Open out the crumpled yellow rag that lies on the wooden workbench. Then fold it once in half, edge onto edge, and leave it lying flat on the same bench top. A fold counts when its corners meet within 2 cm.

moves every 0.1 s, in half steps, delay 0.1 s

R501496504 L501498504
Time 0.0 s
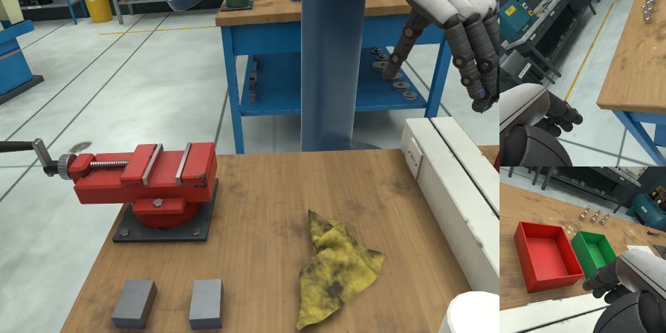C535 R571562392500600499567499426136t521485675i530648677m506649678r482650673l460647646e459526473 L688557461500600500432500574136t521515675i530352677m506351678r482350673l460353646e669581556

hold
Ri501500500m501500500r500485502l500497502
R500498502i503500500m502500500r501441491l502469509
Rm503500500r502417458l509424494
Ri502501500r503434425l510416453
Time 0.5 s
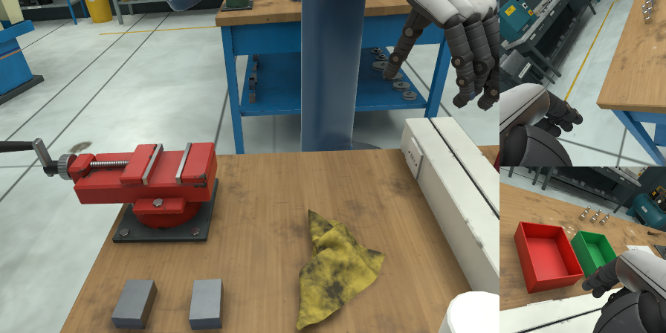C535 R571562392500600500567500426136t521485675i532648677m507649678r483603669l462623654e459526473 L688557461500600500432500574136t521515675i530352677m506351678r482350673l460353646e669581556

Rr502472437l506450436
Rr501496470l501489454
Rl500502481
Ri501499500r500501497
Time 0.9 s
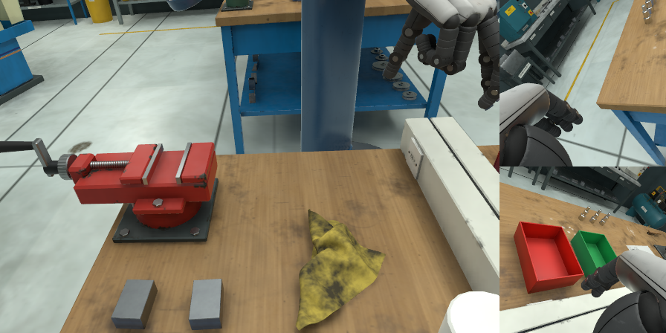C535 R571562392500600499567499426136t521484675i533648677m509649678r485557596l469554590e459526473 L688557461500600500432500574136t521515675i530352677m506351678r482350673l460353646e669581556

R489498498500502500500t500504501i501496501m500496500l501501496
R474500490500504500500t500507501i500494500m500493500
R450504478500508500500t500509501i500495499m500490500
R423508464500512500500t500509500i500494498m500490500
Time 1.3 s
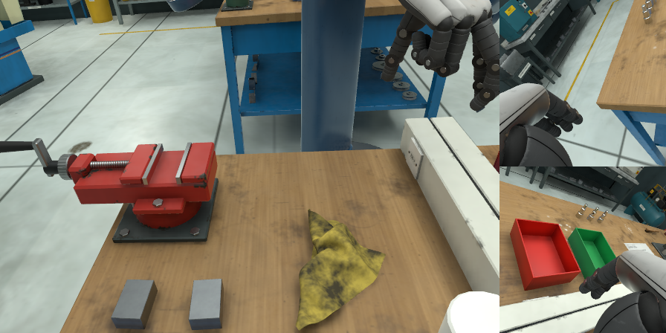C535 R568562390500600499566499425130t522490676i533639679m509643678r485557593l470556585e459527474 L688557461500600500432500574136t521515675i530352677m506351678r482350673l460353646e669581556

R405510453500516500500t500510500i500493499m500490500 L498498502
R396512446500518500500t500510500i500491500m500490500e491510534
R394512445500520502500t500510500i500490500m500490500
R394512445498520502500t500510500i500490500m500489500
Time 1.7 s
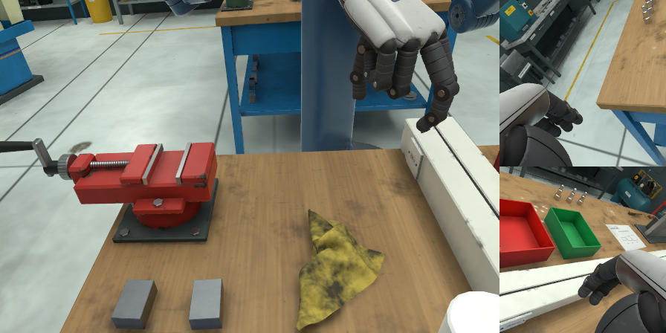C535 R547565380501600500557499418105t522503677i533629678m509630678r485557593l470556585e457531483 L688557461500600500432500574136t521515675i530352677m506351678r482350673l460353646e669581556

R394512447498518502500t500511500i500490500m500489500
R394512447499518504500t500511500i500490500m500489500
R392512447501520504500t500511500i500490500m500490500e496494501
R392512445498520502500t500510500i500490500m500490500e497492496
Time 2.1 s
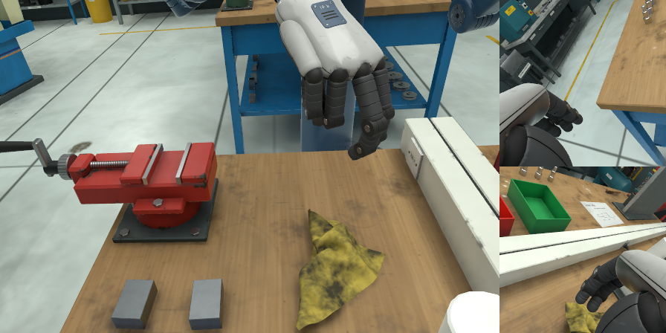C535 R525568368501600500545500411077t522517677i533615678m509615678r485557593l470556585e457533487 L688557461500600500432500574136t521515675i530352677m506351678r482350673l460353646e669581556

R396510446498518502500t500509500i500489500m500490500
R400510450498518502500t500509500i500489500m500490500
R418508459498514502500t500508500i500496500m500495500
R443504473498510502500t500502500i500497500m500496500
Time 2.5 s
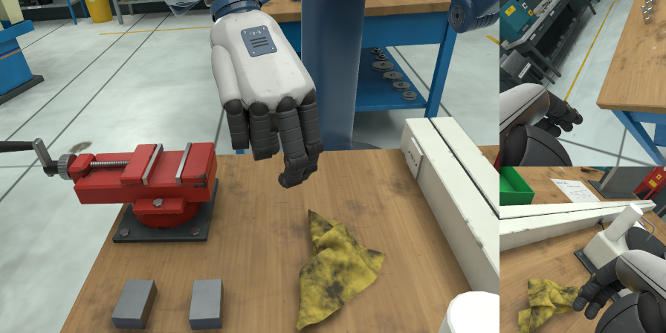C535 R503571356501600501533501406052t522529677i533601678m509602678r485557593l470556585e456532486 L688557461500600500432500574136t521515675i530352677m506351678r482350673l460353646e669581556

R469498485497506505500t500503500
Ri500497500m500497500
Rt501512498i500494499m500494498r500500497l500500497
Rt500501500i501500500m501500500r500500501l501500500
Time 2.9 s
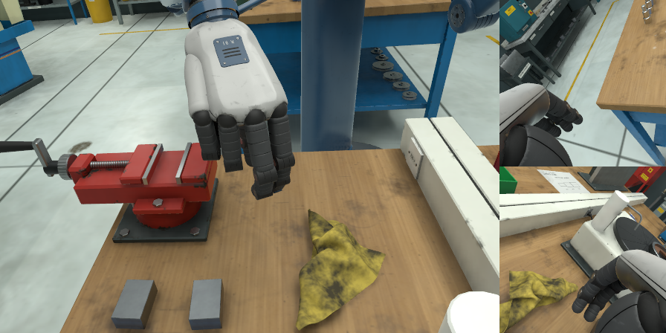C535 R497572353500600501530500404044t522533677i533599678m509599678r486557593l470556585e457531485 L688557461500600500432500574136t521515675i530352677m506351678r482350673l460353646e669581556

Ri500502500r500500501
R500498502500500500500t499495501m500503501
R502498502500498500500t500501500i500499500m500499500
R506498501500492500500t500504499i500499500
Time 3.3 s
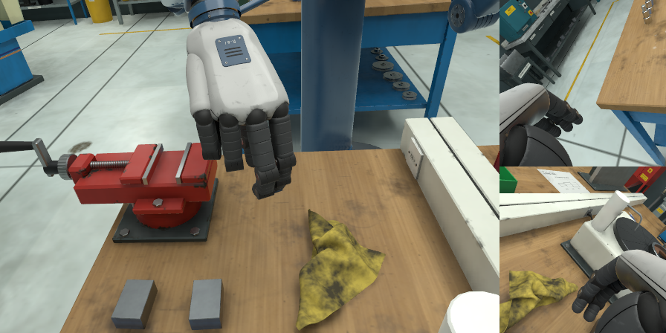C535 R497572353500600500530501404044t521534677i534599678m509599678r486557593l470556585e457531485 L688557461500600500432500574136t521515675i530352677m506351678r482350673l460353646e669581556

R512500498500484500500t501510498i500496499m500495498r500500497l500500497
R519502493500470500500t500500501i500499500m500499500r500500501l500499500
R527506490500458498500t500502500i500499500m500498500r501500500l500500499
R530508487500452498500t499495501i500501501m500502501r500500502l500500501e507478456
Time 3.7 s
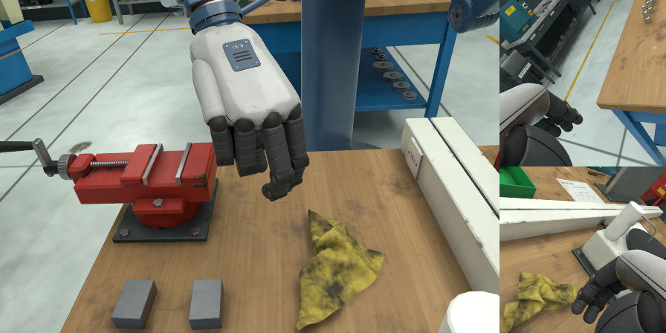C535 R500573351499600501545501411036t522539676i534597677m509596677r486557593l470555584e457530483 L688557461500600500432500574136t521515675i530352677m506351678r482350673l460353646e669581556

R532510487500450498500e510476448
R534508486500448498500e515476443
R534510486500448498500t500499500
R534508484500448498500
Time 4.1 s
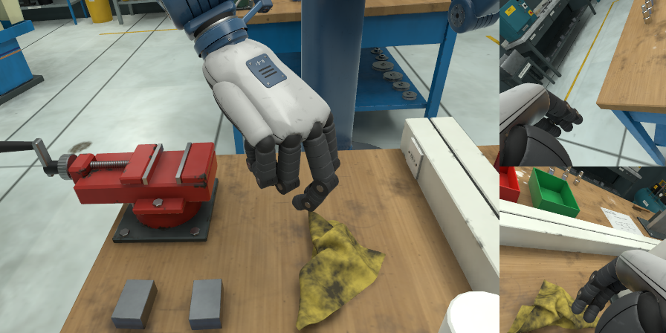C535 R507576348499600500575501434040t521536677i534597678m509597678r486557594l469555584e459525473 L688557461500600500432500574136t521515675i530352677m506351678r482350673l460353646e669581556

R534508486500448498500 L501498504
R534508486500448498500
R534508486500448498500
R530508487500454498500e533458428
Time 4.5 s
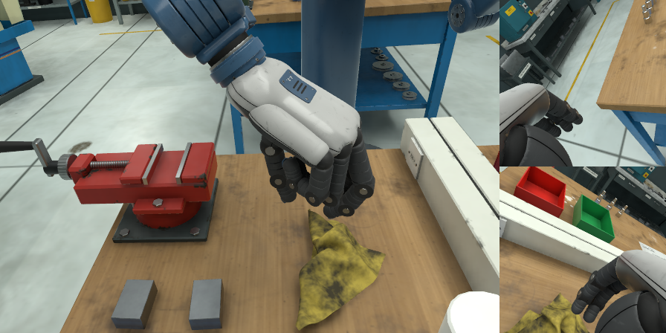C535 R515579344499600500594501467041t521536676i534597678m509597678r486557594l469555584e464520459 L688557461500600500432500574136t521515675i530352677m506351678r482350673l460353646e669581556

R525508490500462500500e528452437
R519510493500466500500e531462442
R517508495500470498500e534478450
R516508497500474498500
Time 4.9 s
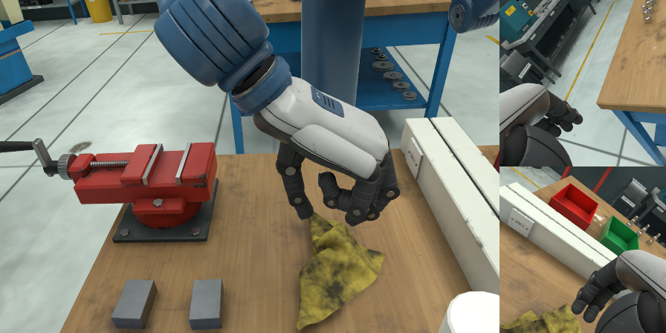C535 R520582341499600500600501496041t521536676i534597678m509597678r486557594l469555584e470512446 L688557461500600500432500574136t521515675i530352677m506351678r482350673l460353646e669581556

R516508497500476500500
R517510495500476500500e542502461
R517508495500476500500e546508460
R515508495500476500500e551518463
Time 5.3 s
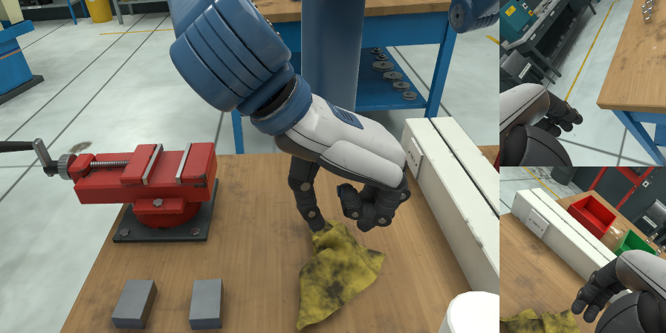C535 R523584339500600500599500514041t521536676i534597678m509597678r486557594l469555584e477510439 L688557461500600500432500574136t521515675i530352677m506351678r482350673l460353646e669581556

R518510497500476500500
R518510497500476500500
R519510495498472500500
R521512492498470500500
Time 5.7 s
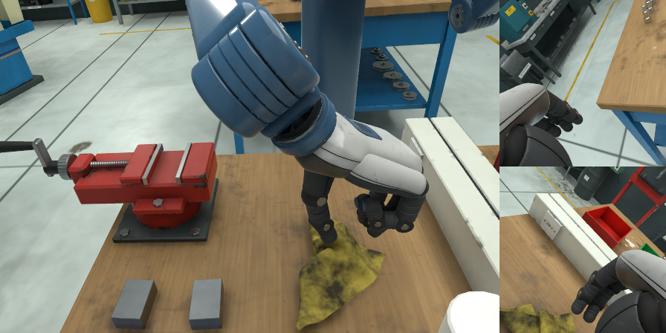C535 R527587338501600500595499532041t521536676i534597678m509597678r486557594l469555584e486514432 L688557461500600500432500574136t521515675i530352677m506351678r482350673l460353646e669581556

R523512494500470502500
R520510497500474502500
R516506497500480502500
R506502501500490502500
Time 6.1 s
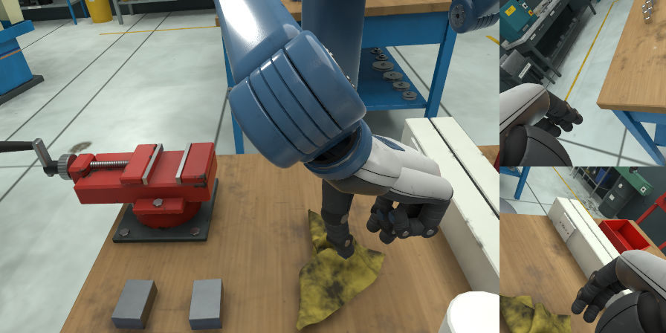C535 R531590335501600500586499551041t521536676i534597678m509597678r486557594l469555584e498517425 L688557461500600500432500574136t521515675i530352677m506351678r482350673l460353646e669581556

hold
R499496506
hold
hold
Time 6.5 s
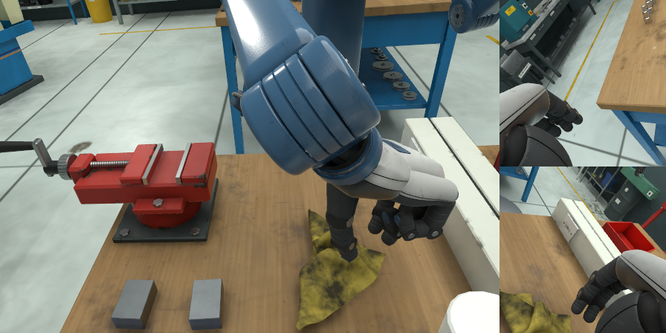C535 R532591335500600500585500553041t521536676i534597678m509597678r486557594l469555584e502517423 L688557461500600500432500574136t521515675i530352677m506351678r482350673l460353646e669581556

hold
R501496506
R500494510
hold
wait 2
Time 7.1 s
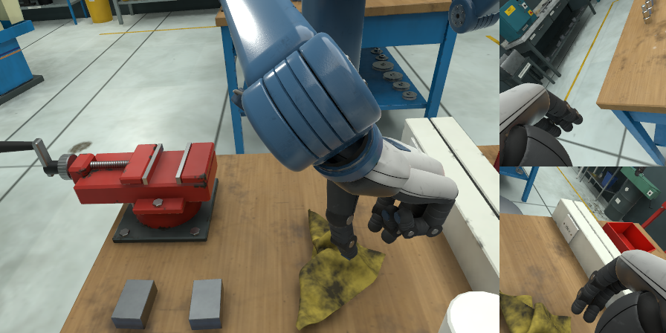C535 R531590336500600500585500553041t521536676i534597678m509597678r486557594l469555584e500517424 L688557461500600500432500574136t521515675i530352677m506351678r482350673l460353646e669581556

R501496504
R501498504
R503506504
R503518504
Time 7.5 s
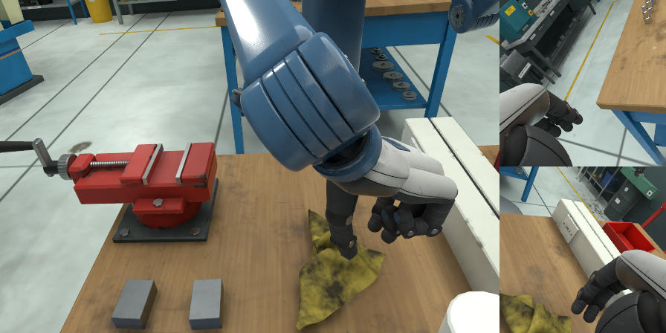C535 R531590336500600500585500553041t521536676i534597678m509597678r486557594l469555584e501517424 L688557461500600500432500574136t521515675i530352677m506351678r482350673l460353646e669581556

R504532501498498500500
R506540501
R506540501
R502530502
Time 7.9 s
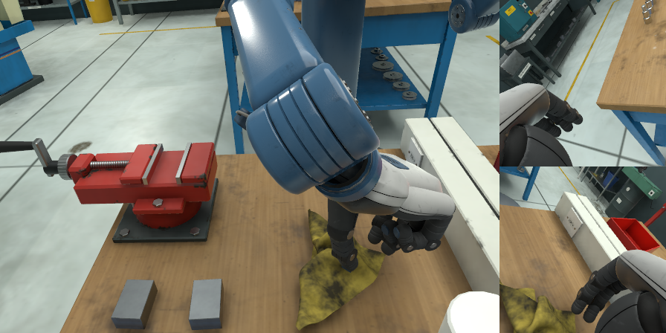C535 R532597335500600500584500554041t521536676i534597678m509597678r486557594l469555584e505520423 L688557461500600500432500574136t521515675i530352677m506351678r482350673l460353646e669581556

R501518504
R499510506498500502500
R499502506
hold
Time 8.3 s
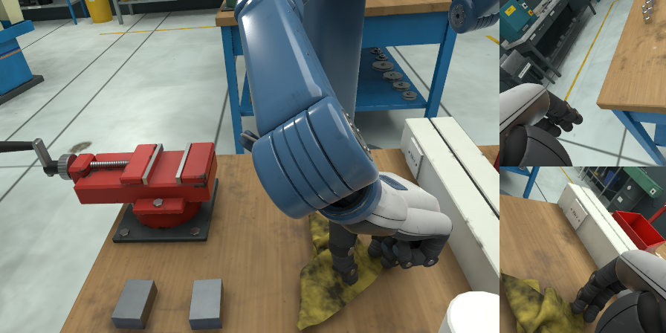C535 R533603335500600500584500554041t521536676i534597678m509597678r486557594l469555584e508521422 L688557461500600500432500574136t521515675i530352677m506351678r482350673l460353646e669581556

hold
hold
R501502504
R501506506
hold
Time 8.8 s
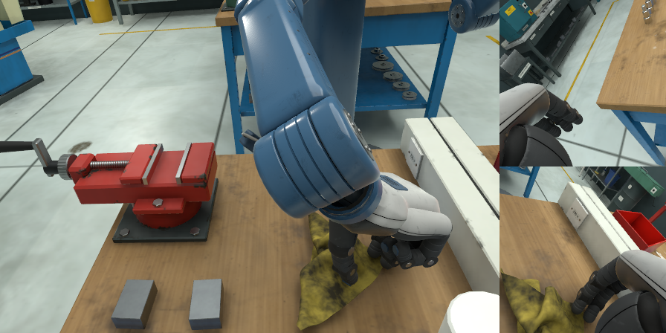C535 R533603335500600500584500554040t521536676i534597678m509597678r486557594l469555584e508522422 L688557461500600500432500574136t521515675i530352677m506351678r482350673l460353646e669581556

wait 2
R499502504
R499500504t500501500i500499500m500499500
Rt500505500i500496500m500496500
hold
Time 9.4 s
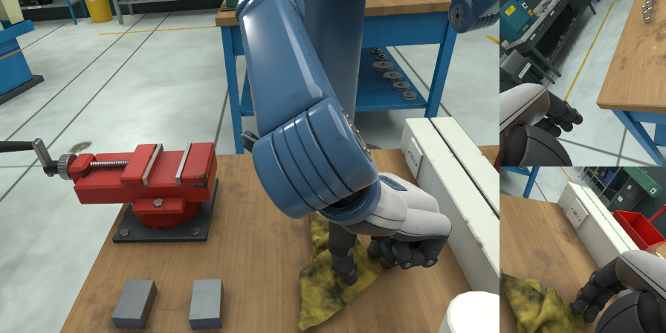C535 R532603335500600500584500554040t521536676i533597678m509597678r486557594l469555584e508522422 L688557461500600500432500574136t521515675i530352677m506351678r482350673l460353646e669581556

Rt500504500i500496500m500496500
Rt500504500i500496500m500496500
Rt500504500i500496500m500496500
Rt500504500i500496500m500496500
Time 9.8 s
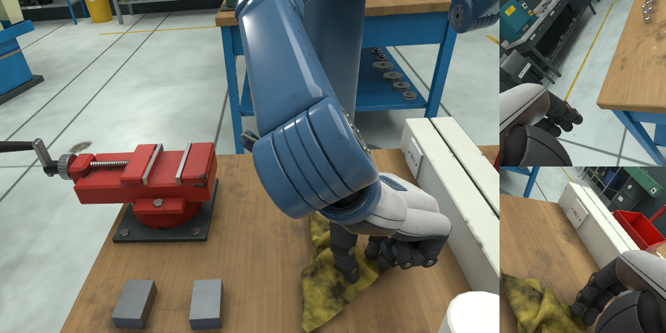C535 R532603335500600500584500554029t522541677i533591678m509591677r486557594l469555584e508522422 L688557461500600500432500574136t521515675i530352677m506351678r482350673l460353646e669581556

Rt500504500i500497500m500496500
Rt500504500i500497500m500496500
Rt500504500i500497500m500496500
Rt500505500i500497501m500496501
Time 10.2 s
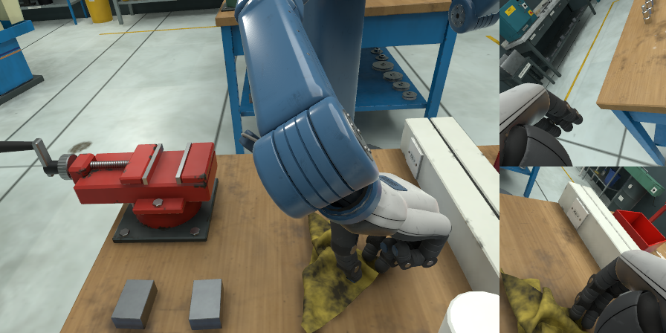C535 R532603335499600500584501554020t522545677i533586677m509586677r486557594l469555584e508522422 L688557461500600500432500574136t521515675i530352677m506351678r482350673l460353646e669581556

Rt500505500i500497501m500496501
Rt500505500i500496500m500495500
Rt500505500i500494500m500494500
Rt500505500i500495500m500494500
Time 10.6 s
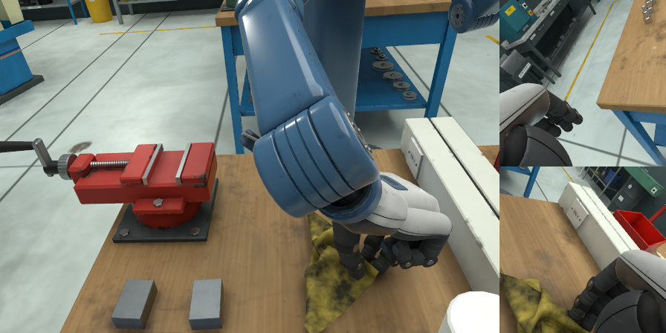C535 R532603335500600500584501554009t522551677i533582678m509580678r486557594l469555584e508522422 L688557461500600500432500574136t521515675i530352677m506351678r482350673l460353646e669581556

R501500506t499505500i500495500m500495500
Rt499505500i500495500m500494500
Rt500506500i500495500m500494500
Rt500507499i500495499
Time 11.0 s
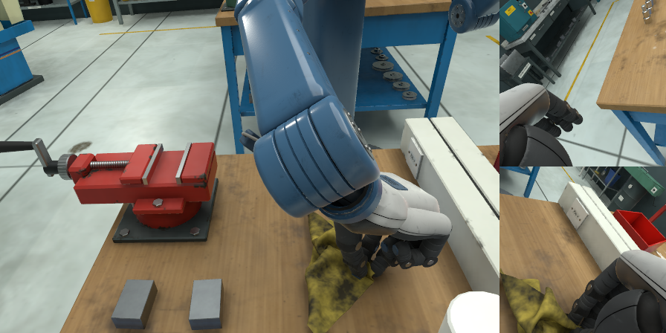C535 R532603335499600500584501554000t522555677i533575678m509574678r486557594l469555584e508522422 L688557461500600500432500574136t521515675i530352677m506351678r482350673l460353646e669581556

Rt500511496i499495498m499495497r500500499
Rt502526491i497489496m498488494r500500496l501501497
Rt503538484i495484493m498482490l501501496
Rt504540483i495482493m498481490r500500496
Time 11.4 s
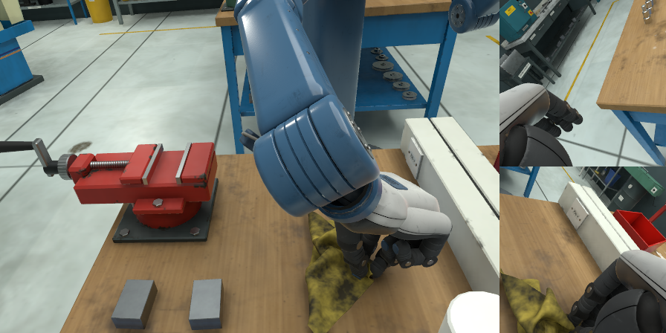C535 R532603335499600499584501554000t521556678i534572678m508572679r486557591l470556582e508522422 L688557461500600500432500574136t521515675i530352677m506351678r482350673l460353646e669581556

R499492506500504500500r500500496l501501496
R497482507500510500500r500500496
R491464506500518500500r500501496l501501497
R485452509500524498500i494482492r500501496l500501497
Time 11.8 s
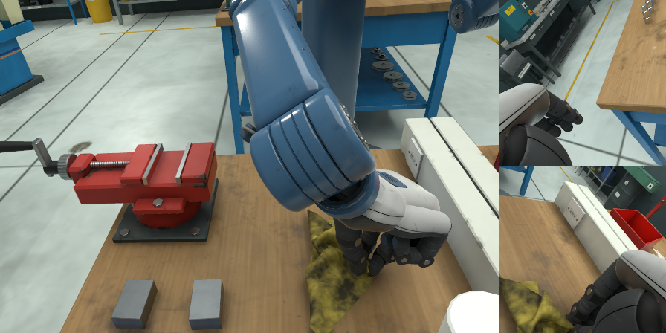C535 R532601335499600500587501549000t523556678i534572679m511571679r486557586l470557578e505522423 L688557461500600500432500574136t521515675i530352677m506351678r482350673l460353646e669581556

R477448510500530498500r500501496l500501497
R471450511500534498500r500501496l500501497e438476529
R467454509500534498500l500501497e438468529
R467460508500532498500r499502498e444462528
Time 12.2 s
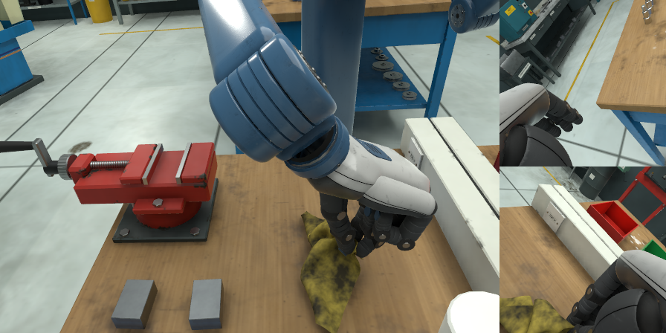C535 R527591336498600500596502529000t523556678i533573679m511571679r486558581l469559574e492518430 L688557461500600500432500574136t521515675i530352677m506351678r482350673l460353646e669581556

R475470508500526498500e459470521
R485480507500518498500r499502499e476482514
R493490505
hold
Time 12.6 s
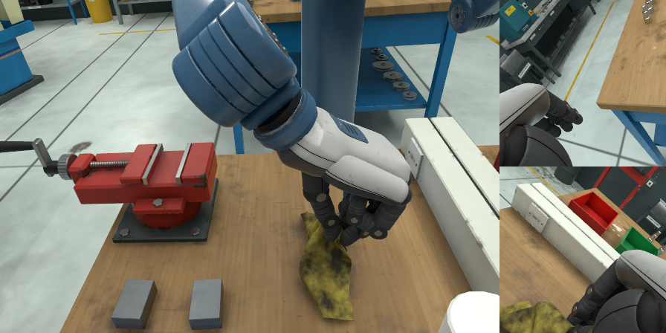C535 R523586336499600500599501513000t523556678i533573679m511571679r485560580l469559572e481510435 L688557461500600500432500574136t521515675i530352677m506351678r482350673l460353646e669581556

R499494504
hold
hold
hold
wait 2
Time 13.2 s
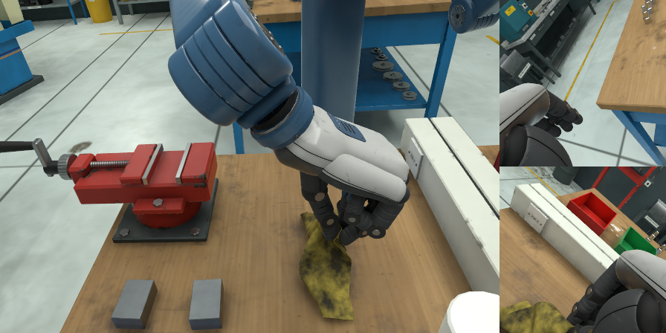C535 R523586336499600500599501513000t523556678i533573679m511571679r485561580l469559572e480509435 L688557461500600500432500574136t521515675i530352677m506351678r482350673l460353646e669581556

R493496507500506500500
R485492509498510500500
R475486510498516500500e480496515
R469484511500520498500e479504522
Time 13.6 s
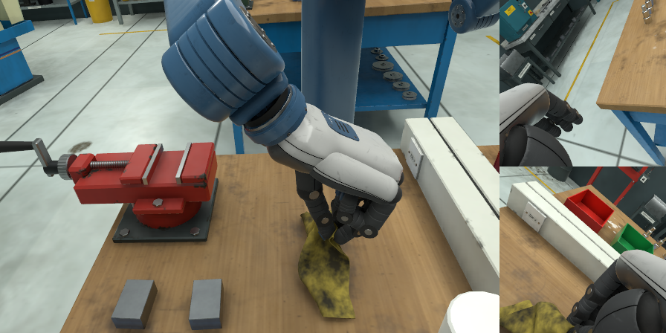C535 R521585336499600500600501508000t523556678i533573679m511571679r485561580l469559572e478508436 L688557461500600500432500574136t521515675i530352677m506351678r482350673l460353646e669581556

R465484512500524498500e476508526
R465486512500524500500e477514530
R465486510500524500500e481518530
R463492512500528500500e479522534
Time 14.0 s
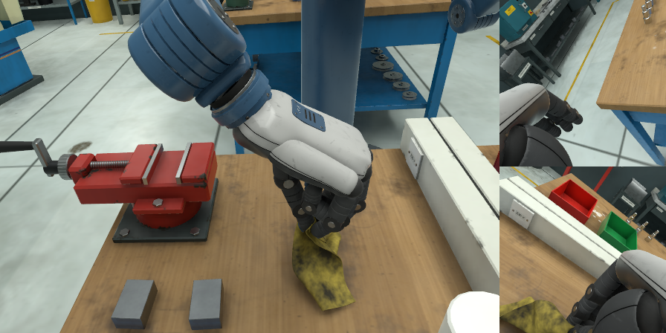C535 R514582338500600500600500491000t523556678i533573679m511571679r485561580l469559572e472508443 L688557461500600500432500574136t521515675i530352677m506351678r482350673l460353646e669581556

R458496513500532502500
R454502516500534502500
R454506514498534500500
R454514514498534500500
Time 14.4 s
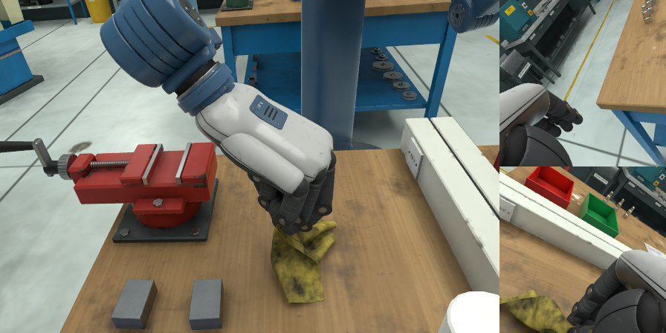C535 R504583340500600500595500468000t523556678i533573679m511571679r485561580l469559572e466513452 L688557461500600500432500574136t521515675i530352677m506351678r482350673l460353646e669581556

R454518514500534502500
R458520513500534502500
R461524510498532500500
R469522511498524500500
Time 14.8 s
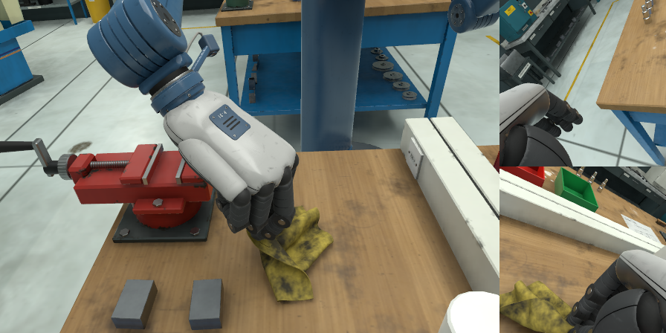C535 R494587341500600500583500445000t523556678i533573679m511571679r485561580l469559572e461518463 L688557461500600500432500574136t521515675i530352677m506351678r482350673l460353646e669581556

R479516510498516502500
R491504506498508502500
hold
R501498504
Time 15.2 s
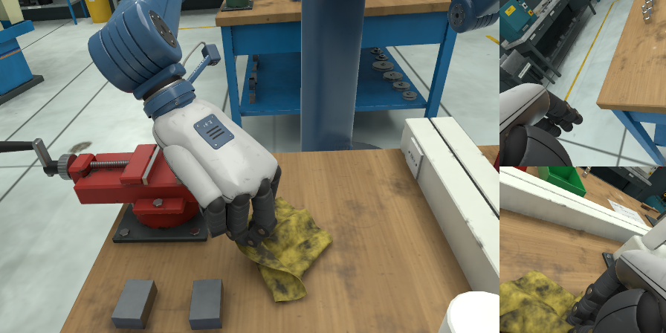C535 R490590342500600500577500436000t523557678i533573679m511571679r485561580l469559572e459521468 L688557461500600500432500574136t521515675i530352677m506351678r482350673l460353646e669581556

hold
hold
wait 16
R496500503500496500500
R494504501500492500500
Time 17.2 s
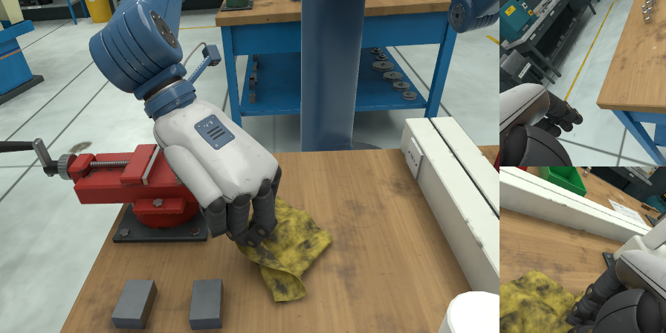C535 R490590342499600500577500437000t523557678i533573679m511571679r485561580l469559572e459521468 L688557461500600500432500574136t521515675i530352677m506351678r482350673l460353646e669581556

R488508500500482500500e512490472
R482514501500474500500
R478518502502470500500
R478520500502468500500
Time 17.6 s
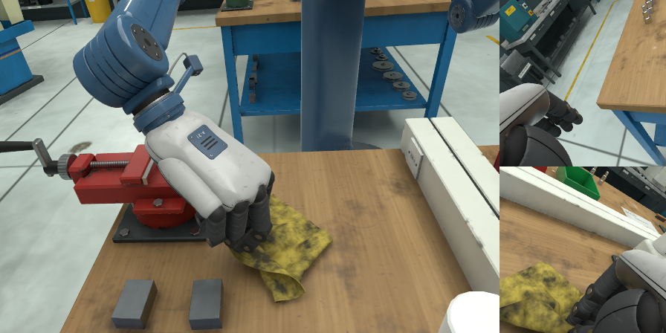C535 R487594342499600500586500449000t523557678i533573679m511571679r485561580l469559572e461520464 L688557461500600500432500574136t521515675i530352677m506351678r482350673l460353646e669581556

R478516500500468500500
R480514501500472500500
R484510503500480500500
R490504502500486500500
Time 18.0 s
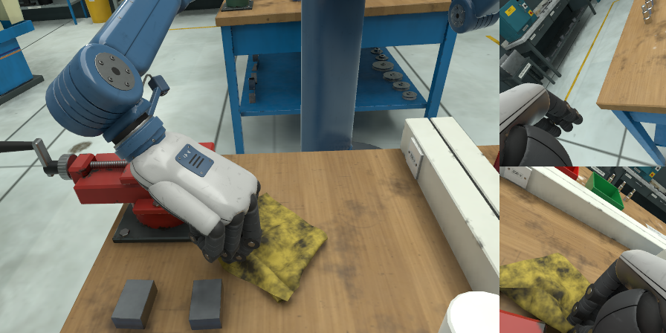C535 R483598341500600500595500469000t523557678i533573679m511571679r485561580l469559572e467519455 L688557461500600500432500574136t521515675i530352677m506351678r482350673l460353646e669581556

Rt501527489i498490495m497491493r500499502l501499502
R501496506500498502500t499504496i500506499m498507497r500499505l501497508
Rt498487499i500515501m499517499r500497512l501498507
Rt498482500i500517501m500518500l501498509
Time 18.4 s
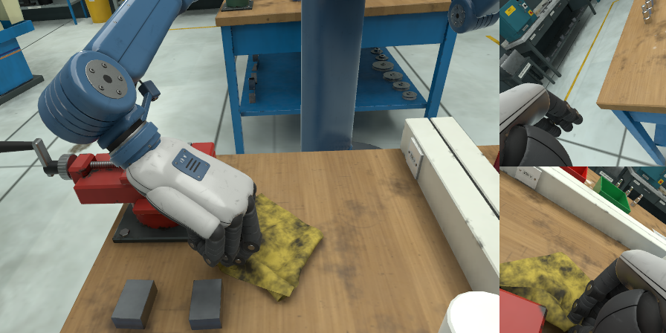C535 R482599341500600500596500473000t523558676i533577678m509576677r486559584l469557577e469519451 L688557461500600500432500574136t521515675i530352677m506351678r482350673l460353646e669581556

Ri500513499r500499506
Rt500494500i500504498m500504500r500500503
Ri500500499
Rt500499500i500501500m500501500l500500501
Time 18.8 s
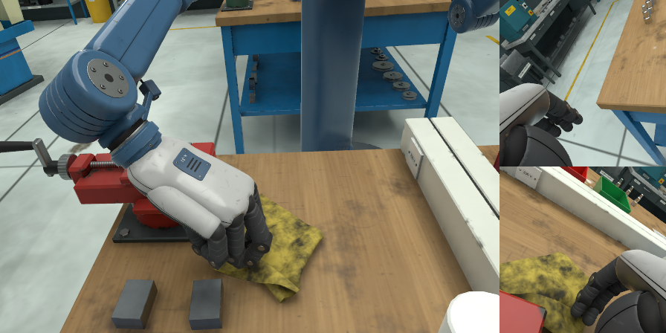C535 R482599341499600500596500473029t521541676i533592677m509592678r486557594l470555584e469518451 L688557461500600500432500574136t521515675i530352677m506351678r482350673l460353646e669581556

R497494505t500497500i500503500m500503500
R493490505
R489482506
R485476507t500498500i500502500m500502500
R479466508500502500500t500497500i500503500m500502500
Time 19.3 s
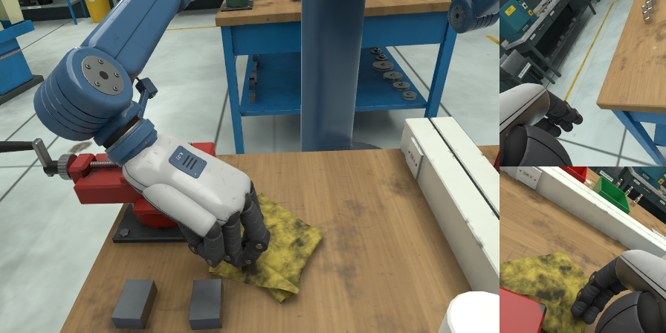C535 R480598341499600500596500473035t521538676i533594677m509595678r486557594l470555585e468518452 L688557461500600500432500574136t521515675i530352677m506351678r482350673l460353646e669581556

R477460506500504500500
R479456506500506500500m500501500e491476497
R483452507500508500500t500498500i500502500m500503500
R493442509500512500500t500498500
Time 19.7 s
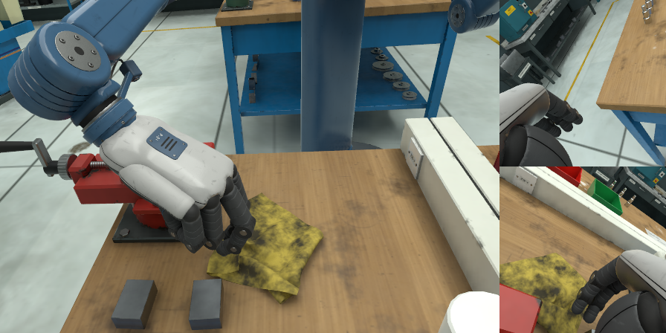C535 R476590341500600499596500471040t521536676i533597678m509597678r486557594l470555585e466514453 L688557461500600500432500574136t521515675i530352677m506351678r482350673l460353646e669581556

R502436512500518502500
R510432513502522502500
R514434512502522500500
R514448510500518500500
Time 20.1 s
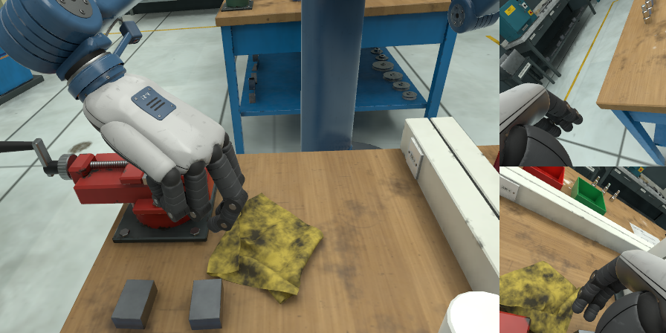C535 R475578343499600500591501459044t521534676i533599678m509599678r486557594l470555585e460513460 L688557461500600500432500574136t521515675i530352677m506351678r482350673l460353646e669581556

R510466509500512500500
R505484505
hold
hold
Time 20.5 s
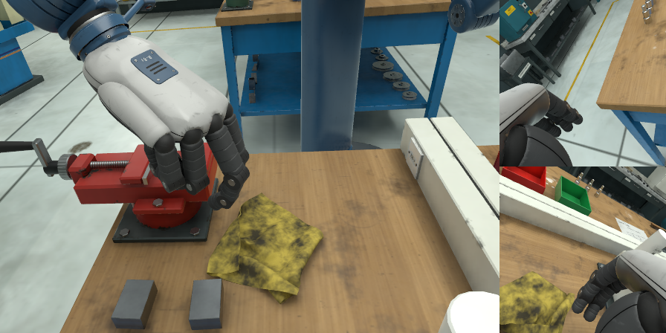C535 R477570344499600500587501450044t521534676i533599678m509599678r486557594l470555585e458513464 L688557461500600500432500574136t521515675i530352677m506351678r482350673l460353646e669581556

hold
hold
R503496504
hold
hold
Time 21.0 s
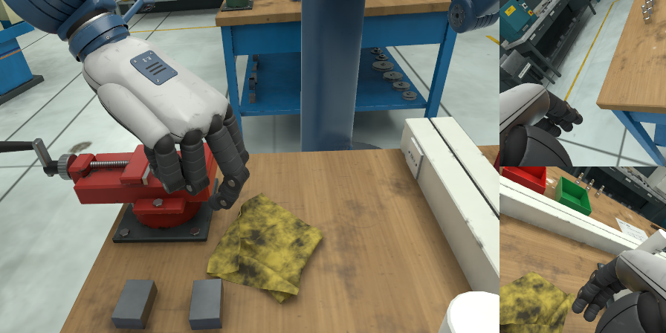C535 R477570344499600500587501451044t521534676i533599678m509599678r486557594l470555585e458513464 L688557461500600500432500574136t521515675i530352677m506351678r482350673l460353646e669581556

hold
R511502504500498500500t500503500i500498500m500497500
R523510504500494500500t500507500i500495500m500493500
R539522506500488502500t500510500i500492500m500491500e508494485
R554532507500482502500t500509500i500490500m500495500e511494478
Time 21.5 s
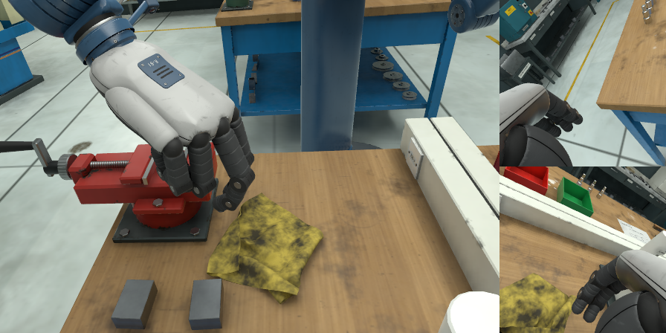C535 R480572344499600500588501452038t521537676i533597678m509596678r486557594l470555585e459514463 L688557461500600500432500574136t521515675i530352677m506351678r482350673l460353646e669581556

R564540508500478502500t500503500i500497500m500495500e514496473
R568542507500478502500t500502500i500497500
R566544507500478502500t501505499i500498500m500496499r500500499l501500499
R560546508500480502500t500499500i500500501m500499500r500499500l501500500
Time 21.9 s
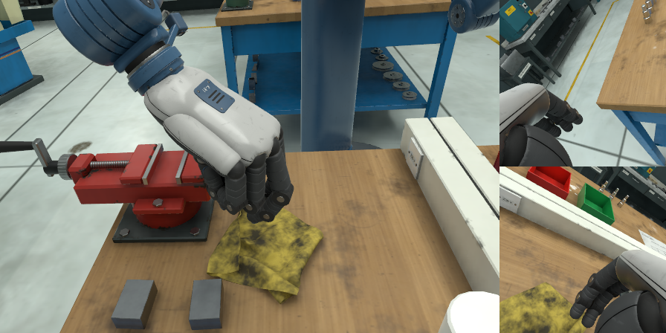C535 R492580344496600501594504466023t521545676i533589678m509588678r486557594l470555585e461513459 L688557461500600500432500574136t521515675i530352677m506351678r482350673l460353646e669581556

R546548507500484500500t500499500i500501500r500499500
R530550507500490500500t501509498i499495499m499495499r500500498l500501498
R513550506t500500501i500498500m499500500r500501500l500501500e516514487
R503546506t500502500i500498500m500499500r500501500e515516491
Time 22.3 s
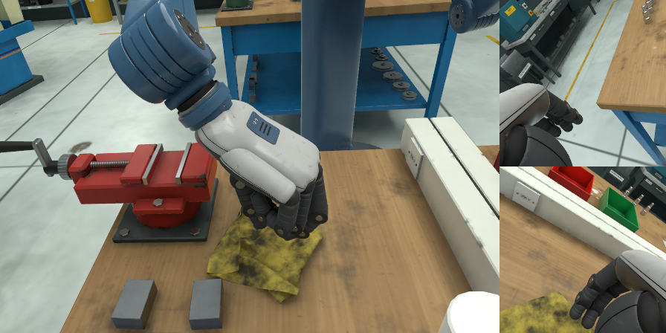C535 R502592345494600502597506477018t522548676i533587678m509586677r486557593l470556584e464514455 L688557461500600500432500574136t521515675i530352677m506351678r482350673l460353646e669581556

R497538505t499495501i501502500m501503501r500500501l500499501e513518494
R495528505498500498500e511516494
R497518505
R499508504
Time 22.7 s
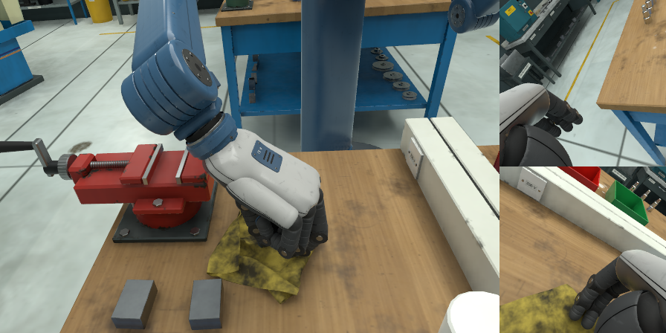C535 R502601346495600502597506478019t521547676i534587678m509587678r486557594l469555584e466517454 L688557461500600500432500574136t521515675i530352677m506351678r482350673l460353646e669581556

hold
R499498504
hold
hold
Ri500500501
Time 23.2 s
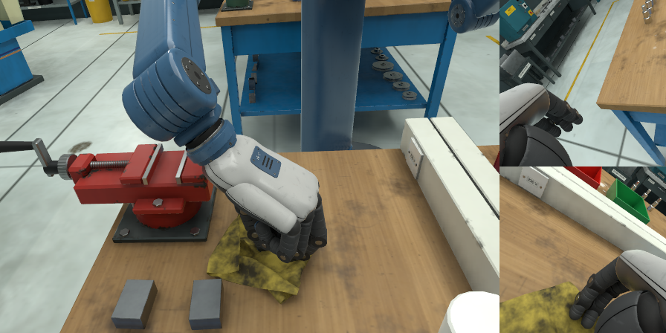C535 R502602345495600501597505478020t521546676i534587678m509587678r486557594l469555584e466518454 L688557461500600500432500574136t521515675i530352677m506351678r482350673l460353646e669581556

hold
hold
R499498504
hold
R499498504
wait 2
R501500504501500506500
R503500504502500510500t500498500i499502499m500502500
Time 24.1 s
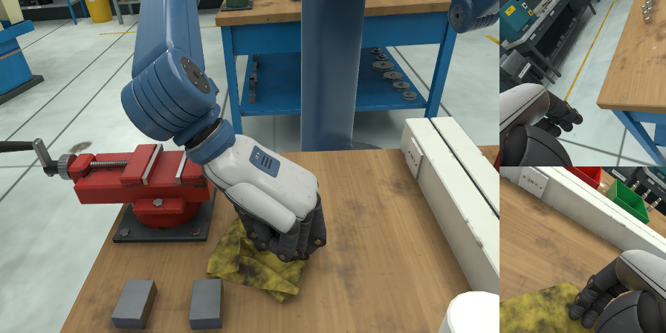C535 R501602345495600501597505478020t521546676i534587678m509587678r486557594l469555584e466518454 L688557461500600500432500574136t521515675i530352677m506351678r482350673l460353646e669581556

R503500506502500510500t500497500i499504499m500503500
R505500507501500506500t500498500i500504500m500501500
R506498509500498502500t500496500i500508500m500505500
R504498510500498498500t500498500i501507501
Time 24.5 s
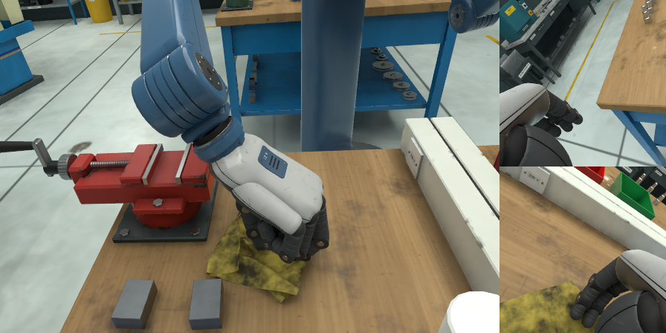C535 R502602346490599503597511478024t521543676i533588677m509589677r486557594l469555584e466515453 L688557461500600500432500574136t521515675i530352677m506351678r482350673l460353646e669581556

R502500510499496496500t500495500i501510501m499508500
R504500510t501497500m499506501
R506500509500496498500t501495500i501510501m499508501
R506500509500496498500m500505501
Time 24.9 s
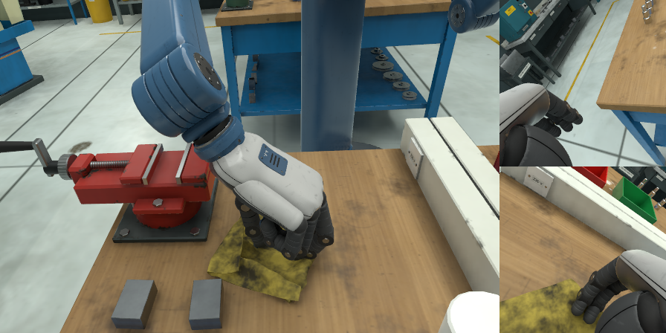C535 R502602347491600502598509480036t521539676i533596677m508596677r486557594l469555584e466516454 L688557461500600500432500574136t521515675i530352677m506351678r482350673l460353646e669581556

R506500509500494498500t500494500i500510501m500508500
R506500511500494498500t500497500i500507501m501505500
R508502511500494498500t500494500i500509501m501508500
R508502511500494500500t500496500m500502500
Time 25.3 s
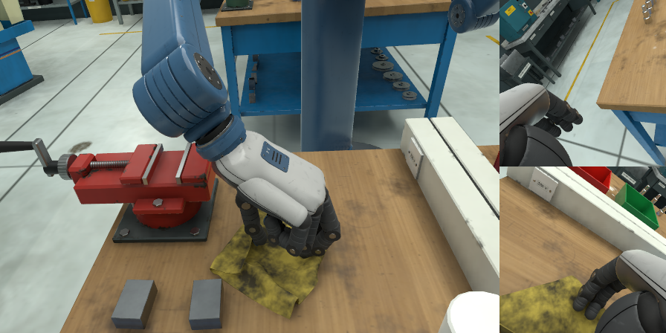C535 R504602348493600501598507483049t521534676i533604678m509604678r486557594l469555584e466517454 L688557461500600500432500574136t521515675i530352677m506351678r482350673l460353646e669581556

R508502509500494500500t500494500i500509500m500503500
R508502509500492500500i501507500m500501500
R510502509500492500500t500495500i501508500m500502500
R510500509500492500500
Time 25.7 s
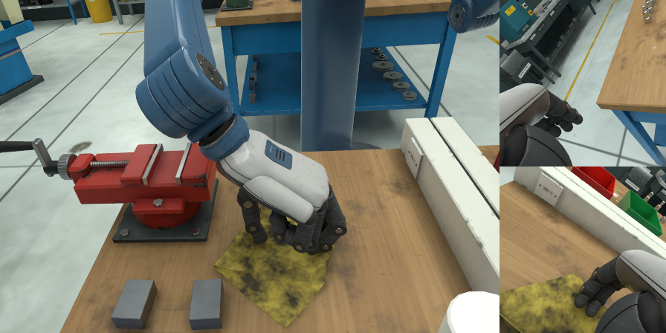C535 R505602349494600501599506488060t521528676i533610678m509608678r486557594l469555584e466518454 L688557461500600500432500574136t521515675i530352677m506351678r482350673l460353646e669581556

R510500509500492500500t500495500i501507500m500505500
R510500509500492500500t500497500i500504500m500504500
R510500509500492500500t500495500i500506500m500507500
R510500509500492500500t500497500i500503500m500505500
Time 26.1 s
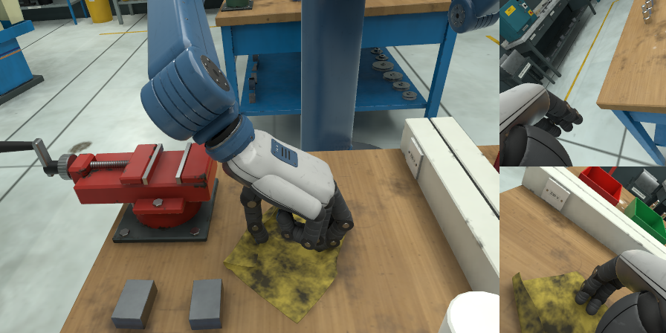C535 R507602350495600500600505494070t521523676i534616678m509612678r486557594l469555584e467518453 L688557461500600500432500574136t521515675i530352677m506351678r482350673l460353646e669581556

R511500508500492500500t500494500i500506500m500507500
R511500508500490500500t500497501i500503501m500505501
R511500506500490500500t500495501i500506501m500507501
R509500507500492500500t500497500i500503501e510494484
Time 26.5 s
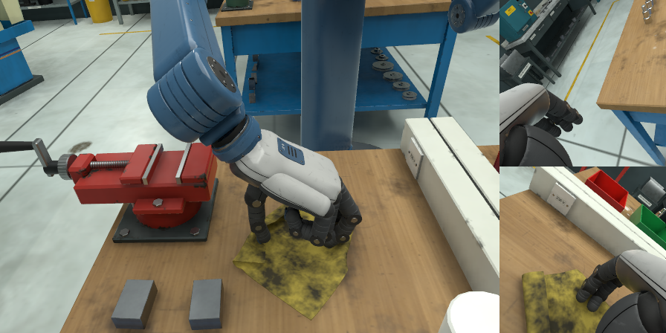C535 R509602350496600500600504500082t521517677i534621678m509618677r486557594l469555584e468518452 L688557461500600500432500574136t521515675i530352677m506351678r482350673l460353646e669581556

R509500507500492500500t500495500i500505500m500507501e510494484
R509500507500492502500m500506500e512500486
R511500506500492502500t500494500i501506499m500509500e512504488
R511500508500492500500
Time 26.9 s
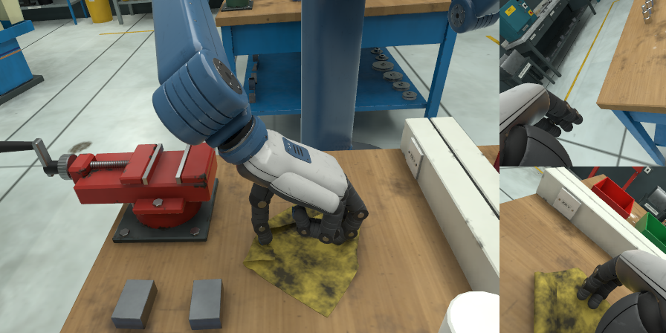C535 R511602351497600499600503506092t521512677i534626678m509624678r486557594l469555584e469517451 L688557461500600500432500574136t521515675i530352677m506351678r482350673l460353646e669581556

R510500509500492500500t500494499i500505499m500509500
R509500507500492500500i499500500
R509500505500494502500t500495500i499500500m500507500
R509500505500494502500t500497500i500499500m500503500
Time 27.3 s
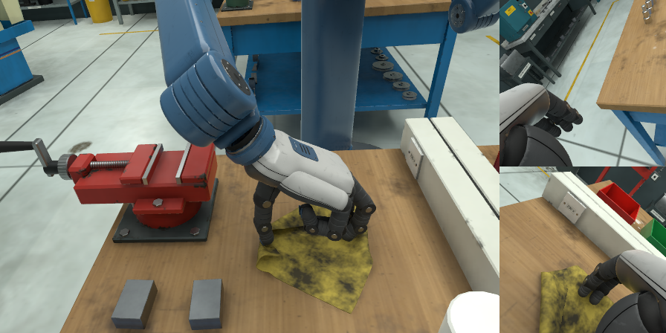C535 R513602351497600499599503512105t521506676i534631677m509633677r486557594l469555584e470518450 L688557461500600500432500574136t521515675i530352677m506351678r482350673l460353646e669581556

R509500507500494500500t500495500i500503500m500505500
R509500507502494500500t501498500i500501500m500502501
R509498507502494500500t500495500i500504500m500505501
R507498505500494502500t500498500i500501500m501502501
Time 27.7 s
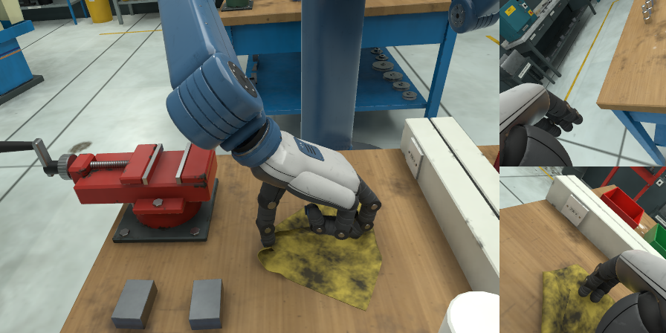C535 R515602352498600499599502516113t521501676i534632678m509637677r486557594l469555584e471518448 L688557461500600500432500574136t521515675i530352677m506351678r482350673l460353646e669581556

R507500505t500496500i500504500m501504500
R505500507500496502500t500498500i500502500m500502500
R505500507500496500500t500496500i500505500m500505500
Rt500499500i500502500m500502501
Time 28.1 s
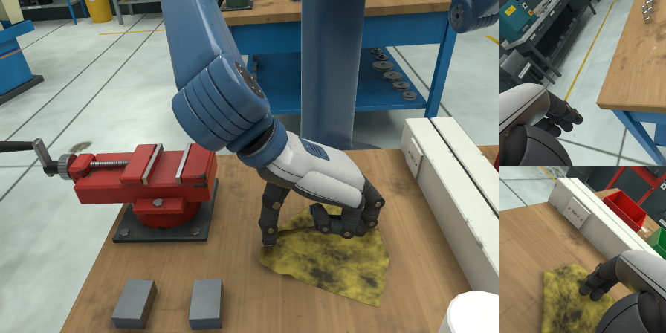C535 R516602352498600499598502519120t521496676i534636678m509640677r486557594l469555584e472518447 L688557461500600500432500574136t521515675i530352677m506351678r482350673l460353646e669581556

Rt500496500i500504500m500505501
Rt500494500i500506500m500507500
R499500504m500507500
hold
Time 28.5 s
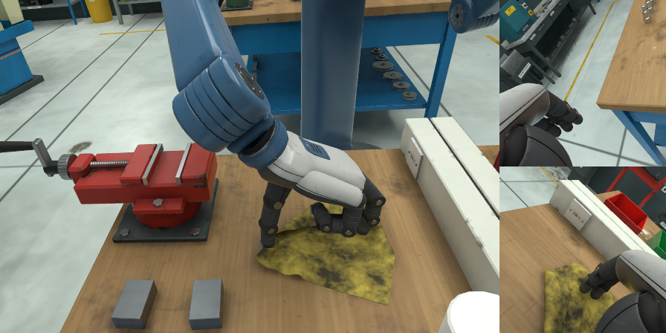C535 R517602352498600499598502520132t521491676i534642678m509645678r486557594l469555584e472518447 L688557461500600500432500574136t521515675i530352677m506351678r482350673l460353646e669581556

hold
hold
R501496506m499499500
R503492506t500503500i500497500
R503482504t500506500i500493500m500495500
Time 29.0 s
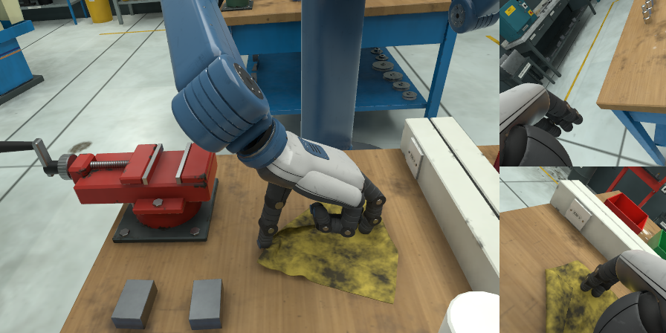C535 R516602352498600499598502520136t521489676i534644678m509649678r486557594l469555584e472518447 L688557461500600500432500574136t521515675i530352677m506351678r482350673l460353646e669581556

R501470504t500508500i500491500m500492500
R501462504t500509500i500491500m500490500
R503460506500506500500t500510500i500491500m500489500
R507468505500512500500t500510500i500490500m500489500
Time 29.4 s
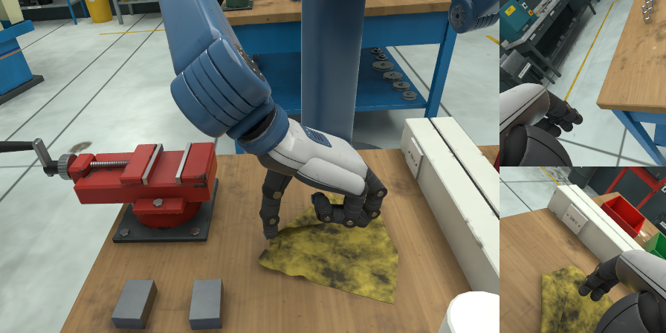C535 R517597352498600499598503520114t521500677i534632678m509638678r486557594l469555584e471516448 L688557461500600500432500574136t521515675i530352677m506351678r482350673l460353646e669581556

R509480507500518500500t500511500i500490500m500489500e489494510
R511490508500522500500t500511500i500490500m500490500
R511492506500524500500t500511500i500490500m500490500
R513494506500524500500t500510500i500489500m500490500
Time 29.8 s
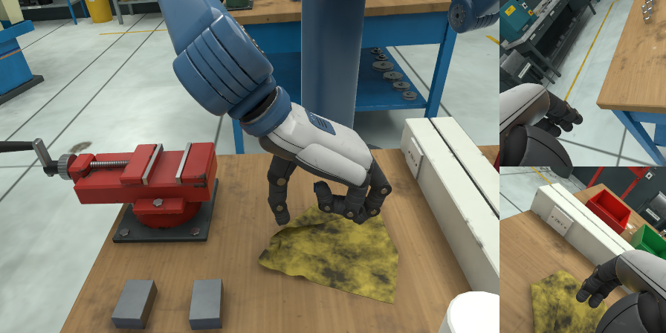C535 R519593353497600500600503506087t521514677i534619678m508624678r486557594l469555584e467515451 L688557461500600500432500574136t521515675i530352677m506351678r482350673l460353646e669581556

R513494506498524500500t500510500i500489500m500490500
R513496508498524500500t500509500i500489500m501489500
R511494508500526502500t500509500i500490500m501489500
R513492506500526500500t500509500i500490500m500489500
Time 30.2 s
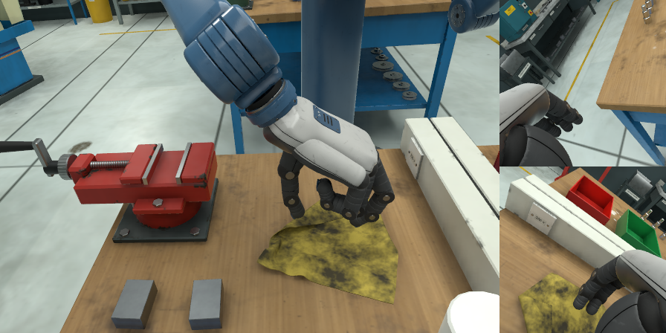C535 R521593353496600501599504488060t521526677i534604678m509610678r486557594l469555584e464517456 L688557461500600500432500574136t521515675i530352677m506351678r482350673l460353646e669581556

R513494506498524500500t500509500i500490500m500490500
R513496508498524500500t500510500i500496500m500490500
R513494508498524500500t500508500i500495500m500490500e490500514
R511494508500524500500t500503500m500495500
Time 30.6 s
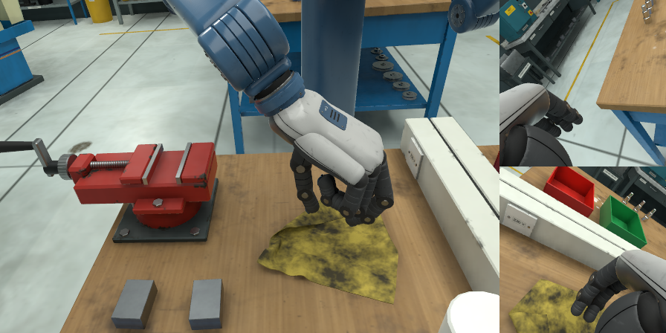C535 R524592354496600502595504469036t521538677i534595678m509596678r486557594l469555584e462518461 L688557461500600500432500574136t521515675i530352677m506351678r482350673l460353646e669581556

R511494506500524500500i500499500m500499500
R513494506498524500500t501512497i499494499m500495498r500500498l501501498
R513494506498524502500t500501500i500499500m500498500r500500501l501500500
R513494506498524502500t500504499i500498499m500498499r500501500
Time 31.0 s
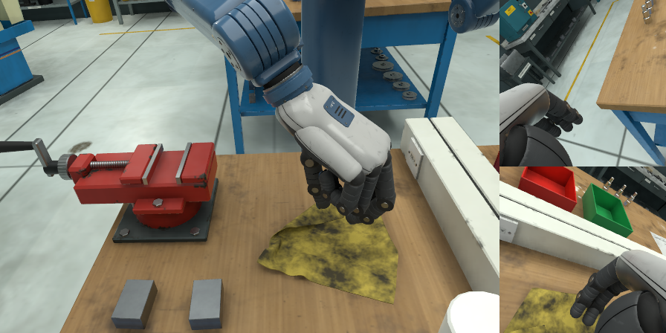C535 R527592355496600503588505453022t522546675i533589677m509590677r486557593l470556583e460518465 L688557461500600500432500574136t521515675i530352677m506351678r482350673l460353646e669581556

R513492506498524500500t500495501i501502500m500502501r500500501
R513494506498524500500i500502501m500501501
R513494506500524500500t500497501
R511496506500522500500
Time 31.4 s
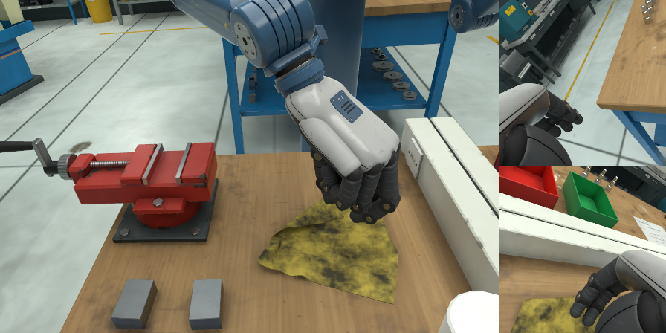C535 R529591355496600503578505437028t522542676i534591678m509591678r486557594l470555584e458518467 L688557461500600500432500574136t521515675i530352677m506351678r482350673l460353646e669581556

R511494506498520502500e496492501
R509494507498516502500
R507494503498510500500
R503498504500504500500
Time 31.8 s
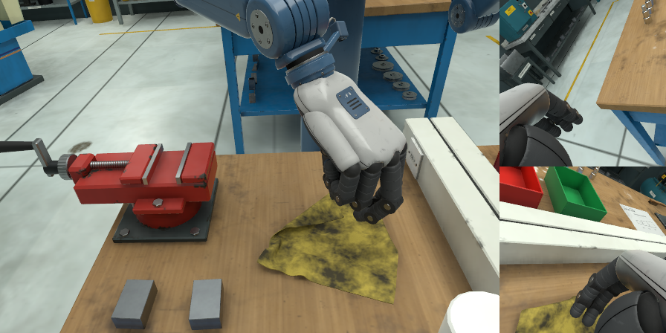C535 R531591356495600504568506427029t521542677i533591678m509591678r486557594l470555584e457518469 L688557461500600500432500574136t521515675i530352677m506351678r482350673l460353646e669581556

hold
R499496504500500500500
R499496504
hold
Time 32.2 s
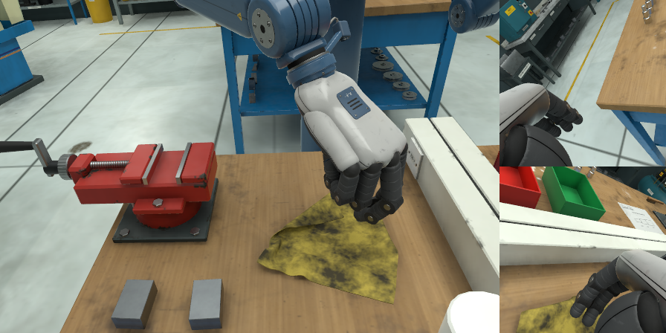C535 R531591356496600504568506426029t521542677i533591678m509591678r486557594l470555584e457518469 L688557461500600500432500574136t521515675i530352677m506351678r482350673l460353646e669581556

hold
R501506506
R502516510
R500530514500502498500
R501536516
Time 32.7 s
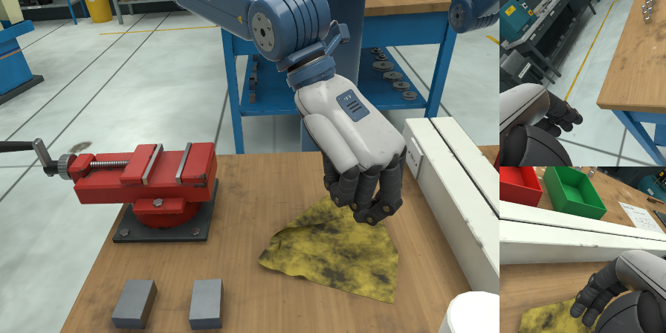C535 R532593356496600504568506427029t521542677i533591678m509591678r486557594l470555584e457519469 L688557461500600500432500574136t521515675i530352677m506351678r482350673l460353646e669581556

R502538514498500498500
R502532510498500498500
R501522506
R501512504t500499500i500501500m500501500
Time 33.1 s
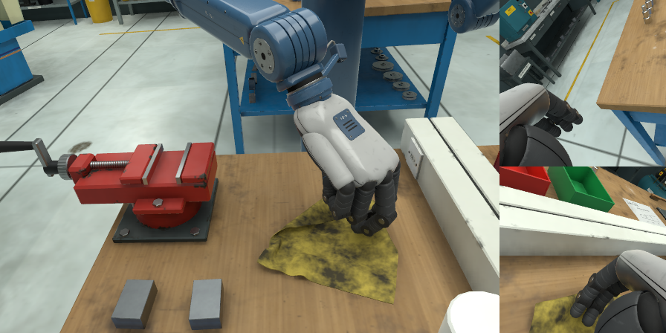C535 R532601358497600504567505426029t521542677i533591678m509591678r486557594l470555584e458522471 L688557461500600500432500574136t521515675i530352677m506351678r482350673l460353646e669581556

Rt500498500i500502500m500503500
R497502505t500499500i501502500m500501500
R495502507t500496500i501506500m500504500e500496498
R495502507t500499500i501504500m500501500e498496500
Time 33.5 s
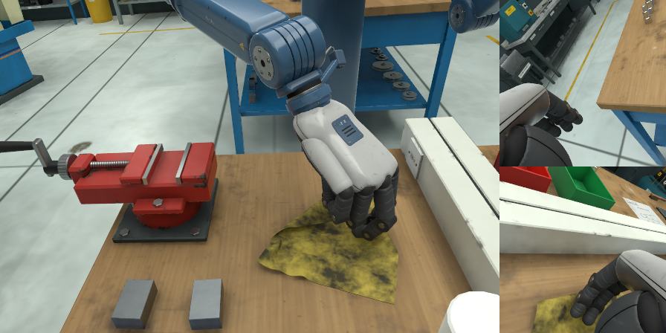C535 R532602359497600503567504426031t521540677i533591678m509593678r486557594l470555584e458523472 L688557461500600500432500574136t521515675i530352677m506351678r482350673l460353646e669581556

R495502509498500500500t500496500i500507500m500505500e500500500
R495500509t500499500m500503500
R495500509500500500500t500495500i500509501m500507500
R495500509t500498500i500505501m499504500
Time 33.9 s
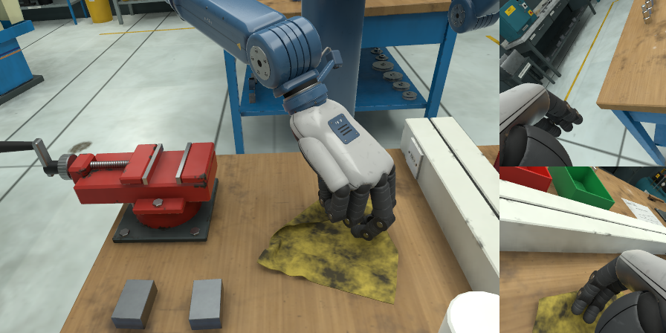C535 R531602359498600502567503426039t521537677i534597677m509597678r486557594l470555584e457523473 L688557461500600500432500574136t521515675i530352677m506351678r482350673l460353646e669581556

R495500509t500495500i500508501m499507500
R495502509t500498500i500505500m500501500
R495502509500500500500t500495500i500508500m501503500
R495502507t500497500i500505500m501500500
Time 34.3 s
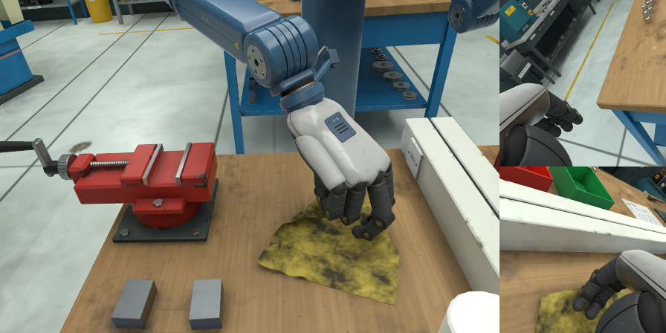C535 R530602360498600502567503426049t521533677i533603678m508603678r486557594l470555584e457523475 L688557461500600500432500574136t521515675i530352677m506351678r482350673l460353646e669581556

R495500507t500494500i500508500m500504500
R495500509t500497500i501505501
R495500509t501495500i501507501m500506501
R495500509t501497500i501504501
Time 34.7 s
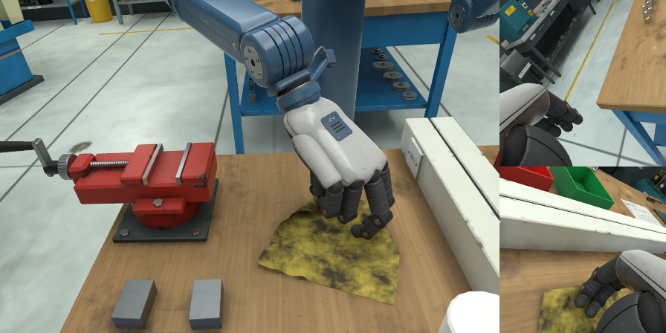C535 R529602361499600501567502426059t521528677i533610678m509606678r486557594l470555584e456524476 L688557461500600500432500574136t521515675i530352677m506351678r482350673l460353646e669581556

R495502509t500495500i500506500m500505500
R495502509t500498500i500503500m500502500
R493502509t500495500i500505500m500505500
R494502511500500500500t500494500i500507500m500508500
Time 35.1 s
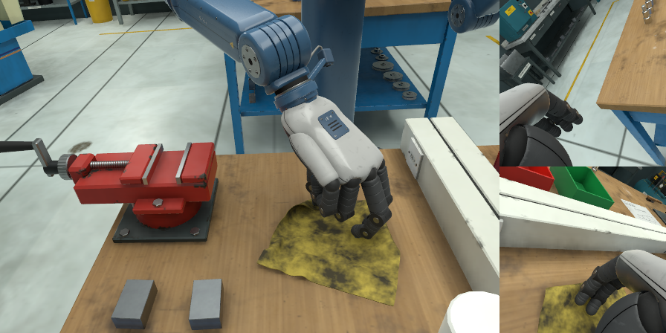C535 R528602362499600501567502426069t521523677i534615678m509611678r486557594l470555584e456524478 L688557461500600500432500574136t521515675i530352677m506351678r482350673l460353646e669581556

hold
Rt500497500m499505500
Ri500501500
Ri500499500
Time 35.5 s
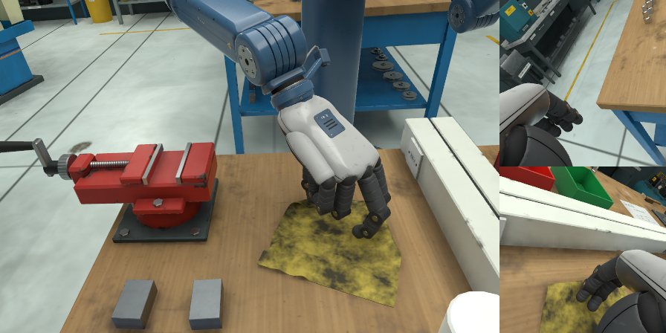C535 R528602363499600501567501426081t521517677i534621678m509618678r486557594l470555584e455525479 L688557461500600500432500574136t521515675i530352677m506351678r482350673l460353646e669581556

Rt500504500i500501500m500501500
R499500504t500503500i500501500m501500500
R497500505503500504500t501500500i500499500
R497500507t500493500i500501500m500502500
R497500509t500496500i500497500m500499500
R495500509t500494500i500499500m500502501
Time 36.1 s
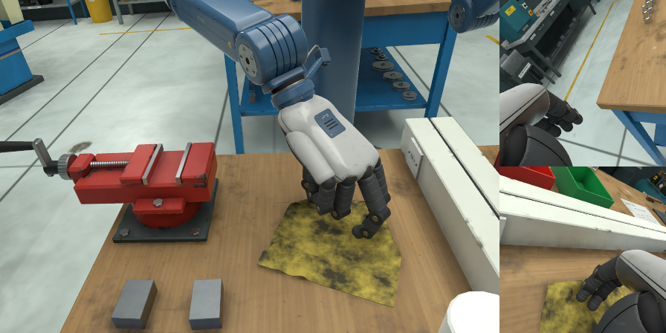C535 R527602363499600501567502426082t522517677i534621678m509619677r486557594l470555584e455524479 L688557461500600500432500574136t521515675i530352677m506351678r482350673l460353646e669581556

R493500509t500498500i500498500m500501501
R493500509t500495500i500503500m500505501
R495502509t500499500i500501500m500502500
R495502509t500497500i500503500m500505500
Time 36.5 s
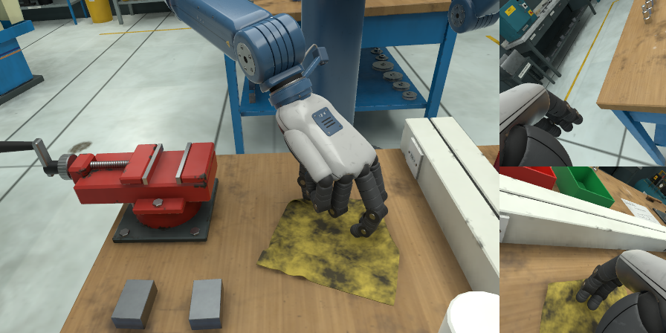C535 R527602364498600501567502426088t521512677i534621678m509622678r486557594l470555584e455524480 L688557461500600500432500574136t521515675i530352677m506351678r482350673l460353646e669581556

R495502509502500500500t500499500i500501500m500503500
R493500509t500496500i500504500m500505500
R493500509t500498500i500501500m500503501
R495500509t500496500i500503500m500505501
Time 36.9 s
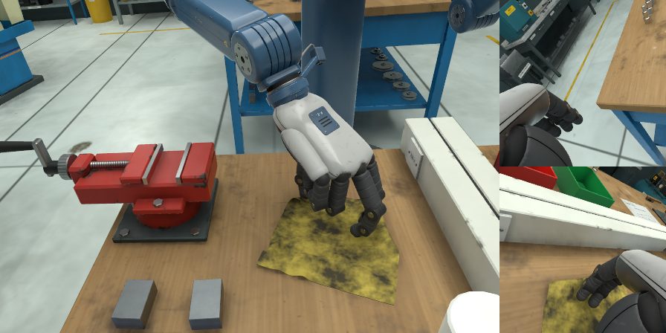C535 R526602365499600501567501426094t521510677i534624678m509626677r486557594l470555584e454525482 L688557461500600500432500574136t521515675i530352677m506351678r482350673l460353646e669581556

R495500509t500499500i500501500m500502501
R495502509t500496500i500504500m500505500
R495502509t500498500i500501500m500502500
R495502509t500496500i500504500m500504500
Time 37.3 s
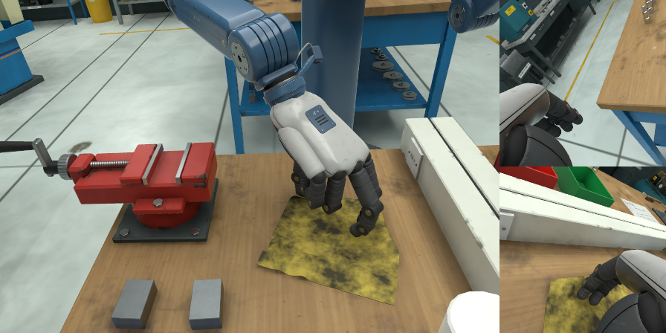C535 R525602366499600501567501426101t521506677i534627678m509631678r486557594l470555584e454525483 L688557461500600500432500574136t521515675i530352677m506351678r482350673l460353646e669581556

R495500509i500502500m500502500
R493500509t500495500i500505500m499504500
R494500511t500497500i500502500m499501501
R495496509500500500500t500496500i500504500m499503501
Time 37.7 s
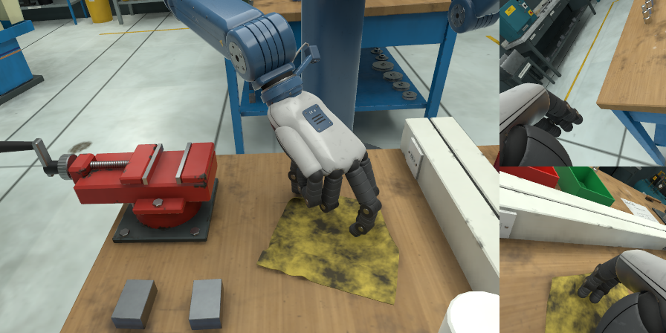C535 R524602367499600501567501426110t521502677i534631678m509636677r486557594l470555584e454525485 L688557461500600500432500574136t521515675i530352677m506351678r482350673l460353646e669581556

R497488507i500502500m500503501
R497476505502502502500t500501500i500499500m501496500
R496460501502506502500m501496500
R494452499500516500500m500496500
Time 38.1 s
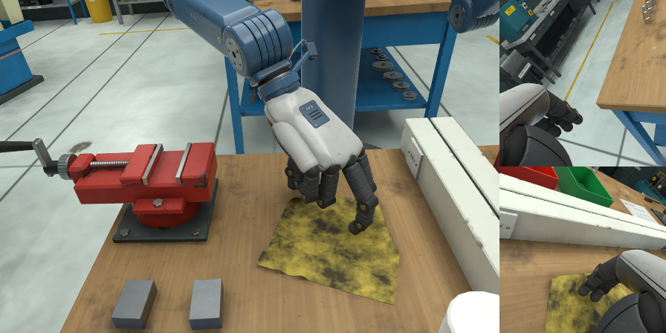C535 R523600368499600501566501425116t521499677i534633678m509638678r486557594l470555584e453525486 L688557461500600500432500574136t521515675i530352677m506351678r482350673l460353646e669581556

R489452498498526500500m500500499
R485454496498532500500t500505500i500497500m500498499r500500498l500500499
R483454493500534500500t500501500i499500500m500499500r499500500l500500501e498498502
R483454493500536500500t500499500i500501500m500498501r500500501l500500501
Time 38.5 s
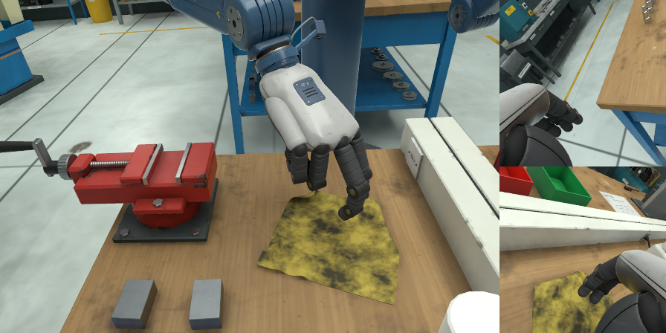C535 R521591367500600500553501415110t521502677i534631678m509634677r486557593l470555584e452525489 L688557461500600500432500574136t521515675i530352677m506351678r482350673l460353646e669581556

R483454493498538502500m500499500r500500501
R483456495498538502500
R483456495498534502500
R487464496500528500500
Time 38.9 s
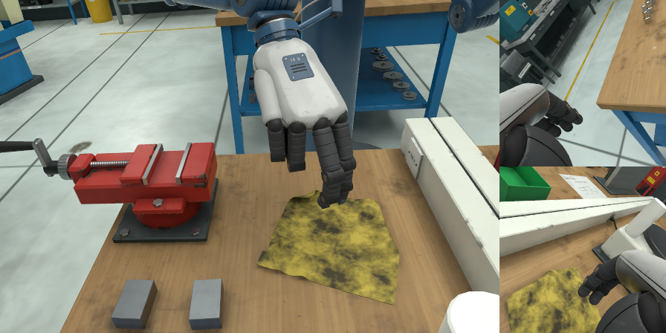C535 R517582365500600500528500404110t521501677i534632678m509632678r486557594l470555585e453527491 L688557461500600500432500574136t521515675i530352677m506351678r482350673l460353646e669581556

R491476497500520500500
R496486499500510502500
hold
hold
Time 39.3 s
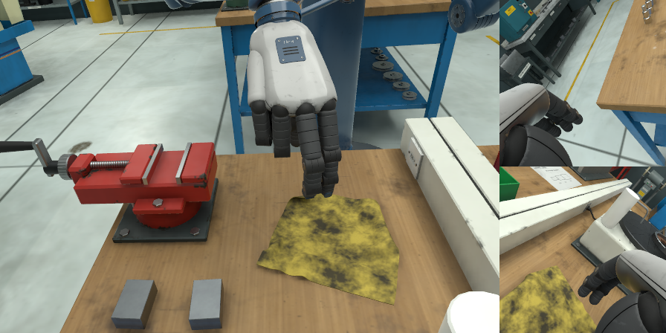C535 R515577364501600500512500401110t521501677i534632678m509632678r486557594l470555585e453529490 L688557461500600500432500574136t521515675i530352677m506351678r482350673l460353646e669581556

hold
R500498502m500499500
R505508493t500503500i500497500m500496500
R511520482500498500500t500506500i500493500m500492500
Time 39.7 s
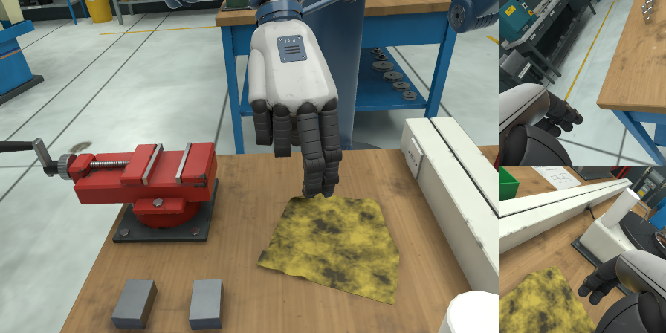C535 R515577364500600500512500401109t521501677i534632678m509632678r486557594l470555585e453528490 L688557461500600500432500574136t521515675i530352677m506351678r482350673l460353646e669581556

R522540462498494500500t500509500i500490500m500490500e511490456
R530556446498492500500t500510500i500490500m500495500
R533566440498494500500t500503500i500496500m500495500
R529564443496494499500t500503500i500497500m500496500
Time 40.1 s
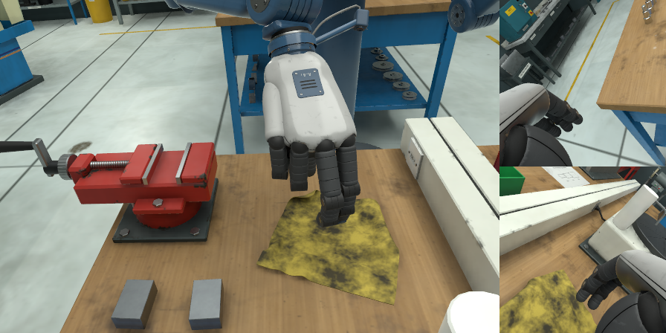C535 R520587354500600501517501401088t521512677i534620678m509622678r486557594l470555585e456526481 L688557461500600500432500574136t521515675i530352677m506351678r482350673l460353646e669581556

R522556460t500499500i500499500m500500501
R513546478496498499500t500508500i500495500m500497500r500500498l500500498
R507536495t500500499i500499500m500499500r500501500l500500499e510510488
R503526504t500501500i500499500r500500501e504510499
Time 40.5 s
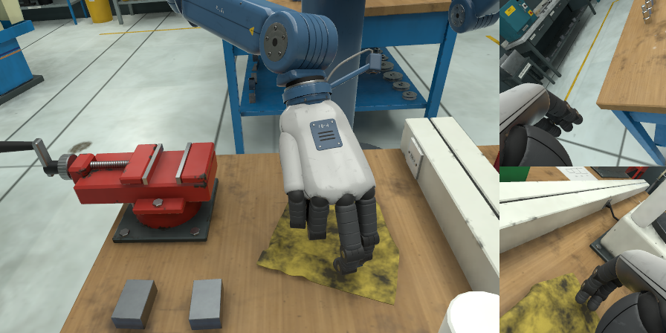C535 R524599346500600501519501402081t521515677i534617678m509619678r486557593l470555584e460527472 L688557461500600500432500574136t521515675i530352677m506351678r482350673l460353646e669581556

R499518516496504499500t500499500i500502500r500500501l501500501e502516514
R498508527496508499500i500501500
R497502543498514500500
R495502558500518500500
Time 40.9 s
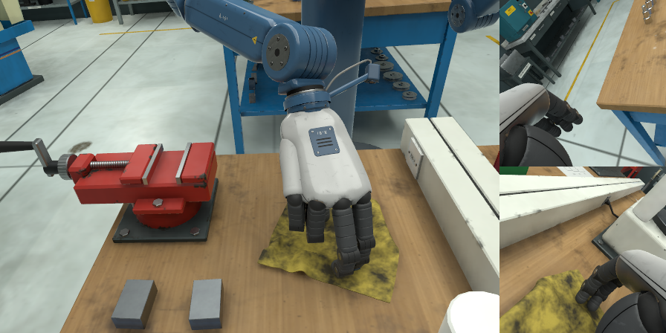C535 R524603349500600498516498401082t521515677i534618678m509619678r486557594l470555585e460530474 L688557461500600500432500574136t521515675i530352677m506351678r482350673l460353646e669581556

R494502564500522500500m500499500
R494500564500522500500
R494502564502520502500
R494502564502520502500
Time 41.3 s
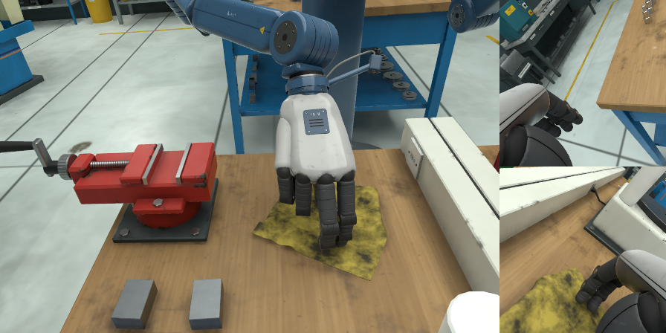C535 R522603362500600498500498400081t521515677i534618678m509618678r486557594l470555585e460537486 L688557461500600500432500574136t521515675i530352677m506351678r482350673l460353646e668581556

R494500562502520502500
R496500561500518502500t500499500e501518540
R498500559500514502500
R497500557502510500500t501498500
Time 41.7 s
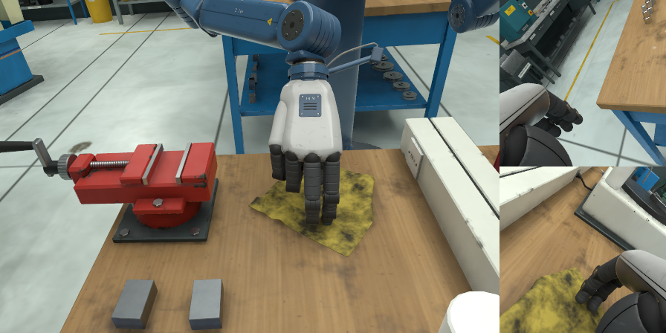C535 R521603374500600498486498401081t521516677i534618678m509618678r486557594l470555585e460542497 L688557461500600500432500574136t521515675i530352677m506351678r482350673l460353646e669581556

R499500555502508500500
R499500555502508502500
R499500555502508502500t500499500
R499500555502508500500
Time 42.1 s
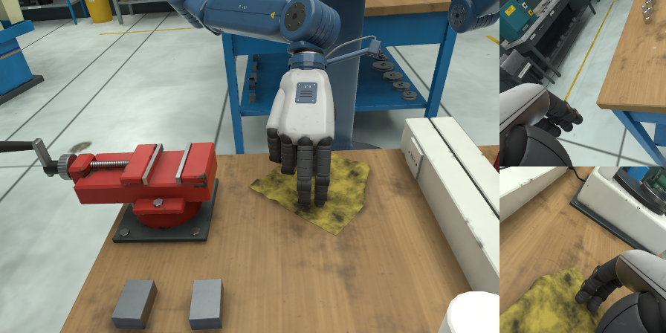C535 R521603385500600498480498402083t522514677i534618678m509618678r486557594l470555585e460545507 L688557461500600500432500574136t521515675i530352677m506351678r482350673l460353646e669581556

R499498553502508500500e500504536
R500498549500508500500t499500500e499504533
R500500538500506502500
R500500526t500501500
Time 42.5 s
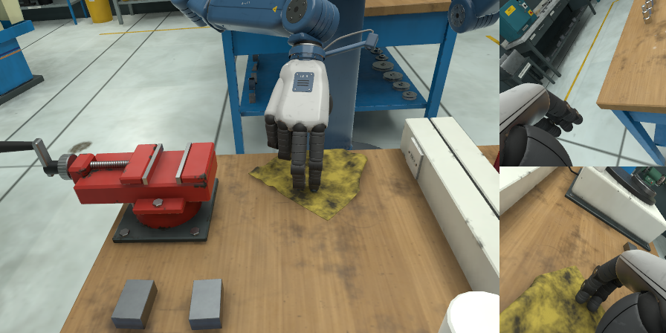C535 R520603395500600498474498403083t521514677i534618678m509618678r486557594l470555585e460546516 L688557461500600500432500574136t521515675i530352677m506351678r482350673l460353646e669581556

R500498512502502500500
hold
R501498504
R501498504
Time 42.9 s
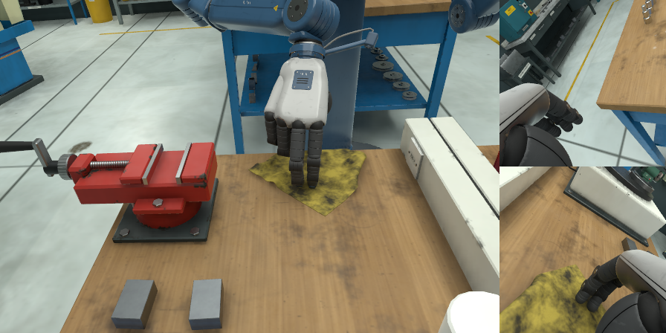C535 R520603397500600499473499404082t521515676i534618678m509618678r486557594l470555585e461547518 L688557461500600500432500574136t521515675i530352677m506351678r482350673l460353646e669581556

hold
Rm500501500
R500500502
hold
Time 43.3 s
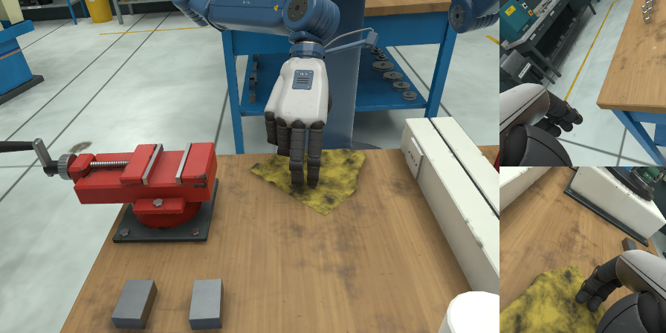C535 R521603397500600499473499404082t521515677i534618678m509618678r486557594l470555585e460547518 L688557461500600500432500574136t521515675i530352677m506351678r482350673l460353646e669581556

hold
hold
hold
R499500496
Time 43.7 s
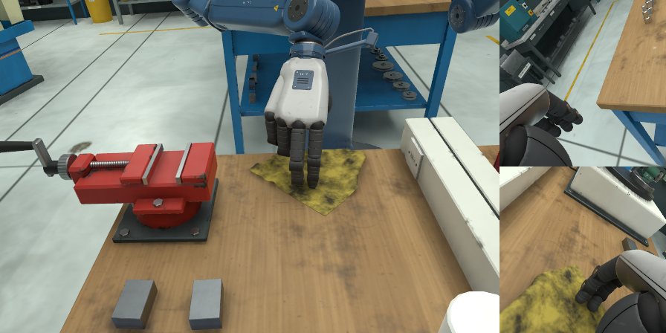C535 R521603397500600499473499404082t521515676i534618678m509618678r486557594l470555585e461547518 L688557461500600500432500574136t521515675i530352677m506351678r482350673l460353646e669581556

R500500486
R500500474
R498500464
R497500458
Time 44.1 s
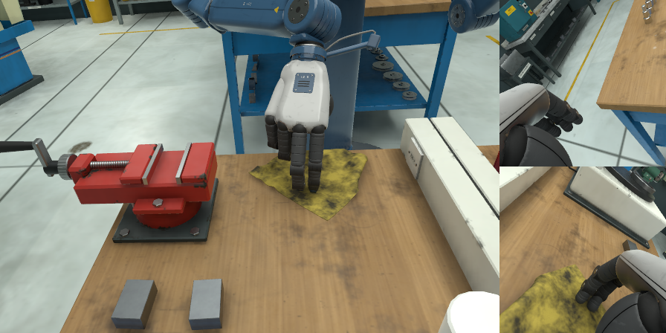C535 R521603393500600499473499404082t521515676i534618678m509618678r486557594l470555585e461547515 L688557461500600500432500574136t521515675i530352677m506351678r482350673l460353646e669581556

R497500456
R497500456e503494455
R497500456500500500500
R496502454m501501501
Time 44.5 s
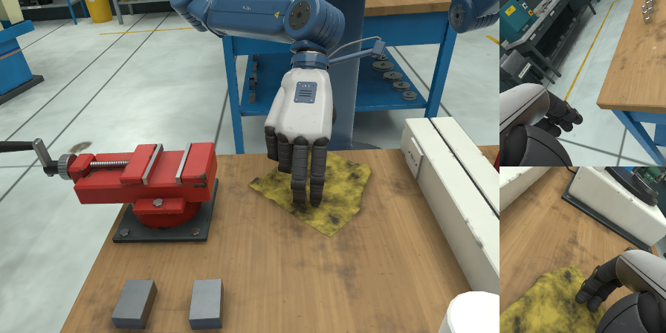C535 R520603383500600499473499404082t521515676i534618678m509618678r486557594l470555585e462547506 L688557461500600500432500574136t521515675i530352677m506351678r482350673l460353646e669581556

R497502456i500501500
R497502458
R497502460m500502501
R499502470
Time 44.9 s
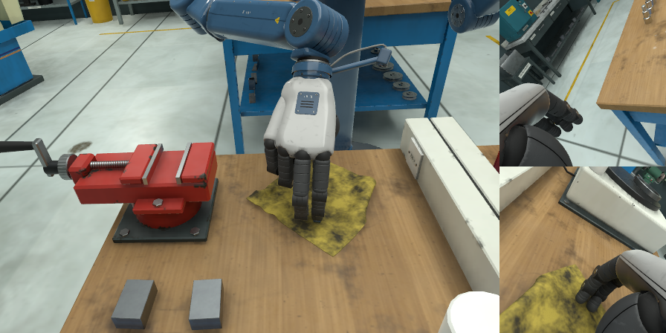C535 R520603373499600499473499404082t521515676i534618678m510617678r486557594l470555585e463547498 L688557461500600500432500574136t521515675i530352677m506351678r482350673l460353646e669581556

R499502482
R499502494m500503501
hold
Rm499503501
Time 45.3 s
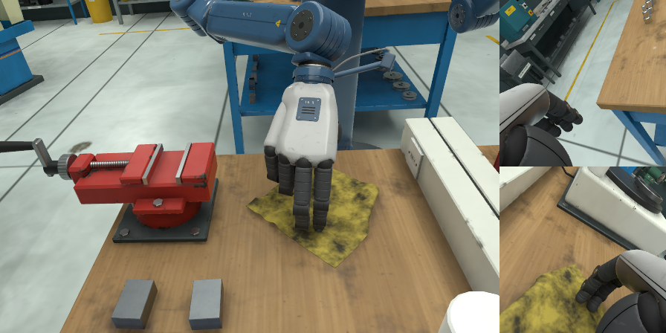C535 R519603369499600499473499404082t521515676i534618678m509618678r486557594l470555585e464547493 L688557461500600500432500574136t521515675i530352677m506351678r482350673l460353646e669581556

hold
hold
R498502502500494500500
R500502502500488500500
R500502502502478500500
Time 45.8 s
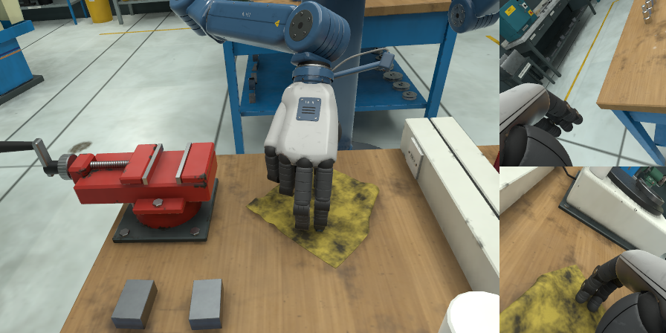C535 R519603369499600499476498403083t522515677i534618678m508618678r486557594l470555585e464546494 L688557461500600500432500574136t521515675i530352677m506351678r482350673l460353646e669581556

R500502502502470498500m501502500e476466500
R500502502500464498500t499501500
R502504502500462498500t499500500
R502502502502460498500
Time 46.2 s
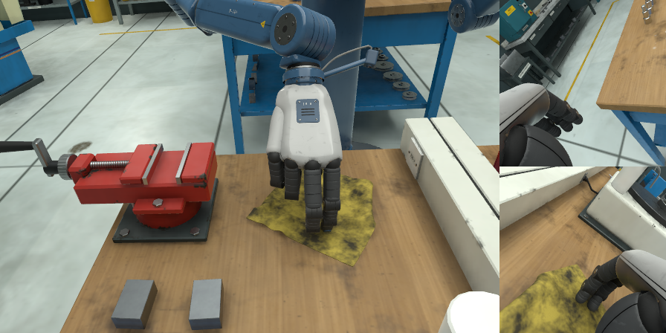C535 R520603369499600499498499400083t522515676i534618678m509620678r486557594l470555585e459540494 L688557461500600500432500574136t521515675i530352677m506351678r482350673l460353646e668581556

R500502502502460498500i500499500m500500501
R501504504500460498500
R501504508502462498500
R504504512502462498500e489474492
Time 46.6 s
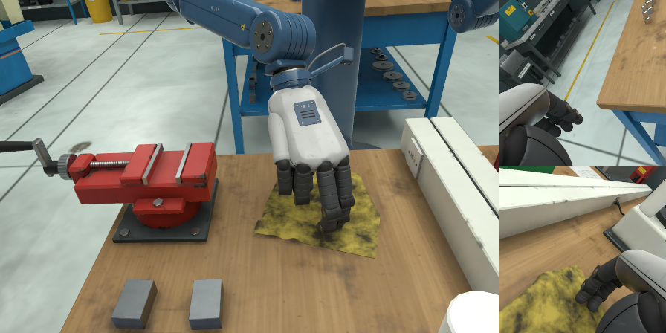C535 R521603368499600498527499404082t521515676i534618678m509619678r486557594l470555585e454530492 L688557461500600500432500574136t521515675i530352677m506351678r482350673l460353646e668581556

R502504512502460498500e495486493
R502504512502460498500e497490492
R502504512502460498500m501500500e505502491
R505504515504462497500e504502487
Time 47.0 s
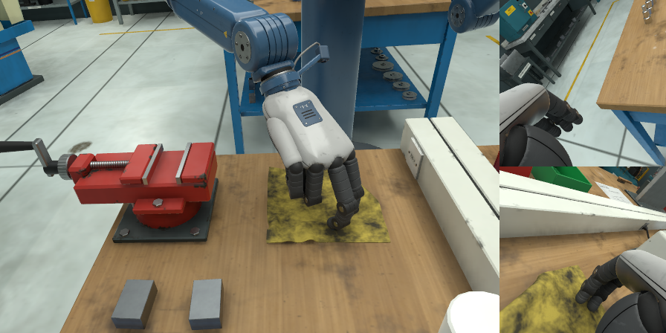C535 R521603370500600498553498415082t521515676i534618678m509619678r486557594l470555585e452526492 L688557461500600500432500574136t521515675i530352677m506351678r482350673l460353646e669581556

R503504518504462497500e499492484
R504504524502460500500
R503504528502460500500
R503502532502460500500i500501500
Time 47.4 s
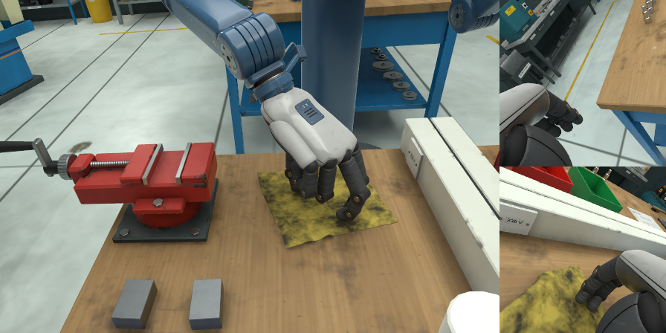C535 R522603373500600498575499433082t521515676i534618678m509618678r486557594l470555585e452525490 L688557461500600500432500574136t521515675i530352677m506351678r482350673l460353646e669581556

R502502534504460499500
R502502534504462499500t501499500m500500501
R504502536504462499500
R505502542502462500500
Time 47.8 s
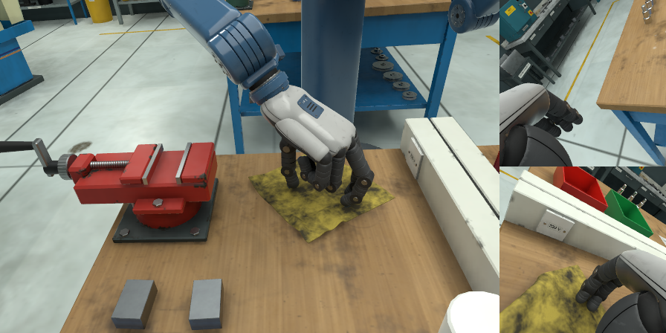C535 R523603379501600499590499457082t521515676i534618678m509618678r486557594l470555585e452524489 L688557461500600500432500574136t521515675i530352677m506351678r482350673l460353646e669581556

R506502546502464500500
R506502550504466499500
R507502554504468499500m500501500
R505502556504472501500t500500501e503508506
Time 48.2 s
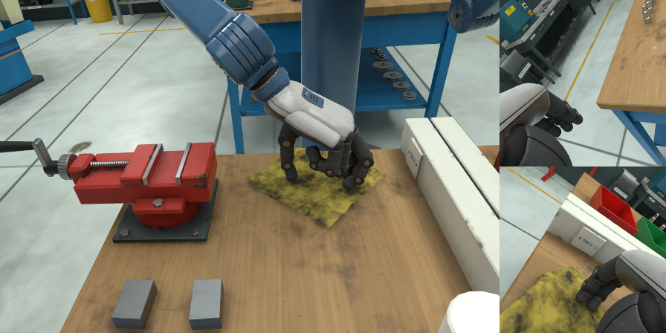C535 R524603388501600498598499481083t521514676i534618678m509618678r486557594l470555585e452525490 L688557461500600500432500574136t521515675i530352677m506351678r482350673l460353646e669581556

R505502554504478501500e507524517
R505502552502486500500e506524525
R503502552t501500500i500499500e501516530
R502502550502498500500t502506500i500497500m500497500r500500498l500500499e504522536
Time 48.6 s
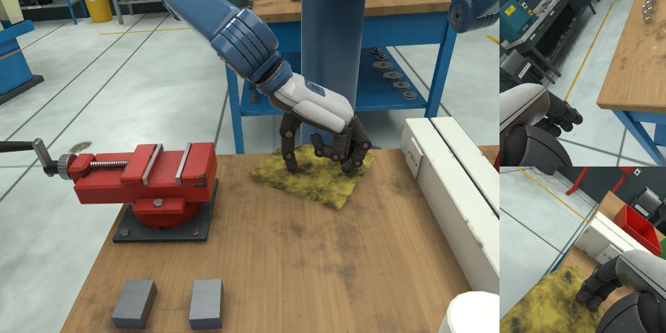C535 R525603398501600499600499495084t520514677i534618678m509618678r486557594l470555585e452528495 L688557461500600500432500574136t521515675i530352677m506351678r482350673l460353646e669581556

R502502546t502512499i500494500m500494499r500500496l500500496e512538538
R502502536t502516499i499492500m500492499r500500496l501501496e513532528
R502502524t501511499i500493500m500493499r500500496l501501496
R502502512502500500500i500494500m500494500r500500496l501501496
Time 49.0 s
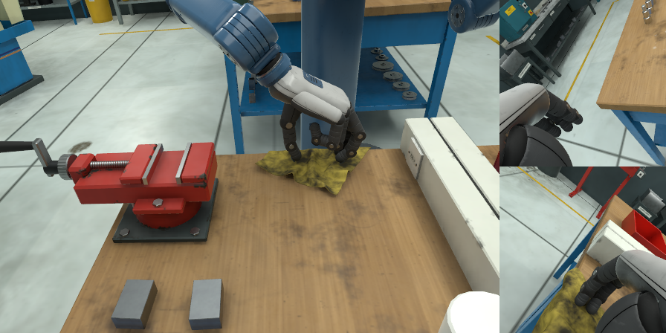C535 R526603406501600499600499495064t521527676i533611678m509611677r486557590l470556581e453533504 L688557461500600500432500574136t521515675i530352677m506351678r482350673l460353646e669581556

Rt500501500i500496500m500496500r500500496
Rm500497500r500501496l500501497
Ri500497500
Rt500499501m500498501r499502499l500501500
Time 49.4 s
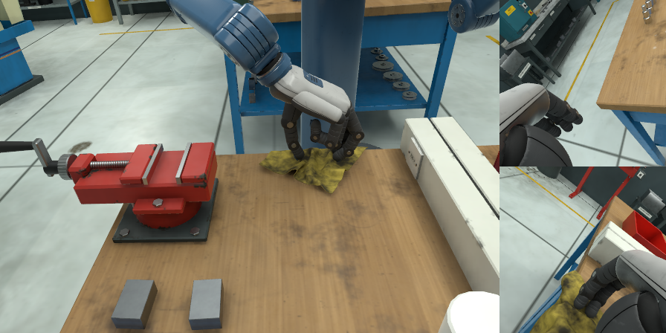C535 R526603407501600500600499495056t521529676i533607678m509606677r486557585l470557576e453533504 L688557461500600500432500574136t521515675i530352677m506351678r482350673l460353646e669581556

Rt500499500r499501501l500500502
R499502504i500498500m500498500r500500502
Rt500499500r500500503l501499502
Rm500499500l501499502
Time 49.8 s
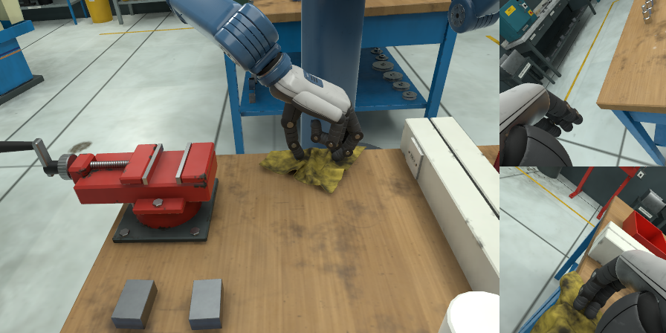C535 R526603407501600500600499495054t521529676i533605678m509604677r486558586l469557578e453533504 L688557461500600500432500574136t521515675i530352677m506351678r482350673l460353646e669581556

Rr500500503l501499503
hold
Rr500499502
Rl500500501
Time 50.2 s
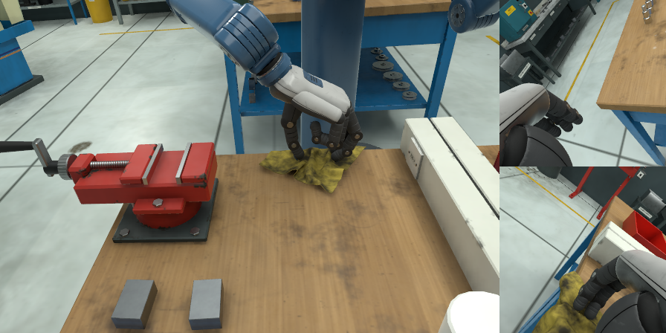C535 R526603407501600500600499495054t521529676i533604678m509603677r486558590l470556581e453533504 L688557461500600500432500574136t521515675i530352677m506351678r482350673l460353646e669581556

Rr500500501l500500501
Rr500500501l500500501
Rr500500501
Rl501500501
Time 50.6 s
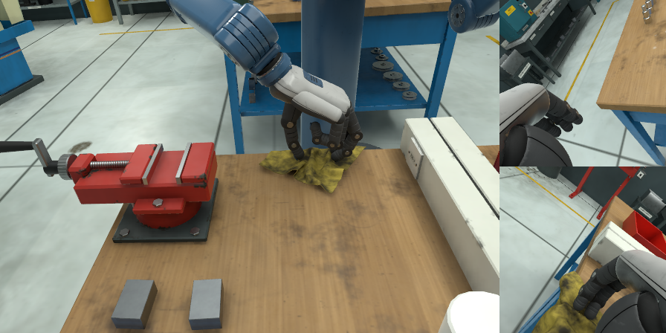C535 R526603407501600500600499495054t521529676i533604678m509603677r486557591l469556582e453533504 L688557461500600500432500574136t521515675i530352677m506351678r482350673l460353646e669581556

hold
Rt500498500m500501500r500500501
Rt500493501i500505501m500506501l500500501
R500502502t500487501i500512501m500513501r500500502
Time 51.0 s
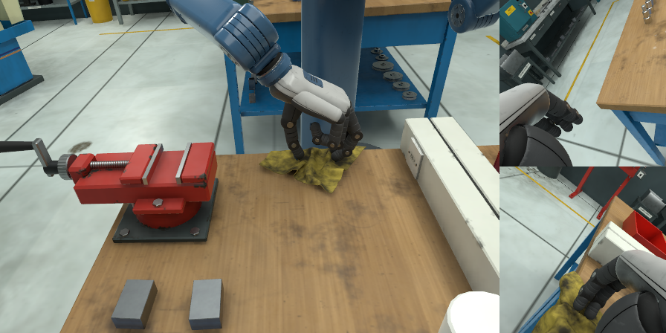C535 R526603407501600500600499495054t521529676i533605678m509604678r486557592l470556583e453533504 L688557461500600500432500574136t521515675i530352677m506351678r482350673l460353646e669581556

Rt500485500i500515500m500515500l500499502
Rt500488500i501513499m500513500
Rt500492500i501508499m500509500
Rt501495500
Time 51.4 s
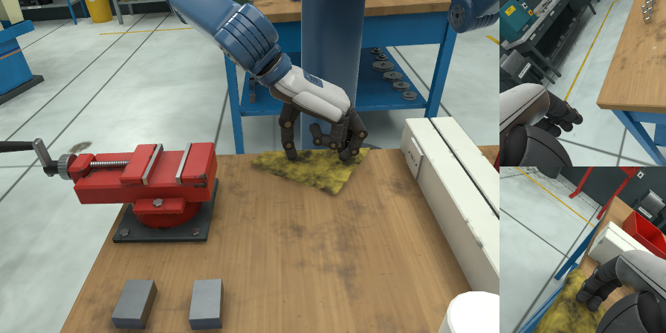C535 R526603407501600500600499495086t521513677i534621678m509620678r486557594l470555585e453533504 L688557461500600500432500574136t521515675i530352677m506351678r482350673l460353646e669581556

Ri500499500
hold
R500500500t500503500m500501500l500501499
R500500498t500509500i499496500m500497500r500500497l501501497
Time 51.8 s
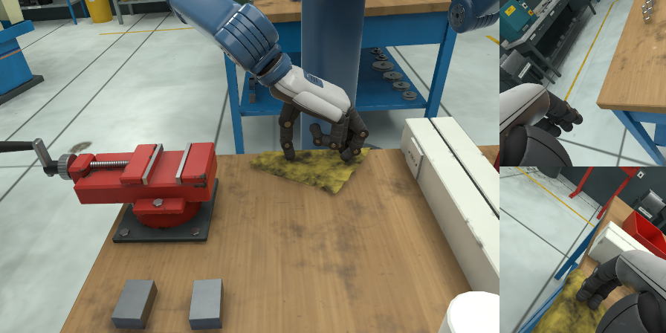C535 R526603407501600500600499495090t521511677i534621678m509622677r486557594l470555585e453533504 L688557461500600500432500574136t521515675i530352677m506351678r482350673l460353646e669581556

R501500496t500514500i499494500m500494500r500500496l501501496
R501502494m500493500r500500496l501501496
R502502486i500496500m500495500r500500496l501501496
R500502478i500496500m500496500r500500496l501501497
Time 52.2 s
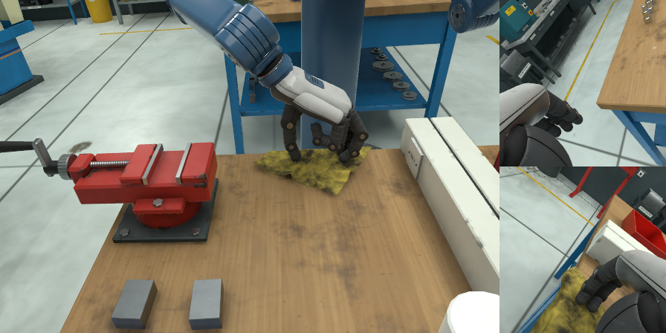C535 R526603405500600500600500495072t522522677i533615678m509616677r486557589l470557580e453533503 L688557461500600500432500574136t521515675i530352677m506351678r482350673l460353646e669581556

R499502470r500501496l500501497
R496502464t499500500i500497500m500498500r499501497l500501497
R498502462m500498500r499501499l500500499
R498502462r500501501l500499502
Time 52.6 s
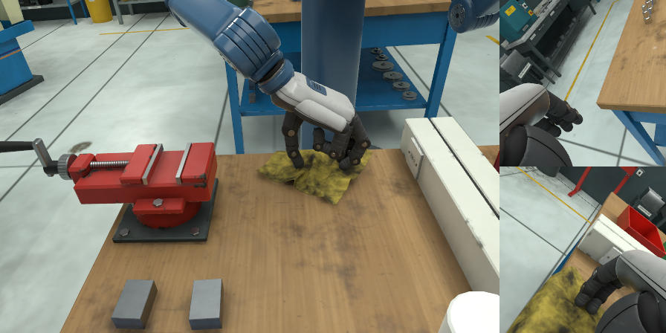C535 R526603398500600500600500495066t522525676i533611678m509612677r486558585l470558576e454533497 L688557461500600500432500574136t521515675i530352677m506351678r482350673l460353646e669581556

R498502462r500500503l501499503
R496502462r500500503l501499503
R498502462r500499503l501499503
R497502460m500500501r500500503
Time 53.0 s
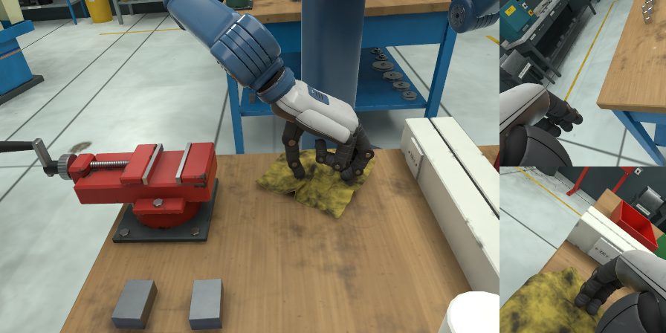C535 R525603390500600501600500495065t522525676i533611678m509611677r486558588l470557580e456533489 L688557461500600500432500574136t521515675i530352677m506351678r482350673l460353646e669581556

R497502460r500500502l500500502
R496502462r500500502
R496502462i500499500l500500501
R498502462e512490460
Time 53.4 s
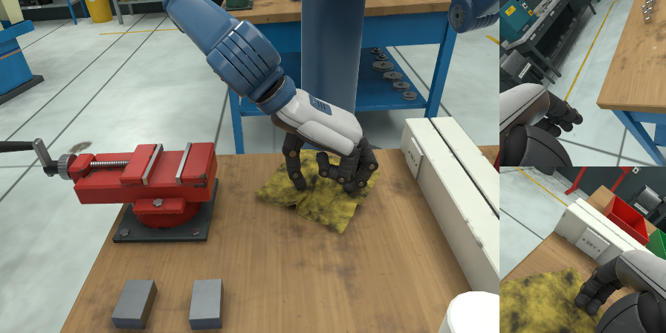C535 R525603381501600500600499495065t522525676i533611678m509610678r486558591l470556582e458532481 L688557461500600500432500574136t521515675i530352677m506351678r482350673l460353646e669581556

R498502464
R497502470l501500501
R497502480r500500501
R498502488
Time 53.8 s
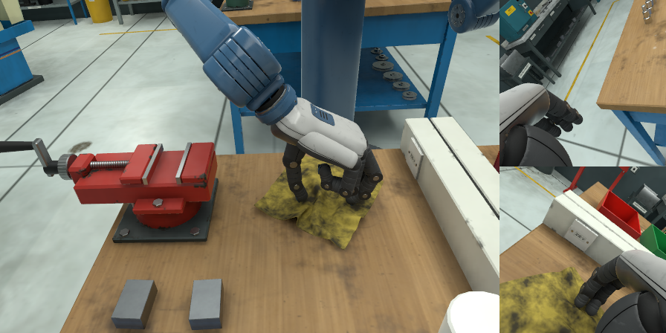C535 R525603373501600500600499495064t522525676i533610678m509610678r486558591l470556583e461530474 L688557461500600500432500574136t521515675i530352677m506351678r482350673l460353646e669581556

hold
hold
hold
R499504504500498500500t500499500i500501500
R501504504500496500500t500492501i501507501m500507501
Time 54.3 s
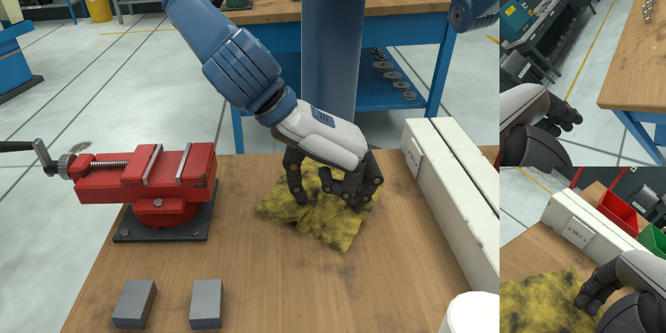C535 R525603372501600500600499495064t522525676i533610678m509610678r486558592l470556583e461530473 L688557461500600500432500574136t521515675i530352677m506351678r482350673l460353646e669581556

R501502504500492500500t499483501i501516501m500516501r500499501l500500501
R499504506500490500500t499480500i500518500m500519500r500499502
R499504506500488500500t500484499i500514499m500515500
R499502506500486500500t501489499i500506499m500511500
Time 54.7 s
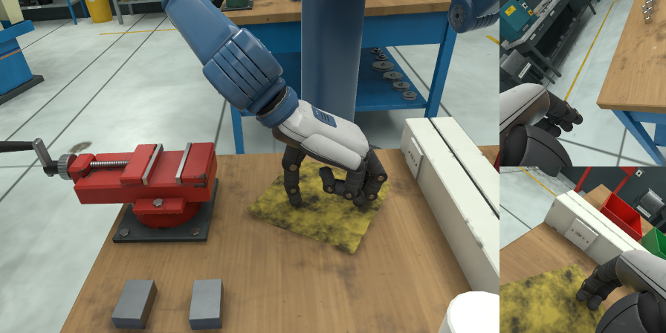C535 R525603372501600500600499500093t521510677i534625679m509623678r486557593l470556584e462529471 L688557461500600500432500574136t521515675i530352677m506351678r482350673l460353646e669581556

R501502506502486500500t501491499i500501500m500509500
R501502508502484500500t500492499i500499500
R500502512500482502500m500506500
R498502514500478500500i500499500m500506500
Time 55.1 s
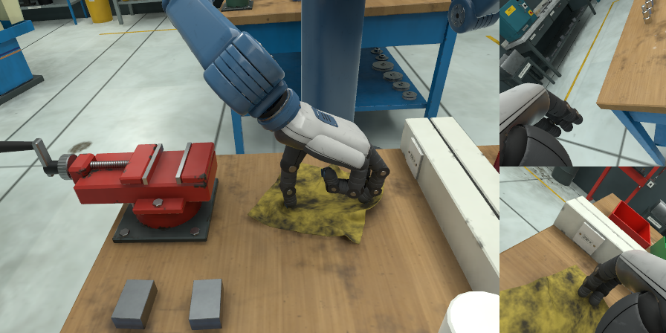C535 R525603373501600500599499511107t522503677i534631678m509630677r486557594l470556584e463529469 L688557461500600500432500574136t521515675i530352677m506351678r482350673l460353646e669581556

R499502520502472500500t500499500
R500500524502466502500t500504501i500499500
R500500526500466502500t500512502i500496501m500495501r500501498l500500499e506482475
R501500528500470500500t500519501i499492500m500490500r500500496l500500496e503484481
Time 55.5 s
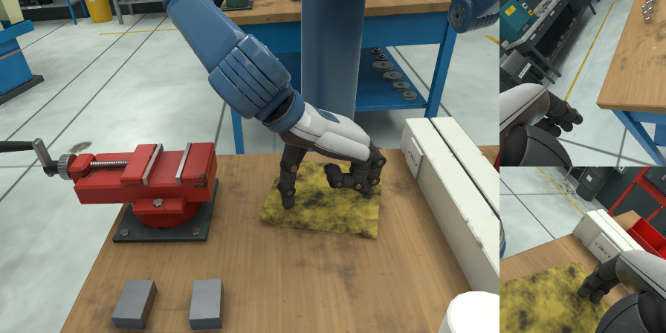C535 R525603376501600500595499530113t521498676i534630678m509636677r486557594l470556584e464527465 L688557461500600500432500574136t521515675i530352677m506351678r482350673l460353646e669581556

R499502533502476500500t501523500i499490500m500488500r500500496l501501496
R500502535502482502500m500491500r500500496l501501496
R499502533502486500500t501510499i500493500m500493500r500500496l501501497
R500502526502488498500i500493500m500493500r499500496l500501497
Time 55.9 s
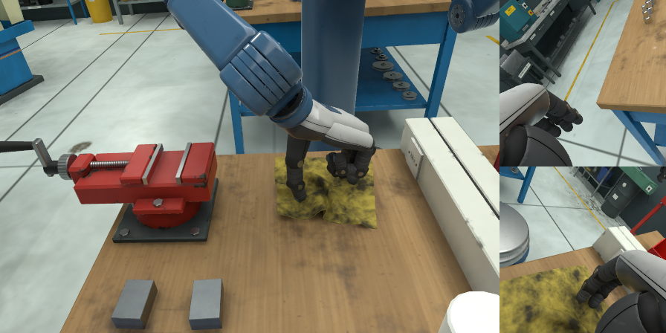C535 R525603381500600499589500546080t521520677i533620678m509623677r486557589l470557580e463524465 L688557461500600500432500574136t521515675i530352677m506351678r482350673l460353646e669581556

R499502518502492500500i501494500m500494500r499501496l500501497
R500502512502496500500i501496500m500495500r500501496l500501497
R499502508502498500500i500497500r500502497
Ri500497500m500498500r500502500l501499500
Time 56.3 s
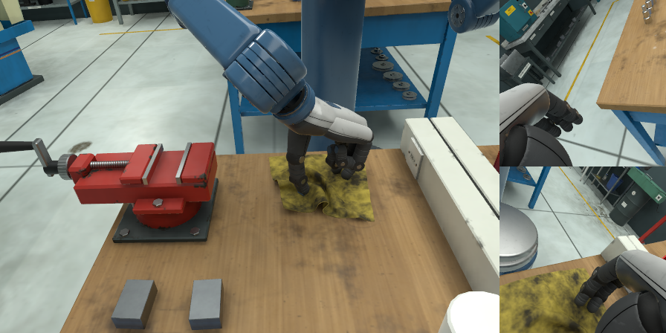C535 R525603385501600500586500552069t521524676i534612678m509615677r486558584l469558576e462524465 L688557461500600500432500574136t521515675i530352677m506351678r482350673l460353646e669581556

Rm500498500r500501502l501499502
Rr500500504l501499504
Rt500500501r500499504l500499504
Ri500499500r500499504l500499503
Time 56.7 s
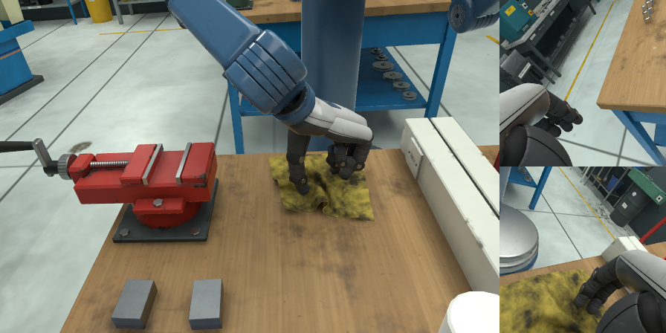C535 R525603385500600500585499552066t521524676i533610678m508613677r486559586l470557578e462524465 L688557461500600500432500574136t521515675i530352677m506351678r482350673l460353646e669581556

Rt500499500l500499502
Rt500494500i500505500m500505500r500499502l501500502
Rt500484501i500516501m500514501r500500503l500500502
Rt501478500i500522500m500519500l500500503
Rt501480499i500516499m500516500r499500503
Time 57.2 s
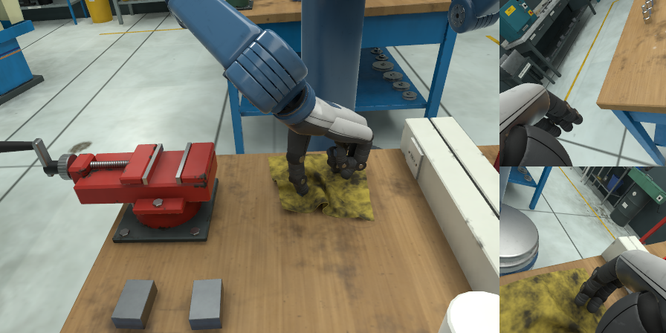C535 R525603385500600500585500552078t521518677i534617679m509618678r486557590l470556582e462524465 L688557461500600500432500574136t521515675i530352677m506351678r482350673l460353646e669581556

Rt501486499i500508499m501512500
Rt500492499l501499501
Rm500505500r500500501
Rt500499500
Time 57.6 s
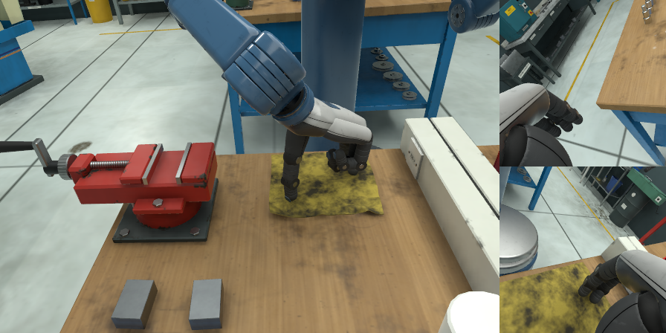C535 R525603385501600501585499552117t522496676i534633678m509635677r485557593l470556584e462524465 L688557461500600500432500574136t521515675i530352677m506351678r482350673l460353646e669581556

Rt500501500m500501500
Rt500502501m500500501
Rt500506501i500498500m500498501
Rt500510501i500496500m500495500r500500497l500501497
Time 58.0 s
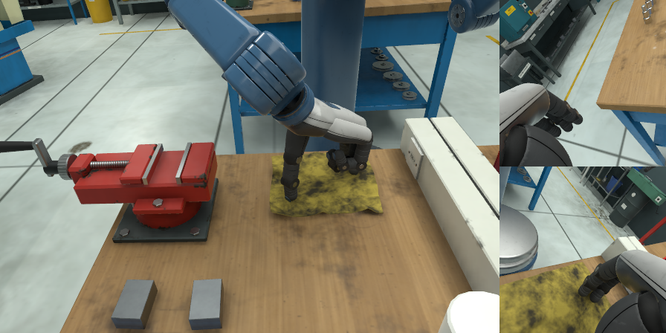C535 R525603385501600501585499552117t521497676i534633678m509636678r486557594l470555585e462524465 L688557461500600500432500574136t521515675i530352677m506351678r482350673l460353646e669581556

Rt500514501i500494501m500493500r500500496l501500496
Rt500516501i500493501m500492500r500500496l501501496
R501498504t501510500i500496500m500495500l501500498
R501490504t500499500i500502500m500501500r500500501l500500501
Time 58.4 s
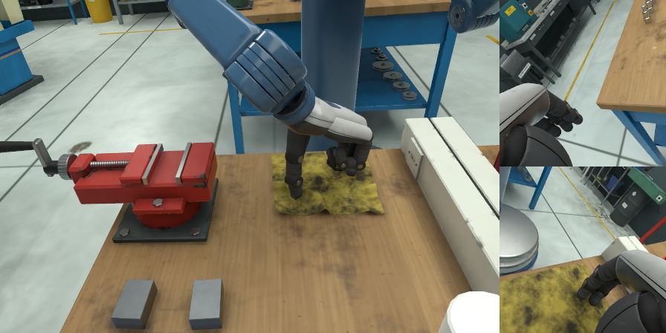C535 R525603385500600500585500552095t521511678i534626679m509628678r486557589l470556580e462524465 L688557461500600500432500574136t521515675i530352677m506351678r482350673l460353646e669581556

R499476506500504500500t500495499i500502499m500498500r500500505l500499504
R495460509500514500500t500498499i500497499m500494500
R492454515500526500500t500505499i500492499m500490500
R489452520500538500500t500509500i500491500m500490500
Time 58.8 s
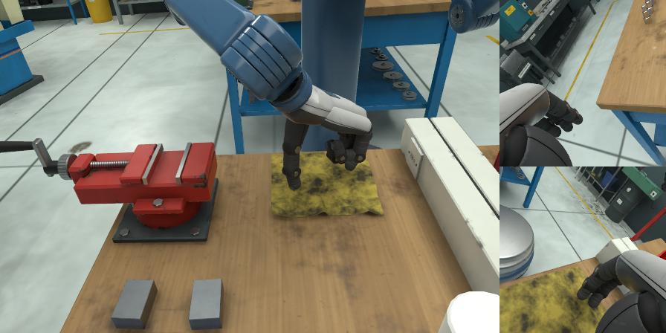C535 R524597386500600500589500546093t521510677i533624678m509624678r486557594l470555584e461524468 L688557461500600500432500574136t521515675i530352677m506351678r482350673l460353646e669581556

R488452524500546500500t500510500i500490500m500490500
R486454525500550500500t500511500i500490500m500490500e477514571
R482460525500550500500t500508500i500495500m500495500e480518576
R480466528498552498500t500502500i500495500m500495500e485522582
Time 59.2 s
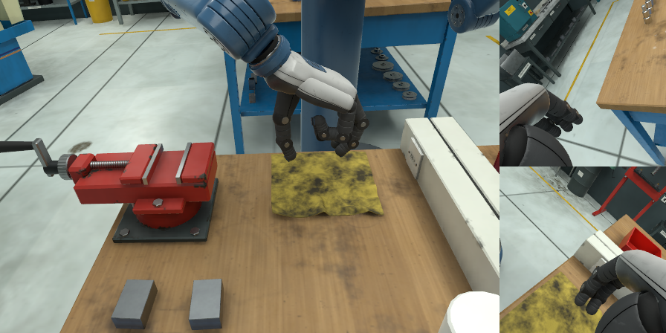C535 R521588390500600500599500514067t521523676i533611678m509610678r486557594l470555584e456528482 L688557461500600500432500574136t521515675i530352677m506351678r482350673l460353646e669581556

R481472530497552496500t500502500i500496500e490528589
R479476532497552496500t501510499i500494500m500494499r500500498l500501499
R479478532497550496500t500499500i500499500m500499500r500500499l500501500
R479480532497550496500t500502500i500498500m500499500
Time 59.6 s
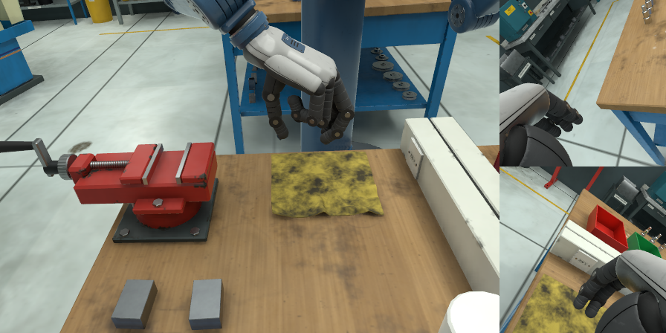C535 R517583396502600498597498476055t522529676i533606678m509605677r486557593l470556584e453533501 L688557461500600500432500574136t521515675i530352677m506351678r482350673l460353646e669581556

R479480532497550494500t499496501i500502501m500502501r500500501e517540588
R479480532495550495500i500501500e536562585
R481478532495552497500e540556581
R481478532497552496500
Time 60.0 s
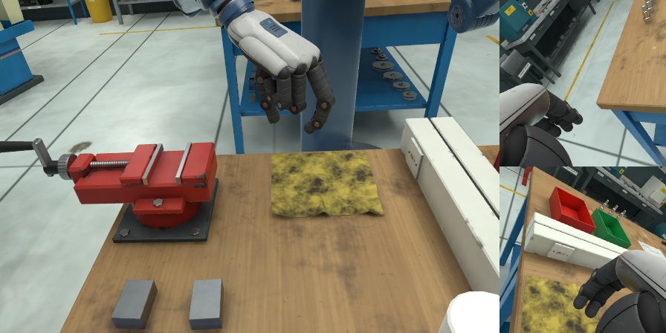C535 R512579402505600495581493442060t521525677i533607678m509607678r486557594l470556584e457542521 L688557461500600500432500574136t521515675i530352677m506351678r482350673l460353646e669581556

R481478530497550496500
R481482530498546498500
R484484525498538498500
R489488520498528498500
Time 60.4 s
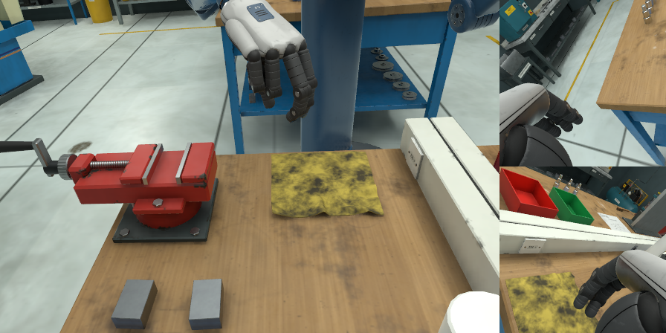C535 R508575407505600492555490417060t521525677i533607678m509607678r486557594l470556584e463548537 L688557461500600500432500574136t521515675i530352677m506351678r482350673l460353646e669581556

R494492511498516500500
R499496504500506500500
R500498502
hold
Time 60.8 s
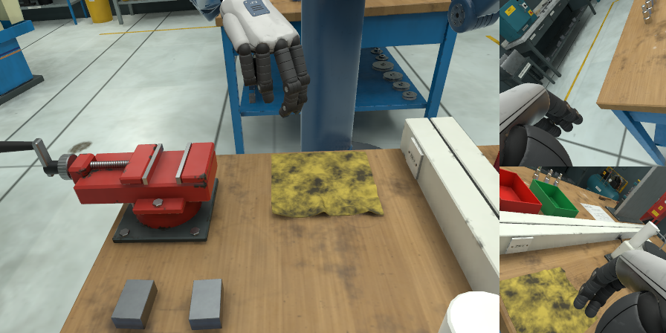C535 R507574409505599491545489411060t521525677i533607678m509607678r486557594l470556584e466550542 L688557461500600500432500574136t521515675i530352677m506351678r482350673l460353646e669581556

hold
R503502508496502501500t500498500i500503501m500503500
R506510513491504497500t500496500i500505501m500505500
R513524520483508493500i500504500
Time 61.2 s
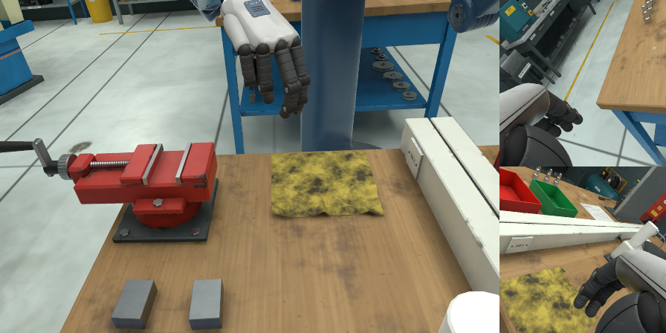C535 R507574409505599489544488411063t521524677i534609678m509609678r486557594l470556584e466551543 L688557461500600500432500574136t521515675i530352677m506351678r482350673l460353646e669581556

R518534525476512492500
R523542531472514490500m500501500
R526544532468514489500
R526548532467516487500
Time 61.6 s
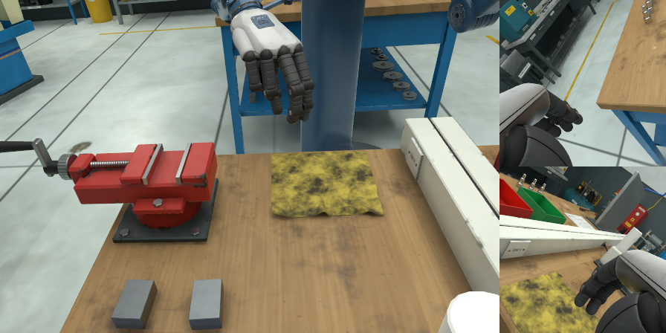C535 R511582413510595472536470411069t521521677i534612678m509612678r486557594l470556584e482560559 L688557461500600500432500574136t521515675i530352677m506351678r482350673l460353646e669581556

R527548530467516487500e605518594
R528552522468514489500e556484584
R525554516468512491500e505456566
R520550509472508490500e464446540
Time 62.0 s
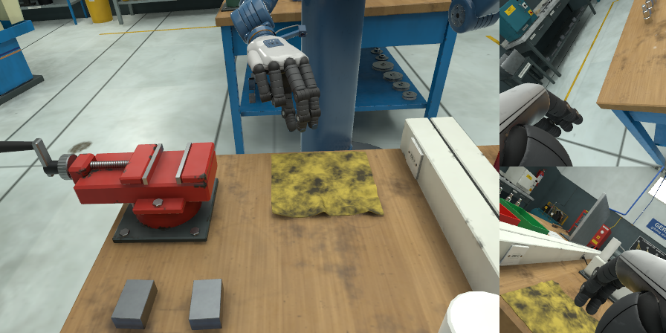C535 R517592417512585449523448418070t521521677i534612678m509612678r486557594l470556584e502563579 L688557461500600500432500574136t521515675i530352677m506351678r482350673l460353646e669581556

R519544505476506492500e425438510
R518542501479506493500
R516542501479506495500
R514542502481504495500
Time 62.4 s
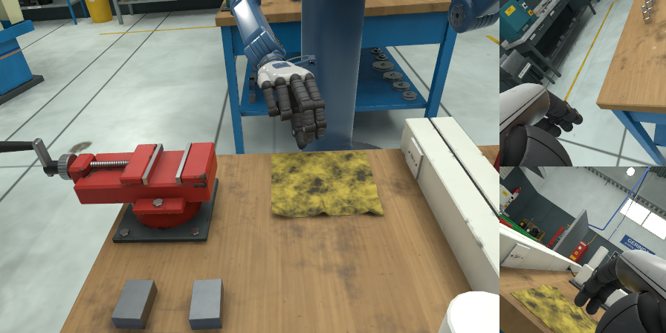C535 R521601416513574434516433427070t521521677i534612678m509612678r486557594l470556584e490551583 L688557461500600500432500574136t521515675i530352677m506351678r482350673l460353646e668581556

R515538504483502497500
R512528502485502496500
R511516502489502498500
hold
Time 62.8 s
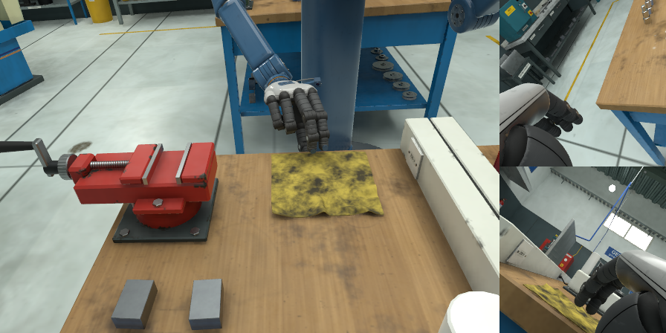C535 R523608416513565425512424436070t521521677i534612678m509612678r486557594l470556584e472542572 L688557461500600500432500574136t521515675i530352677m506351678r482350673l460353646e668581556

R502500502
hold
hold
hold
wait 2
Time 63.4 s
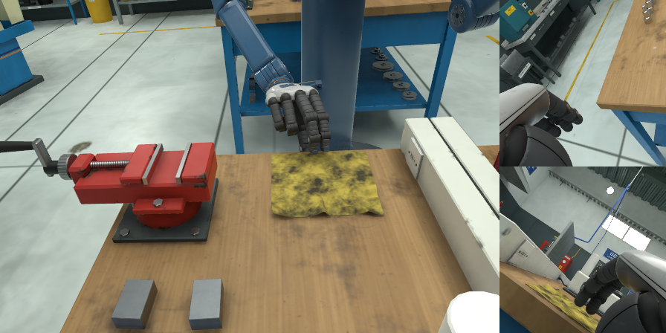C535 R524608416513565425512424437070t521521677i534612678m509612678r486557594l470556584e472543571 L688557461500600500432500574136t521515675i530352677m506351678r482350673l460353646e669581556

R498496502
hold
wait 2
R506506499i500499500m500499500
R510514496t500502500i500498500m500498500e504514485
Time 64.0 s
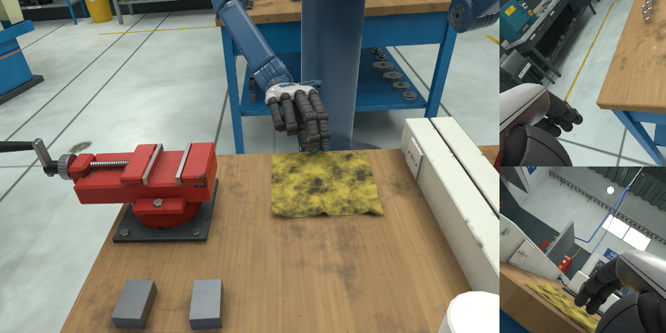C535 R524608416513565425512424437070t521521677i534612678m509612678r486557594l470556584e472543571 L688557461500600500432500574136t521515675i530352677m506351678r482350673l460353646e669581556

R508516497t500504500r500500499e501512484
R504514499500500498500t500502500r500500501e498508486
R500510502t500503500i500498500m500498500r499500500e498506490
R500506502t501509499i500495500m500495499r500500497l501500498e501504494
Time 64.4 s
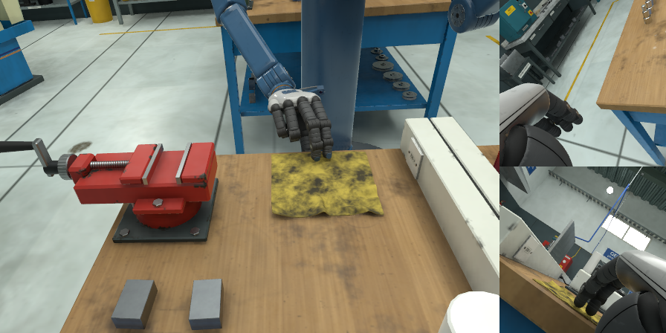C535 R525612415514564425511423437065t521524677i534610678m509610678r486557594l470556584e472545569 L688557461500600500432500574136t521515675i530352677m506351678r482350673l460353646e668581556

R500500502t500503500i500497500m500497500r501500500l501499500e502502498
R501498504t500505499i500496499m500496499r501500500e502502502
R501496506t500514497i499491498m500491498r500501498l500500498e503500504
R501496508t500502500i500497500m500497500r499500501l500500501e503498504
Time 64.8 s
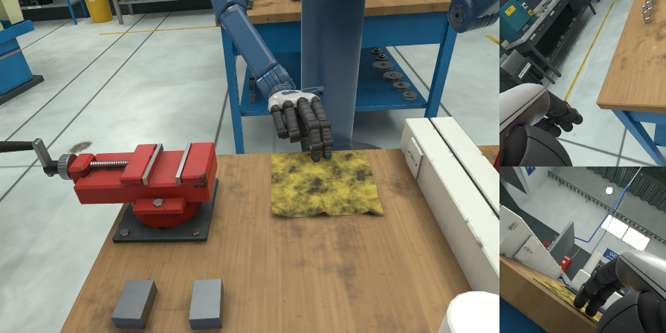C535 R525612415514564424511423437055t522531676i534608678m509608678r487557593l470555584e472545568 L688557461500600500432500574136t521515675i530352677m506351678r482350673l460353646e668581556

R501496508t500498501i500497501m500496501e501498504
R501496506t499496502i500497501m500496501e501500504
R501494506t500501500i500495500m500495500e501500504
R501494506t500504500i500494500m500494500e501498504
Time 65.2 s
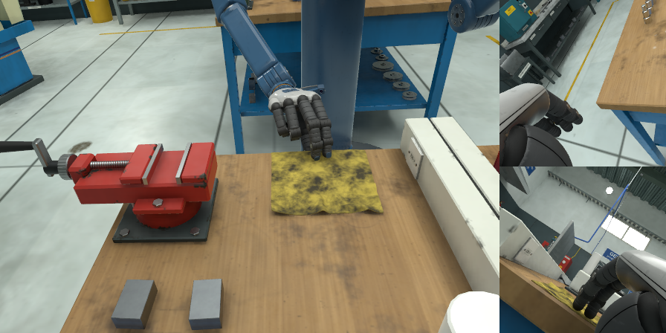C535 R526611415514564424511423437049t521533677i533604678m509604679r486557594l470555585e473544570 L688557461500600500432500574136t521515675i530352677m506351678r482350673l460353646e668581556

R501494508t500504500i500494500m500494500e501498504
R501494508t500504500i500494499m500493499e501498504
Rt500504500i500493499m500493499e503500504
R501494506t500505499i500495499m500495498r500500499l500500499
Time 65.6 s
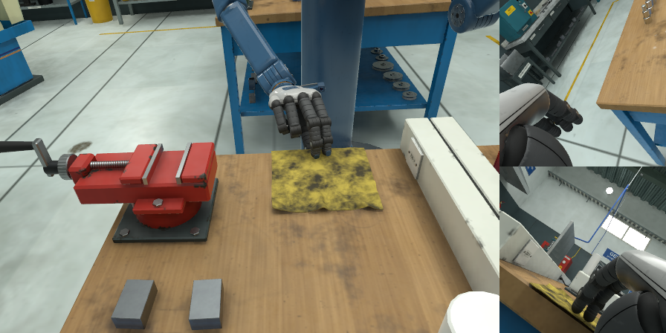C535 R526610417514564425511423437039t522538677i534598678m509598679r486557594l470555585e473544571 L688557461500600500432500574136t521515675i530352677m506351678r482350673l460353646e669581556

R501494506t499500500i500499500m500498499r500501500
R501494508t500502500i500497500m500496500r500501500
R501494506t500503500i500496500m500496500r500500501l501500500
R501494506t500504500i500495500m500495500
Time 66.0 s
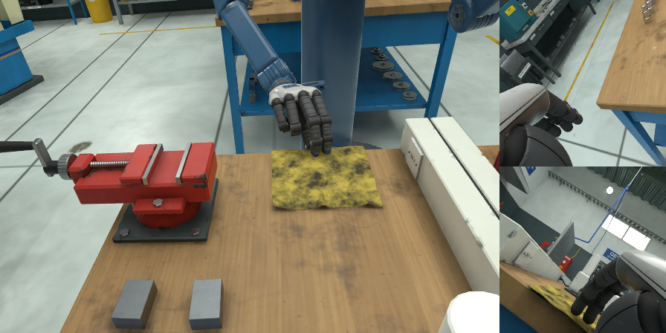C535 R526609417514564425511423437032t521541676i534594678m509594678r486557594l469555584e473543572 L688557461500600500432500574136t521515675i530352677m506351678r482350673l460353646e668581556

Rt500503500i500495500m500495500
Rt500502499i499498499m500498499r500500499
Rt501513496i499493498m499493497r500500496l500501497
Rt500499500i500499500m500499500r500500499l500501500
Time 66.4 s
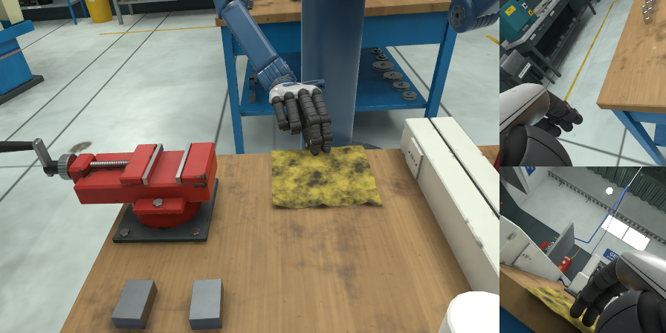C535 R526609418514564425511423437024t522546676i533590678m509591678r486557594l470555584e473543572 L688557461500600500432500574136t521515675i530352677m506351678r482350673l460353646e668581556

Rt500506499i499495499m500495499r500500499l500500499
Rt501514495i499490497m500490496r500501497l500501497
Rt502524491i498486495m499486494r500500496l501501496
Rt501511497i499491498m499491497r500500496l501501496
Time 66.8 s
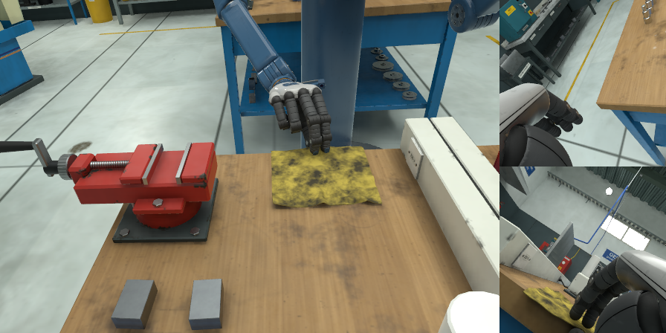C535 R526608417514564424511423437005t523560672i533585676m509586676r486558590l469557581e473543572 L688557461500600500432500574136t521515675i530352677m506351678r482350673l460353646e668581556

Rt500499501i499497499m500496499r500501496l501501497
Rt499492504i500499501m500498501r500501496l500501497
Rt499491504i500500501m500499501r500501496l500501497
Ri500499500r500501496l500501497
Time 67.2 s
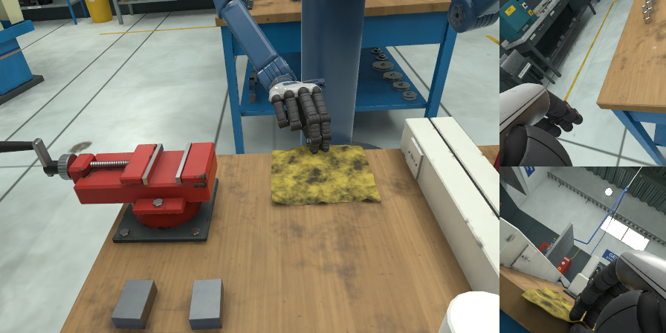C535 R526608418514564424511423437005t523559673i533584677m509585676r486558585l470558577e473543572 L688557461500600500432500574136t521515675i530352677m506351678r482350673l460353646e668581556

Rt500497501i500498500m500497500l500501497
Rt500497501m500497500r499502498
R500504502t500496501i500499500m500498500r499501500l501499501
R501504506r500500503l501498503
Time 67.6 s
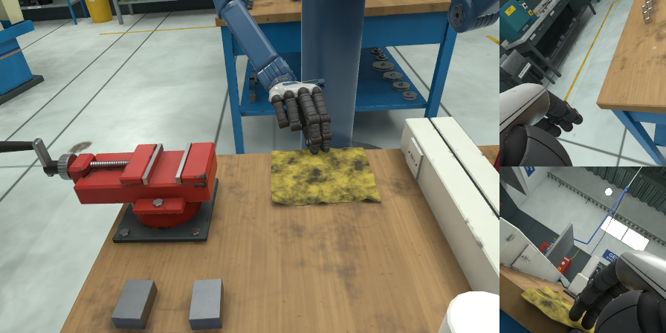C535 R526608418514564424511423437011t522553675i533585678m509586678r486560581l469559573e473543572 L688557461500600500432500574136t521515675i530352677m506351678r482350673l460353646e668581556

R501504508t500497501
R501502508r500498503l501498503
R501500508t499499501i500501500m500499500r500498510l500498509
R501498508t499503500
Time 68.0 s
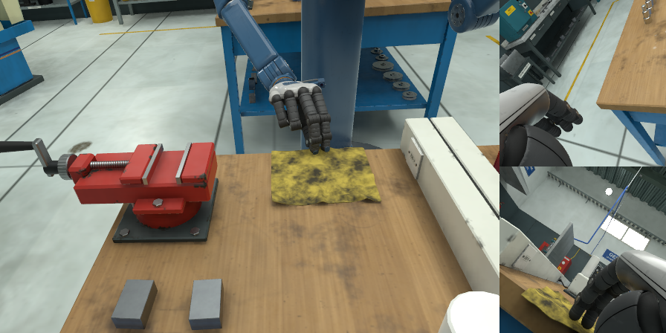C535 R526608419514564424511423437016t522550676i534587678m509587678r486558586l470556578e473542573 L688557461500600500432500574136t521515675i530352677m506351678r482350673l460353646e668581556

R501496506t500504500
R501494504t500504500
R500490502t500503500
R500490502t500504500l501500500
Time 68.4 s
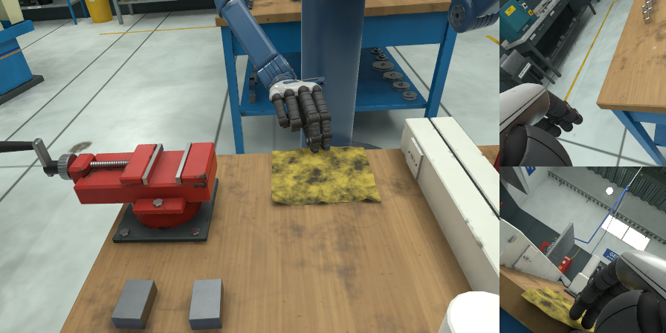C535 R527608419514564425511423437012t521554677i534587678m509587678r486557594l469555585e473542574 L688557461500600500432500574136t521515675i530352677m506351678r482350673l460353646e668581556

R502490502
Rt500503500e500500498
Rt500503500
Rt500503500
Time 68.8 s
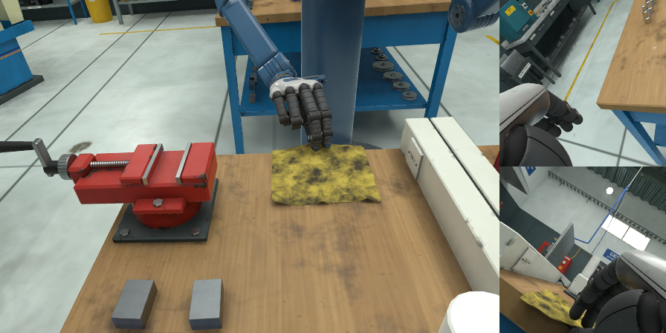C535 R527606419514564425511424437008t522558677i534587678m509587678r486557594l470555585e474542575 L688557461500600500432500574136t521515675i530352677m506351678r482350673l460353646e668581556

Rt500503500
Rt500503500
Rt500503500
Rt500506497i499496499m500495498r500500499l500500499
Rt502519492i498489497m499488495r500500496l500500497
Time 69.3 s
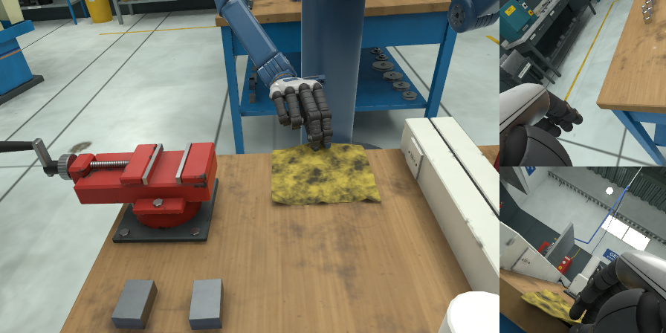C535 R527606419514564425511423437004t522562677i534587678m509587678r486557594l470555585e474542574 L688557461500600500432500574136t521515675i530352677m506351678r482350673l460353646e668581556

Rt503528487i498484495m499484493r500500496l501500496
Rt503527487i498485495m499486494r500500496l501501496
Rr500500496l501501496
Rr500500496l501501496
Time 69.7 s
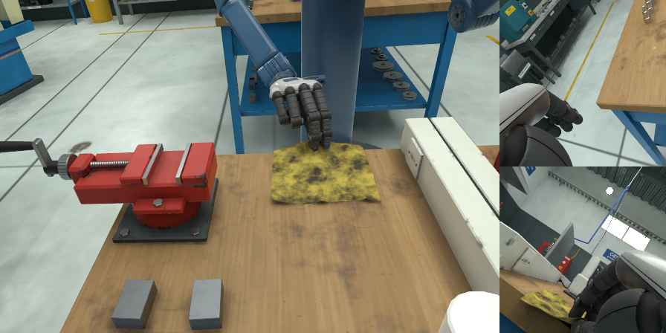C535 R527606419514564425511423437000t522567674i534583677m509582677r486557590l470556581e474542574 L688557461500600500432500574136t521515675i530352677m506351678r482350673l460353646e668581556

Rr500501496l501501497
Rr500501496l500501497
Rr499501496l500501497
Rr499501496l500501497
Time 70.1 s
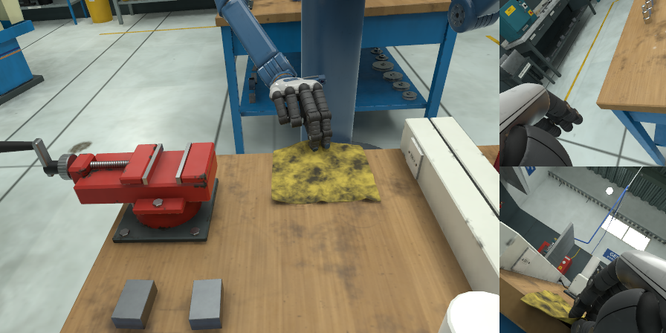C535 R527606419514564425511423437000t522568674i533583677m508581677r486558584l470557576e474542574 L688557461500600500432500574136t521515675i530352677m506351678r482350673l460353646e668581556

hold
Rr500502498l500501498
Rl500501499
Rr500502499
Rr499502499
hold
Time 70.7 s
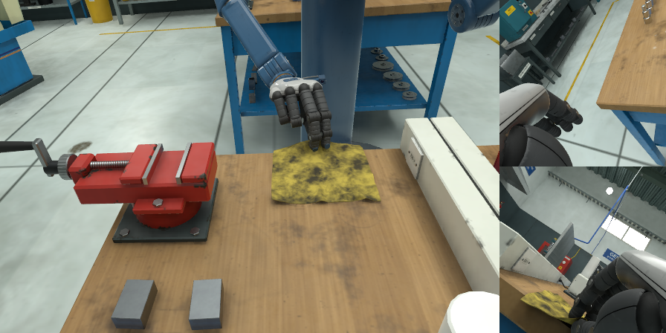C535 R527606419514564425511423437000t522568674i533583677m508581677r486561580l469559572e474542574 L688557461500600500432500574136t521515675i530352677m506351678r482350673l460353646e668581556

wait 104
Re520514513
Re541526528
Re550532530
Re547528525
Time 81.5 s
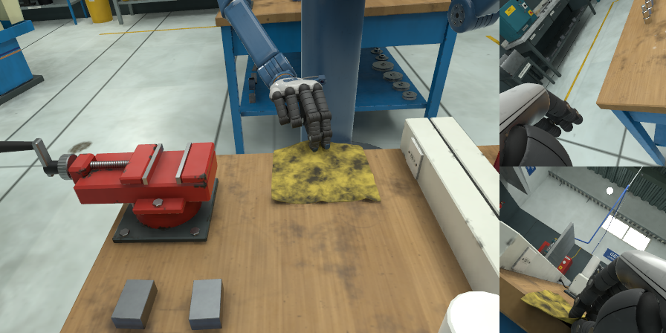C535 R527607419514565425512424437000t522568674i533583677m508581677r485561579l469559572e478544577 L688557461500600500432500574136t521515675i530352677m506351678r482350673l460353646e668581556

R498496502498502500500e544524521
Re539522518
Re537522514
R500498502e535520513
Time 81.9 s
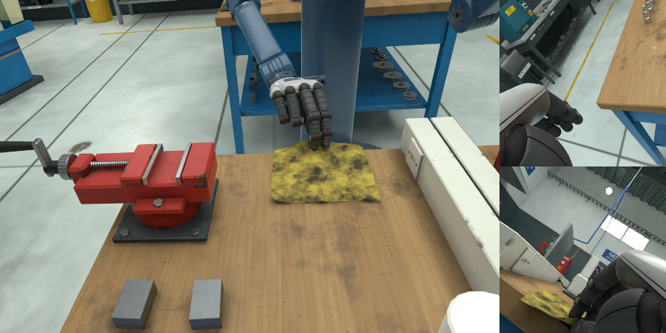C535 R527606419513564424511423437000t522568674i533583677m508581677r485561579l469559572e487549582 L688557461500600500432500574136t521515675i530352677m506351678r482350673l460353646e668581556

Re532518511
Re530516509
Re526514508
Re525514506
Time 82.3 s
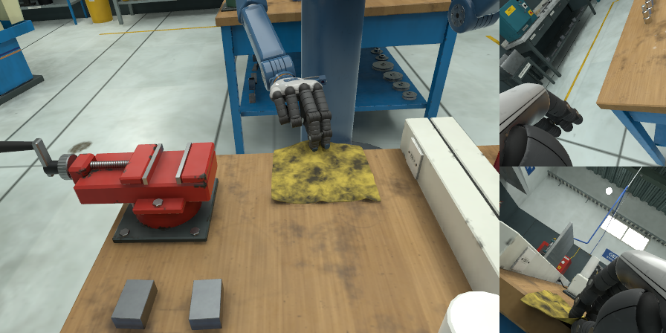C535 R527606419513564424511423437000t522568674i533583677m508581677r485561579l469559572e494553585 L688557461500600500432500574136t521515675i530352677m506351678r482350673l460353646e668581556

Re525514506
Re523512504
R500494502504500499500
R500488500508502499500
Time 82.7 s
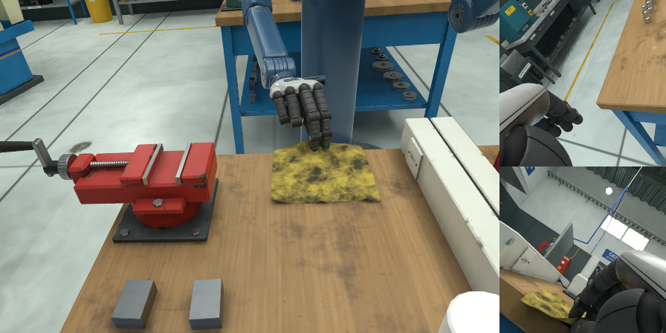C535 R527606419513564424511423437000t522568674i533583677m508581677r485561579l469559572e499555587 L688557461500600500432500574136t521515675i530352677m506351678r482350673l460353646e668581556

R499480496516504497500
R501474494522504496500
R501470492526504496500
R499470492526506496500e485502484
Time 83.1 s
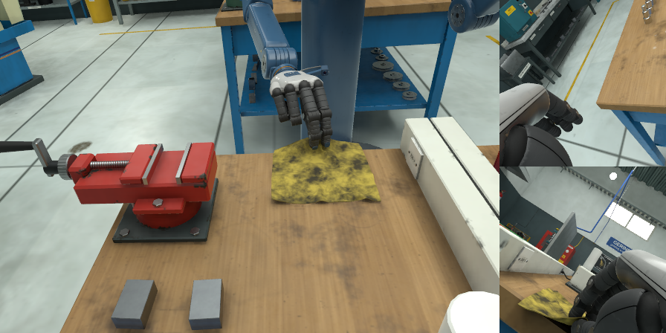C535 R527604418513572432509430429000t522568674i533583677m508581677r485561579l469559572e498555587 L688557461500600500432500574136t521515675i530352677m506351678r482350673l460353646e668581556

R498472488526508498500e479506473
R497476484528506497500e475510461
R499478482528506497500e472516452
R499480480528506497500e468516442
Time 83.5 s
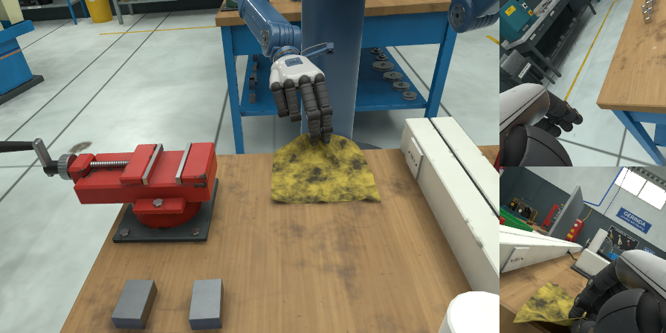C535 R526600416513584447503446416000t522568674i534583677m508581677r485561579l469559572e494556581 L688557461500600500432500574136t521515675i530352677m506351678r482350673l460353646e668581556

R499482480528506497500
R501480480528504497500
R498484478528504497500
R498484476528504497500
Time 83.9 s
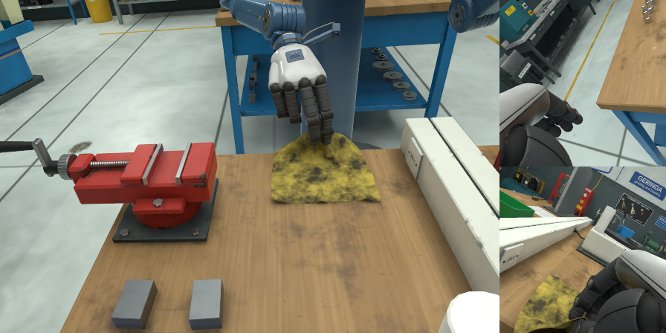C535 R526597412514593465498465406000t522568674i534583677m508581677r485561579l469559572e486558568 L688557461500600500432500574136t521515675i530352677m506351678r482350673l460353646e668581556

R497486472528504499500e472520405
R496488466526502500500e475520397
R497490460526502500500e465508388
R497492456527500502500e460494381
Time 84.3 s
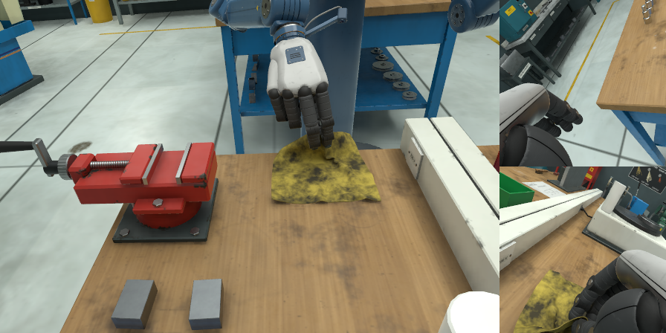C535 R526595407516597484495484401000t522568674i534583677m508581677r485561579l469559572e479561549 L688557461500600500432500574136t521515675i530352677m506351678r482350673l460353646e668581556

R497492458526500500500e465486384
R498492462524500500500e471486395
R497492472518500501500
R499492484510500500500
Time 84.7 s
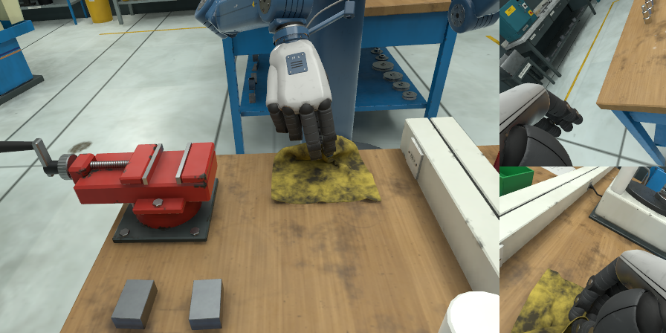C535 R525594399516599502495503400000t522568674i534583677m508581677r485561579l469559572e472559527 L688557461500600500432500574136t521515675i530352677m506351678r482350673l460353646e668581556

R499494494504500501500
hold
hold
hold
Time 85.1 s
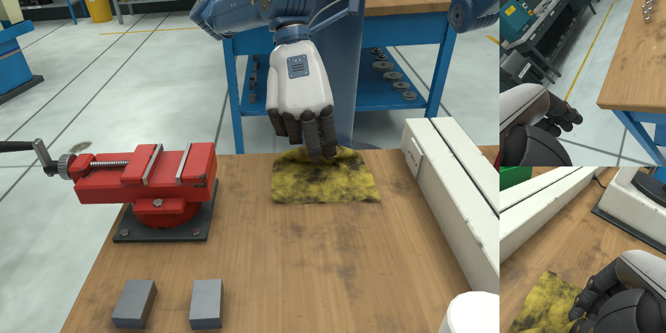C535 R525594396516598508495509401000t522568674i534583677m508581677r485561579l469559572e470558520 L688557461500600500432500574136t521515675i530352677m506351678r482350673l460353646e669581556

hold
hold
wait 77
R500498502
R500498498502500500500
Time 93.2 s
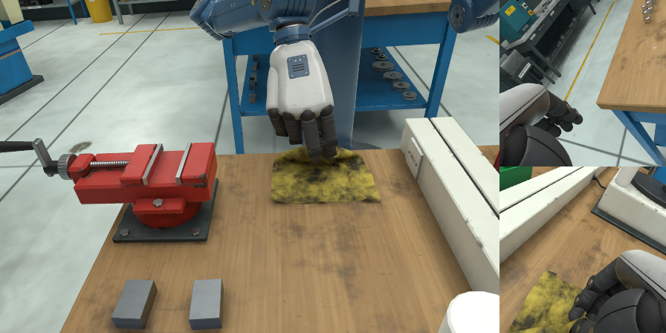C535 R525594396516598508495508400000t522568674i534583677m508581677r485561579l469559572e470558520 L688557461500600500432500574136t521515675i530352677m506351678r482350673l460353646e669581556

R501500492506500499500
R499500482512500498500
R498502474516500499500
R497500468518500499500
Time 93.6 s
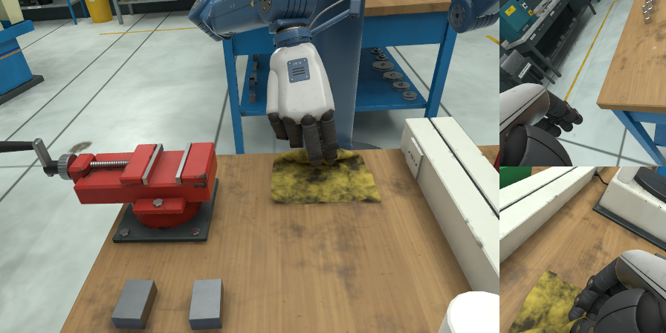C535 R525594394516598512495513401000t522568674i534583677m508581677r485561579l469559572e470557515 L688557461500600500432500574136t521515675i530352677m506351678r482350673l460353646e669581556

R498500466520500499500
R498502466520500501500
R499506468518500501500
R497508468518500499500
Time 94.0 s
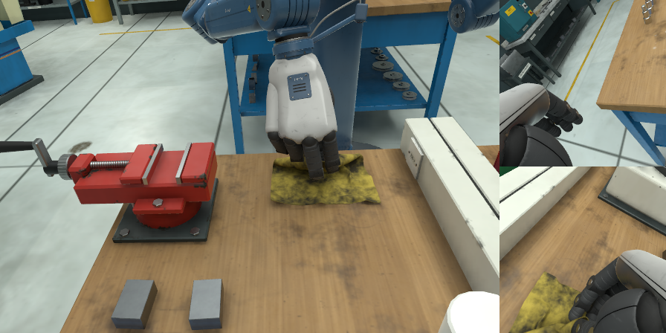C535 R525595387517595527495528404000t522569674i534583677m508581677r485561579l469559572e469554500 L688557461500600500432500574136t521515675i530352677m506351678r482350673l460353646e669581556

R497510470518500499500
R497510470518500499500
R498510474516500501500
R499506482510500500500
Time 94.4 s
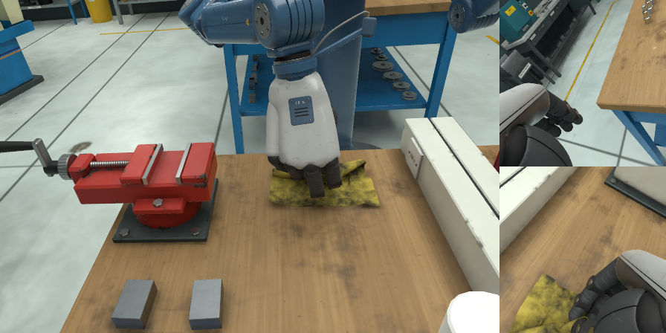C535 R525598381518590540496542409000t522569674i534583677m508581677r485561579l469559572e470550486 L688557461500600500432500574136t521515675i530352677m506351678r482350673l460353646e669581556

R498502490504500501500
R499498496
R500496502500500500500
R501498504
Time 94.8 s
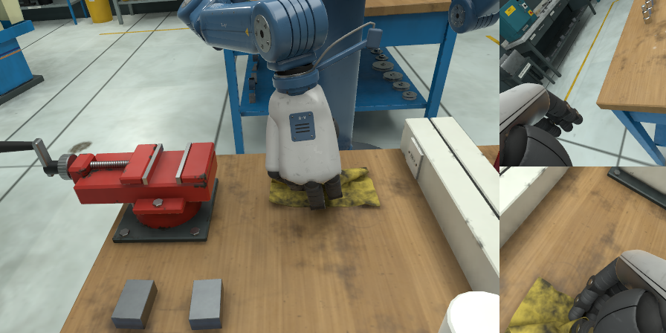C535 R524599378518587546496547412000t522569674i534583677m508581677r485561579l469559572e471548480 L688557461500600500432500574136t521515675i530352677m506351678r482350673l460353646e669581556

hold
hold
hold
hold
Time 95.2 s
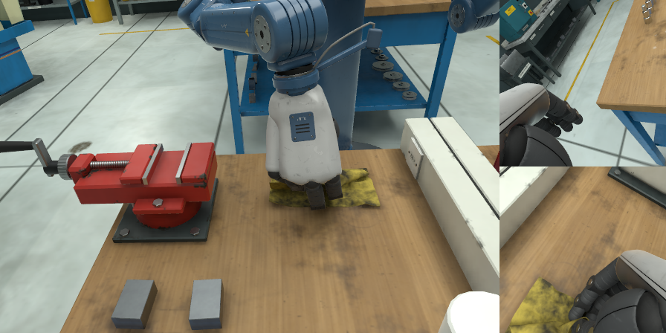C535 R524599378518587546496547412000t522569674i534583677m508581677r485561579l469559572e471548480 L688557461500600500432500574136t521515675i530352677m506351678r482350673l460353646e669581556

hold
hold
hold
hold
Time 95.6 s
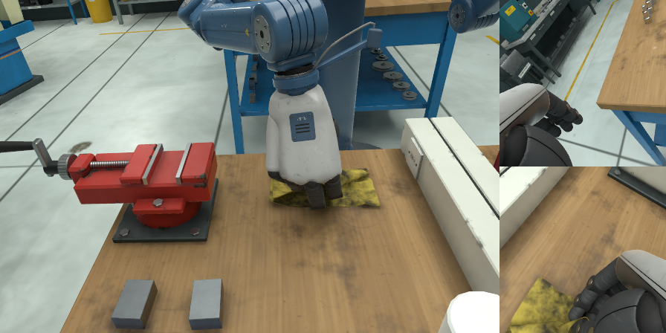C535 R524599378518587546496547412000t522569674i534583677m508581677r485561579l469559572e471548480 L688557461500600500432500574136t521515675i530352677m506351678r482350673l460353646e669581556

hold
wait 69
R500496502498500500500
R501496504490500502500t503519491i498489496m500490495r500500501l500500501
R501494504480500503500t501498498i499499498m500500498r500500504l500500504
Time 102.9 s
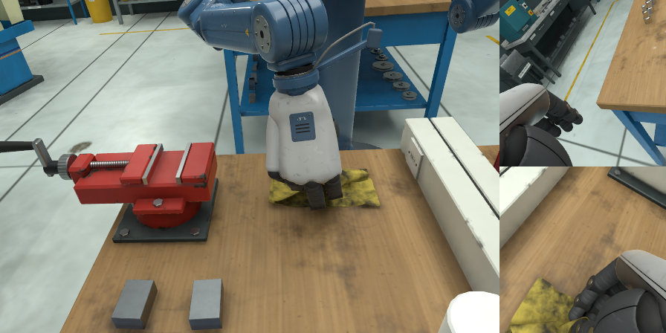C535 R524599378518587545496547412000t522569674i534583677m508581677r485561579l469559572e471548480 L688557461500600500432500574136t521515675i530352677m506351678r482350673l460353646e669581556

R503494504478500504500t500476502i500509500m500511500r500499508l501497509
R502496500478498504500t499470503i500512501m500514501r500498507l501497509
R504500497480498503500t499474503i500511502m501512502r500498505l501498506
R503500495482500503500t499489501i500504501r500500503l501499504
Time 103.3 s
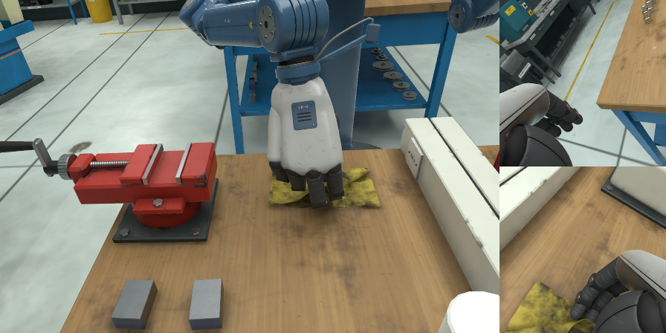C535 R524599377515593532495533406022t522548676i533591677m509591677r486560587l469556581e470551487 L688557461500600500432500574136t521515675i530352677m506351678r482350673l460353646e669581556

R501500494482500503500r500500503l501500502
R501498494482500503500m500500501r500500503l501500501
R501500496482500503500t500501500m500499500r500499502
R503500495483500505500
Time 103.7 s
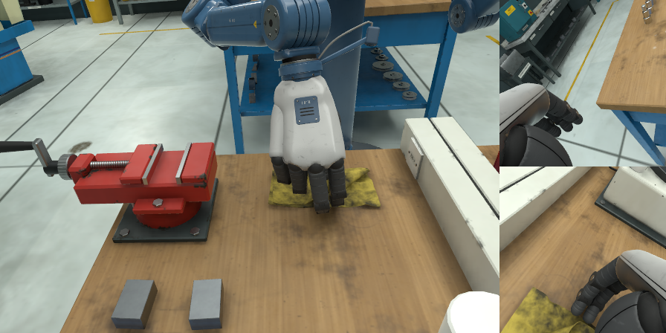C535 R524600375513597520495521402037t521537676i533595678m509596678r486559592l470556584e470554492 L688557461500600500432500574136t521515675i530352677m506351678r482350673l460353646e669581556

R503500493485498505500r500499501
R503500491484500503500r500499501
R503500491484500503500r500499501
R503498493482500503500e503508518
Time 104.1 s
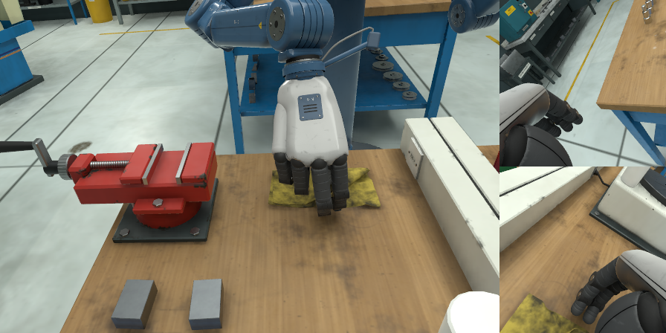C535 R525600372510599509495509401036t521538676i533595678m509595678r486558593l470556584e471556496 L688557461500600500432500574136t521515675i530352677m506351678r482350673l460353646e669581556

R501498496482500503500
R502500498484500503500
hold
hold
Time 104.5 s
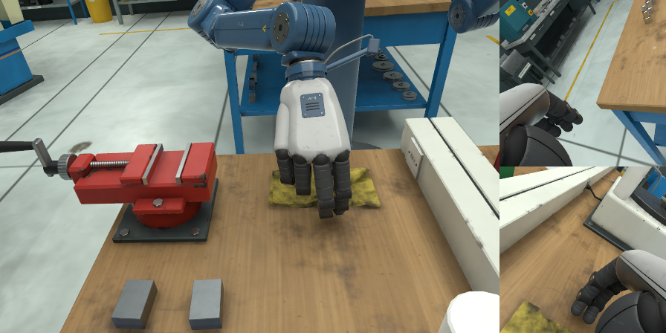C535 R525601370507600497495498400036t521538676i533595678m509595678r486557594l470556584e472558501 L688557461500600500432500574136t521515675i530352677m506351678r482350673l460353646e669581556

hold
R503498506
R506498509
R512498512
R519498515
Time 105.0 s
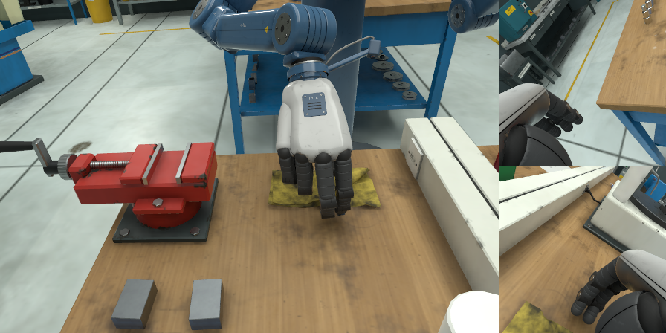C535 R526601370507600496495497400036t521538676i533595678m509595678r486557594l470556584e473559502 L688557461500600500432500574136t521515675i530352677m506351678r482350673l460353646e668581556

R525498514
R526498510
R525498504
R526498498
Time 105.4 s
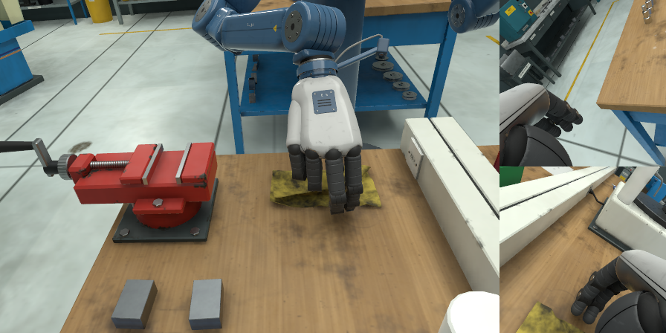C535 R530601372507600496495496400036t521538676i533595678m509595678r486557594l470556584e474560502 L688557461500600500432500574136t521515675i530352677m506351678r482350673l460353646e669581556

R525498494
R525496490
R522496488
R522496486
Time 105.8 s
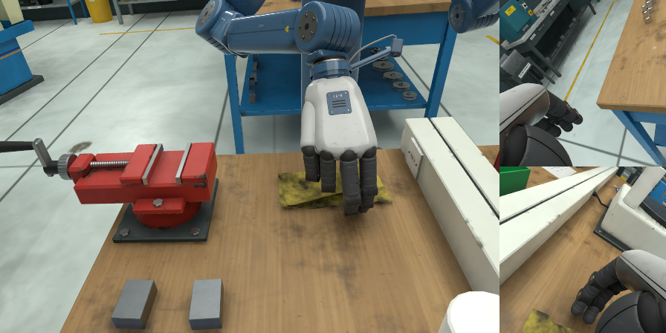C535 R536601371507600496495497400036t521538676i533595678m509595678r486557594l470556584e477562499 L688557461500600500432500574136t521515675i530352677m506351678r482350673l460353646e669581556

R522496486498500500500
R520496487
R515496491
R509496494500500500500
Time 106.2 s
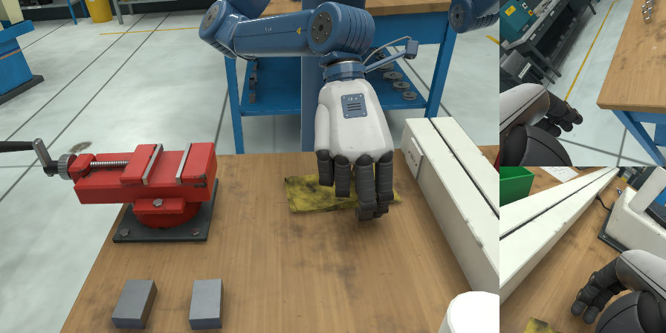C535 R540601367507600496495496400036t521538676i533595678m509595678r486557594l470556584e479563494 L688557461500600500432500574136t521515675i530352677m506351678r482350673l460353646e669581556

R506498499
hold
hold
hold
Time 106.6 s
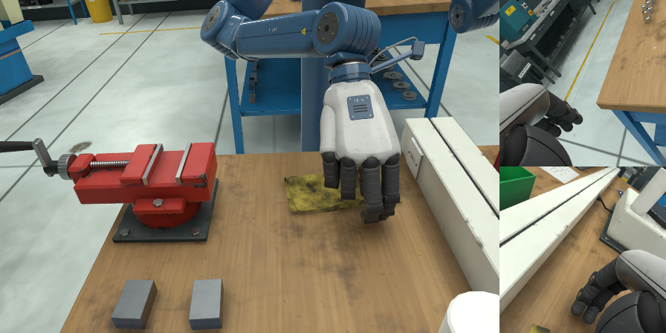C535 R542601366507600496495497400036t521538676i533595678m509595678r486557594l470556584e480563493 L688557461500600500432500574136t521515675i530352677m506351678r482350673l460353646e669581556

R499494504498504500500
R497494507496512501500
R495494509492520501500
R494492513490528502500
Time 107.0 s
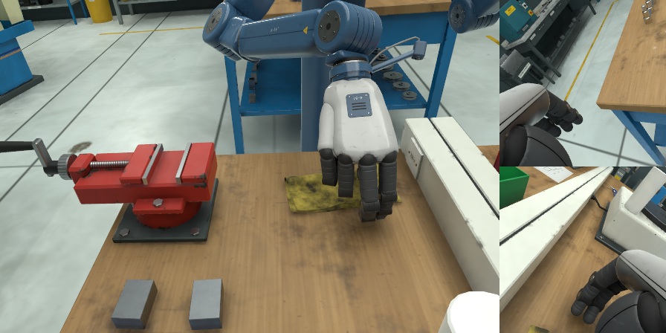C535 R541601366506600494489495401036t521538676i533595678m509595678r486557594l470556584e481564494 L688557461500600500432500574136t521515675i530352677m506351678r482350673l460353646e669581556

R492492513488532502500e538532520
R492492513488534502500e541534517
R492492513488536502500e547534515
R492492513490536502500
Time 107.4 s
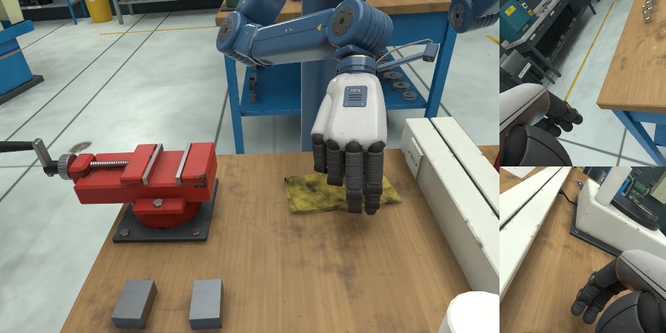C535 R539600368504599484466487407036t521538676i533595678m509595678r486557594l470556584e488571499 L688557461500600500432500574136t521515675i530352677m506351678r482350673l460353646e669581556

R494492511492536501500
R494494511494536503500
R494496513496538503500
R494498513498538500500
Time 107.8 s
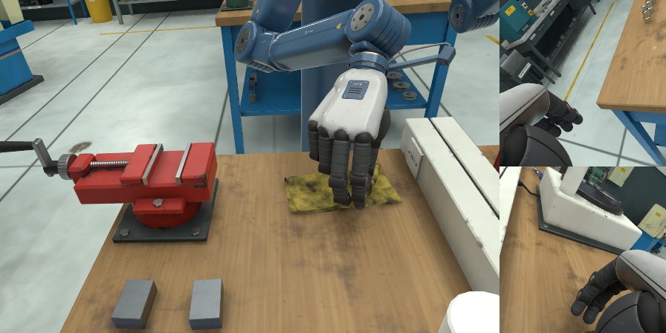C535 R537599370498598479443482420036t521538676i533595678m509595678r486557594l470556584e499578502 L688557461500600500432500574136t521515675i530352677m506351678r482350673l460353646e668581556

R494498513500538500500e553522479
R494498513500538500500
R494496513500538502500
R496496513500538502500
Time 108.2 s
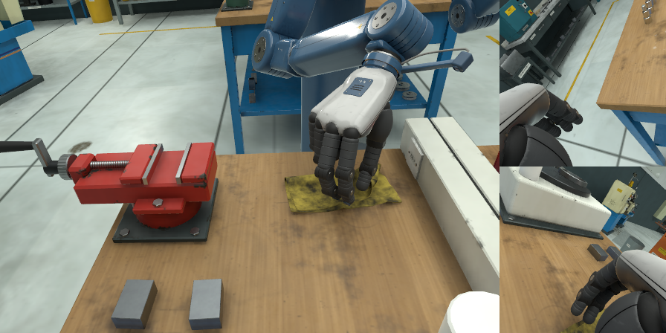C535 R535599373494597478423482439036t521538676i533595678m509595678r486557594l470556584e511584500 L688557461500600500432500574136t521515675i530352677m506351678r482350673l460353646e668581556

R496496513498538502500
R496498513498538500500
R496496513498536500500e569514476
R498496512500536500500e586516478
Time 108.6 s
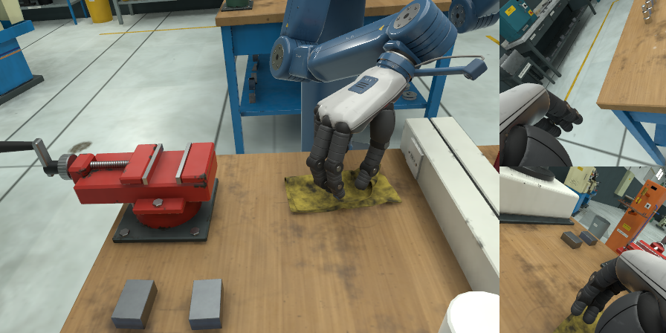C535 R534599375489597479409481462036t521538676i533595678m509595678r486557594l470556584e523587497 L688557461500600500432500574136t521515675i530352677m506351678r482350673l460353646e668581556

R500498514500538500500e581510474
R500498512500538500500
R498498512500538498500
R498498511499538496500
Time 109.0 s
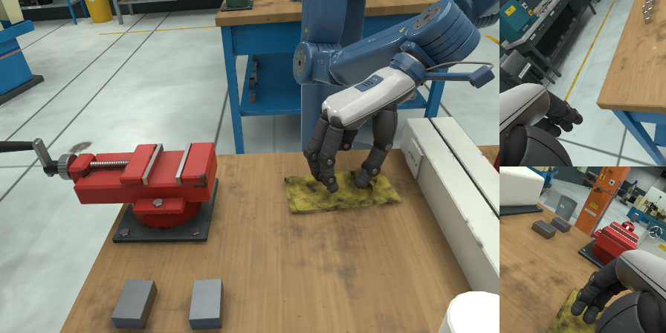C535 R533599378485597482402482488036t521538676i533595678m509595678r486557594l470556584e538589493 L688557461500600500432500574136t521515675i530352677m506351678r482350673l460353646e668581556

R499498508499538494500e574498470
R499498508499536494500e597498474
R500498510498534490500e600494479
R500502510496530487500e584492482
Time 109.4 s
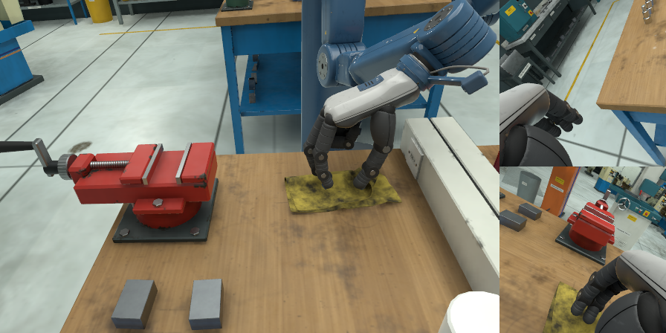C535 R533600380486598485402488514036t521538676i533595678m509595678r486557594l470556584e553589488 L688557461500600500432500574136t521515675i530352677m506351678r482350673l460353646e668581556

R495504507495522483500e559492486
R493506507494516479500
R493504505495510481500
R497502505496504487500
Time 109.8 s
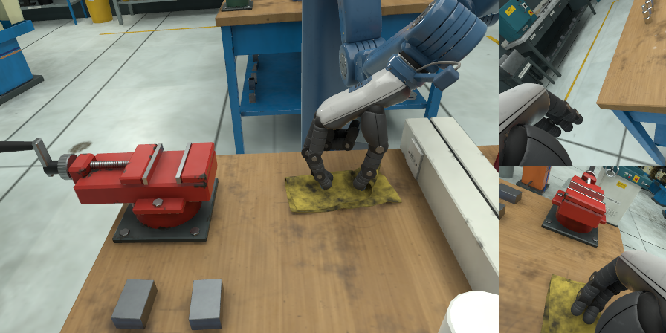C535 R533601381498598482404503529036t521538676i533595678m509595678r486557594l470556584e566588486 L688557461500600500432500574136t521515675i530352677m506351678r482350673l460353646e668581556

R498500502497502494500
hold
hold
R501496504500500500500
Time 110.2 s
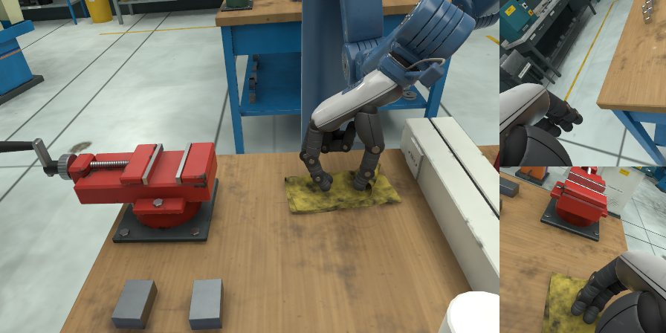C535 R532602381502598481405508531036t521538676i533595678m509595678r486557594l470556584e568588486 L688557461500600500432500574136t521515675i530352677m506351678r482350673l460353646e668581556

Rt500498500i500502500m500502500
R500498502500500498500
R500500502
R502500502t500497500i500503500m500503500
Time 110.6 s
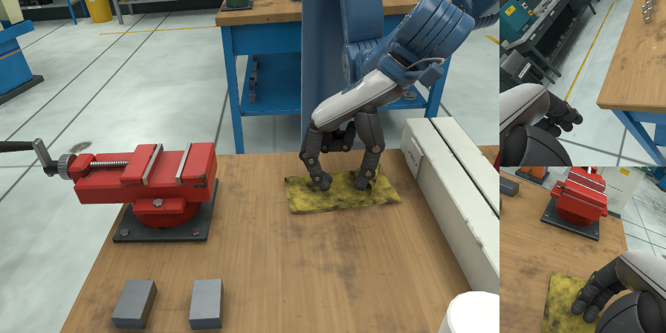C535 R532602381503598481405509531039t521536676i533597678m509597678r486557594l470556584e568588486 L688557461500600500432500574136t521515675i530352677m506351678r482350673l460353646e668581556

R504498501500500502500t500498500i500502500m500502500
R506496501501500504500t500496500i500504500m500505500
R506496501t501498500i500501500m500501500
R506498501500500502500t501496500i500504500m500504500
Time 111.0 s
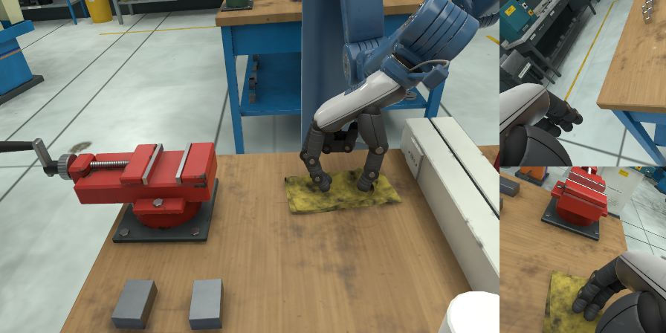C535 R533602380501598481405507531046t521533676i534600678m509601678r486557594l470556584e568588486 L688557461500600500432500574136t521515675i530352677m506351678r482350673l460353646e668581556

R508498501t500498500i500501500m500501500
R508498501t500496500i500504500m500504500
R506496501t500498500i500501500m499501500
R506496501500500502500t500496500i500504500m499504500
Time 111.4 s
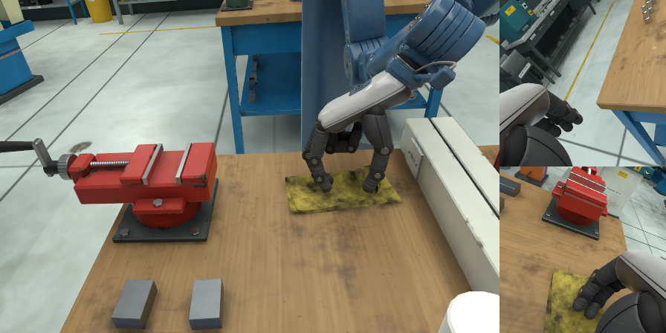C535 R535602380501598482405506531053t521529676i534603678m509604678r486557594l470556584e569588486 L688557461500600500432500574136t521515675i530352677m506351678r482350673l460353646e668581556

R506496501t500499500i500501500m500501500
R506498499t500496500i500504500m500504500
R506498499t500498500i500501500m500501500
R506498501t500495500i500504500m500504500
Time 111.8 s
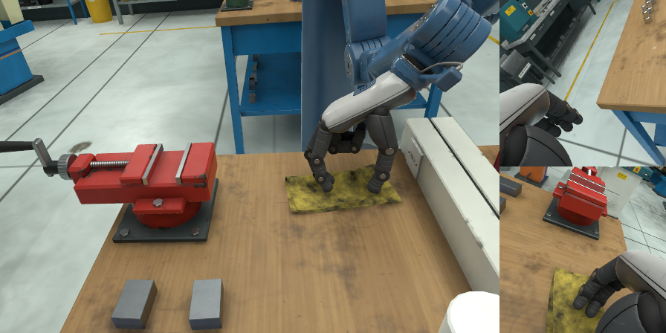C535 R536602379500598482405505531060t521526676i534607678m509607678r486557594l470556584e570587485 L688557461500600500432500574136t521515675i530352677m506351678r482350673l460353646e668581556

R506496501500500502500t500499500i500501500m500501500
R506496501t500496500i500504500m500504500
R506496501t500499500i500501500m500501500
R506498501t500496500i500504500m500504500
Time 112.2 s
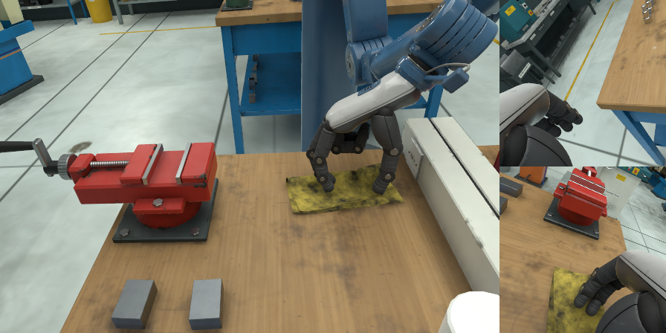C535 R537602379499598482405504531066t521523676i534610678m509610678r486557594l470556584e570587485 L688557461500600500432500574136t521515675i530352677m506351678r482350673l460353646e668581556

R506498501t500499500i500501500m500501500
R506496499t500496500i500504500m500504500
R506496499t500499500i500501500m500501500
R506496501t500496500i500504500m500504500
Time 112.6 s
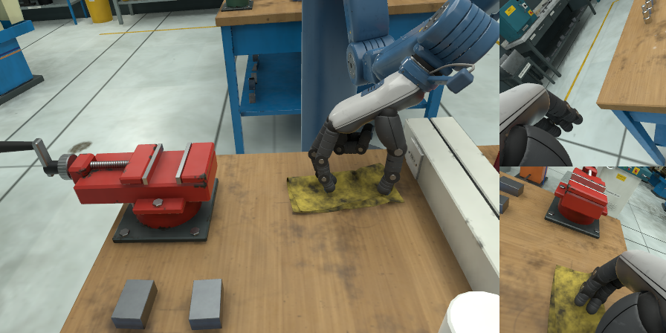C535 R538602379499598482405504531073t521520676i534613678m509614678r486557594l470556584e571587485 L688557461500600500432500574136t521515675i530352677m506351678r482350673l460353646e668581556

R506498501t500499500i500501500m500501500
R506496501500500502500t501496500i500504500m500504500
R506496501t501499500i500501500m500501500
R506496501t500496500i500504500m500504500
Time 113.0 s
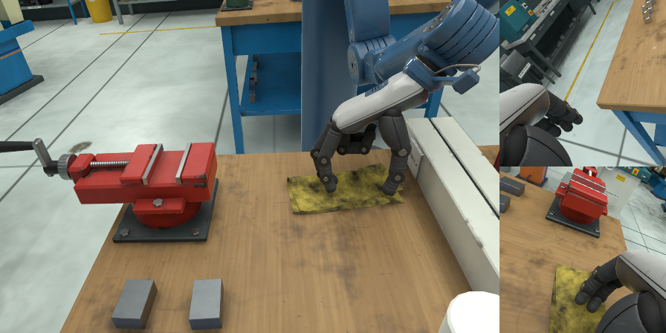C535 R540602378498598482405504531079t521517676i534616678m509617678r486557594l470556584e572587484 L688557461500600500432500574136t521515675i530352677m506351678r482350673l460353646e668581556

R506498501t500493500i500507500m500506500
R504498501t500490500i500510500m500509500
Rt500489500i500510500m500510500
hold
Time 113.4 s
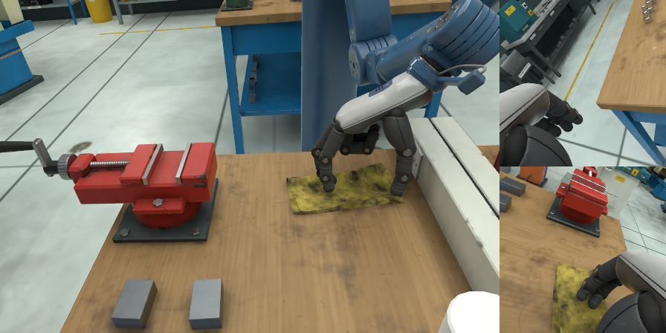C535 R541602378498598483405504531096t521508677i534625678m509625678r486557594l470556584e573586484 L688557461500600500432500574136t521515675i530352677m506351678r482350673l460353646e668581556

hold
hold
R500492502t500502500i500499500m500499500
R500486502t500505500m500498500
R500478502500498500500t500502500i500500499e515496491
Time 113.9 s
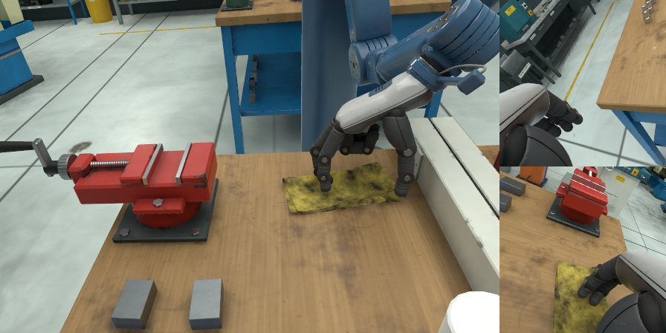C535 R541602378498598483405504531105t521503677i534630678m509630678r486557594l470556584e573586484 L688557461500600500432500574136t521515675i530352677m506351678r482350673l460353646e668581556

R501472504500494500500t500504500i500499500m500498500e517494493
R503472504500488502500t501515500i499493500m500492499r500500497l500500498e504498499
R503476504500480502500t500503500i500496500m500497500r500500501l500500501
R503482504501472504500t500502500i500495500m500496500r500500501l500500501
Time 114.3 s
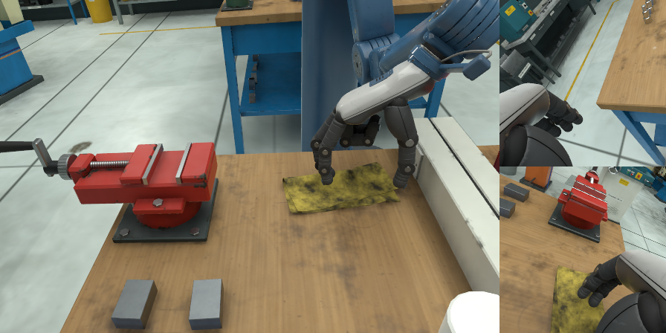C535 R541597378499598483404503526094t522511677i533627678m509625677r486557593l470556584e574586483 L688557461500600500432500574136t521515675i530352677m506351678r482350673l460353646e668581556

R503484504501466504500t499501500i500494500m500495501
R505488503502462502500t500507500i500491500m500491500
R503488504502462502500t500510500i500490500m500490500
R505486503500462502500t500511500i500490500m500490500
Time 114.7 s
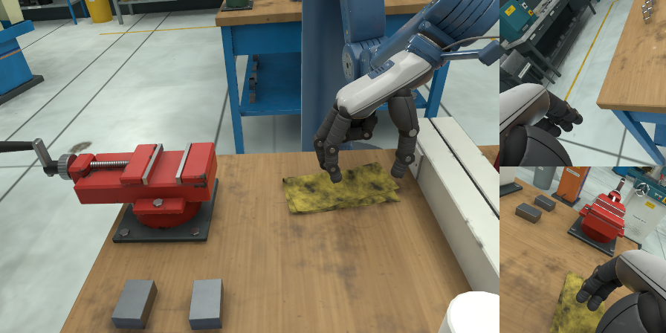C535 R542595378500599484400501503081t521516677i533618678m509618678r486557594l469556585e568588487 L688557461500600500432500574136t521515675i530352677m506351678r482350673l460353646e668581556

R505488503500464502500t500510500i500490500m500490500e459510519
R505490503502464502500t500501500i500498500m500498500
R502490502502464502500t501514498i500492499m500492498r500500497l501500497
R504492501500462500500t500499500i500499500m500499500r501500500l501500500
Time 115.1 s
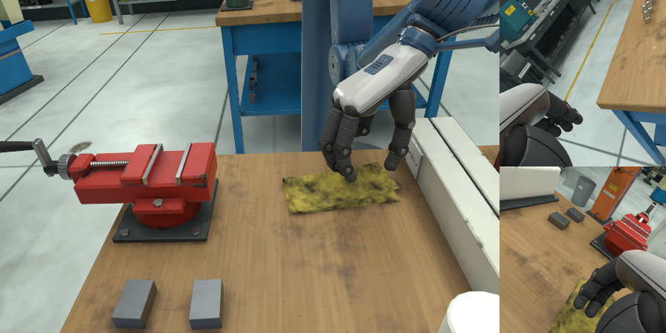C535 R543593378502599487403499476058t521527677i533607678m509606678r486557594l469556585e560590492 L688557461500600500432500574136t521515675i530352677m506351678r482350673l460353646e668581556

R505494503500462500500t500501500i500496500m500497500r500500501
R505496503500462500500t500504500i500498500m500498500r500500501l500500501
R503494504502464500500t501519496i499491498m500492498r499500496l500501497
R502494502502464500500t500499500i500501500m500501500r499500500l500500501e453500512
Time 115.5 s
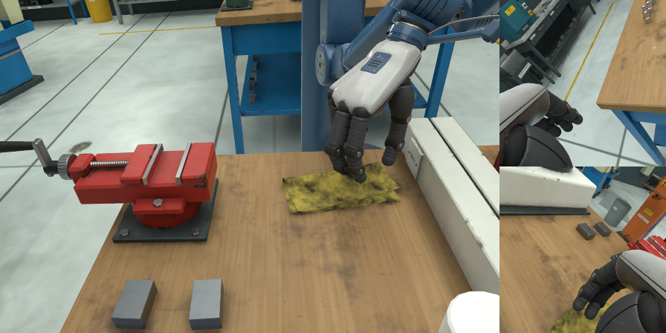C535 R544592378504599489414498449050t522532676i533602678m509602677r486557594l470556585e551591496 L688557461500600500432500574136t521515675i530352677m506351678r482350673l460353646e668581556

R502496502500464500500i501503501m500502501r500500502l500500501
R504498501500462498500i501504501e429494512
R505498503500462498500e410488507
R503498504502462500500
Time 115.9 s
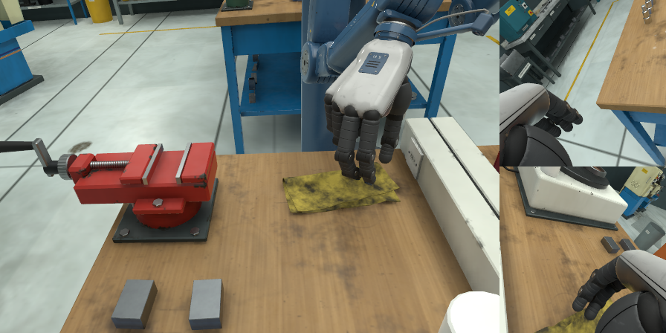C535 R545591378506600492431499428049t522532676i534602678m509602677r486557594l470556585e540591499 L688557461500600500432500574136t521515675i530352677m506351678r482350673l460353646e668581556

R503500504502464500500
R505500503502464500500e451490508
R504500501500464500500
R504500501500464498500
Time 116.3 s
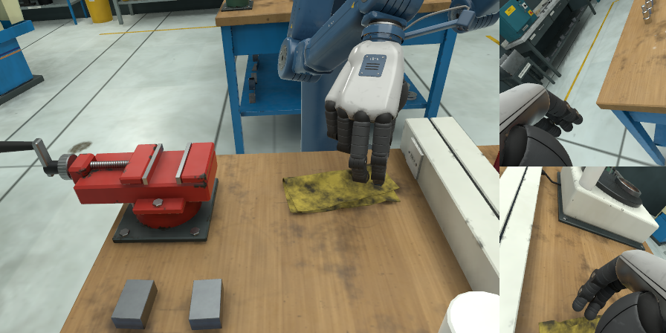C535 R546592378506600496453499412050t522531676i534602678m509602677r486557594l470556585e526588500 L688557461500600500432500574136t521515675i530352677m506351678r482350673l460353646e668581556

R502500502500468498500
R502498502500476498500
R500498502500484500500
hold
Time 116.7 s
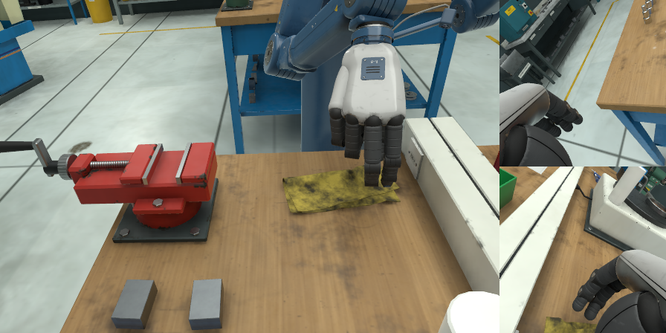C535 R547592378506600498475500403050t522531676i534602678m509602677r486557594l470556585e517586501 L688557461500600500432500574136t521515675i530352677m506351678r482350673l460353646e668581556

hold
hold
R503500504500496498500m500501500
R503506506502490500500
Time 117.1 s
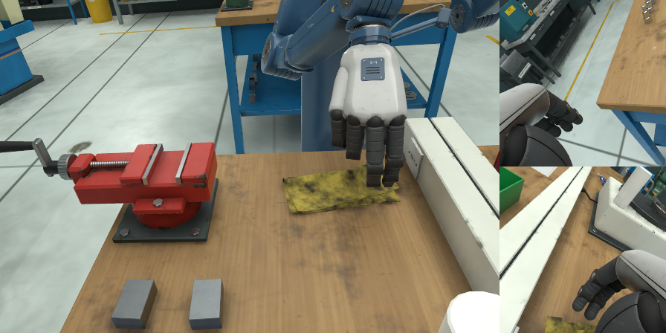C535 R547592378506600499478500402050t522531676i534602678m509602677r486557594l470556585e516586501 L688557461500600500432500574136t521515675i530352677m506351678r482350673l460353646e668581556

R505514507504482501500
R508520509506476501500
R508522511506474501500
R508520509506476499500
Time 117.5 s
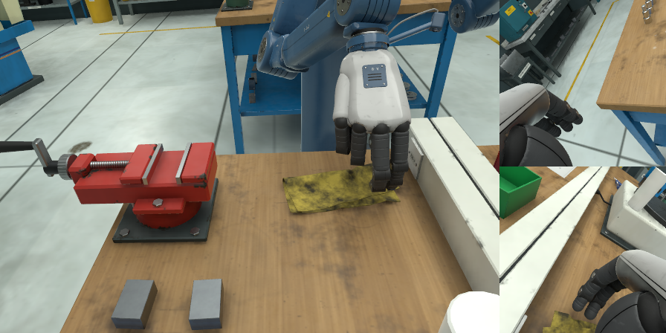C535 R548596379505600502490503401051t522531676i534602678m509603677r486557594l470556585e512584501 L688557461500600500432500574136t521515675i530352677m506351678r482350673l460353646e668581556

R505518507504482499500
R501516506504490499500
R501512504
R500510502502500500500
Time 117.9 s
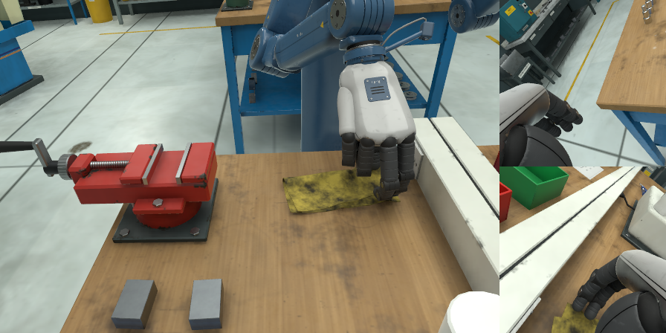C535 R549600381504600507503507400051t522531676i534602678m509603677r486557594l470556585e508583501 L688557461500600500432500574136t521515675i530352677m506351678r482350673l460353646e668581556

R500506502502500500500
R500502500t500501500i500499500m500499500
R500498500t500504500r500500499
R500498498502500500500t501515498i499493499m500494499r500500496l501500497
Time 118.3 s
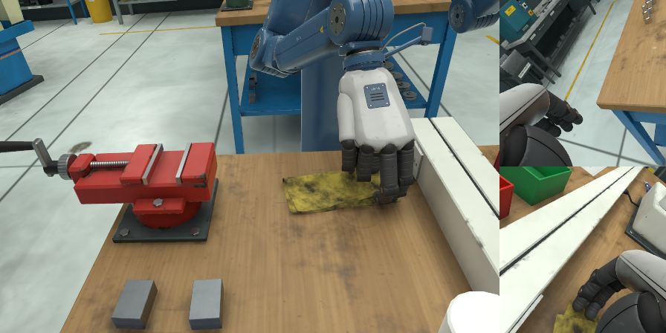C535 R549602380505600509504508400050t522531676i534602678m509602677r486557594l470556585e508583501 L688557461500600500432500574136t521515675i530352677m506351678r482350673l460353646e668581556

R501498496t502526494i498487498m500488497
R501498496502500500500t502531490i498483496m499484495r500500496l501501496
R500498498t502522493i499487497m499487496r500500496l501501496
R500496498502500500500t500509498i500492499m500492499r500500496
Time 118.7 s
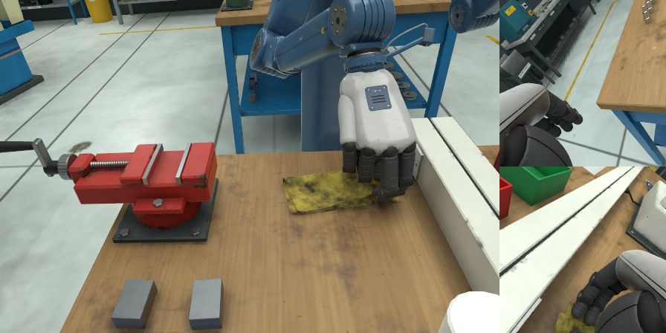C535 R550603379505599510504510401010t523557670i532588675m509589674r486557590l470556581e509582499 L688557461500600500432500574136t521515675i530352677m506351678r482350673l460353646e668581556

R500496498t499499502i500497500m500497501r500501496l500501497
R499496496502500500500t499494504i500500501m500500502r500501496l500501497
Rt499492504i501501501m500502502r500501496l500501497
Rt499491504i501502502m500502502r499501496l500501497
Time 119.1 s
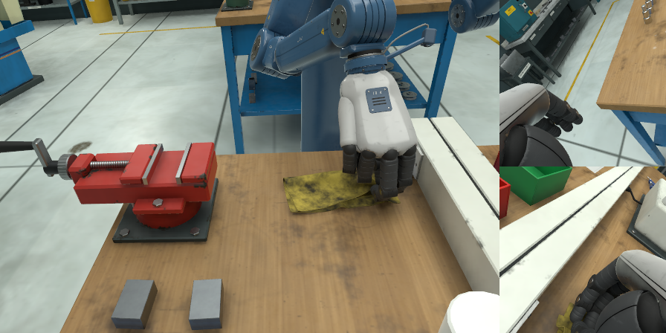C535 R549603378505599511504511401000t523563670i532582675m508582674r486558585l470558576e509582497 L688557461500600500432500574136t521515675i530352677m506351678r482350673l460353646e668581556

Rt499492503m500502502l500501497
Rt499494502i500501501r499502498
Rt500496502r500502500l500500501
Rr500501502l501499502
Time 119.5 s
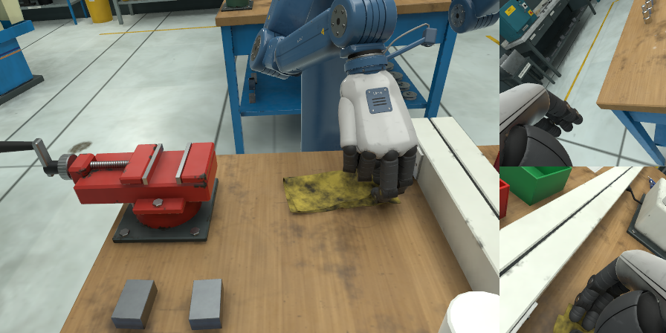C535 R549602378505599512504511401010t522553674i533584677m508585676r486559581l469559573e509582497 L688557461500600500432500574136t521515675i530352677m506351678r482350673l460353646e668581556

Rt500498501i500501501m501501501r500500503l501499503
hold
R501496504492500501500t500498500r500499503l501499502
R501494504478500500500t500496500i501502500m500502500r500500504l500499502
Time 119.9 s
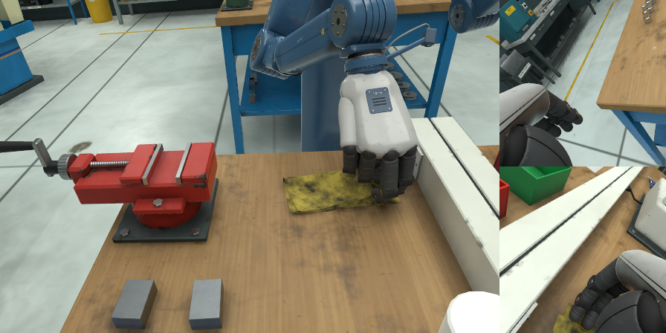C535 R549602378505599512504511401014t522550676i533585678m509586677r486559584l469558576e509582497 L688557461500600500432500574136t521515675i530352677m506351678r482350673l460353646e668581556

R501492508467500499500t500494501i501504500m500503501r500500505l501497505
R500492512463500498500t500495501m500503501r500500505l501497505
R500492512463500498500m500502500l501498504
R499494508465500498500r500500503l500500502
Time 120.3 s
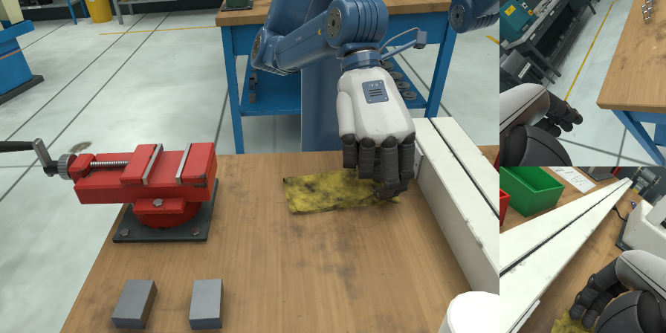C535 R549601378505600492504492400023t522545677i534589678m509589678r486559589l470555581e509584510 L688557461500600500432500574136t521515675i530352677m506351678r482350673l460353646e668581556

R501496504469500499500r500499502l500501502e506504564
R500498500477500498500r500499502e492496540
R501498496488500498500l500501501
R501498492r500499501
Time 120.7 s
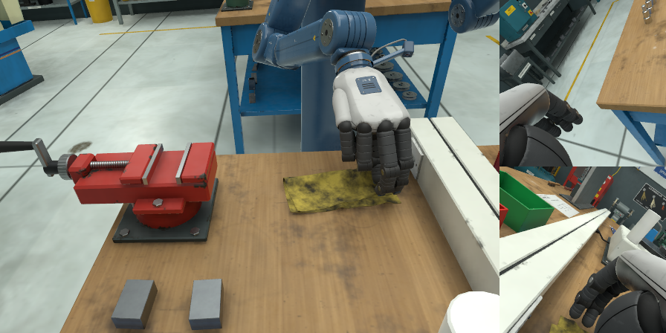C535 R549600377506596472504472404025t521544677i534589678m509590678r486558593l470555584e509585523 L688557461500600500432500574136t521515675i530352677m506351678r482350673l460353646e668581556

R500498490e500500488
R501498492e498498486
R499496496e498500490
R500496500e501502494
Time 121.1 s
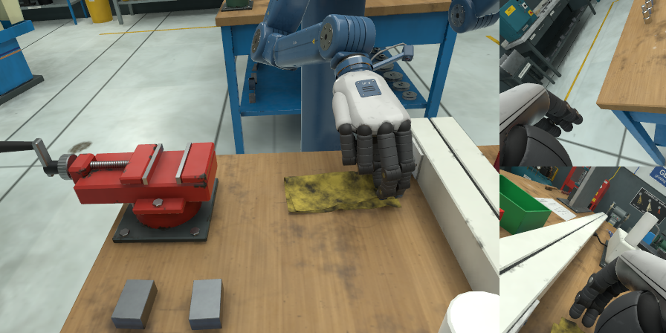C535 R549601375506595470504470405025t521543677i534589678m509590678r486557594l469556584e509584522 L688557461500600500432500574136t521515675i530352677m506351678r482350673l460353646e668581556

Re501502496
hold
hold
R500494502504500501500t500496500i500504500m500504500
R500490502514500500500t500493500i500507500m500507500
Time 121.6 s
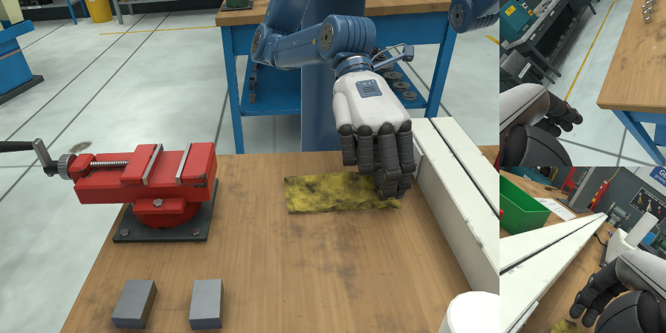C535 R549600374506595470504470405025t521543677i534589678m509590678r486557594l469556584e509585522 L688557461500600500432500574136t521515675i530352677m506351678r482350673l460353646e668581556

R500488498522500500500t500490500i500510500m500510500
R499490496529500501500t500490500i500510500m500510500
R501492494529500501500
R499494496527500502500
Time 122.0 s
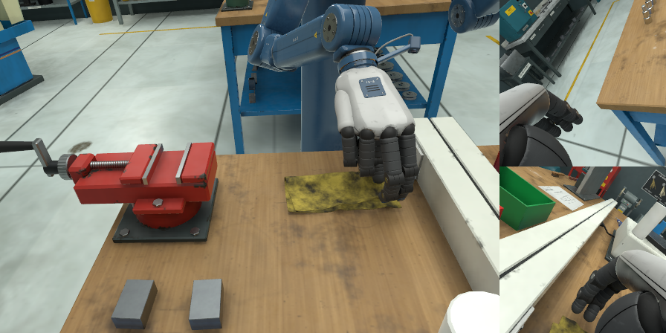C535 R550599374506598484504483401046t521533677i534600678m509601678r486557594l469556584e507583512 L688557461500600500432500574136t521515675i530352677m506351678r482350673l460353646e668581556

R500496498523500502500
R502498500516500501500
R500502502514500502500
R501504504512500502500
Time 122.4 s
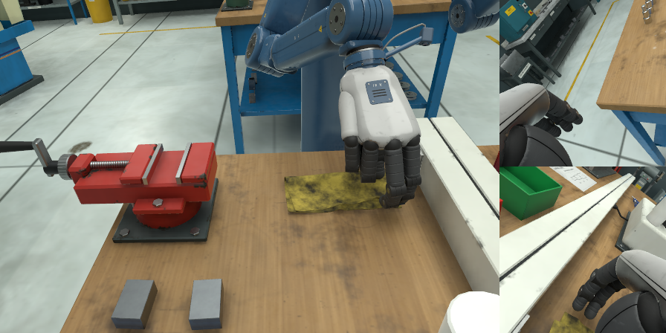C535 R550600374505600500504499400052t521530677i534603678m509604678r486557594l469556584e506581500 L688557461500600500432500574136t521515675i530352677m506351678r482350673l460353646e668581556

R501506504510500500500
R501508506508500501500
R499508504
R500506502502500500500t500502500
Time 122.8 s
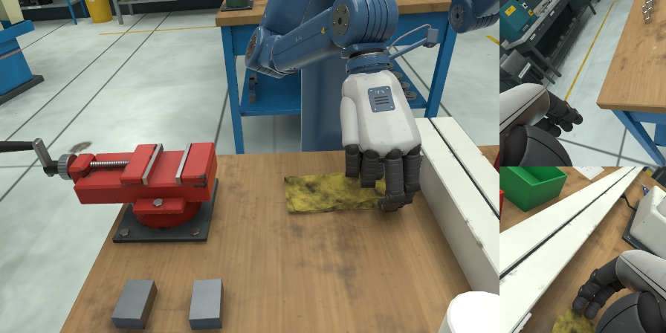C535 R550602375505600508504507400052t521530677i534603678m509604678r486557594l469556584e506581496 L688557461500600500432500574136t521515675i530352677m506351678r482350673l460353646e668581556

R500504502502500500500t500503500
R500502500t500507499i499498500m500498500r500500499l501500499
R500500498502500500500t501516497i499493499m500494499r500501496l501500497
R499500496504500499500t502527493i498487497m499488497r500500496l501501496
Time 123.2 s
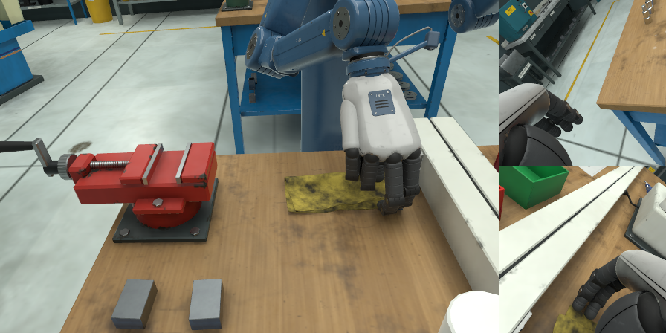C535 R550602375505600509504509400048t521534677i534603678m509602677r486557593l470556584e506580495 L688557461500600500432500574136t521515675i530352677m506351678r482350673l460353646e668581556

R499500496t503530490i498484496m499485495r500500496l501501496
R501498496502500500500t502521493i499487497m499488497r500500496l501501496
R501496496502500502500t501511497i500492499m500492499r500500496
R501496496502500502500t500502501r500501496l500501497
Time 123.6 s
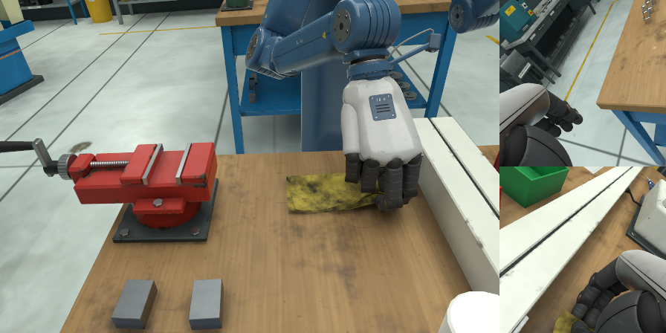C535 R550603374505599511504511401000t524566667i532585674m508586673r486557588l470557579e506580493 L688557461500600500432500574136t521515675i530352677m506351678r482350673l460353646e668581556

R500496498t499498502i500497500m500499501r499501496l500501497
Rt499494504i500498501m500502502r499501496l500501497
Rt499491504i500500501m500503502r500501496l500501497
Rt499491504i501501501m501502502
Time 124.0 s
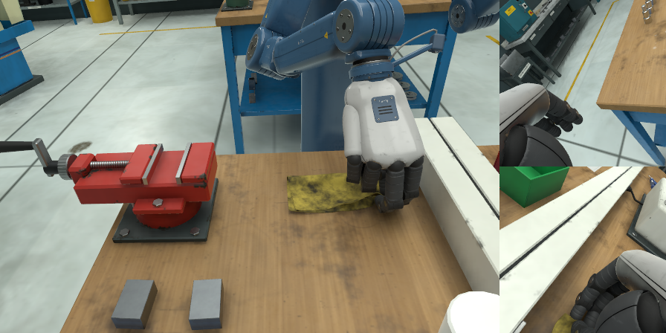C535 R550603373504599512504512401000t523564670i532584675m508584674r486558583l470558575e506580491 L688557461500600500432500574136t521515675i530352677m506351678r482350673l460353646e668581556

Rt499492503i501502501m501502502r500502498l500501498
Rr499502500l500501500
Rl500500501
Rt500498501i500501501r500500502l501499502
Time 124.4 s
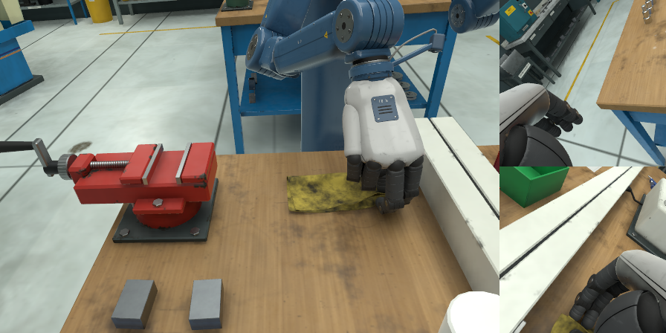C535 R550603373504599512504512401012t522553675i533586677m509587677r486560580l469560573e506580491 L688557461500600500432500574136t521515675i530352677m506351678r482350673l460353646e668581556

R500496502502500500500t500498501m500501501r500499502l501499502
Rt500494501i500504501m500504501r500500504l502498503
R500496500t500488501i500509501m500508501r500499506l500499505
R500494500494500499500t500486501i501510501m500509501r500499504l500499506
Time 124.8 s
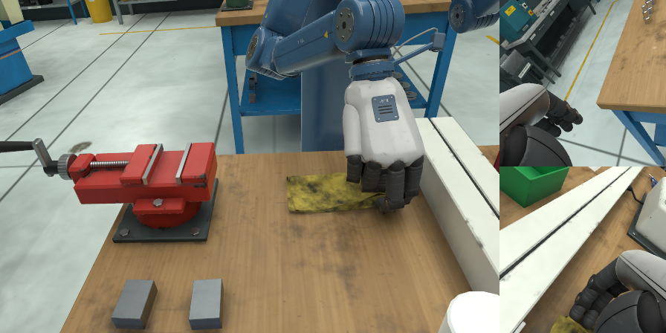C535 R550603373505599513504513401019t522548676i533587678m509589677r486559584l470558576e506579491 L688557461500600500432500574136t521515675i530352677m506351678r482350673l460353646e668581556

R500494500488500500500i501509500m500508500r500496506l500499505
R500492502484500499500m500504500r500497505
R500490500486500498500i500501500r500500503l500500502
R500488500490500500500r500501502l500500502
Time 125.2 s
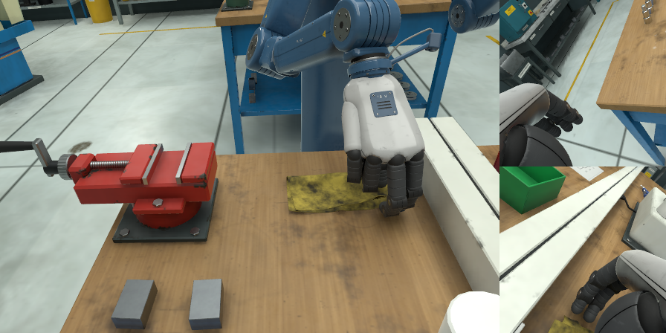C535 R550602372505600505504505400040t522537677i534598678m509598678r486555591l469556582e506580494 L688557461500600500432500574136t521515675i530352677m506351678r482350673l460353646e668581556

R502486498492500501500t500499500m500499500r500501502
R502484498l501499501
R498480498l501499501
R489470508500502498500
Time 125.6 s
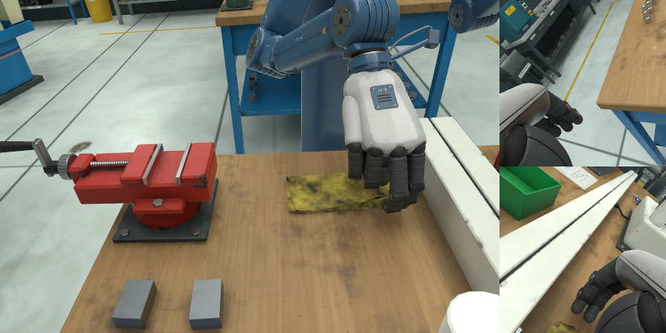C535 R550599370505600500504500400040t522536677i534597678m509597678r486557593l470556584e506581496 L688557461500600500432500574136t521515675i530352677m506351678r482350673l460353646e668581556

R479462520500504498500
R466456530500508500500
R458456537500508502500
R455462546502508500500
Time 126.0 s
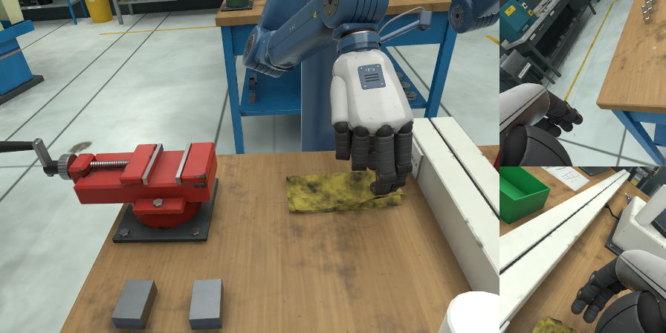C535 R544592374505600500500500400040t522536677i534597678m509597678r486557594l470556585e504580497 L688557461500600500432500574136t521515675i530352677m506351678r482350673l460353646e668581556

R458470550502506500500
R465480544502504500500
R477488534502504502500
R489494518
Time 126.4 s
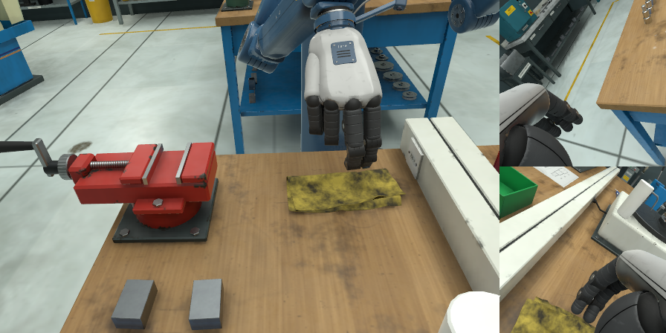C535 R536586383506600499496500400040t522536677i534597678m509597678r486557594l470556585e500580505 L688557461500600500432500574136t521515675i530352677m506351678r482350673l460353646e668581556

hold
hold
hold
R504502499t500498500i500502500m500502500
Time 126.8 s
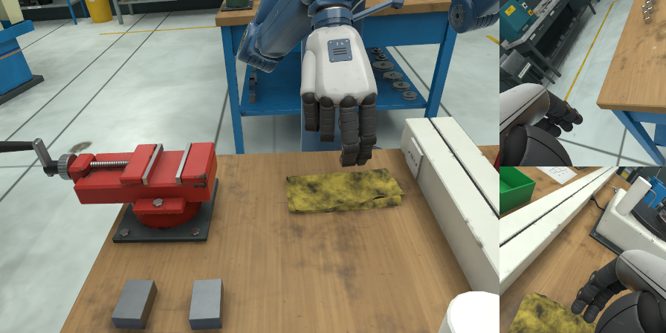C535 R536586384505600500495500400040t522536677i534597678m509597678r486557594l470556585e500580506 L688557461500600500432500574136t521515675i530352677m506351678r482350673l460353646e668581556

R511508494t500495500i500505500m500506500
R522518486502502500500t500495500
R531526479504504499500
R536530474504506499500
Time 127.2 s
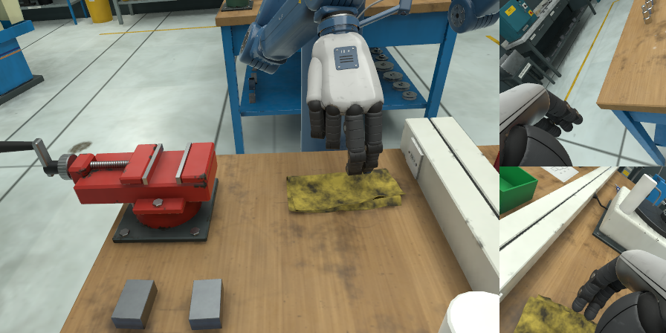C535 R539589382505600501494502400050t521531677i534602678m509602678r486557594l470556585e501580504 L688557461500600500432500574136t521515675i530352677m506351678r482350673l460353646e668581556

R537532476504506499500
R535532480504504499500
R532530485502502500500
R523526492
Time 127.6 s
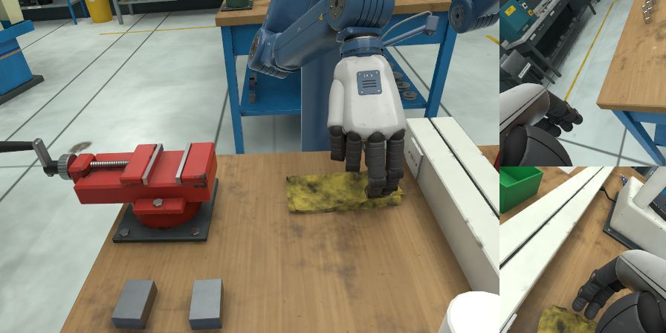C535 R546597377506600506490506401051t521530677i534602678m509603678r486557594l470556585e507582498 L688557461500600500432500574136t521515675i530352677m506351678r482350673l460353646e668581556

R516522497
R508516501
R503512504
R501508504
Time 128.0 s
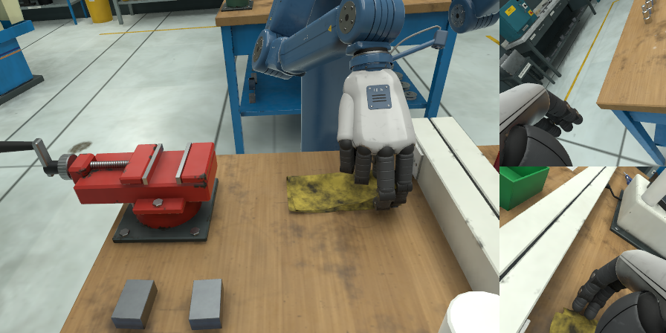C535 R549602376506600505490506401051t521530677i534602678m509603678r486557594l470556585e510583498 L688557461500600500432500574136t521515675i530352677m506351678r482350673l460353646e668581556

R500504502t500503500i500498500m500499500
R500502500t500505499
R500500498502502500500t501511498i499495499m500497499r500501498l500500498
R499500496t501521495i499490498m499492498r500500496l501500496
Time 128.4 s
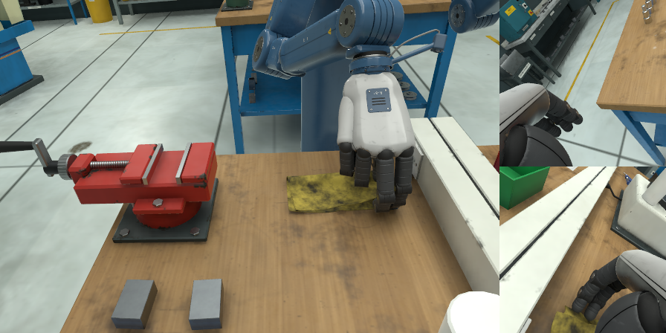C535 R549603375506600505490505401045t521534676i534600678m509601677r486557594l470556585e510583499 L688557461500600500432500574136t521515675i530352677m506351678r482350673l460353646e668581556

R499500494502500500500t502530491i498485496m499487496r500500496e495494485
R499498496t502526492i499486497m499487497r500500496l501501496
R497496496502500500500t502516495i499490498m500490498r500500496l501501496
R499496496t501508498i499493499m500492499r500501496
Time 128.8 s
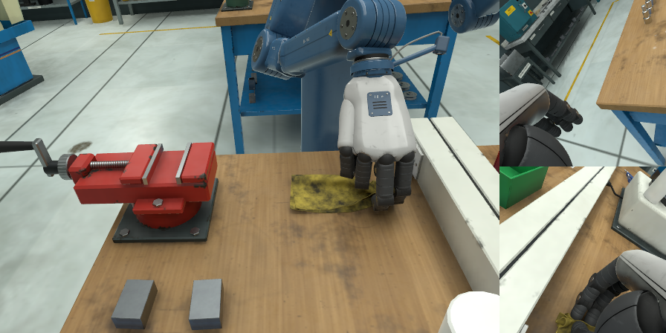C535 R549603374506600506490507401000t524565668i532585675m508586673r486557588l470556579e510582497 L688557461500600500432500574136t521515675i530352677m506351678r482350673l460353646e668581556

R499496496t501506499l500500498
R500494500488500502500t500498501i500497499m500501501r499500500l501500500
R500490502474500502500t498484505i501505501m501508503r499500504l500500504
R501488504470500503500t498474507i502510502m501512504r500500506l500500505
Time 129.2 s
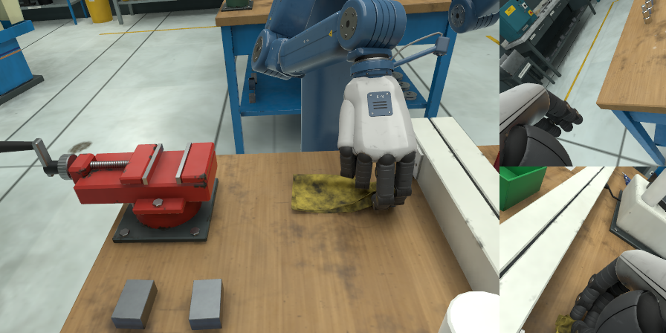C535 R549603372505600502490503401000t523563670i532584675m508583674r486557586l470557578e510582497 L688557461500600500432500574136t521515675i530352677m506351678r482350673l460353646e668581556

R500488502470500503500t498477506r500500506l500500504
R500492500470500503500m500505502r500500503l500500502
R500494500472500503500r500500503l500499502
R500496500478500502500t500499500
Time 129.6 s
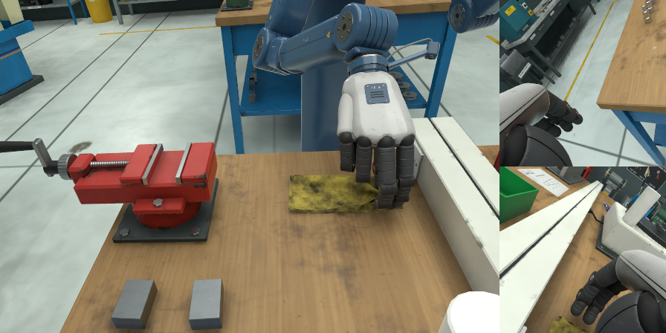C535 R549601371503598481490482402035t521538677i534594678m509595678r486557592l470556583e510584509 L688557461500600500432500574136t521515675i530352677m506351678r482350673l460353646e668581556

R502494500484500501500r500500501l501499502
hold
hold
hold
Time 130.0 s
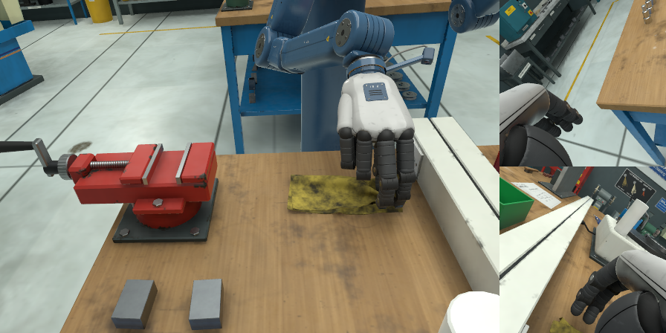C535 R549600370502596472490473404036t521538677i534594678m509595678r486557594l470555585e512586515 L688557461500600500432500574136t521515675i530352677m506351678r482350673l460353646e668581556

R498496502502500500500
R498492502506500499500
R498484500510500498500
R496480503516500497500
R491474510520498499500
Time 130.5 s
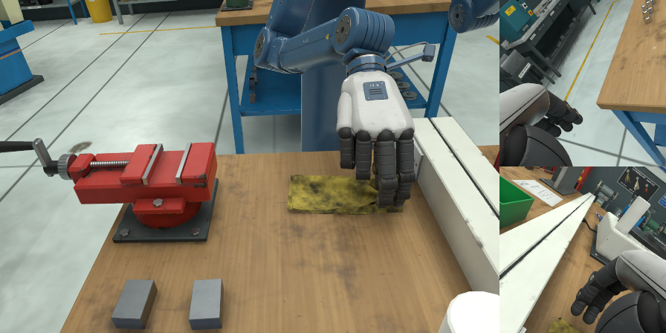C535 R548599370503597476490477403036t521538677i534594678m509595678r486557594l470555585e511585512 L688557461500600500432500574136t521515675i530352677m506351678r482350673l460353646e668581556

R486470514524498498500
R483466519524498498500
R481468521522498498500
R485476517516498499500
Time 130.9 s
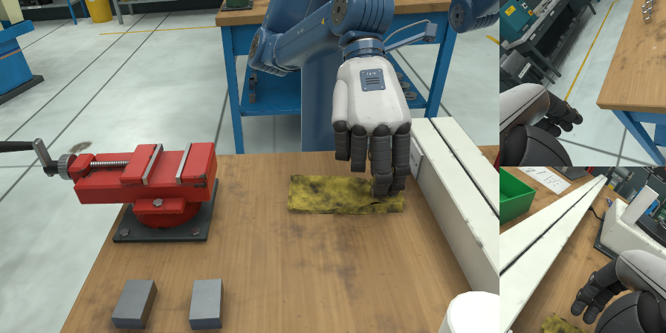C535 R546594373505599491491492401036t521538677i534594678m509595678r486557594l470555585e507582503 L688557461500600500432500574136t521515675i530352677m506351678r482350673l460353646e668581556

R492484511510498500500
R495490507
hold
R500496502502500500500
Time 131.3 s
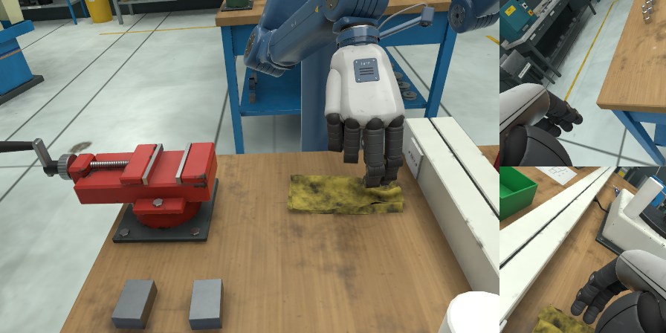C535 R544591376505600499492499400036t521538677i534594678m509595678r486557594l470555585e505581499 L688557461500600500432500574136t521515675i530352677m506351678r482350673l460353646e668581556

hold
hold
R503502504t500502500i500499500m500498500
R507506503498502500500t500505500i500496500m500495500
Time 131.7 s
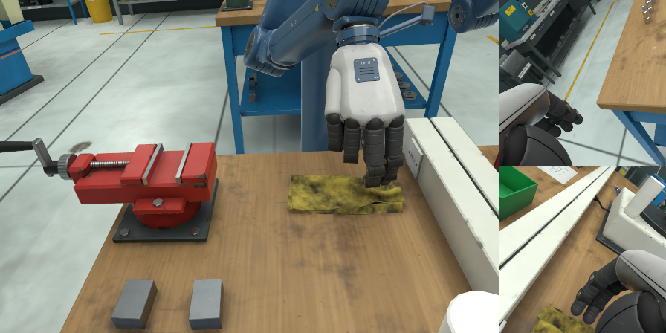C535 R544591376505600500492500400036t521538677i534594678m509595678r486557594l470555585e505580498 L688557461500600500432500574136t521515675i530352677m506351678r482350673l460353646e668581556

R515514504496504501500
R521520503496506501500t500504499i499499500m500498499l500500499
R523524502494506501500t501512497i499495499m500494498r500501496l500501497
R521524503494504501500t500499500i500501500m500499500r499500500l500501500
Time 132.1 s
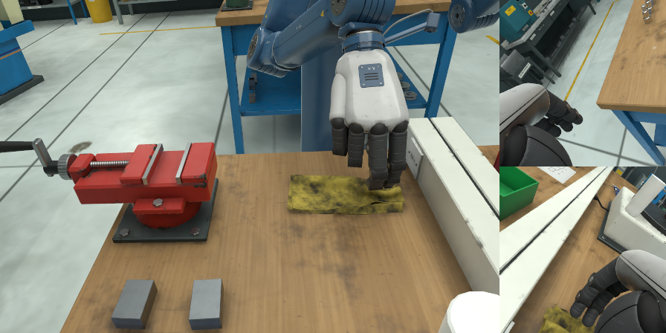C535 R546594376505600498489499401027t521543676i534591678m509590678r486557594l470555585e507582500 L688557461500600500432500574136t521515675i530352677m506351678r482350673l460353646e668581556

R515522506494502501500t500504499i500498499m500497499r500500499l500500499
R509518505492502501500t499494502i500501501m500503501r500500502l500499502
R505516505492502499500i500500501
R503514506492500499500t500496501
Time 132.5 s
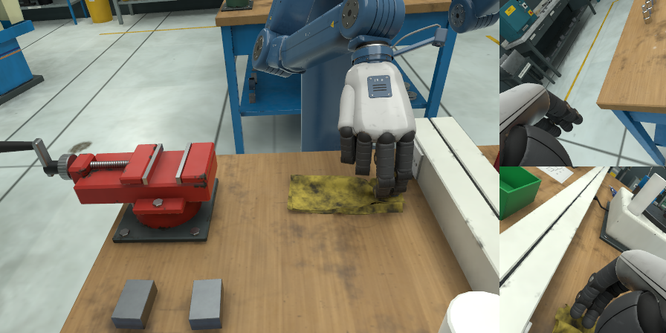C535 R550600376504600494487494401021t521547676i533589677m509588677r486557593l469555584e510584505 L688557461500600500432500574136t521515675i530352677m506351678r482350673l460353646e668581556

R501508504494500501500
R501506504t500499500i500501500m500501500
R500502500504500499500t500496500i500504500m500504500
R497500494508500499500t500499500i500501500m500501500
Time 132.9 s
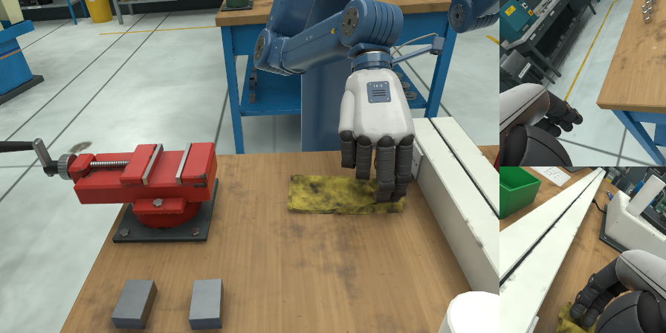C535 R550602376504599490486491401026t521543677i533590678m509590678r486557594l469555585e511585508 L688557461500600500432500574136t521515675i530352677m506351678r482350673l460353646e668581556

R497498492508500499500t500495500i500504500m500504500
R499498496t500498500i500501500m500501500
R500496498t500494500i500505500m500505500
R500496498t500497500i500501500m500501500
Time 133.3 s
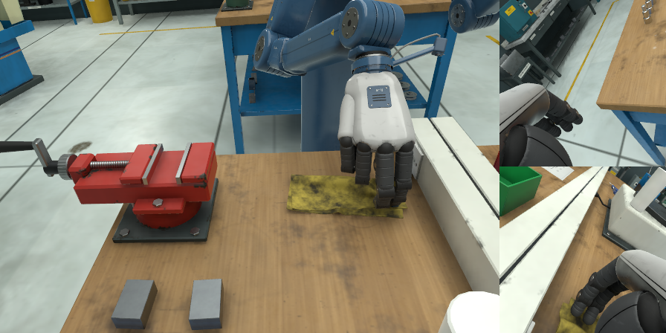C535 R550603374505600495486496401034t521539676i533594678m509594678r486557594l469555585e511584504 L688557461500600500432500574136t521515675i530352677m506351678r482350673l460353646e668581556

R499496496500500500500t500494500i500504500m500504500
R499498496i500504500m500504500
Rt500498500
hold
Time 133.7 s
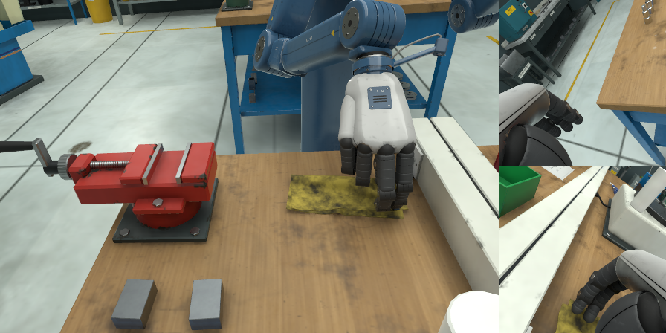C535 R550603373505600495486496401044t521533676i533598678m509598678r486557594l469555585e511584503 L688557461500600500432500574136t521515675i530352677m506351678r482350673l460353646e668581556

hold
R500492502
R500486502t501499500i500501500m500501500
R500478502t501495500i500505500m500505500
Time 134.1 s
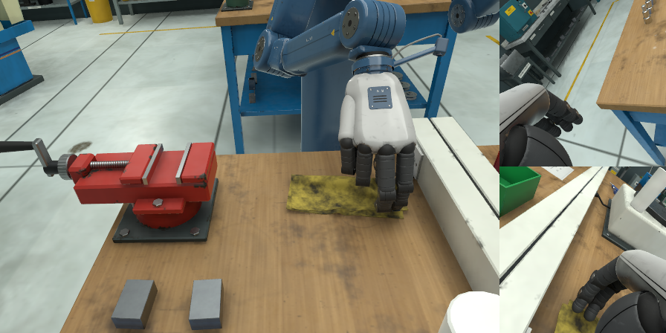C535 R550602373505600495486496401046t521533676i533600678m509600678r486557594l469555585e511584503 L688557461500600500432500574136t521515675i530352677m506351678r482350673l460353646e668581556

R501474504t500492500i500508500m500508500
R497474507502500500500t500490500i500510500m500510500
R495478509504500499500t500489500i500510500m500510500
R495480507504500499500t500489500i500510500m500510500
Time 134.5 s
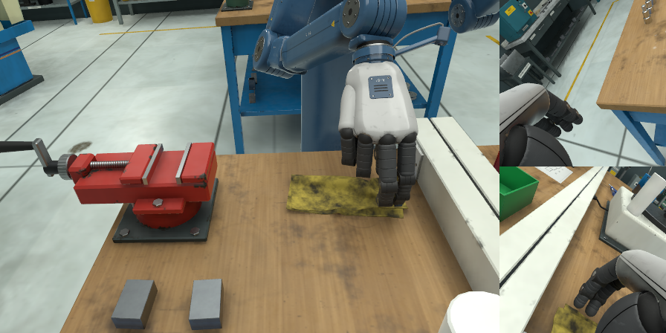C535 R549598374505600496486497401066t521523676i533610678m509610678r486557594l469555585e511584501 L688557461500600500432500574136t521515675i530352677m506351678r482350673l460353646e668581556

R495482507504500499500t500489500i500511500m500511500
R495484507t500489500i500511500m500511500
R497486507502500500500
R497490507
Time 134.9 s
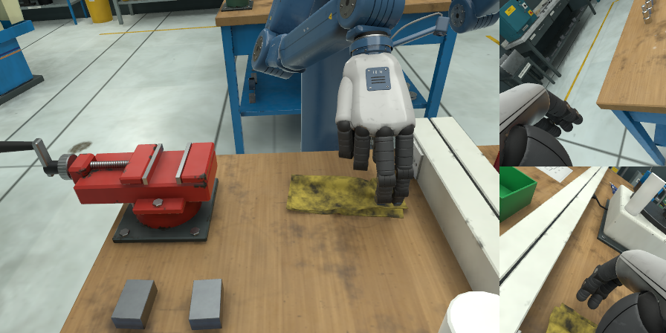C535 R548595375505600498486499401094t521509677i534624678m509624678r486557594l469555585e510583499 L688557461500600500432500574136t521515675i530352677m506351678r482350673l460353646e668581556

R499492504502500500500
hold
hold
hold
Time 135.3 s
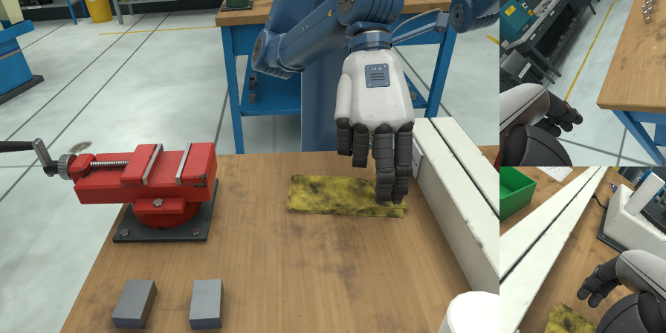C535 R548594375505600499486500401098t521507677i534626678m509626678r486557594l469555585e510583499 L688557461500600500432500574136t521515675i530352677m506351678r482350673l460353646e668581556

R503502504i500499500
R505508503502500500500
R509518503
R511524502502500500500t500501500
R511526504e502502502
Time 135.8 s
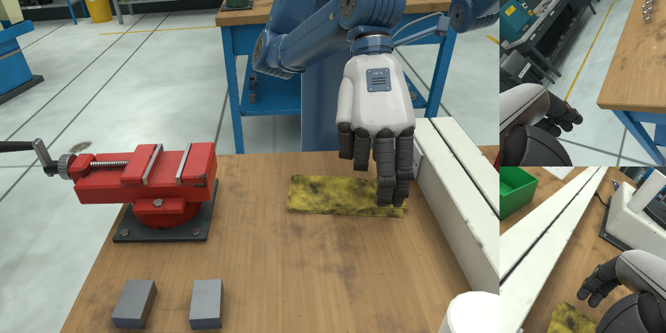C535 R549596375506600500486501401098t521507676i534625678m509626678r486557594l469555585e510583499 L688557461500600500432500574136t521515675i530352677m506351678r482350673l460353646e668581556

R507522503
R503518504500500500500
R503514504
R500508502
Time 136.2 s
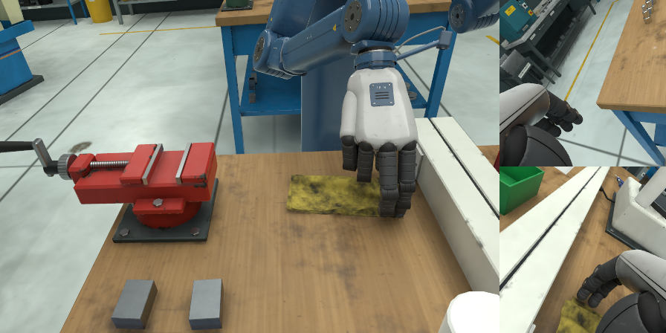C535 R551602376506600501486502401097t521507676i534625678m509626678r486557594l469555585e511584500 L688557461500600500432500574136t521515675i530352677m506351678r482350673l460353646e668581556

R500502502t500502500m500498500
R500502500t500503500m500499500
R500502498t500510500i500496500m500495500r500500497l501501498
R499500496504500499500t501521500i499490500m500490500r500500496l501501496
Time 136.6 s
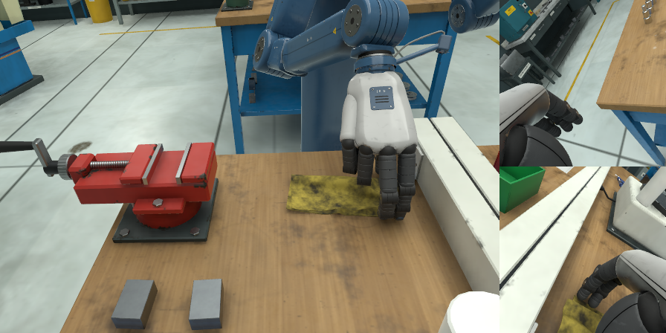C535 R551603375506600501486502401095t521509676i534625678m509625677r486557594l469555585e511584501 L688557461500600500432500574136t521515675i530352677m506351678r482350673l460353646e668581556

R499498496506500499500t501524498i499487499m499488499r500500496
R499498496508500499500t502531495i499482499m499481498r500500496l501501496
R499496494510500498500i500485499m500485498
R499494494510500498500t500505499i500494500m500494500r500500499l501500499
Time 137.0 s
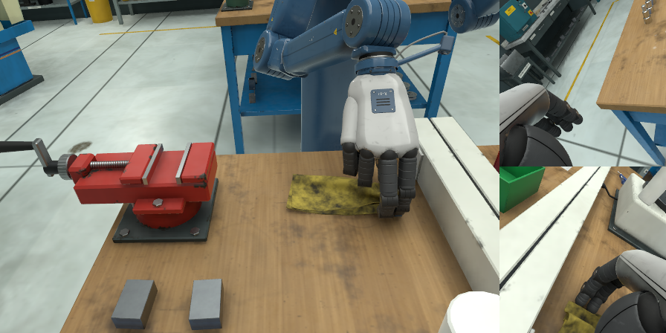C535 R550603374506600504486505401051t523538674i532610678m508610676r486557589l470556580e511583498 L688557461500600500432500574136t521515675i530352677m506351678r482350673l460353646e668581556

R499494494508500499500t499487503i501501500m500502501r500500503l500500502
R497494494506500499500t498476504i501509501m500509502r500500506l501498504
R499494496504500499500t499486503i501503501m500502502r499501504l500498504
Rt499491501i501504501m500503502r500500503l500500503
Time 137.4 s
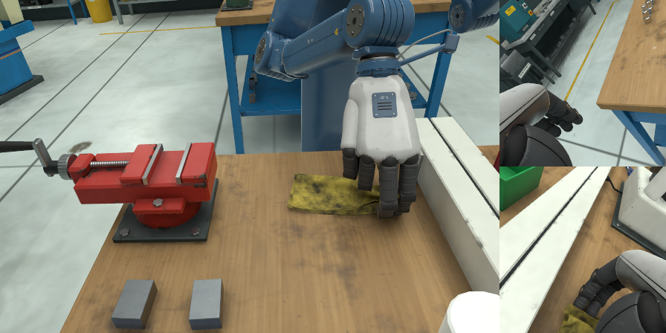C535 R550602372507599510486511402051t522533676i533605678m509606676r486557591l470556581e512582492 L688557461500600500432500574136t521515675i530352677m506351678r482350673l460353646e668581556

Rt500493500i500506500m500505501r500500501
Rt500492500i500508500m501510501
Ri500505500m501511501
Rm501509501
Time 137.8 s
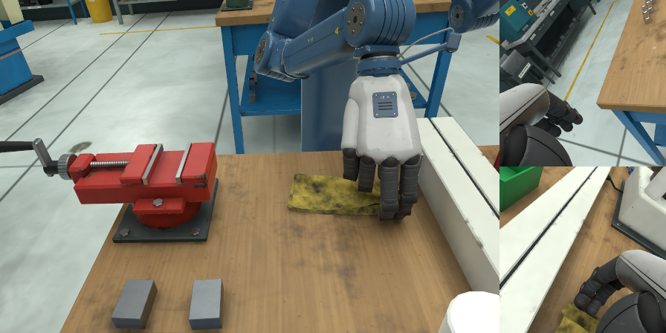C535 R550602372507599511486511402070t521521676i534613678m509611678r486557594l470556584e512582491 L688557461500600500432500574136t521515675i530352677m506351678r482350673l460353646e668581556

Rm500507501
hold
hold
R501494504t500501500i500498500m500501501
R499484504t500505500m500499500
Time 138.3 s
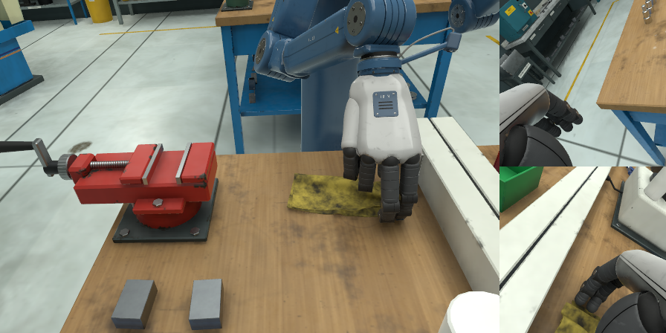C535 R550602372507599510486511402076t521518677i534615678m509616678r486557594l470556584e512582491 L688557461500600500432500574136t521515675i530352677m506351678r482350673l460353646e668581556

R500476502t501516498i499493499m500492498r500500497l500500497
R500470502t502528496i499487498m499485497r500500496l501500496
R499476504496500501500t500498500i500499500m500500501r500500501l500500501
R499486506490500502500t499491502i501501501m500502502
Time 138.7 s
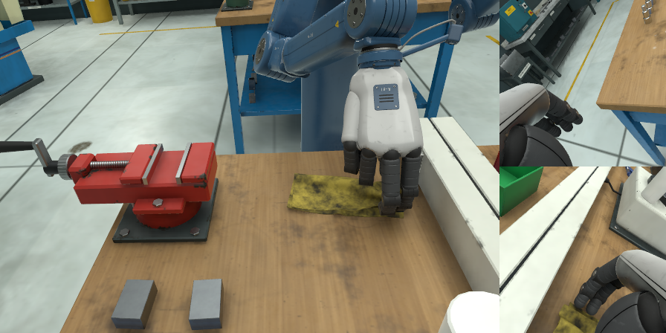C535 R550598372507599511486511402050t522535675i533606677m509608676r486557591l470556582e511582490 L688557461500600500432500574136t521515675i530352677m506351678r482350673l460353646e668581556

R497494509488500502500t499492502i501499501m500500501
R499492508488500502500t500502501i500492500m500493500
R499494506490500502500t500505500i500494500m500490500
R499496504492500501500t500505500i500495500m500495500
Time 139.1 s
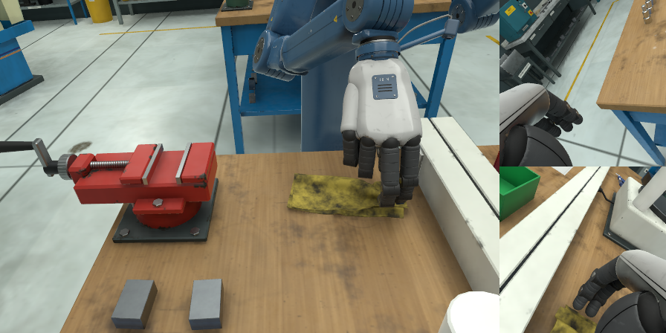C535 R550596373506600503486504401054t522529677i534603678m509606678r486557594l469556584e511582494 L688557461500600500432500574136t521515675i530352677m506351678r482350673l460353646e668581556

Rt499505500i500496500m500495500
Rt500507499i499496499m500496499r500500499
Rt501520495i499490498m500489497r500500496l501500497
R501496504t500499500i500501500m501500500r499500500l501500500
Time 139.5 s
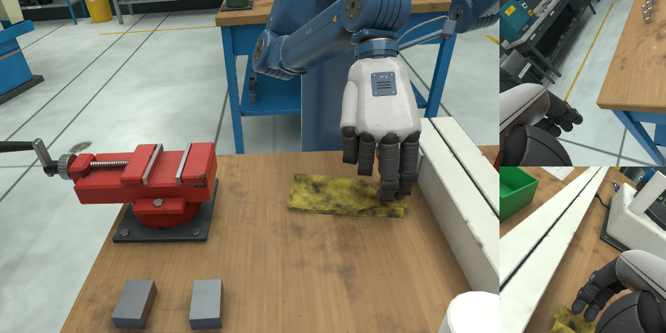C535 R550596373505600500486500401041t521536677i533597678m509598678r486557594l469556584e510583496 L688557461500600500432500574136t521515675i530352677m506351678r482350673l460353646e668581556

R501496504t499495501i501502501m500502501r500500502
R500500502502500500500t499493502i501503501m500502501r500500502
R500506500504498499500t500504500i500497500m500497500r500500499l500500499
R502510498506498499500t500499500i499500500m500501500r499500500l500500501
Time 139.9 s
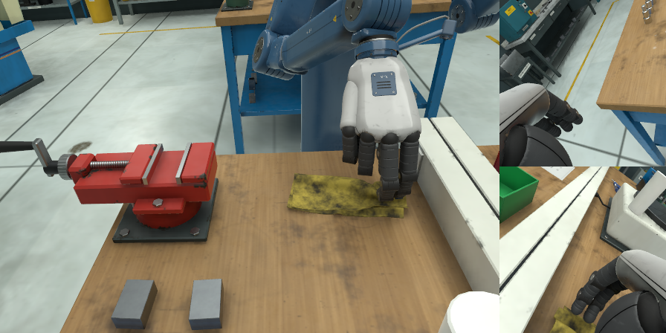C535 R550596373505600500486501401037t521538676i534596678m509596677r486557594l470556584e510583496 L688557461500600500432500574136t521515675i530352677m506351678r482350673l460353646e668581556

R502514500508498499500t500498500i499500500m500500501r500500501l500500501
R502516500506498499500i500501500r500500501
R502514502504498499500m500499500
R503510504
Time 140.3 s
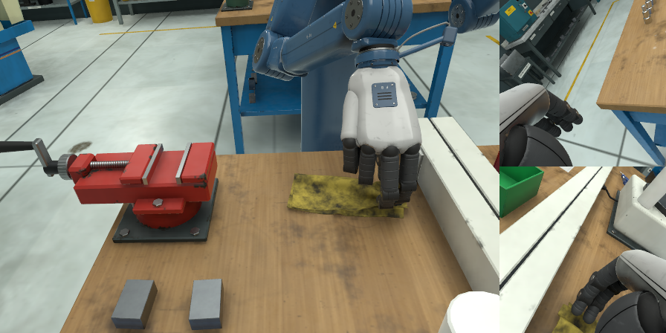C535 R550600372506600505488506401036t521538676i533595678m509596678r486557594l470556585e511582494 L688557461500600500432500574136t521515675i530352677m506351678r482350673l460353646e668581556

R501508504
R501506504
R501504504498500500500t500497500i500503500m500503500
R501502508494500501500m500504500
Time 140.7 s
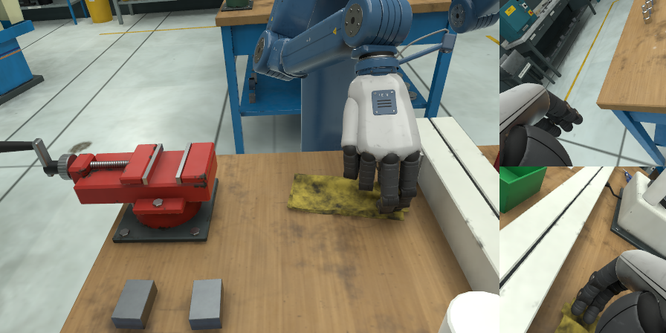C535 R550602373506600506488507401036t521538676i533595678m509595678r486557594l470556585e511583495 L688557461500600500432500574136t521515675i530352677m506351678r482350673l460353646e668581556

R500500510492500501500m500503500
R500500512494500501500t500496501i500505501m500505501
R502500510t500498501
R501498508t500496500i500505500m500506500
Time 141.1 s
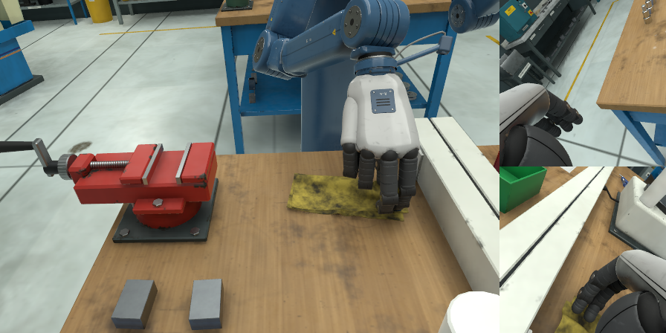C535 R550603374505600502488503401044t521534676i533599678m509599678r486557594l470556585e511583498 L688557461500600500432500574136t521515675i530352677m506351678r482350673l460353646e668581556

R501498508i501504500
R501498504506500499500m500504501
R500492500510500498500i500502500
R500484500i500501500
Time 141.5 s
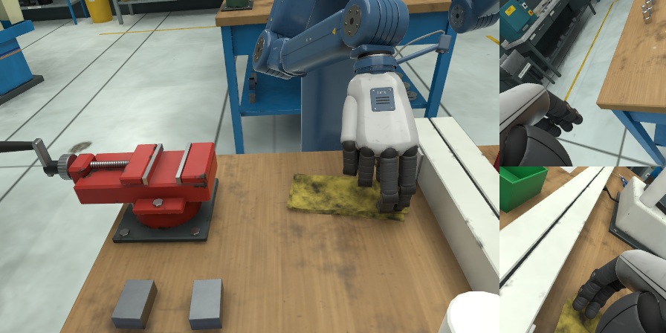C535 R550602375505600503488504401053t521531676i534604678m509604678r486557594l470556585e511583498 L688557461500600500432500574136t521515675i530352677m506351678r482350673l460353646e668581556

R498476502498500500500i500499499
R491466508490500502500m500498499
R479460510488502500500i500498500
R460460515491504497500
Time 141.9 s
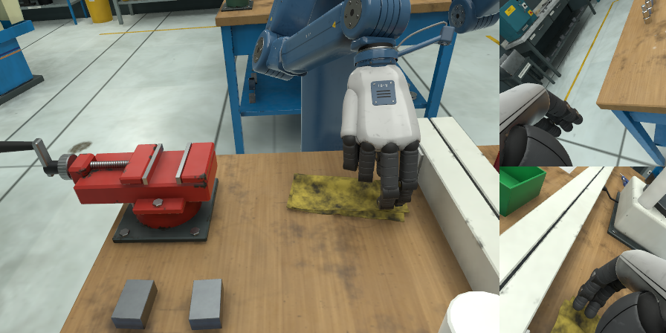C535 R550598374505600503488504401053t521530676i534604677m509605678r486557594l470556585e510583497 L688557461500600500432500574136t521515675i530352677m506351678r482350673l460353646e668581556

R442464516495508495500m500499500
R428472518497510492500
R422482521499510492500
R426490520499508494500
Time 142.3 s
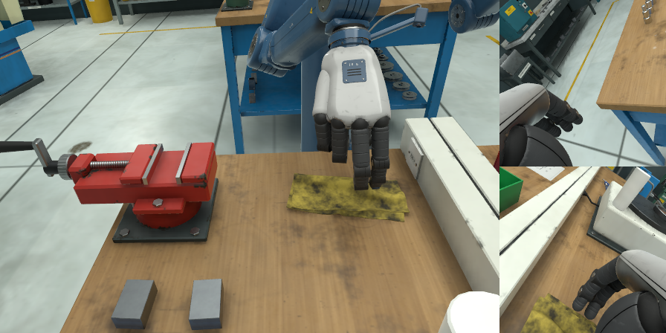C535 R539591377509600498483499401051t521530676i534603678m509603678r486557594l470556585e506582503 L688557461500600500432500574136t521515675i530352677m506351678r482350673l460353646e668581556

R436494519497508494500
R454498514497508496500
R471498511497506496500
R487496506
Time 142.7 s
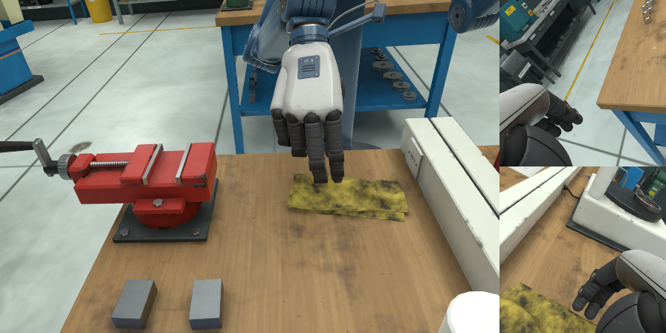C535 R525590380514599495478498403051t521530676i534603678m509603678r486557594l470556585e503582510 L688557461500600500432500574136t521515675i530352677m506351678r482350673l460353646e668581556

hold
hold
R500498502
R500498502500502500500t501501500i500498500m500499500
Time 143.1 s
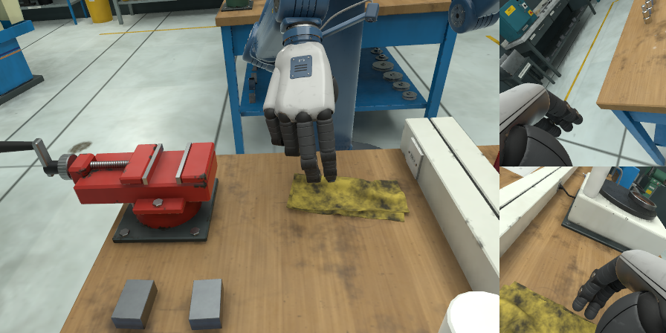C535 R524590381514599495477498403051t521530676i534603678m509603678r486557594l470556585e503582511 L688557461500600500432500574136t521515675i530352677m506351678r482350673l460353646e668581556

R502498502500506500500t501504500i500495500m500495500
R506496499500512500500e513504490
R511496494500522500500t500504500i500497500m500496500
R517496491498532500500t500503500m500499500r500500499l501500499
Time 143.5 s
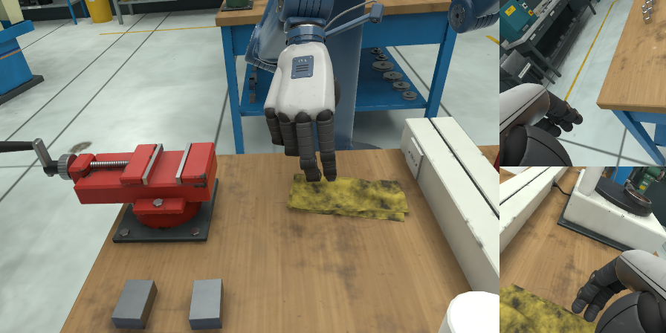C535 R524590380514599494470498405043t522534676i534598678m509598678r486557594l470556585e505582511 L688557461500600500432500574136t521515675i530352677m506351678r482350673l460353646e668581556

R519498491498538500500t501511498i499494499m500495499r500501496l501500497
R520496489498540500500t500501500i500499500m500499500r500500501l501500500
R520496489500540500500i500501500m500501500r500500501l500500501
R520496489500540500500t499495501r500500502
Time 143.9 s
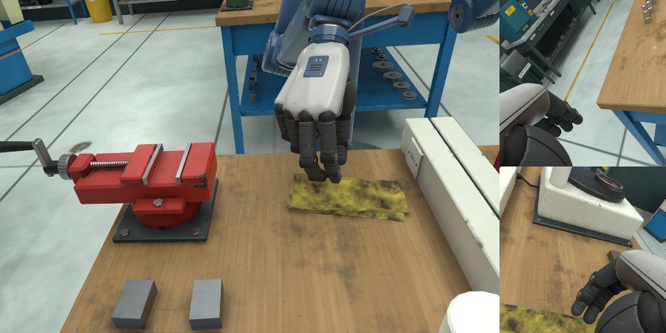C535 R528590377513599489445498416035t522539676i534595678m509596677r486557593l470556584e516587507 L688557461500600500432500574136t521515675i530352677m506351678r482350673l460353646e668581556

R520496489500538502500e556510460
R518498489500538502500e554506461
R518500487500540502500e558504458
R520500487500540500500e562504457
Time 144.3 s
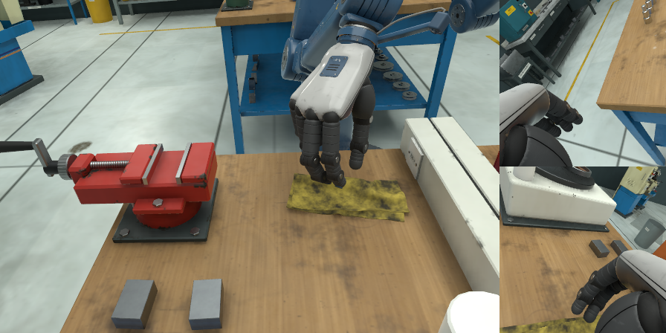C535 R532590374510598485424498435040t521536676i534597678m509597678r486557594l470556585e529589500 L688557461500600500432500574136t521515675i530352677m506351678r482350673l460353646e668581556

R522500488500540500500e562502455
R520500489500540502500
R520500489500540502500
R520500487500540502500
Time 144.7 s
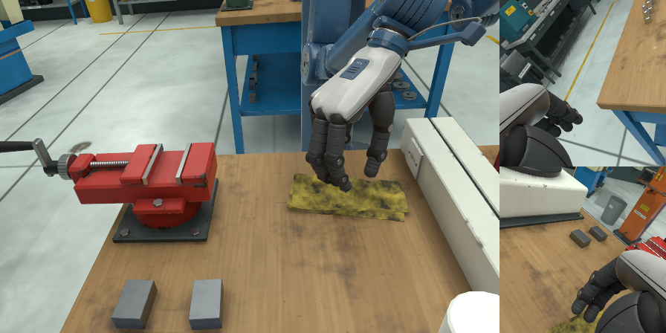C535 R536591371505598483408498461040t521536676i534597678m509597678r486557594l470556585e542590492 L688557461500600500432500574136t521515675i530352677m506351678r482350673l460353646e668581556

R520502487500540502500
R520504487500540502500
R520506489500540500500
R520508487498540500500e551482455
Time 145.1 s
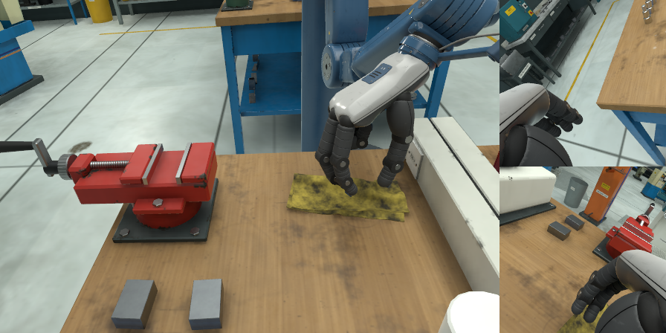C535 R539593368500598481401498489040t521536676i534597678m509597678r486557594l470556585e555588483 L688557461500600500432500574136t521515675i530352677m506351678r482350673l460353646e668581556

R520508487498538502500
R520510487501538504500
R520512489501536506500
R518514487501534508500e560474460
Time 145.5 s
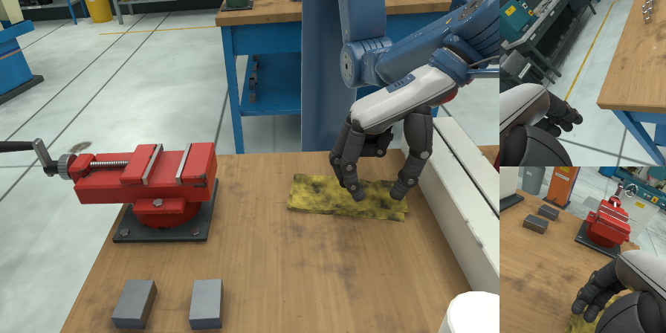C535 R543595365493598482402496518040t521536676i534597678m509597678r486557594l470556585e566584475 L688557461500600500432500574136t521515675i530352677m506351678r482350673l460353646e668581556

R515512491503526508500e556476469
R511508494503516506500e539482477
R504502499501506504500e518490489
hold
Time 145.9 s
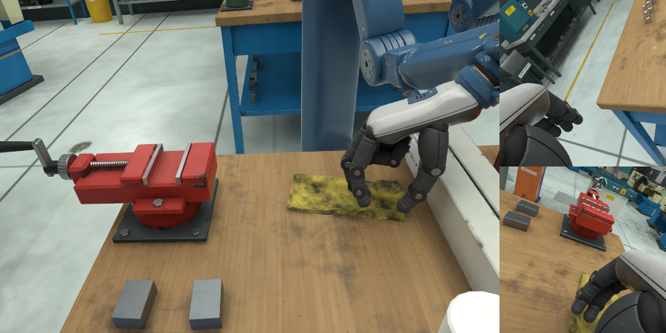C535 R546598363486598485406491534040t521536676i534597678m509597678r486557594l470556585e576580469 L688557461500600500432500574136t521515675i530352677m506351678r482350673l460353646e668581556

hold
hold
Rt500498500i500502500m500502500
R500498502500498500500t500494500i500506500m500505500
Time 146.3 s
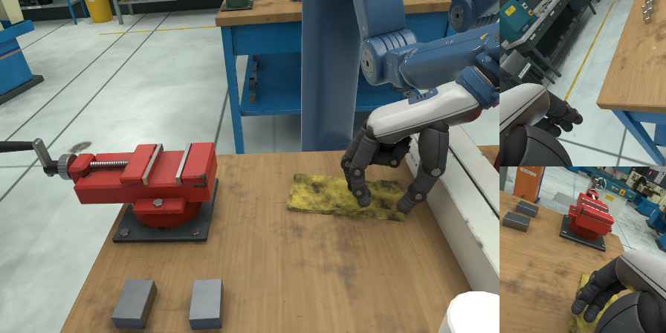C535 R546598363485598485406491534040t521536676i534597678m509598678r486557594l470556585e576580469 L688557461500600500432500574136t521515675i530352677m506351678r482350673l460353646e668581556

R498498500500496500500t500491500i500509500m500508500
R496498501500496500500t500490500i500510500m500510500
R494498503498496500500t500489500i500510500m500510500
R494498503498496498500t500489500i500510500m500510500
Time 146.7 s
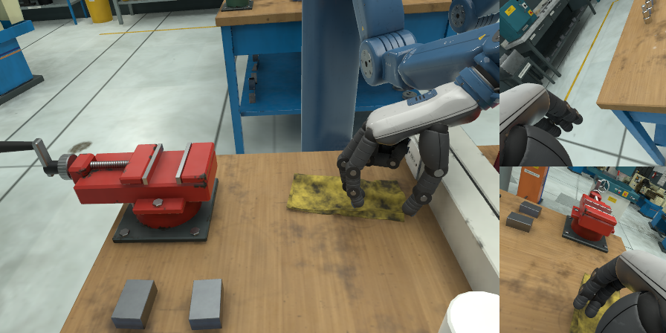C535 R545598362486598485405491531061t521526676i534608678m509608678r486557594l470556585e576580469 L688557461500600500432500574136t521515675i530352677m506351678r482350673l460353646e668581556

R496498503500496498500t500489500i500510500m500510500
R496498501500496500500i500507500m500507500
R496500503
R494500503
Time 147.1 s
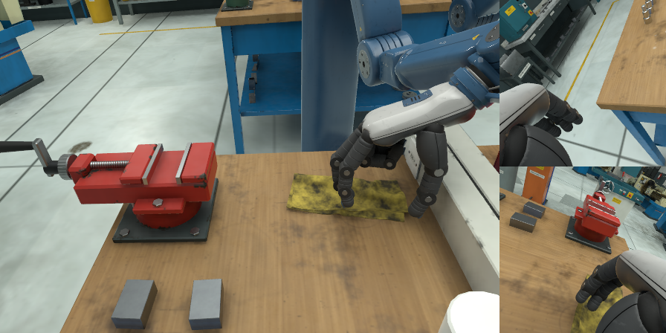C535 R544599362486598484405491529085t521513677i534619678m509619678r486557594l470556585e575581470 L688557461500600500432500574136t521515675i530352677m506351678r482350673l460353646e668581556

R494500503500498502500
R494500503501498504500
R497502505501500506500
R497502505501500506500
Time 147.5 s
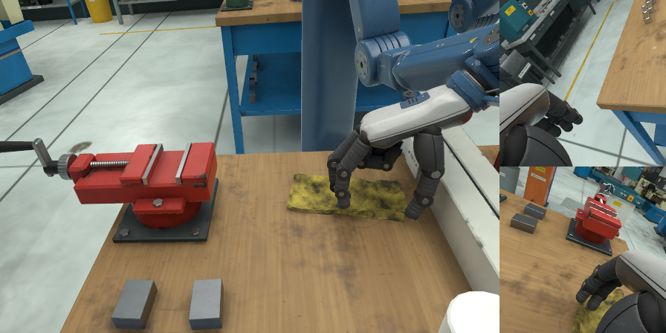C535 R543600362485598484404490528086t521513676i534620678m509620678r486557594l470556585e574581471 L688557461500600500432500574136t521515675i530352677m506351678r482350673l460353646e668581556

R497504505
R495508505500500500500
R493510505499502496500
R491508506497500494500
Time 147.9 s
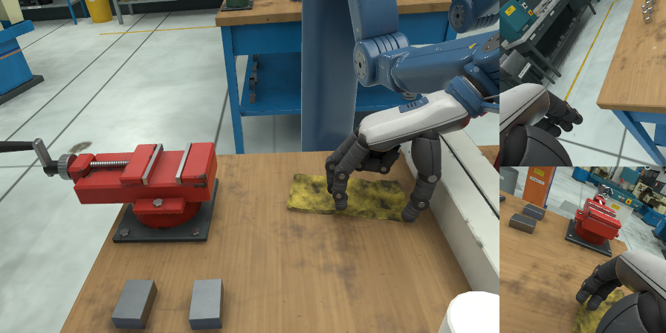C535 R542602363483597485405488528086t521513676i534620678m509620678r486557594l470556585e573582471 L688557461500600500432500574136t521515675i530352677m506351678r482350673l460353646e668581556

R493504505496500490500
R495504505496500488500i500501500m500501500
R496502503t500498500i500503500m500503500
R496498503500500498500t500499500i500501500m500501500
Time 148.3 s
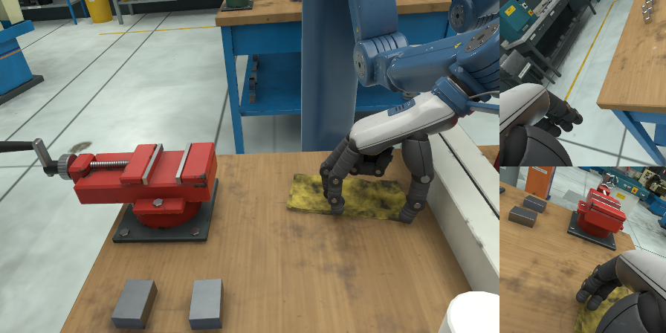C535 R541603363490598483404495528087t521513676i534620678m509620678r486557594l470556585e573582473 L688557461500600500432500574136t521515675i530352677m506351678r482350673l460353646e668581556

R497498505t500495500i500503500m500503500
R495498505t500497500i500501500m500501500
R495498505t500494500i500504500m500504500
R494498503t500494500i500504500m500504500
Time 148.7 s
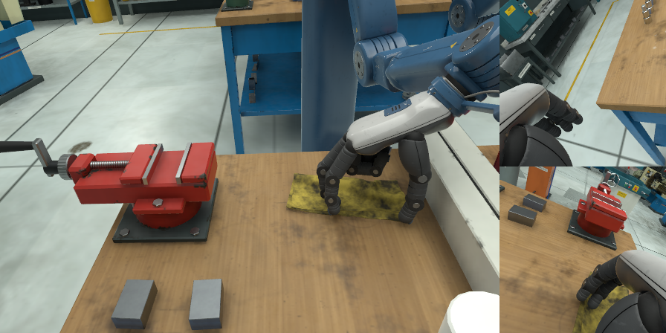C535 R540603363491598483404496528093t522509676i534623678m509623678r486557594l470556585e573582473 L688557461500600500432500574136t521515675i530352677m506351678r482350673l460353646e668581556

Rt500494500
hold
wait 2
R499500504500500500500t499500500
R499502504500500498500t499498500i500502500m500502500
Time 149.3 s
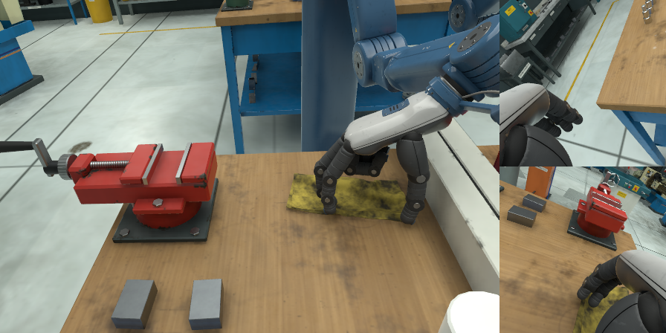C535 R539603363491598483404496528102t522504677i534627678m509627678r486557594l470556585e572582473 L688557461500600500432500574136t521515675i530352677m506351678r482350673l460353646e668581556

R497504505t499498500m500503500
Ri500502500
R497502505t499497500i500503500m500503500
R496502503i500502500
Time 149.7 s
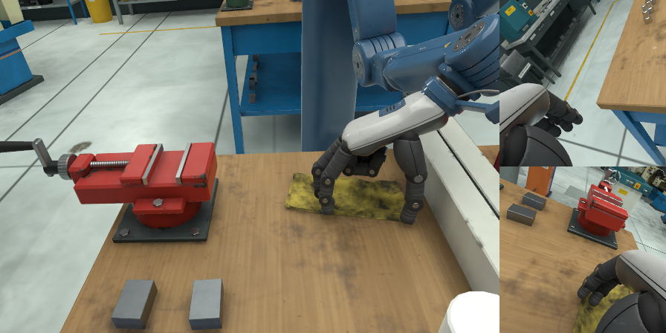C535 R539603364492598482404497528105t522502677i534629678m509629677r486557594l470556585e572582473 L688557461500600500432500574136t521515675i530352677m506351678r482350673l460353646e668581556

R495502505t499495500i500504500m499505501
R495500505t499496500m499505501
Rm499505501
hold
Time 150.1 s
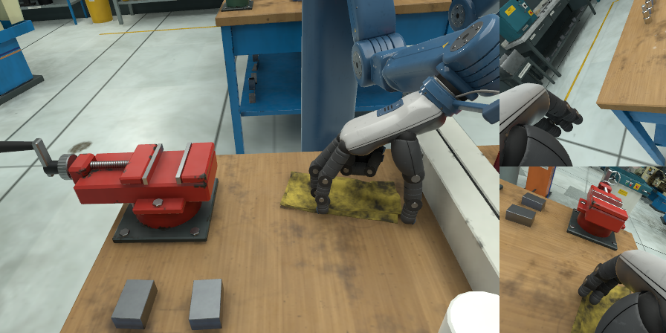C535 R538603364492598483404497528115t521497677i534633678m509633678r486557594l470556585e572583474 L688557461500600500432500574136t521515675i530352677m506351678r482350673l460353646e668581556

Rt500503501i500498501m500498500
Rt500509501i499495501m500494500r500500497l501500497
Rt500513501i499494500m500493499
R498496502t500509501i500498500m500496500
R498490502t500499500i500504500m500503500r500500501l500500501
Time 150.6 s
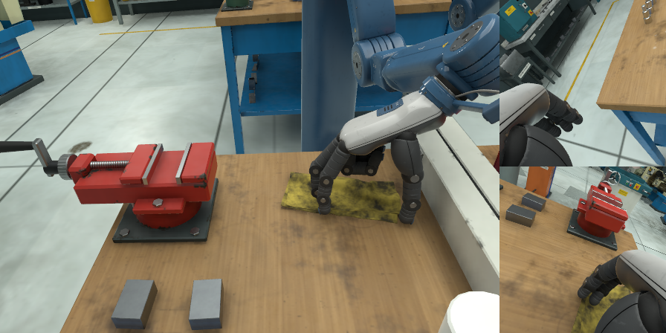C535 R538603364492598483404497528106t521502677i533628679m509630678r486557591l470556582e572583474 L688557461500600500432500574136t521515675i530352677m506351678r482350673l460353646e668581556

R498480502t500493499i501507499m500506500r500500503l500500503
R501468504498498500500t500496499i500500499m500498500
R503466504500492500500t500503499i500494500m500491500
R503470504502484500500t500508500i500491500m500488500
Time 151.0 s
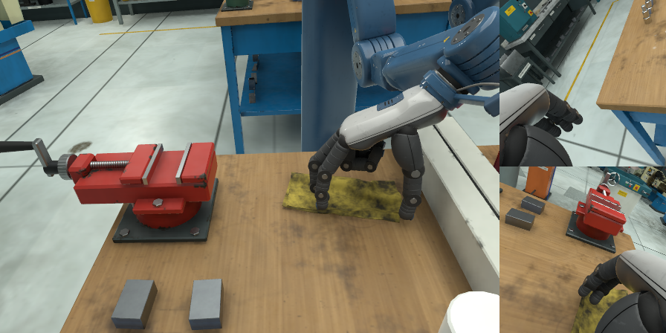C535 R538600364492598482404497528111t521500677i534632678m509632678r486557594l470556585e572582473 L688557461500600500432500574136t521515675i530352677m506351678r482350673l460353646e668581556

R503476504502474500500t500509500i500490500m500489500e475508508
R503482506502468500500t500510500i500490500m500490500e466512518
R505484505504464497500t500511500i500490500m500490500
R505484505504462497500t500510500i500490500m500489500
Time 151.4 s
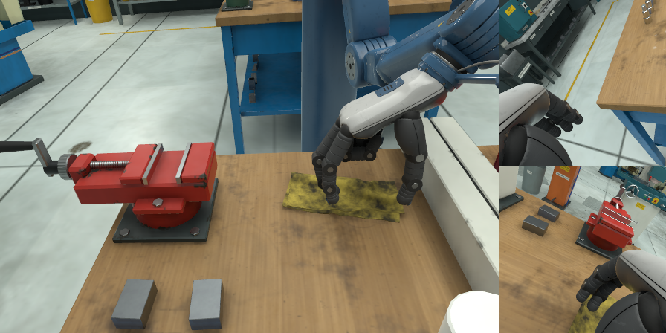C535 R539595364495598483401497511086t522511677i533619678m509617678r486557594l470556585e567584475 L688557461500600500432500574136t521515675i530352677m506351678r482350673l460353646e668581556

R507486503502460498500t500510500i500489500m500489500
R507488503502460498500t500510500i500489500m500495500
R505490503502462500500t500510500i500495500m500495500
R505492505502462500500t500508500i500496500m500496500
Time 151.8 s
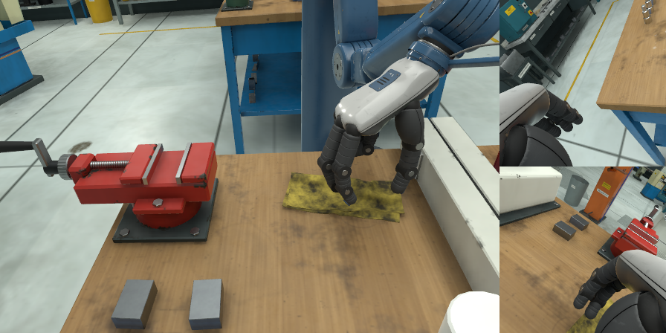C535 R540593364501599485402498482059t522524677i534605678m509604678r486557594l470556585e560586480 L688557461500600500432500574136t521515675i530352677m506351678r482350673l460353646e668581556

R505496505502462500500t500503500i500497500e458506517
R507496503502462500500i500499500m500499500
R505498503502462500500t501512498i500494499m500494498r500500498l500500498
R507498503502462500500t500501500i500499500m501500500r499500500l500499500
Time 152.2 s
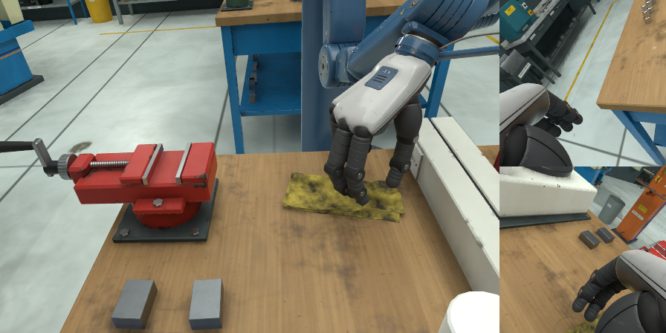C535 R542592365504599489411498455049t522531677i533601678m508600678r486557594l470556585e552588484 L688557461500600500432500574136t521515675i530352677m506351678r482350673l460353646e668581556

R507500503502462500500t499499500
R507500503502462500500m500503501r500500501l501500501
R505502503502462500500
R505504505502462500500e451498512
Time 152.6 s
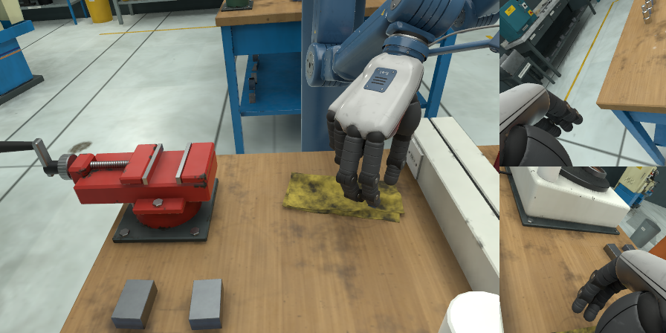C535 R543593365505600493427499432045t521533676i533600678m509600678r485557594l470555585e543588487 L688557461500600500432500574136t521515675i530352677m506351678r482350673l460353646e668581556

R507504505502462500500
R507504503502462502500
R507506503502464502500
R507504503500466500500
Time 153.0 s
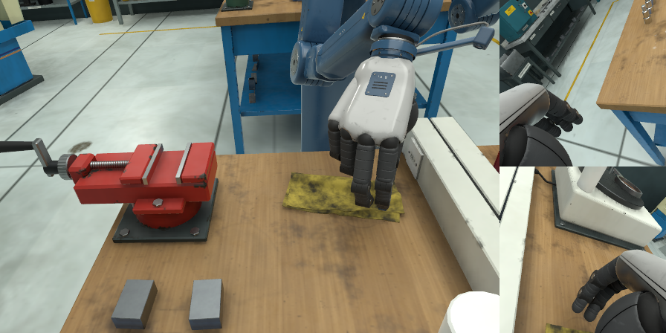C535 R545594365505600497449500414046t521533676i533600678m509600678r486557594l470555585e533588490 L688557461500600500432500574136t521515675i530352677m506351678r482350673l460353646e668581556

R505502503500474498500
R503500504500484498500
hold
R500498502500498498500
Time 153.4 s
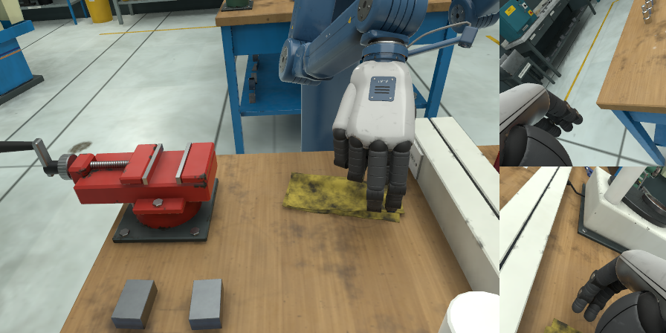C535 R546595366504600499467500406046t521533676i533600678m509600678r486557594l470555585e527587491 L688557461500600500432500574136t521515675i530352677m506351678r482350673l460353646e668581556

hold
hold
R501498504502498500500t500498500i500502500m500502500
R503500506506496499500t500495500i500505500m500505500
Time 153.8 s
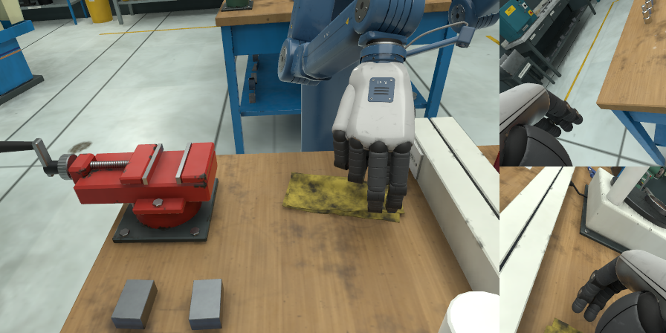C535 R546595366505600499468500405046t521533676i533600678m509600678r486557594l470555585e527587491 L688557461500600500432500574136t521515675i530352677m506351678r482350673l460353646e668581556

R505502507506496499500t500492500i500508500m500508500
R506502509506496497500t500490500i500510500m500510500
R506502511504496497500t500489500i500510500m500511500
R506502509504496497500t500489500i500510500m500511500
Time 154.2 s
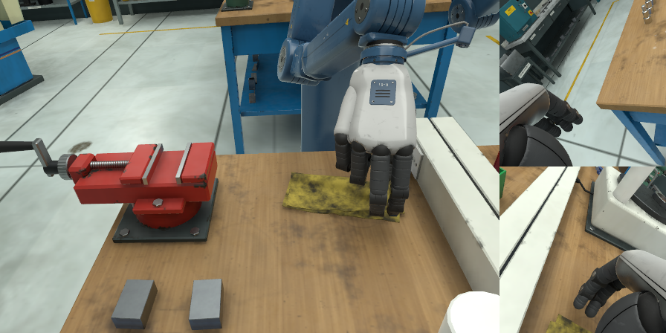C535 R547596367506600503471505404063t521525676i534609678m509609678r486557594l470555585e526586490 L688557461500600500432500574136t521515675i530352677m506351678r482350673l460353646e668581556

R506502509504494499500t500489500i500511500m500510500
R506502509504494499500t501489500i500511500m500510500
R506504511504496499500
R506504511504496499500
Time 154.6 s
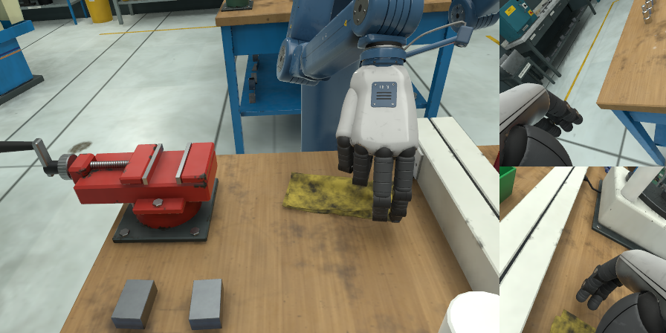C535 R548597368507600506474507404091t521510677i534623678m509623678r486557594l470555585e526586490 L688557461500600500432500574136t521515675i530352677m506351678r482350673l460353646e668581556

R504502510504498499500t500499500
R501502508
R501502508502500498500
R501502508
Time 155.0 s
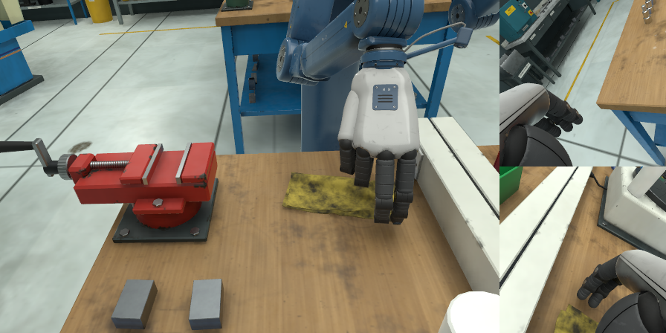C535 R549599370507599509476510403098t521507677i534626678m509626678r486557594l470555585e526586490 L688557461500600500432500574136t521515675i530352677m506351678r482350673l460353646e668581556

R501504508
R504506510496500501500
R504508512494500503500
R502508512494500503500
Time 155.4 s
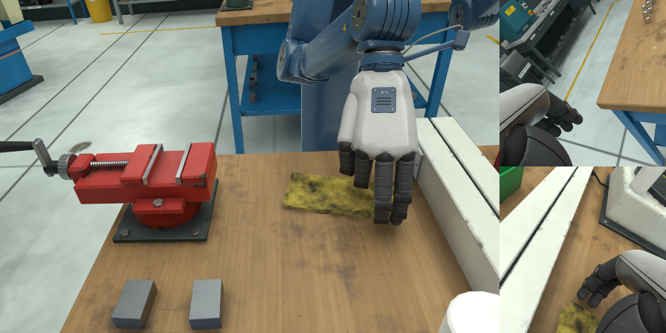C535 R549600371508599508476510403098t521507677i534626678m509626678r486557594l470555585e526587492 L688557461500600500432500574136t521515675i530352677m506351678r482350673l460353646e668581556

R500508512492500501500
R502508510492500501500
R501506508492500501500
R501504506494500501500t500502500i500498500m500498500
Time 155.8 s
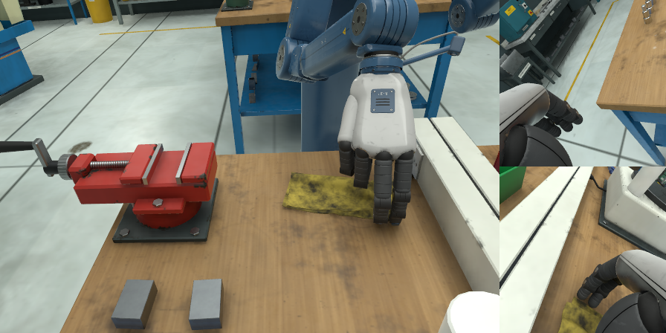C535 R550602373506600503476505403098t521507677i534626678m509626678r486557594l470555585e526588498 L688557461500600500432500574136t521515675i530352677m506351678r482350673l460353646e668581556

R500502502t500504500i500499500m500499500
R500500498t500511500i500495500m500495500r500500497l500501497
R499500496504500499500t501521499i499490500m500489499r500500496l500500496
R499498494t501524499i499487500m500487499r500500496l501500496
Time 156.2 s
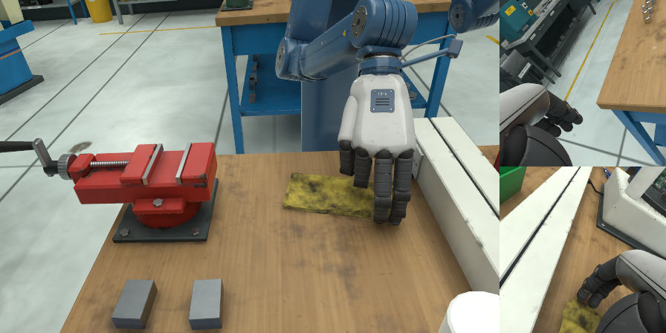C535 R550603372505600500476501403091t521512677i534624678m509624678r486557593l470556584e526588500 L688557461500600500432500574136t521515675i530352677m506351678r482350673l460353646e668581556

R499496494506500497500t501524497i499485499m500484498r500500496l501501496
R497494496508500497500t499489501i501500500m500500502r500500503l500500503
R497494494508500499500i501505500m500505502r500500503l500499505
R497494494506500499500t499489501i501501500m500501501r500500503l500499503
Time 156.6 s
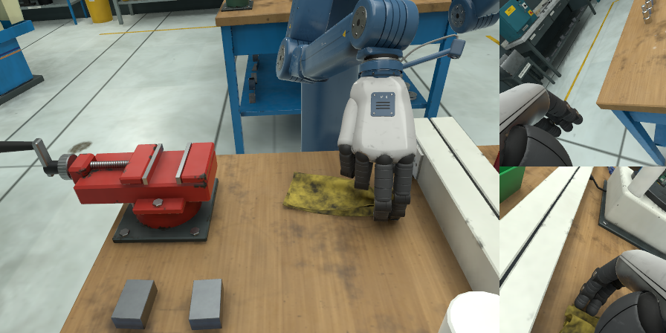C535 R549603371507600504476506403054t522534675i533609678m509609676r486557589l470556580e526588496 L688557461500600500432500574136t521515675i530352677m506351678r482350673l460353646e668581556

R499496494506500499500t500498500i500499500m500502501r500500502l500500501
R499498496t500499500i500501500m500503501
R500498498502500500500t500496500i500504500m500506501
R500498502m500507501
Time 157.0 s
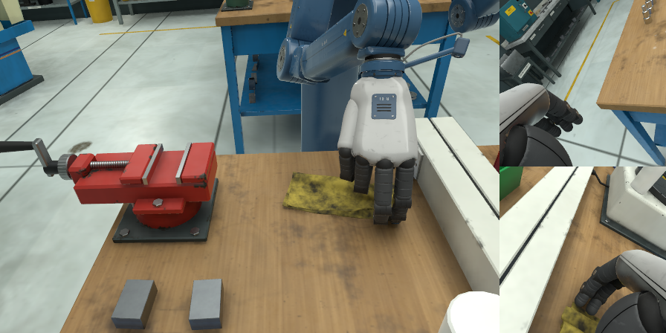C535 R549602370507599508476510403070t521520677i533613678m509611677r486557593l469555584e526587492 L688557461500600500432500574136t521515675i530352677m506351678r482350673l460353646e668581556

Rm500507501
hold
Rm500505501
hold
R498498502502500498500m501504501
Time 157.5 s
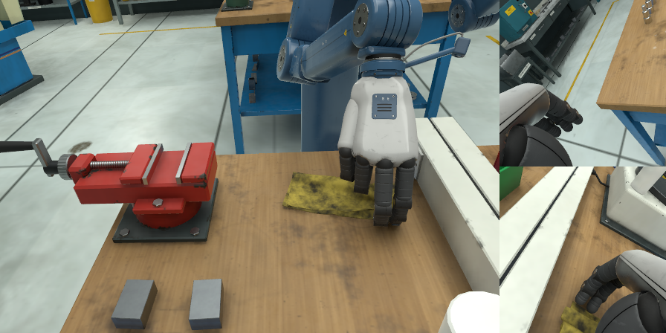C535 R549602370507599508476510403077t521518677i534615678m509615678r486557594l469555584e526587492 L688557461500600500432500574136t521515675i530352677m506351678r482350673l460353646e668581556

R498496502508500497500
R498492498515500495500t500502500i500498500m500501501
R499492494519500495500t500503500i500499500m500499500
R499494492520500497500t501511499i500495500m500494499r500501497l501500498
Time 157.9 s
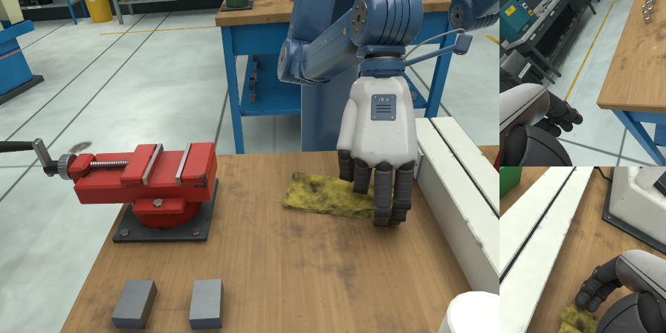C535 R549601370509598515476517404076t521518677i534614678m509616678r486557594l469555584e526586488 L688557461500600500432500574136t521515675i530352677m506351678r482350673l460353646e668581556

R499496492516500497500t501522497i499490499m499489498r500500496l501501496
R499496494512500496500t501524496i499487499m499488498r500500496
R497494494510500496500t501526494i499484498m499485497r500500496l501501496
R497492492508500499500t501514498m500489499r500500496l501501497
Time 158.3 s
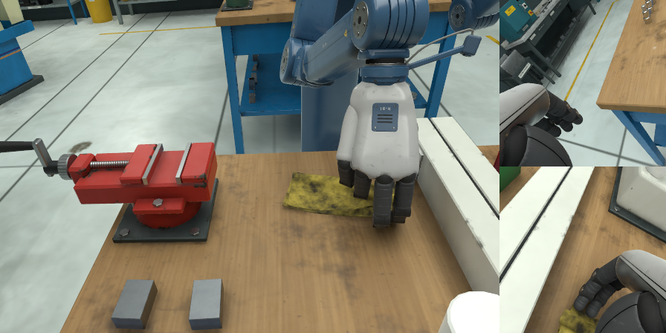C535 R549601368512596526477528407039t523543673i533602677m508603676r486557589l470556580e527583480 L688557461500600500432500574136t521515675i530352677m506351678r482350673l460353646e668581556

R497494492508500499500t499482505i501505502m501504503r500500503l500498504
R499496494506500499500t498479505i501507502m501505503r500499504l501498504
R497498494504500499500l500498504
R499498494504500499500t500499500i500498500r499501503l500501502
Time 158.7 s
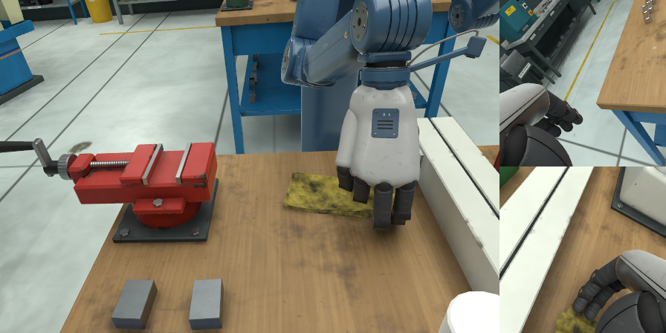C535 R548601366513594531477533409048t521533676i533602678m509602677r486556591l470555582e528581475 L688557461500600500432500574136t521515675i530352677m506351678r482350673l460353646e668581556

R497498494506500499500t500503500i501500500l500501502
R499498496506500499500t501510499i500497499m500497499r500501500l500501500
R499498496506500499500t500502500i500498500m500498500r500500501l500500501
R499498496t500502501i500497501m500496501
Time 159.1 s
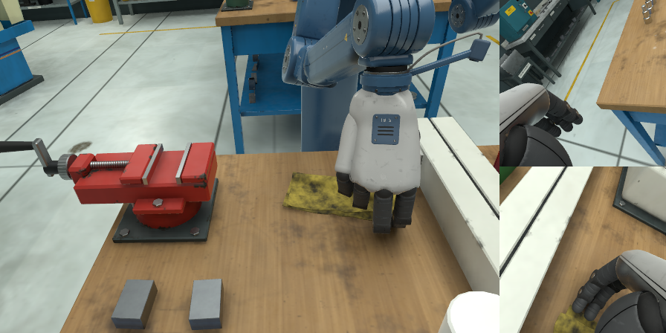C535 R548601365514593535477537410040t522538676i534599677m509600677r486557593l470556584e528580471 L688557461500600500432500574136t521515675i530352677m506351678r482350673l460353646e668581556

R497498496t499501501i500498501m500497501
R498500498496500501500i500496500m500496500
R498502500488500502500t500504500i500495500m500495500
R501502504480500503500t500504500m500495500
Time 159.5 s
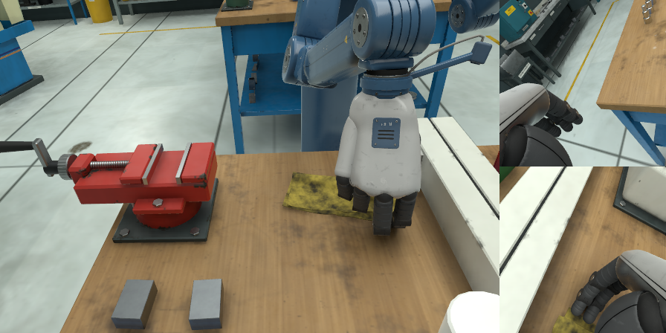C535 R548601364514593534478537410034t521539677i533594678m509595678r486557594l469555585e528579470 L688557461500600500432500574136t521515675i530352677m506351678r482350673l460353646e668581556

R501500506479500506500t500504500i500496500m500496500
R501502506479500506500t500503499i500498500m500499500l501500499
R501502504480500503500t501514496i499493498m500494498r500500497l501501497
R501502504484500503500t502526491i498488496m499488495r500500496l501501496
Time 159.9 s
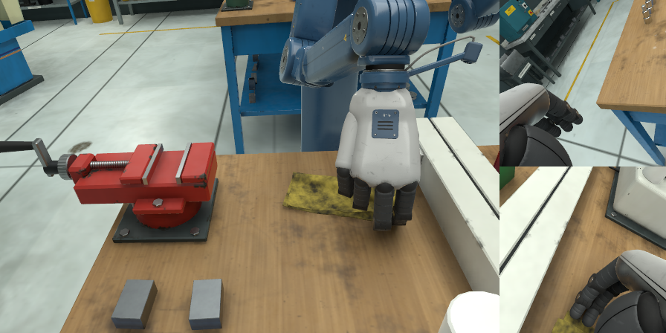C535 R547602363510597520477522405024t522545676i533589678m509590678r486557594l470555585e527582478 L688557461500600500432500574136t521515675i530352677m506351678r482350673l460353646e668581556

R501500504490500502500t502521493r500500496l501501496
R501500506494500501500t501506498i500496499m500496499r500500496l501501496
Rt499494503i501501501m500503502r500500496l501501497
Rt499491504i501502502m500504503r500501496l500501497
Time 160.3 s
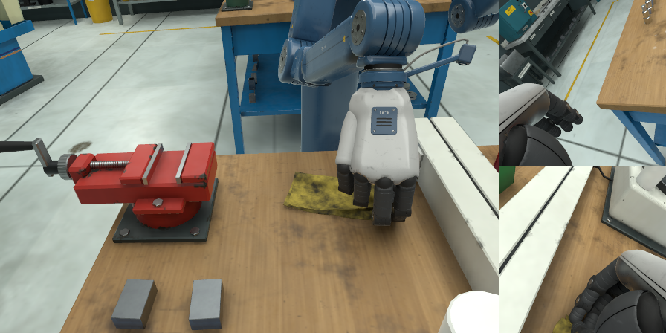C535 R547603363509599514476516404000t523564670i532580675m508580674r486557588l470557579e526584483 L688557461500600500432500574136t521515675i530352677m506351678r482350673l460353646e668581556

R500496502t499491504r500501496l500501497
Rt499485504i501508502m501507503r500500507l501498507
Rl501498508
hold
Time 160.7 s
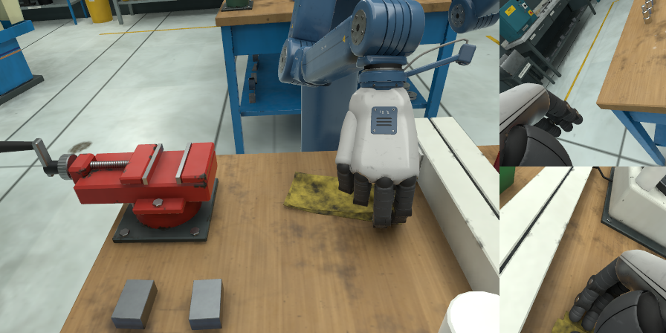C535 R547603363509599514476516404016t521549676i533586678m509586677r486557590l470556581e526584483 L688557461500600500432500574136t521515675i530352677m506351678r482350673l460353646e668581556

Rm500503500r500500502l500500502
Rt500499500i500502500m500503500
R500496502t500499500
R500488500m500502501
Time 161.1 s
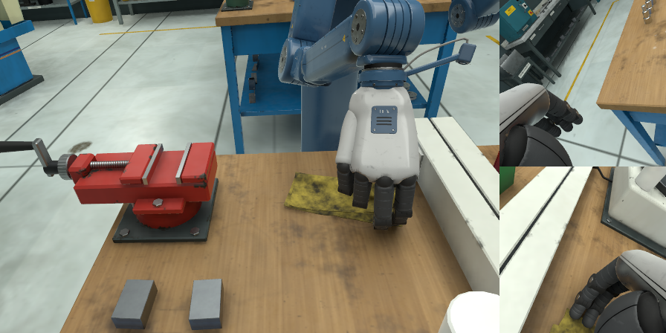C535 R547602363509599514476515404024t521544677i534589678m509589677r486557594l470556585e526584483 L688557461500600500432500574136t521515675i530352677m506351678r482350673l460353646e668581556

R500478498e493492485
R500466498i500499500m500499500
R496458503t500497500i500502500m500501500
R490452516498498500500t500494500i500505500m500505500
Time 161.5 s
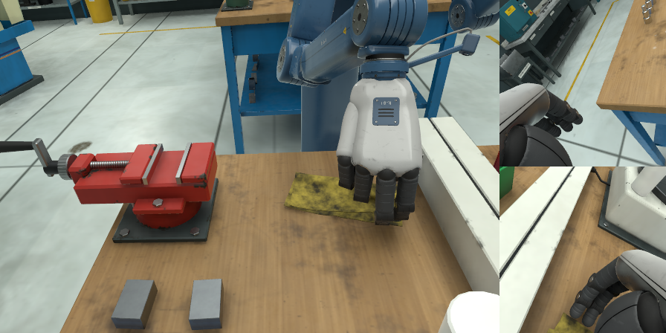C535 R547598363509599514476515404026t521544677i534590678m509590678r486557594l470556585e525583481 L688557461500600500432500574136t521515675i530352677m506351678r482350673l460353646e668581556

R483452529494498499500t500491500i500509500m500509500
R470466541489496498500t500490500i500510500m500510500
R461484549488494498500
R458496552488494498500i500503500
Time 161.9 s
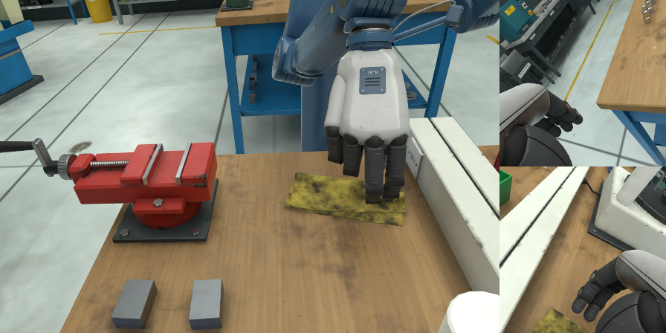C535 R543590368509599508479510403047t521533677i534601678m509601678r486557594l470556585e522584485 L688557461500600500432500574136t521515675i530352677m506351678r482350673l460353646e668581556

R459498547488496498500
R466498540490496500500
R473498533492496499500
R482498523
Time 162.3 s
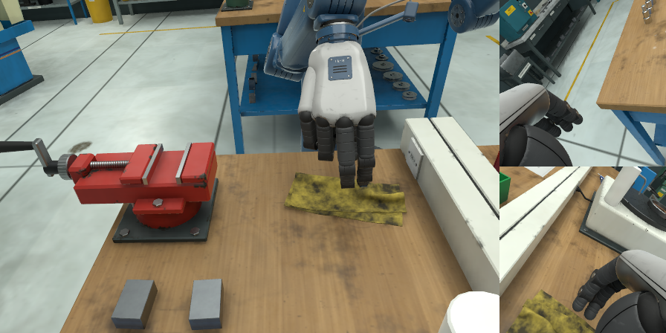C535 R535590377510600499482501402050t521531677i534602678m509602678r486557594l470556585e517586500 L688557461500600500432500574136t521515675i530352677m506351678r482350673l460353646e668581556

R486498516498498498500
hold
R499500504500500500500
R500498502
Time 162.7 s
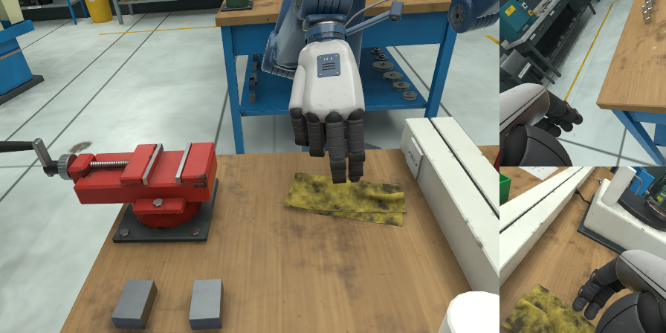C535 R533590379511599497483499401050t521531677i534602678m509602678r486557594l470556585e516586505 L688557461500600500432500574136t521515675i530352677m506351678r482350673l460353646e668581556

hold
Rt500503500i500498500m500498500
R508500499t500506500i500495500m500494500
R515504495500500502500t500509500i500492500m500491500
R528508487501502504500t500509500i500490500m500495500
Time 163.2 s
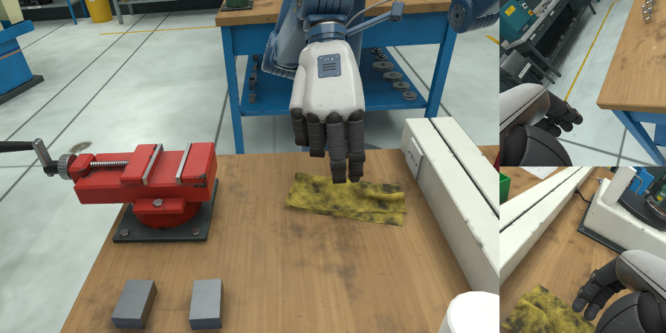C535 R533590379510599498483499401045t521534677i534600678m509600678r486557594l470556585e516586505 L688557461500600500432500574136t521515675i530352677m506351678r482350673l460353646e668581556

R538510482t500504500i500495500m500495500
R545512478501502504500t500503500i500496500m500495500
R545514478t500502499m500497499l500500499
R545514478501500504500t501507498i499496499m500497498r500500497l500500497
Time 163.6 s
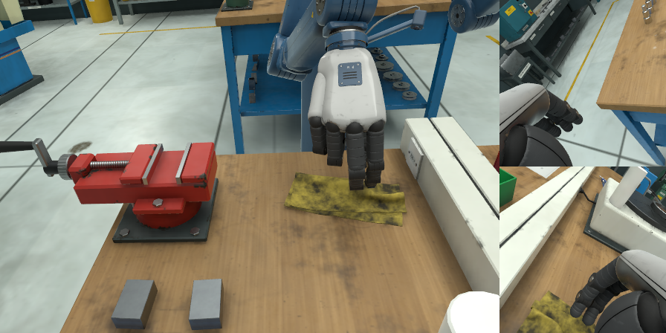C535 R540593375508600499482500402029t521542677i534591678m509592678r486557594l470556585e520587501 L688557461500600500432500574136t521515675i530352677m506351678r482350673l460353646e668581556

R541516481501500504500t500499500i500499500m499500500r499500500l500499500
R534518486t500501500i500499500m500498500r499500500l501500500
R525520492t500505499i500497499m500496499r500501497l501501497
R514520498t500499501i500501500m500500501r500500501l500500501
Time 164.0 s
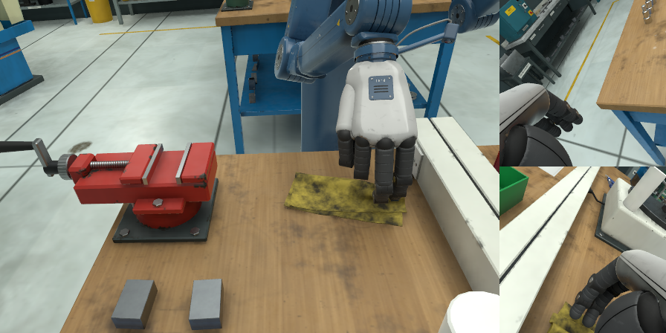C535 R549597370505600500482501402024t522544676i534589678m509589677r486557593l470555584e525587496 L688557461500600500432500574136t521515675i530352677m506351678r482350673l460353646e668581556

R509516503m500502501
R503510504
R500504502
hold
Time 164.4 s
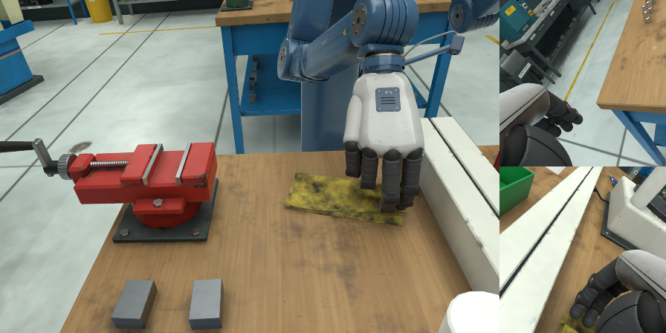C535 R551601370505600500482501402025t521544677i534589678m509589678r486557594l469555585e527588497 L688557461500600500432500574136t521515675i530352677m506351678r482350673l460353646e668581556

hold
Rt500503500i500499500m500498500
Rt500506500i500496500m500495500
hold
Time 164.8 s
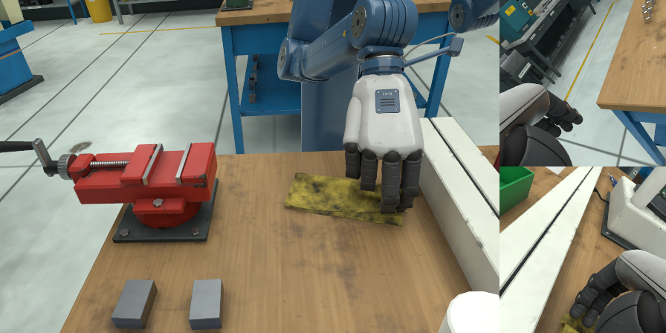C535 R551602369506600499482500402022t522545677i534589678m509588678r486557594l469555585e527588498 L688557461500600500432500574136t521515675i530352677m506351678r482350673l460353646e668581556

R500498502t500505500i500496500m500495500
Rt500505500i500496500m500495500
Rt500505500i500496500m500495500
Rt500505500i500495500m500495500
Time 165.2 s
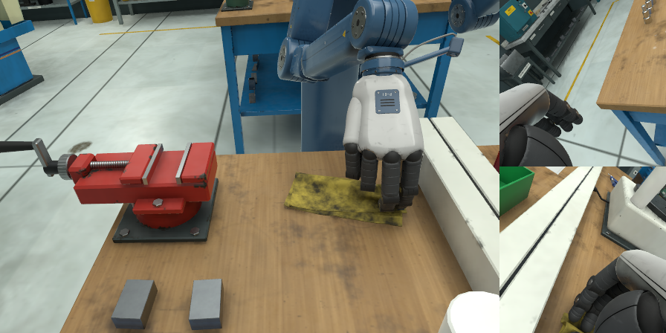C535 R551602369506600499482500402009t522552677i534583678m509581678r486557594l469555585e527588498 L688557461500600500432500574136t521515675i530352677m506351678r482350673l460353646e668581556

Rt500505500i500495500m500495500
Rt500505500i500495500m500495500
Rt500505500i500495500m500495500
Rt500505500i500495500m500495500
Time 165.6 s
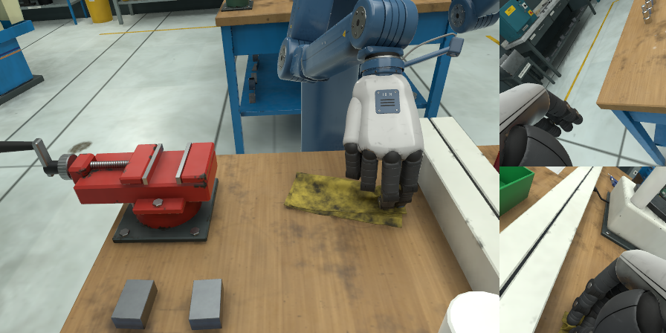C535 R551602369506600499482500402000t522558677i534577678m509575678r486557594l469555585e527588498 L688557461500600500432500574136t521515675i530352677m506351678r482350673l460353646e668581556

Rt500506499i500494499m500494499
Rt500504499i500493499
Rt500509498i499497499r500500499l501500499
Rt500514496i498495498m499493497r500501496l501501497
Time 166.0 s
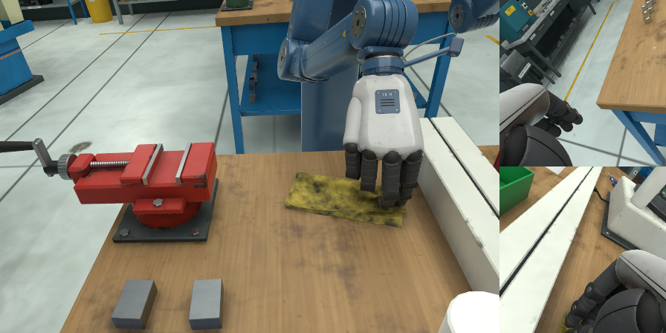C535 R551602369506600499482500402000t522557678i535573679m509574680r486557594l469555585e527588498 L688557461500600500432500574136t521515675i530352677m506351678r482350673l460353646e668581556

Rt501519494i497493497m499491495r500500496l501501496
Rr500500496l501501496
Rr500500496l501501496
Rr500501496
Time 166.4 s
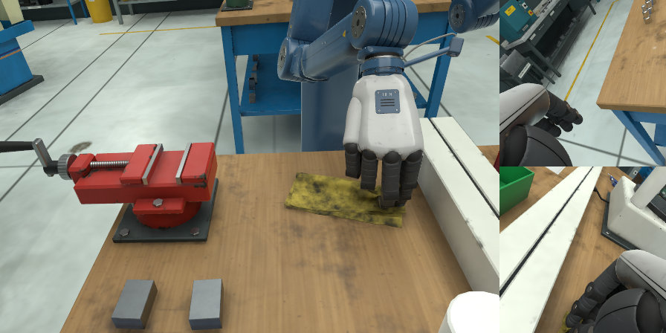C535 R551602369506600499482500402000t522558678i534574679m509574679r486557589l470556580e527588498 L688557461500600500432500574136t521515675i530352677m506351678r482350673l460353646e668581556

R501494504r500501496l500501497
R501492504r500501496l500501497
R501484506r500501496l500501497
R499478508r500501496l500501497
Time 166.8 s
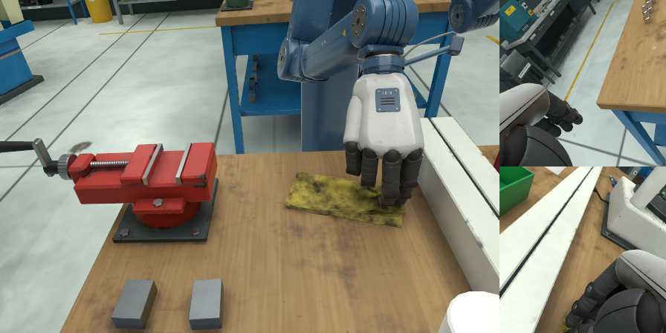C535 R551601370506600499482500402000t522558678i534574679m509574679r486558584l469558576e527588497 L688557461500600500432500574136t521515675i530352677m506351678r482350673l460353646e668581556

R502472510l500501497
R502472512r499502498
R502474512
R501476508r499502499
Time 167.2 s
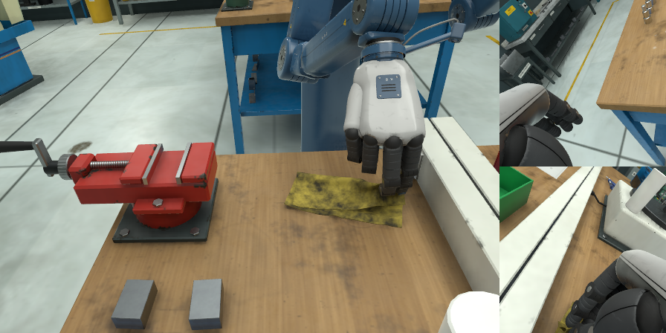C535 R551596371505600499482500402000t522558678i534574679m509574679r486560580l469559573e526588497 L688557461500600500432500574136t521515675i530352677m506351678r482350673l460353646e668581556

R501480506
R501484504
hold
hold
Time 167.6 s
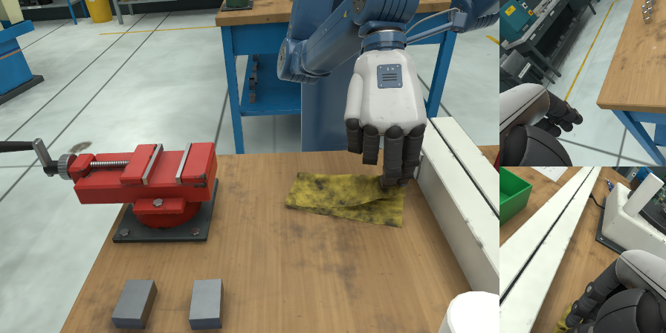C535 R551593372506600499482500402000t522558678i534574679m509574679r485561580l469559572e526588496 L688557461500600500432500574136t521515675i530352677m506351678r482350673l460353646e668581556

hold
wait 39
R500498502496502501500
R498498502494504501500
R498498502488504502500
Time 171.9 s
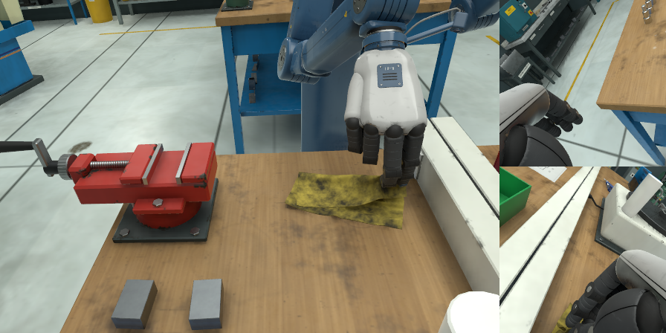C535 R551593372505600498481499402000t522559678i534574679m509573679r485561580l469559572e526588496 L688557461500600500432500574136t521515675i530352677m506351678r482350673l460353646e668581556

R498498500482504501500
R498502500478506502500
R496506501478508502500e502508548
R496506501476506502500e482502548
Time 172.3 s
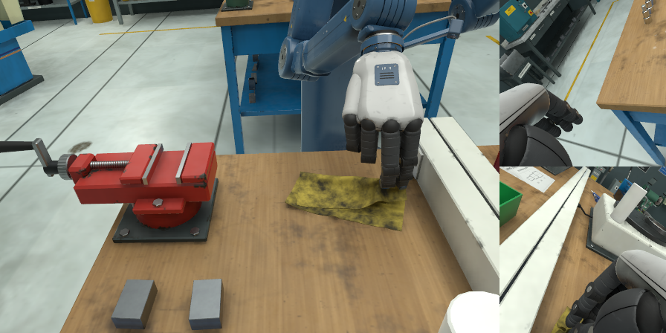C535 R551593371504599486477487404000t522559678i534574679m509573679r485561580l469559572e527589503 L688557461500600500432500574136t521515675i530352677m506351678r482350673l460353646e668581556

R496508503476506502500e465496546
R498510502478506500500e459492543
R498512502480506499500e459490535
R500510502484504501500e468490526
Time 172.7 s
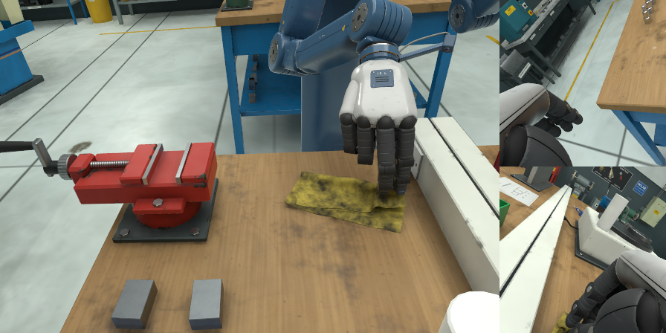C535 R550595369502595470473472408000t522559678i534574679m509573679r485561580l469559572e521589512 L688557461500600500432500574136t521515675i530352677m506351678r482350673l460353646e668581556

R500506502490504500500e478494514
R500502502494502499500
hold
hold
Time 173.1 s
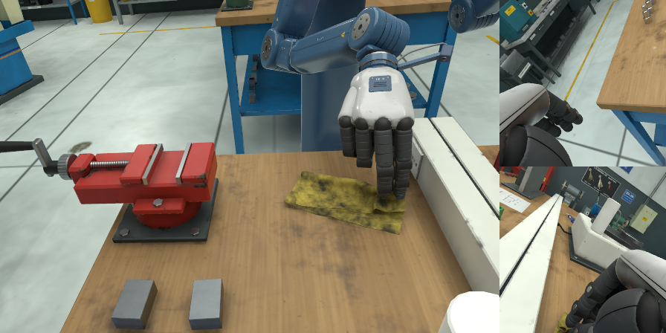C535 R550597369501593464471466411000t522559678i534574679m509573679r485561580l469559572e516587517 L688557461500600500432500574136t521515675i530352677m506351678r482350673l460353646e668581556

hold
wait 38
R501502504498502502500
R501510506497504505500
R501516506497506505500e509504507
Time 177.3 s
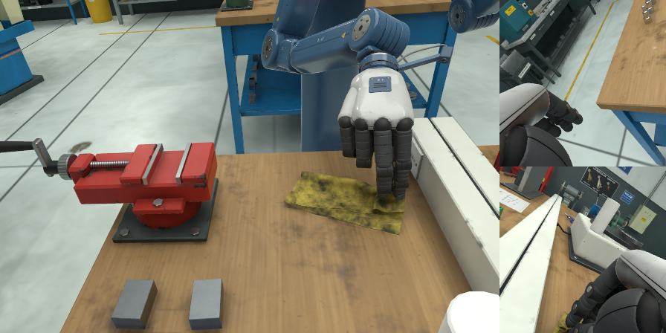C535 R550598369500593463471465411000t522559678i534574679m509573679r485561580l469559572e517587517 L688557461500600500432500574136t521515675i530352677m506351678r482350673l460353646e668581556

R503516504497506505500e498500500
R501514504499506504500e491496495
R498512502500506502500m499492496e490496489
R498506498506504499500t500510496i499498498m500498497r500499502l501499502e492496475
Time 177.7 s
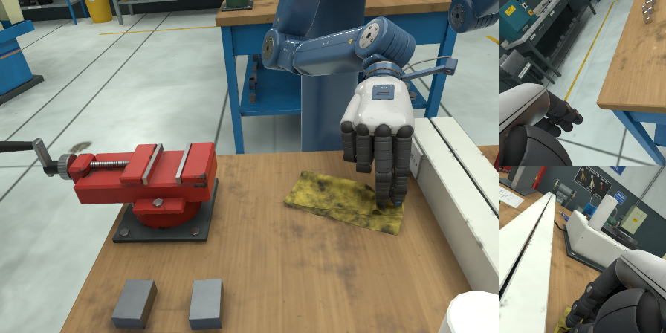C535 R550601369496592462468463413000t522559678i534574679m509573679r485561580l469559572e517588518 L688557461500600500432500574136t521515675i530352677m506351678r482350673l460353646e668581556

R497498492513502496500t500495498i500510500m500508498r500499505l501498505
R496496490515500495500t499486499i500515501m500515499r500497512l502496508
R496494490515498495500t499483500i500514500m500515501l501498509
R497496494513498496500i500507499m500509501
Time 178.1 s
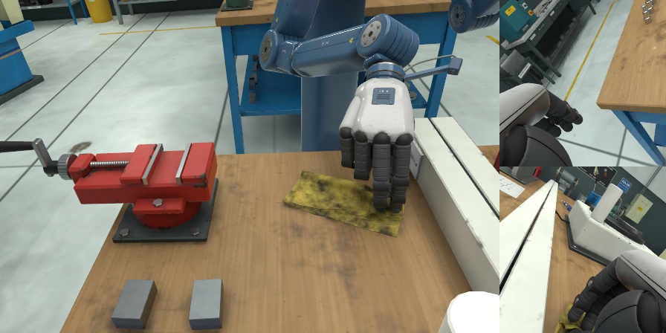C535 R549602368498595470466471411013t521552676i534586679m509585677r486558589l470556580e515587513 L688557461500600500432500574136t521515675i530352677m506351678r482350673l460353646e668581556

R495496495512500496500t500492500i500501499m500502500r500500503l500500503
R497498494510500496500t500494501l500500502
R497496494508500497500
R497496494508500497500t500496501
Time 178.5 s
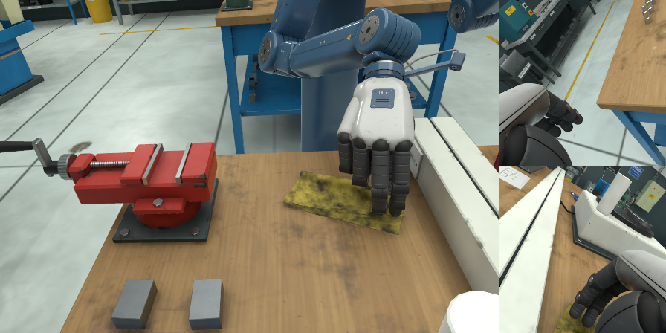C535 R549602367501597478466479408026t521543676i534590678m509590678r486557593l469556585e515586506 L688557461500600500432500574136t521515675i530352677m506351678r482350673l460353646e668581556

R497498496506500497500
R498498498
Rt501500500
R500498502t500501500
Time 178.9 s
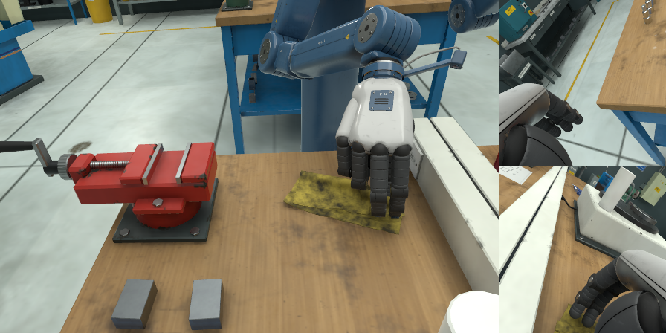C535 R548602366502598481465483408028t522540677i534589678m509590678r486557594l469556585e515585503 L688557461500600500432500574136t521515675i530352677m506351678r482350673l460353646e668581556

hold
Rt500502500
hold
R501498504492500503500t500503500i500497500m500496500
R502496510481500507500t500506500i500493500m500493500
R504496513473500510500t500509500m500495500
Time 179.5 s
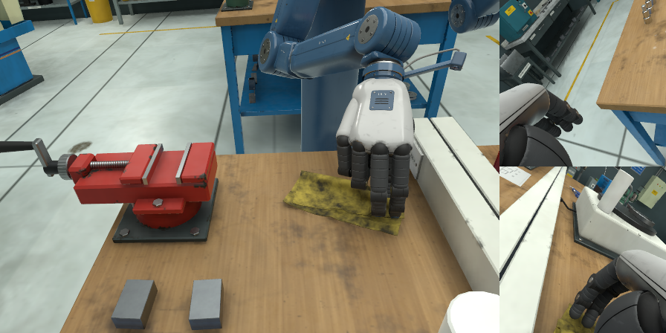C535 R548602366501598478465479408022t522544677i534588678m509587678r486557594l469556585e515586504 L688557461500600500432500574136t521515675i530352677m506351678r482350673l460353646e668581556

R505498515475500508500t500505500i500495500m500495500
R506498513481500507500t499504500i500496500m500495500
R504500512485500505500t500502499i499499499m500499499e505504532
R504500512488500504500t500508498i499496499m500497499r500500498l501500498e504502524
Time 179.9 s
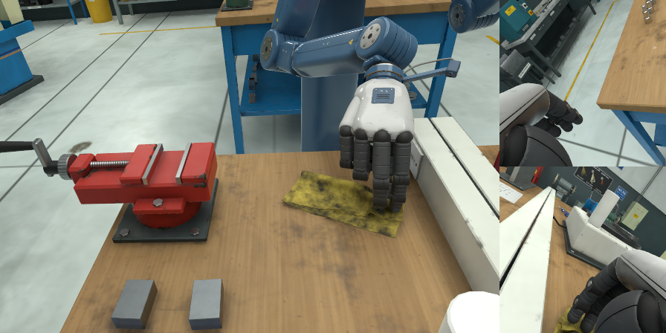C535 R549601367495593463467464413008t521551677i534581678m509580678r486557594l469556585e516587514 L688557461500600500432500574136t521515675i530352677m506351678r482350673l460353646e668581556

R504498510492500501500t500502500i500499500m500499500r500499500l501500500e503502518
R504498510494500501500t500501500m500499500l501500500e506502511
R502500510t500505499i499498500m500497499r500501497l500500497
R501500504506500497500t501510497i499495499m499494498r500500496l501500496
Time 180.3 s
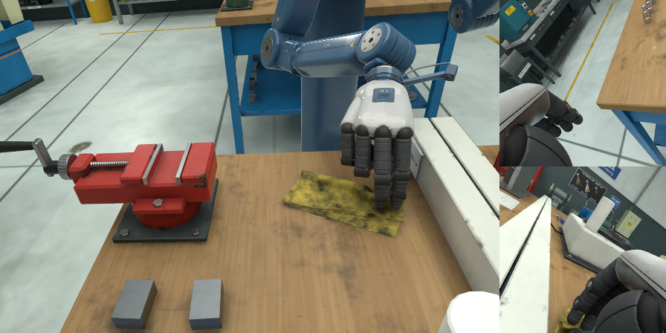C535 R549602369494591458468459415003t522555676i534579678m509579677r486557593l470556584e517588519 L688557461500600500432500574136t521515675i530352677m506351678r482350673l460353646e668581556

R497500496521500492500r500500496l501501496
R497498492533500489500t500505498r500500496l501501496
R497498492535500488500t500502499i500498499m500499500r500501496
R497496494529500489500t500501500i500500499m500501500r500500498
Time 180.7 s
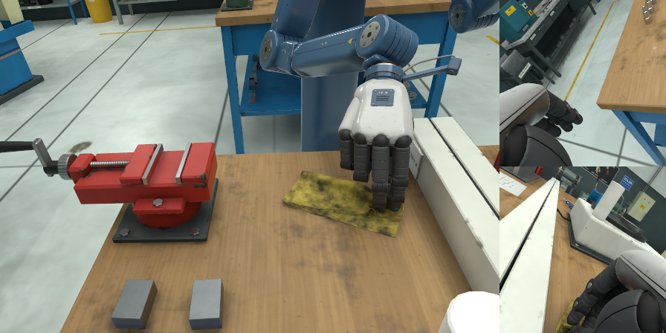C535 R549603368499596473465474410000t522559675i533577677m508576676r486557587l470557578e516587512 L688557461500600500432500574136t521515675i530352677m506351678r482350673l460353646e668581556

R497496496517500493500t500493501i500506500m501507501r500500503l501500502
R498496498510500498500t499484502i500513501m501514501r500498504l500499502
R497496496506500499500t499482502i500514501m500515501r500500503l500499502
R497498496506500499500t499484502r500500503l500499502
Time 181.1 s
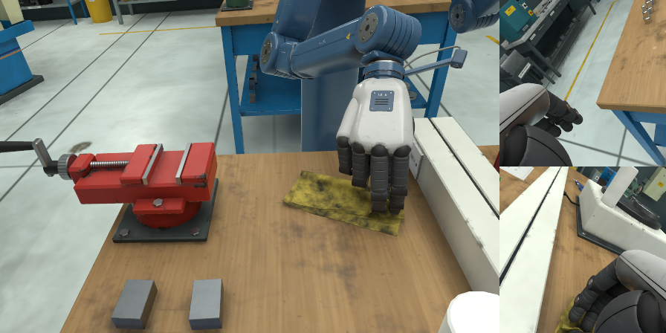C535 R549603368503599485465487407015t522550676i533587678m509587677r486556589l470556580e515586503 L688557461500600500432500574136t521515675i530352677m506351678r482350673l460353646e668581556

R497500494t500488500r500500503l500500502
R497500494504500499500t500490500r500500503l500500503e495494483
R497500496504500497500r500501502
R497500496t500495501l501500502
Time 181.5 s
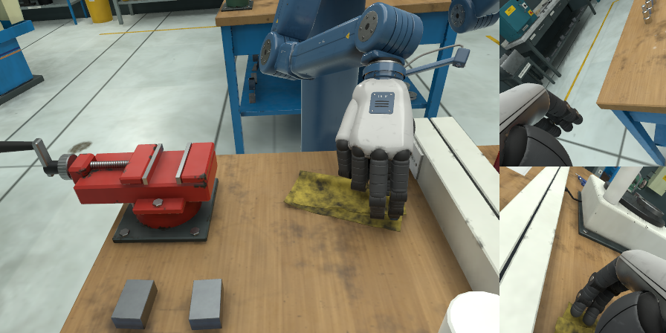C535 R548602366505599488465491407034t521538676i533593678m509593678r486556593l470556583e515585500 L688557461500600500432500574136t521515675i530352677m506351678r482350673l460353646e668581556

R497500496502500500500t500502501i500499500m500499500
R497500496t501509499i500497499m500496499r500501497l500500498
R497500496t501514497i499494498m500494498r500500496l501500496
R498500498500500500500t501511498r500500496l501501496
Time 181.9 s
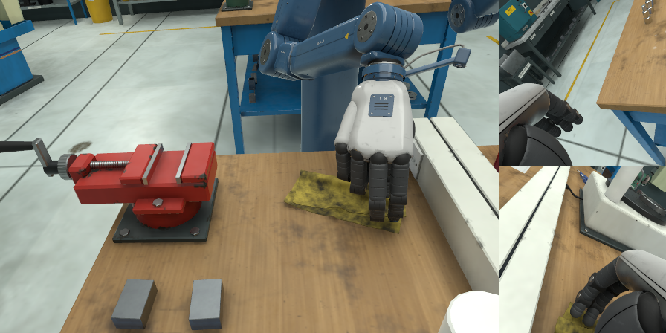C535 R548603365505599490465493407027t522542676i533590677m509590677r486557592l470556583e515584497 L688557461500600500432500574136t521515675i530352677m506351678r482350673l460353646e668581556

Rt500505499i500497500r499500496l501501496
Rt500500501i500500501r499500496l501501497
Rt499497501m500500501r500501496l500501497
R500496502t499497501r500501496l500501497
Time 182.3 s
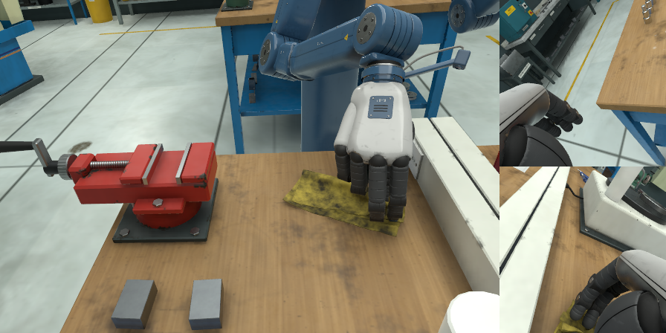C535 R548603365505599490465493407017t522549675i533587677m509587676r486557587l470557578e515584497 L688557461500600500432500574136t521515675i530352677m506351678r482350673l460353646e668581556

Ri501500500r500501497
Rt500498501r499502499
R501496504496500501500t500497501r500501501l500500502
R501492506487502504500i500500501r500500503l501499503
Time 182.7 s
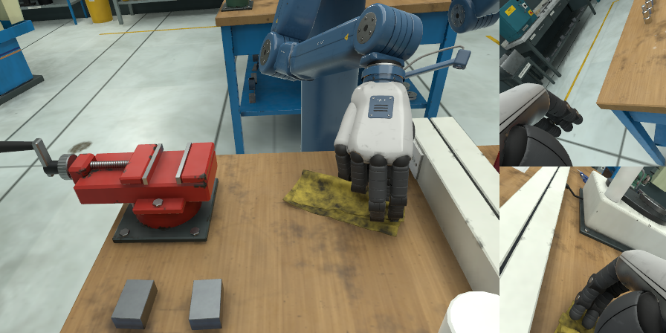C535 R548603364505599490465492407019t522547676i534587677m509587677r486559584l469558575e515584497 L688557461500600500432500574136t521515675i530352677m506351678r482350673l460353646e668581556

R501488506483504507500m500500501r500499504l501499504
R501484506487502504500r500499504l501499503
R500478502496500501500t500498501i500503500m500503501r500499507l500499506
R498472498506500499500t500496501i500505500m500505500r500498504
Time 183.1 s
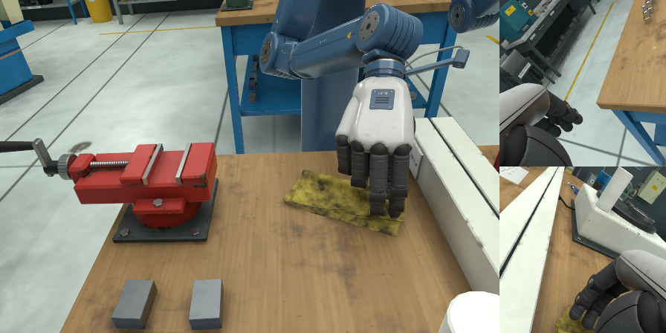C535 R548600365502598481464483408022t522544676i534587678m509588678r486558589l470556580e515585501 L688557461500600500432500574136t521515675i530352677m506351678r482350673l460353646e668581556

R493468495513500496500r500500503
R487468494517500493500r500500501
R481474495517500493500i500501500
R482480499515500493500
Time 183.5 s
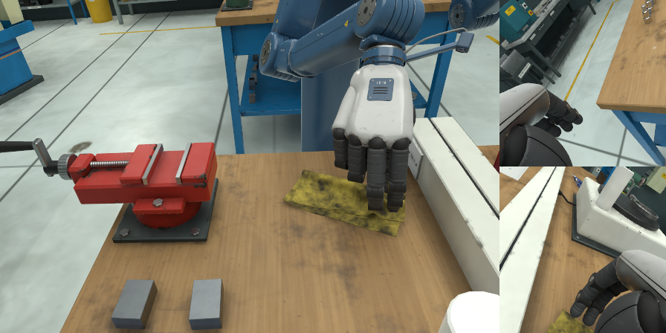C535 R546595364506599490463493407030t522541677i534592678m509592678r486557593l469556584e515584495 L688557461500600500432500574136t521515675i530352677m506351678r482350673l460353646e668581556

R486486502510500496500
hold
R498496502
hold
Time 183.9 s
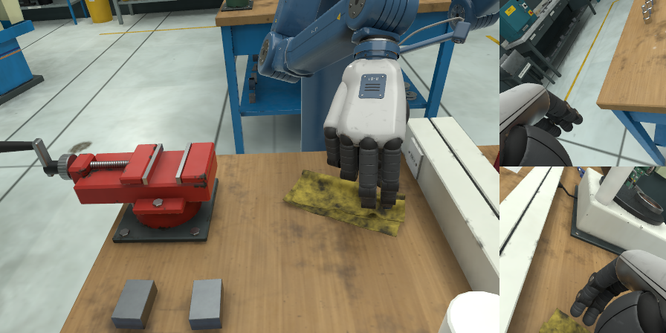C535 R544593364508600496463499407031t522541677i534592678m509592678r486557593l469556584e514582490 L688557461500600500432500574136t521515675i530352677m506351678r482350673l460353646e668581556

hold
R509502505503500506500t500505500i500497500m500497500
R519506507504500510500t500507500i500495500m500495500
R526508510501500508500i500495500m500495500
R526510512t500501500i500498500m500499500
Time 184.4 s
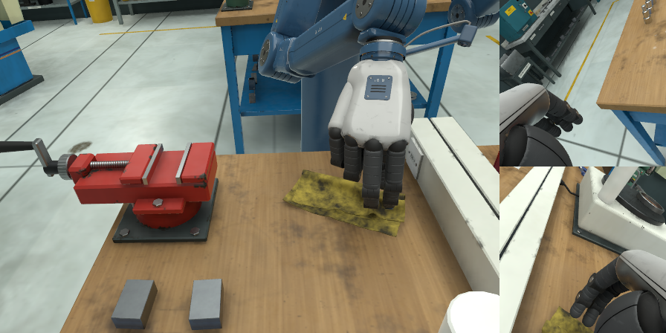C535 R545594364504600497463499407024t522545677i534590678m509590678r486557593l469556584e515582488 L688557461500600500432500574136t521515675i530352677m506351678r482350673l460353646e668581556

R522510513t500505498i500498499m500498499e506504501
R518508509t500501500i500498500m500499500e504502501
R511512508496500503500t500502500i500499500m500499500e503502508
R505518505494500503500t500505498i500498499m500498499r500501498l501500498
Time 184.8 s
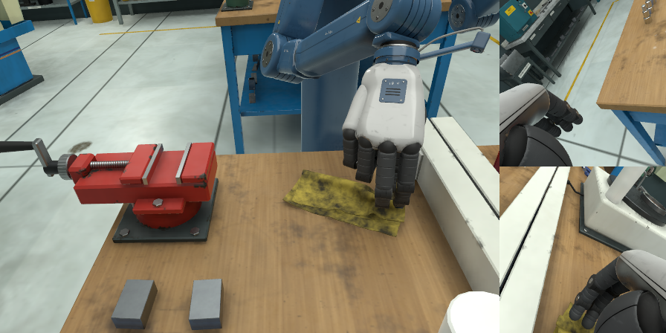C535 R550597366503600497463499407016t522550676i534586678m509587677r486557593l469556584e516583489 L688557461500600500432500574136t521515675i530352677m506351678r482350673l460353646e668581556

R501520504t500499500i500499500m500498500r500500501l501500500
R501518504
R501514504
R500510502t500496500i500502500m500503500
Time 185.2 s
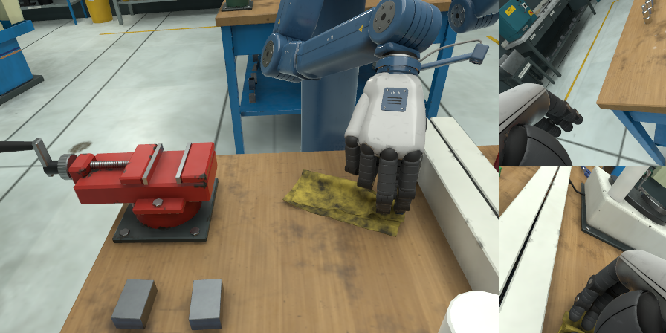C535 R551601366501600495463496407014t522549676i534585678m509585678r486557594l470556584e516584493 L688557461500600500432500574136t521515675i530352677m506351678r482350673l460353646e668581556

R498504500500504500500
R498498498500506500500m500502500
R498498498500508500500t500496500i500503500m500503500
R496498499500508500500
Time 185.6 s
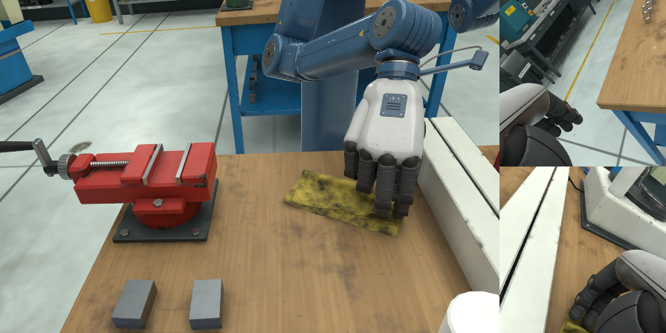C535 R550603366502600495461496408020t521546676i534587678m509587678r486557594l470556584e517584493 L688557461500600500432500574136t521515675i530352677m506351678r482350673l460353646e668581556

R495498497500506500500t500493500i500505500m500504500
R497496496500506500500t500493501
hold
R500498502
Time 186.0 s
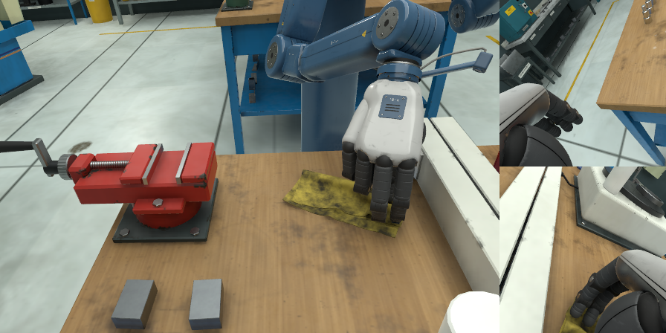C535 R549603365502600496456497410031t521540676i534592678m509592678r486557594l470556584e519585491 L688557461500600500432500574136t521515675i530352677m506351678r482350673l460353646e668581556

R499498504500500500500
hold
R498498502t500497500i500502500m500503500
R498498500500502500500i500503500
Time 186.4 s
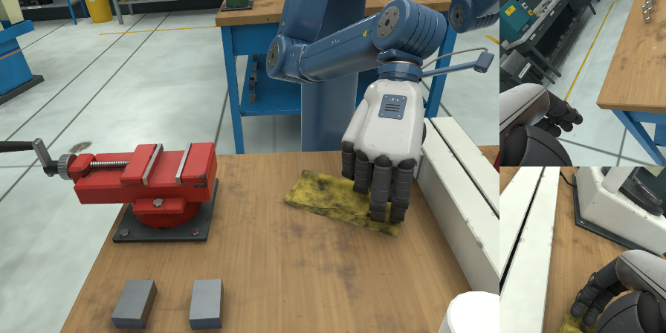C535 R549603365502600496456497410033t522538677i534592678m509592678r486557594l470556584e520585491 L688557461500600500432500574136t521515675i530352677m506351678r482350673l460353646e668581556

R497498496i500502500
R497498496500504500500t499495500i500504500m500504500
R497498496
R498498500
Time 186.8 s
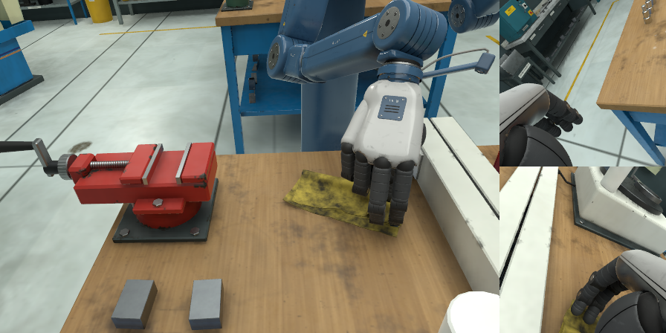C535 R549603364502600496454498411040t521535677i534596678m509596678r486557594l470556584e520585490 L688557461500600500432500574136t521515675i530352677m506351678r482350673l460353646e668581556

hold
Rt500500501
Rt501504500i500499500m500499500r500500499
R500496502t501508499i500497500m500497500r499501497l500500498
R500490500502500500500t501511498i499495499m500495499r500500496l500500496
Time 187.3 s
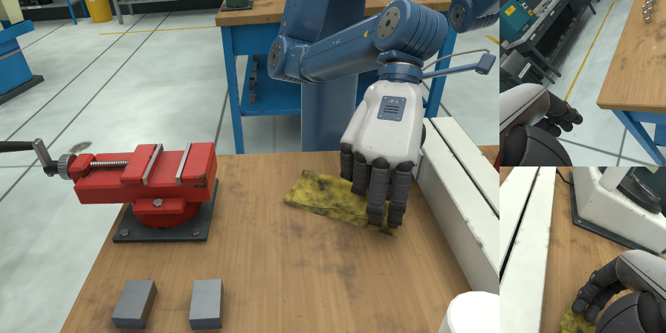C535 R549603364502600496454498411043t521534677i534598678m509598678r486557594l470556584e520585490 L688557461500600500432500574136t521515675i530352677m506351678r482350673l460353646e668581556

R500480500504500497500t501509498i499495499m500495499r500500496l501500496
R501476504500500500500t500509498i500495499m500495499r500500496l501501496
R504480510496498503500t500503500i500498500m500498500r500500496l501501496
R507488515494498503500t499493502i501503501m500502501r500500505l500499505
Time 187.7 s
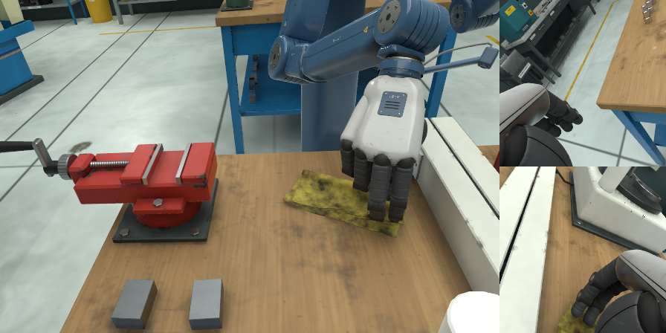C535 R549600364503600497454499411025t522546675i533592677m509592677r486557589l470556580e521584488 L688557461500600500432500574136t521515675i530352677m506351678r482350673l460353646e668581556

R507492517494498503500t499495502i501500501m500499501
R506496513t499499501i500498501m500497501
R506496509498498500500t500504500i500496500m500496500
R504498510498498500500t500504500i500495500m500496500
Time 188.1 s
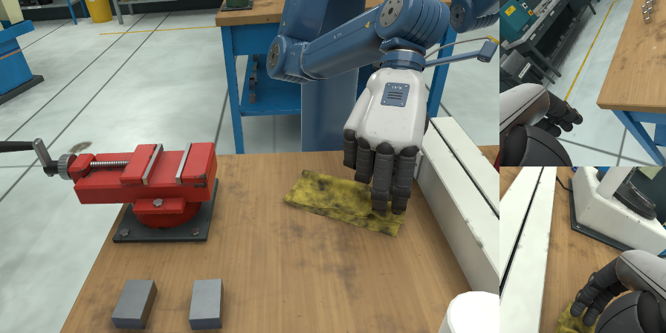C535 R550599366501600494455495411028t521542676i534591678m509590678r486557593l470555584e520585491 L688557461500600500432500574136t521515675i530352677m506351678r482350673l460353646e668581556

R504498510t500502500i500499500m500499500
R501500508t500505499i499497499m500497499r500501497l500501498
R501500506502500498500t500501500i500498500m500498500r499500500l500500501
R501504504i500499500m500499500l500500501
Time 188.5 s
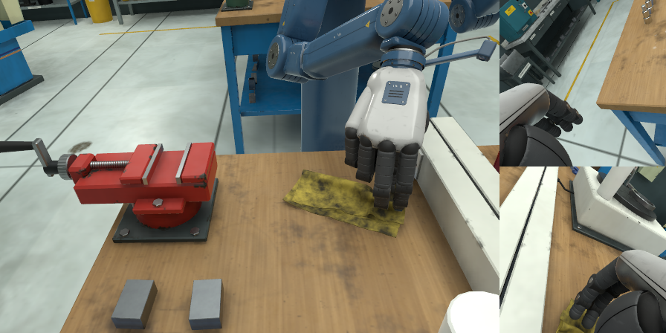C535 R551599367501600493456494411020t521547676i533588678m509587677r486557593l470556584e520585493 L688557461500600500432500574136t521515675i530352677m506351678r482350673l460353646e668581556

R500508502502500500500t500504499i500498500m500498500r500500499l500500499e497498494
R500514502t500501500m500499500r500500501l501500500
R500514502t500502500i500499500r500501500l501500500
R501510504498500500500t500497501r500500501
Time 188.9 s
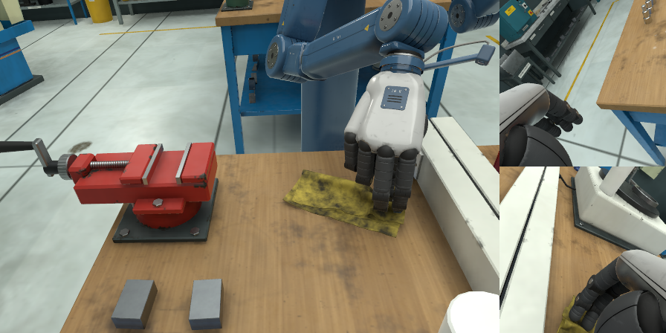C535 R551601367501600495456496410014t522550676i533585678m509585677r486557593l470556584e519585493 L688557461500600500432500574136t521515675i530352677m506351678r482350673l460353646e668581556

R501506504i500501500
R498502502498506500500i500501500m500501500
R496500499500510500500t500497500i500502500m500502500
R495500497500512500500t500495500i500504500m500505500
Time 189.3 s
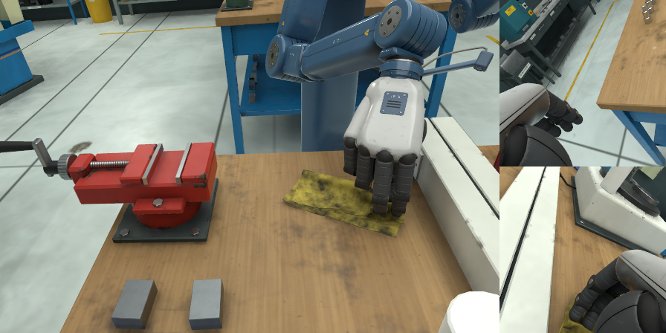C535 R550603367501600494454495411015t522549676i533586678m509585677r486557593l470556584e520585494 L688557461500600500432500574136t521515675i530352677m506351678r482350673l460353646e668581556

R495500497500512500500t500497500i500502500m500503500
R496500499500510500500t500494501i500504501m500505501
R496500499502508500500m500503501
R494500499502508500500t501491501i500505500m500505500
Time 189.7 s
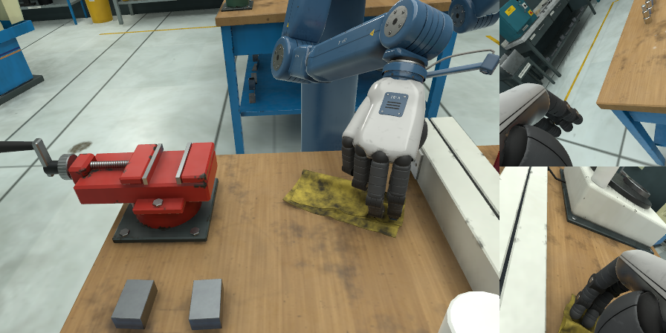C535 R550603366501600494447496415024t521544676i533589678m509589678r486557593l470556584e523586492 L688557461500600500432500574136t521515675i530352677m506351678r482350673l460353646e668581556

R494500499500508500500t501490501i500504500m500504500
hold
R500502502t500494500
hold
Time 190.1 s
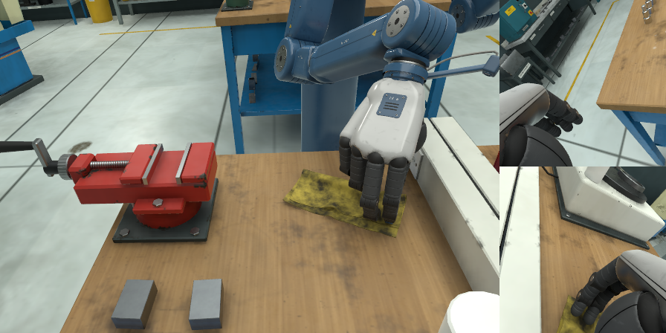C535 R549603366502600495443497418036t522537677i533594678m509595678r486557593l470556584e525586491 L688557461500600500432500574136t521515675i530352677m506351678r482350673l460353646e668581556

hold
Rt500497501
R500500502t500495501i500503500m500502500
R498500500500502502500
R496502501500504502500t500494501i500504500m500504500
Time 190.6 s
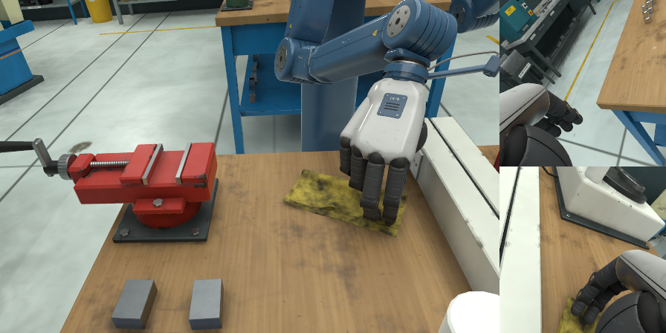C535 R549603365501600495443497418040t521534677i533596678m509596678r486557593l470556584e525586491 L688557461500600500432500574136t521515675i530352677m506351678r482350673l460353646e668581556

R496502501500504500500
R496502501t500496500
hold
hold
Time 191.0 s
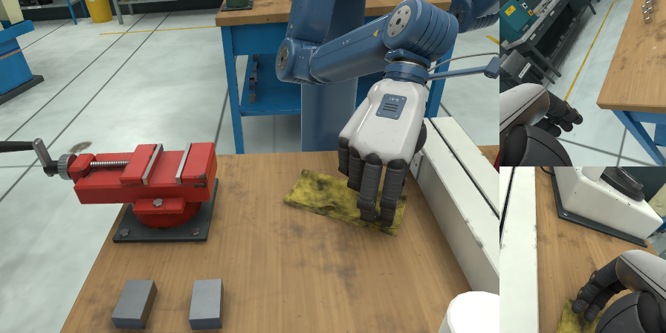C535 R548603365501600496442497419047t522531677i533599678m509599678r486557593l470556584e526586490 L688557461500600500432500574136t521515675i530352677m506351678r482350673l460353646e668581556

Rt499499500
hold
Rt499500501
hold
Rt499501501
R500502502t499501500
hold
hold
Rt500501500
hold
Rt500502499
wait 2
Rt500501500
hold
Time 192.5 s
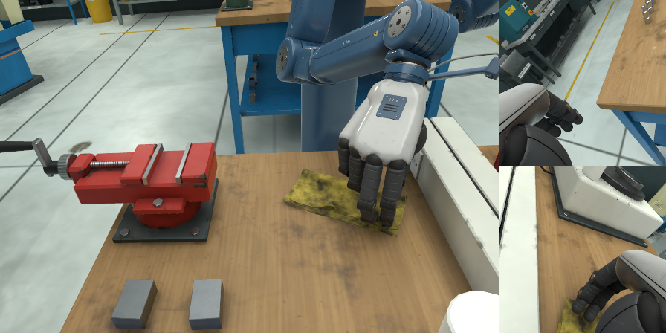C535 R548603365501600496442497419044t521534676i533599678m509599678r486557593l470556584e526586490 L688557461500600500432500574136t521515675i530352677m506351678r482350673l460353646e668581556

hold
hold
hold
hold
hold
hold
Rt501500501
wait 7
Rt500499500
hold
hold
R498498500507500495500
R496494499514500490500t501499500
R495492497514502490500
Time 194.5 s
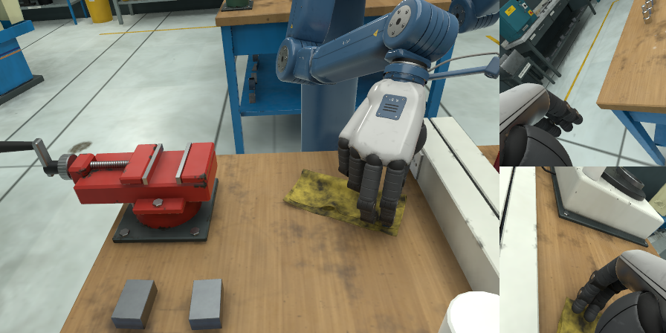C535 R548603365503600498442500419044t521534677i533599678m509599678r486557593l470556584e526586489 L688557461500600500432500574136t521515675i530352677m506351678r482350673l460353646e668581556

R498490498513500492500
R500488502506500497500t499500500
R501486504498500502500
R501482506493500505500
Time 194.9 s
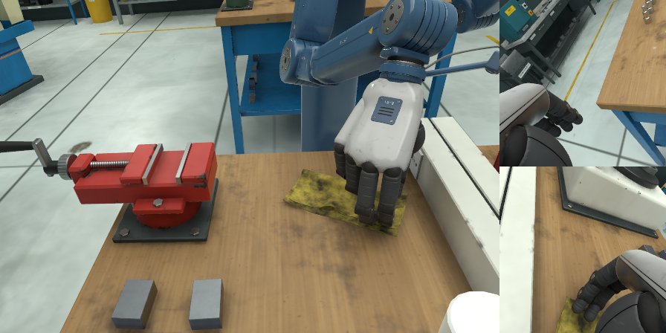C535 R548602364509599506442510420045t522533677i533599678m509599678r486557593l470556584e528585483 L688557461500600500432500574136t521515675i530352677m506351678r482350673l460353646e668581556

R501476506493500505500e490498500
R501470506493498505500
R501466504492496503500
R499464504494492503500
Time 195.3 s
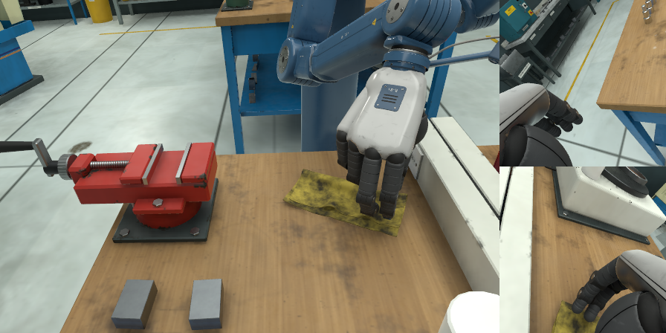C535 R548597365505600501442504419045t521533677i533599678m509599678r486557593l470556584e526585484 L688557461500600500432500574136t521515675i530352677m506351678r482350673l460353646e668581556

R499464504496492503500
R499476504
R501490504500498500500
hold
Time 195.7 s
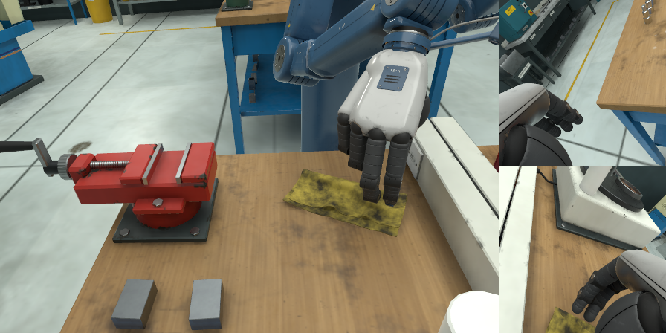C535 R547591365503600498445500416045t521533677i533599678m509599678r486557593l470556584e524584484 L688557461500600500432500574136t521515675i530352677m506351678r482350673l460353646e668581556

hold
R496496503500490500500t500499500i500501500m500501500
R493496505500480500500
R487498506500470498500t500496500i500505500m500505500
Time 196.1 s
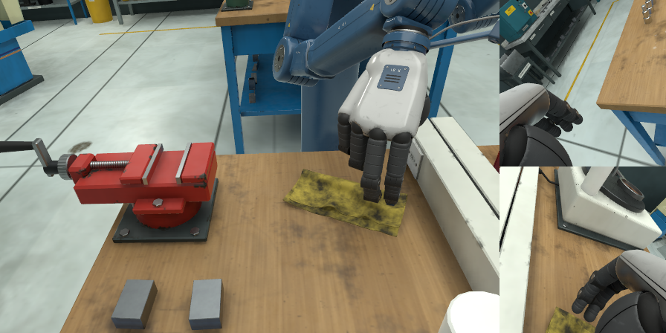C535 R547591365503600499448501415045t521533677i533599678m509599678r486557593l470556584e523584484 L688557461500600500432500574136t521515675i530352677m506351678r482350673l460353646e668581556

R485500509500462498500t500499500i500501500m500501500
R483498509500458498500t500497500i500503500m500503500
R483498509498456498500t500499500i500501500m500501500e434478519
R483498509498454498500t500496500i500504500m500504500e434476517
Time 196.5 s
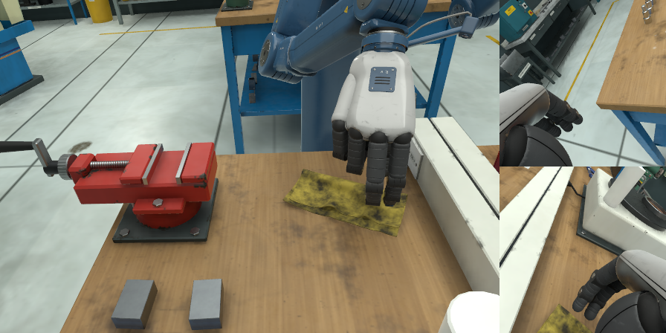C535 R545591366503600500472501404051t521531677i533602678m509602678r486557593l470556584e513581488 L688557461500600500432500574136t521515675i530352677m506351678r482350673l460353646e668581556

R481498509500454498500t500499500i500501500m500501500
R481498509500454498500t501497500i500503500m500503500
R481498507500454498500t501499500i500501500m500501500
R481498507498454498500t500496500i500504500m500504500
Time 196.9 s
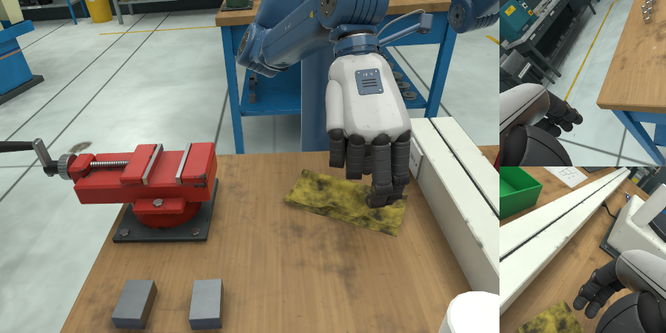C535 R541592367502600501505501400056t521528677i533605678m509605678r486557593l470556584e499576491 L688557461500600500432500574136t521515675i530352677m506351678r482350673l460353646e668581556

R483498509499454496500t500499500i500501500m500501500
R483498509499456496500t500496500i500503500m500503500
R483498509500456498500t500499500i500501500m500501500
R481498509500454498500t500496500i500504500m500504500
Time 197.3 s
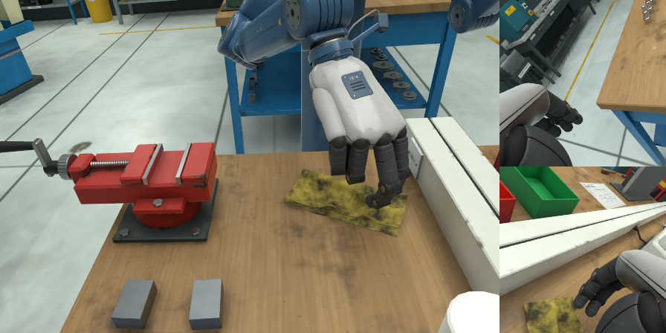C535 R538592368502600502538501408062t521525677i533608678m509608678r486557593l470556584e488569491 L688557461500600500432500574136t521515675i530352677m506351678r482350673l460353646e668581556

R481498507500454498500t500499500i500501500m500501500
R481500507500456498500t500496500i500503500m500503500
R483498509502456498500t500499500i500501500m500501500
R483498509502456498500t500496500i500504500m500504500
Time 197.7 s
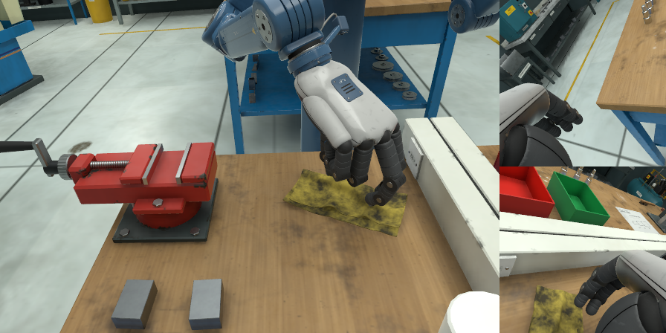C535 R534592369502600502567500425068t521522677i533611678m509611678r486557593l470556584e480562489 L688557461500600500432500574136t521515675i530352677m506351678r482350673l460353646e668581556

R483498507502458500500t500493500i500507500m500506500
R487498506500466500500t500490500i500509500m500509500
R491496506500476500500t500490500i500509500m500509500
R495498505502488498500
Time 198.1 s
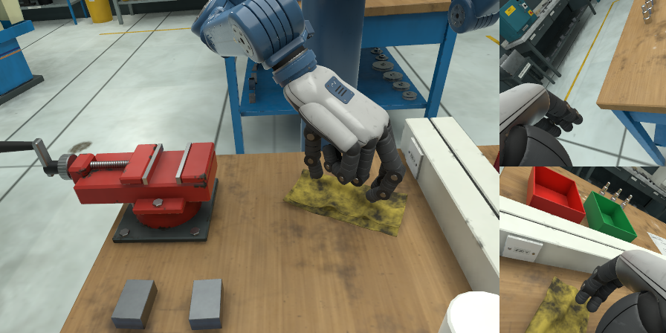C535 R531592370501600502586501448083t521514677i533619678m509619678r486557593l470556584e476556484 L688557461500600500432500574136t521515675i530352677m506351678r482350673l460353646e668581556

R499498504502496500500
hold
R500496502
R500498502
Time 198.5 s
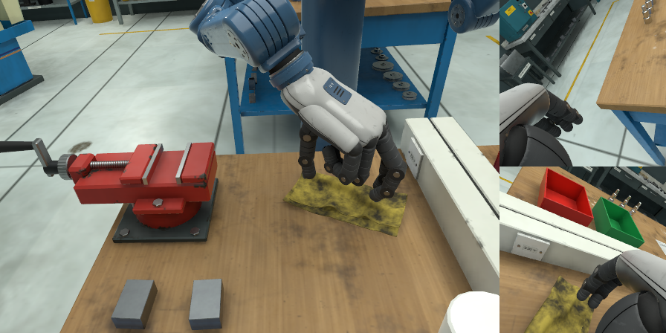C535 R531593371501600503588501453095t521508677i533624678m509624678r486557593l470556584e476555483 L688557461500600500432500574136t521515675i530352677m506351678r482350673l460353646e668581556

R500510502500500498500
R499526504
R499534504
R501532504
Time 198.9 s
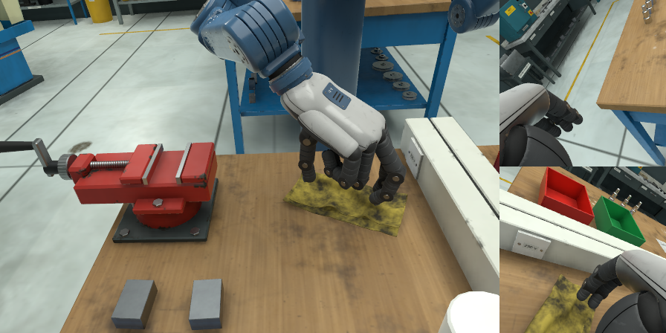C535 R531595371502600503589500453095t521508677i533624678m509624678r486557593l470556584e476556483 L688557461500600500432500574136t521515675i530352677m506351678r482350673l460353646e668581556

R500524502
R500518502498500502500
R500512502
R501508504t500498500i500502500m500503500
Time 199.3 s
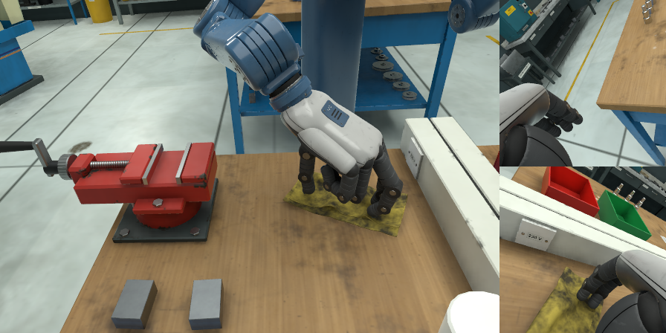C535 R531602371501600503588500453095t521508677i533624678m509624678r486557593l470556584e477558484 L688557461500600500432500574136t521515675i530352677m506351678r482350673l460353646e668581556

R497504505500500500500t500497500i500503500m500504500
R495504505t500498500
R493502505t500496500i500504500m500507501
R493502507
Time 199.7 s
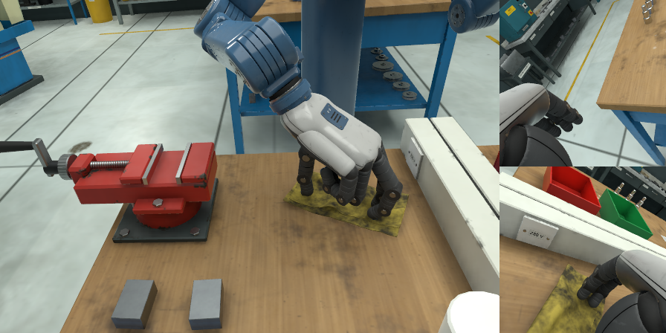C535 R530603371502600503588500453100t521506677i534627678m509626677r486557593l470556584e478558485 L688557461500600500432500574136t521515675i530352677m506351678r482350673l460353646e668581556

Rm500506501
Rm500504500
Ri500501500m500501500
Rt501505500i500499500m500497500r500500499l500500499
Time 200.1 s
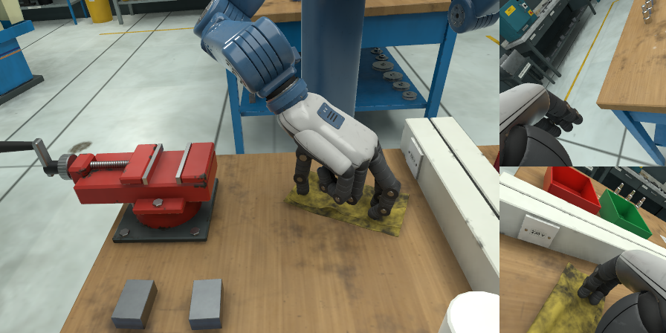C535 R529603371502600502588500453107t521503677i534630678m509632678r486557593l470556584e477558486 L688557461500600500432500574136t521515675i530352677m506351678r482350673l460353646e668581556

R500500502t501510500i500496500m500494500r500500496l500500496
R500494502t501512500i500495500m500492500r500500496l501501496
R500488502503500504500t500507500i500495500m500493500r500500496l501501496
R499478504500500502500i500496500m500494500r500500496l501501497
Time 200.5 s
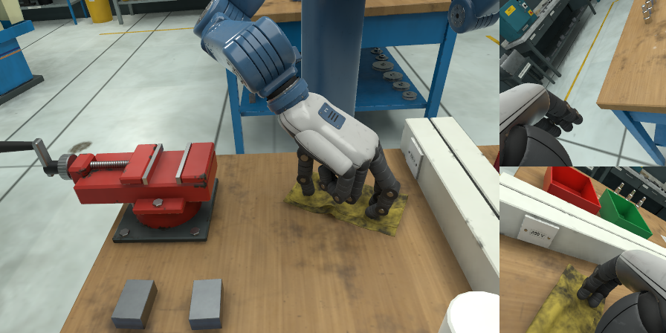C535 R529602371501600503588500453091t522513677i534626678m509625677r486557589l470556580e477558486 L688557461500600500432500574136t521515675i530352677m506351678r482350673l460353646e668581556

R498470502500500498500t499493500i500501500m500502501r500500503l500498504
R489466498499500496500t500489500i500505500m500507501r500501505l500499506
R485470494t500490499i500507499m500508500r500501505
R489482496
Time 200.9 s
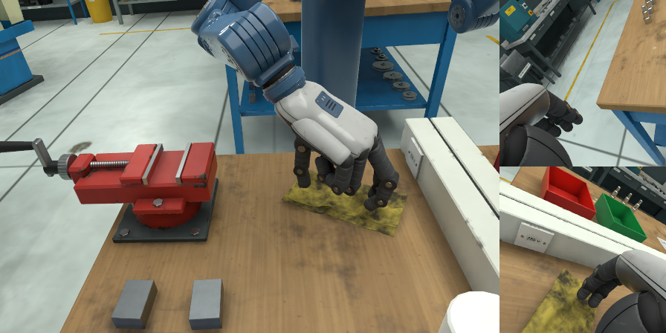C535 R528597371502600503588499453100t521506677i534627678m509627678r486557592l470555584e476557485 L688557461500600500432500574136t521515675i530352677m506351678r482350673l460353646e668581556

R498494500500500500500t500498500i500502500
hold
R500496502t500501500i500498500m500498500
R491494497t500502500
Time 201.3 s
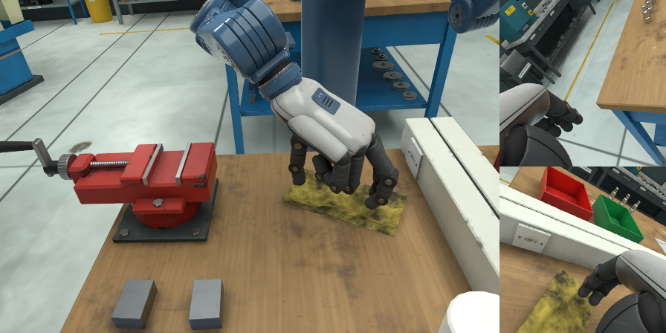C535 R527596370503600503589499453107t521503677i534630678m509630678r486558593l470556585e476556484 L688557461500600500432500574136t521515675i530352677m506351678r482350673l460353646e668581556

R480490491
R471488483
R466484477
R466486479
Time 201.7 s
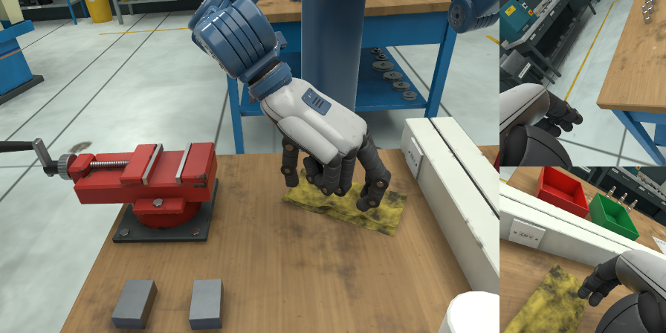C535 R523594367503600503589499453103t521504677i534628678m509628678r486558593l470556585e475554482 L688557461500600500432500574136t521515675i530352677m506351678r482350673l460353646e668581556

R471488483
R482490491
R491492497
R498496502498500500500
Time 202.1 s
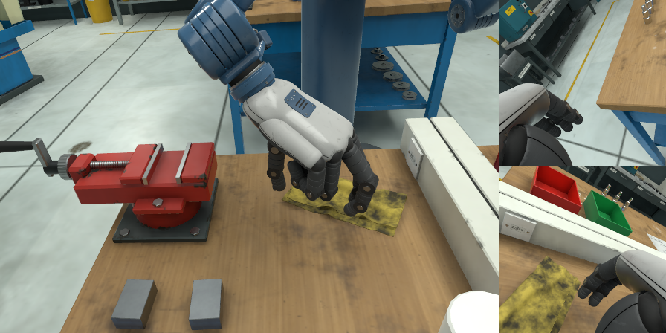C535 R518592363503600503589499453103t521504677i534628678m509628678r486558593l470556585e474552479 L688557461500600500432500574136t521515675i530352677m506351678r482350673l460353646e668581556

hold
hold
R501484508t500497500i500503500m500503500
R500464514t500499500i500501500m500501500
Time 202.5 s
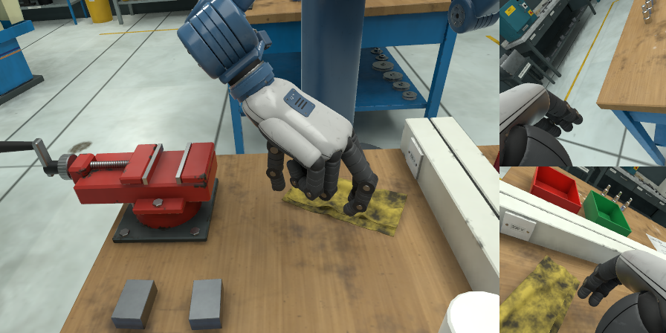C535 R518592363503600502589498453103t521504677i534629678m509628678r486558593l470556585e474552479 L688557461500600500432500574136t521515675i530352677m506351678r482350673l460353646e668581556

R501438520t500497500i500503500m500503500
R502420524t500499500i500500501m500501500
R501406528t500496500i500503500m500504500
R501398532t500499500i500501500m500501500
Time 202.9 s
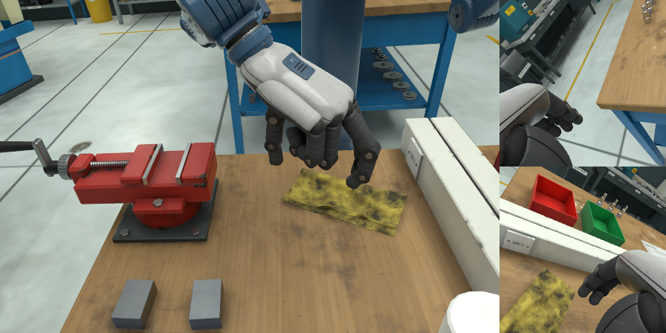C535 R518579367503600501588498453108t521502677i534631678m509631678r486558593l470556585e472550480 L688557461500600500432500574136t521515675i530352677m506351678r482350673l460353646e668581556

R503396532t500497500i500504500m500503500
R503398530t500499500i500501500m500501500
R500410526t500496500i500503500m500504500
R502424522t500494500i500506500m500507500
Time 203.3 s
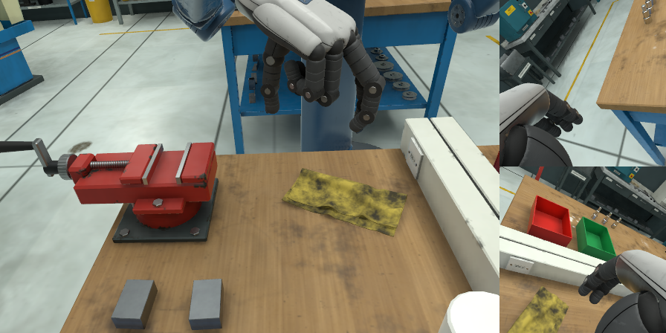C535 R518558373503600501588498453115t521498677i534634678m509634678r486558593l470556585e468546480 L688557461500600500432500574136t521515675i530352677m506351678r482350673l460353646e668581556

R501450516t500493500i500508500m500507500
hold
R501494504i500501500m500502500
hold
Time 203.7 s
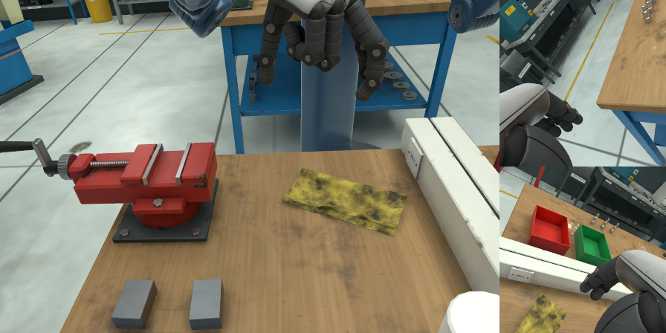C535 R518550376503600502589498454130t521491677i534643678m509641678r486558593l470556585e467543478 L688557461500600500432500574136t521515675i530352677m506351678r482350673l460353646e668581556

hold
hold
hold
hold
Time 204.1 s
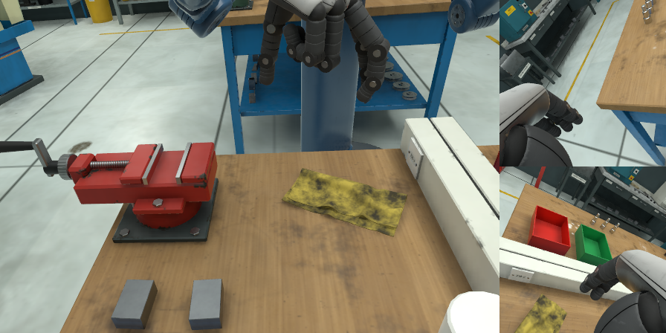C535 R518550376503600502589498454130t521491677i534642678m509642678r486558593l470556585e467543478 L688557461500600500432500574136t521515675i530352677m506351678r482350673l460353646e668581556

hold
hold
hold
hold
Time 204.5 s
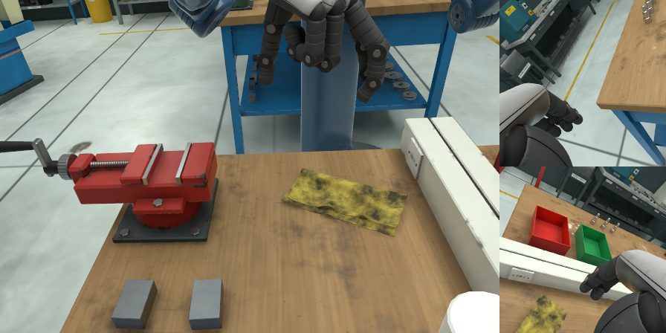C535 R518550376503600502589498454130t521491677i534642678m509642678r486558593l470556585e467543478 L688557461500600500432500574136t521515675i530352677m506351678r482350673l460353646e668581556

done
